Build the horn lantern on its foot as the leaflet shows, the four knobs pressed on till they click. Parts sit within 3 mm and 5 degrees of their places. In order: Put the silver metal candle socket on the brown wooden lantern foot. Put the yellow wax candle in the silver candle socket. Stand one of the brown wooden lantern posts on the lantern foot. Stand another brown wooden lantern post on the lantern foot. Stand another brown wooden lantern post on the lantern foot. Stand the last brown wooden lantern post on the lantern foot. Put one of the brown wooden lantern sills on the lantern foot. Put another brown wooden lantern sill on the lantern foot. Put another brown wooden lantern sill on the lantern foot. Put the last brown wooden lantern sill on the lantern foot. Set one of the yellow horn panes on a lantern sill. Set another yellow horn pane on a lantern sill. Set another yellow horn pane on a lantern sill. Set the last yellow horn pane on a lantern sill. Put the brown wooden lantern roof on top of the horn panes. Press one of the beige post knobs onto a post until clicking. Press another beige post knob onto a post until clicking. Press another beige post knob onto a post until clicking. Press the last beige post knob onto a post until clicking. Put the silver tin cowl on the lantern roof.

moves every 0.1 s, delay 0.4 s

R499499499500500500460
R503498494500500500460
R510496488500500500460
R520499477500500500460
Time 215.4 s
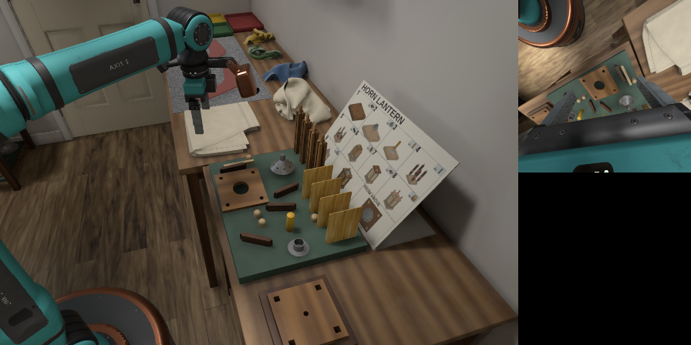C542 R459625437500600500502500600110

R528507468500500500474
R535514460
R539517457
R540519455
R541520454
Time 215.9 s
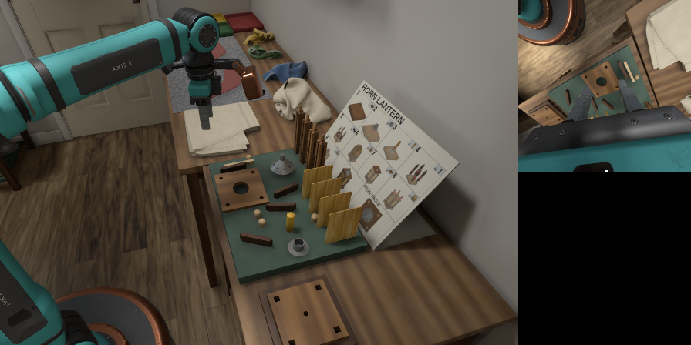C542 R464625432500600500502500600044

R541520454
R541519454
R540520453
R540520453
R539522454
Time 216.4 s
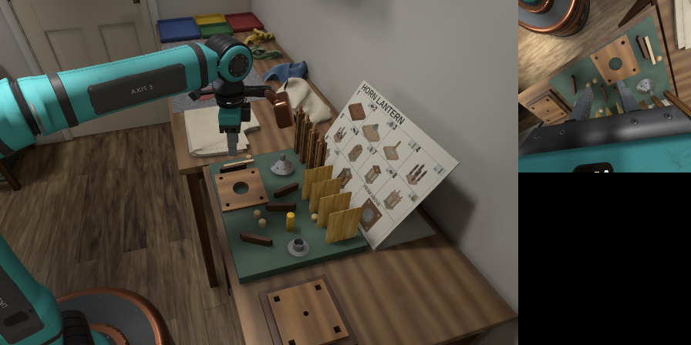C542 R483634414499600500502500600044

R539524456
R538528457
R538531458
R534535462
R531539467
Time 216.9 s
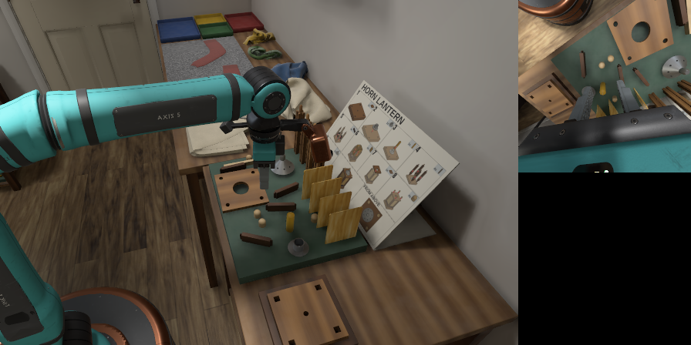C542 R501644394499600501502499600044

R523540475
R515539483
R507532490
R502524496
R500515499
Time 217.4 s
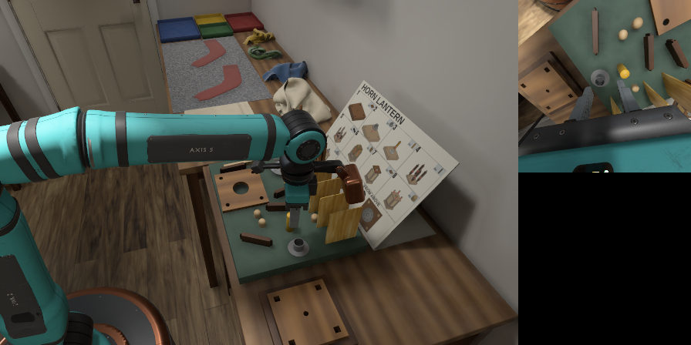C542 R518659378499600500502500600044

hold
hold
hold
hold
hold
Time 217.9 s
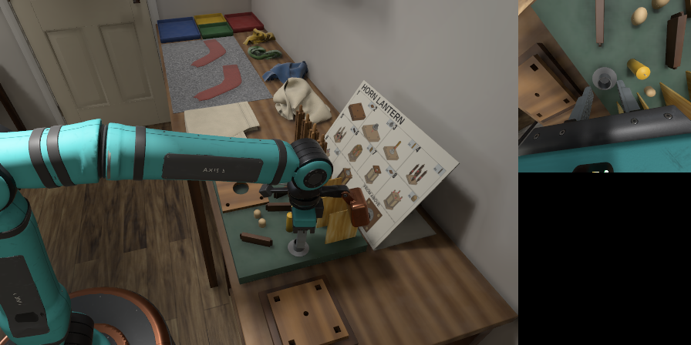C542 R521672375499600500502500600044

hold
R499498499
hold
hold
R499498499
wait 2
R499509499
R499520499
R499524500501500500500
R499519500
R499510500
hold
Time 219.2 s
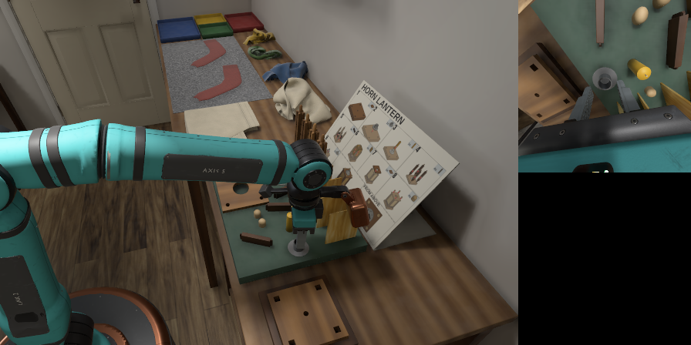C542 R521672374500600500502500600044

hold
R499499499500500500477
hold
hold
hold
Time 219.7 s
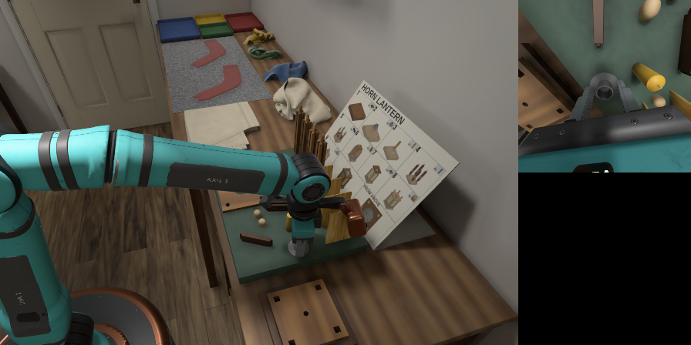C542 R521680375499600501502499600044

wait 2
R499486500
R499473499
R499463497
R500462493
R499473479
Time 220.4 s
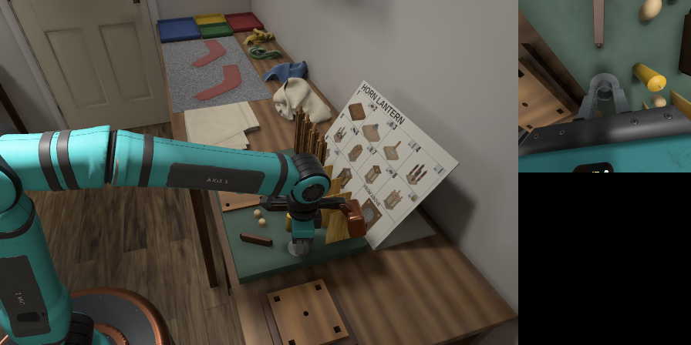C542 R521680374499600501502499600026

R498485463
R497496447
R497501438
R497503433
R497504434
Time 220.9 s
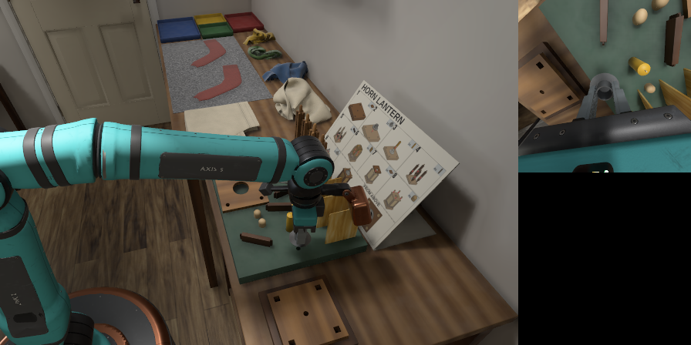C542 R521667372500600501502499600026

R498507442
R498510453
R499513469
R499514482
R500510492
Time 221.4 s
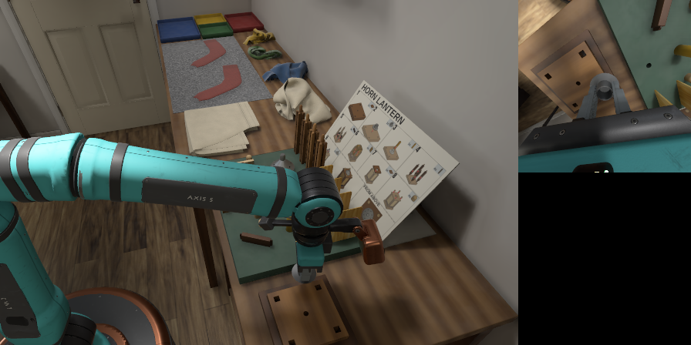C542 R521668346499600502502498600026

hold
R499500500
hold
hold
hold
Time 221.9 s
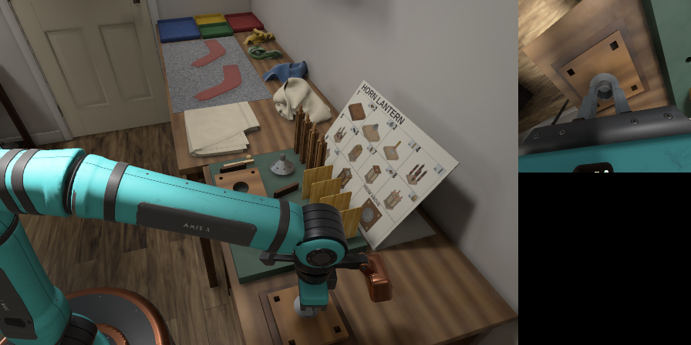C542 R521673332499600501502499600026

hold
hold
R499499501
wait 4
R499501500
R500503499
R500505499
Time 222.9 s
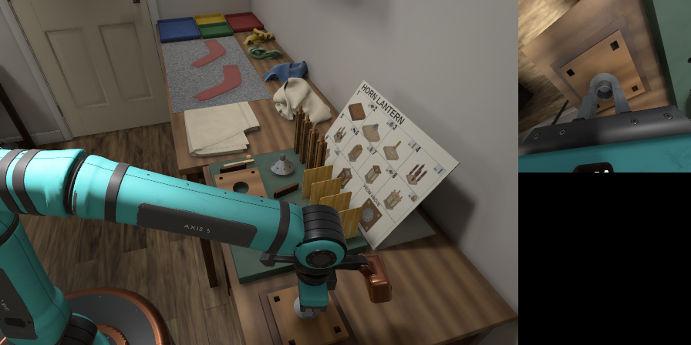C542 R521674332499600501502499600026

R500505500
R499505500
R499505500
R499506500500500499500
R499506500
R499506500
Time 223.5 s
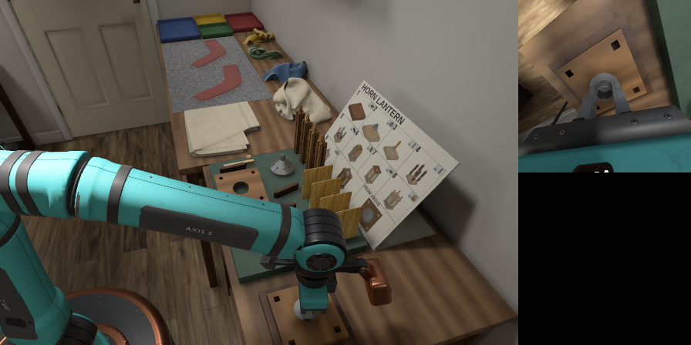C542 R521676332499600501502499600026

R499506500
R499506500
R499505500
hold
hold
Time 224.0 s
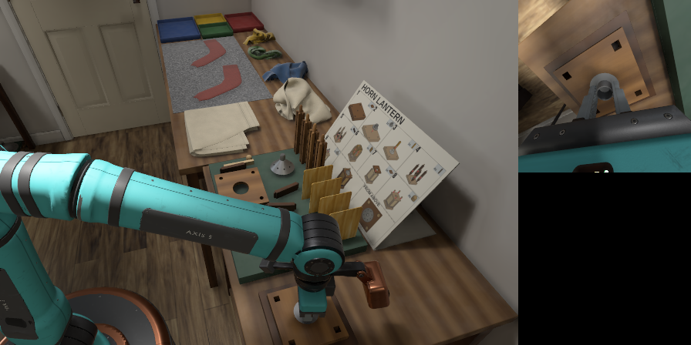C542 R521679332500600501502499600026

R499499500
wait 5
R499499500500500500518
hold
hold
hold
R499493500
R499482500
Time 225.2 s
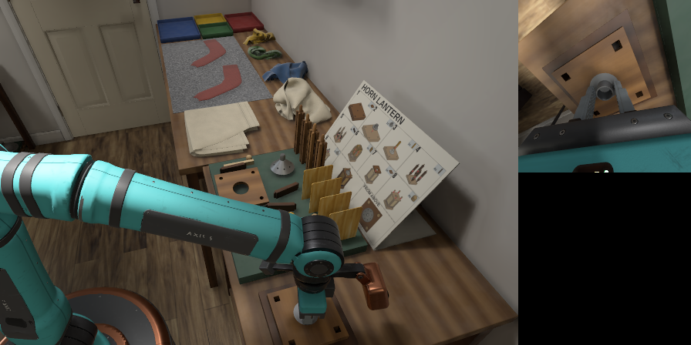C542 R521680332500600501502499600044

R499473505500499500500
R498471515500498500500
R498474531500496500500
R497480546500494500500
R497484557500493500492
R496486562500493500500
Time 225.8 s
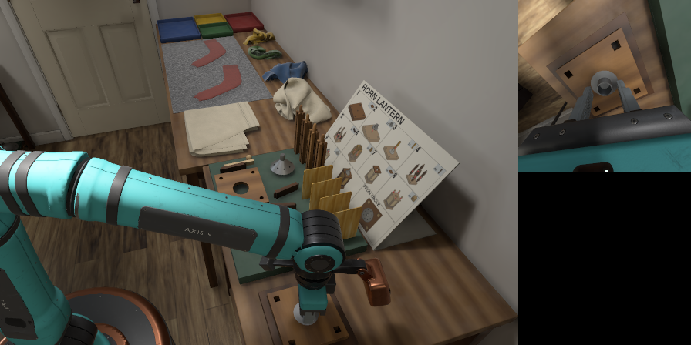C542 R521675332500600501501499600044

R496486564500492500500
R495486565500492500500
R495486564500492500500
R495486562501492500500
R496490557501493500500
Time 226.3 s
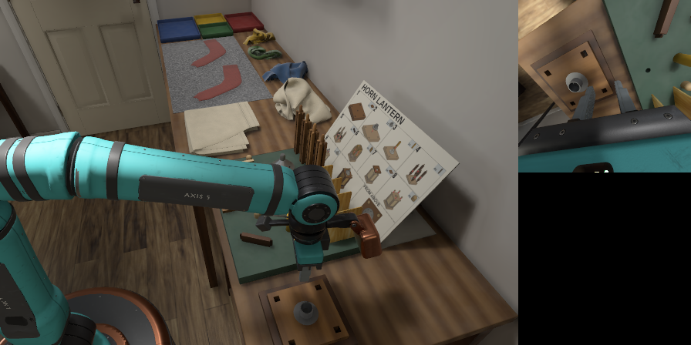C542 R519666352500600500493500600036

R497495550501494501500
R498502537501496501500
R498508523501497500500
R499509511
hold
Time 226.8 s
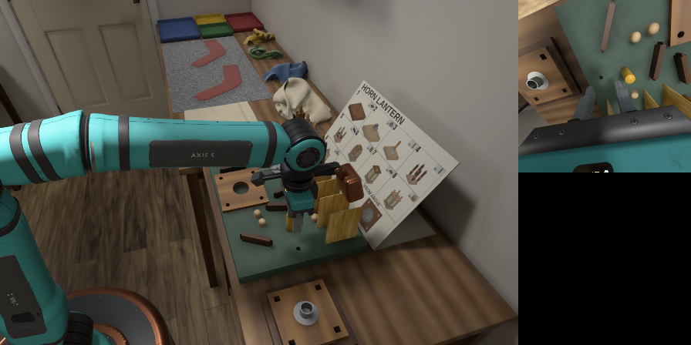C542 R517661380500600499481501598036

hold
R499499500
hold
hold
R499506499
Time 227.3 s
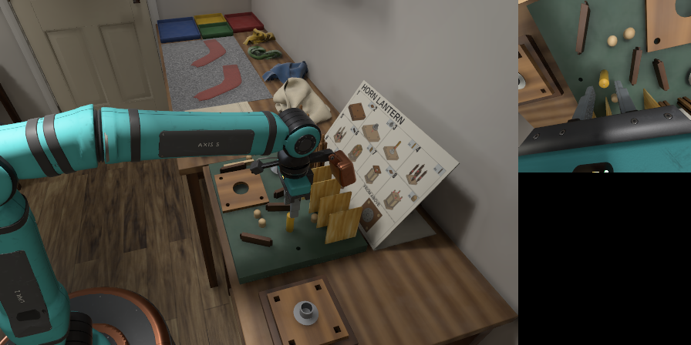C542 R516663391500600500476500597036

R499514498500499500500
R499520498
R499519498
R499515499
R499511499
hold
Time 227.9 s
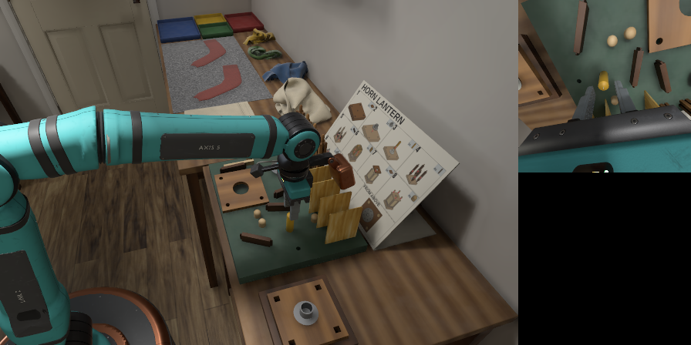C542 R516667391500600500476500597036

hold
R499499499
R499499499500500500479
hold
hold
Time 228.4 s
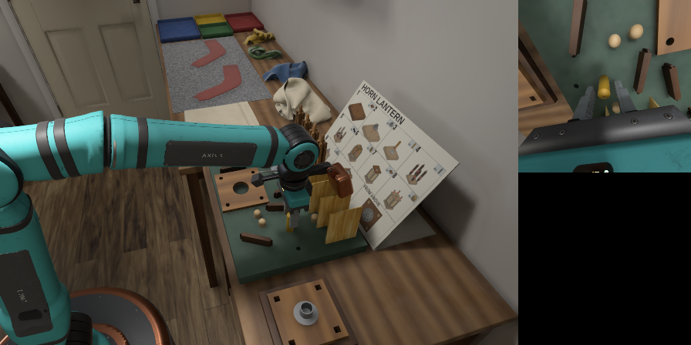C542 R516673390500600500475500597036

hold
hold
R499498499500500500496
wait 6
R499487498
R499476498
R499464498
R499461496
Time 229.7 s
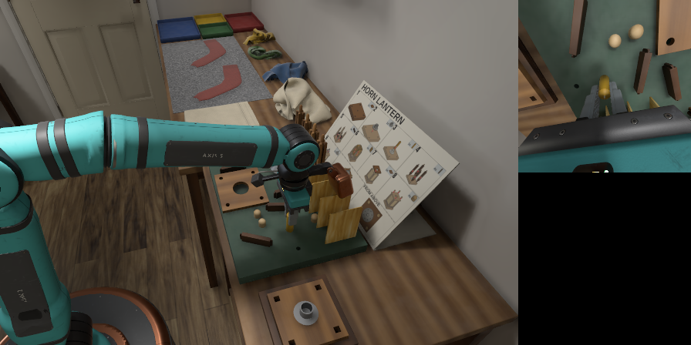C542 R516673390499600500475500597019

R500467486
R500477473
R501486457
R502491446
R502493439
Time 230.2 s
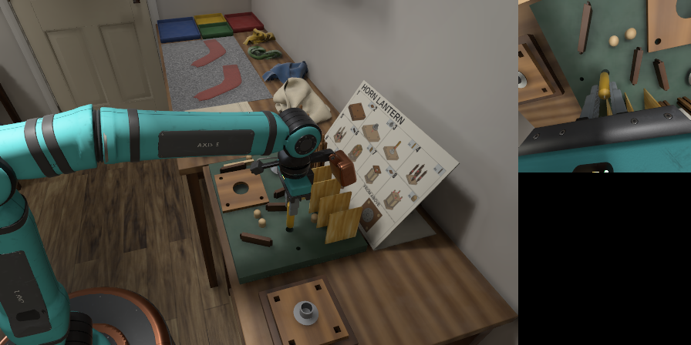C542 R516661389500600500475500597019

R503493436
R503494435
R503494435
R503495437
R503496441
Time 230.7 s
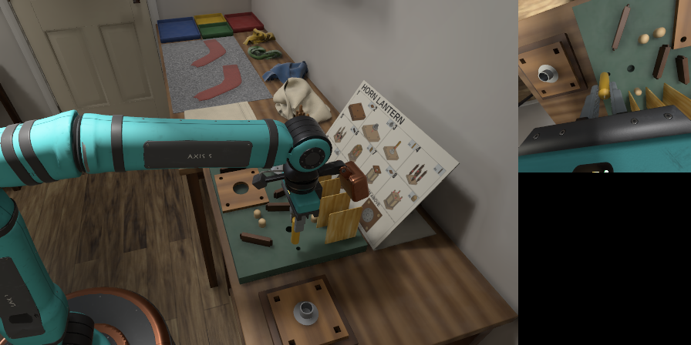C542 R518656369499600501475499597019

R503500449
R502504459
R502509473
R501511485
R500508493
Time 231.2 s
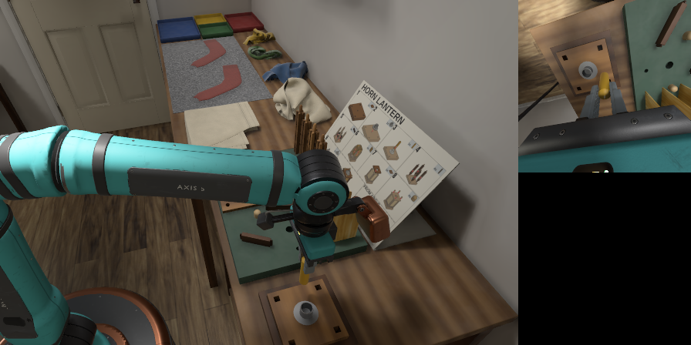C542 R520654341499600501475499597019

R499504498
hold
hold
hold
hold
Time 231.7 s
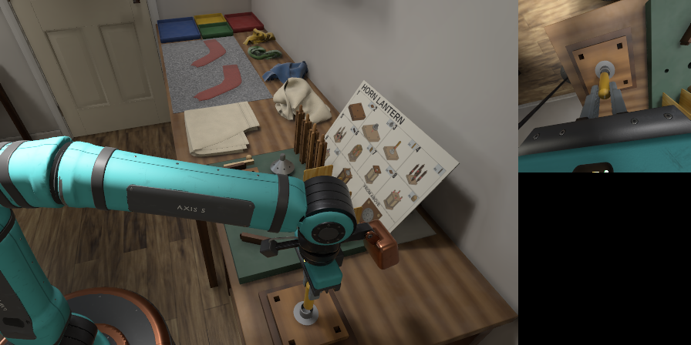C542 R522658331499600500475500597019

hold
hold
R499499501
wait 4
R499501500
R498503500501500501500
R498505500
R498506500
R499506500
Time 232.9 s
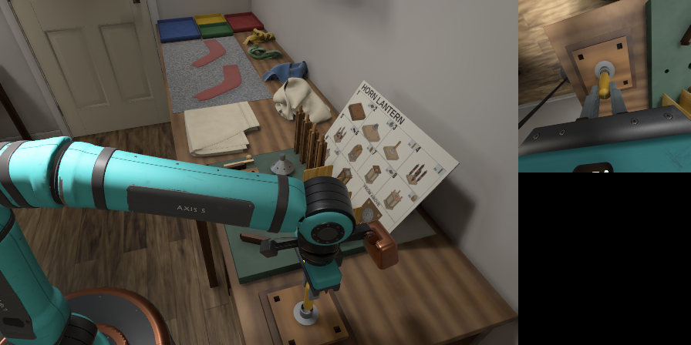C542 R522658332500600500475500597019

R499506500
R499505500
R499506500
R499506500
R499506501
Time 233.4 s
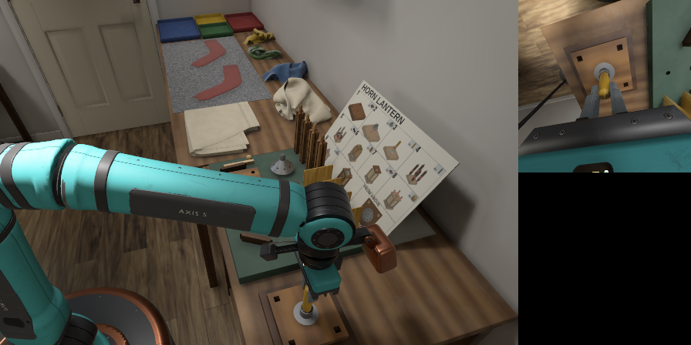C542 R521661332498600501475499597019

R499506501
R499505500
R499505500
R499505500
hold
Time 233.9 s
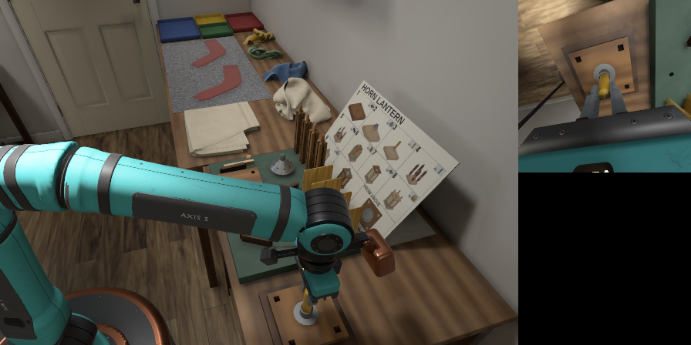C542 R521664332498600501475499597019

hold
R499499500500500500500
hold
hold
hold
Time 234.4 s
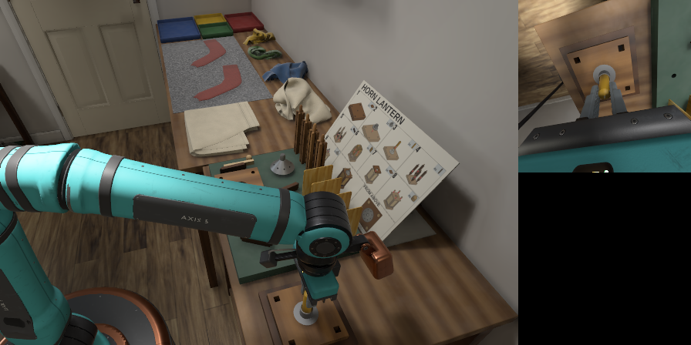C542 R521666332499600501475499597019

hold
R499499500500500500517
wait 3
R499495500
R499486500
R499475501
R499465502
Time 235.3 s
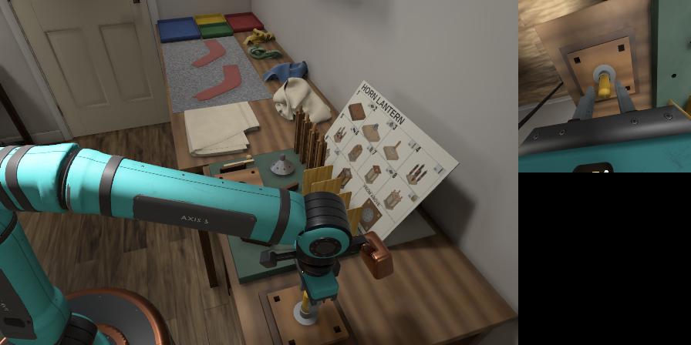C542 R521666332499600501475499597036

R501464509500500500505
R504470522
R507478537
R509483550500500500497
R511484557
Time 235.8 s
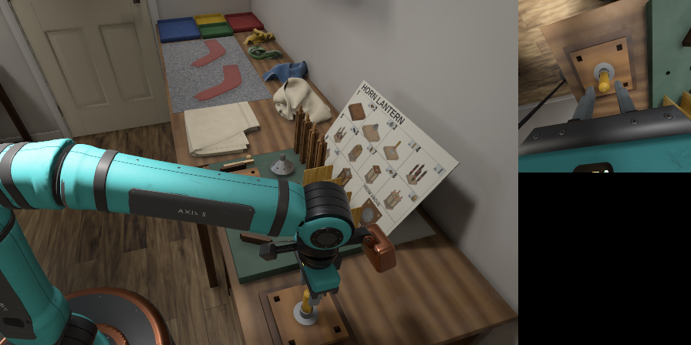C542 R521659332499600501475499597036

R511485560500499500500
R511485561
R512485561
R512485561
R512485561
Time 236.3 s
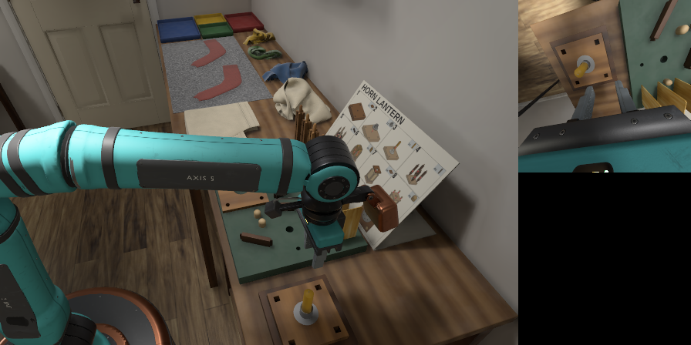C542 R524649349499600500475500597038

R512485561
R512485560
R512485560501499499500
R512485560
R512486561
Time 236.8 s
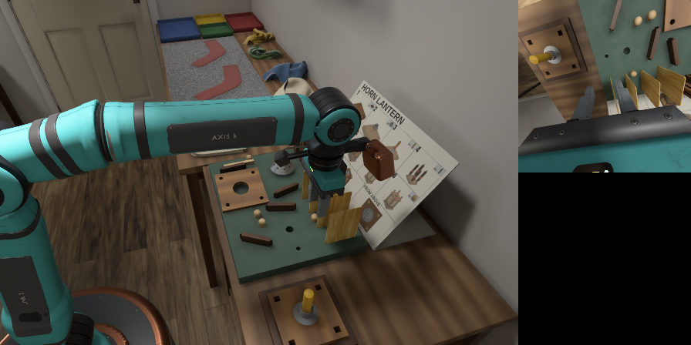C542 R529642376499600500474500597038

R513486561
R512486560
R512486557
R510489552
R509494545501499500500
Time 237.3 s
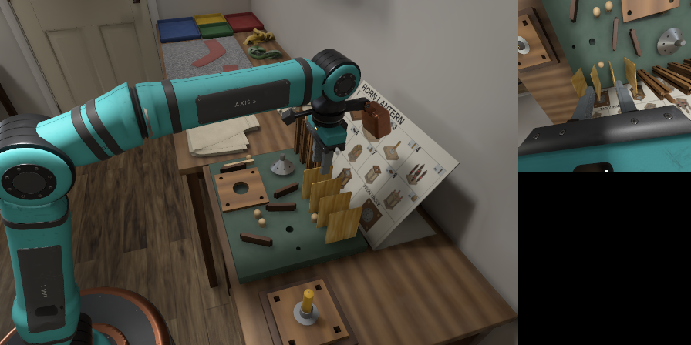C542 R534636404500600500474500596038

R506501534
R503507521
R500508510
hold
hold
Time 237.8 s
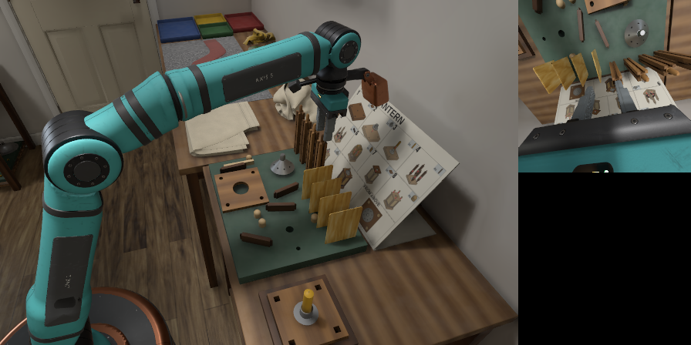C542 R539632429500600500473500596038

hold
hold
hold
hold
R499498498
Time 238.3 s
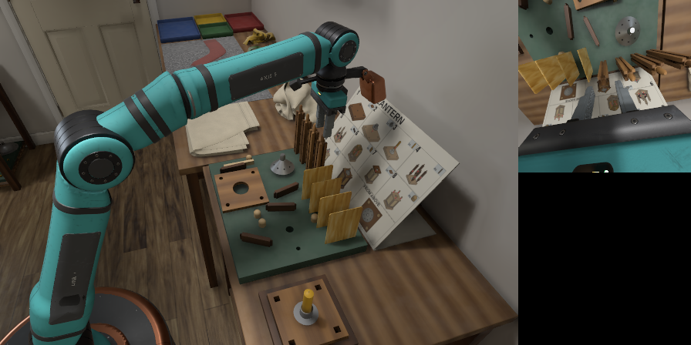C542 R540634435499600501473499596038

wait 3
R499511499
R499524499
R499535498499500500500
R499537498
R499531499
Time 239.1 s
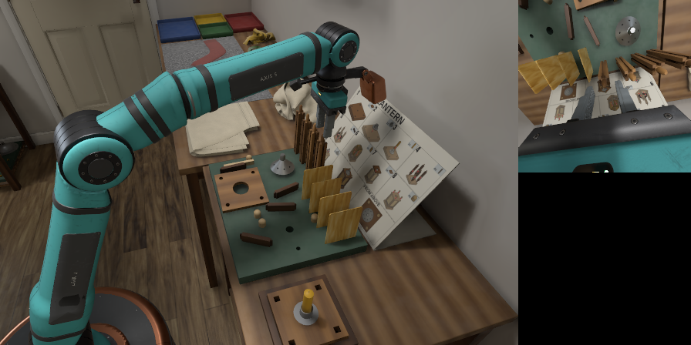C542 R540634435499600501473499596038

R499521499
R499510499
hold
hold
R499499499500500499476
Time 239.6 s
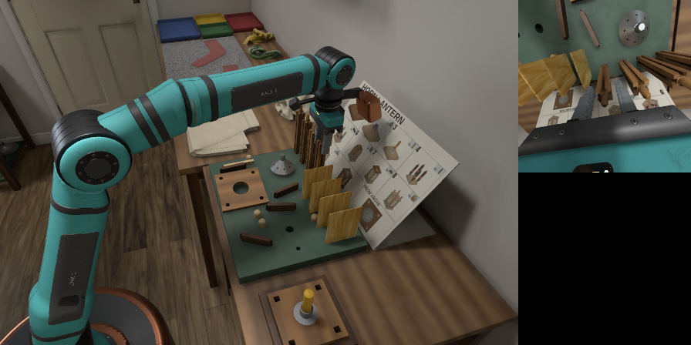C542 R540649435499600500473500596038

hold
hold
hold
hold
R499498499500500500492
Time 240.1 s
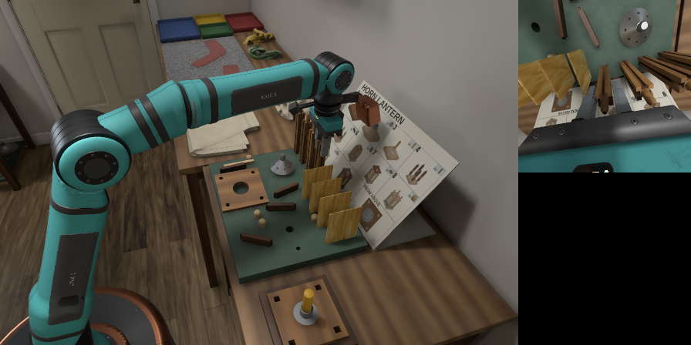C542 R540651435500600500473500596022

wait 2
R499487499
R499473499
R499457499
R499446499
R499439499
R498436499
R495437496
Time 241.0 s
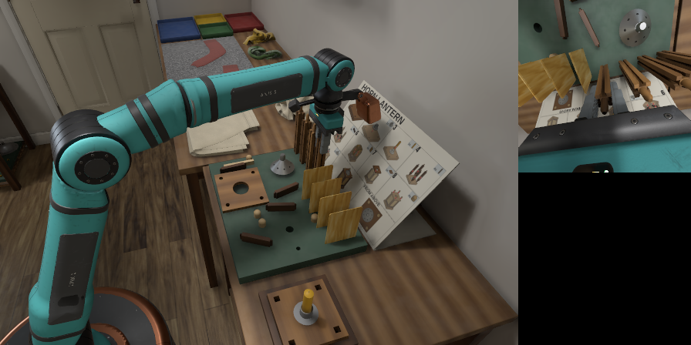C542 R540648435500600500473500596022

R492440491
R483450477
R474462463
R467476452
R465488446
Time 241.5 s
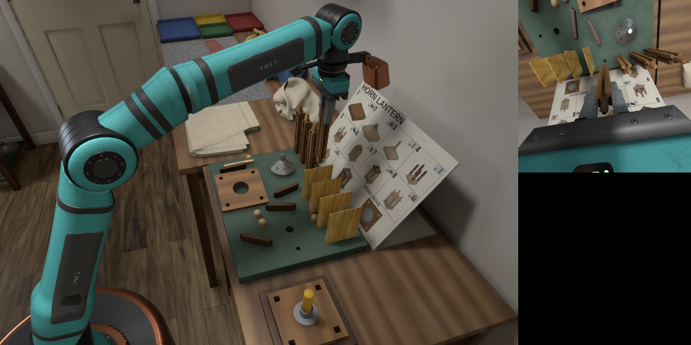C542 R540622434500600500473500596022

R468497444
R470503443
R471506442
R473508441
R475509439500500500500
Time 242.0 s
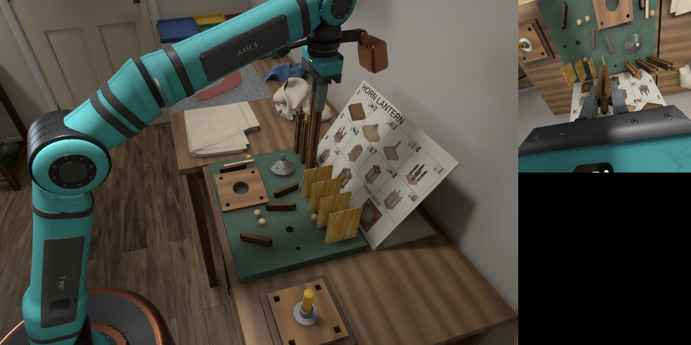C542 R530607418500600500473500596022

R477510439
R479510438
R481510438
R485510436
R488510436
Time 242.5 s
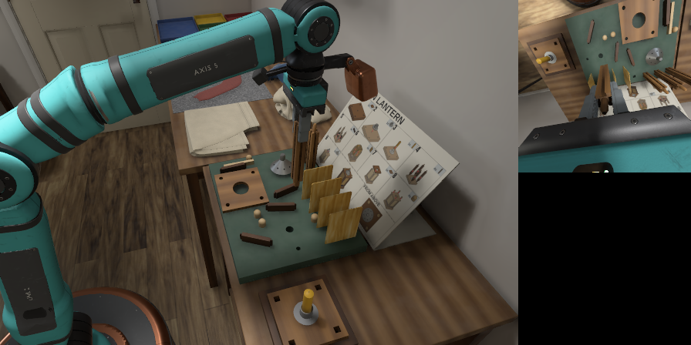C542 R518610392500600500473500596022

R490510435
R492510436
R494512436
R497515437
R500519439
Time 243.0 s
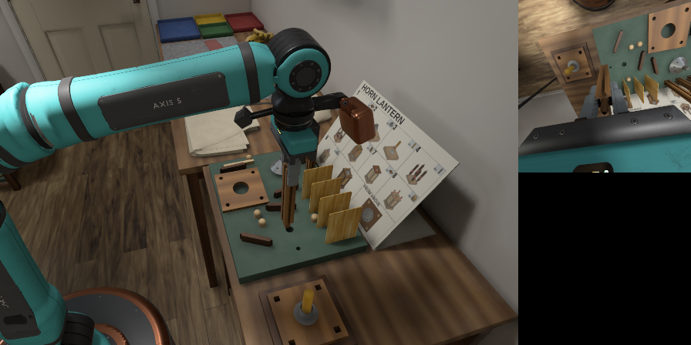C542 R511616364500600501473499596022

R501523441
R503530446
R503535453
R503537466
R501535478
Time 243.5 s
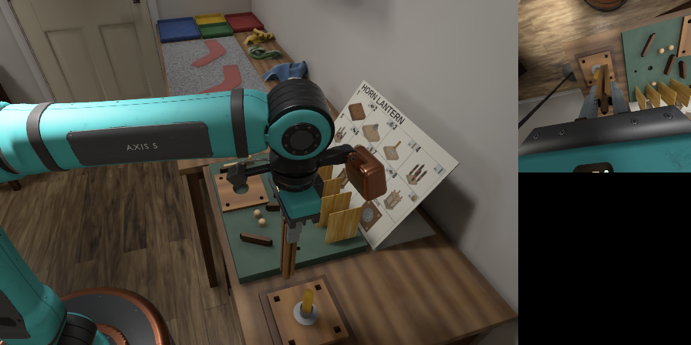C542 R510622336500600501473499596022

R501529489
R500521496
R500512499
hold
hold
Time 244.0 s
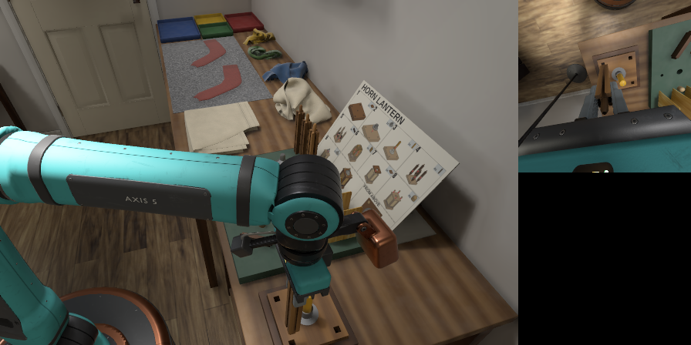C542 R512638317500600500473499596022

hold
hold
hold
R499499501
R499499502
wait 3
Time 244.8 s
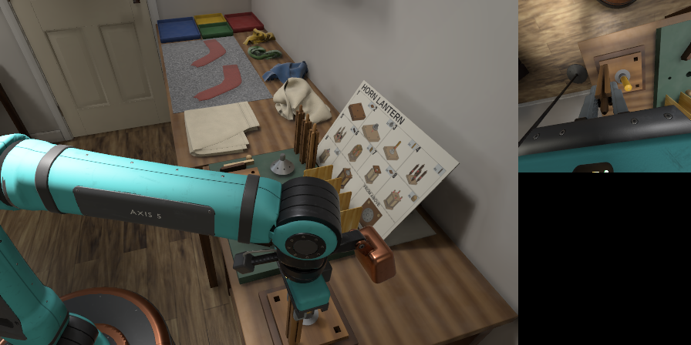C542 R512644316500600500473500596022

hold
R500501501
R500503502
R500505502
R499505501
R499505500
R499505500
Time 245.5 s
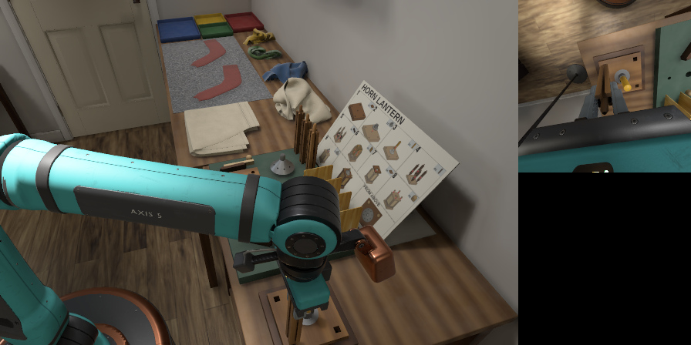C542 R512644316500600500473500596022

R499506500
R499506501
R499506500
R499505500
R499505500
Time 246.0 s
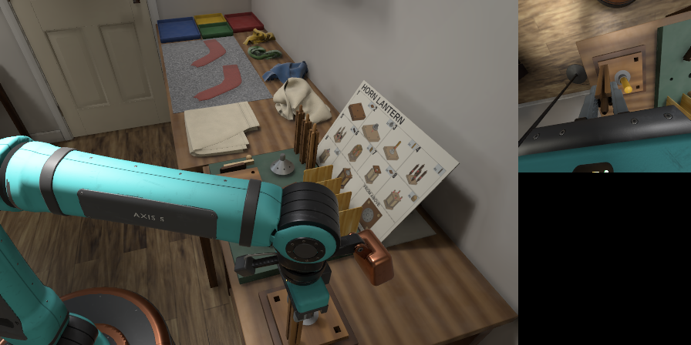C542 R513647316500600500473500596022

R499506500
R499506501
R499505501
hold
R499503500500499500500
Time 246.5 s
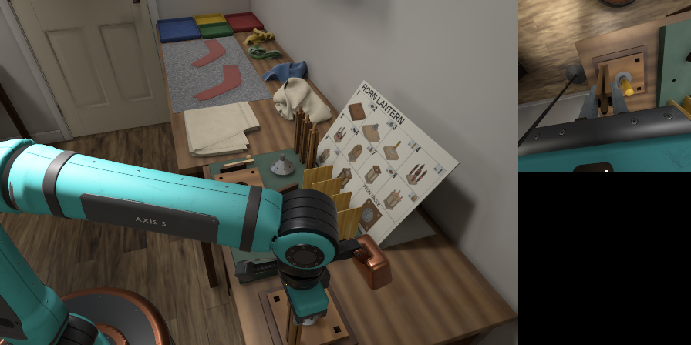C542 R513650316500600500473500596022

R499499500500500500500
hold
hold
hold
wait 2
R499499500500499500516
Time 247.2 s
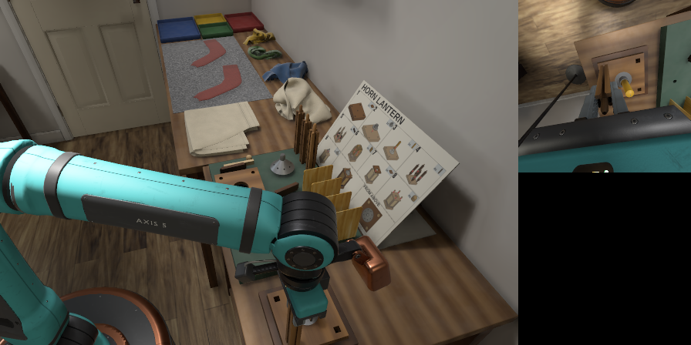C542 R512651317500600500473500596022

hold
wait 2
R499495500
R499485500
R499472500
R500459500
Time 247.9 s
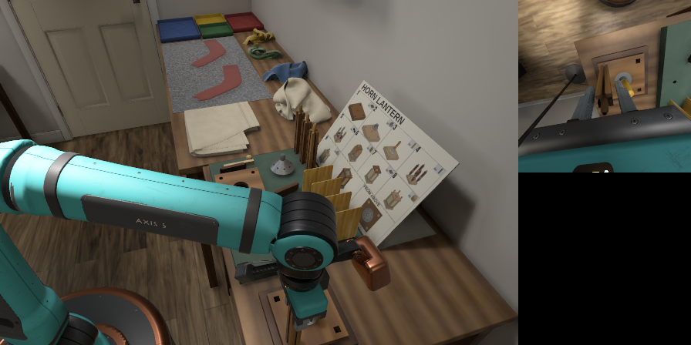C542 R512651316500600500472500596038

R500453502
R501456505
R502465512
R504478526
R507488541
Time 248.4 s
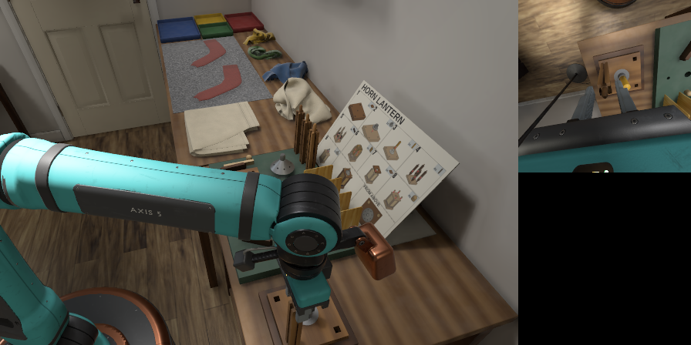C542 R513641316500600500472500596038

R509495554
R511499561
R511500564
R511500564
R510499563
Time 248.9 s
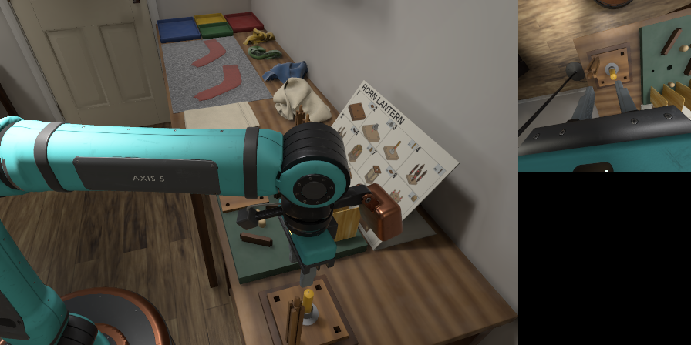C542 R515629327500600500472500596038

R511500563
R511500563
R512499564
R512499563
R513499563
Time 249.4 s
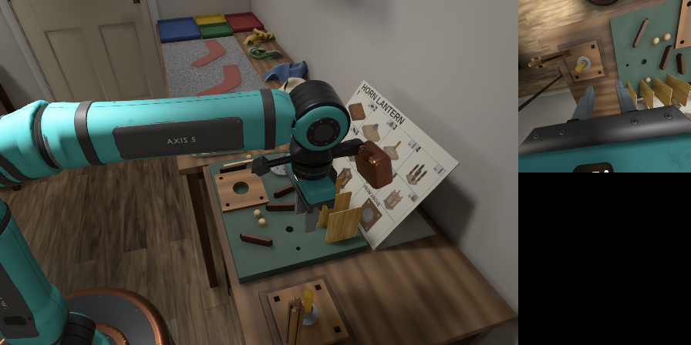C542 R519629355500600499472501596038

R513500562
R513499562
R512500562
R511500563
R511500563
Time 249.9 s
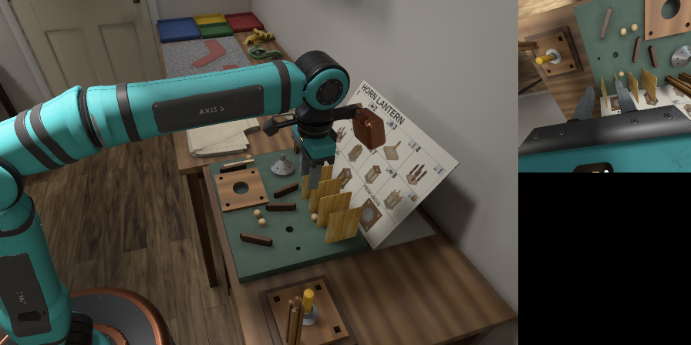C542 R524629384500600499472501596038

R512499562
R512499562
R512500562
R511500560
R510501556
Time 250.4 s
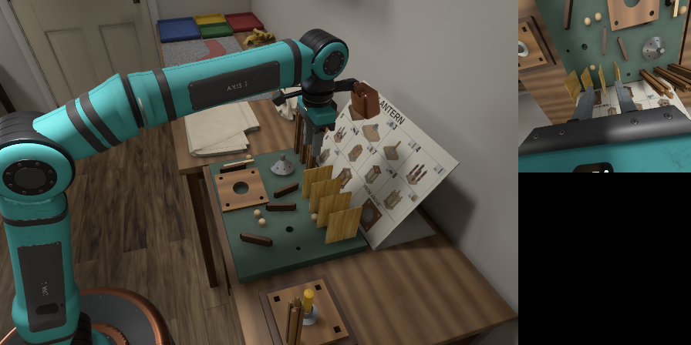C542 R529630412500600499472501596038

R508504547
R506508537
R503511523
R501511512
R499507504
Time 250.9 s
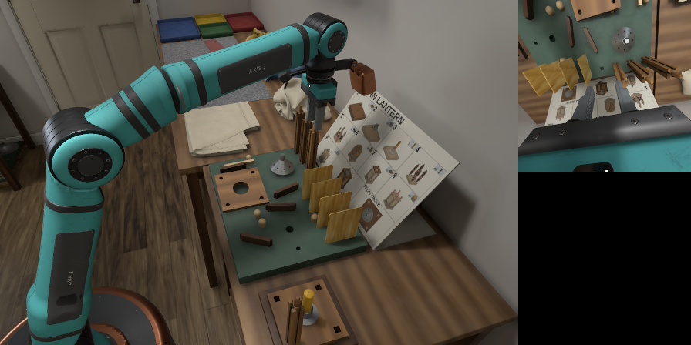C542 R534630440500600499472501596038

hold
hold
hold
hold
hold
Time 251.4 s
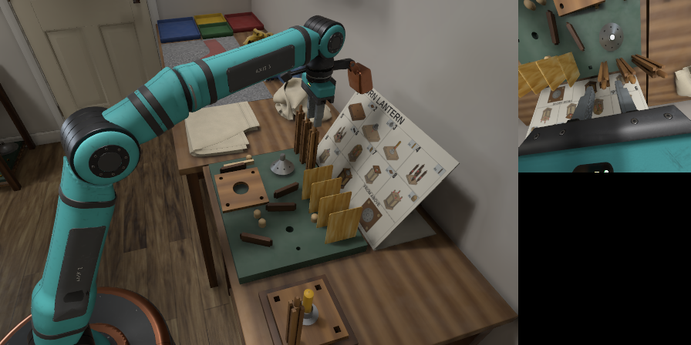C542 R535635448500600500472500596038

hold
R499498498
hold
R499498498
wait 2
R500510498
R501523498500501500500
R501533498
R500535499
R499529499
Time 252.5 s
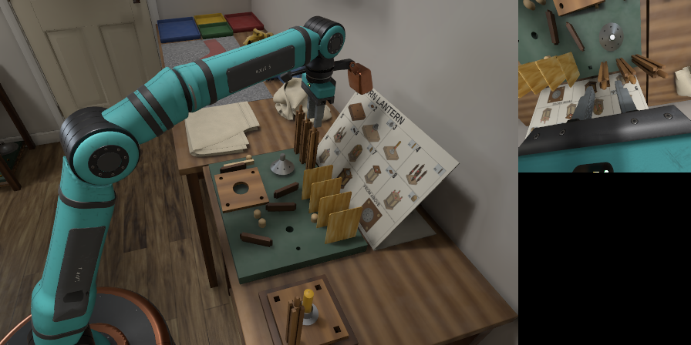C542 R535635448500600500472500596038

R499521499
R499510499
hold
hold
R499498499500500500476
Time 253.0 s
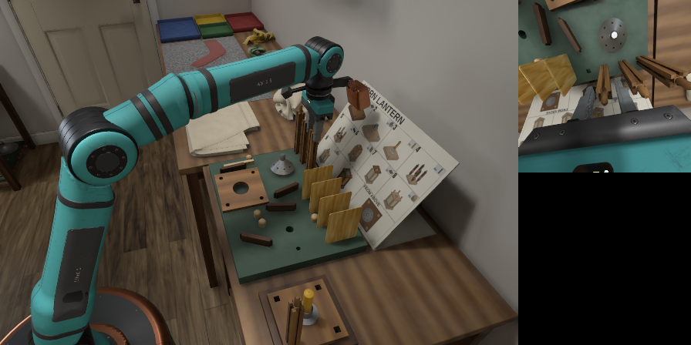C542 R536648448500600500473500596038

hold
hold
hold
hold
hold
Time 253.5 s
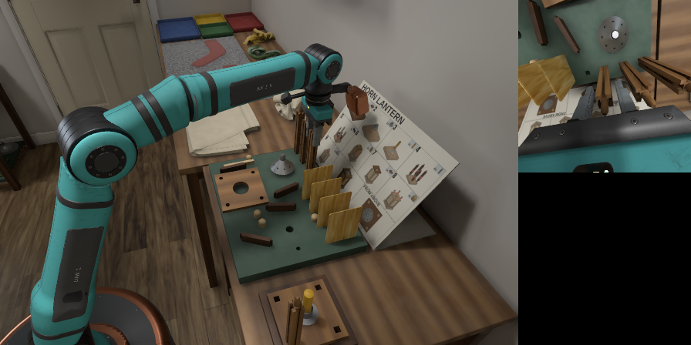C542 R536651448500600500473500596028

R499486499
R499472499
R499454499
R499444499
R498436498
R498435494
R498442480
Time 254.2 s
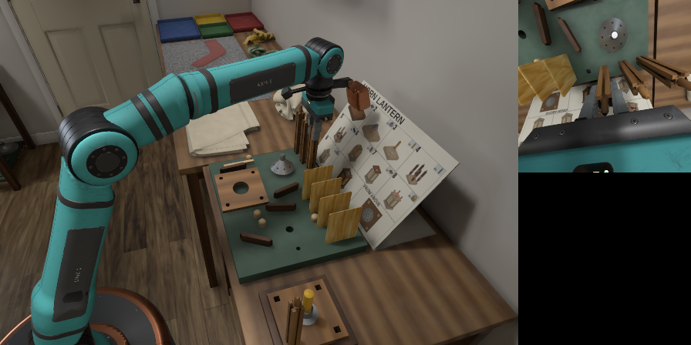C542 R536646448500600500473500596022

R498452464
R498465447
R497476438
R497487434
R497494434
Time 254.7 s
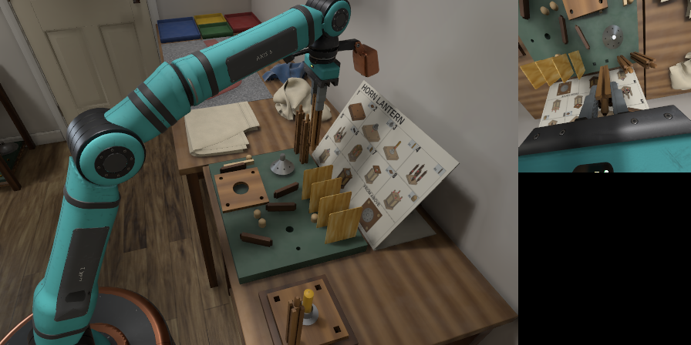C542 R536620444500600500473500596022

R497499433
R497502432
R496503431500500499500
R496503431
R497503432
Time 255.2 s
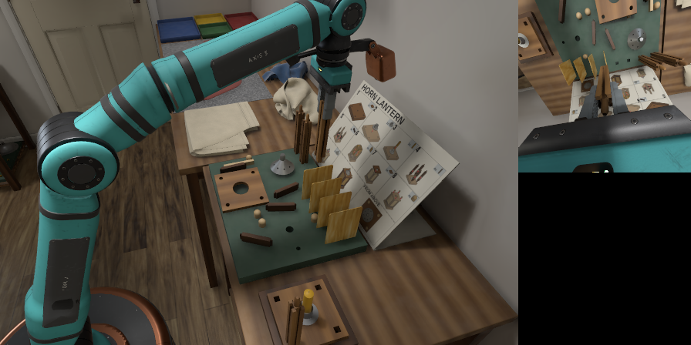C542 R536612417499600500473500596022

R498504432
R498504433
R497505432
R497505432
R497505431
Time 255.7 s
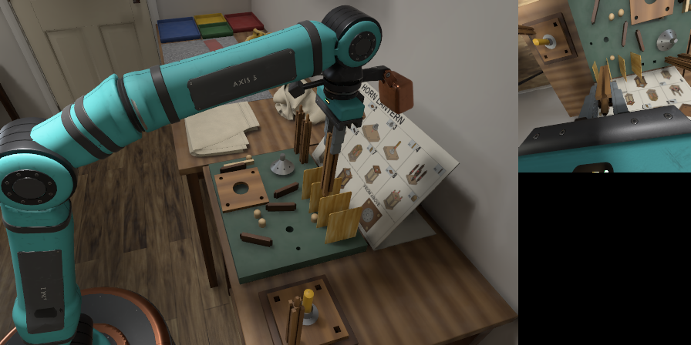C542 R536614386500600501473499596022

R497507431
R497510432
R497516435
R498523439
R498533447
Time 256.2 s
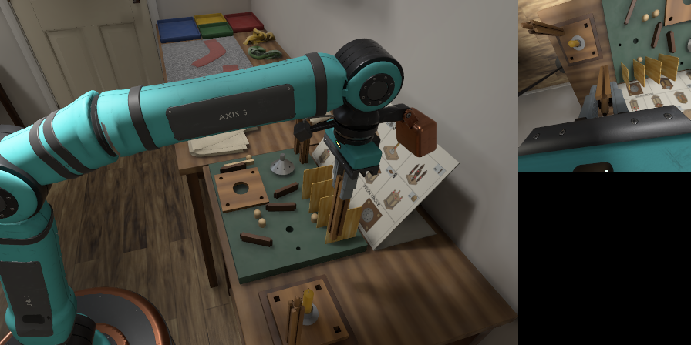C542 R536617356500600501473499596022

R498541456
R498544472
R498542486
R498532497
R498522500
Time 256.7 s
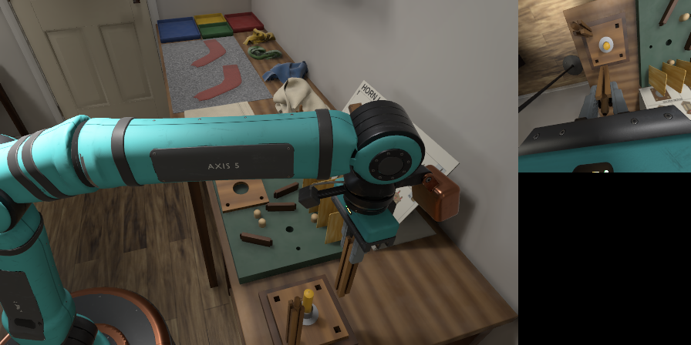C542 R536627329500600501473499596022

R499511500
R499505500
hold
hold
hold
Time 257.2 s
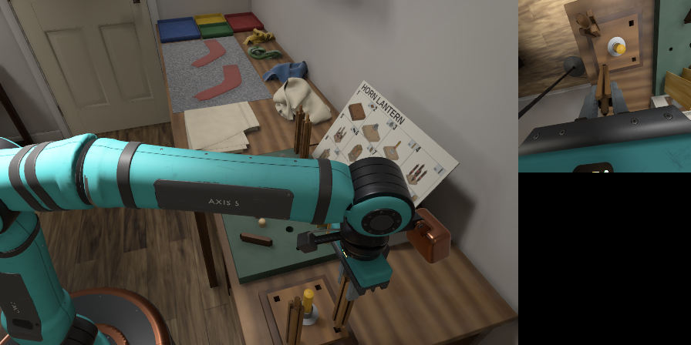C542 R536643323500600500473500596022

hold
hold
R499498501
hold
hold
R499499501
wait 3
R499500500
R500502499500499501500
R500503498
R500505499
R499505499
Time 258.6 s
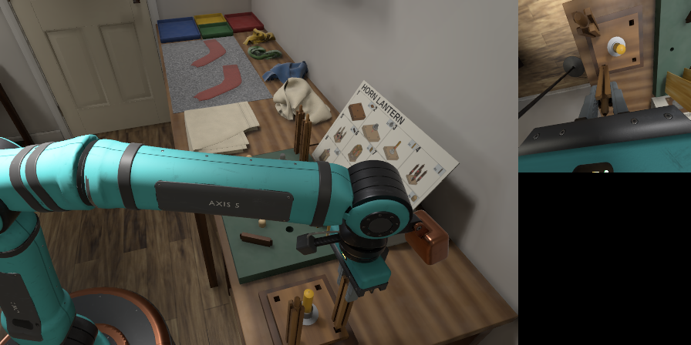C542 R536644324500600500473500596022

R499505500
R499505500
R499506501
R499506501
R499506500
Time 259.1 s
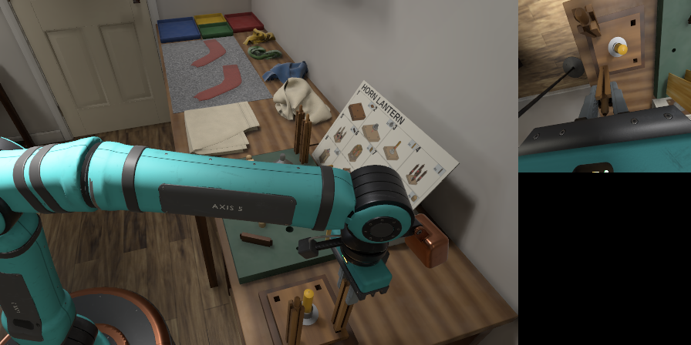C542 R536646323499600500472500596022

R498506500501500500500
R498506500
R498505501
R499504501
R499503501
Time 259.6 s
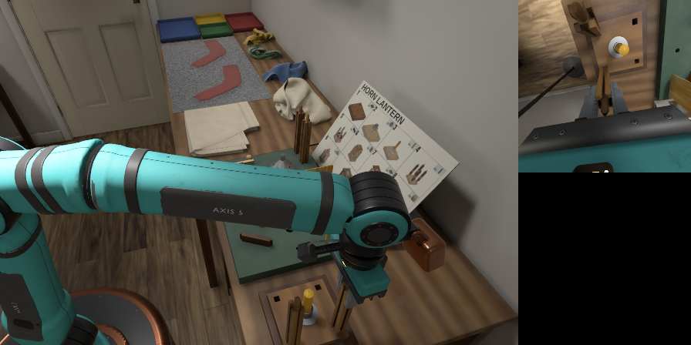C542 R536649323499600500472500596022

hold
hold
R499499500
hold
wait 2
R499499501500500500516
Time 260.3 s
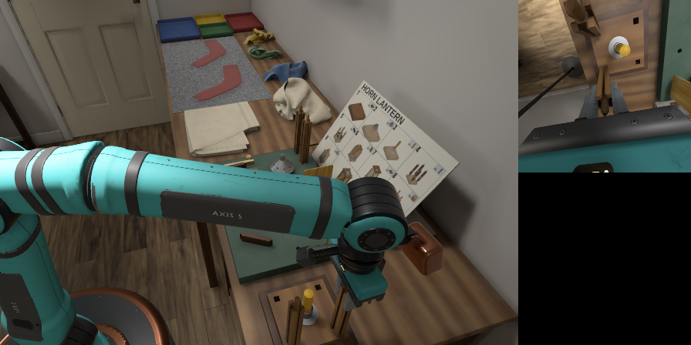C542 R536651323500600500472500596022

hold
hold
hold
R499497500
R499488500
R500477500
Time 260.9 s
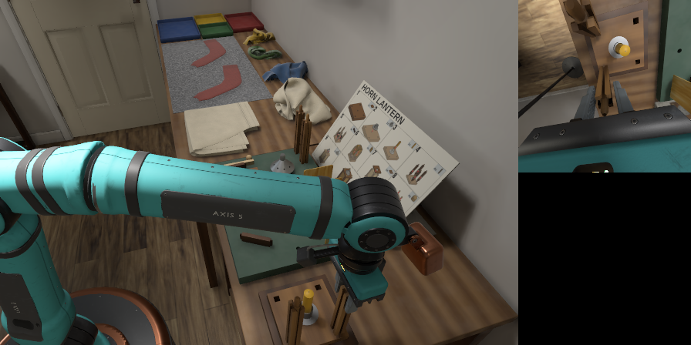C542 R536651323500600500472500596038

R500461500
R500451500
R499450502
R499456507
R499471522
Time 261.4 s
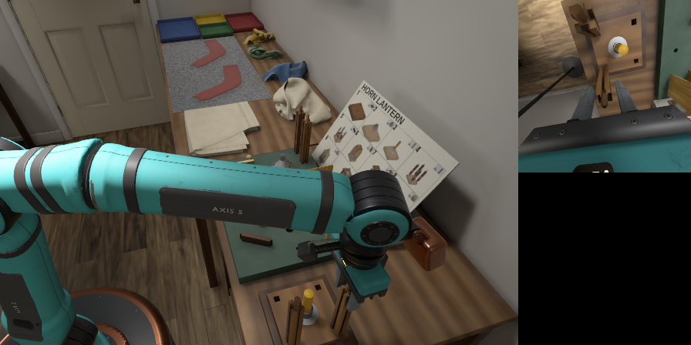C542 R536646323499600500472500596038

R499484538
R498494553
R498498561
R498499565
R499500567
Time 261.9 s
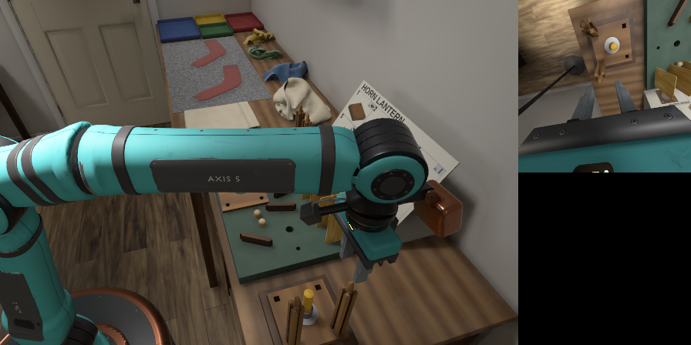C542 R536628328500600500472500596038

R499501567
R500501567
R499501567
R499500567
R499500567
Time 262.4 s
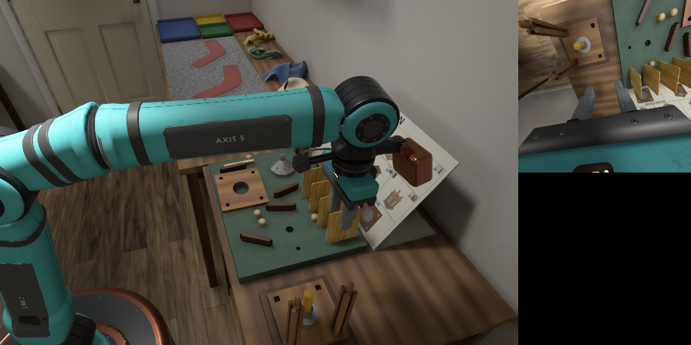C542 R535628355499600500472500596038

R499499567
R500500567
R500499566
R500500566
R499500566
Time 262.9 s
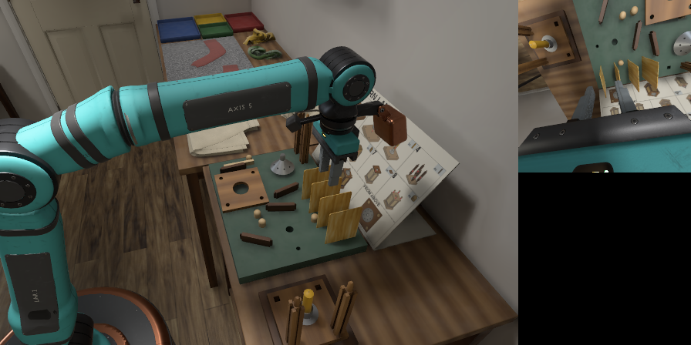C542 R534629386499600499472500596038

R498501566
R498501566
R498500566
R498499566
R498498565501501500500
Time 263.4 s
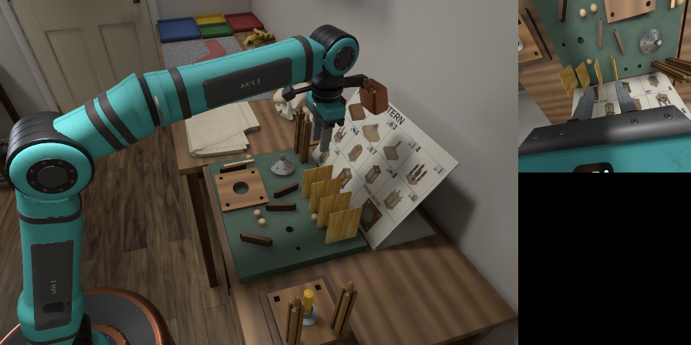C542 R534629416500600499472500596038

R498499562
R498503554
R499507543
R499511528
R498511515
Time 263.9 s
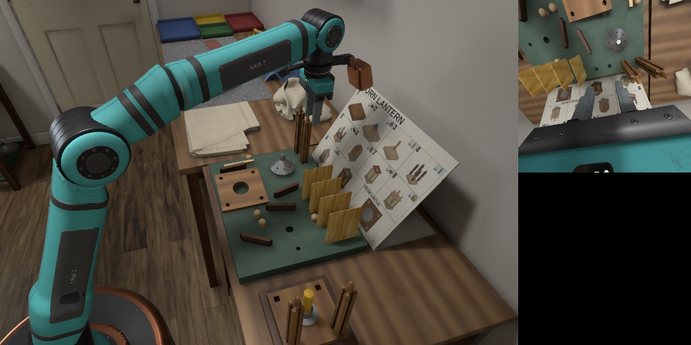C542 R533629446500600500473500596038

R498508506
hold
hold
hold
hold
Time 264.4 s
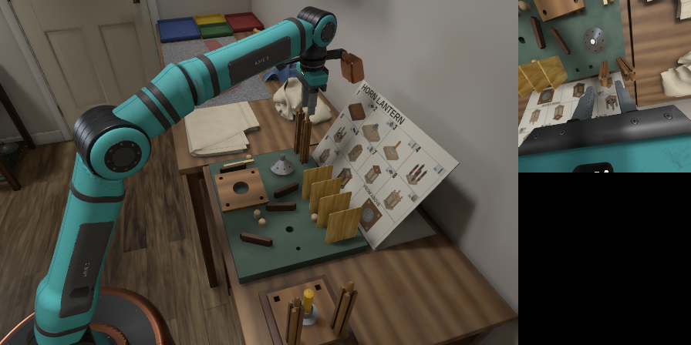C542 R532634461499600500473500596038

hold
R499498498
hold
R499498498
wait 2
R500511499
R500524499
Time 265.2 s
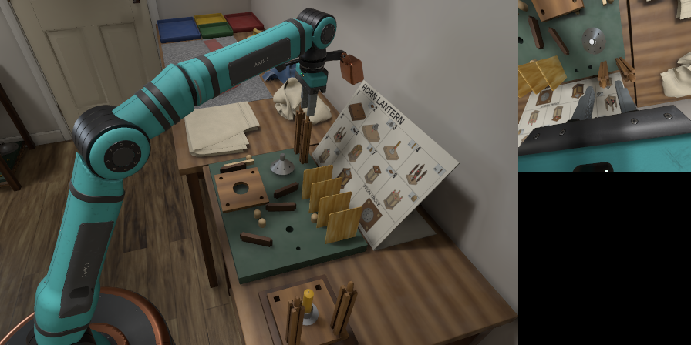C542 R532634461499600500473500596038

R500535499
R500536499
R499530499
R499521499
R499510499500500499500
hold
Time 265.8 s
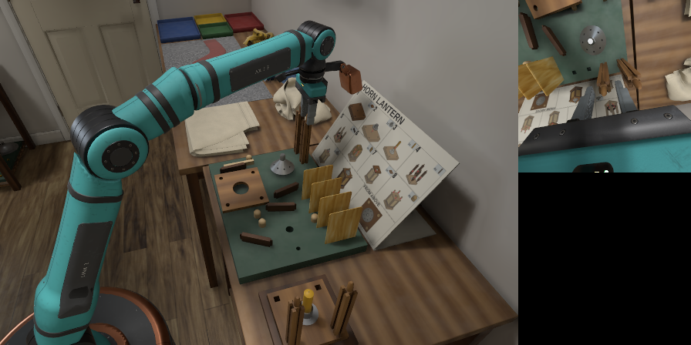C542 R532643461499600500473500596038

R499499499
R499498499500500500476
hold
hold
hold
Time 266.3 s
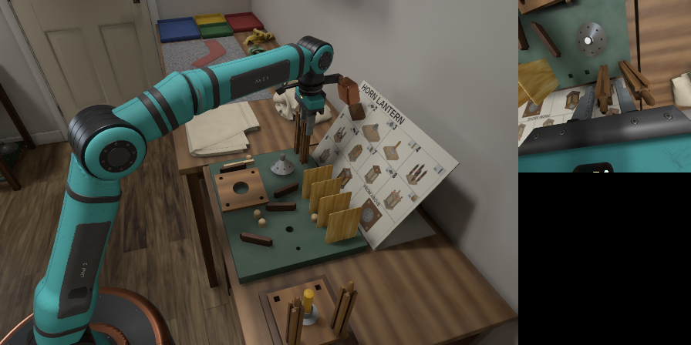C542 R533651461500600500473500596038

hold
hold
hold
hold
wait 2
R499486499
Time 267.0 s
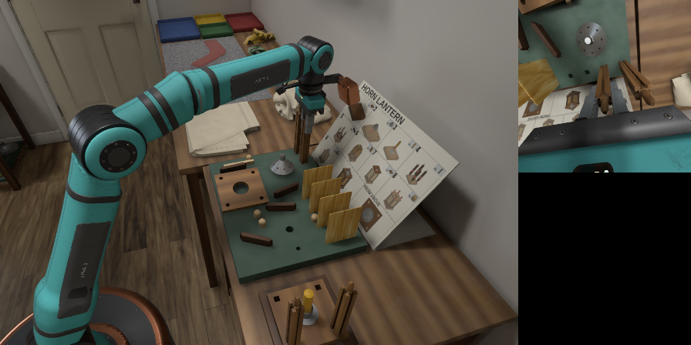C542 R533651461500600500473500596022

R498473499
R498458498
R495453494
R488457482
R478467468
R470479454
R466488446
R466496442
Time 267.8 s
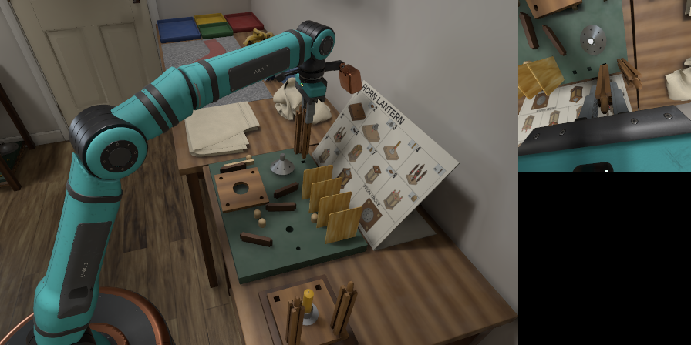C542 R532639461500600500473500596022

R467500439
R469502438
R472502436
R474502435
R477501434
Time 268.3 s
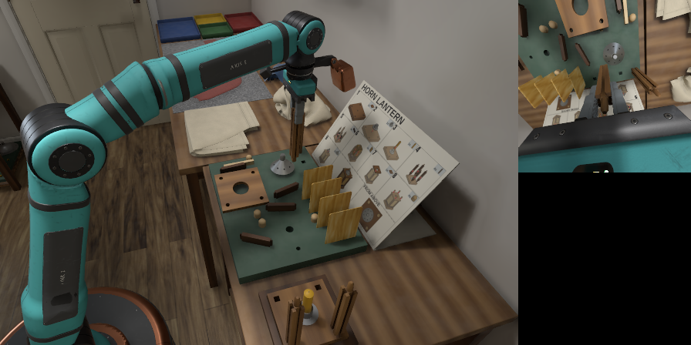C542 R521631441500600500473500596022

R479501434
R482501434
R485502433
R487501432
R490501431
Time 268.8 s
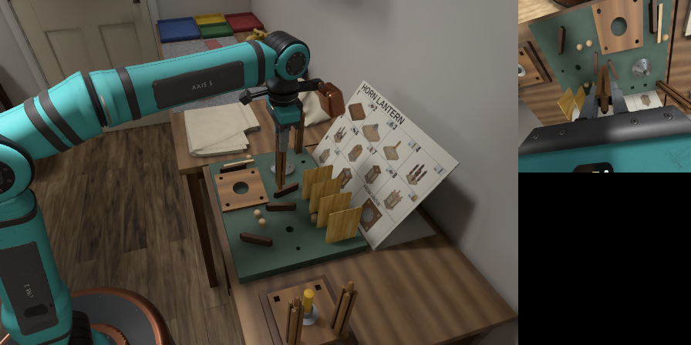C542 R510632413500600501473499596022

R492501431
R495502431
R498502431
R501504432
R503506435
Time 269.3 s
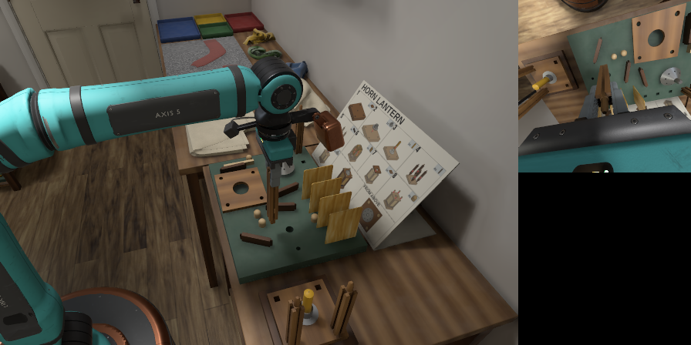C542 R504634383500600501473499596022

R504511444
R504516456
R503519472
R502517485
R500510494
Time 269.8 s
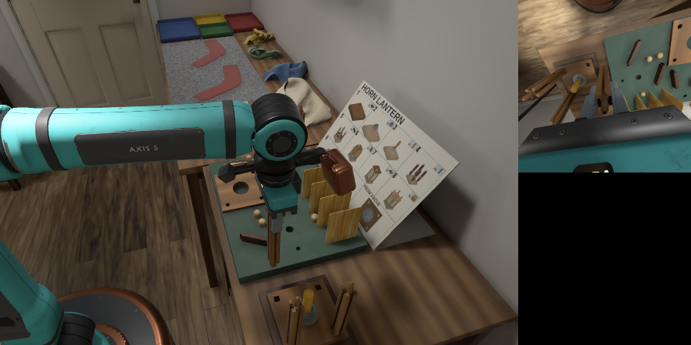C542 R504636353500600501473499596022

R499504499
hold
hold
hold
hold
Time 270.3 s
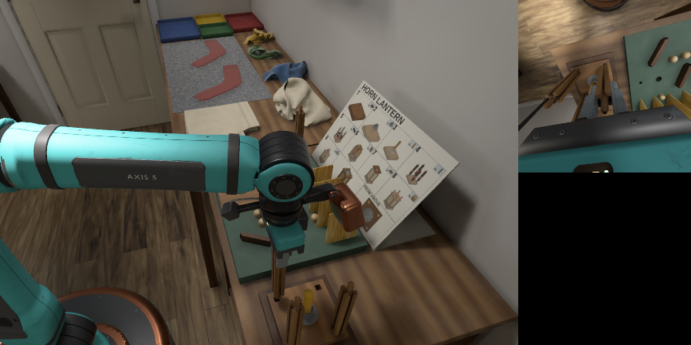C542 R506643340500600500473500596022

hold
hold
R499499501
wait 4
R499501500500499500500
R498503501
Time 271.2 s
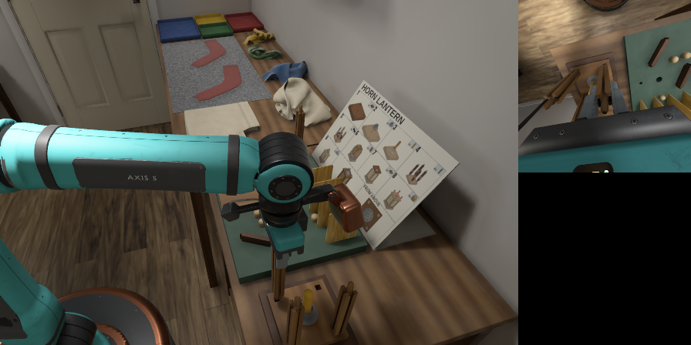C542 R506644340500600500473500596022

R498505501
R498506501
R499506500
R499506500
R499506500
R499506500
R499505500
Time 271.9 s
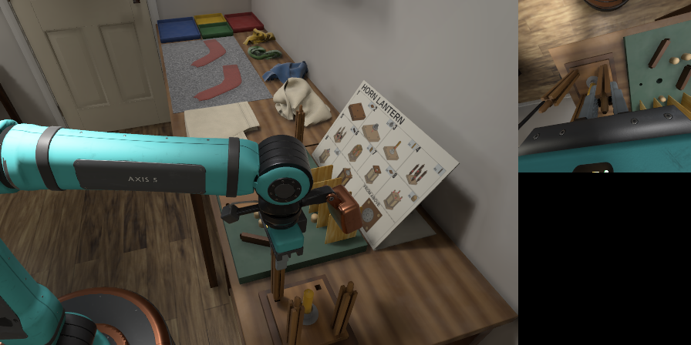C542 R506645341500600500472500596022

R499505500
R499505500
R499506500
R499506500
R499505500
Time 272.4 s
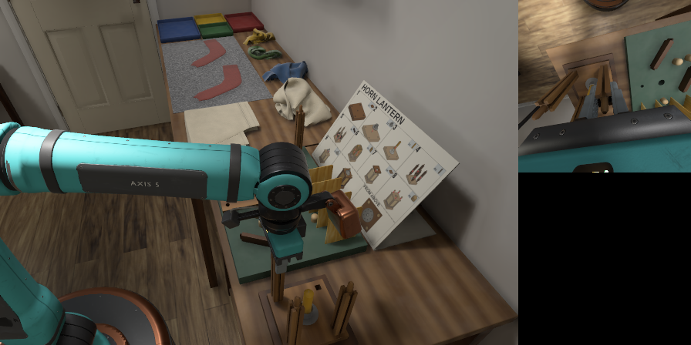C542 R506649341500600500472500596022

hold
hold
R499499500
hold
hold
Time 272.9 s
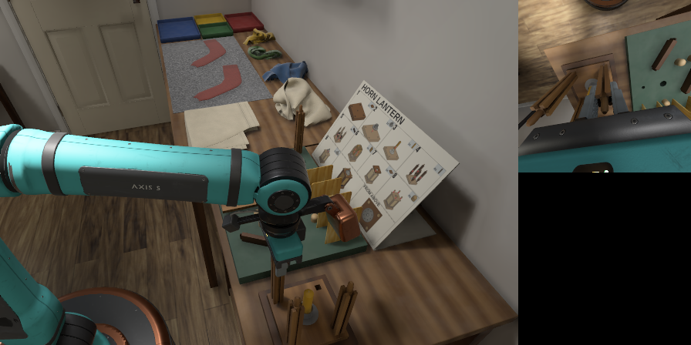C542 R506651341500600500472500596022

hold
hold
hold
R499499500501500500516
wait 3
R499496500
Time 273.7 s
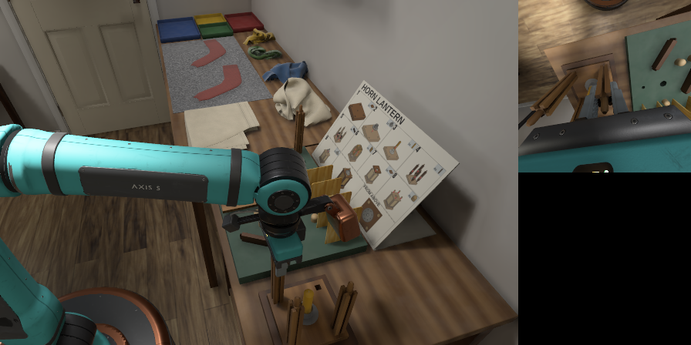C542 R506651341500600500472500596022

R499486500
R498473500
R498458500
R499450500
R500451501
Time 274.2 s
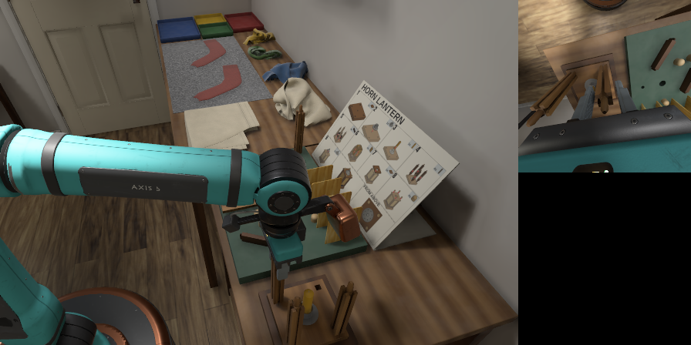C542 R506650341500600501472499596038

R501459506
R504472520
R506484536
R509493550
R511497559
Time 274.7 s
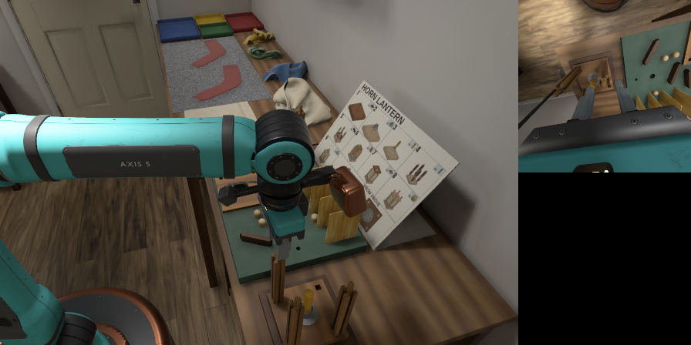C542 R506632341500600501472499596038

R512499563
R512500565
R511500565
R512501565
R512501565
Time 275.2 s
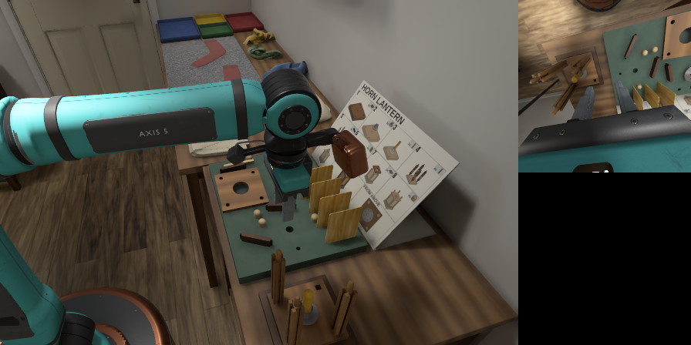C542 R509627360500600500472500596038

R512501566
R512501566
R512501565
R512501565
R512500564
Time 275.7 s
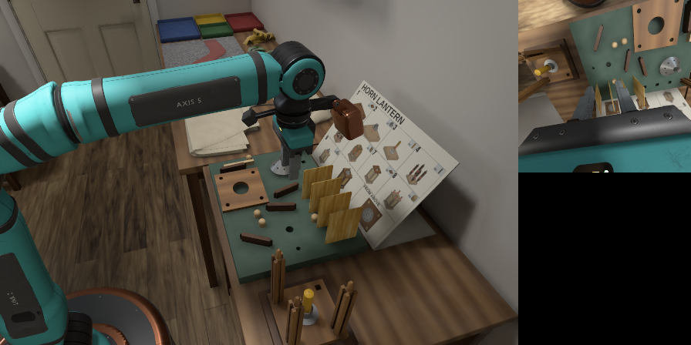C542 R514627389500600500472500596038

R512500564
R512500564501501500500
R512500564
R512500564
R512501564
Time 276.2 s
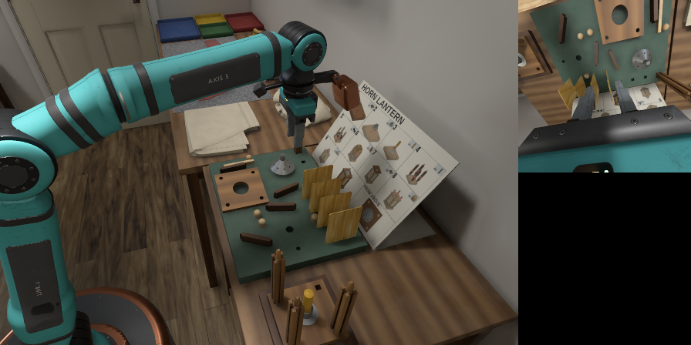C542 R519628419500600500472500596038

R512501564
R512501562
R511502558
R509505550
R507509540
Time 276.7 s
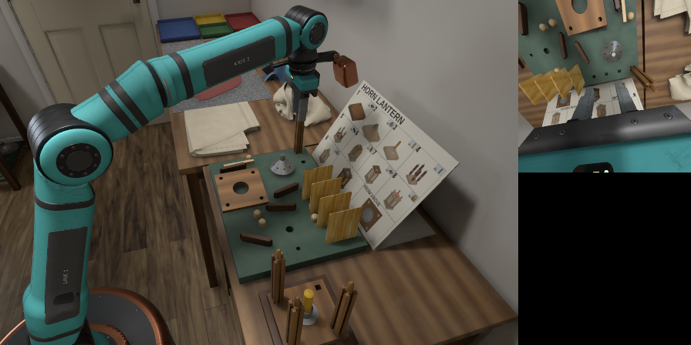C542 R524628448500600500473500596038

R504511526
R502511514
R500506505
R499502501
hold
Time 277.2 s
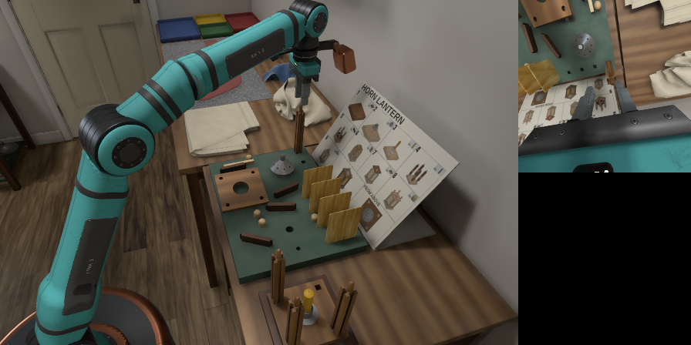C542 R528631472500600500473499596038

hold
hold
hold
hold
R499498498
hold
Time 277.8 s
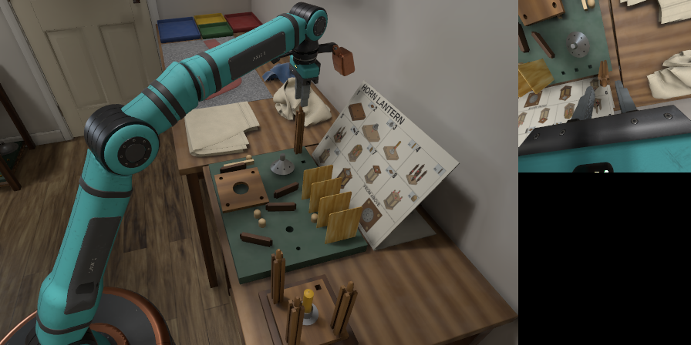C542 R529634474500600501473499596038

R499497498
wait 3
R499507499
R499516499
R499525499
R499529499
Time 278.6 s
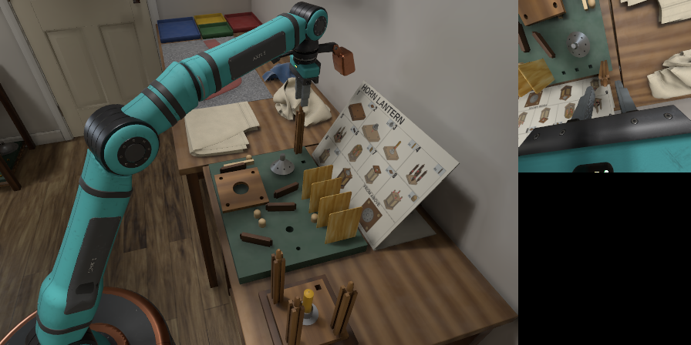C542 R529634474500600501473499596038

R499529498
R499526498
R499519499
R499512500
R499506500499500499500
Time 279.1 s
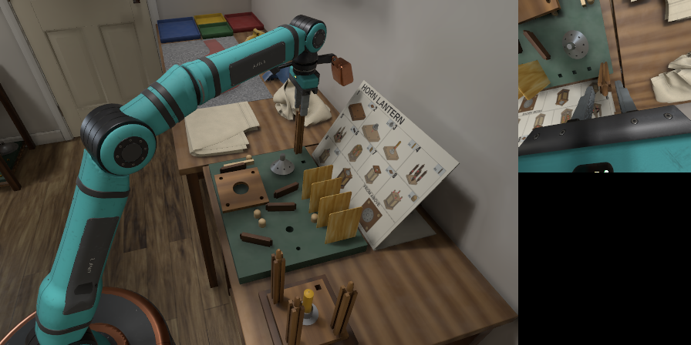C542 R529643474500600501473499596038

hold
hold
R499498499500500500476
hold
hold
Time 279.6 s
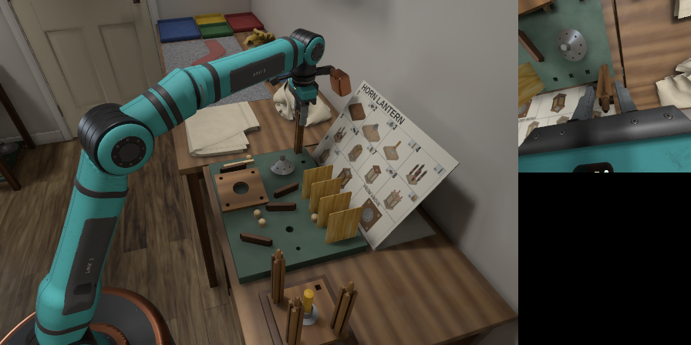C542 R529651474500600500473500596038

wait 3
R499486499
R498473499
R498457498
R497450495
R492450482
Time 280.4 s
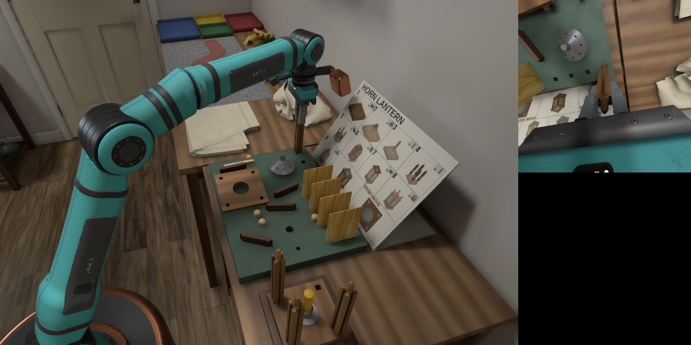C542 R529651474500600500473500596022

R487457467
R482468452
R479478443
R480488438
R481494436500500500500
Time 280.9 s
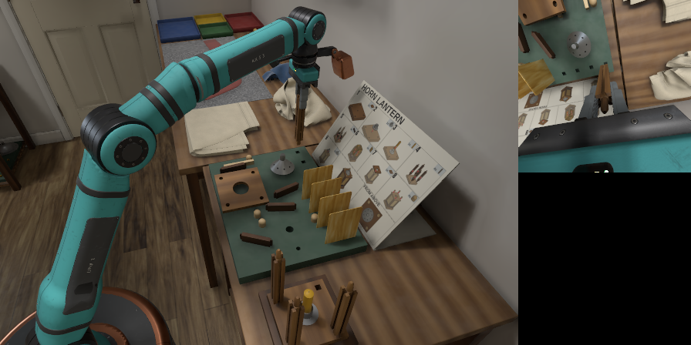C542 R528635472500600500473500596022

R483498435
R485499435
R488499434
R491499434
R493500434
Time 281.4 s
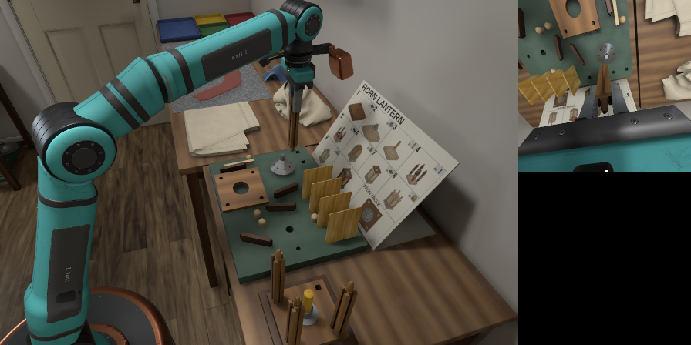C542 R521626448500600500473500596022

R495500434
R497500433
R500499432
R502499432
R504500433
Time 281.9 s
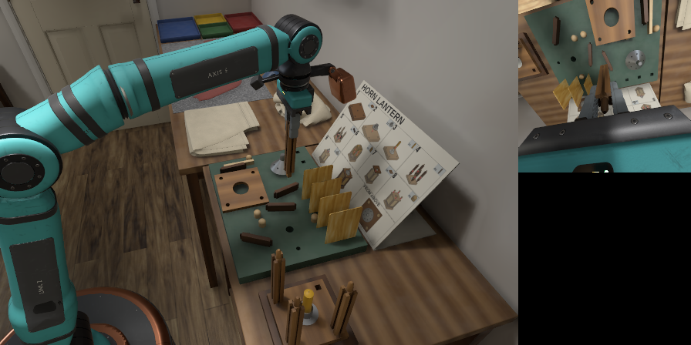C542 R517626418500600501473499596022

R507500434
R510501434
R513504435
R515508436
R516514439
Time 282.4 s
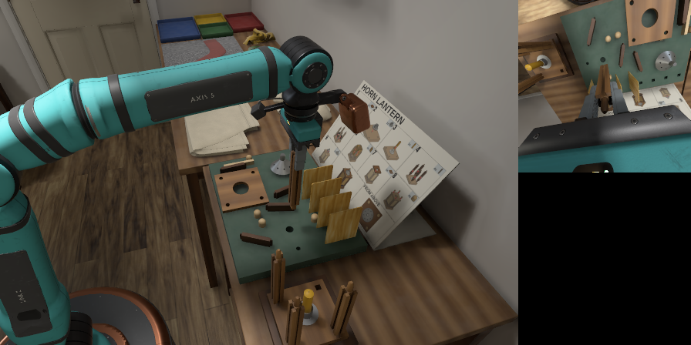C542 R518627389500600501473499596022

R516520444
R513526456
R510529469
R505526483
R502520492
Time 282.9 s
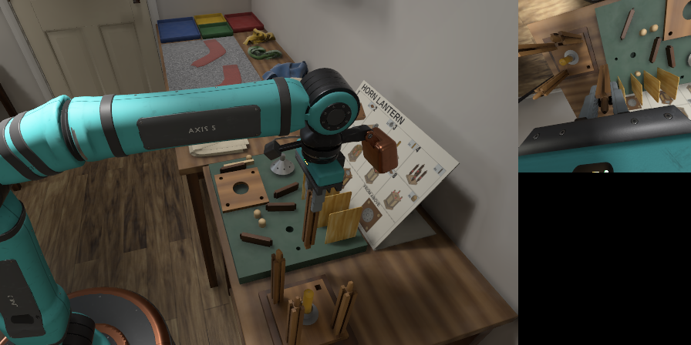C542 R525630360500600501473499596022

R500511497
hold
hold
hold
hold
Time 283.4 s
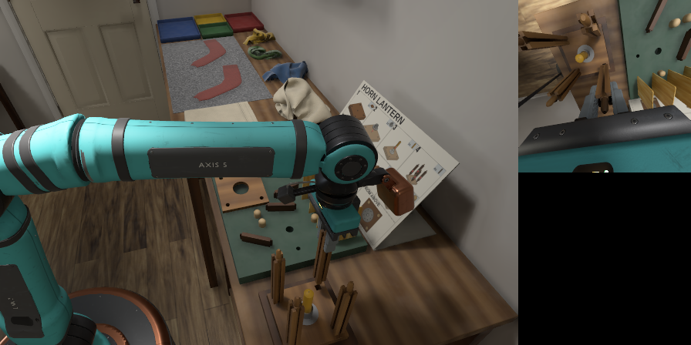C542 R529642347500600500473500596022

hold
R499499501
hold
R499499501
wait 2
R499500500
R499502500
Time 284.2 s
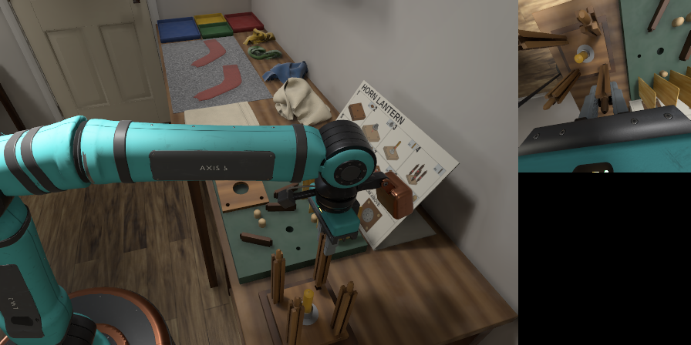C542 R530643347500600500473500596022

R499505499
R499506499
R499506499
R499505500
R499505500
R499505500
R499506500
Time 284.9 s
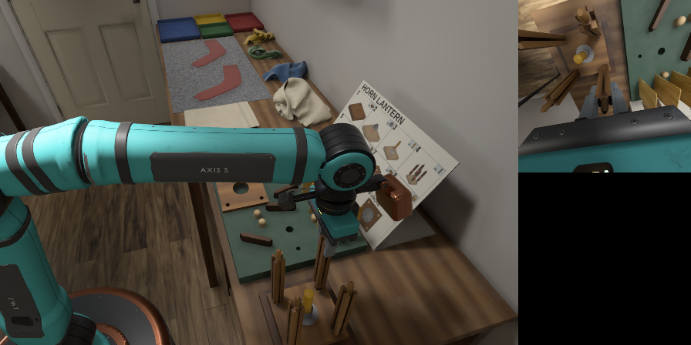C542 R530645347500600500473500596022

R499506500
R499506500
R499505500
R499505500
R499505500
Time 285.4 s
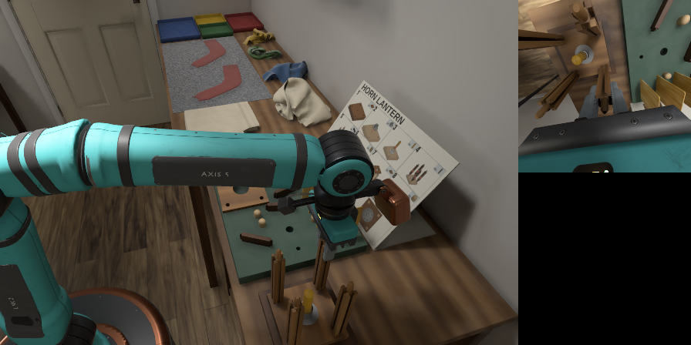C542 R530648347500600500473500596022

hold
R499503500
hold
R499499500
hold
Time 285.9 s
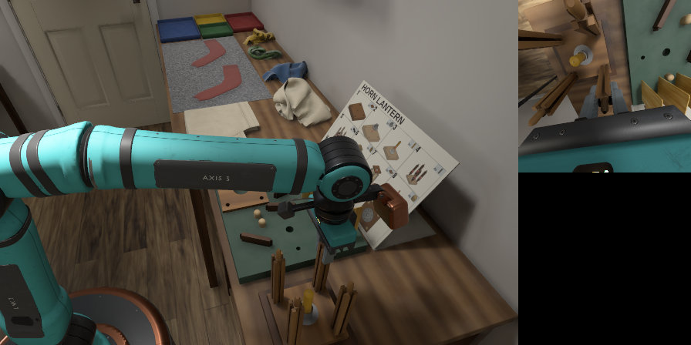C542 R530651347500600500473500596022

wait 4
R499499499500500500516
R499497499
R500487498
R500474498
R499460499
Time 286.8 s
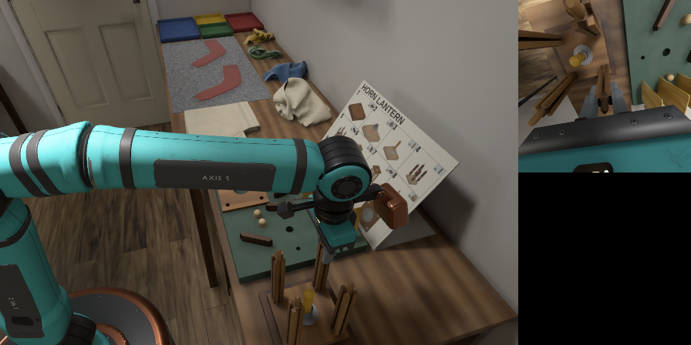C542 R530651347500600500473500596022

R498453500
R496455502
R493465506500502500486
R484484515500505500500
R474502524500509500500
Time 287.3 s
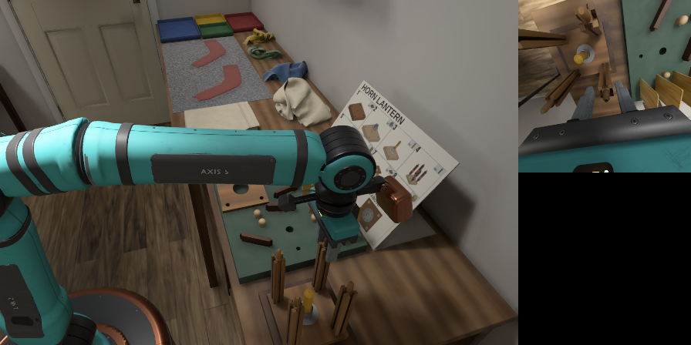C542 R530643347500600500473500596038

R465518532500512500500
R460526537500514500500
R459530539500515500500
R459532540501515500500
R460536539501516500500
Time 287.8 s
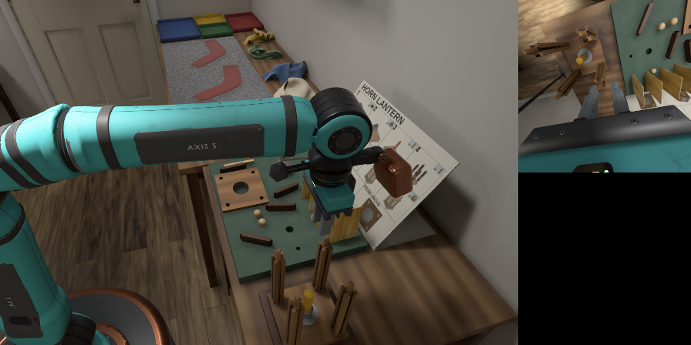C542 R525631351500600500478500598024

R462540537501516500500
R466546532500515500500
R472550526500514501500
R480547517501513501500
R487541510501511500500
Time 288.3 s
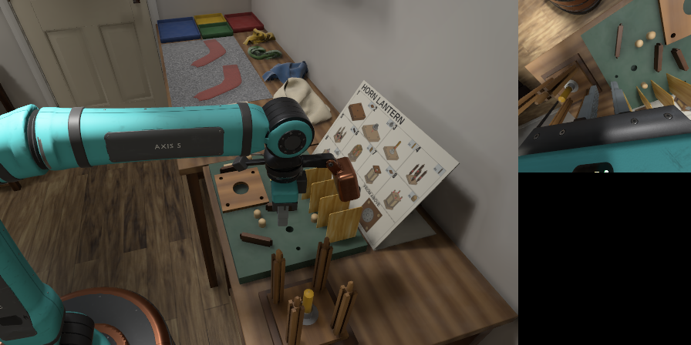C542 R507645368500600500501500600024

R493532504501507500500
R497523502500504500500
R499512500
hold
hold
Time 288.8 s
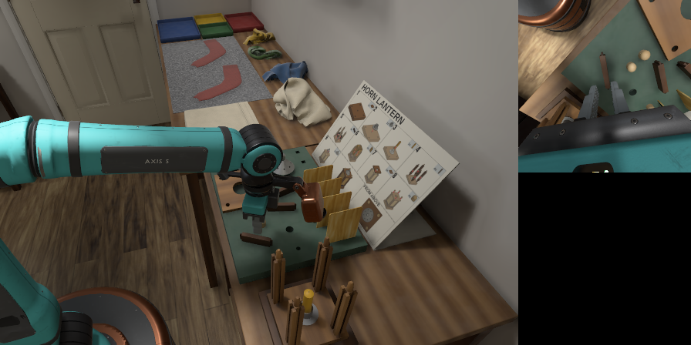C542 R496666378500600500523500597024

hold
hold
R500506500
R500513500
R500515500
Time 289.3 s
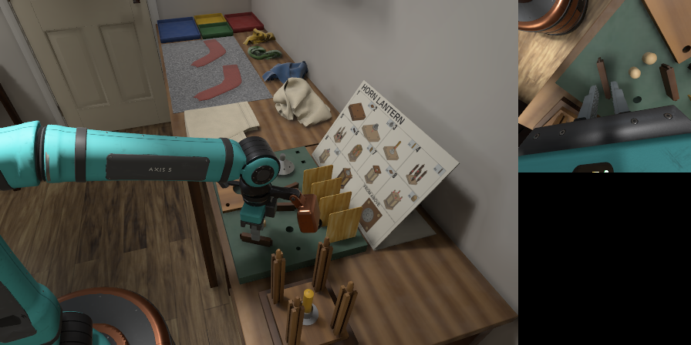C542 R495673379500600500526500597024

R500511500
R499506500
hold
hold
R500499499501500499484
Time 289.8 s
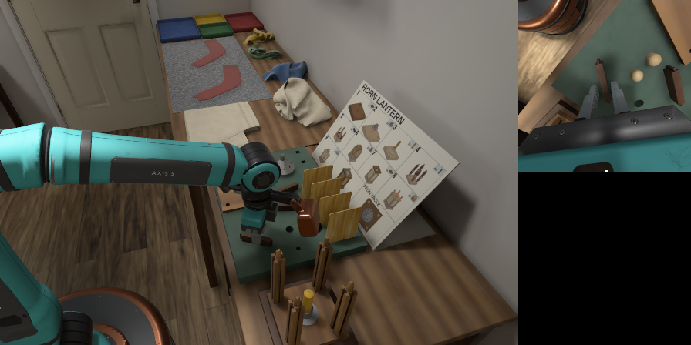C542 R495677379500600500526500597024

hold
hold
hold
hold
hold
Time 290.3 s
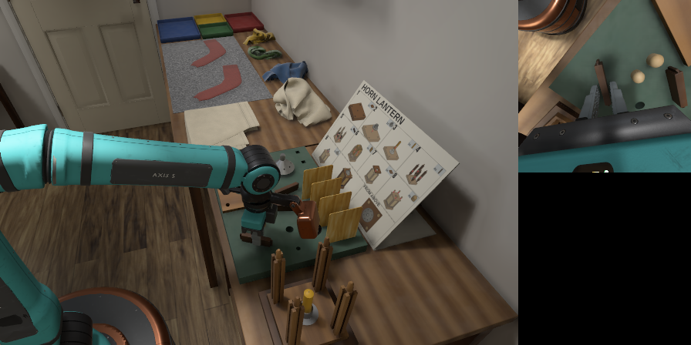C542 R495678379500600500526500597012

R499487499
R500475498500499500500
R503460493500496499500
R507452487500491498500
R512448479500487497500
R516448473500485496500
R519450468500485496500
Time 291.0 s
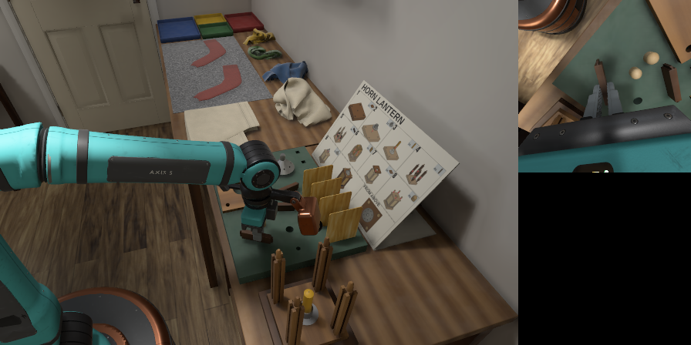C542 R496673379500600501525499597011

R521452465500485495500
R523454463500485495500
R524456460500485495500
R523458460499485496500
R522461461499486496500
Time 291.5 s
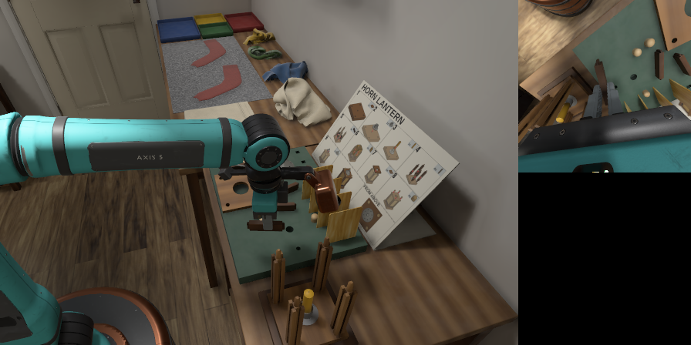C542 R503651368505600502505498600011

R520467465499488496500
R517475470499490497500
R512489479499493497500
R507500487499495498500
R502504494
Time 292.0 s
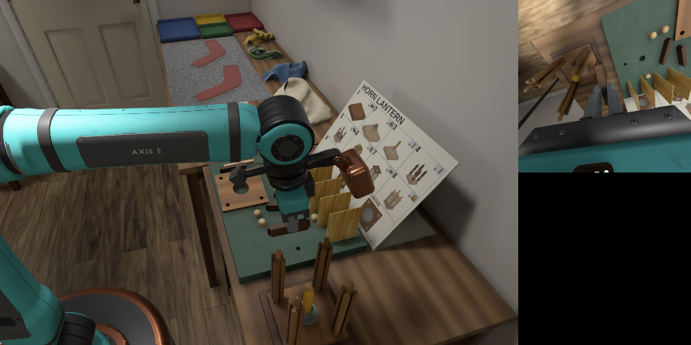C542 R514632352511599504482498598011

hold
hold
hold
R500507500500500500508
R501514501500500501500
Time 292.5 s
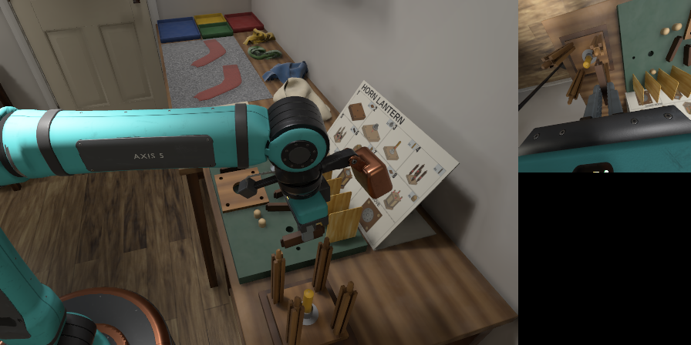C542 R518629344514599504473500596011

R501518501
R500516500
R498511500
R498506499
R497504499499500502500
R497504499498500505500
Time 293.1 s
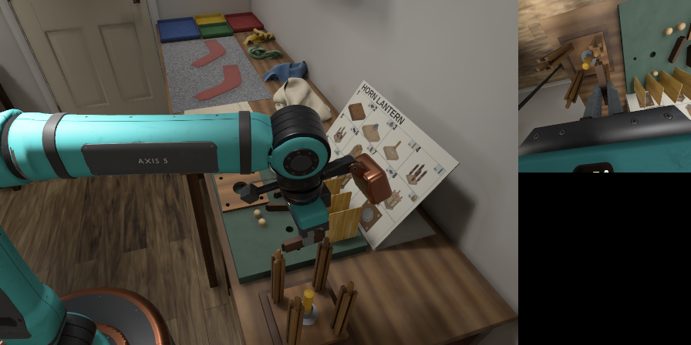C542 R519634344513599504473500596012

R497505500498500508500
R499506500498500509500
R501510500498500508500
R502515500498500506500
R501522501499500504500
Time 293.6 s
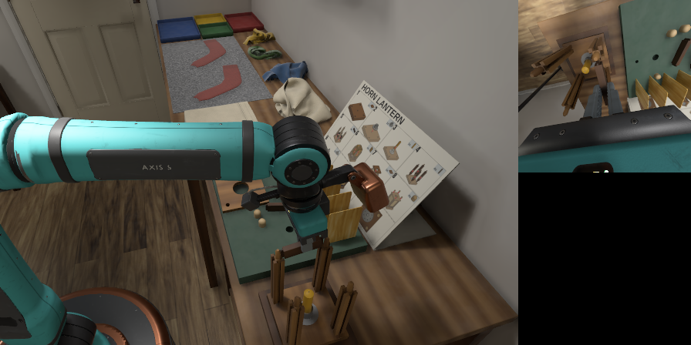C542 R518638344511599503473500596012

R500528501498500502500
R500529500493500499500
R499525500486500496500
R499521500482500495500
R499519500480500494500
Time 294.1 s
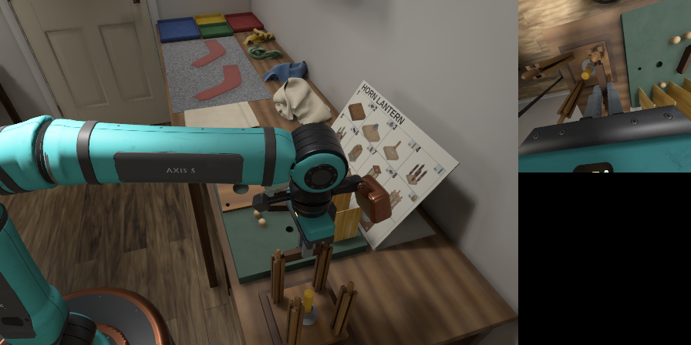C542 R519644344500600500473500596012

R500520499480499495500
R500522499481499495508
R499526499486500496500
R499530499492500498508
R498533499
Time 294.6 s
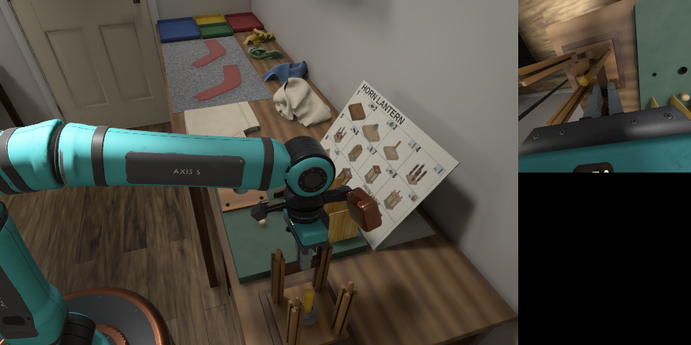C542 R519655344504598481474520594013

R499534498499500500508
R499531498
R499527499
R499522499
R499518499
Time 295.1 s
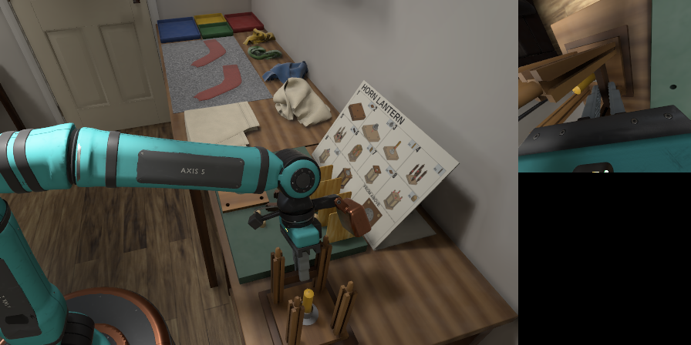C542 R519667344510592463475538589016

R499512500500500500508
hold
R499502500
hold
hold
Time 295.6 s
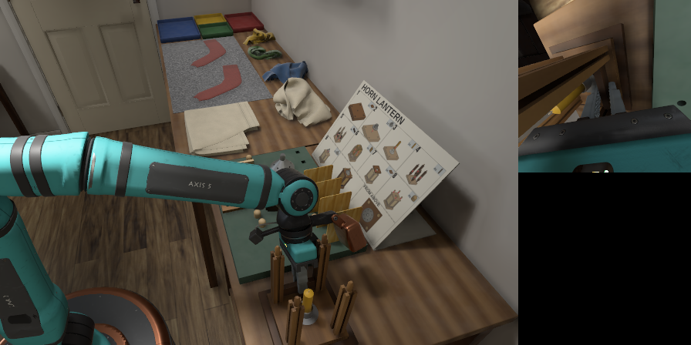C542 R519678344509592463475538589017

R499499500
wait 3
R499499500500500500514
R499499500500500500508
hold
hold
R499497499
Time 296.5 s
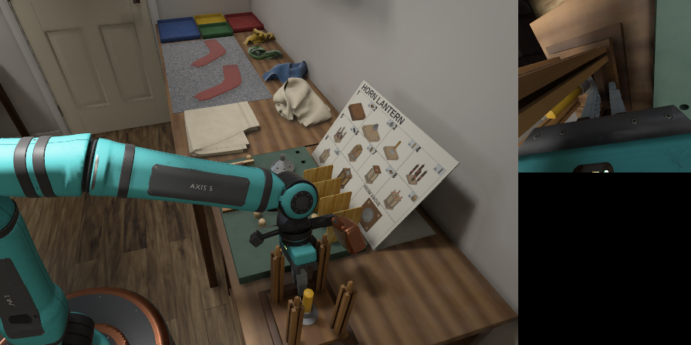C542 R519679344510592462475539589017

R499487500
R499473500
R499458500
R499450500501500500500
R499450500507500501500
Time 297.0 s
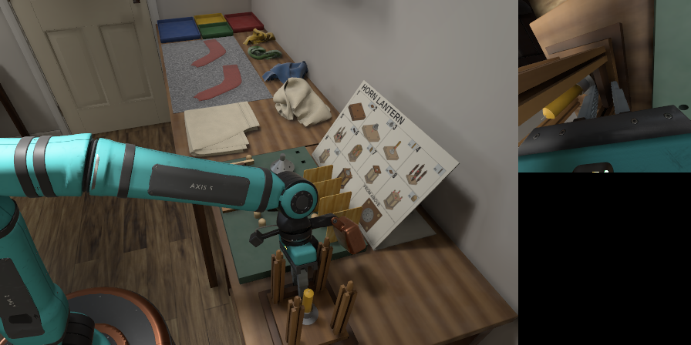C542 R519679344509592462475539589025

R499454500513500503500
R500463499518500504500
R500472500519500505500
R500477500520500505500
R499478501520500505500
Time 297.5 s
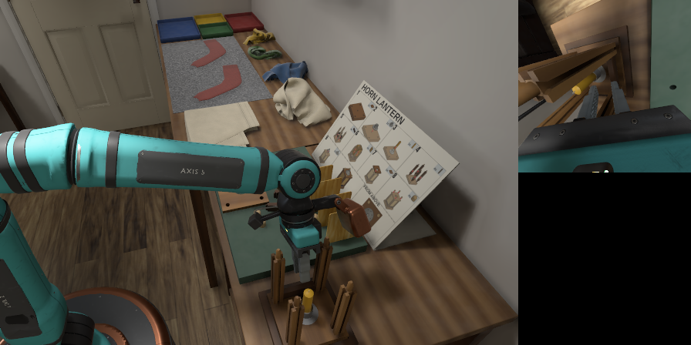C542 R519663344509593465474536590025

R497478505515500504500
R494479512
R489487526
R484498540501500500500
R480507552
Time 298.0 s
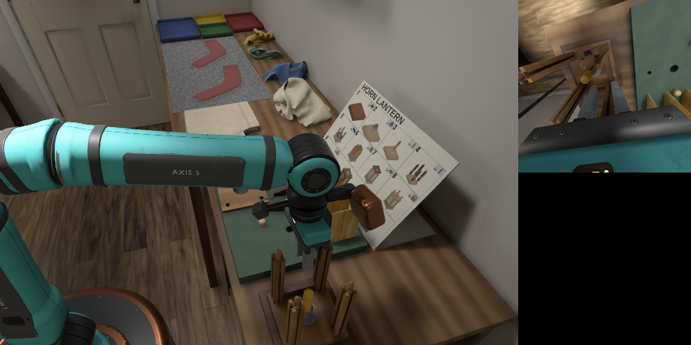C542 R519650344501600493473508596025

R478510558500499500500
R477511561
R476512561
R476512561501499500500
R476513561
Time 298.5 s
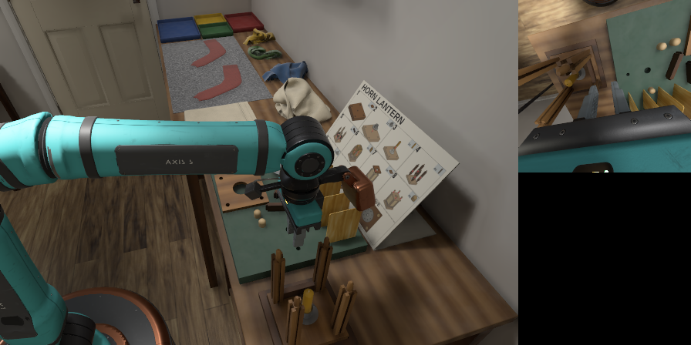C542 R514646357499600500472500596025

R476512562
R476513562501499500500
R476513562
R476513561
R476512561
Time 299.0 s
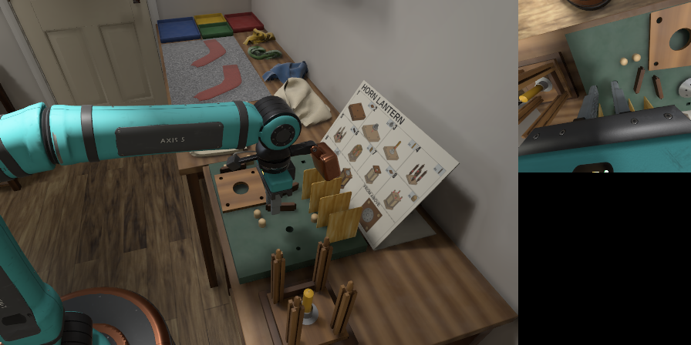C542 R503652384499600499471501596025

R476512561501499500500
R476513562
R476513561
R477513560501499500500
R478513558
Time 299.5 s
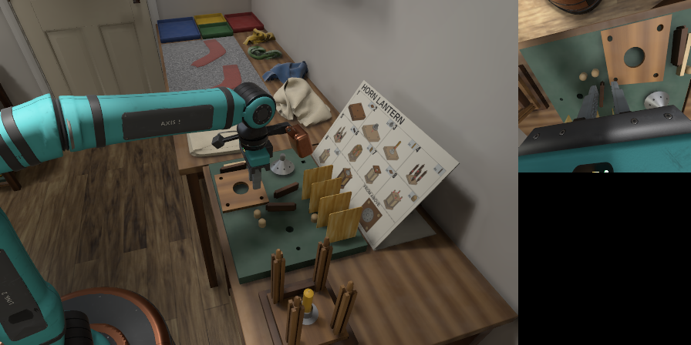C542 R492658412500600499470501595025

R480514551
R483516541
R488516527
R493516515
R497511506
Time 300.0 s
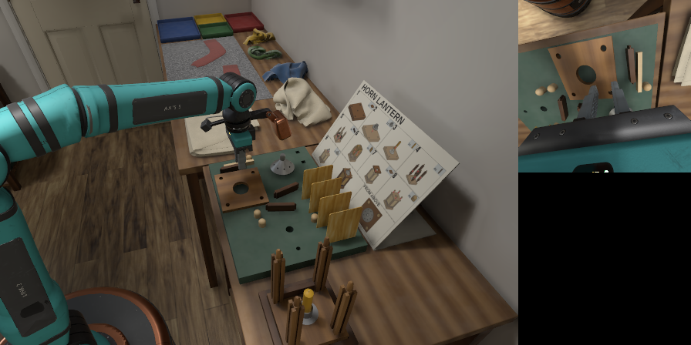C542 R481664439500600499468501595025

hold
hold
hold
hold
hold
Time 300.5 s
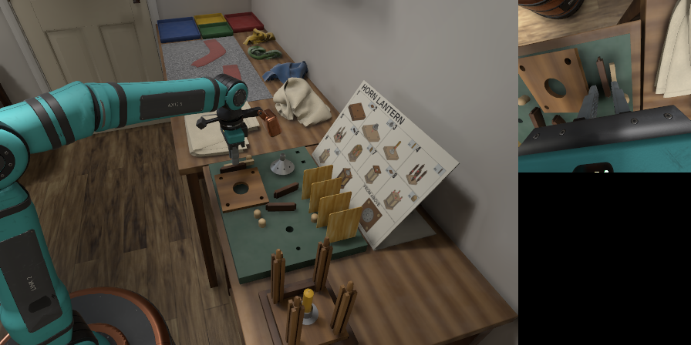C542 R476672451500600500468500595025

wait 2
R499506498500499500500
R500513498
R500516498
R499512499
R499506499
R499502499
hold
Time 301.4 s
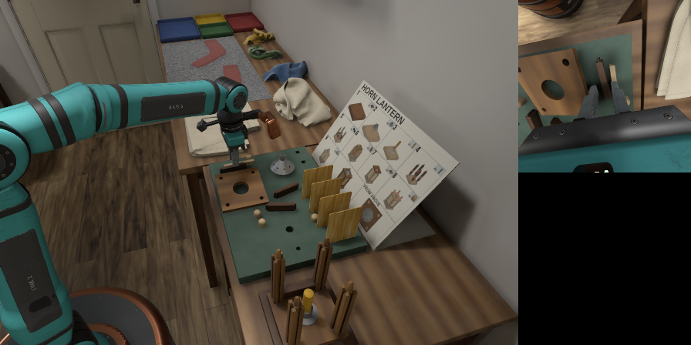C542 R476674451500600500468500595025

R499499499500500500483
hold
hold
hold
hold
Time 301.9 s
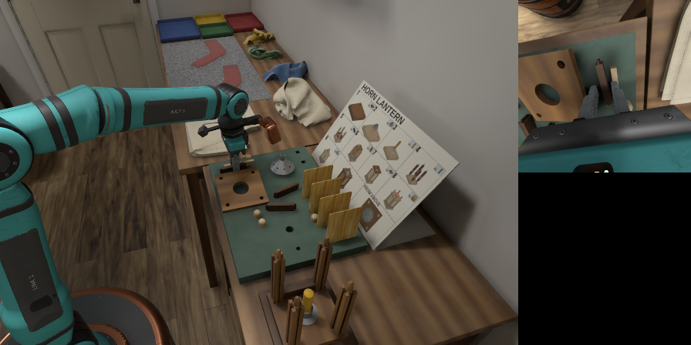C542 R476678450499600500467500595025

hold
R499486499
R500473497501499499500
R501457489501495499500
R503450478501489500500
R507449466501484500500
R509454455502481501500
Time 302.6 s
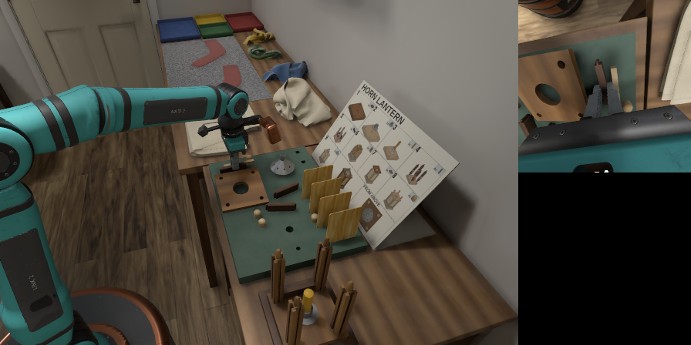C542 R476677450499600500467500595011

R511460447502480500500
R512466442502479500500
R513471439502479500500
R514475438502479500500
R515478438501480499500
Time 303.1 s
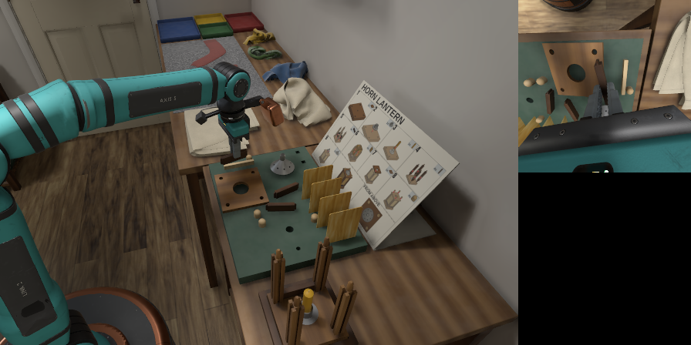C542 R479657440499600502451498587011

R514479438501480499500
R514479437501479499500
R514479436502479499500
R514479436502479499500
R514480437502479499500
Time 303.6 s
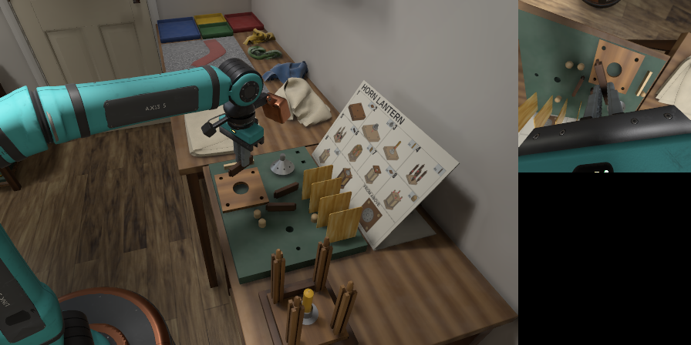C542 R486644414498600506426495567011

R515480437501479498500
R515480436501479498500
R515480436501480498500
R515480436502480498500
R514481436502480498500
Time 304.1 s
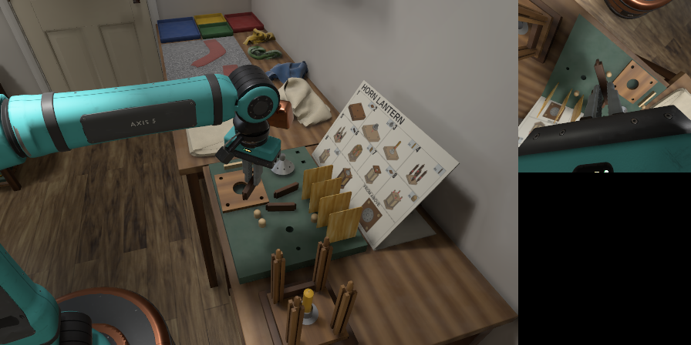C542 R494636386497600509408494539011

R514481436502479498500
R514485437501480498500
R514491439501480499500
R512502447501483499500
R510511458501486499500
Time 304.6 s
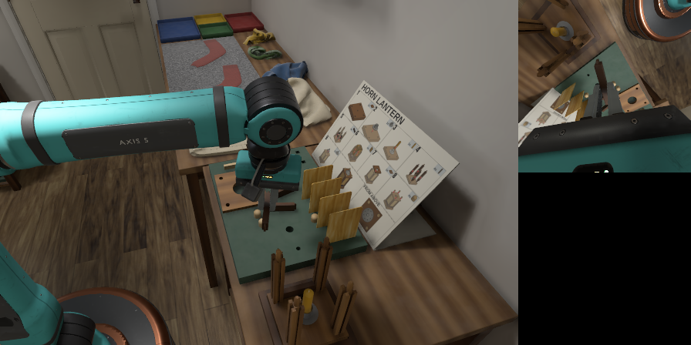C542 R501627358497599512400496508011

R506517474500490499500
R503517487500493499500
R500511496
hold
hold
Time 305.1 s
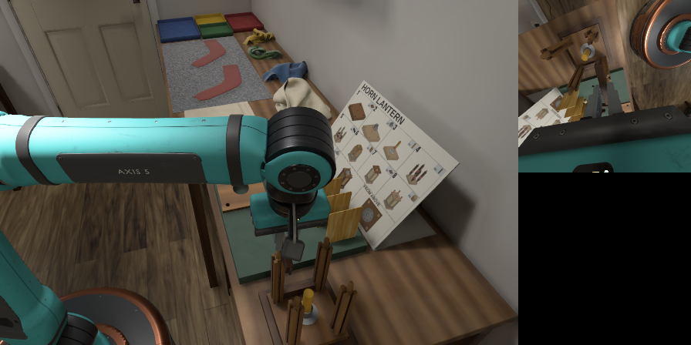C542 R508625333496599514402499479011

hold
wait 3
R499499501
hold
hold
hold
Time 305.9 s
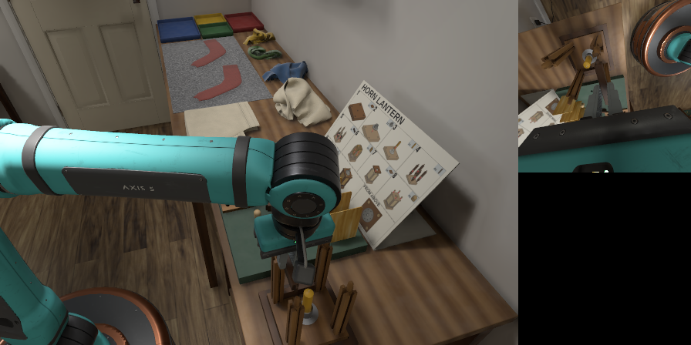C542 R509630330496599514404500473011

R499507501499500500508
R499514502499499501500
R499518502
R499515501
R499511500
R499506499
R499503498497500499500
R500503498495500498500
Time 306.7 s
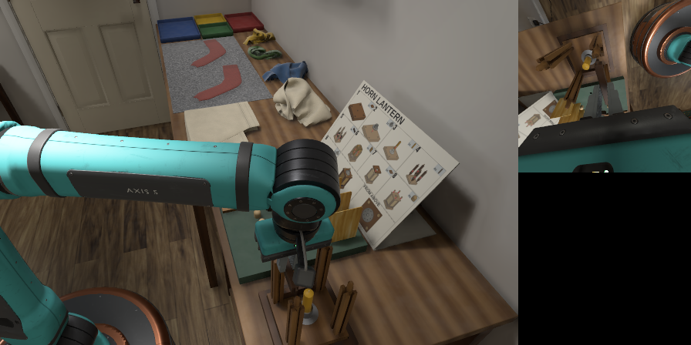C542 R509634330495599513404499472012

R500504499492500498500
R499506500492500498500
R498510501492500498500
R498515502494500498500
R498522503
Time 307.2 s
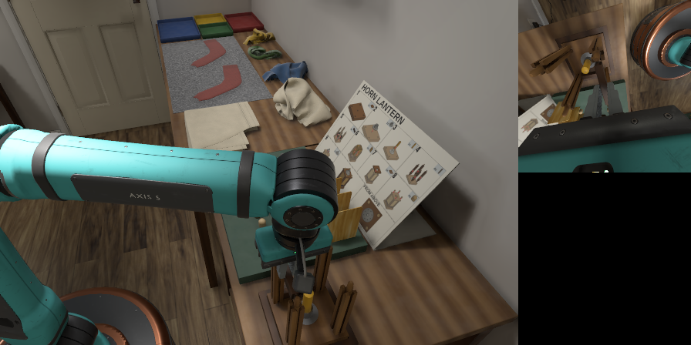C542 R509638330496599510404499472012

R499529502498501498500
R499528501501500492500
R499525500503500485500
R498520500505500480500
R499518500506500479500
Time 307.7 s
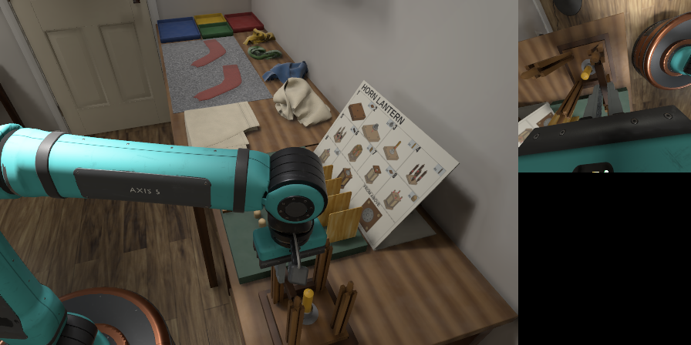C542 R508644330499600500404499472012

R500519500506500479508
R500521500505500481500
R500525500504500486500
R500529500502500491508
R500532500
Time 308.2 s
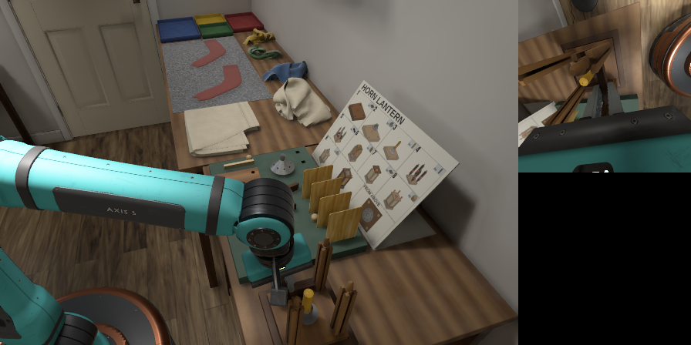C542 R508655330519598505406519473013

R499532500
R498528500
R499523501
R499517501500500500508
R499512500
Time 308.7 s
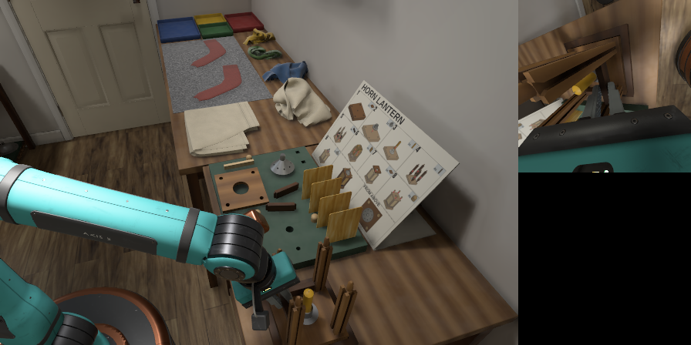C542 R509667330537592510411538475014

R499499500500500500497
hold
R501498501500500500505
hold
hold
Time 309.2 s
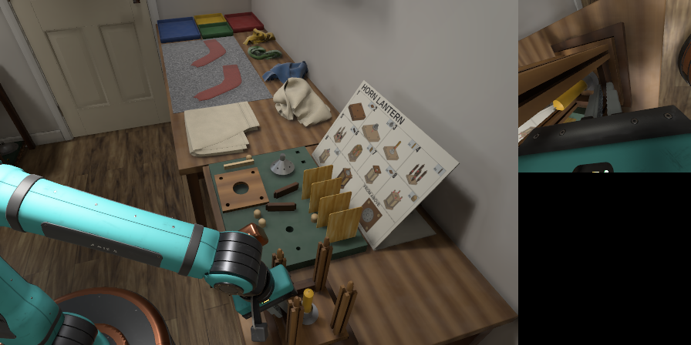C542 R508676330538592510411539475009

R499499500
hold
hold
hold
hold
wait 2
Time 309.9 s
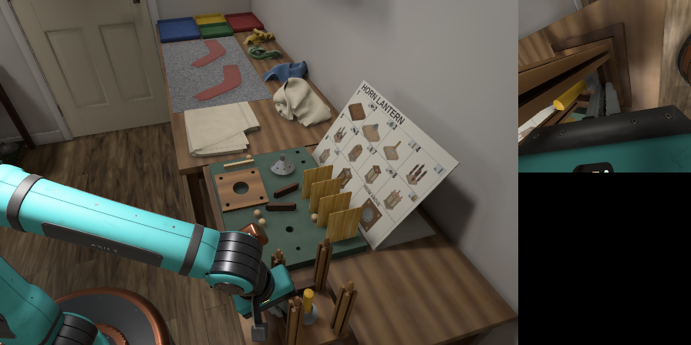C542 R509675330537592510411539475007

hold
hold
R499499500500500500518
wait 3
R499496500
R499491500
R499480500
R499465500
R499454500499500503500
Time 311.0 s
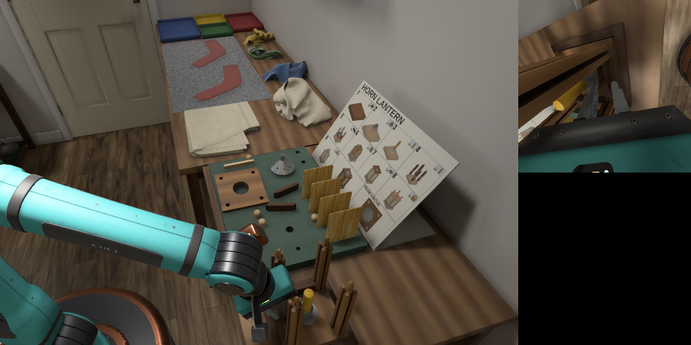C542 R509676330537592510411539475025

R499453500497500510500
R500460500496501516500
R500469500495501520500
R499475499494500521500
R498477500494500522500
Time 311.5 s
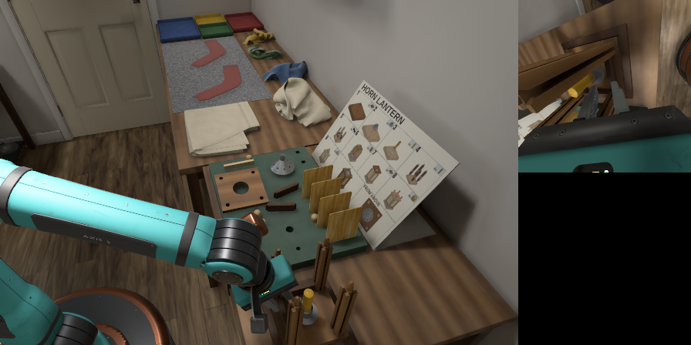C542 R508665330537593510411538475025

R498472501495500519500
R499459501497500513500
R498450503499498506500
R498451512500494502500
R500464525500489500500
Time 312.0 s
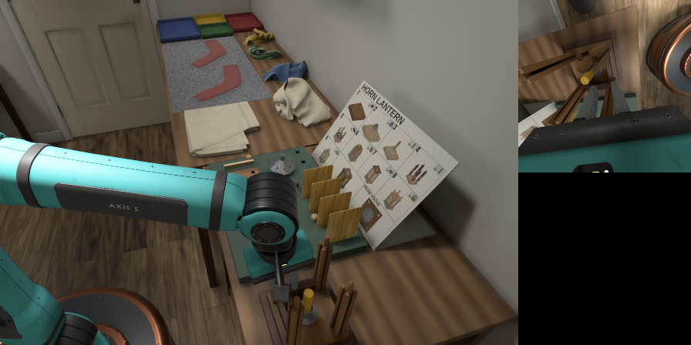C542 R508651330510600502404510473025

R502481540500483500500
R502495550500479500503
R502505555500477500500
R501510556500477500500
R501514556501477500497
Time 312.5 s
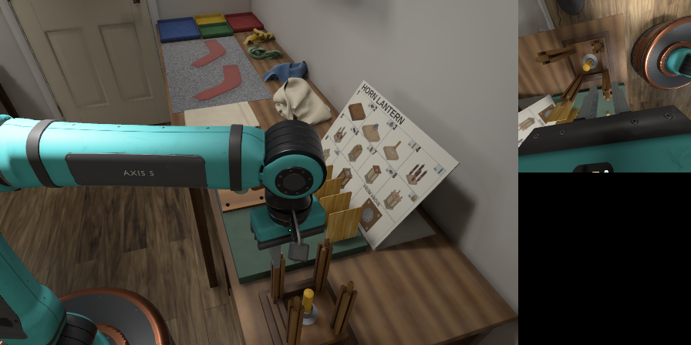C542 R508632334499600499406499467025

R501515556501476500500
R501515556501476500500
R501515556501476500500
R501517555501476500500
R501519554501476500500
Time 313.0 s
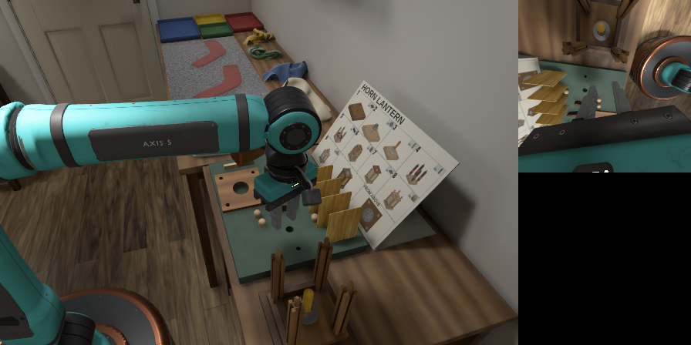C542 R508634358499600498422498437027

R501520553501477500500
R501523552501477500503
R501528549501477500500
R501534544501476500500
R501539537501477500497
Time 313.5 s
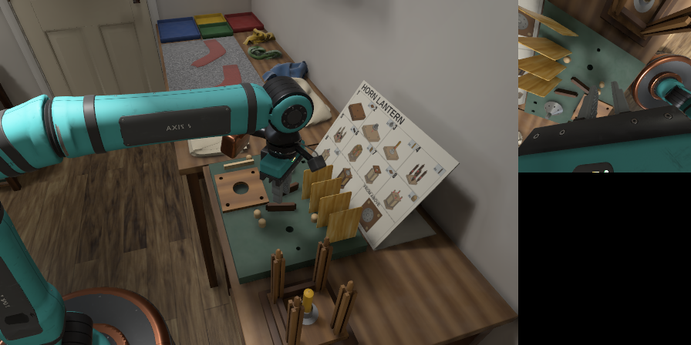C542 R509642383500600499451498413025

R501543528501479500500
R500542516501484499500
R499538507501489499500
R499529501
R499520500500498500500
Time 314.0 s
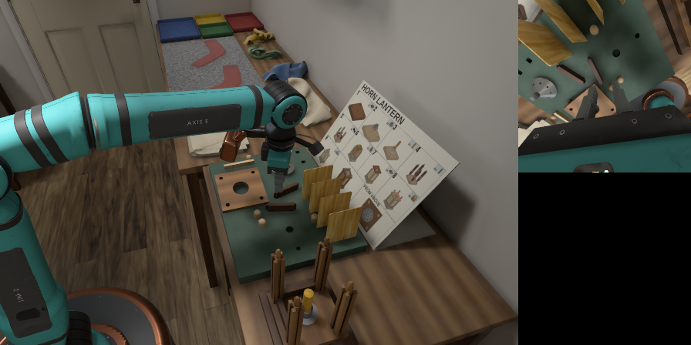C542 R509655404500600499485499401025

R499510499500500500503
hold
hold
R499498499500500500497
hold
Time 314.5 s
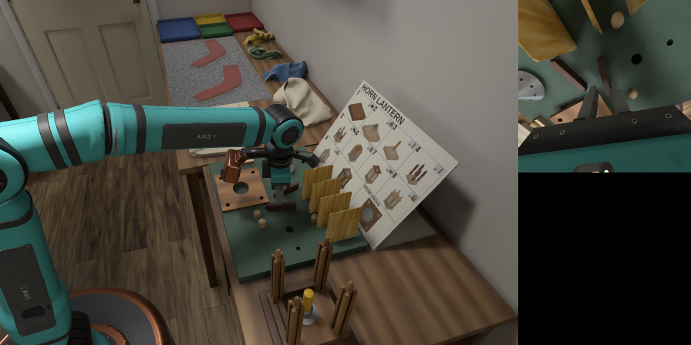C542 R509671408501600499502499400025

hold
hold
hold
hold
hold
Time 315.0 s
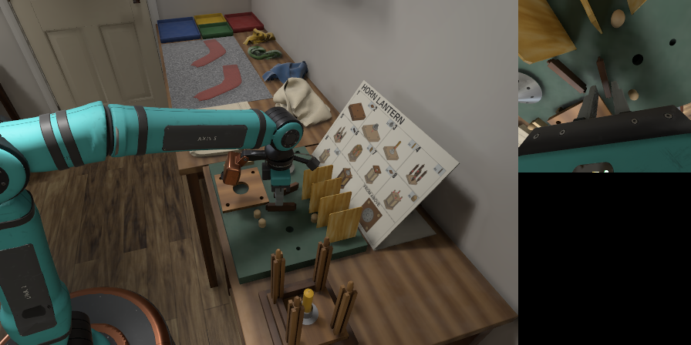C542 R509673408500600499502499400025

R499498499500500500503
R499498498
R500498498500500500497
hold
hold
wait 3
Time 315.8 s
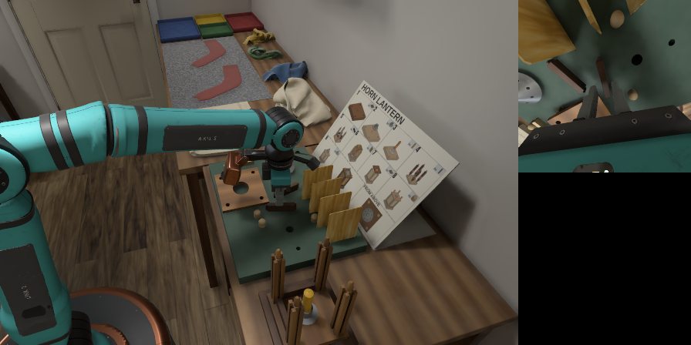C542 R509672408500600499502499400025

R498506499501500500503
R498513499
R499515499
R499512499500499500496
R499507499
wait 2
R499498499500500500484
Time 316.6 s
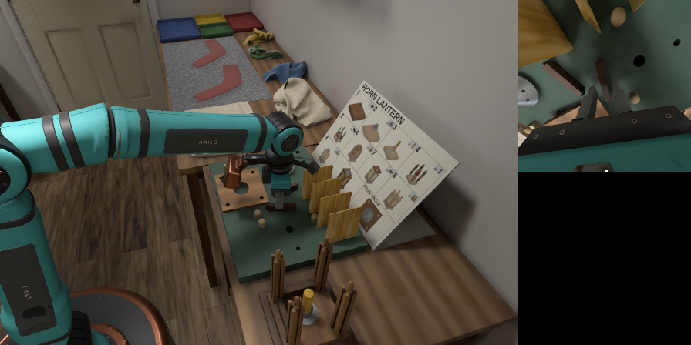C542 R509676408500600500502500400028

hold
hold
hold
R499499499
hold
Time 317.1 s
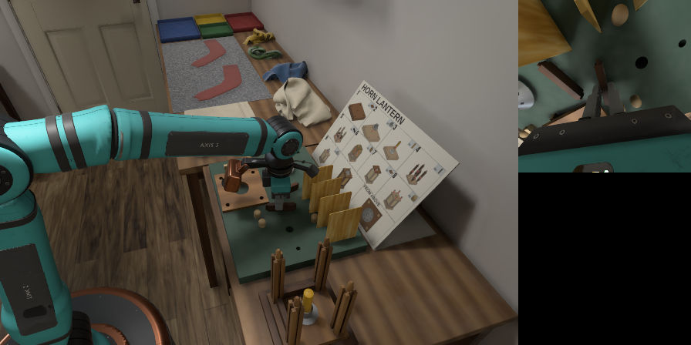C542 R509678408500600500502500400011

hold
R499487499
R500473498501501500500
R500456496501503500500
R501447491501506500500
R504444483501512500500
R507448475502518500500
R509454467502522501500
R511459462502523501500
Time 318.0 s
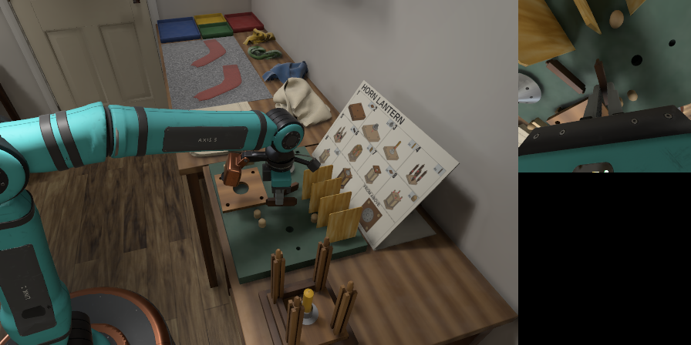C542 R509671407500600500501500400011

R511463457502523501500
R512466455502523501500
R512469452502523502500
R513471451502523502500
R514473451502523502500
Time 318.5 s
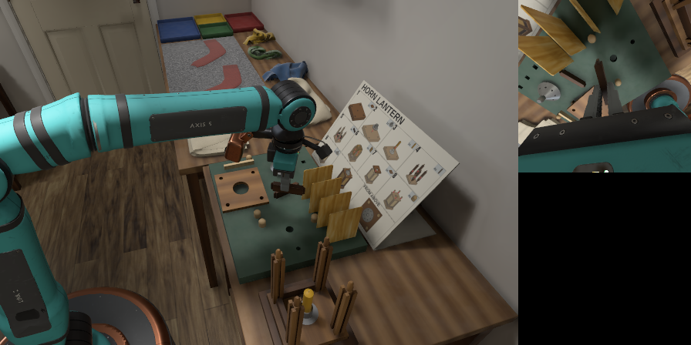C542 R513649396499600503475503403011

R513474450501523502500
R513475450501523502500
R513475450501522502500
R513477449502522503500
R513480449502523503500
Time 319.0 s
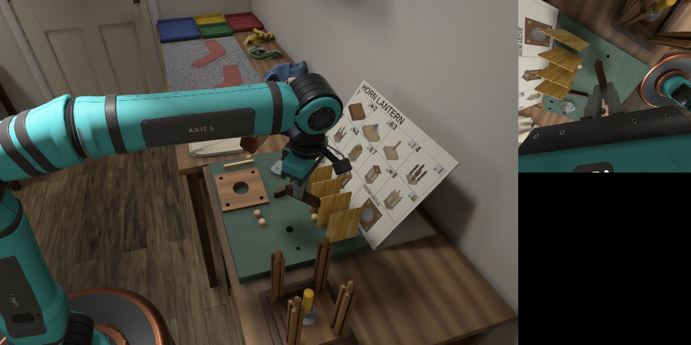C542 R520635376498600507442505419011

R513486449501523503500
R512493451501521503500
R510504459501518503500
R508513469501516502500
R504517482500512501500
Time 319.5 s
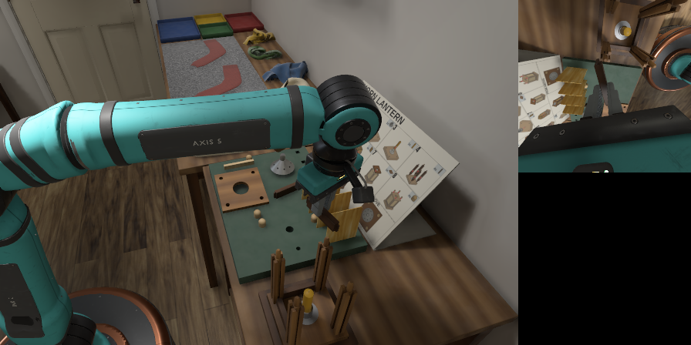C542 R527625354497599511417504444011

R501516492500508501500
R499510498
hold
R499500500
hold
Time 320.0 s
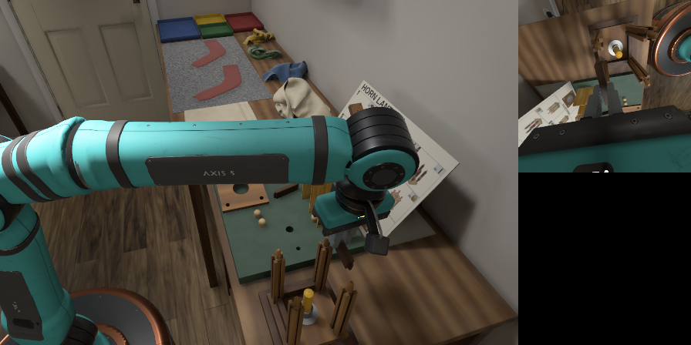C542 R532627337496599514405500469011

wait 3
R499498501
hold
R499499501
hold
hold
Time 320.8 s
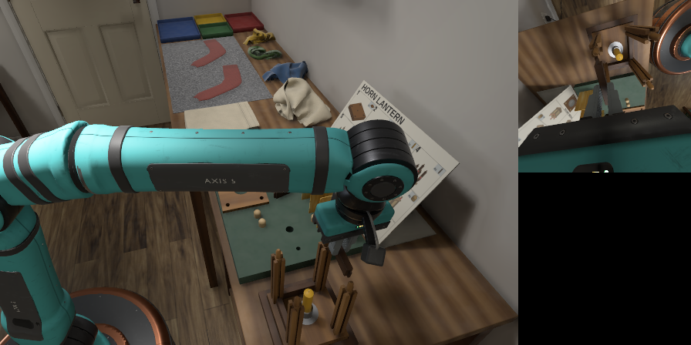C542 R532630337496599514404500473011

hold
R499506500499500500508
R500513500
R500517500499500501500
R499515500
R499510500
R499506500
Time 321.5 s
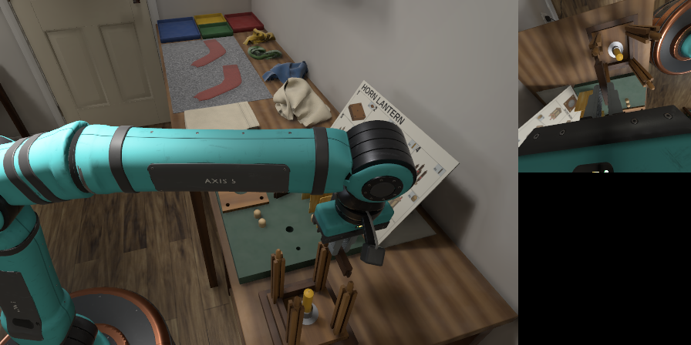C542 R532631337496599514404500473011

R500504499497500499500
R500503498494500498500
R499504499492500497500
R498505500492500497500
R499510501493500498500
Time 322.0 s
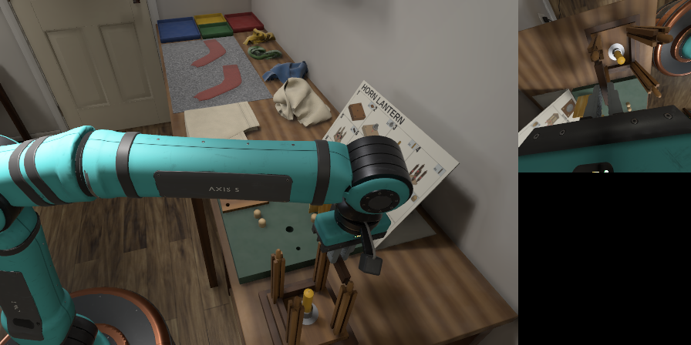C542 R532637337495599513404499473012

R499515501494500499500
R499523502496500499500
R498528502497500500500
R498528501498500506500
R498525500497500513500
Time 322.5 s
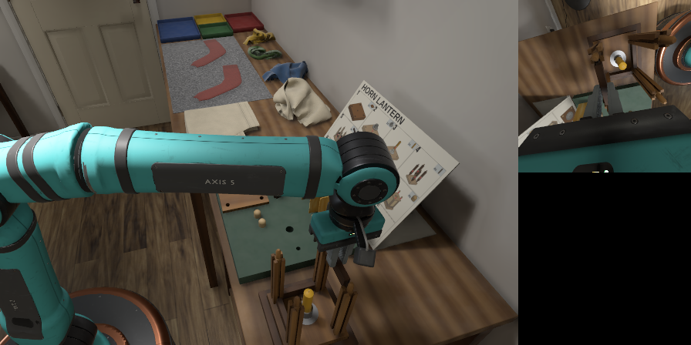C542 R532641336498600502404499473012

R499522500496500519500
R499519500495500520500
R499519500495500520500
R498522499495500518508
R498526499496500514500
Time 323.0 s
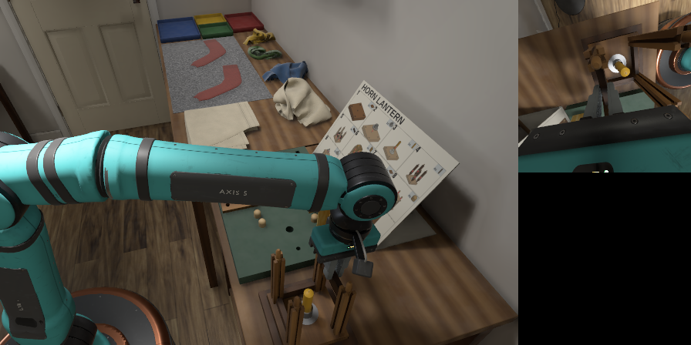C542 R532652337490599497404489473012

R499531499498500509508
R498533499499500504500
R498533500
R498531500
R499527500
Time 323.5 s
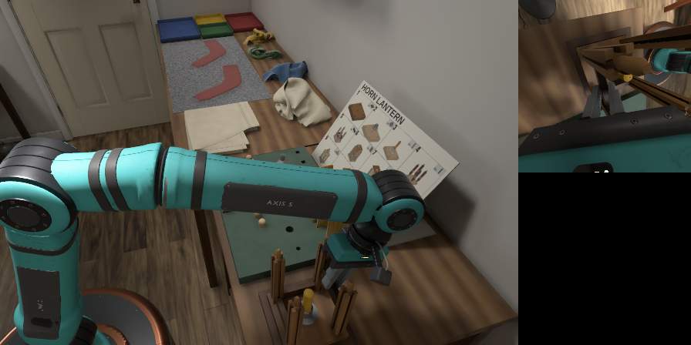C542 R532662337465593489411463475015

R498521500
R498515500
R498508500
R499506500
R499504500500500500508
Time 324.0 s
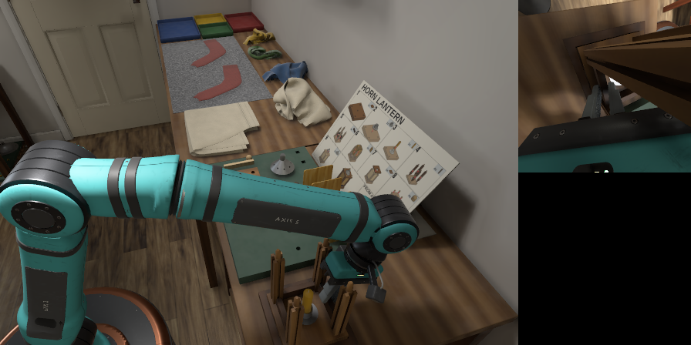C542 R532676337463592489411461475014

R499503500
hold
hold
hold
R499499500
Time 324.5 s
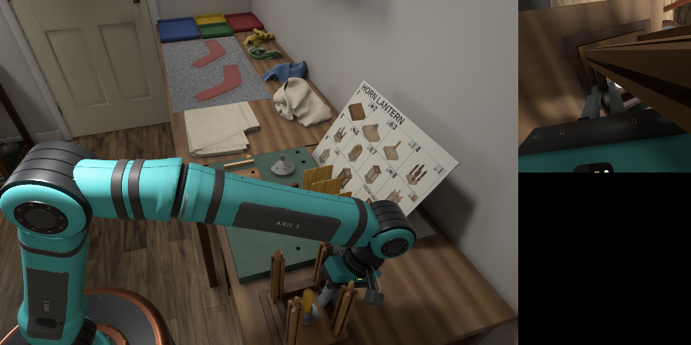C542 R532679337463592489411461475016

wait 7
R499499500500500500514
R499499500500500500509
hold
hold
R499495500
R499483500
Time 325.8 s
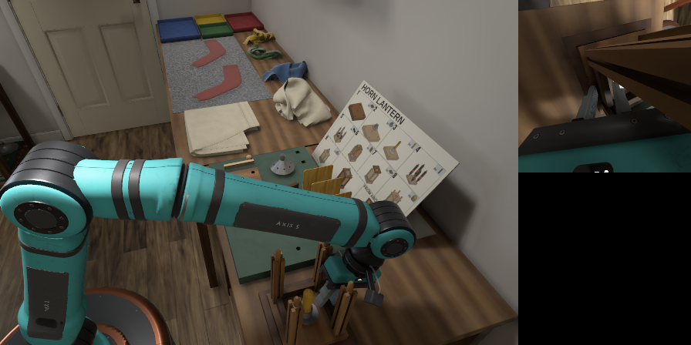C542 R532680337463592489411461475029

R500469500
R499456500
R500450500501500497500
R499451500502500492500
R499457500504500486500
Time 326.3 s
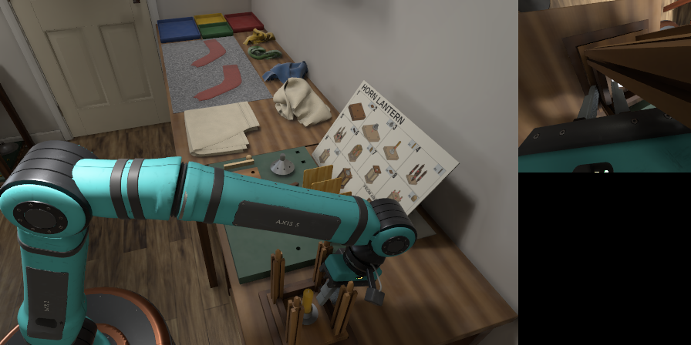C542 R532676337463592489411461475025

R499466500504500482500
R499473500505500480500
R500477500505500480500
R500474500505500481500
R500463500503500487500
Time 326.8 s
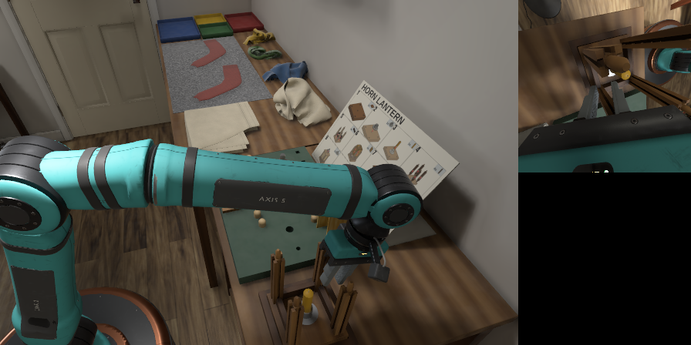C542 R532657337473596492408472474025

R498452501
R495452506500503498500
R489461514499507499500
R481476528498512499500
R473489541498516498500
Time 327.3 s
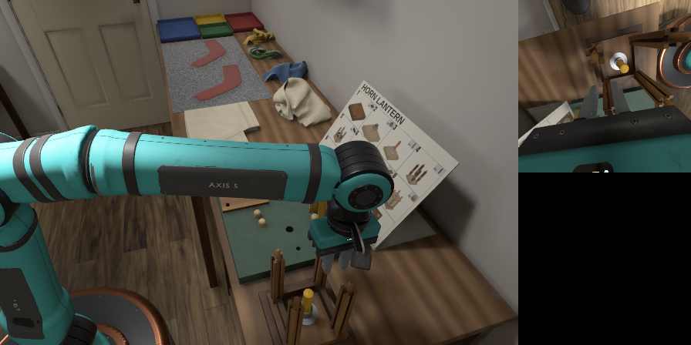C542 R532643337499600499404498473025

R469501550497519498500
R470508553498521498500
R474513554498521497500
R477515554498521497500
R480515556498521497500
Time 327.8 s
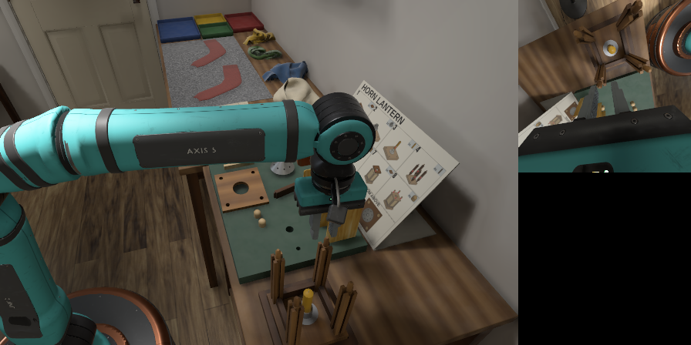C542 R525631348501600497401500488025

R484516556498521496500
R488517556499521496500
R492516556499521496500
R495516557499521496500
R499518557499521496500
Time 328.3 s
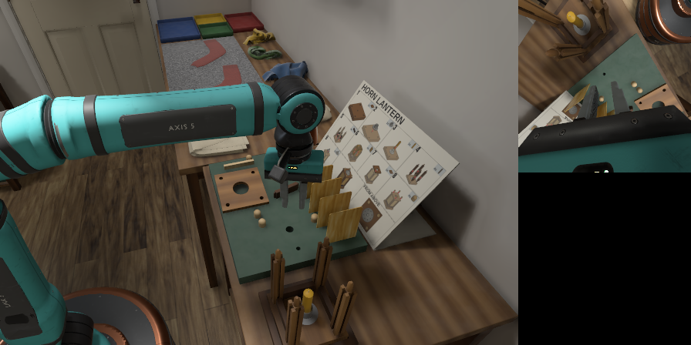C542 R514637372503600492402505521025

R502520557499521495500
R506522556499521495500
R509526554499521495500
R510530551499521495500
R511534545500520494500
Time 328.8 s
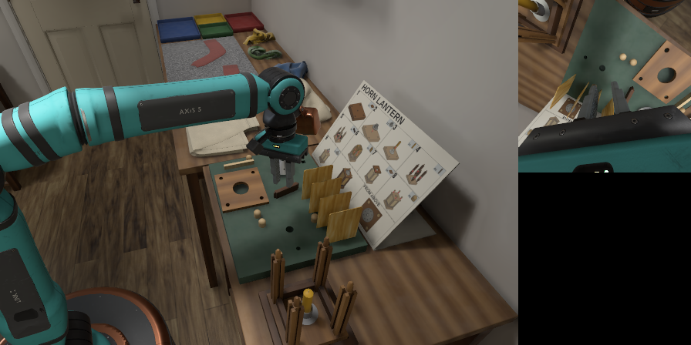C542 R511645398506599487415512552025

R510537538500519494500
R507537526500517495500
R505534515500513496500
R502527506500508498500
R500518502500505499500
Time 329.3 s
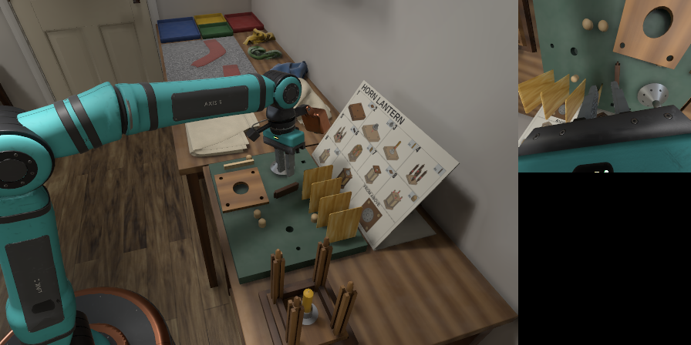C542 R515659421509598483438519576025

R499510500
hold
hold
hold
hold
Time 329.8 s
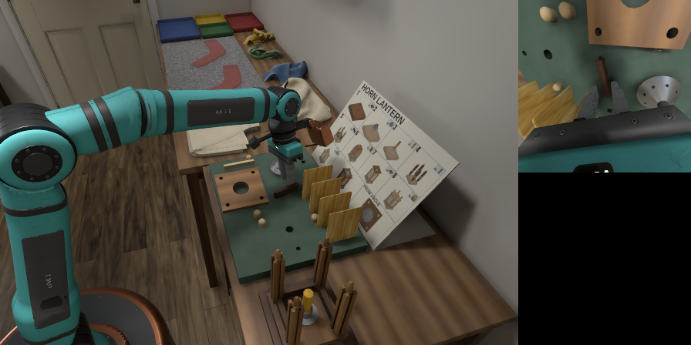C542 R517672427510598481452522585025

hold
R499498498
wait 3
R501506497
R501512495501499499500
R501514494
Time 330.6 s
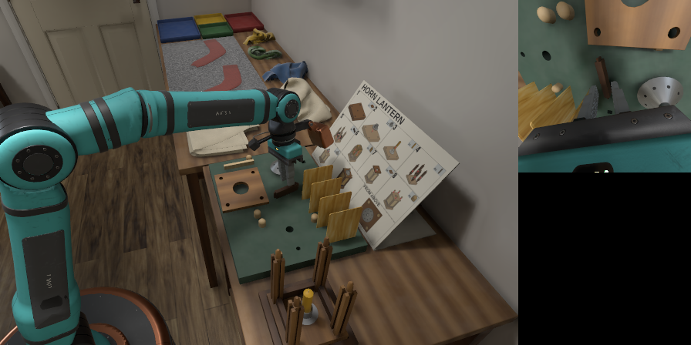C542 R517673426510598481452522585025

R500511496
R500506498500500500500
R500502499
hold
R499498499500500500483
hold
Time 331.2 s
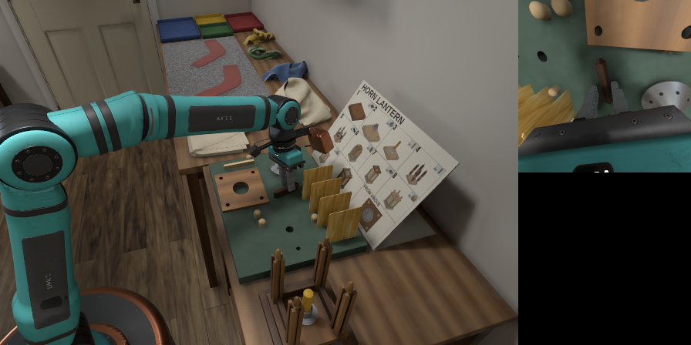C542 R517677425511598482452522585025

hold
hold
hold
hold
R498488501
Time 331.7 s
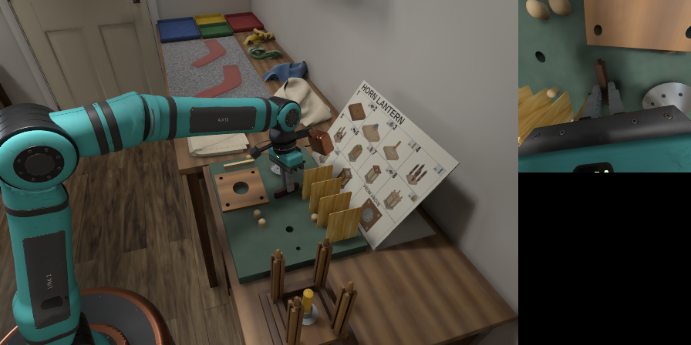C542 R518678425511598481452522585012

R497475502
R497457501
R497446499
R499439497
R499437493
R500441481502501499500
R501448467503503499500
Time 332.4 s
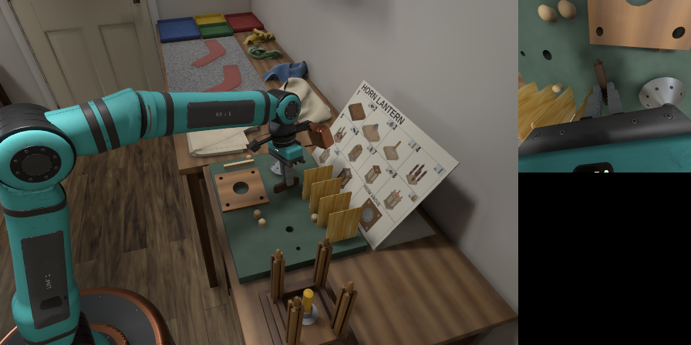C542 R517671426511598481452522585011

R502458453504504499500
R502467445504504499500
R502475441504503499500
R502480439504503498500
R503485437503503498500
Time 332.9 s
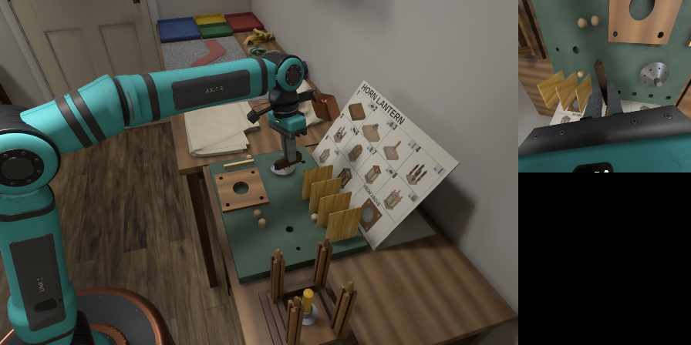C542 R517645420511598483453520586011

R504488437503504499500
R504490437504504499500
R503491437504504499500
R502491436504503499500
R502491436503503499500
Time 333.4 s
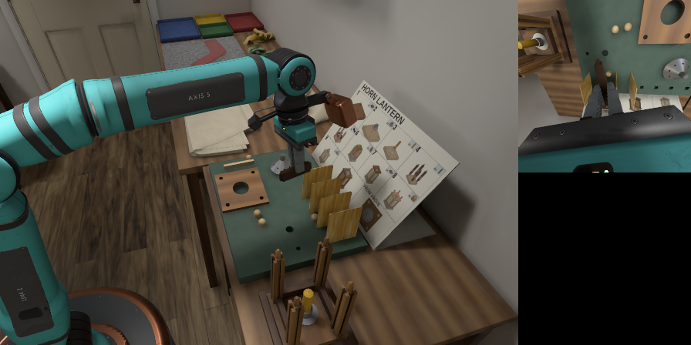C542 R520634394512599489458515589011

R502491436503504499500
R502492436503504499500
R503492436504504499500
R503492435504503499500
R503491437504503499500
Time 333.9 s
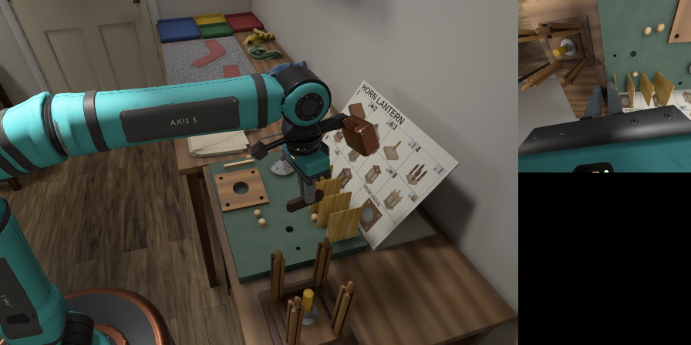C542 R522631366512599495463509592011

R502492440503503499500
R501496448503503500500
R501502458502503500500
R501508472
R500511484
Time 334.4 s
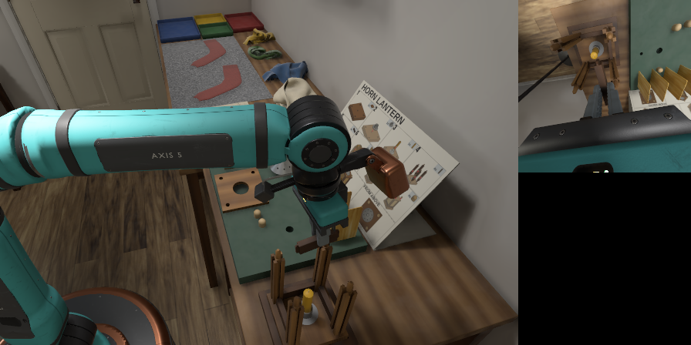C542 R525628338513599501468503595011

R499508493500501500500
hold
hold
hold
hold
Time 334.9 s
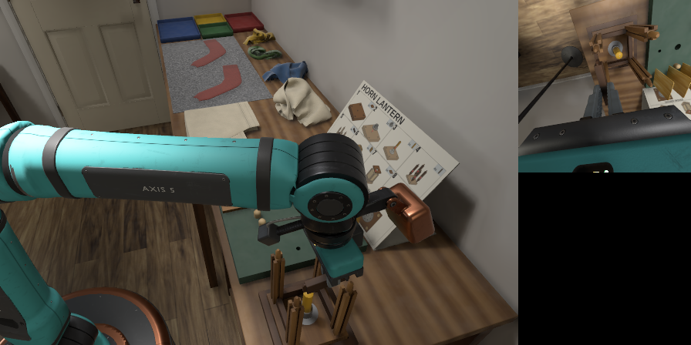C542 R526629320514599504472500596011

hold
R499499502
hold
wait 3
R499506501499500499508
R498513501498501498500
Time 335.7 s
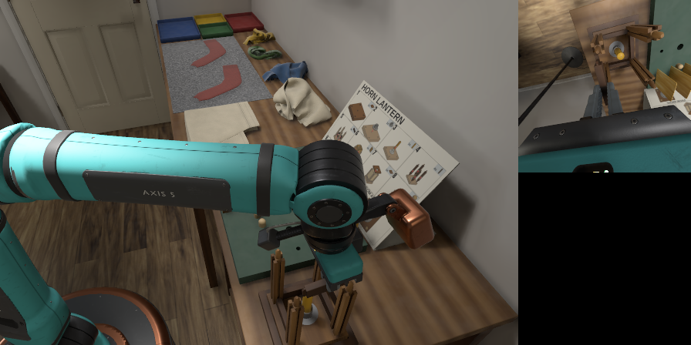C542 R526630320514599504472500596011

R498517501
R498516501
R498511500
R498507500
R497503499499500502500
R496502499498500505500
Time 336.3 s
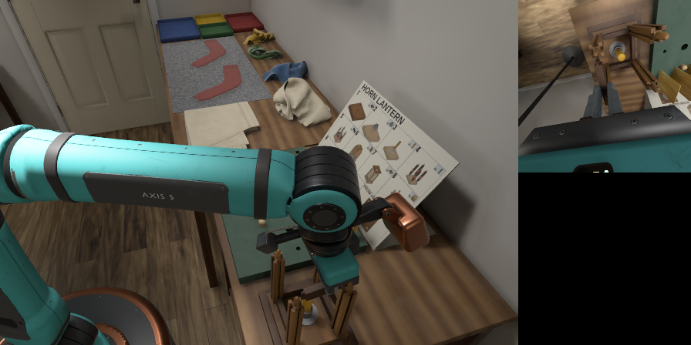C542 R526634320515599502473502596012

R497504500498500508500
R499506500498500508500
R501510501498500508500
R501515501498500507500
R501523501
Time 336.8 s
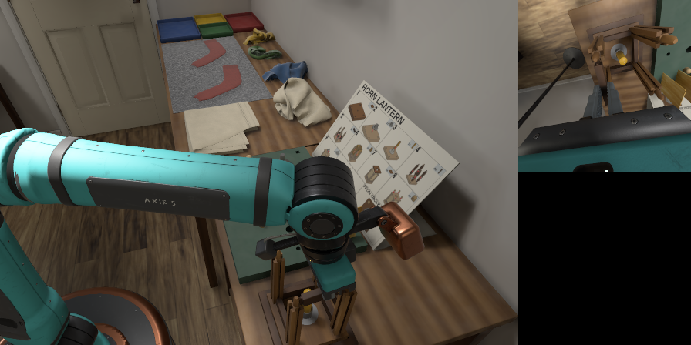C542 R525638320513599501473502596012

R500529501501500502500
R499528501508500502500
R499524501515500504500
R499521500520500505500
R500519500521500505500
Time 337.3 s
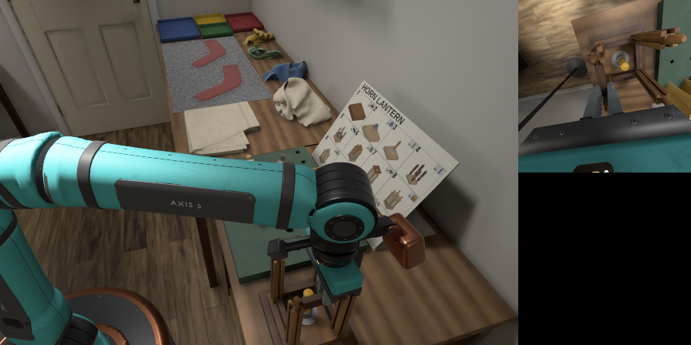C542 R526644320502600498473502596012

R499520501521500505508
R500521502520500505500
R499526501515500504508
R500530501509500503500
R499533501504500501508
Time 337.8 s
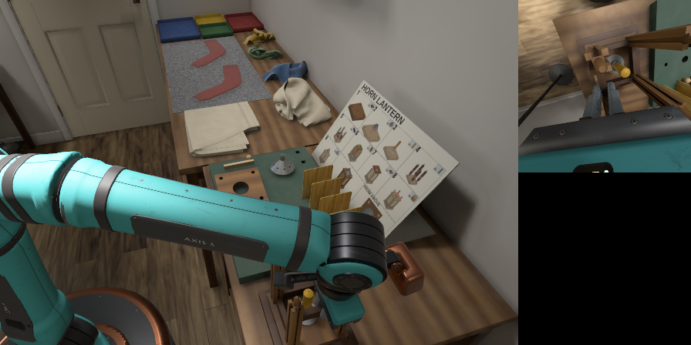C542 R526655320496598519473481594013

R500535501
R499532500
R499527500
R499522501
R499517501500500500508
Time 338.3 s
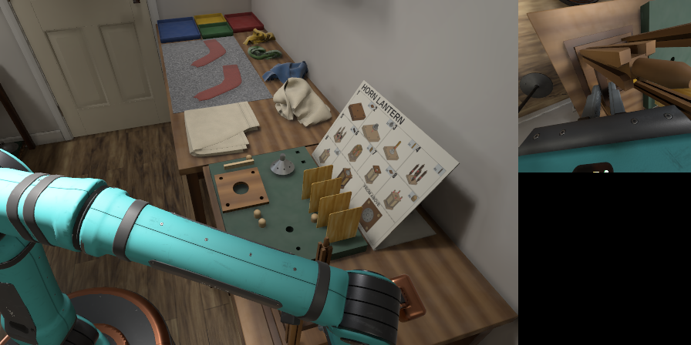C542 R526667321490592538475461589016

R499511501
hold
hold
hold
hold
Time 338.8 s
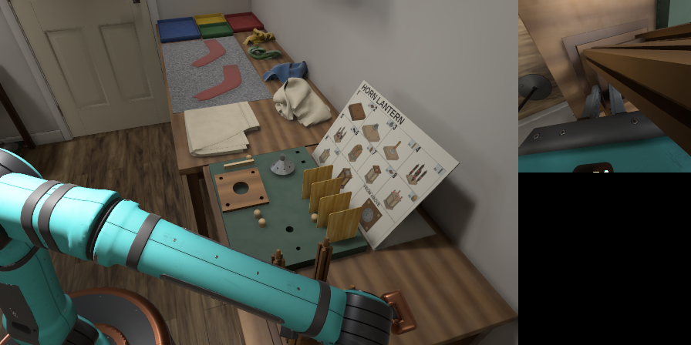C542 R526678321490592538475461589017

R499499500
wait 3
R499499501500500500515
R499497501500500500508
R498485501
R498471500500500500497
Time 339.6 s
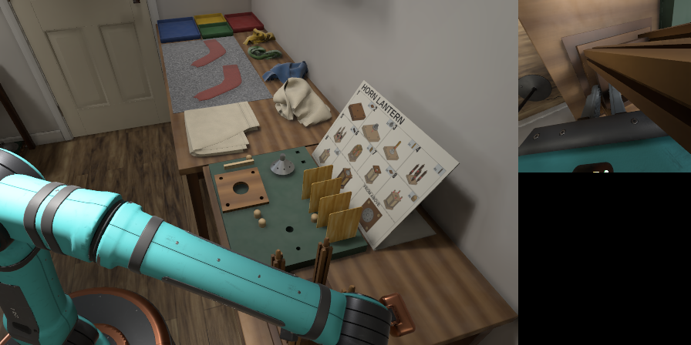C542 R526680321490592538475461589017

R498456500499500500500
R499450500498500499497
R500450501492500498500
R499456500485500496500
R499466500480500495500
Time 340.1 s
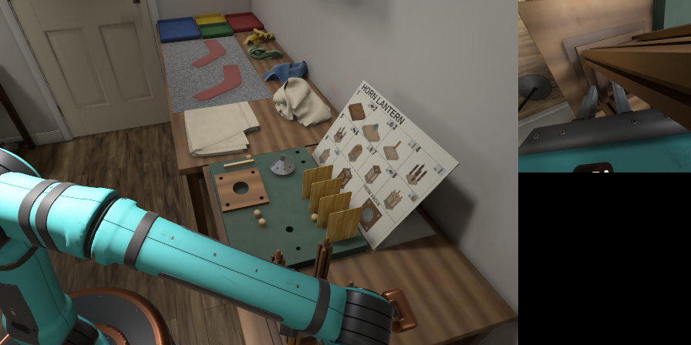C542 R526674321490592538475461589028

R499473500479500494500
R500477500479500494500
R500475500479500495500
R499463500485500496500
R499452502
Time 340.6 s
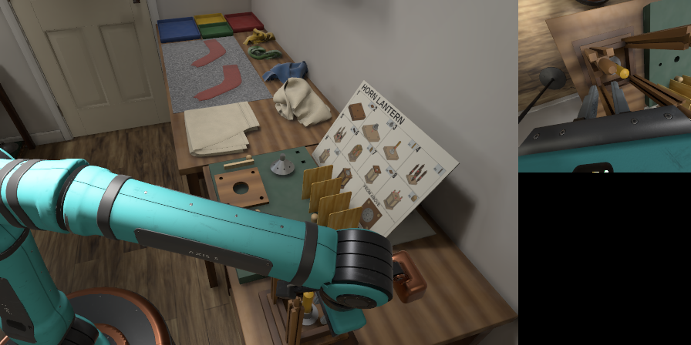C542 R525655320495598520474479594025

R501450508
R504457518
R510472535
R513485549501500501497
R516498559501500501507
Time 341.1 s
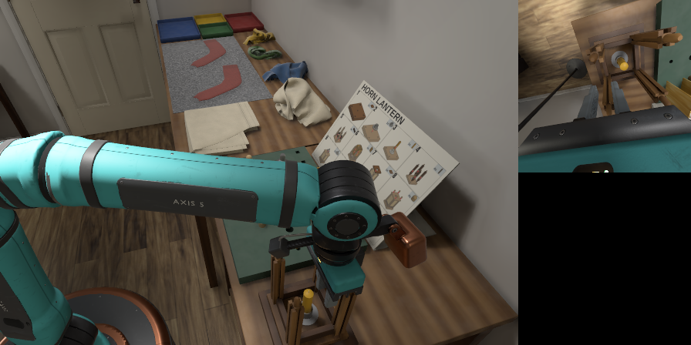C542 R526639321502600498473502596025

R517505563
R516509563
R516510563
R517511562
R518511562
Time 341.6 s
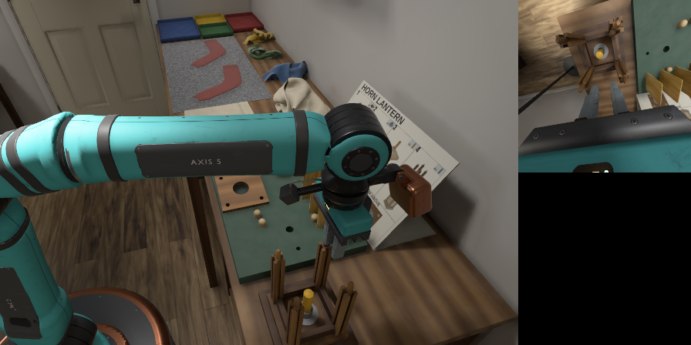C542 R531631339501600498473502596022

R518512561502500500500
R517513560
R515518558
R514522554
R511527543
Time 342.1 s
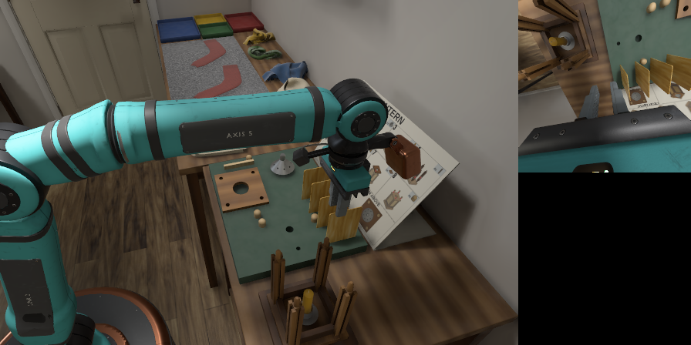C542 R538636368501600498473502596022

R508528530501500500500
R504524516
R501518507
R499510502501500500500
hold
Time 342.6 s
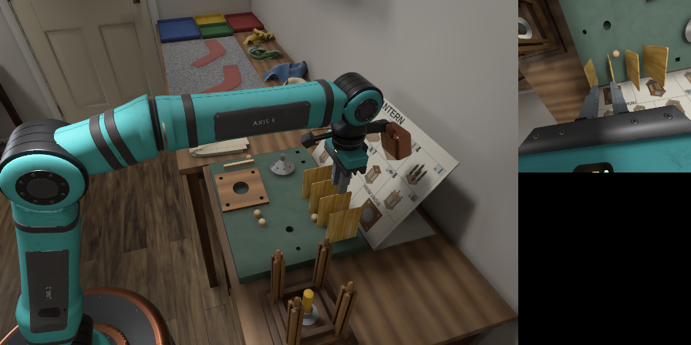C542 R544646392500600499473501596022

hold
hold
hold
hold
hold
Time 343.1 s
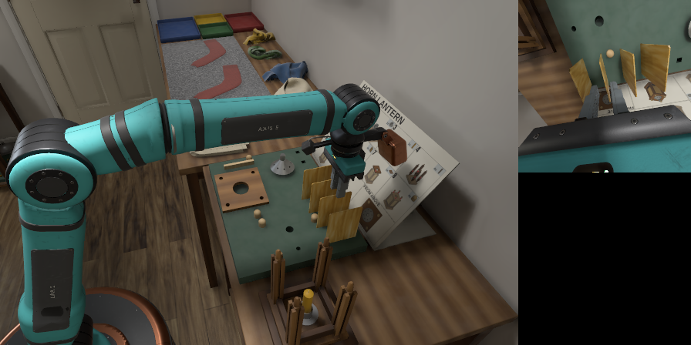C542 R545652395500600500473500596022

R499499498
hold
hold
R499498499
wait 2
R499509499500499500500
R499518499
R499522499
R498517499
R498509499
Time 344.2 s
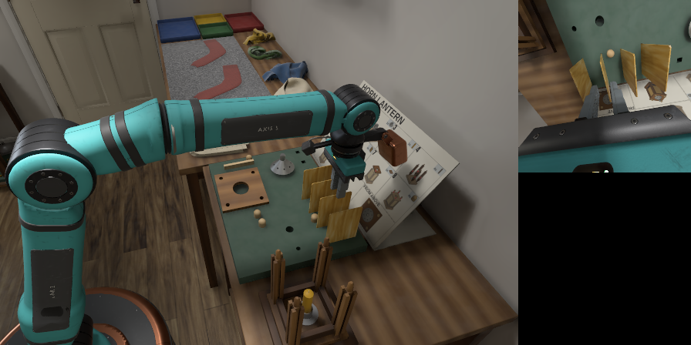C542 R545652394500600500473500596022

hold
R499499499
R499499499500500500478
hold
hold
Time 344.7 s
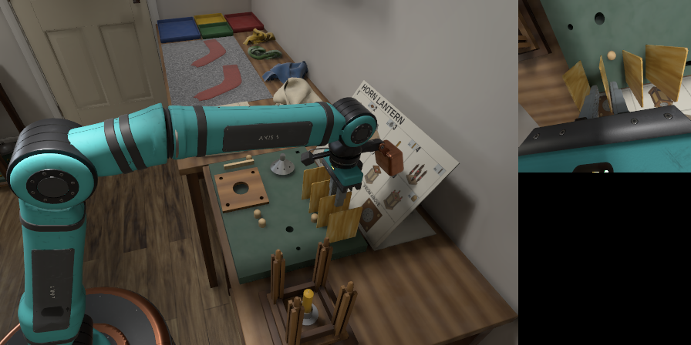C542 R545660394500600500472500596022

hold
hold
hold
R499486499
R499473499
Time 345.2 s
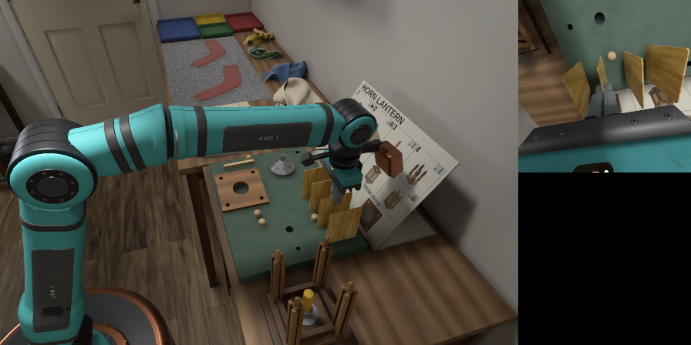C542 R545660394500600500472500596002

R499456499
R499445499
R499437499
R498435497
R496437487
R492442475
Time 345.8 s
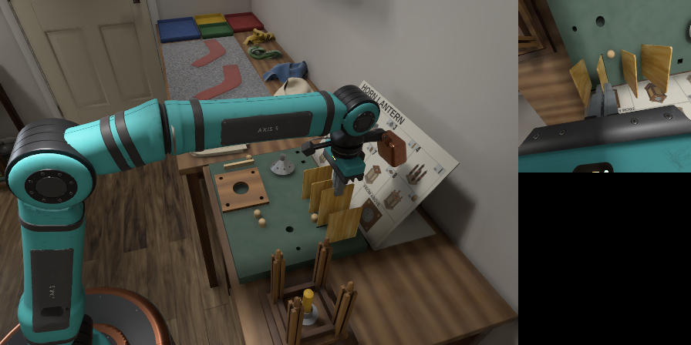C542 R545650394500600500472500596002

R488449462
R485455454
R483461448
R482466444
R481471442
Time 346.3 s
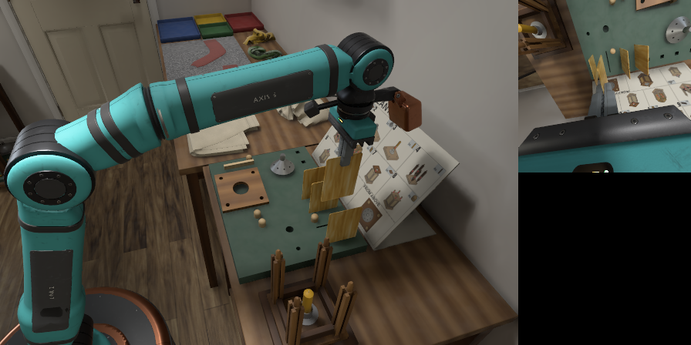C542 R543623389500600500472500596002

R481474440
R480477439
R480479439
R480481439
R480484438
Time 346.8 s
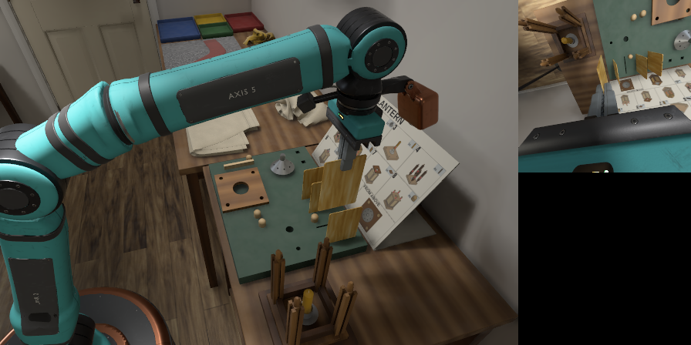C542 R537608365500600501472499596002

R481490439
R482498442
R485509453
R488518465
R493521480
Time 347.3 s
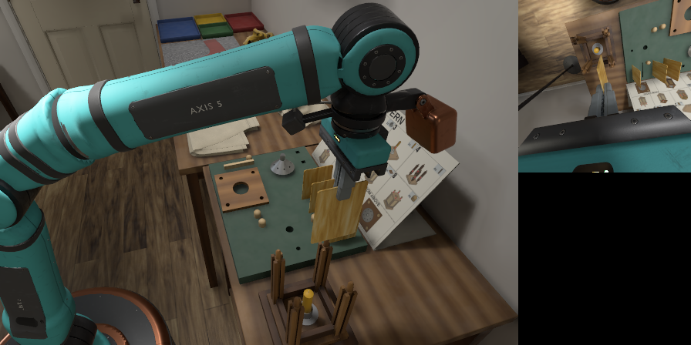C542 R529599338500600501472499596002

R496518490
R498510497
hold
hold
hold
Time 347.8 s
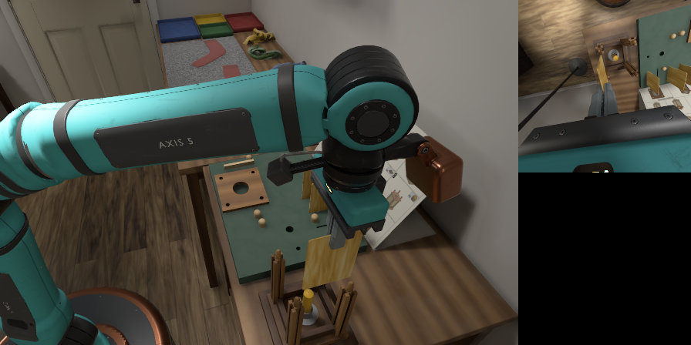C542 R524605320500600500472500596002

hold
hold
R499499501
R499499502
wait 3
R499506499500500500506
R499513499
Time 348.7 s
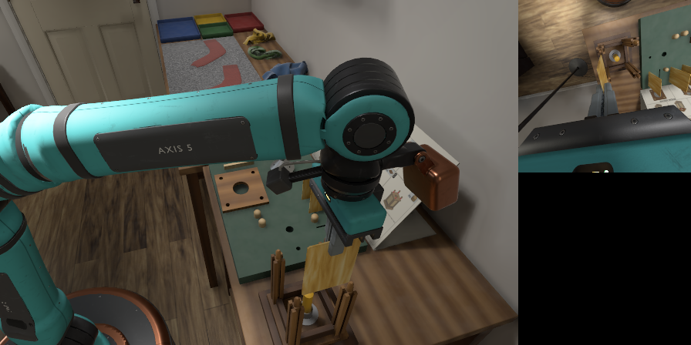C542 R524607320500600500472500596002

R499516499
R499515500
R499511500
R499510500
R499511500
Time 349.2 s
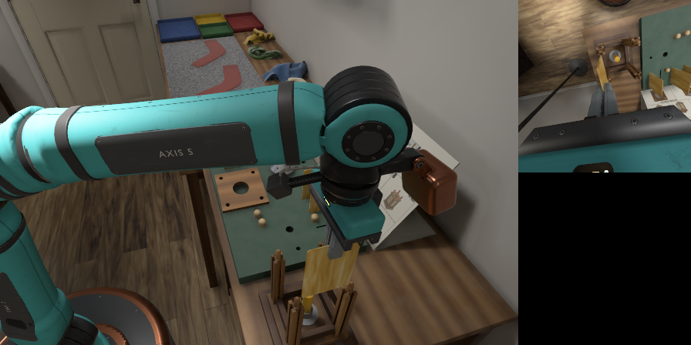C542 R524610320500600500472500596002

R499515500
R499525500
R499534501
R498543501
R498547500
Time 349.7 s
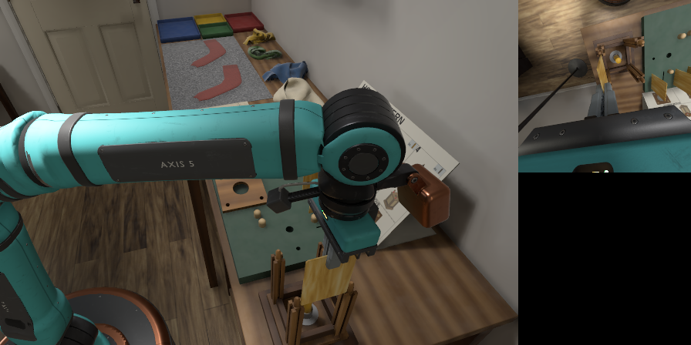C542 R524616320500600500472500596002

R498546500
R499542500
R499533501
R499525501
R499516500
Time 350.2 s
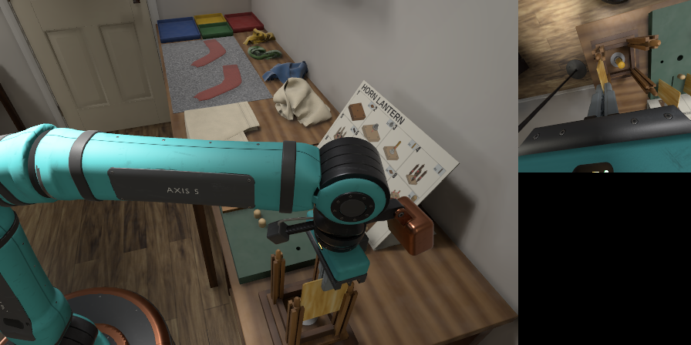C542 R524634320499600500472500596002

R499510500
R499505500
hold
hold
R499500501500500500516
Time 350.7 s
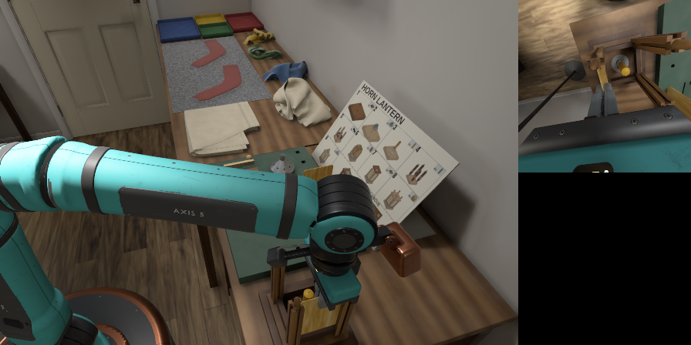C542 R524647320500600500472500596002

hold
hold
hold
R499496500
R499486500
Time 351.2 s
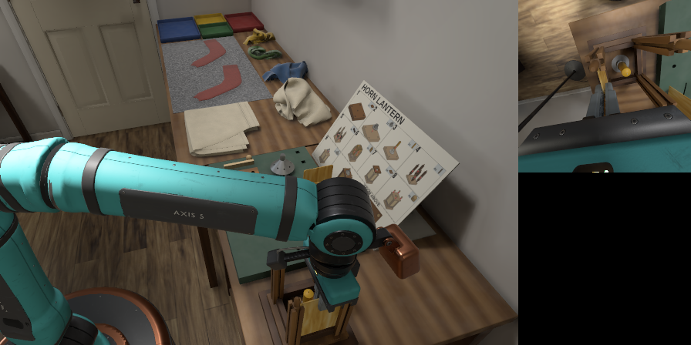C542 R524648320500600500472500596016

R500474501
R503463509
R507458519500500500504
R514465535
R520475549
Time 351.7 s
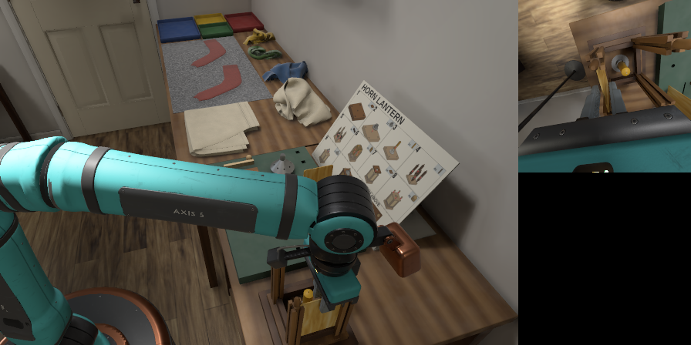C542 R524646320500600500472500596018

R524489558
R525498562
R525504562
R525508562
R525511561
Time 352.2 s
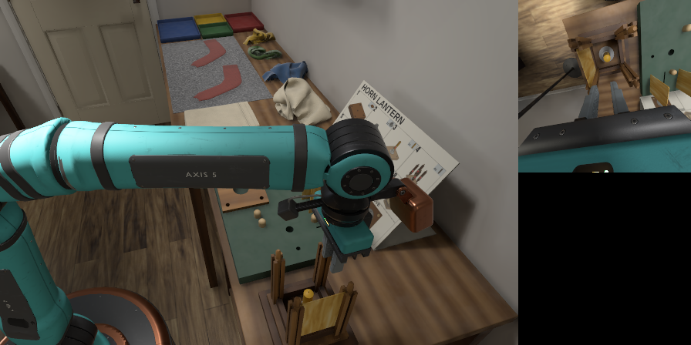C542 R530631333500600500472500596022

R524516559
R522521556
R520527550
R516531539
R511531527
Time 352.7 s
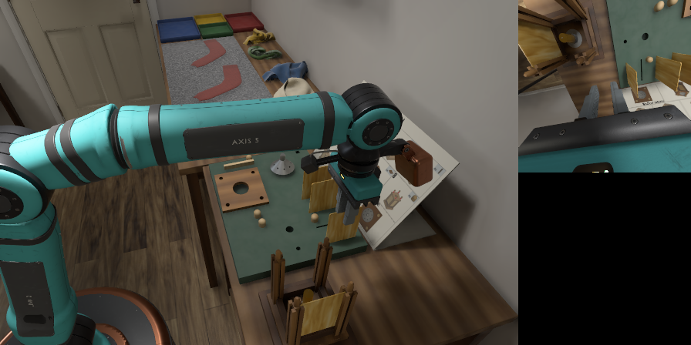C542 R541634361500600499472500596022

R505527516
R502520507
R500511502
hold
hold
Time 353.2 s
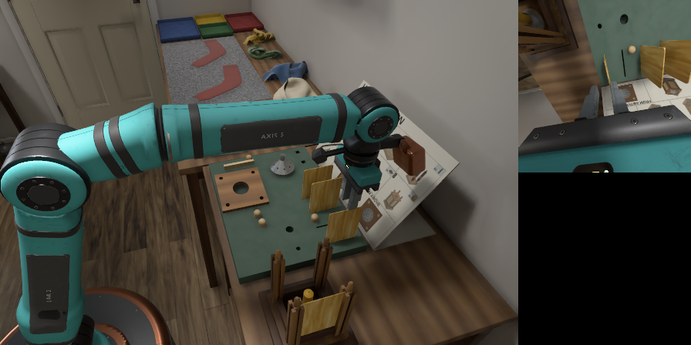C542 R548648380499600499472500596022

R499499499
hold
hold
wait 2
R499499498
hold
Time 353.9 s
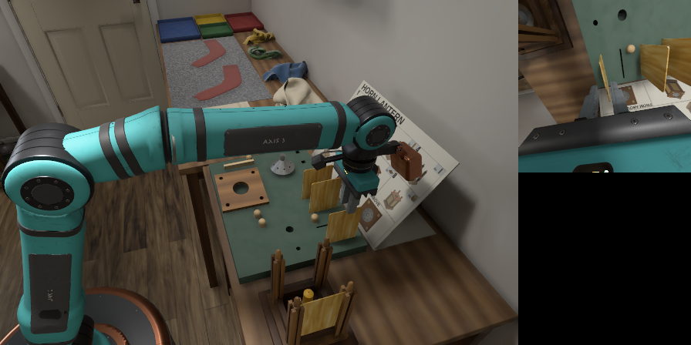C542 R549652382500600500472500596022

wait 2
R498508499
R498518499
R498522499
R499517499
R499509499
R499503499
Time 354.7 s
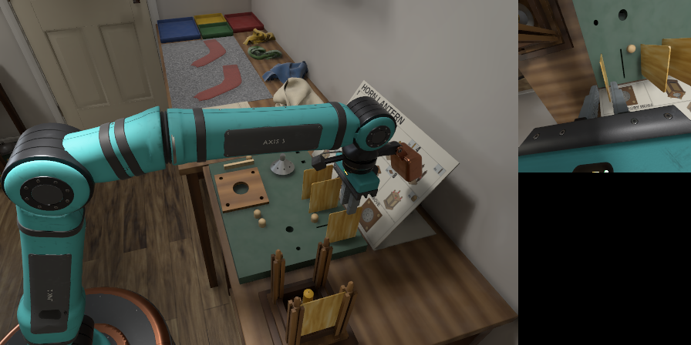C542 R549653381500600500472500596022

hold
R499499499501500500478
hold
hold
hold
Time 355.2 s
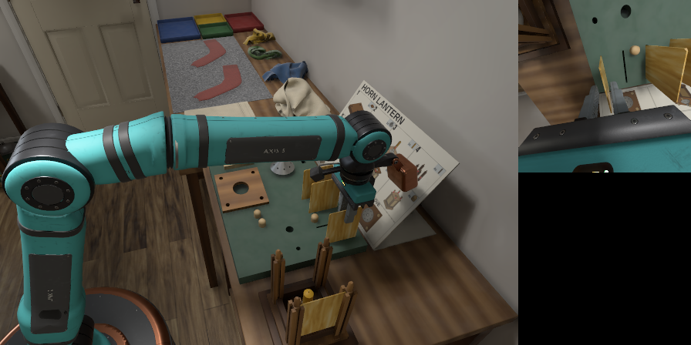C542 R548660381500600500472500596022

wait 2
R499487499
R498474499
R497457497
R495447495
R490442489
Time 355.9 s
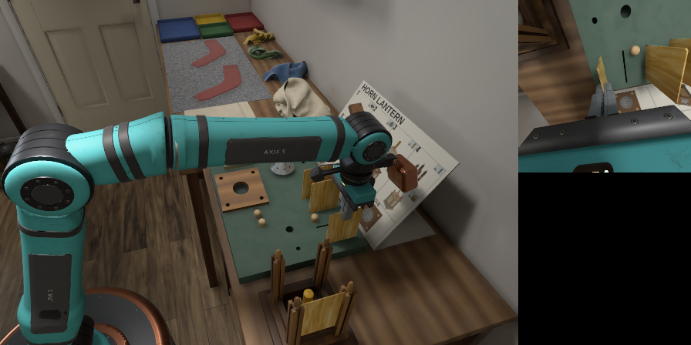C542 R548660381500600501472499596002

R484442482
R477445475
R473449470
R469453466
R467456463
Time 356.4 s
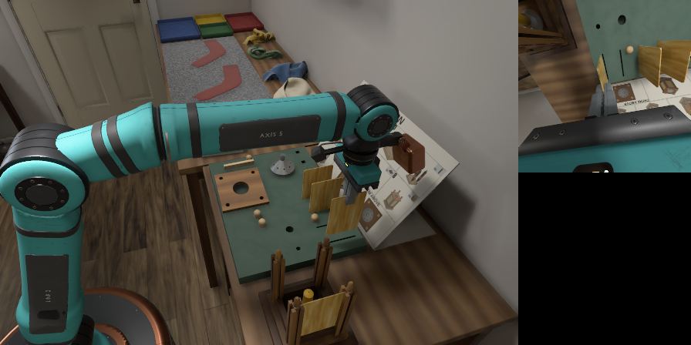C542 R547643380500600501472499596002

R466458462
R466460461
R466463462499500500500
R466468463
R469477466
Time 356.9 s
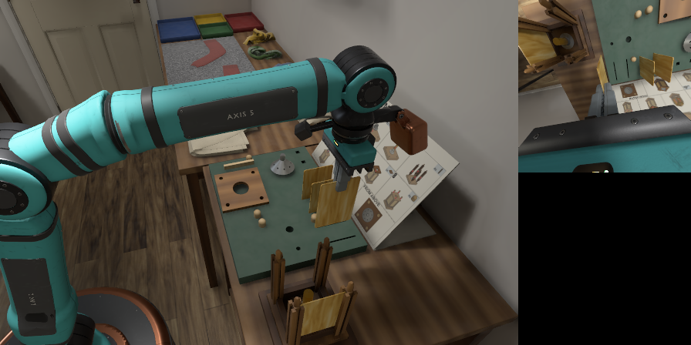C542 R536620366500600501472499596002

R475488471
R483500480
R490507489
R495507496
hold
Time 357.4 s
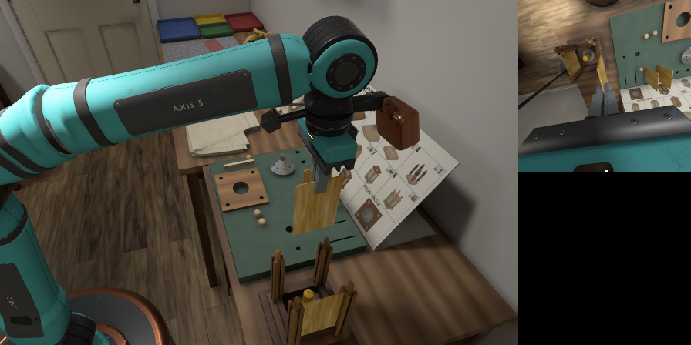C542 R521605349500600501472499596002

hold
R499499500
hold
hold
hold
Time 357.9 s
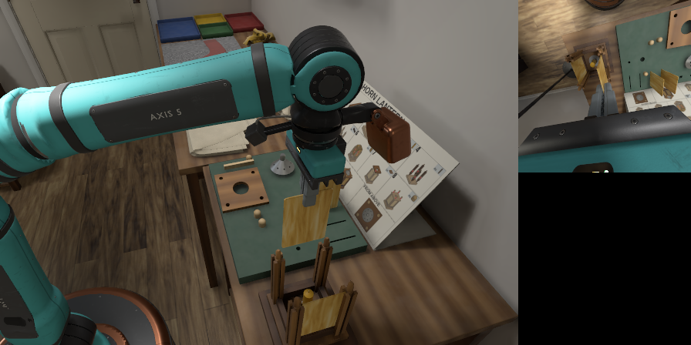C542 R517607344500600500472500596002

hold
R499499501
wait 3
R498506499500500500506
R498512499
R499515499
R499513499
R499511499
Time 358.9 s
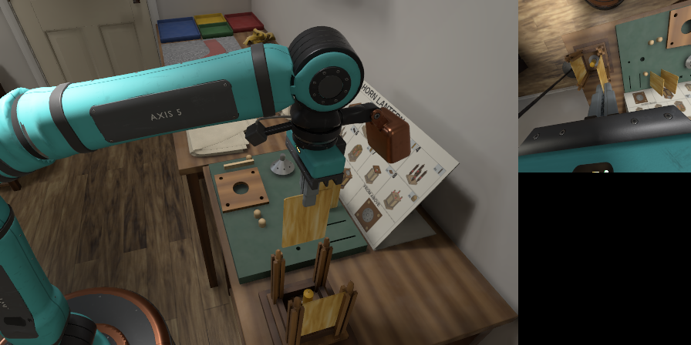C542 R517607344500600500472500596002

R499509500
R499511500
R499515500
R499525500
R499535500
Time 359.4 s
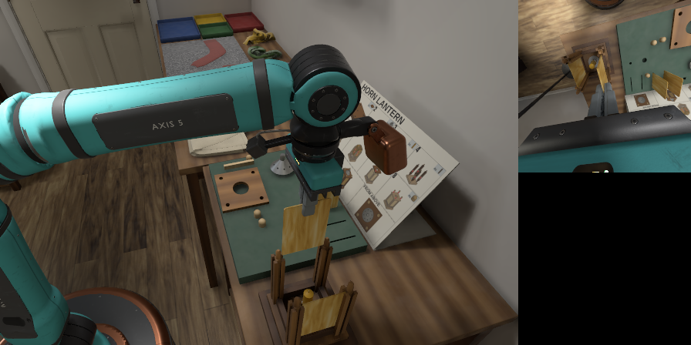C542 R517613344500600500472500596002

R499543500
R499547500
R498547500
R498543500
R499534500
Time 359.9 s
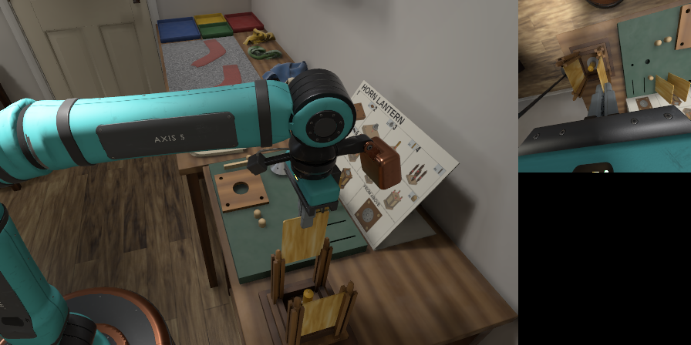C542 R517623344499600500472500596002

R499525500
R499516500
R499511500
hold
hold
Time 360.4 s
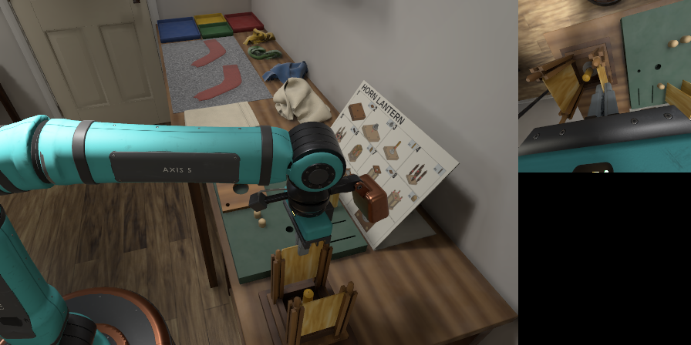C542 R517643344499600500472500596002

hold
R499501500500500500516
hold
hold
hold
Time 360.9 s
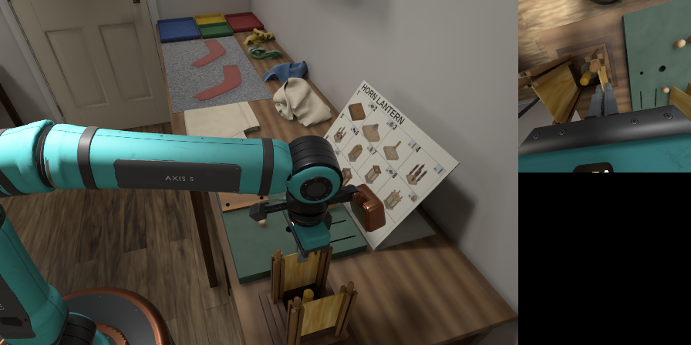C542 R517648344500600500472500596002

R499491500
R499480500
R500470502
R501467506
R506475517500500500504
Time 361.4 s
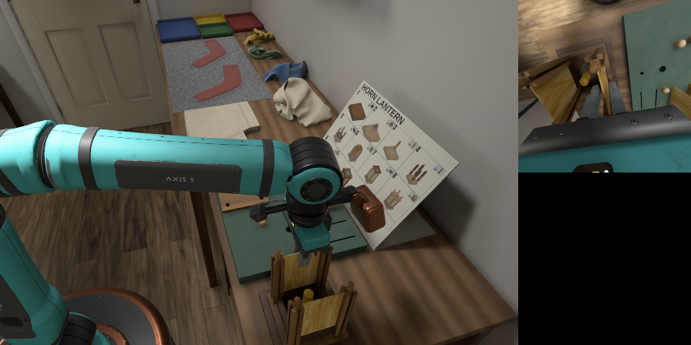C542 R517648344500600500472500596018

R513488532
R519500546
R522507556
R523509561
R523510563
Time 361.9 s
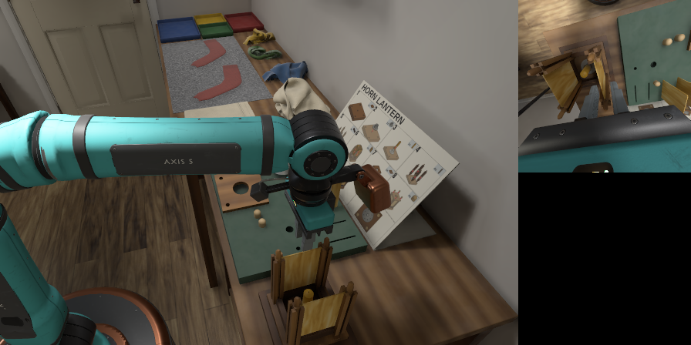C542 R519637348500600500472500596022

R524510563
R525511562501501500500
R525511561
R524510560
R521511555
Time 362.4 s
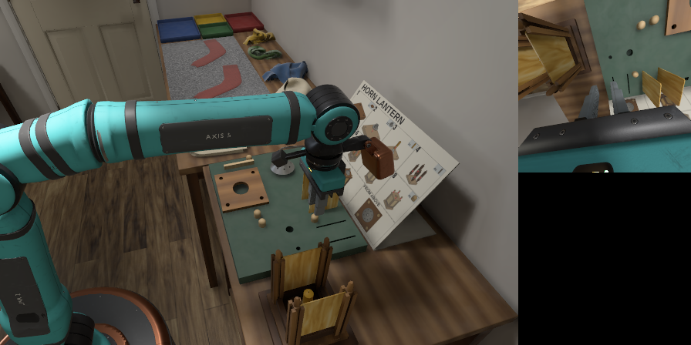C542 R528641373499600500472500596022

R517513547
R512515534
R507515520
R503512509
hold
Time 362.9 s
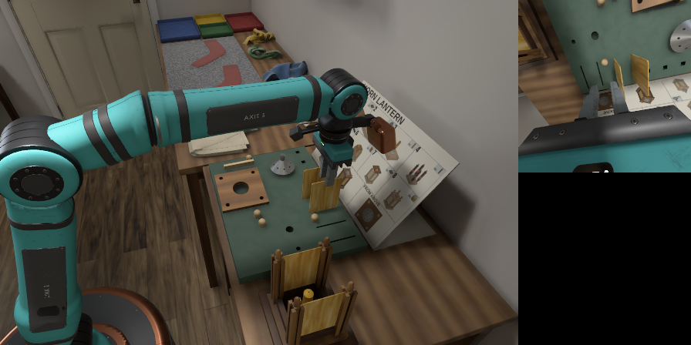C542 R539646400499600500473500596022

hold
R499499499
hold
hold
hold
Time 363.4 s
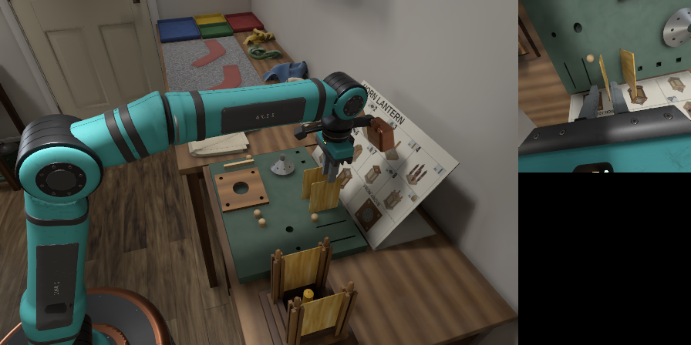C542 R541652408499600500473500596022

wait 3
R499508498
R499518498500499499500
R499522498
R499519499
R499510499
hold
hold
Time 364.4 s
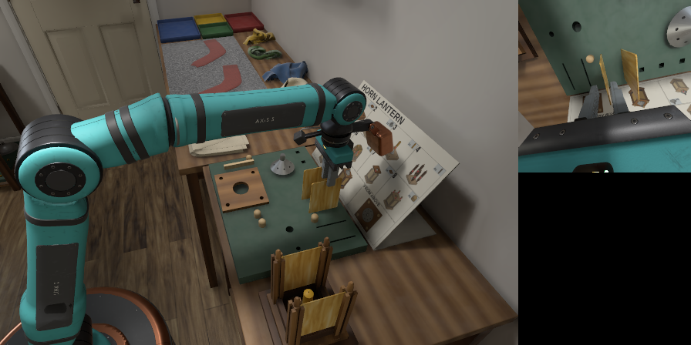C542 R541656408500600500473500596022

R498499499500500500478
hold
hold
hold
hold
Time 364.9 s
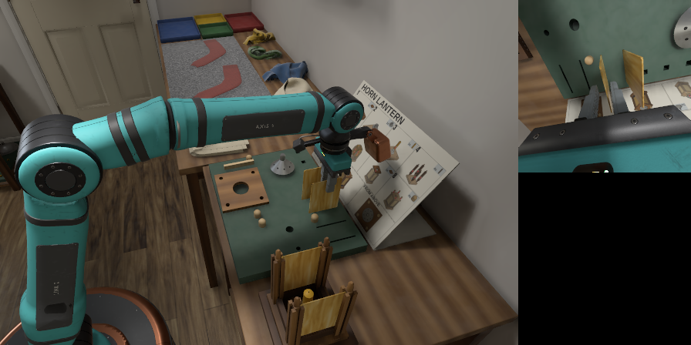C542 R541660408500600500472500596019

hold
R499486499
R499473499
R498456498500502500500
R496449496500504500500
R488449490500510500500
R479455483500516500500
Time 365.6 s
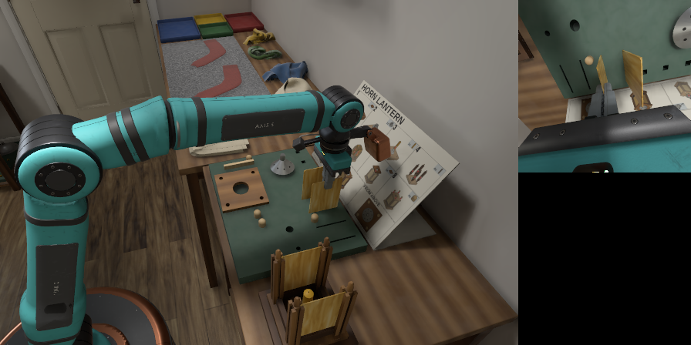C542 R541658408500600500472500596002

R470462476500520500500
R466467471500522500500
R465471467500523500500
R465473464500523500500
R467475463500523500500
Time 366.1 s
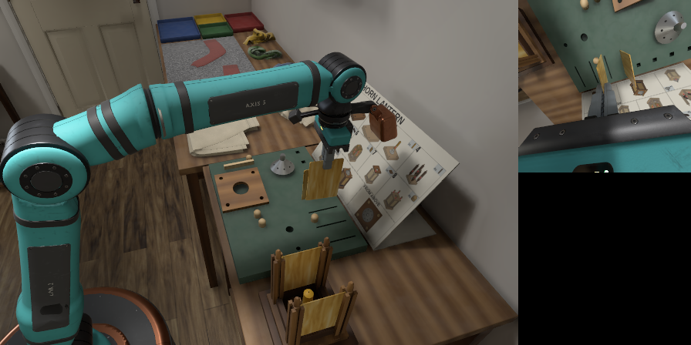C542 R537638404500600500486500599002

R469476462499522500500
R472476461499522500500
R475476460500523500500
R478476458500523500500
R479476457500523501500
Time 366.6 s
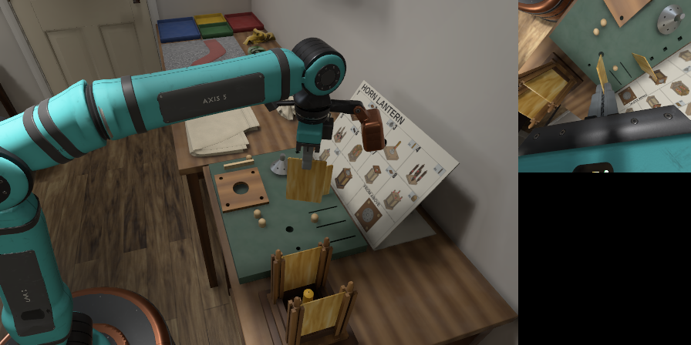C542 R522626388500600501522499598002

R482476456499522501500
R484475456499522500500
R487475454499523500500
R489475453500523500500
R491476451500523500500
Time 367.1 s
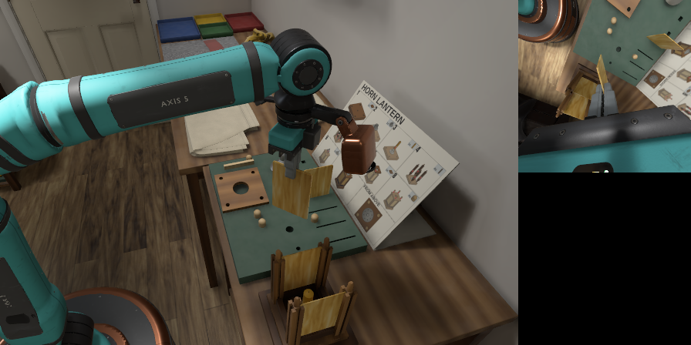C542 R512616370500600501555499584002

R494478451499522500500
R497482449499522500500
R499487450499521500500
R500497456500519500500
R501506465499516500500
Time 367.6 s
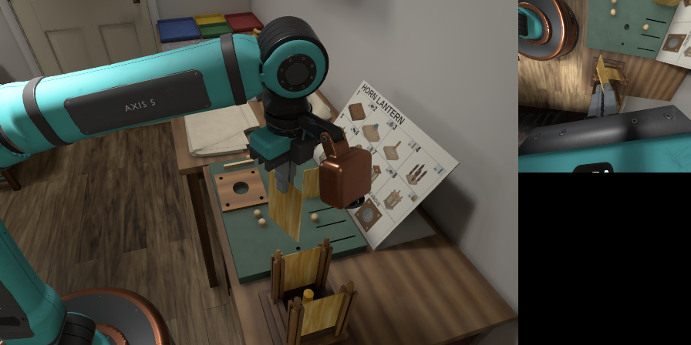C542 R508605349500600501581499559002

R501513478499512500500
R501514489499508500500
R500510496
hold
hold
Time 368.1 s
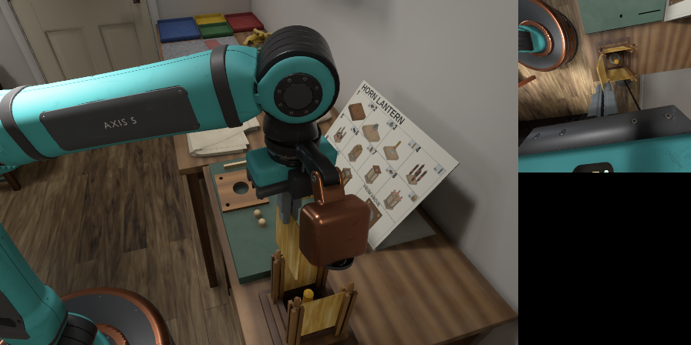C542 R508603330501600501595499532002

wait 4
R499499501
hold
hold
hold
R499507500500500501506
R499514501
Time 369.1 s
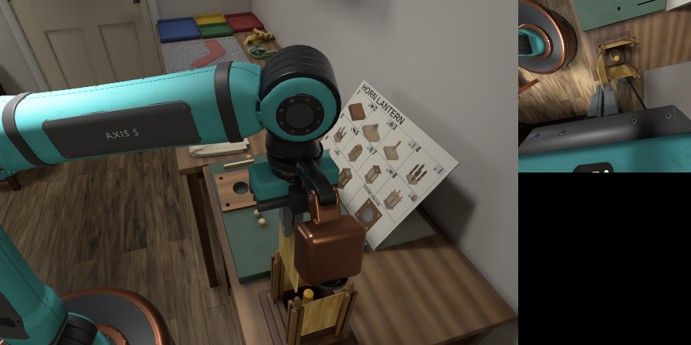C542 R509607328501600500596499528002

R499517501
R499514501
R499511500
R499510500
R499513500
R499516500
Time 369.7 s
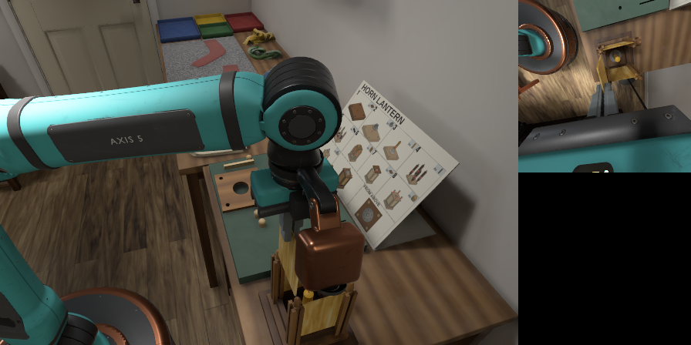C542 R509611328499600500596501528002

R499525501
R499535501
R499544501
R498548500
R498547500
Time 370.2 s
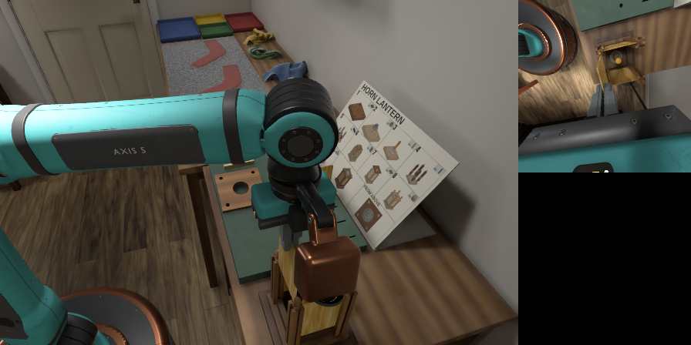C542 R509617328500600500596500528002

R498542500
R499534500
R499525500
R499516500
R499510500
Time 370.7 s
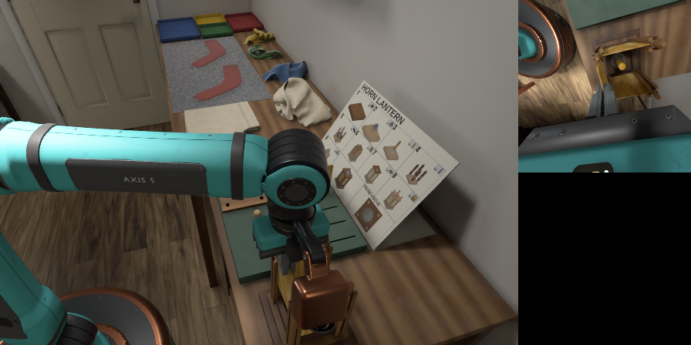C542 R509636328499600500596501528002

hold
hold
R500502500
hold
hold
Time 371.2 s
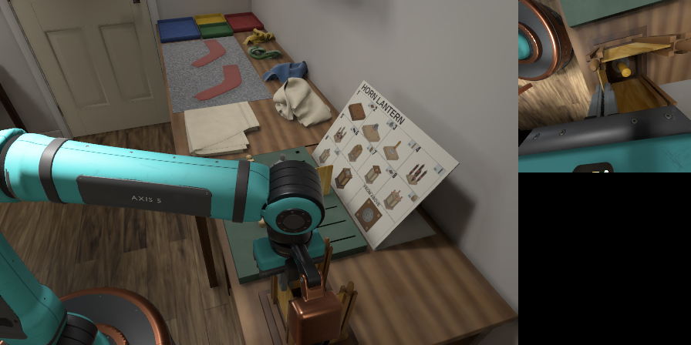C542 R509648328500600500596500528002

R499499500
hold
hold
hold
R499499500500500500516
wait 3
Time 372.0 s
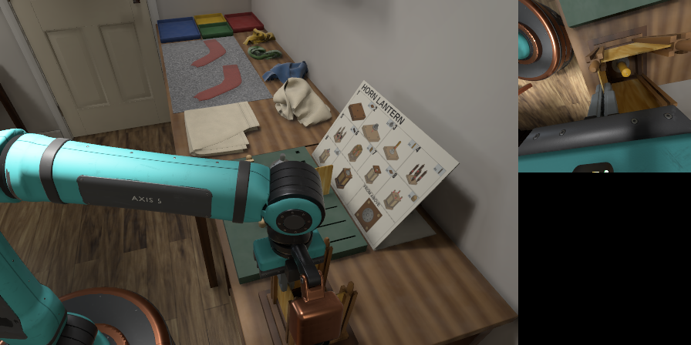C542 R509648328500600500596500528002

R499498500
R499490500
R499479500
R500467503500498500500
R502461508500495500504
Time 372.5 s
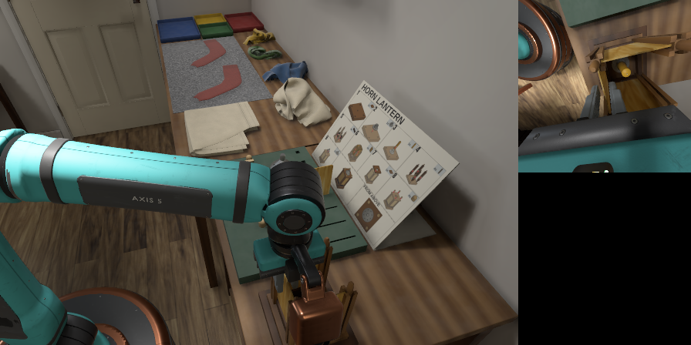C542 R509648328500600500596500528018

R507464520500489500500
R511473532500483500500
R514485542500479500500
R514494547501478500500
R514500548501478500500
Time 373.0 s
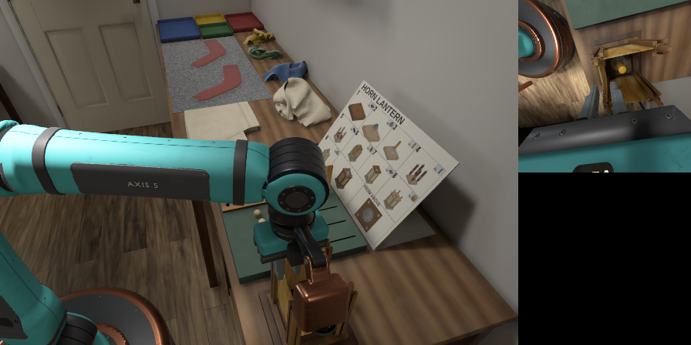C542 R509637330500600500595500531022

R514505549501478500500
R514507549501478499500
R514508549501477499500
R515509548501477500500
R515509547501478500500
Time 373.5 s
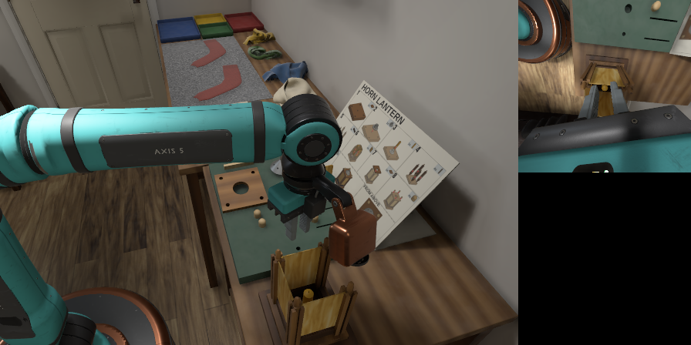C542 R515632349499600500580501560022

R515509547501478500500
R515509547501478500500
R515509548501478500500
R516509548501478500500
R515509548501478499500
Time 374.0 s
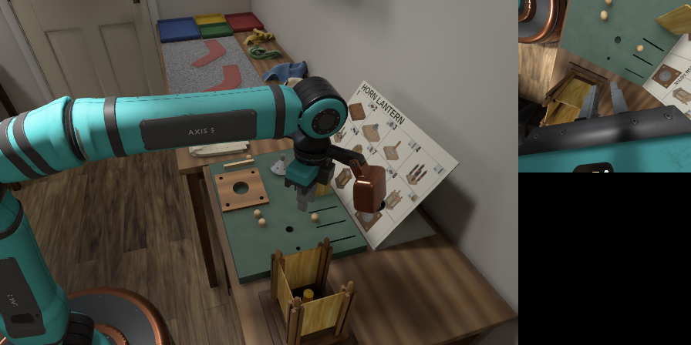C542 R522636371499600500555501584022

R515509547501478499500
R515509547501477500500
R515508547501477500500
R514509545501478500500
R513510544501479499500
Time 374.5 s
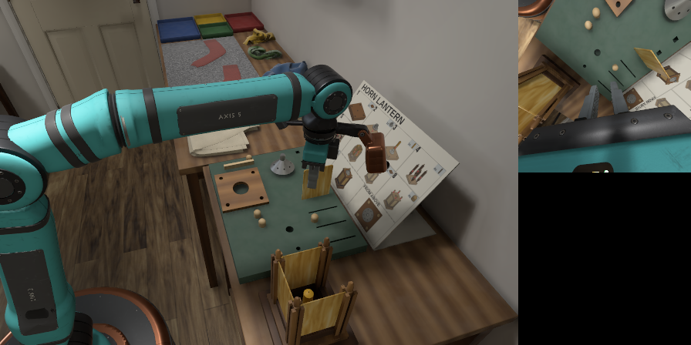C542 R529641393500600500522500597022

R511512537501482500500
R509514530501484500500
R506514519501488500500
R503513511500492499500
R500508504500496499500
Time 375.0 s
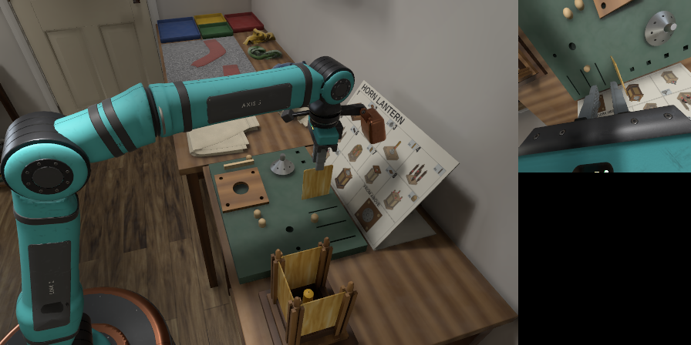C542 R535645414500600500488500599022

R499503501
hold
hold
hold
hold
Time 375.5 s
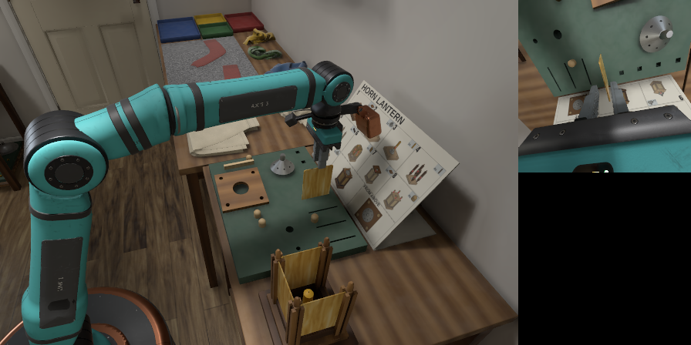C542 R537652421500600500473500596022

R499498498
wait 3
R499509498500499501500
R499519498
R500523498
R499518499
R499510499
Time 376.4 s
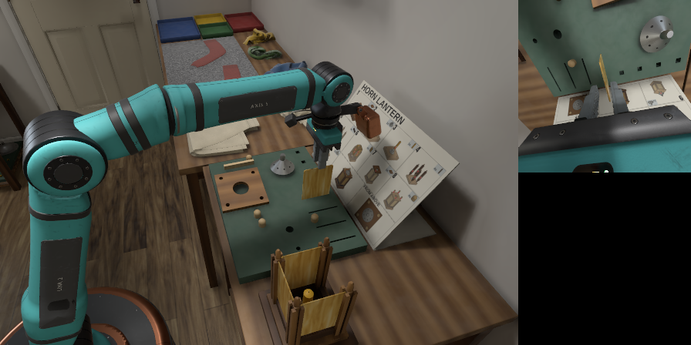C542 R537652421500600500473500596022

hold
hold
R499498499501500499478
hold
R499498499
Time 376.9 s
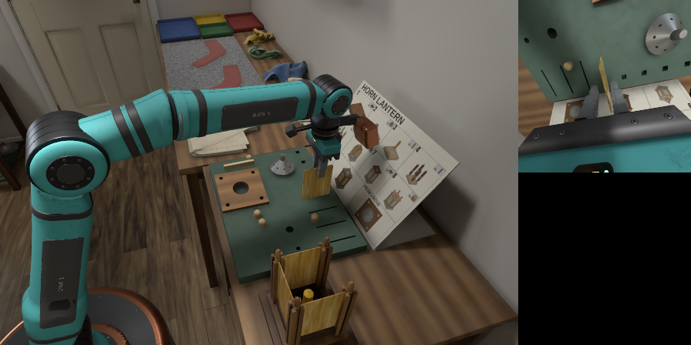C542 R537660421499600500472500596022

R499498499500500500500
hold
hold
R499486500
R499473499
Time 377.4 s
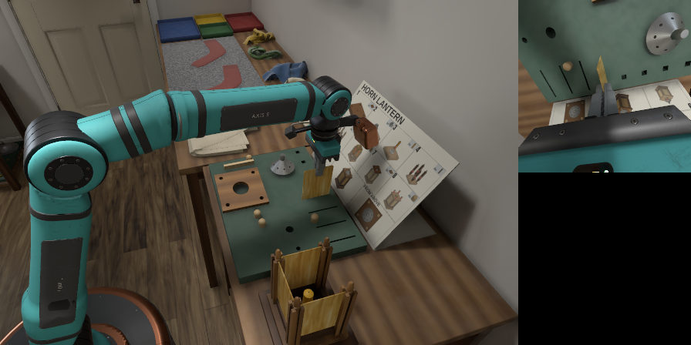C542 R537660421500600501472499596002

R499456498
R499446495500502500500
R499444488500508500500
R498449480500516500500
R496456471500521500500
R495462466500523500500
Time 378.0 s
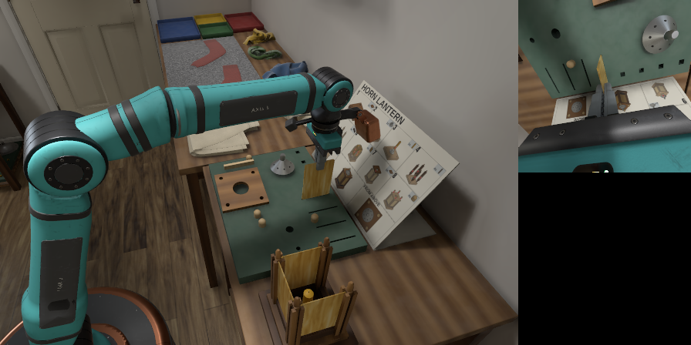C542 R537652421500600500472500596002

R496467461500523500500
R496472458500523500500
R496475455499522501500
R495477454499522500500
R495479453499523500500
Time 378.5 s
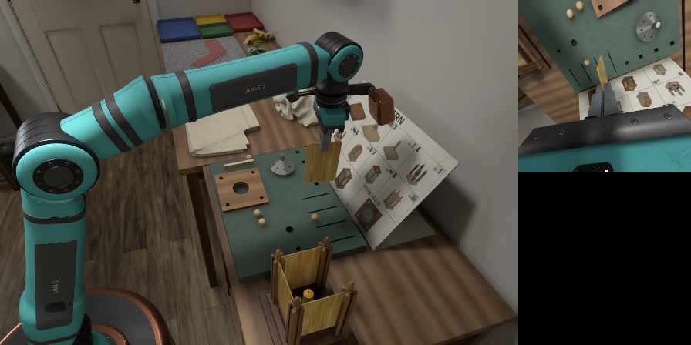C542 R537631412500600501495499600002

R495481452500523500500
R495482452500523500500
R496484452499523500500
R496484452499523500500
R496484451499523500500
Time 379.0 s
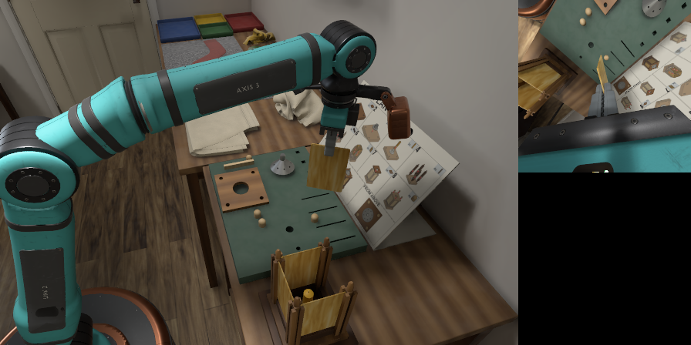C542 R536620392500600501531499595002

R496484451500523500500
R496484451500523500500
R496484452499523500500
R496484452499522500500
R495485453499522500500
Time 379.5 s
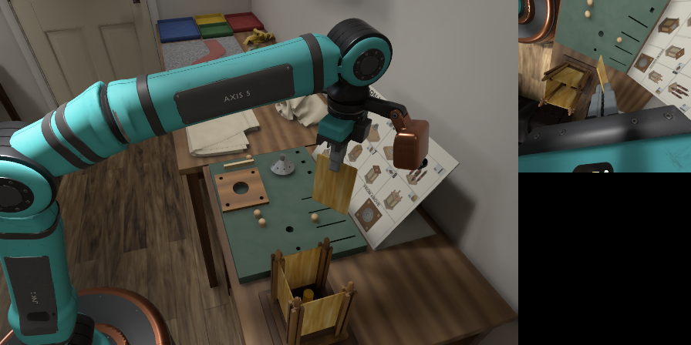C542 R535613371500600501563499578002

R495486455500521500500
R495490460500519500500
R496496467499516500500
R497504477499512501500
R497508486499508500500
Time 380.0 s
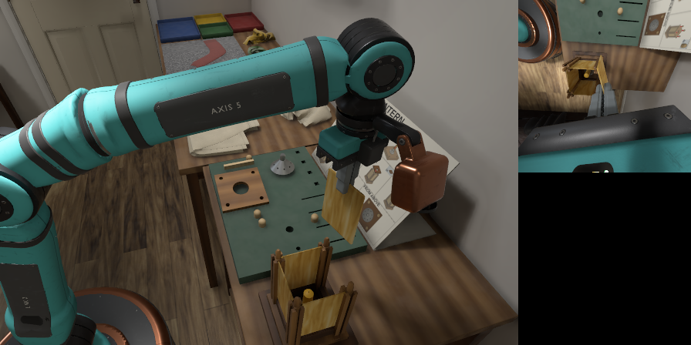C542 R534607349500600501586499551002

R498507494500504500500
hold
hold
hold
hold
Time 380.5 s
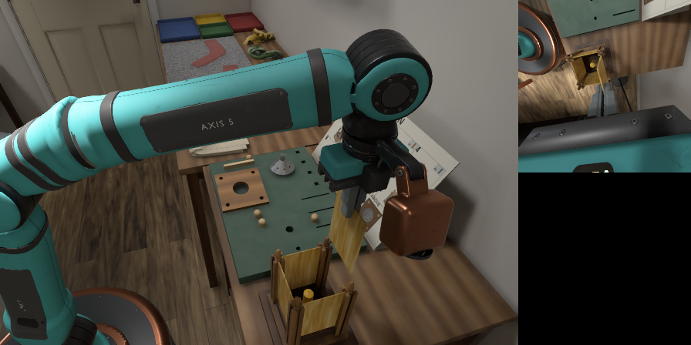C542 R533606336500600500596500529002

hold
hold
hold
R499499501
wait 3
R499506500500501500506
R499512499
R499515499
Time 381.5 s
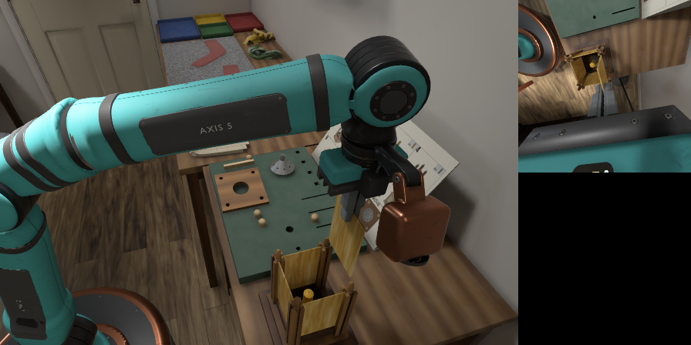C542 R533607335500600501596500528002

R499513500
R498511500
R498509500
R499511500
R499515500
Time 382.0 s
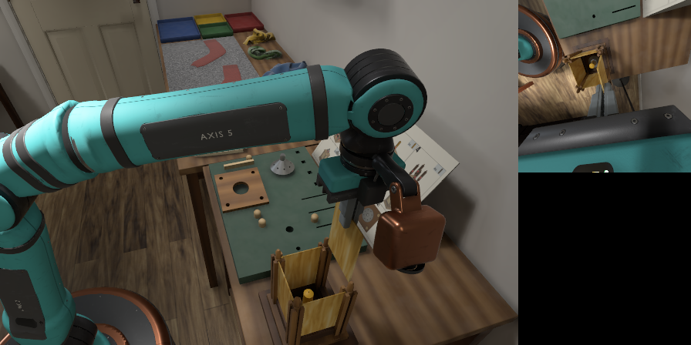C542 R533612335500600501596500527002

R499525500
R499534500
R499542500
R499547500
R498547500
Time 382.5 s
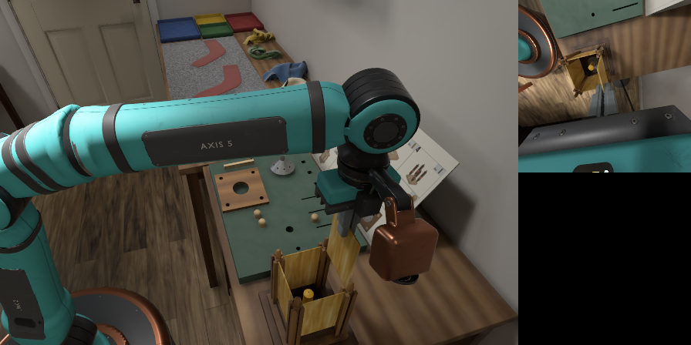C542 R533618335500600501596500527002

R499543500
R499534500
R499525500
R499516500
R499510500
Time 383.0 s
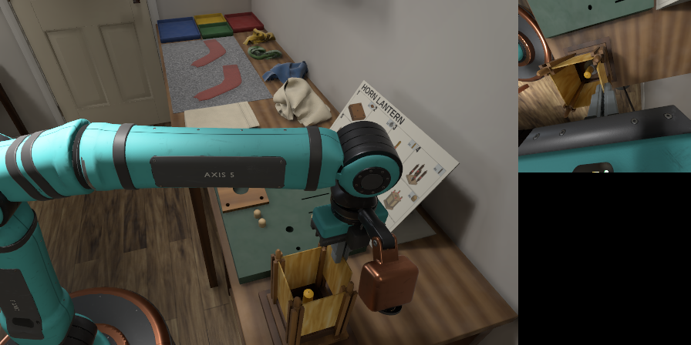C542 R533638335500600501596500527002

R499504500
hold
hold
R499500500500500500516
hold
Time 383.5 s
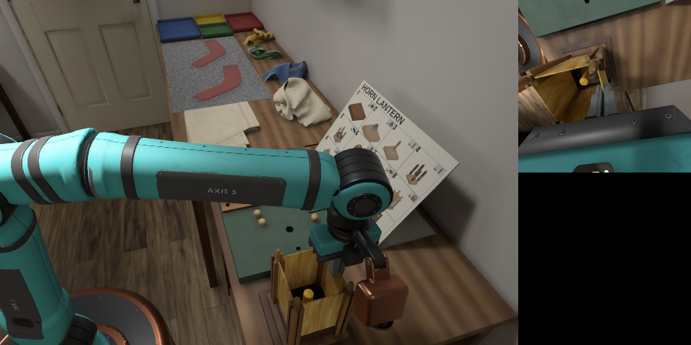C542 R533648335500600501596500527002

hold
hold
R499493500
R499482500
R498469502
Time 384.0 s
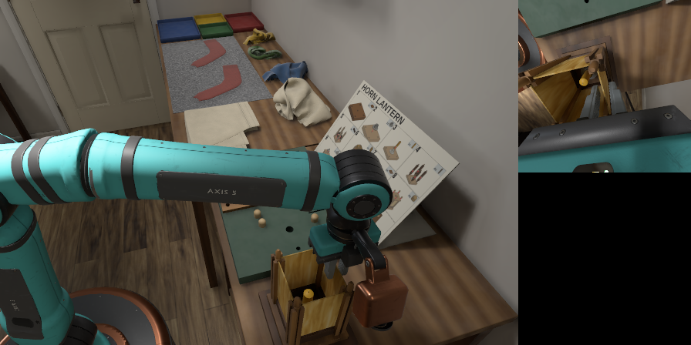C542 R533648335500600500596500527018

R496458507
R492459518501500500540
R486468533
R481482546502500500500
R477495554502500501500
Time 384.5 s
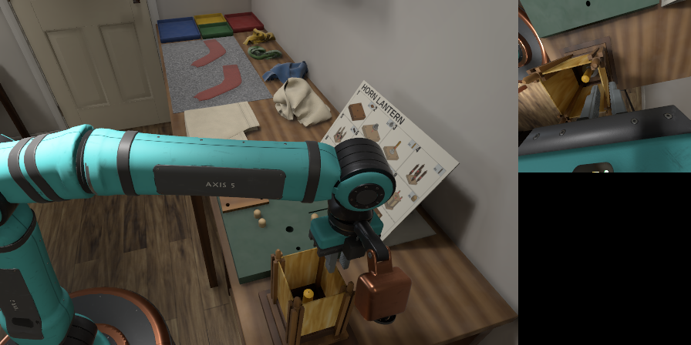C542 R533641336500600500596500527018

R475506557503500501500
R476514558503500501500
R476519557503500501500
R476520557503500500500
R476522556503501501500
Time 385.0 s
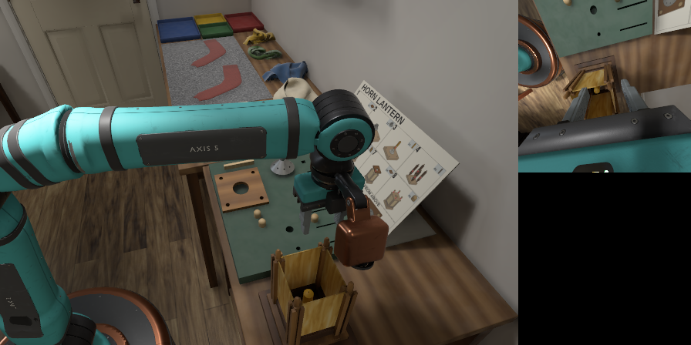C542 R525632353500600502596500527058

R477522556503501501500
R477523556503500501500
R477523556503500500500
R476523556503500500500
R477523557504500500500
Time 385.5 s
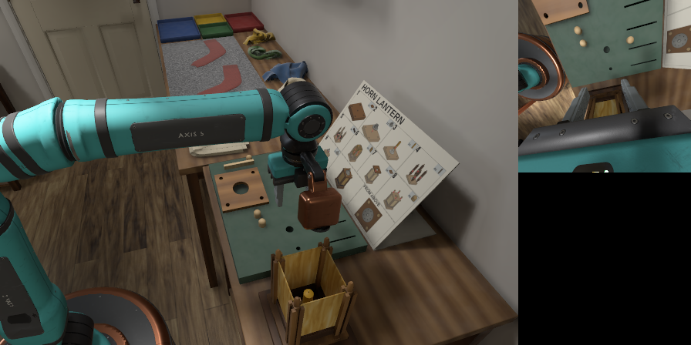C542 R514641378498600506596500526058

R478524557504500501500
R478525556
R478527553503501501500
R479530549
R482532541503500500500
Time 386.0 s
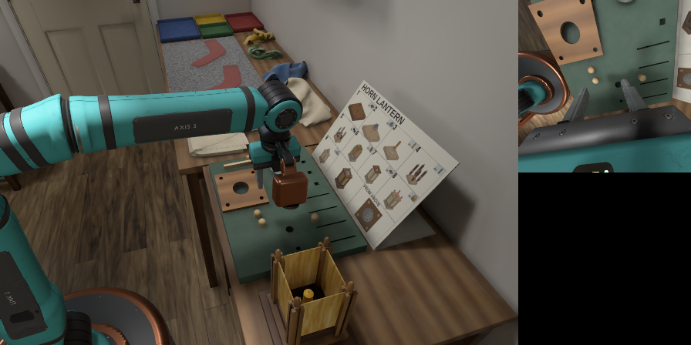C542 R504651403498600510596499526058

R487533531503500500500
R491529519
R495523510502500501500
R497515504
hold
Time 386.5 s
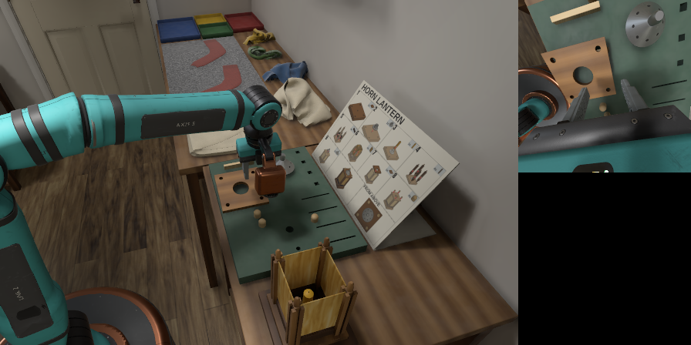C542 R495665425497599513597500526058

hold
hold
hold
hold
R499499498
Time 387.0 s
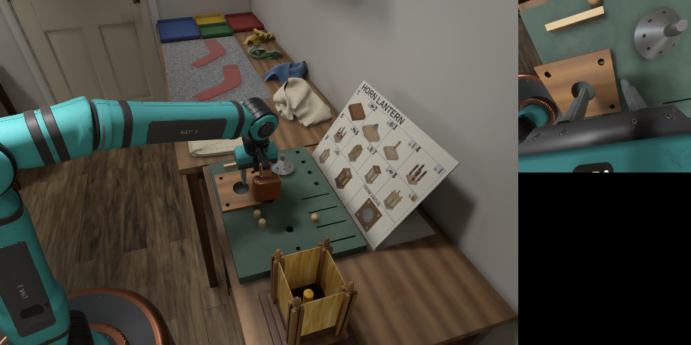C542 R493673429496599515597500526058

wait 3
R501506498
R501514496
R501518497
R500514499
R499508500
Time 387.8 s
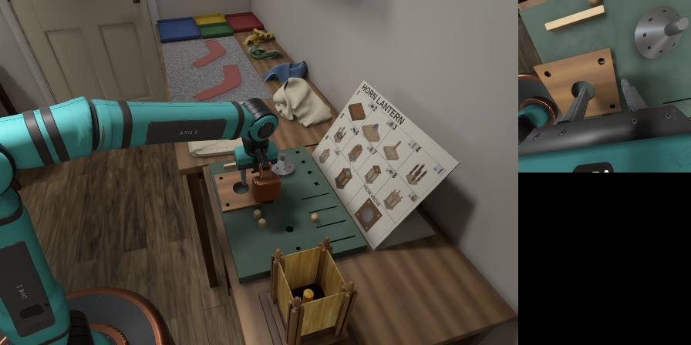C542 R493673429496599515597500526058

hold
hold
R499498499500500500477
hold
hold
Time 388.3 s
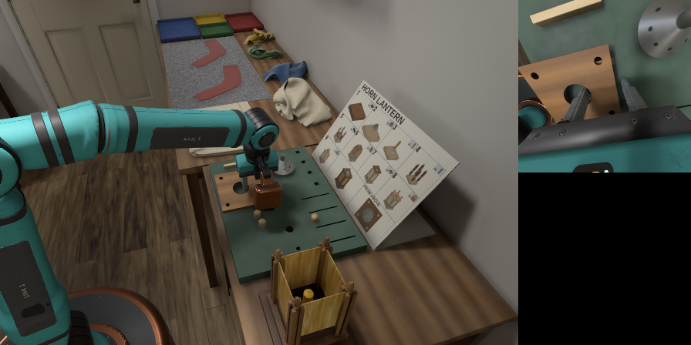C542 R493680428496599515597500526058

R499499499
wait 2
R499487499
R499474499
R499457497
R501447492499500500500
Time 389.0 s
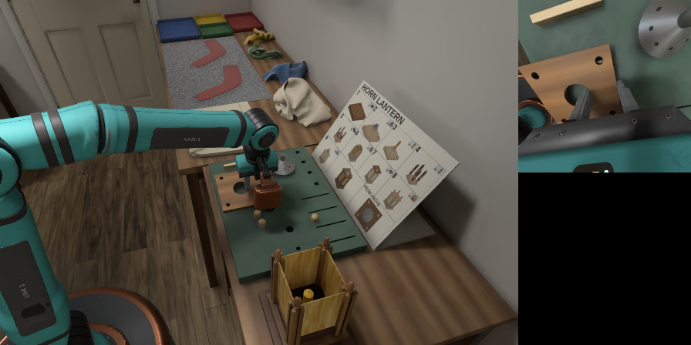C542 R493680428496599515597500526044

R506443482
R511445471498500500500
R515452460498500499500
R517459452498500499500
R518465447498500499500
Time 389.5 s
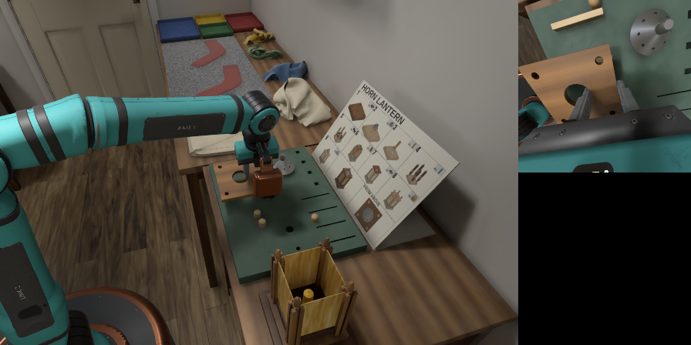C542 R494665427496599514597500526044

R519470444497500499500
R520473443
R520476441497500499500
R521477441497499499500
R521479440497499500500
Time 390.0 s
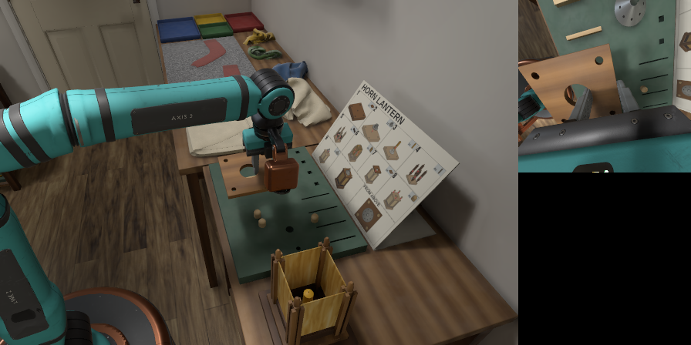C542 R502646408497599512597500526044

R522479440497500500500
R521479440497500500500
R521479440497500499500
R521479441497500499500
R522481441497500499500
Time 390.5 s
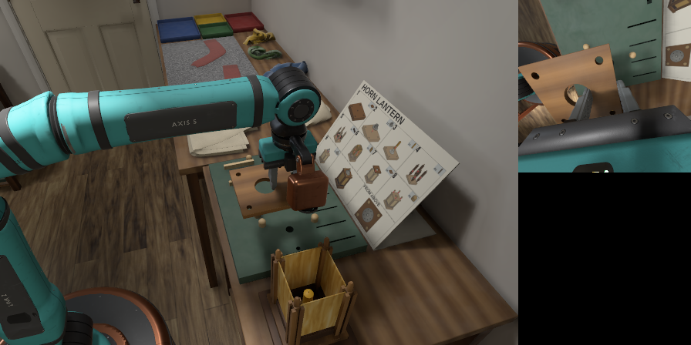C542 R512635383498600508596500527044

R523484441497500499500
R522491441497500499500
R521498443497500499500
R517509453
R513519466498500500500
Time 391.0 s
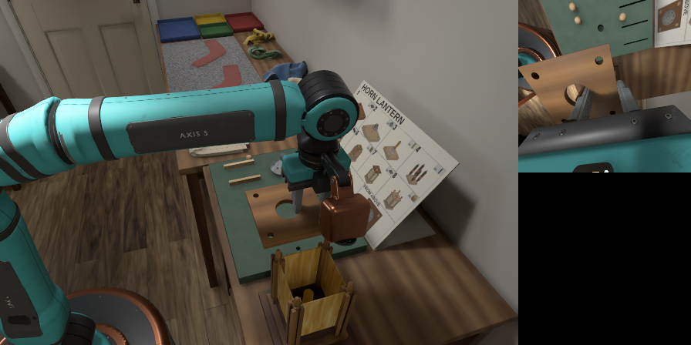C542 R523627357499600505596500527044

R507521480498500500500
R502518491
R500510497
hold
hold
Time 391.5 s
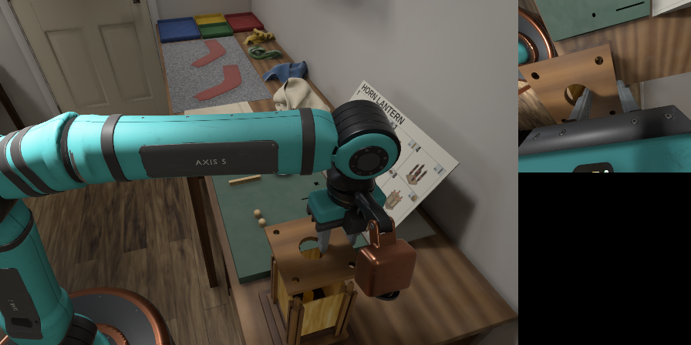C542 R531629336500600502596500527044

hold
R499499500
hold
R499499501
R499499501
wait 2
R499499500
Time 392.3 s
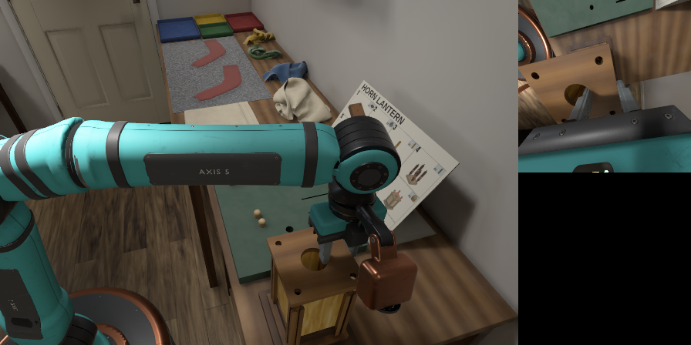C542 R532633335500600501596500527044

R499501500
R499503500
R499505500500499500500
R498505500
R498505500
R498505500
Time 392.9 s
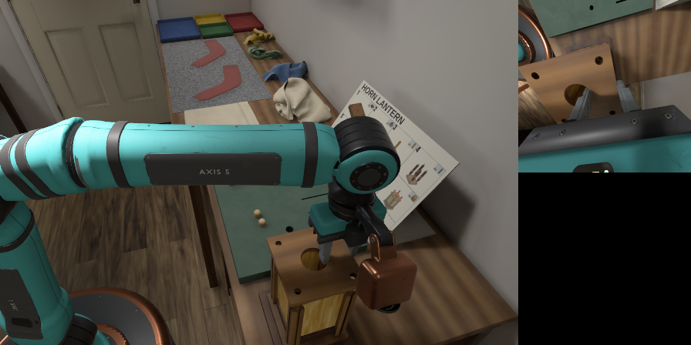C542 R532634335500600501596500527044

R499505499
R499506499
R499506500
R499505500
R499505500
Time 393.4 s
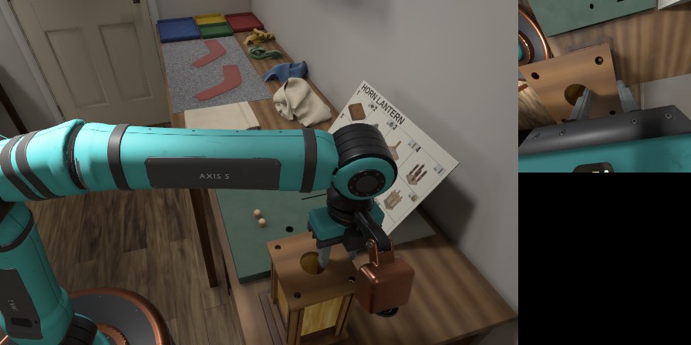C542 R532637335500600501596500528044

R499505500
R499505500
R498505500
R498504500
hold
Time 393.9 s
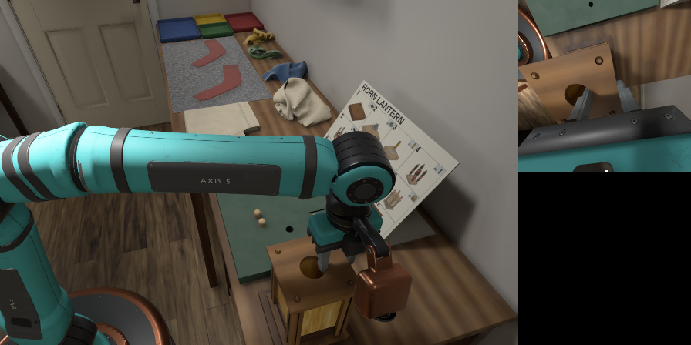C542 R532640335500600501596500528044

hold
R499499500
hold
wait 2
R499498500
hold
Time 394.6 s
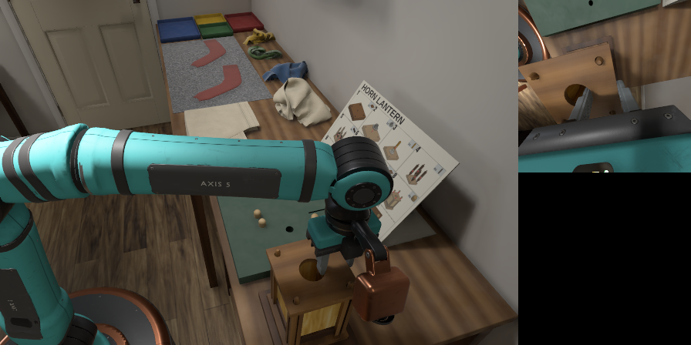C542 R532642335500600501596500528044

hold
hold
hold
R499499500500500500514
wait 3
R499494500
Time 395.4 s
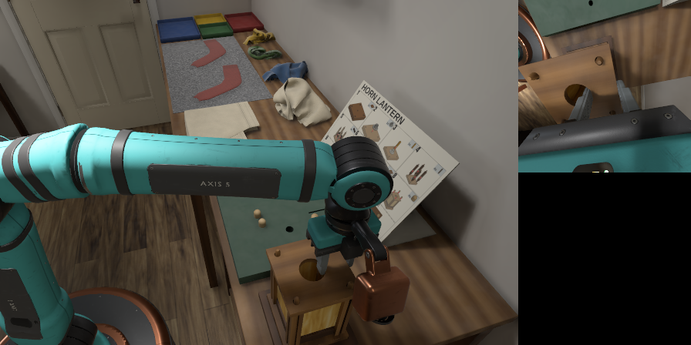C542 R532642335500600501596500528044

R499485501
R497475506
R491469517
R483472530
R474484545
R470498553500500500476
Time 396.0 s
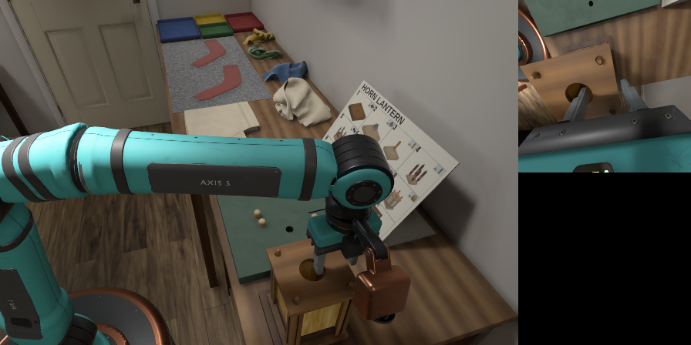C542 R532640335500600501596500528058

R468510557500500500500
R468517557
R467522557
R468525556
R469528554
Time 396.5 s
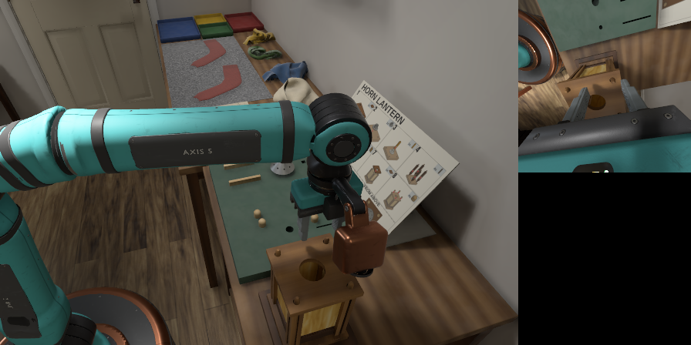C542 R524631349500600500596500528058

R471531552
R472535550
R475541545
R479548538
R484550527
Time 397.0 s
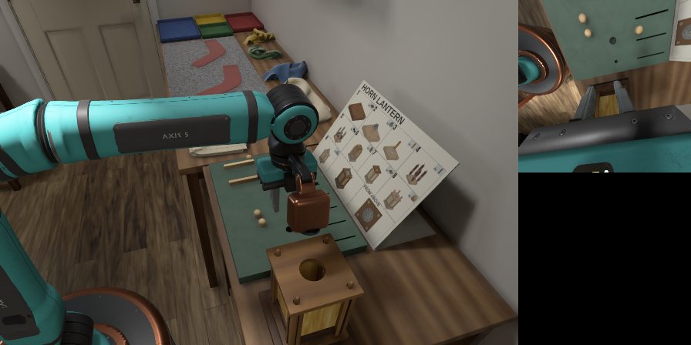C542 R509641374501600500596500528034

R490548516
R495540506
R498531501
R499520500
hold
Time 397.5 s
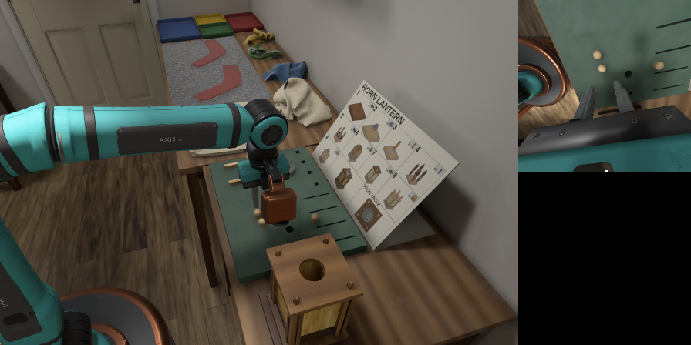C542 R499661392500600500596500528034

hold
R499499499
hold
hold
hold
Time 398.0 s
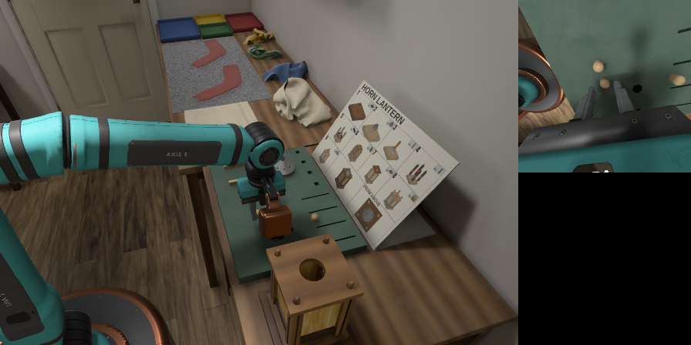C542 R498674394500600500596500528034

hold
R499498499
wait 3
R500509498
R500518497
R500522497
R499518498
R499510499
hold
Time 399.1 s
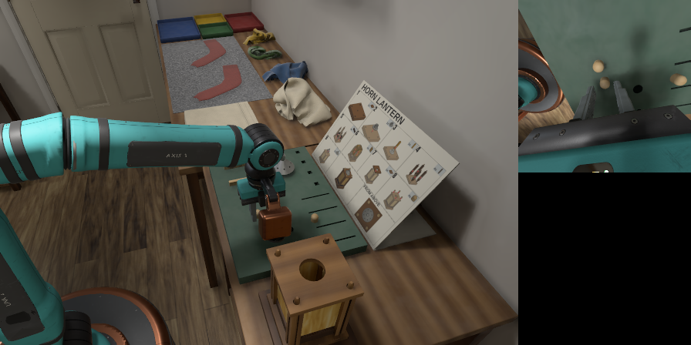C542 R498676394500600500596500528034

hold
R499498499499501500481
hold
R499499500500500500500
hold
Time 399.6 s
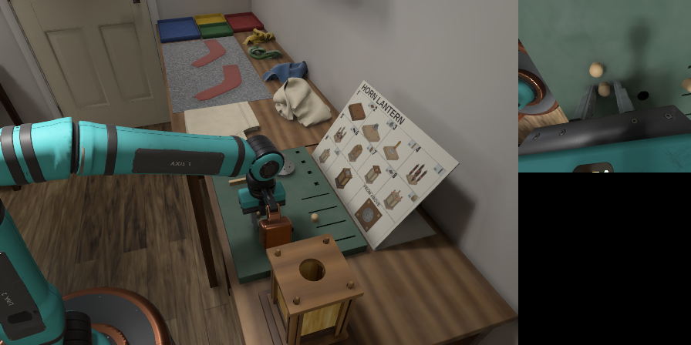C542 R498682393500600500596500528034

R499499499
hold
hold
R499488500
R499475500
R499458500
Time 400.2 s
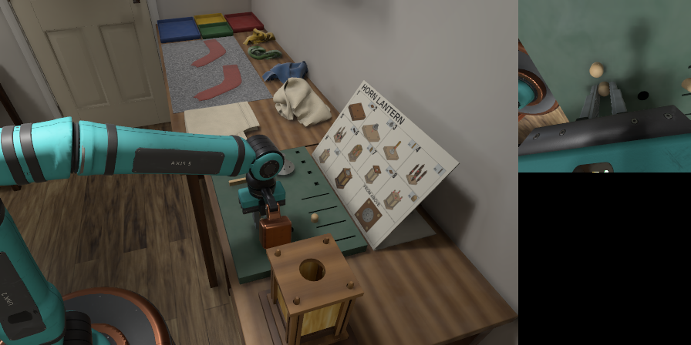C542 R498682393500600500596500528019

R501448498
R504443491
R508443482
R513448471
R517453463
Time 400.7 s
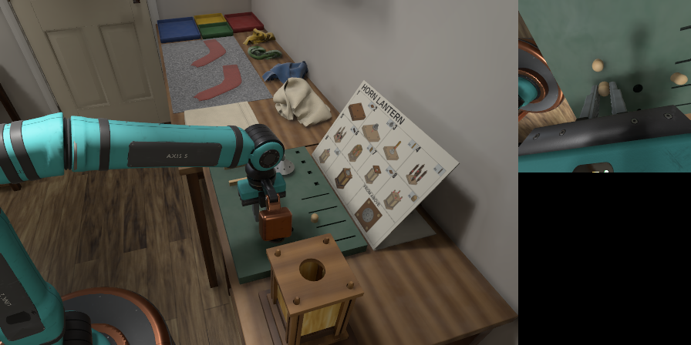C542 R498672394500600500596500528019

R521459456
R523463452
R524468450
R524471449
R525474448
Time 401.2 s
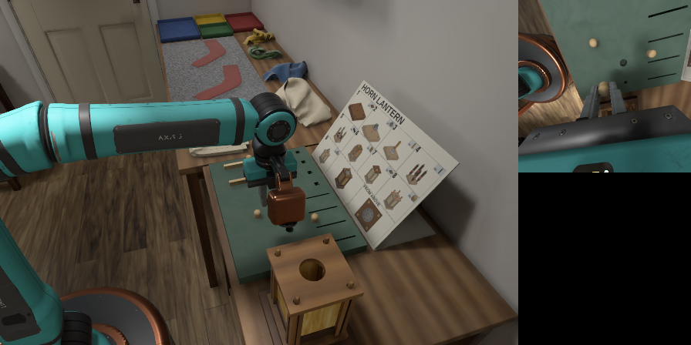C542 R503649383500600500596500528019

R525475446
R525476446
R525476446
R526478446
R526482446
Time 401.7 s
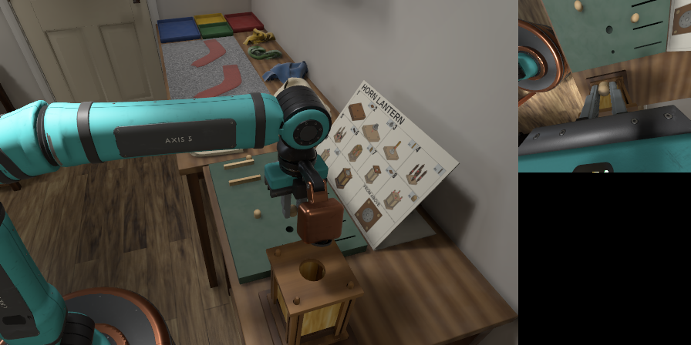C542 R515636361500600501596500528019

R526489446
R524497449
R520508459
R514517470
R508520483
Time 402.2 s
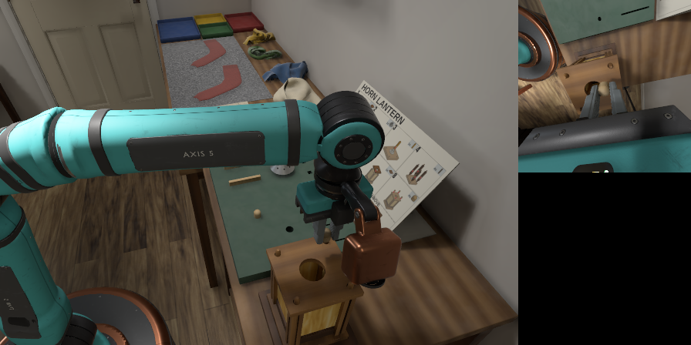C542 R528626338500600501596500528019

R502517493
R500510498
hold
hold
hold
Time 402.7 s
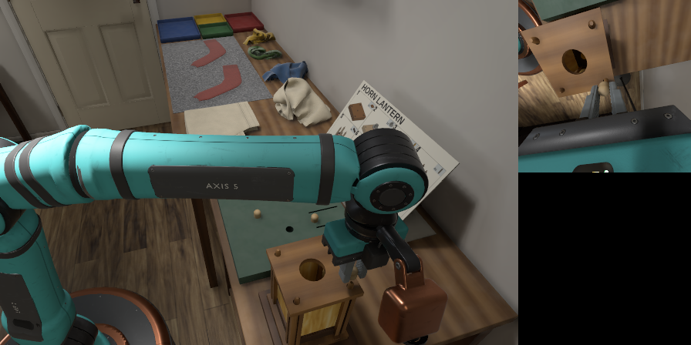C542 R536632323500600500596500528019

hold
hold
R499499501
hold
hold
R499499501
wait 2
R500502500499500499500
R500506500
R500509500
R500509500499500500500
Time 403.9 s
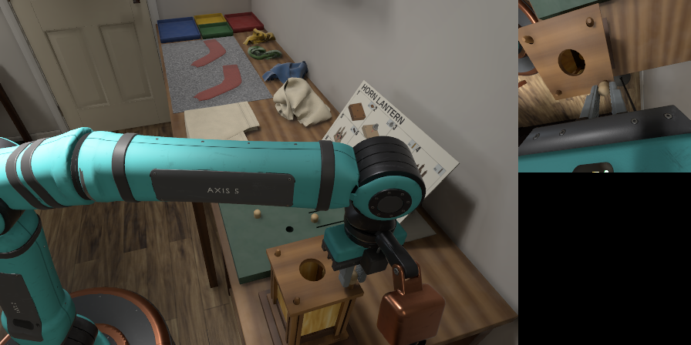C542 R536634323500600500596500528019

R499508500
R499506500
R499505500
R499503500
hold
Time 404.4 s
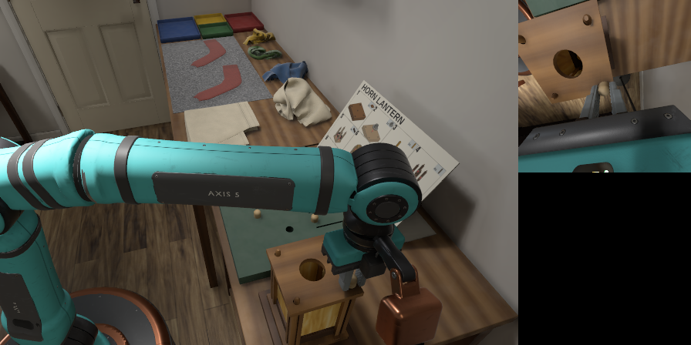C542 R536637323501600499596500528019

hold
hold
R499502500500500500514
R499502500500500500513
hold
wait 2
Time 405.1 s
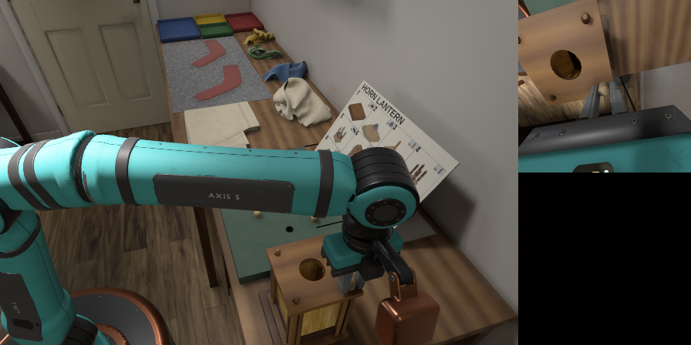C542 R536639323501600499596500528019

hold
R499488501
R499477501
R500469503
R503469507500500500505
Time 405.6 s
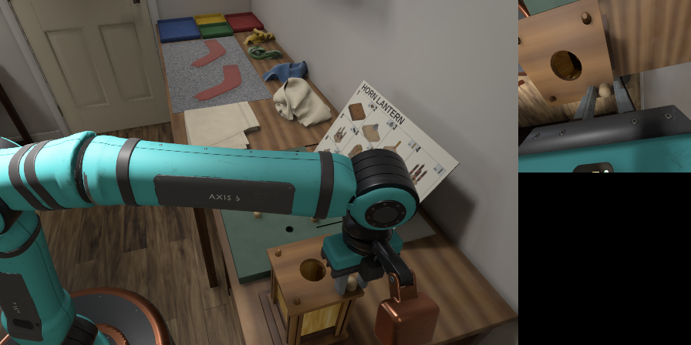C542 R536639323501600499596500528032

R510481518
R516494531
R520508543500500500497
R521515551
R519519555
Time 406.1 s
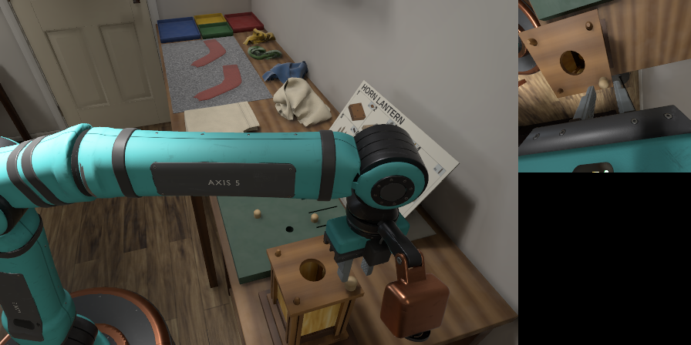C542 R537629324501600499596500528037

R516520557
R510520558
R505521559501500500500
R499521559
R494522558
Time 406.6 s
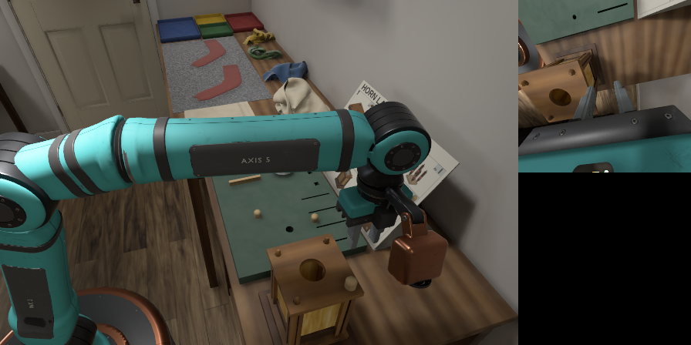C542 R545634345501600498596500528034

R489524556
R485527554
R482529551501500500500
R479532547
R479535541
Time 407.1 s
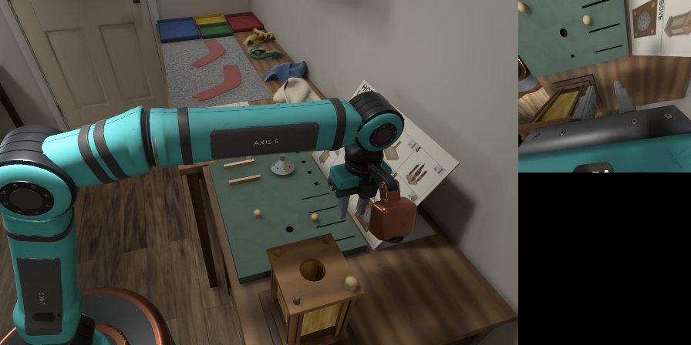C542 R546644371500600498596500528034

R479538534501500500500
R484538524
R489535514
R494528507501500500500
R497520502
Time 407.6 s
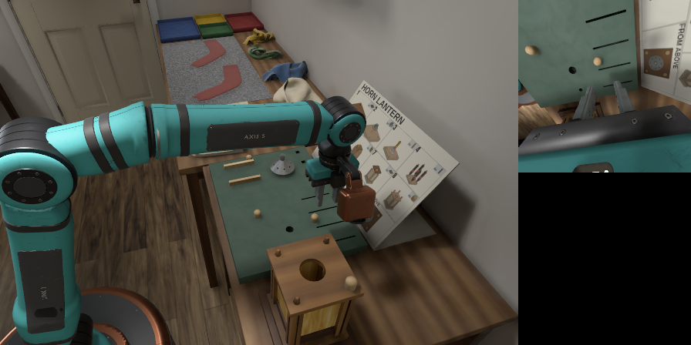C542 R537659393500600499596500527034

R498510500
R499503499
hold
hold
hold
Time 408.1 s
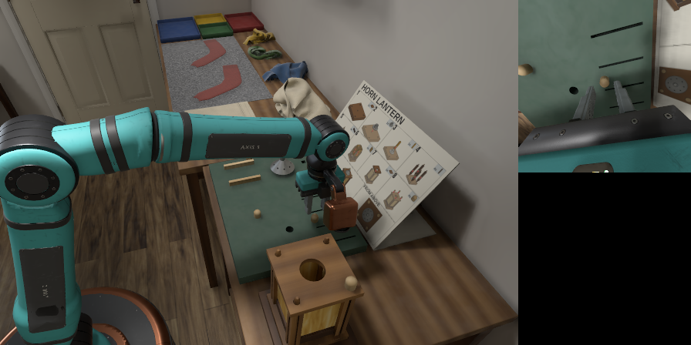C542 R534673398500600500596500527034

hold
hold
R499498498
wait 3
R499509499
R500518498501500500500
R499522498
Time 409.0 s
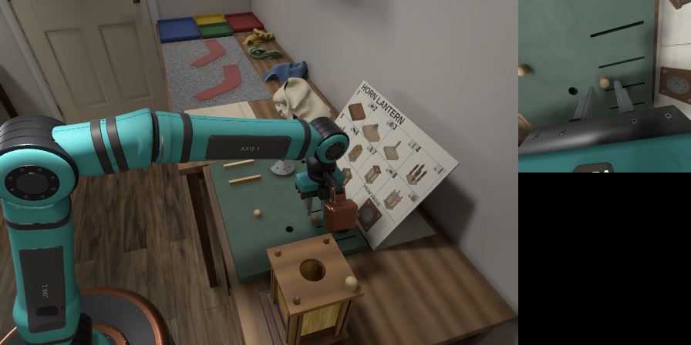C542 R534674398500600500596500527034

R499518498
R498510499
R499504499
hold
R499498499500500499480
hold
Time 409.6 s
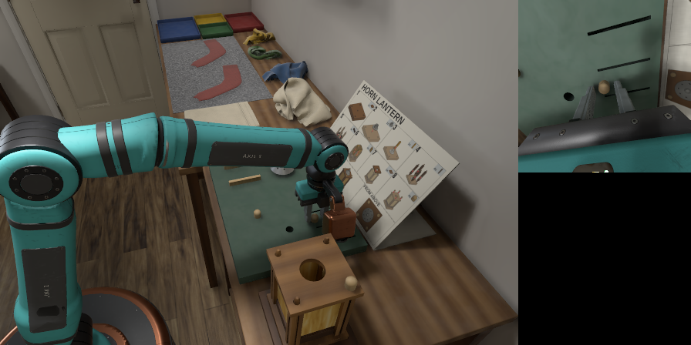C542 R534680397500600501596500527034

hold
hold
hold
hold
R500488499
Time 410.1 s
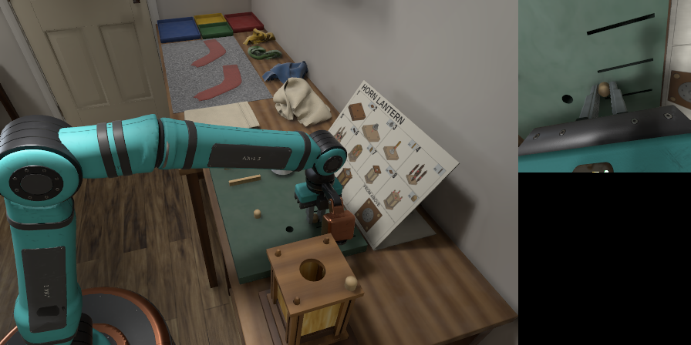C542 R534682397501600500596499527019

R500475499
R500457499
R498447497
R496441489
R494442479
R490447467
R487453457
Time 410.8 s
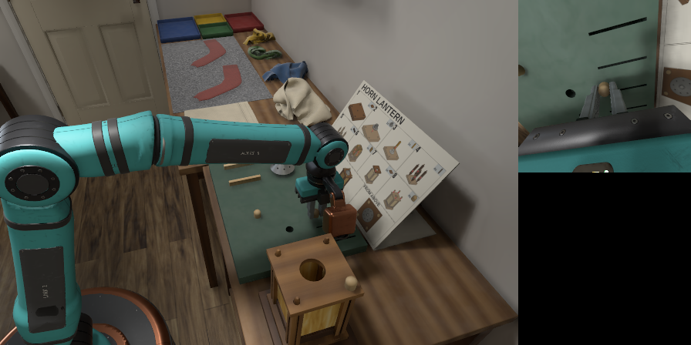C542 R534675397501600500596499527019

R485460450
R484465446
R483470444
R482472443
R482474442
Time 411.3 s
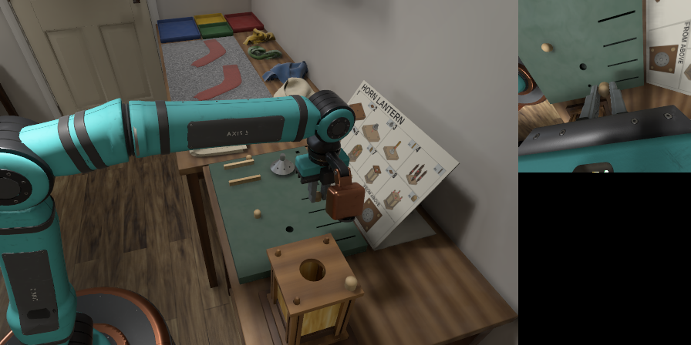C542 R531651387501600501596499527019

R482475441
R482476441
R481477442
R481480442
R481483441
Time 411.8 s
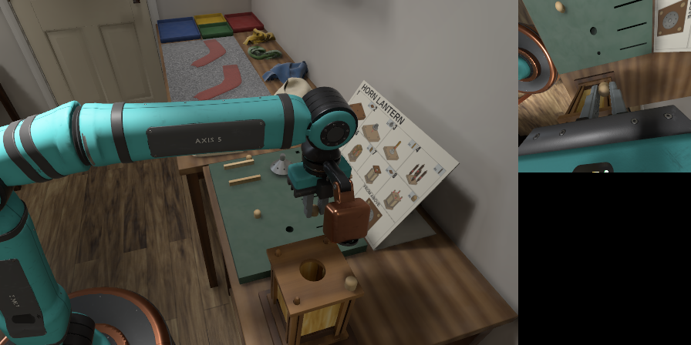C542 R525637362501600501596499528019

R481489441
R482496444
R485507454
R489517466
R494521481
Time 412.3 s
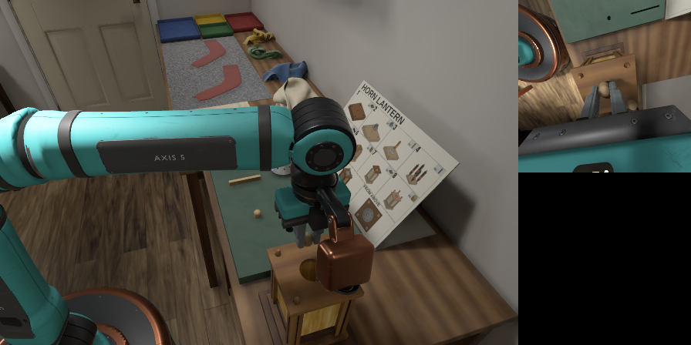C542 R517628336501600501596499527019

R497518491
R499511497
hold
R499500500
hold
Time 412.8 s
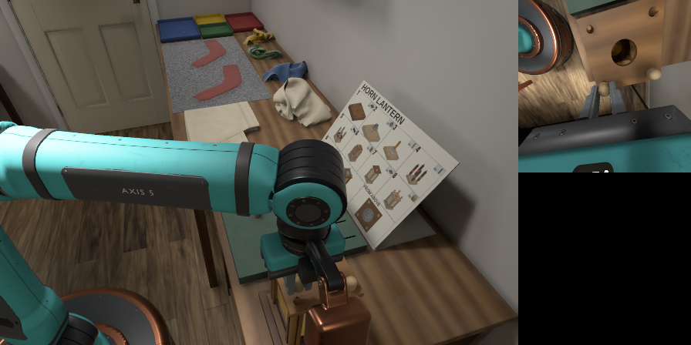C542 R512631317501600501596499527019

hold
hold
hold
R499499501
R499499502
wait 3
R500502499499500500500
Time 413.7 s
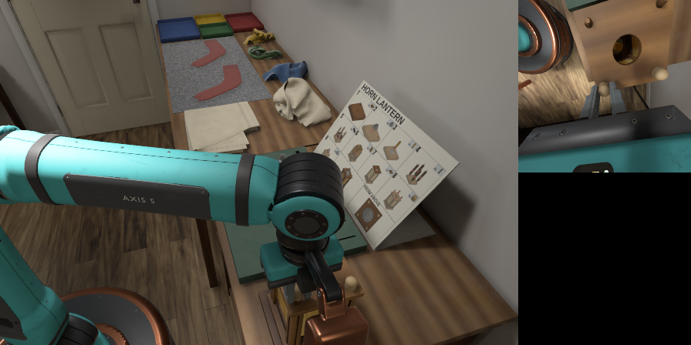C542 R512634316501600501596499527019

R500506498
R500508498499500500500
R499508499499500500500
R499507500
R499506500
R499505500
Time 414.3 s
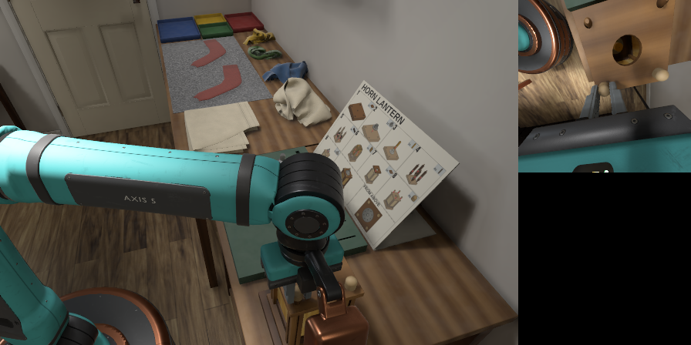C542 R512635316501600500596499527019

R499503500
hold
hold
hold
R499503500500500500515
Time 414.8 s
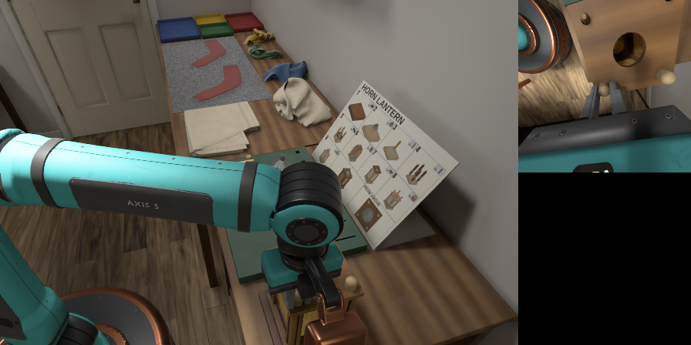C542 R512639316501600499596500527019

R499503500500500500513
hold
hold
hold
hold
R500488501
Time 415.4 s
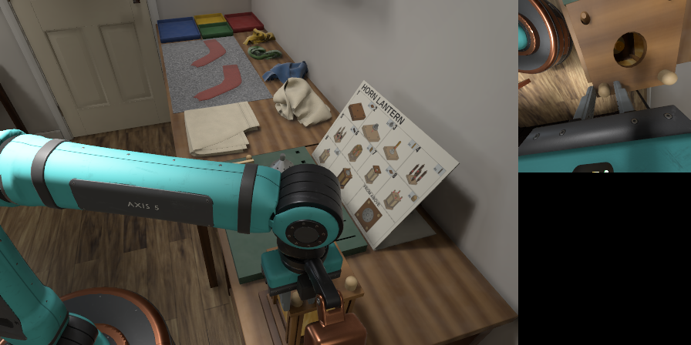C542 R512639316501600499596500527032

R500476502
R498465509
R495464519500500500505
R492473535
R490487549
R488501559500500500497
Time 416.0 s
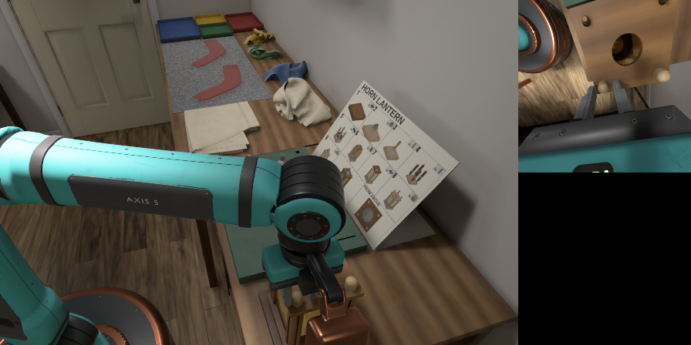C542 R513634316501600499596500527032

R488511562
R488518562501500500500
R488523561
R488524560
R488524560
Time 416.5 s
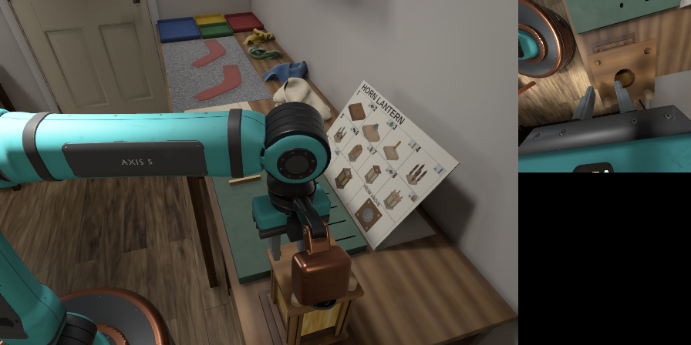C542 R509627335501600498596500527034

R488524560
R489524560
R489526559
R489529558
R488533556
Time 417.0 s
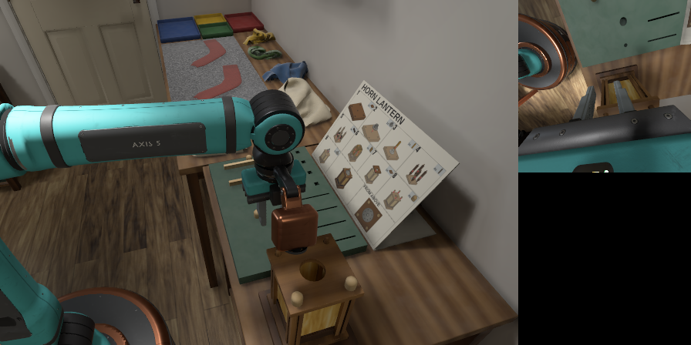C542 R503638362501600499596500527034

R489536553502500500500
R490541547
R492544540
R494543529
R495539518
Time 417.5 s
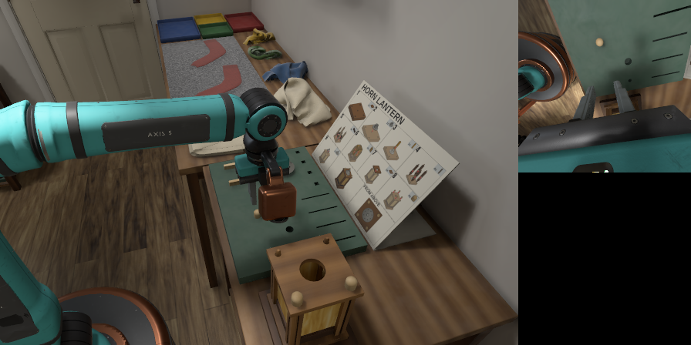C542 R498651388501600499596500527034

R497530508
R498522502
R499511500
hold
R499500499
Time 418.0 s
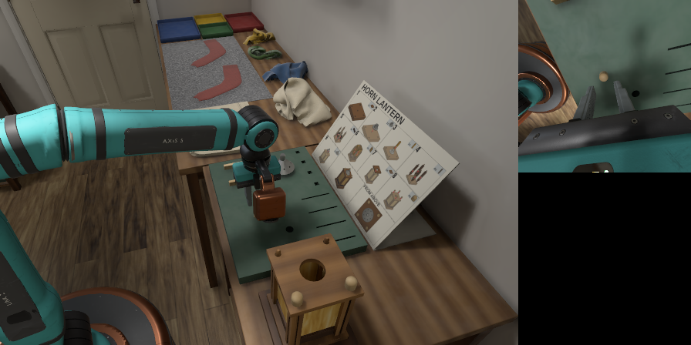C542 R495669402500600500596500527034

R499499499
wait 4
R499498498
hold
hold
hold
R499509499
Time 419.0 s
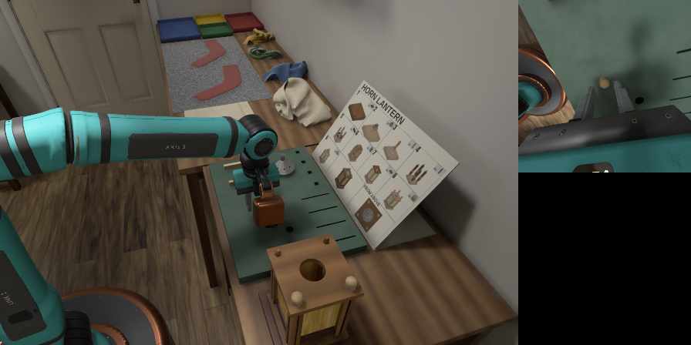C542 R494674402500600500596499527034

R499519499500500501500
R499522499
R499518499
R499510499
hold
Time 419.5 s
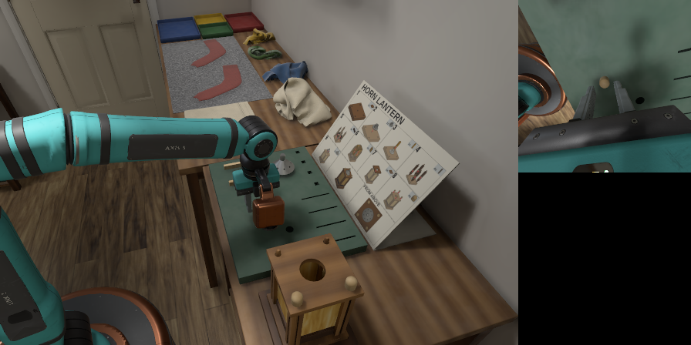C542 R494675402501600500596499527034

hold
R499499499500500500481
hold
hold
hold
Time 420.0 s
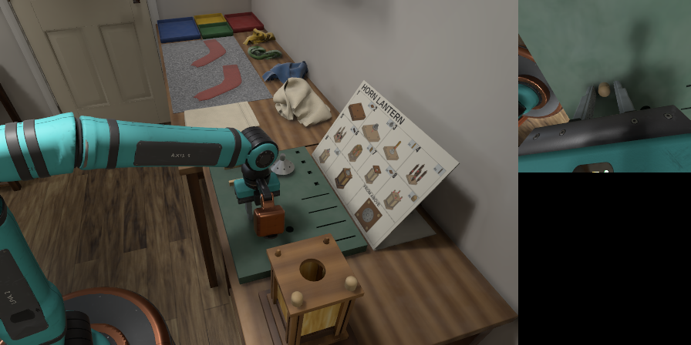C542 R494682402500600500596500527034

hold
R499498500500500499495
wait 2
R499499499
hold
R499497499
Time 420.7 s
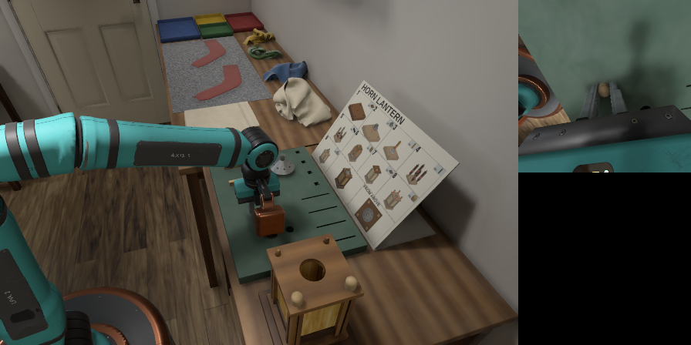C542 R494682402500600500596500527019

R499486498
R500473497
R504457491
R510448483
R516446473
R521449464
R525454458
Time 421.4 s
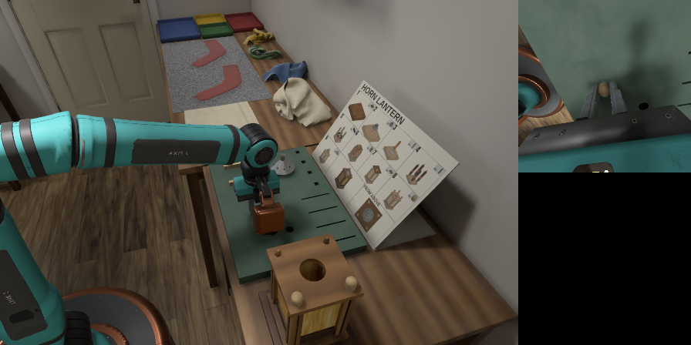C542 R494678402500600500596500527019

R527459453
R529463450
R530465447
R531467446
R531469446
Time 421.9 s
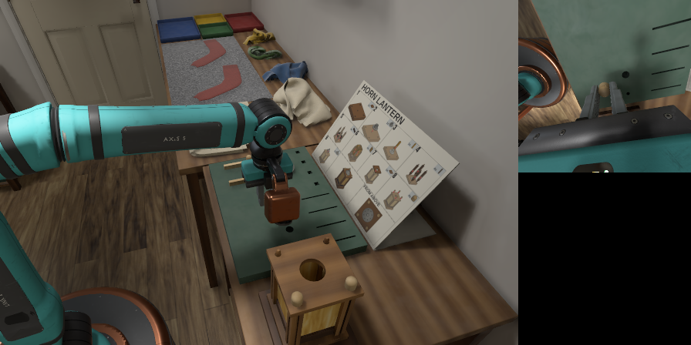C542 R502656390500600501596500527019

R531471447
R530472448
R526477453
R522485460
R515496473
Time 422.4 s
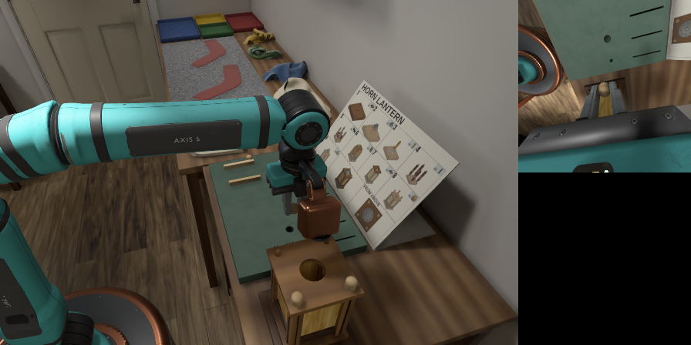C542 R517640368500600501596500527019

R509505484
R503506493
R500503497
hold
hold
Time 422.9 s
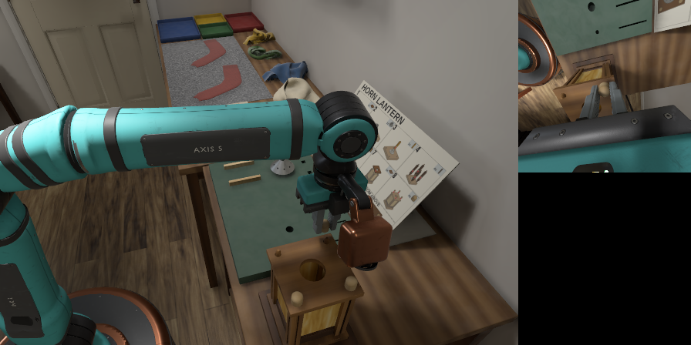C542 R528632349500600501596500527019

hold
hold
hold
R499499501
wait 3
R499502499
R499505499499500500500
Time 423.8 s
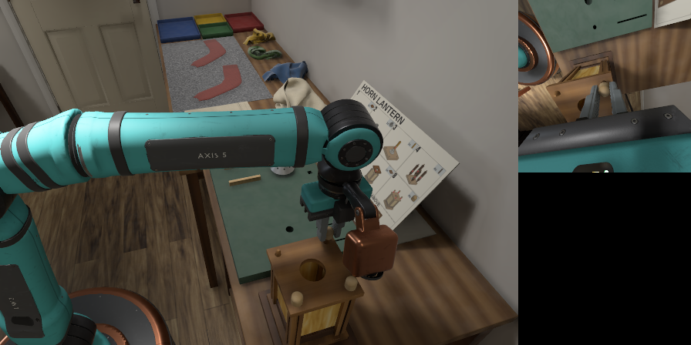C542 R530634347500600500596500527019

R499508499
R499508500
R498508500
R498506500
R499505500
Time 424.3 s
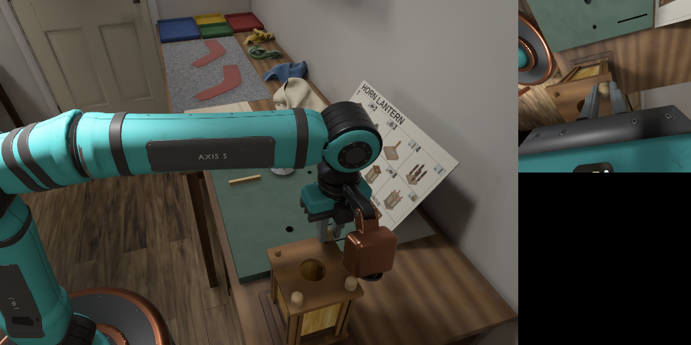C542 R530636347500600500596500527019

hold
R500502500
hold
hold
R499502500500500500514
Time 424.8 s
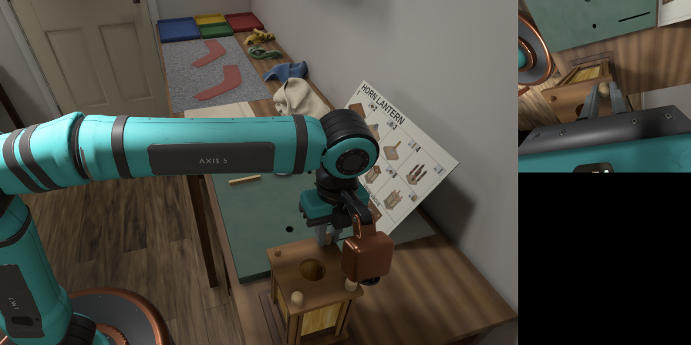C542 R529639347500600499596500527019

R499502500500500500513
hold
hold
hold
hold
R499487499
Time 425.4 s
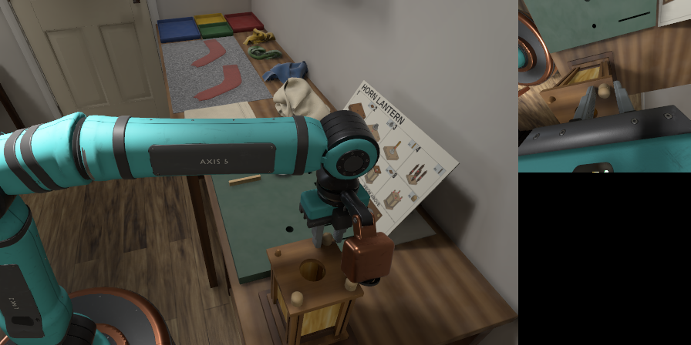C542 R530639347500600499596500527033

R499476500
R498469504
R495473511500500500505
R491487524
R486501538500500500496
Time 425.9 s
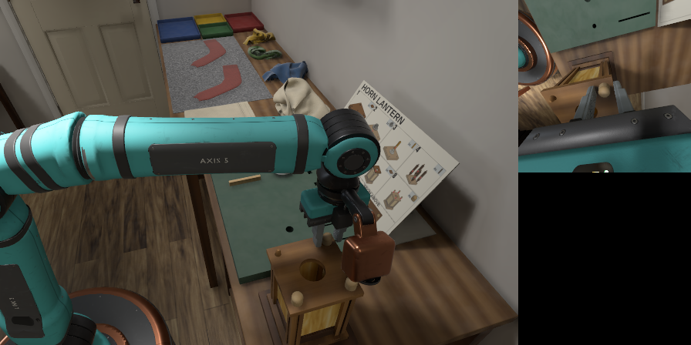C542 R530637347500600499596500527032

R482512551
R479518558
R478520561
R478521562
R478520562
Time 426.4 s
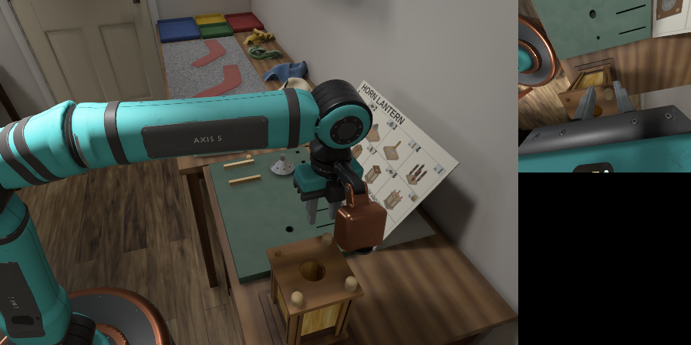C542 R526631357500600499596500527034

R479520562
R478520561
R478520561
R478520561
R479520562
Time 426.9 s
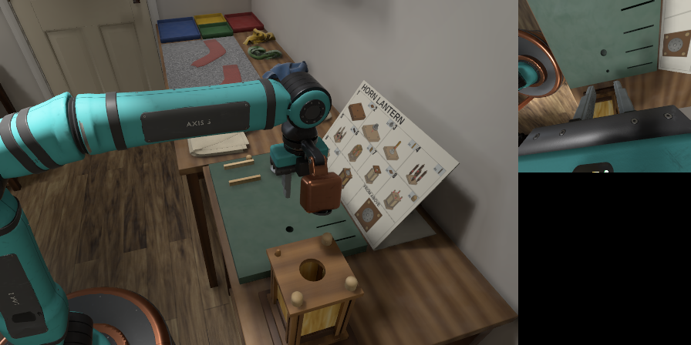C542 R516640384500600498596500527034

R479521562
R478521562
R478521561
R478521561
R478520561
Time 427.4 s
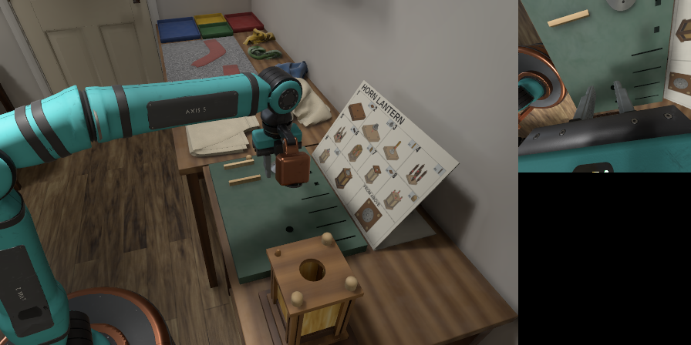C542 R506650411500600498596500527034

R478520562502499500500
R479520561
R479521558
R482521550
R486521540
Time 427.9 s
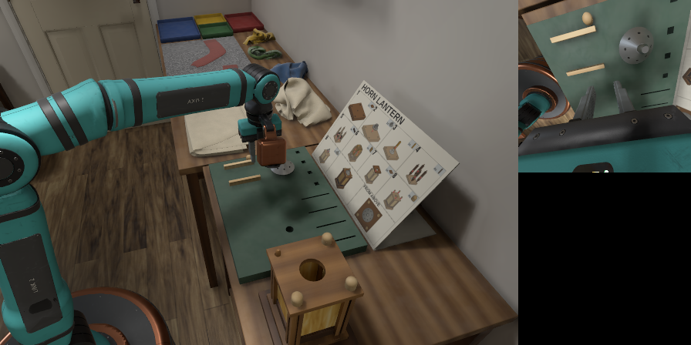C542 R496660439500600498596500527034

R491520525
R495517513
R497510504
hold
hold
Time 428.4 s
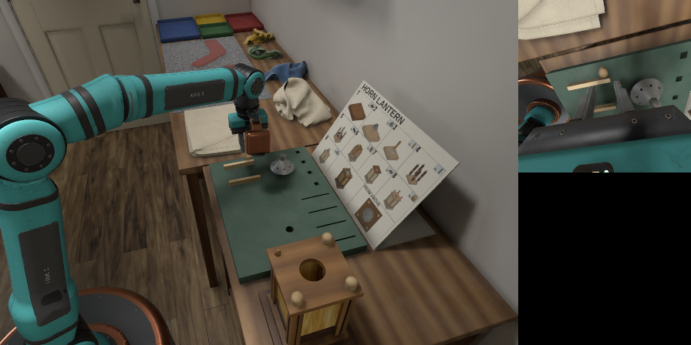C542 R488670461500600499596500528034

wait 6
R500509498500501500500
R500518497
R500522498
R500518499
R499510499
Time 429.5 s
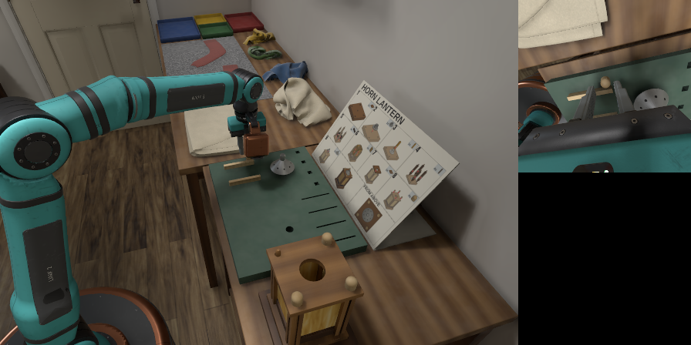C542 R487673464500600500596500528034

hold
hold
R499498499500500500481
hold
hold
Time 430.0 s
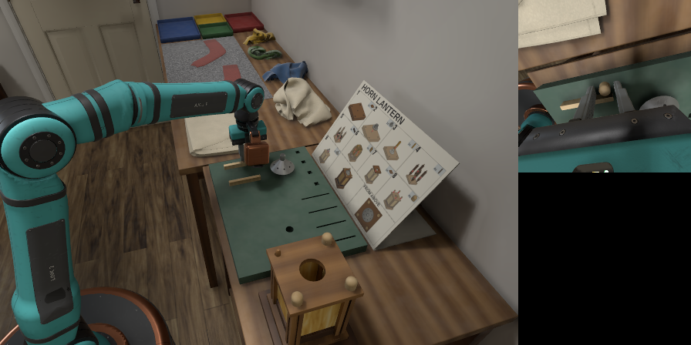C542 R487681463500600500596500527034

hold
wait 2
R499487499
R499474498
R500462496
R500459490
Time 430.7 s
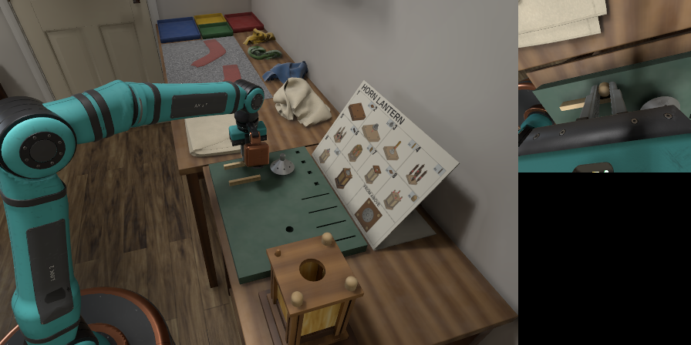C542 R487682463500600500596500527019

R502465475
R504471459
R505477445
R506479439
R507479436500500500500
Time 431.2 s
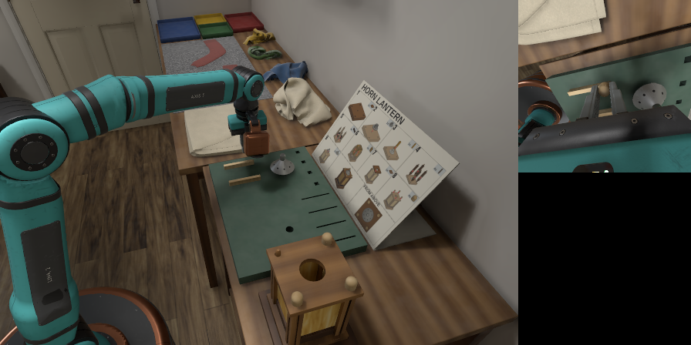C542 R487669461500600500596500527019

R507479435
R507479434
R506479434
R505479434
R505479435
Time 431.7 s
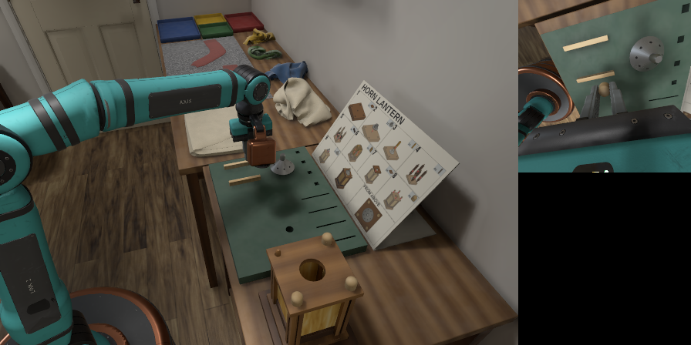C542 R491659437500600501596500527019

R506479435
R507479434
R507478434
R507478434
R506478434
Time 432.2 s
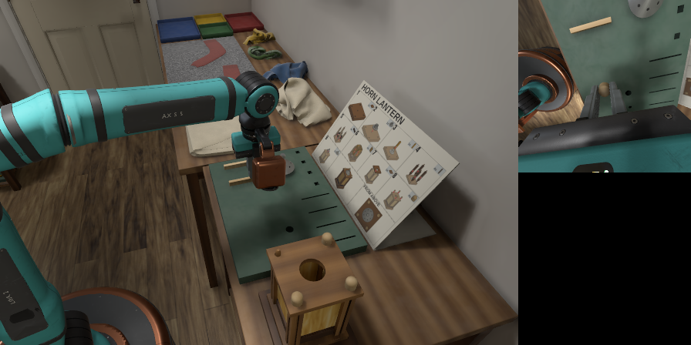C542 R495651408500600501596500527019

R507478435
R507478434
R507479434
R507480435
R508482438
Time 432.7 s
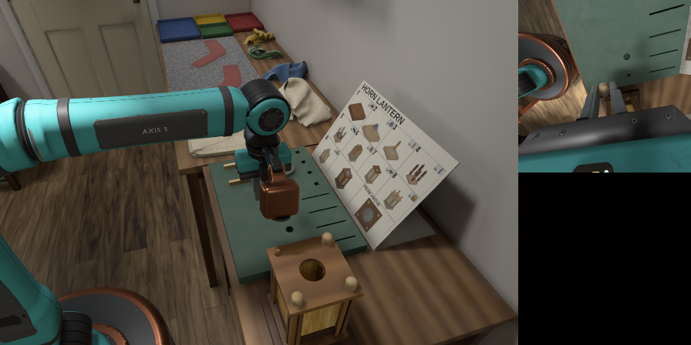C542 R499641379500600501596500527019

R507487445
R505493454
R503501468
R502507481
R501507492
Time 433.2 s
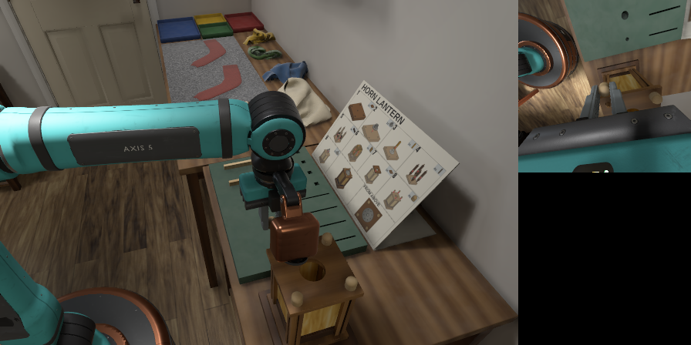C542 R503633351500600501596500527019

hold
R499500500
hold
hold
hold
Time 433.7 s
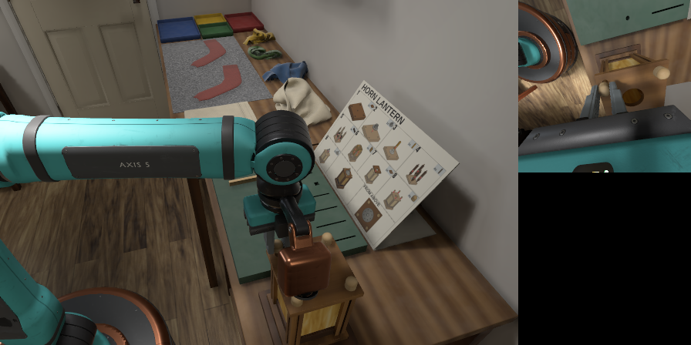C542 R505634340500600500596500527019

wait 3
R500502501499500500500
R500505502499500499500
R500507502
R500507501
R500507500
R499507500
R499505500
R498503500
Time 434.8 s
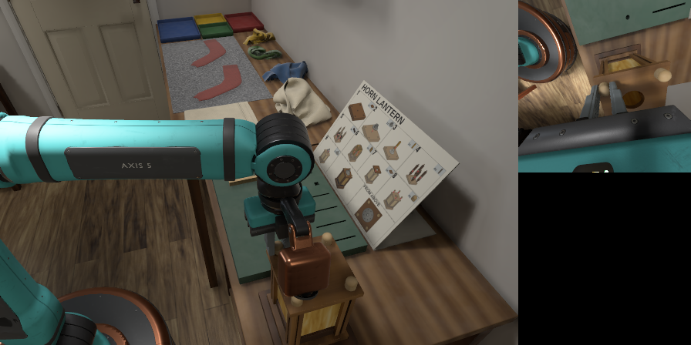C542 R505636340500600499596500527019

hold
hold
hold
R500503500499500500514
R500503500499500500513
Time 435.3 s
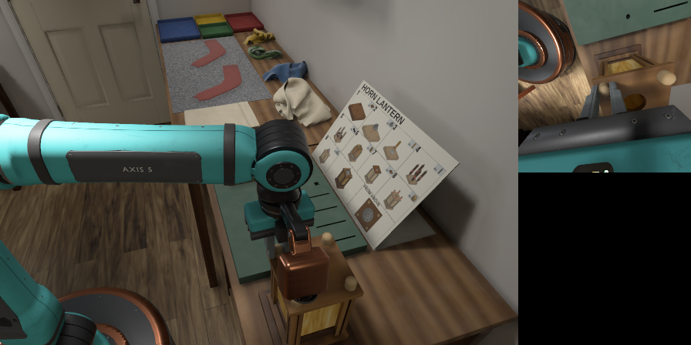C542 R505638340501600499596500527019

R499501500
hold
hold
hold
R499487500
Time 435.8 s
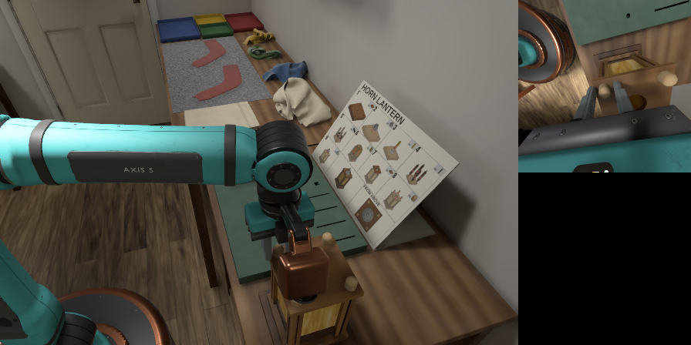C542 R505639340501600499596500527032

R499475501
R499468505
R500472512500500500505
R503485526
R505498541
R506508555501500501497
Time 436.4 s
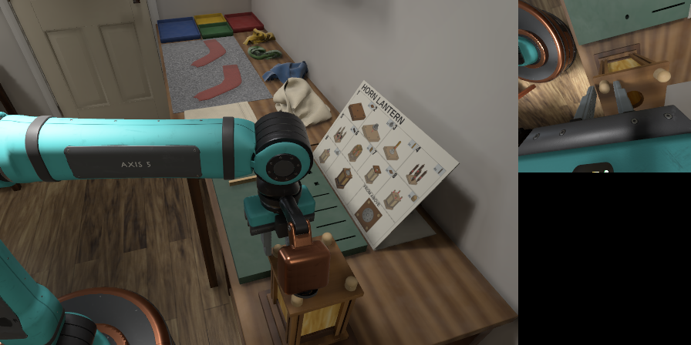C542 R505634340501600499596500527032

R505512563
R506514566
R506514567
R506514567
R506514567
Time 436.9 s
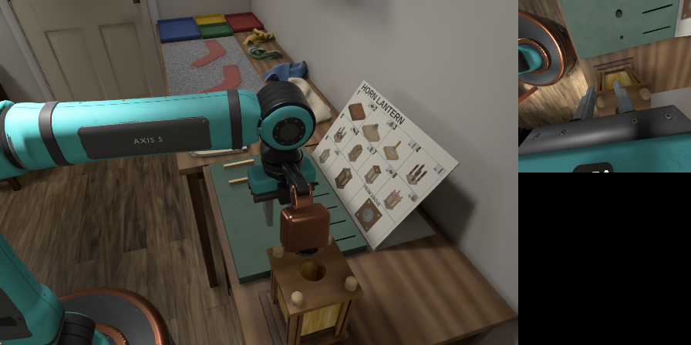C542 R507631356500600499596500527034

R506514567
R507514566
R506515566
R506514566
R506514567502500500500
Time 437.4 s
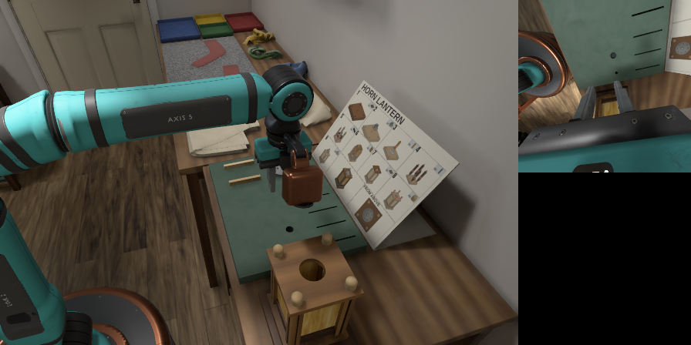C542 R509638386500600498596501527034

R506514567
R507514567
R506516566
R506519563
R505523558
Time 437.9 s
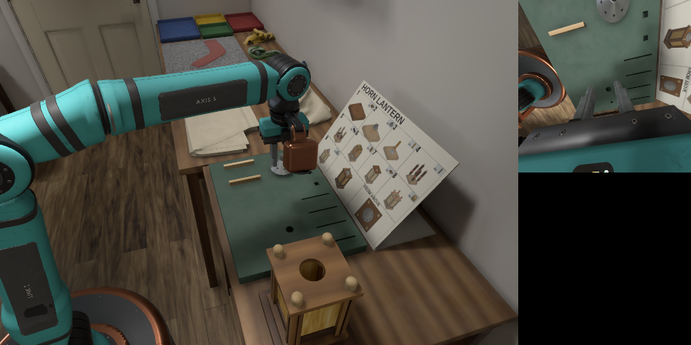C542 R512644416500600499596500527034

R504528546
R503529534
R501526519
R500520509
R499511503
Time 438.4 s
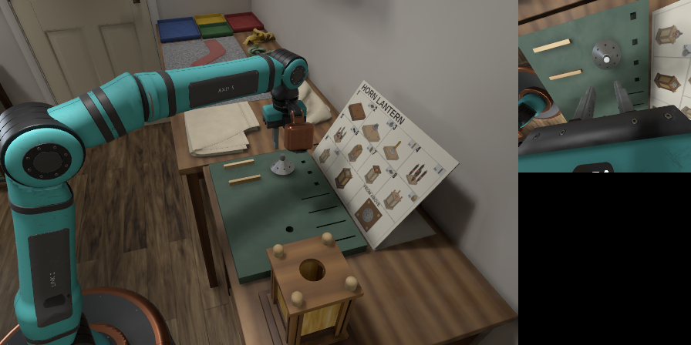C542 R514653445500600499596500527034

hold
hold
hold
hold
hold
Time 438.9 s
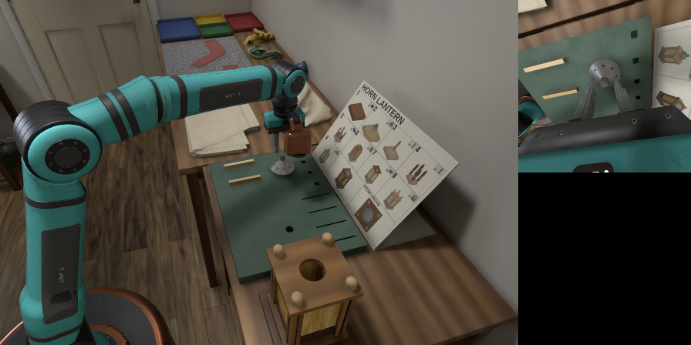C542 R514663452500600500596500527034

hold
R499498498
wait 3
R499509499
R499518498
R499522498
R499517499501500499500
R498509499
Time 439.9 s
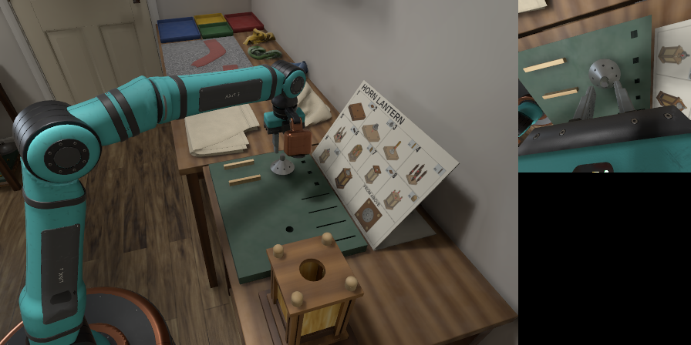C542 R514663452500600500596500527034

R498503499
hold
R499499499500500500475
hold
hold
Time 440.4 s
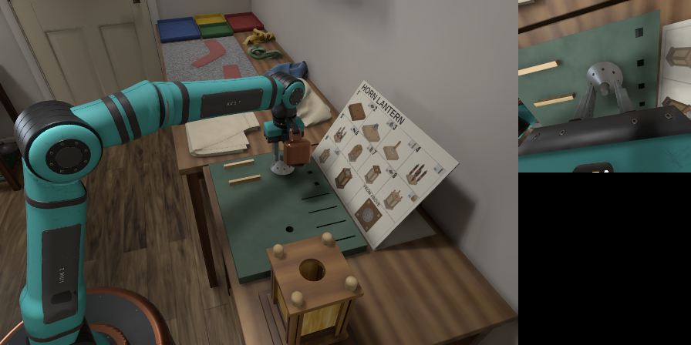C542 R514671452500600501596500527034

hold
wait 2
R499486497
R500474494
R501461483
R501456470
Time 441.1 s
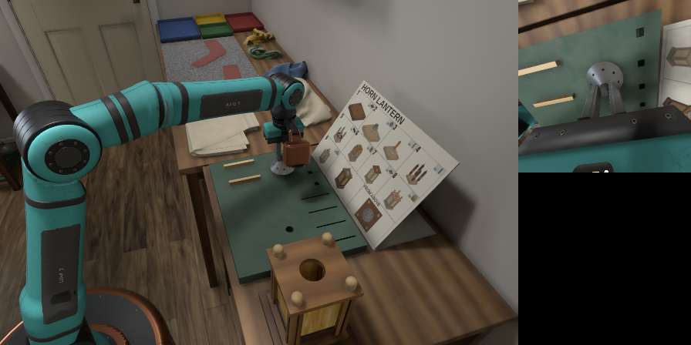C542 R514671452500600501596499527017

R501457457
R501459448
R500465443
R500468440
R500471438
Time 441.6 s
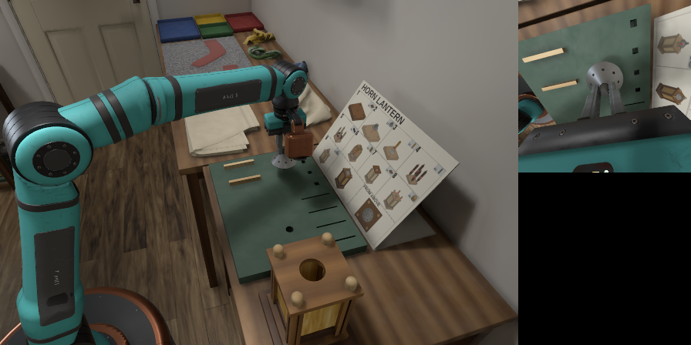C542 R515659445500600501596499527017

R500471437
R500472437
R501472437
R501473438
R501473438
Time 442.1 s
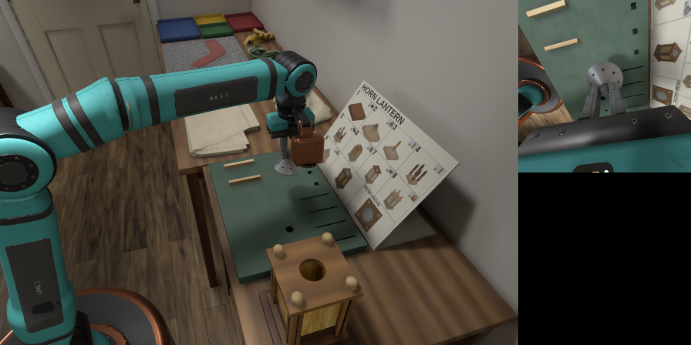C542 R516644419500600501596499527017

R501472438
R501471438
R501471438
R501472438
R500473438
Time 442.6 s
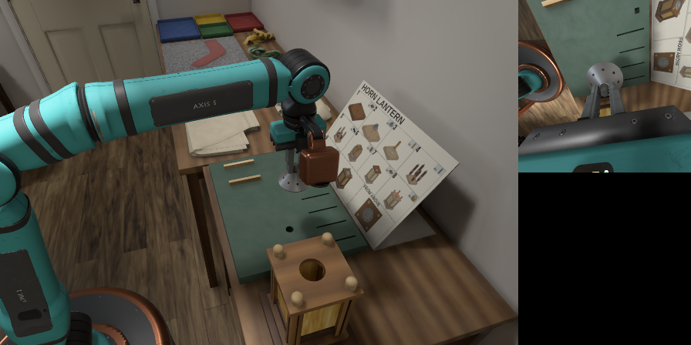C542 R518632392500600501596499527017

R501474438
R501477437
R501481436
R501491437
R501502441
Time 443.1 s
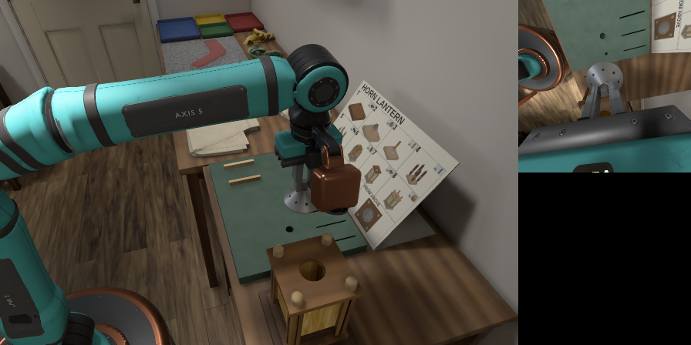C542 R519620364500600502596499527017

R501516455
R501526471
R500527486
R500521494
R499511499
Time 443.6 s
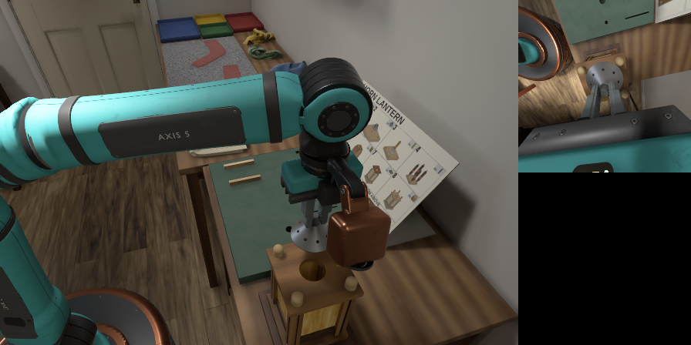C542 R520616337500600502596499527017

R499504500
hold
hold
hold
hold
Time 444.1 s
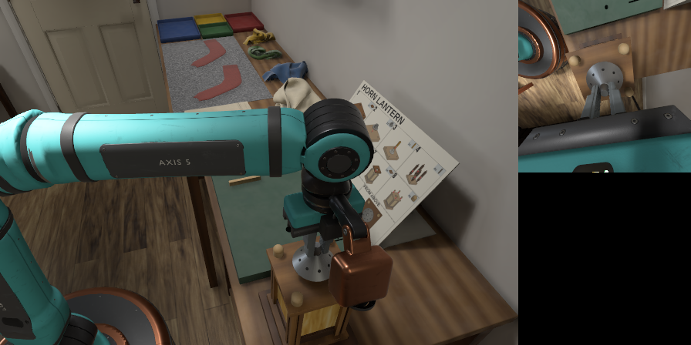C542 R521625331500600501596499527017

R499499501
R499499502
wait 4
R499501499
R499503499
R499505499
R498506499500500501500
R498506499
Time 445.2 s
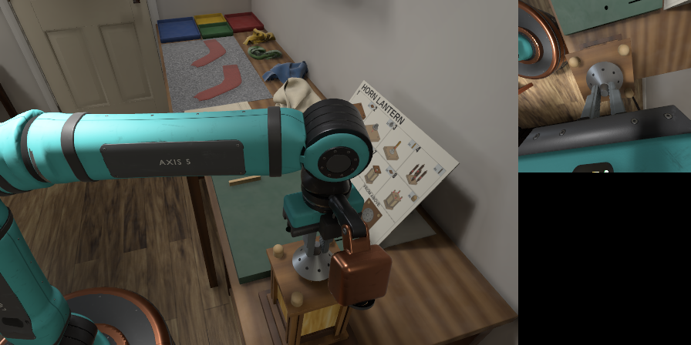C542 R521625332500600501596499527017

R499506500
R499506500
R499506500
R499506500
R499505500
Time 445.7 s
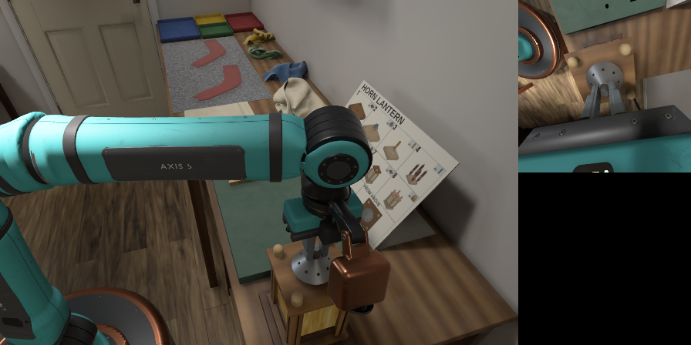C542 R521628331500600501596500527017

hold
hold
R499499500
hold
hold
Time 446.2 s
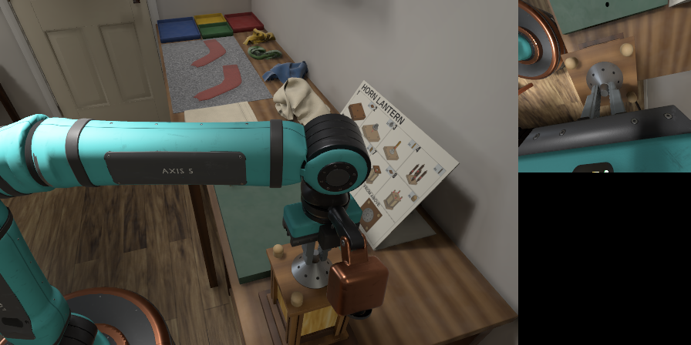C542 R521630331500600501596500527017

hold
hold
hold
R499499500500500500518
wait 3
R499495501
R498485501
R497473501
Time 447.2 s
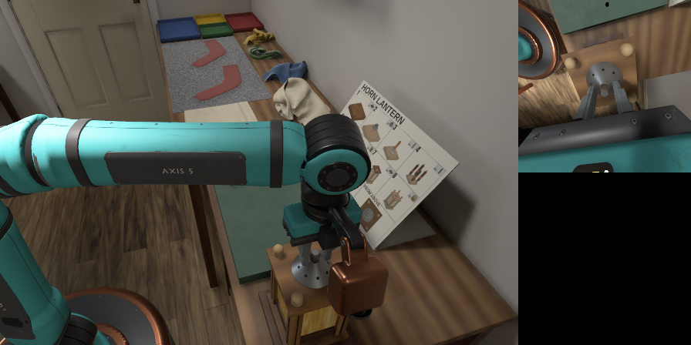C542 R521630331500600501596500527035

R496461500
R489455500500500500535
R478455500
R465460501
R455469502
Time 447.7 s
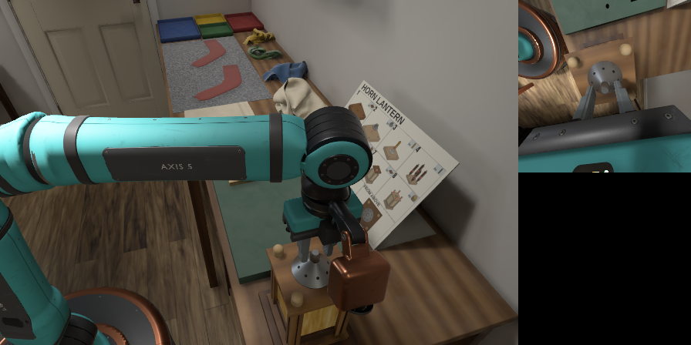C542 R521626332500600501596500527035

R452480502
R455488501
R462494501
R471497501
R479498501
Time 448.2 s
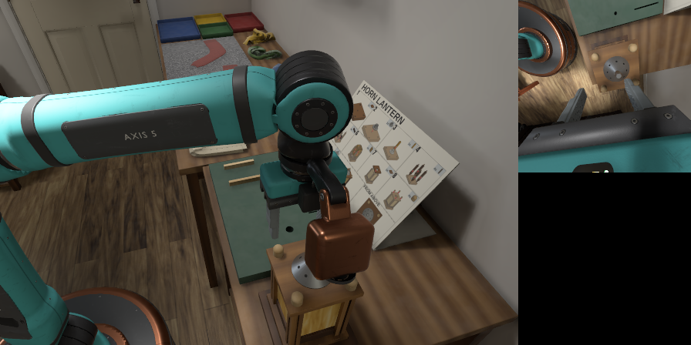C542 R510609332500600501596500527070

hold
R495499500
hold
hold
hold
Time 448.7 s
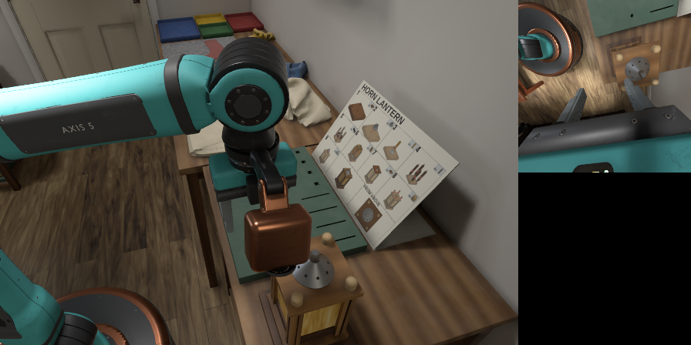C542 R494606332500600501596500527070

hold
hold
hold
hold
hold
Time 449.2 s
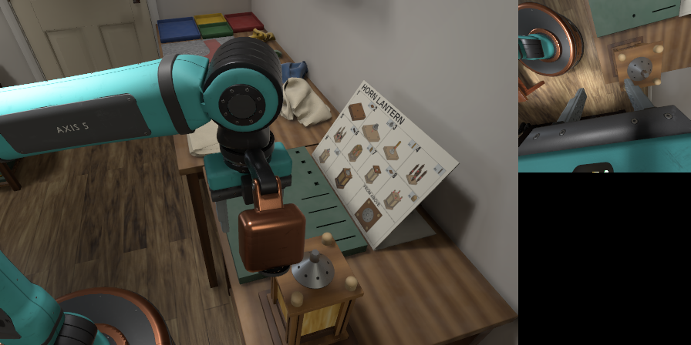C542 R493606332499600501596500527070

hold
hold
hold
hold
hold
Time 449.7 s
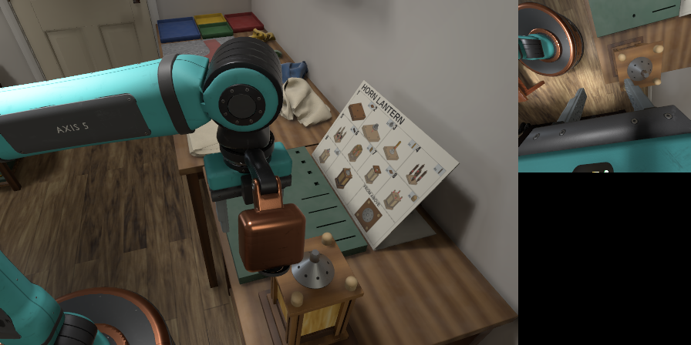C542 R493606332499600501596500527070

done
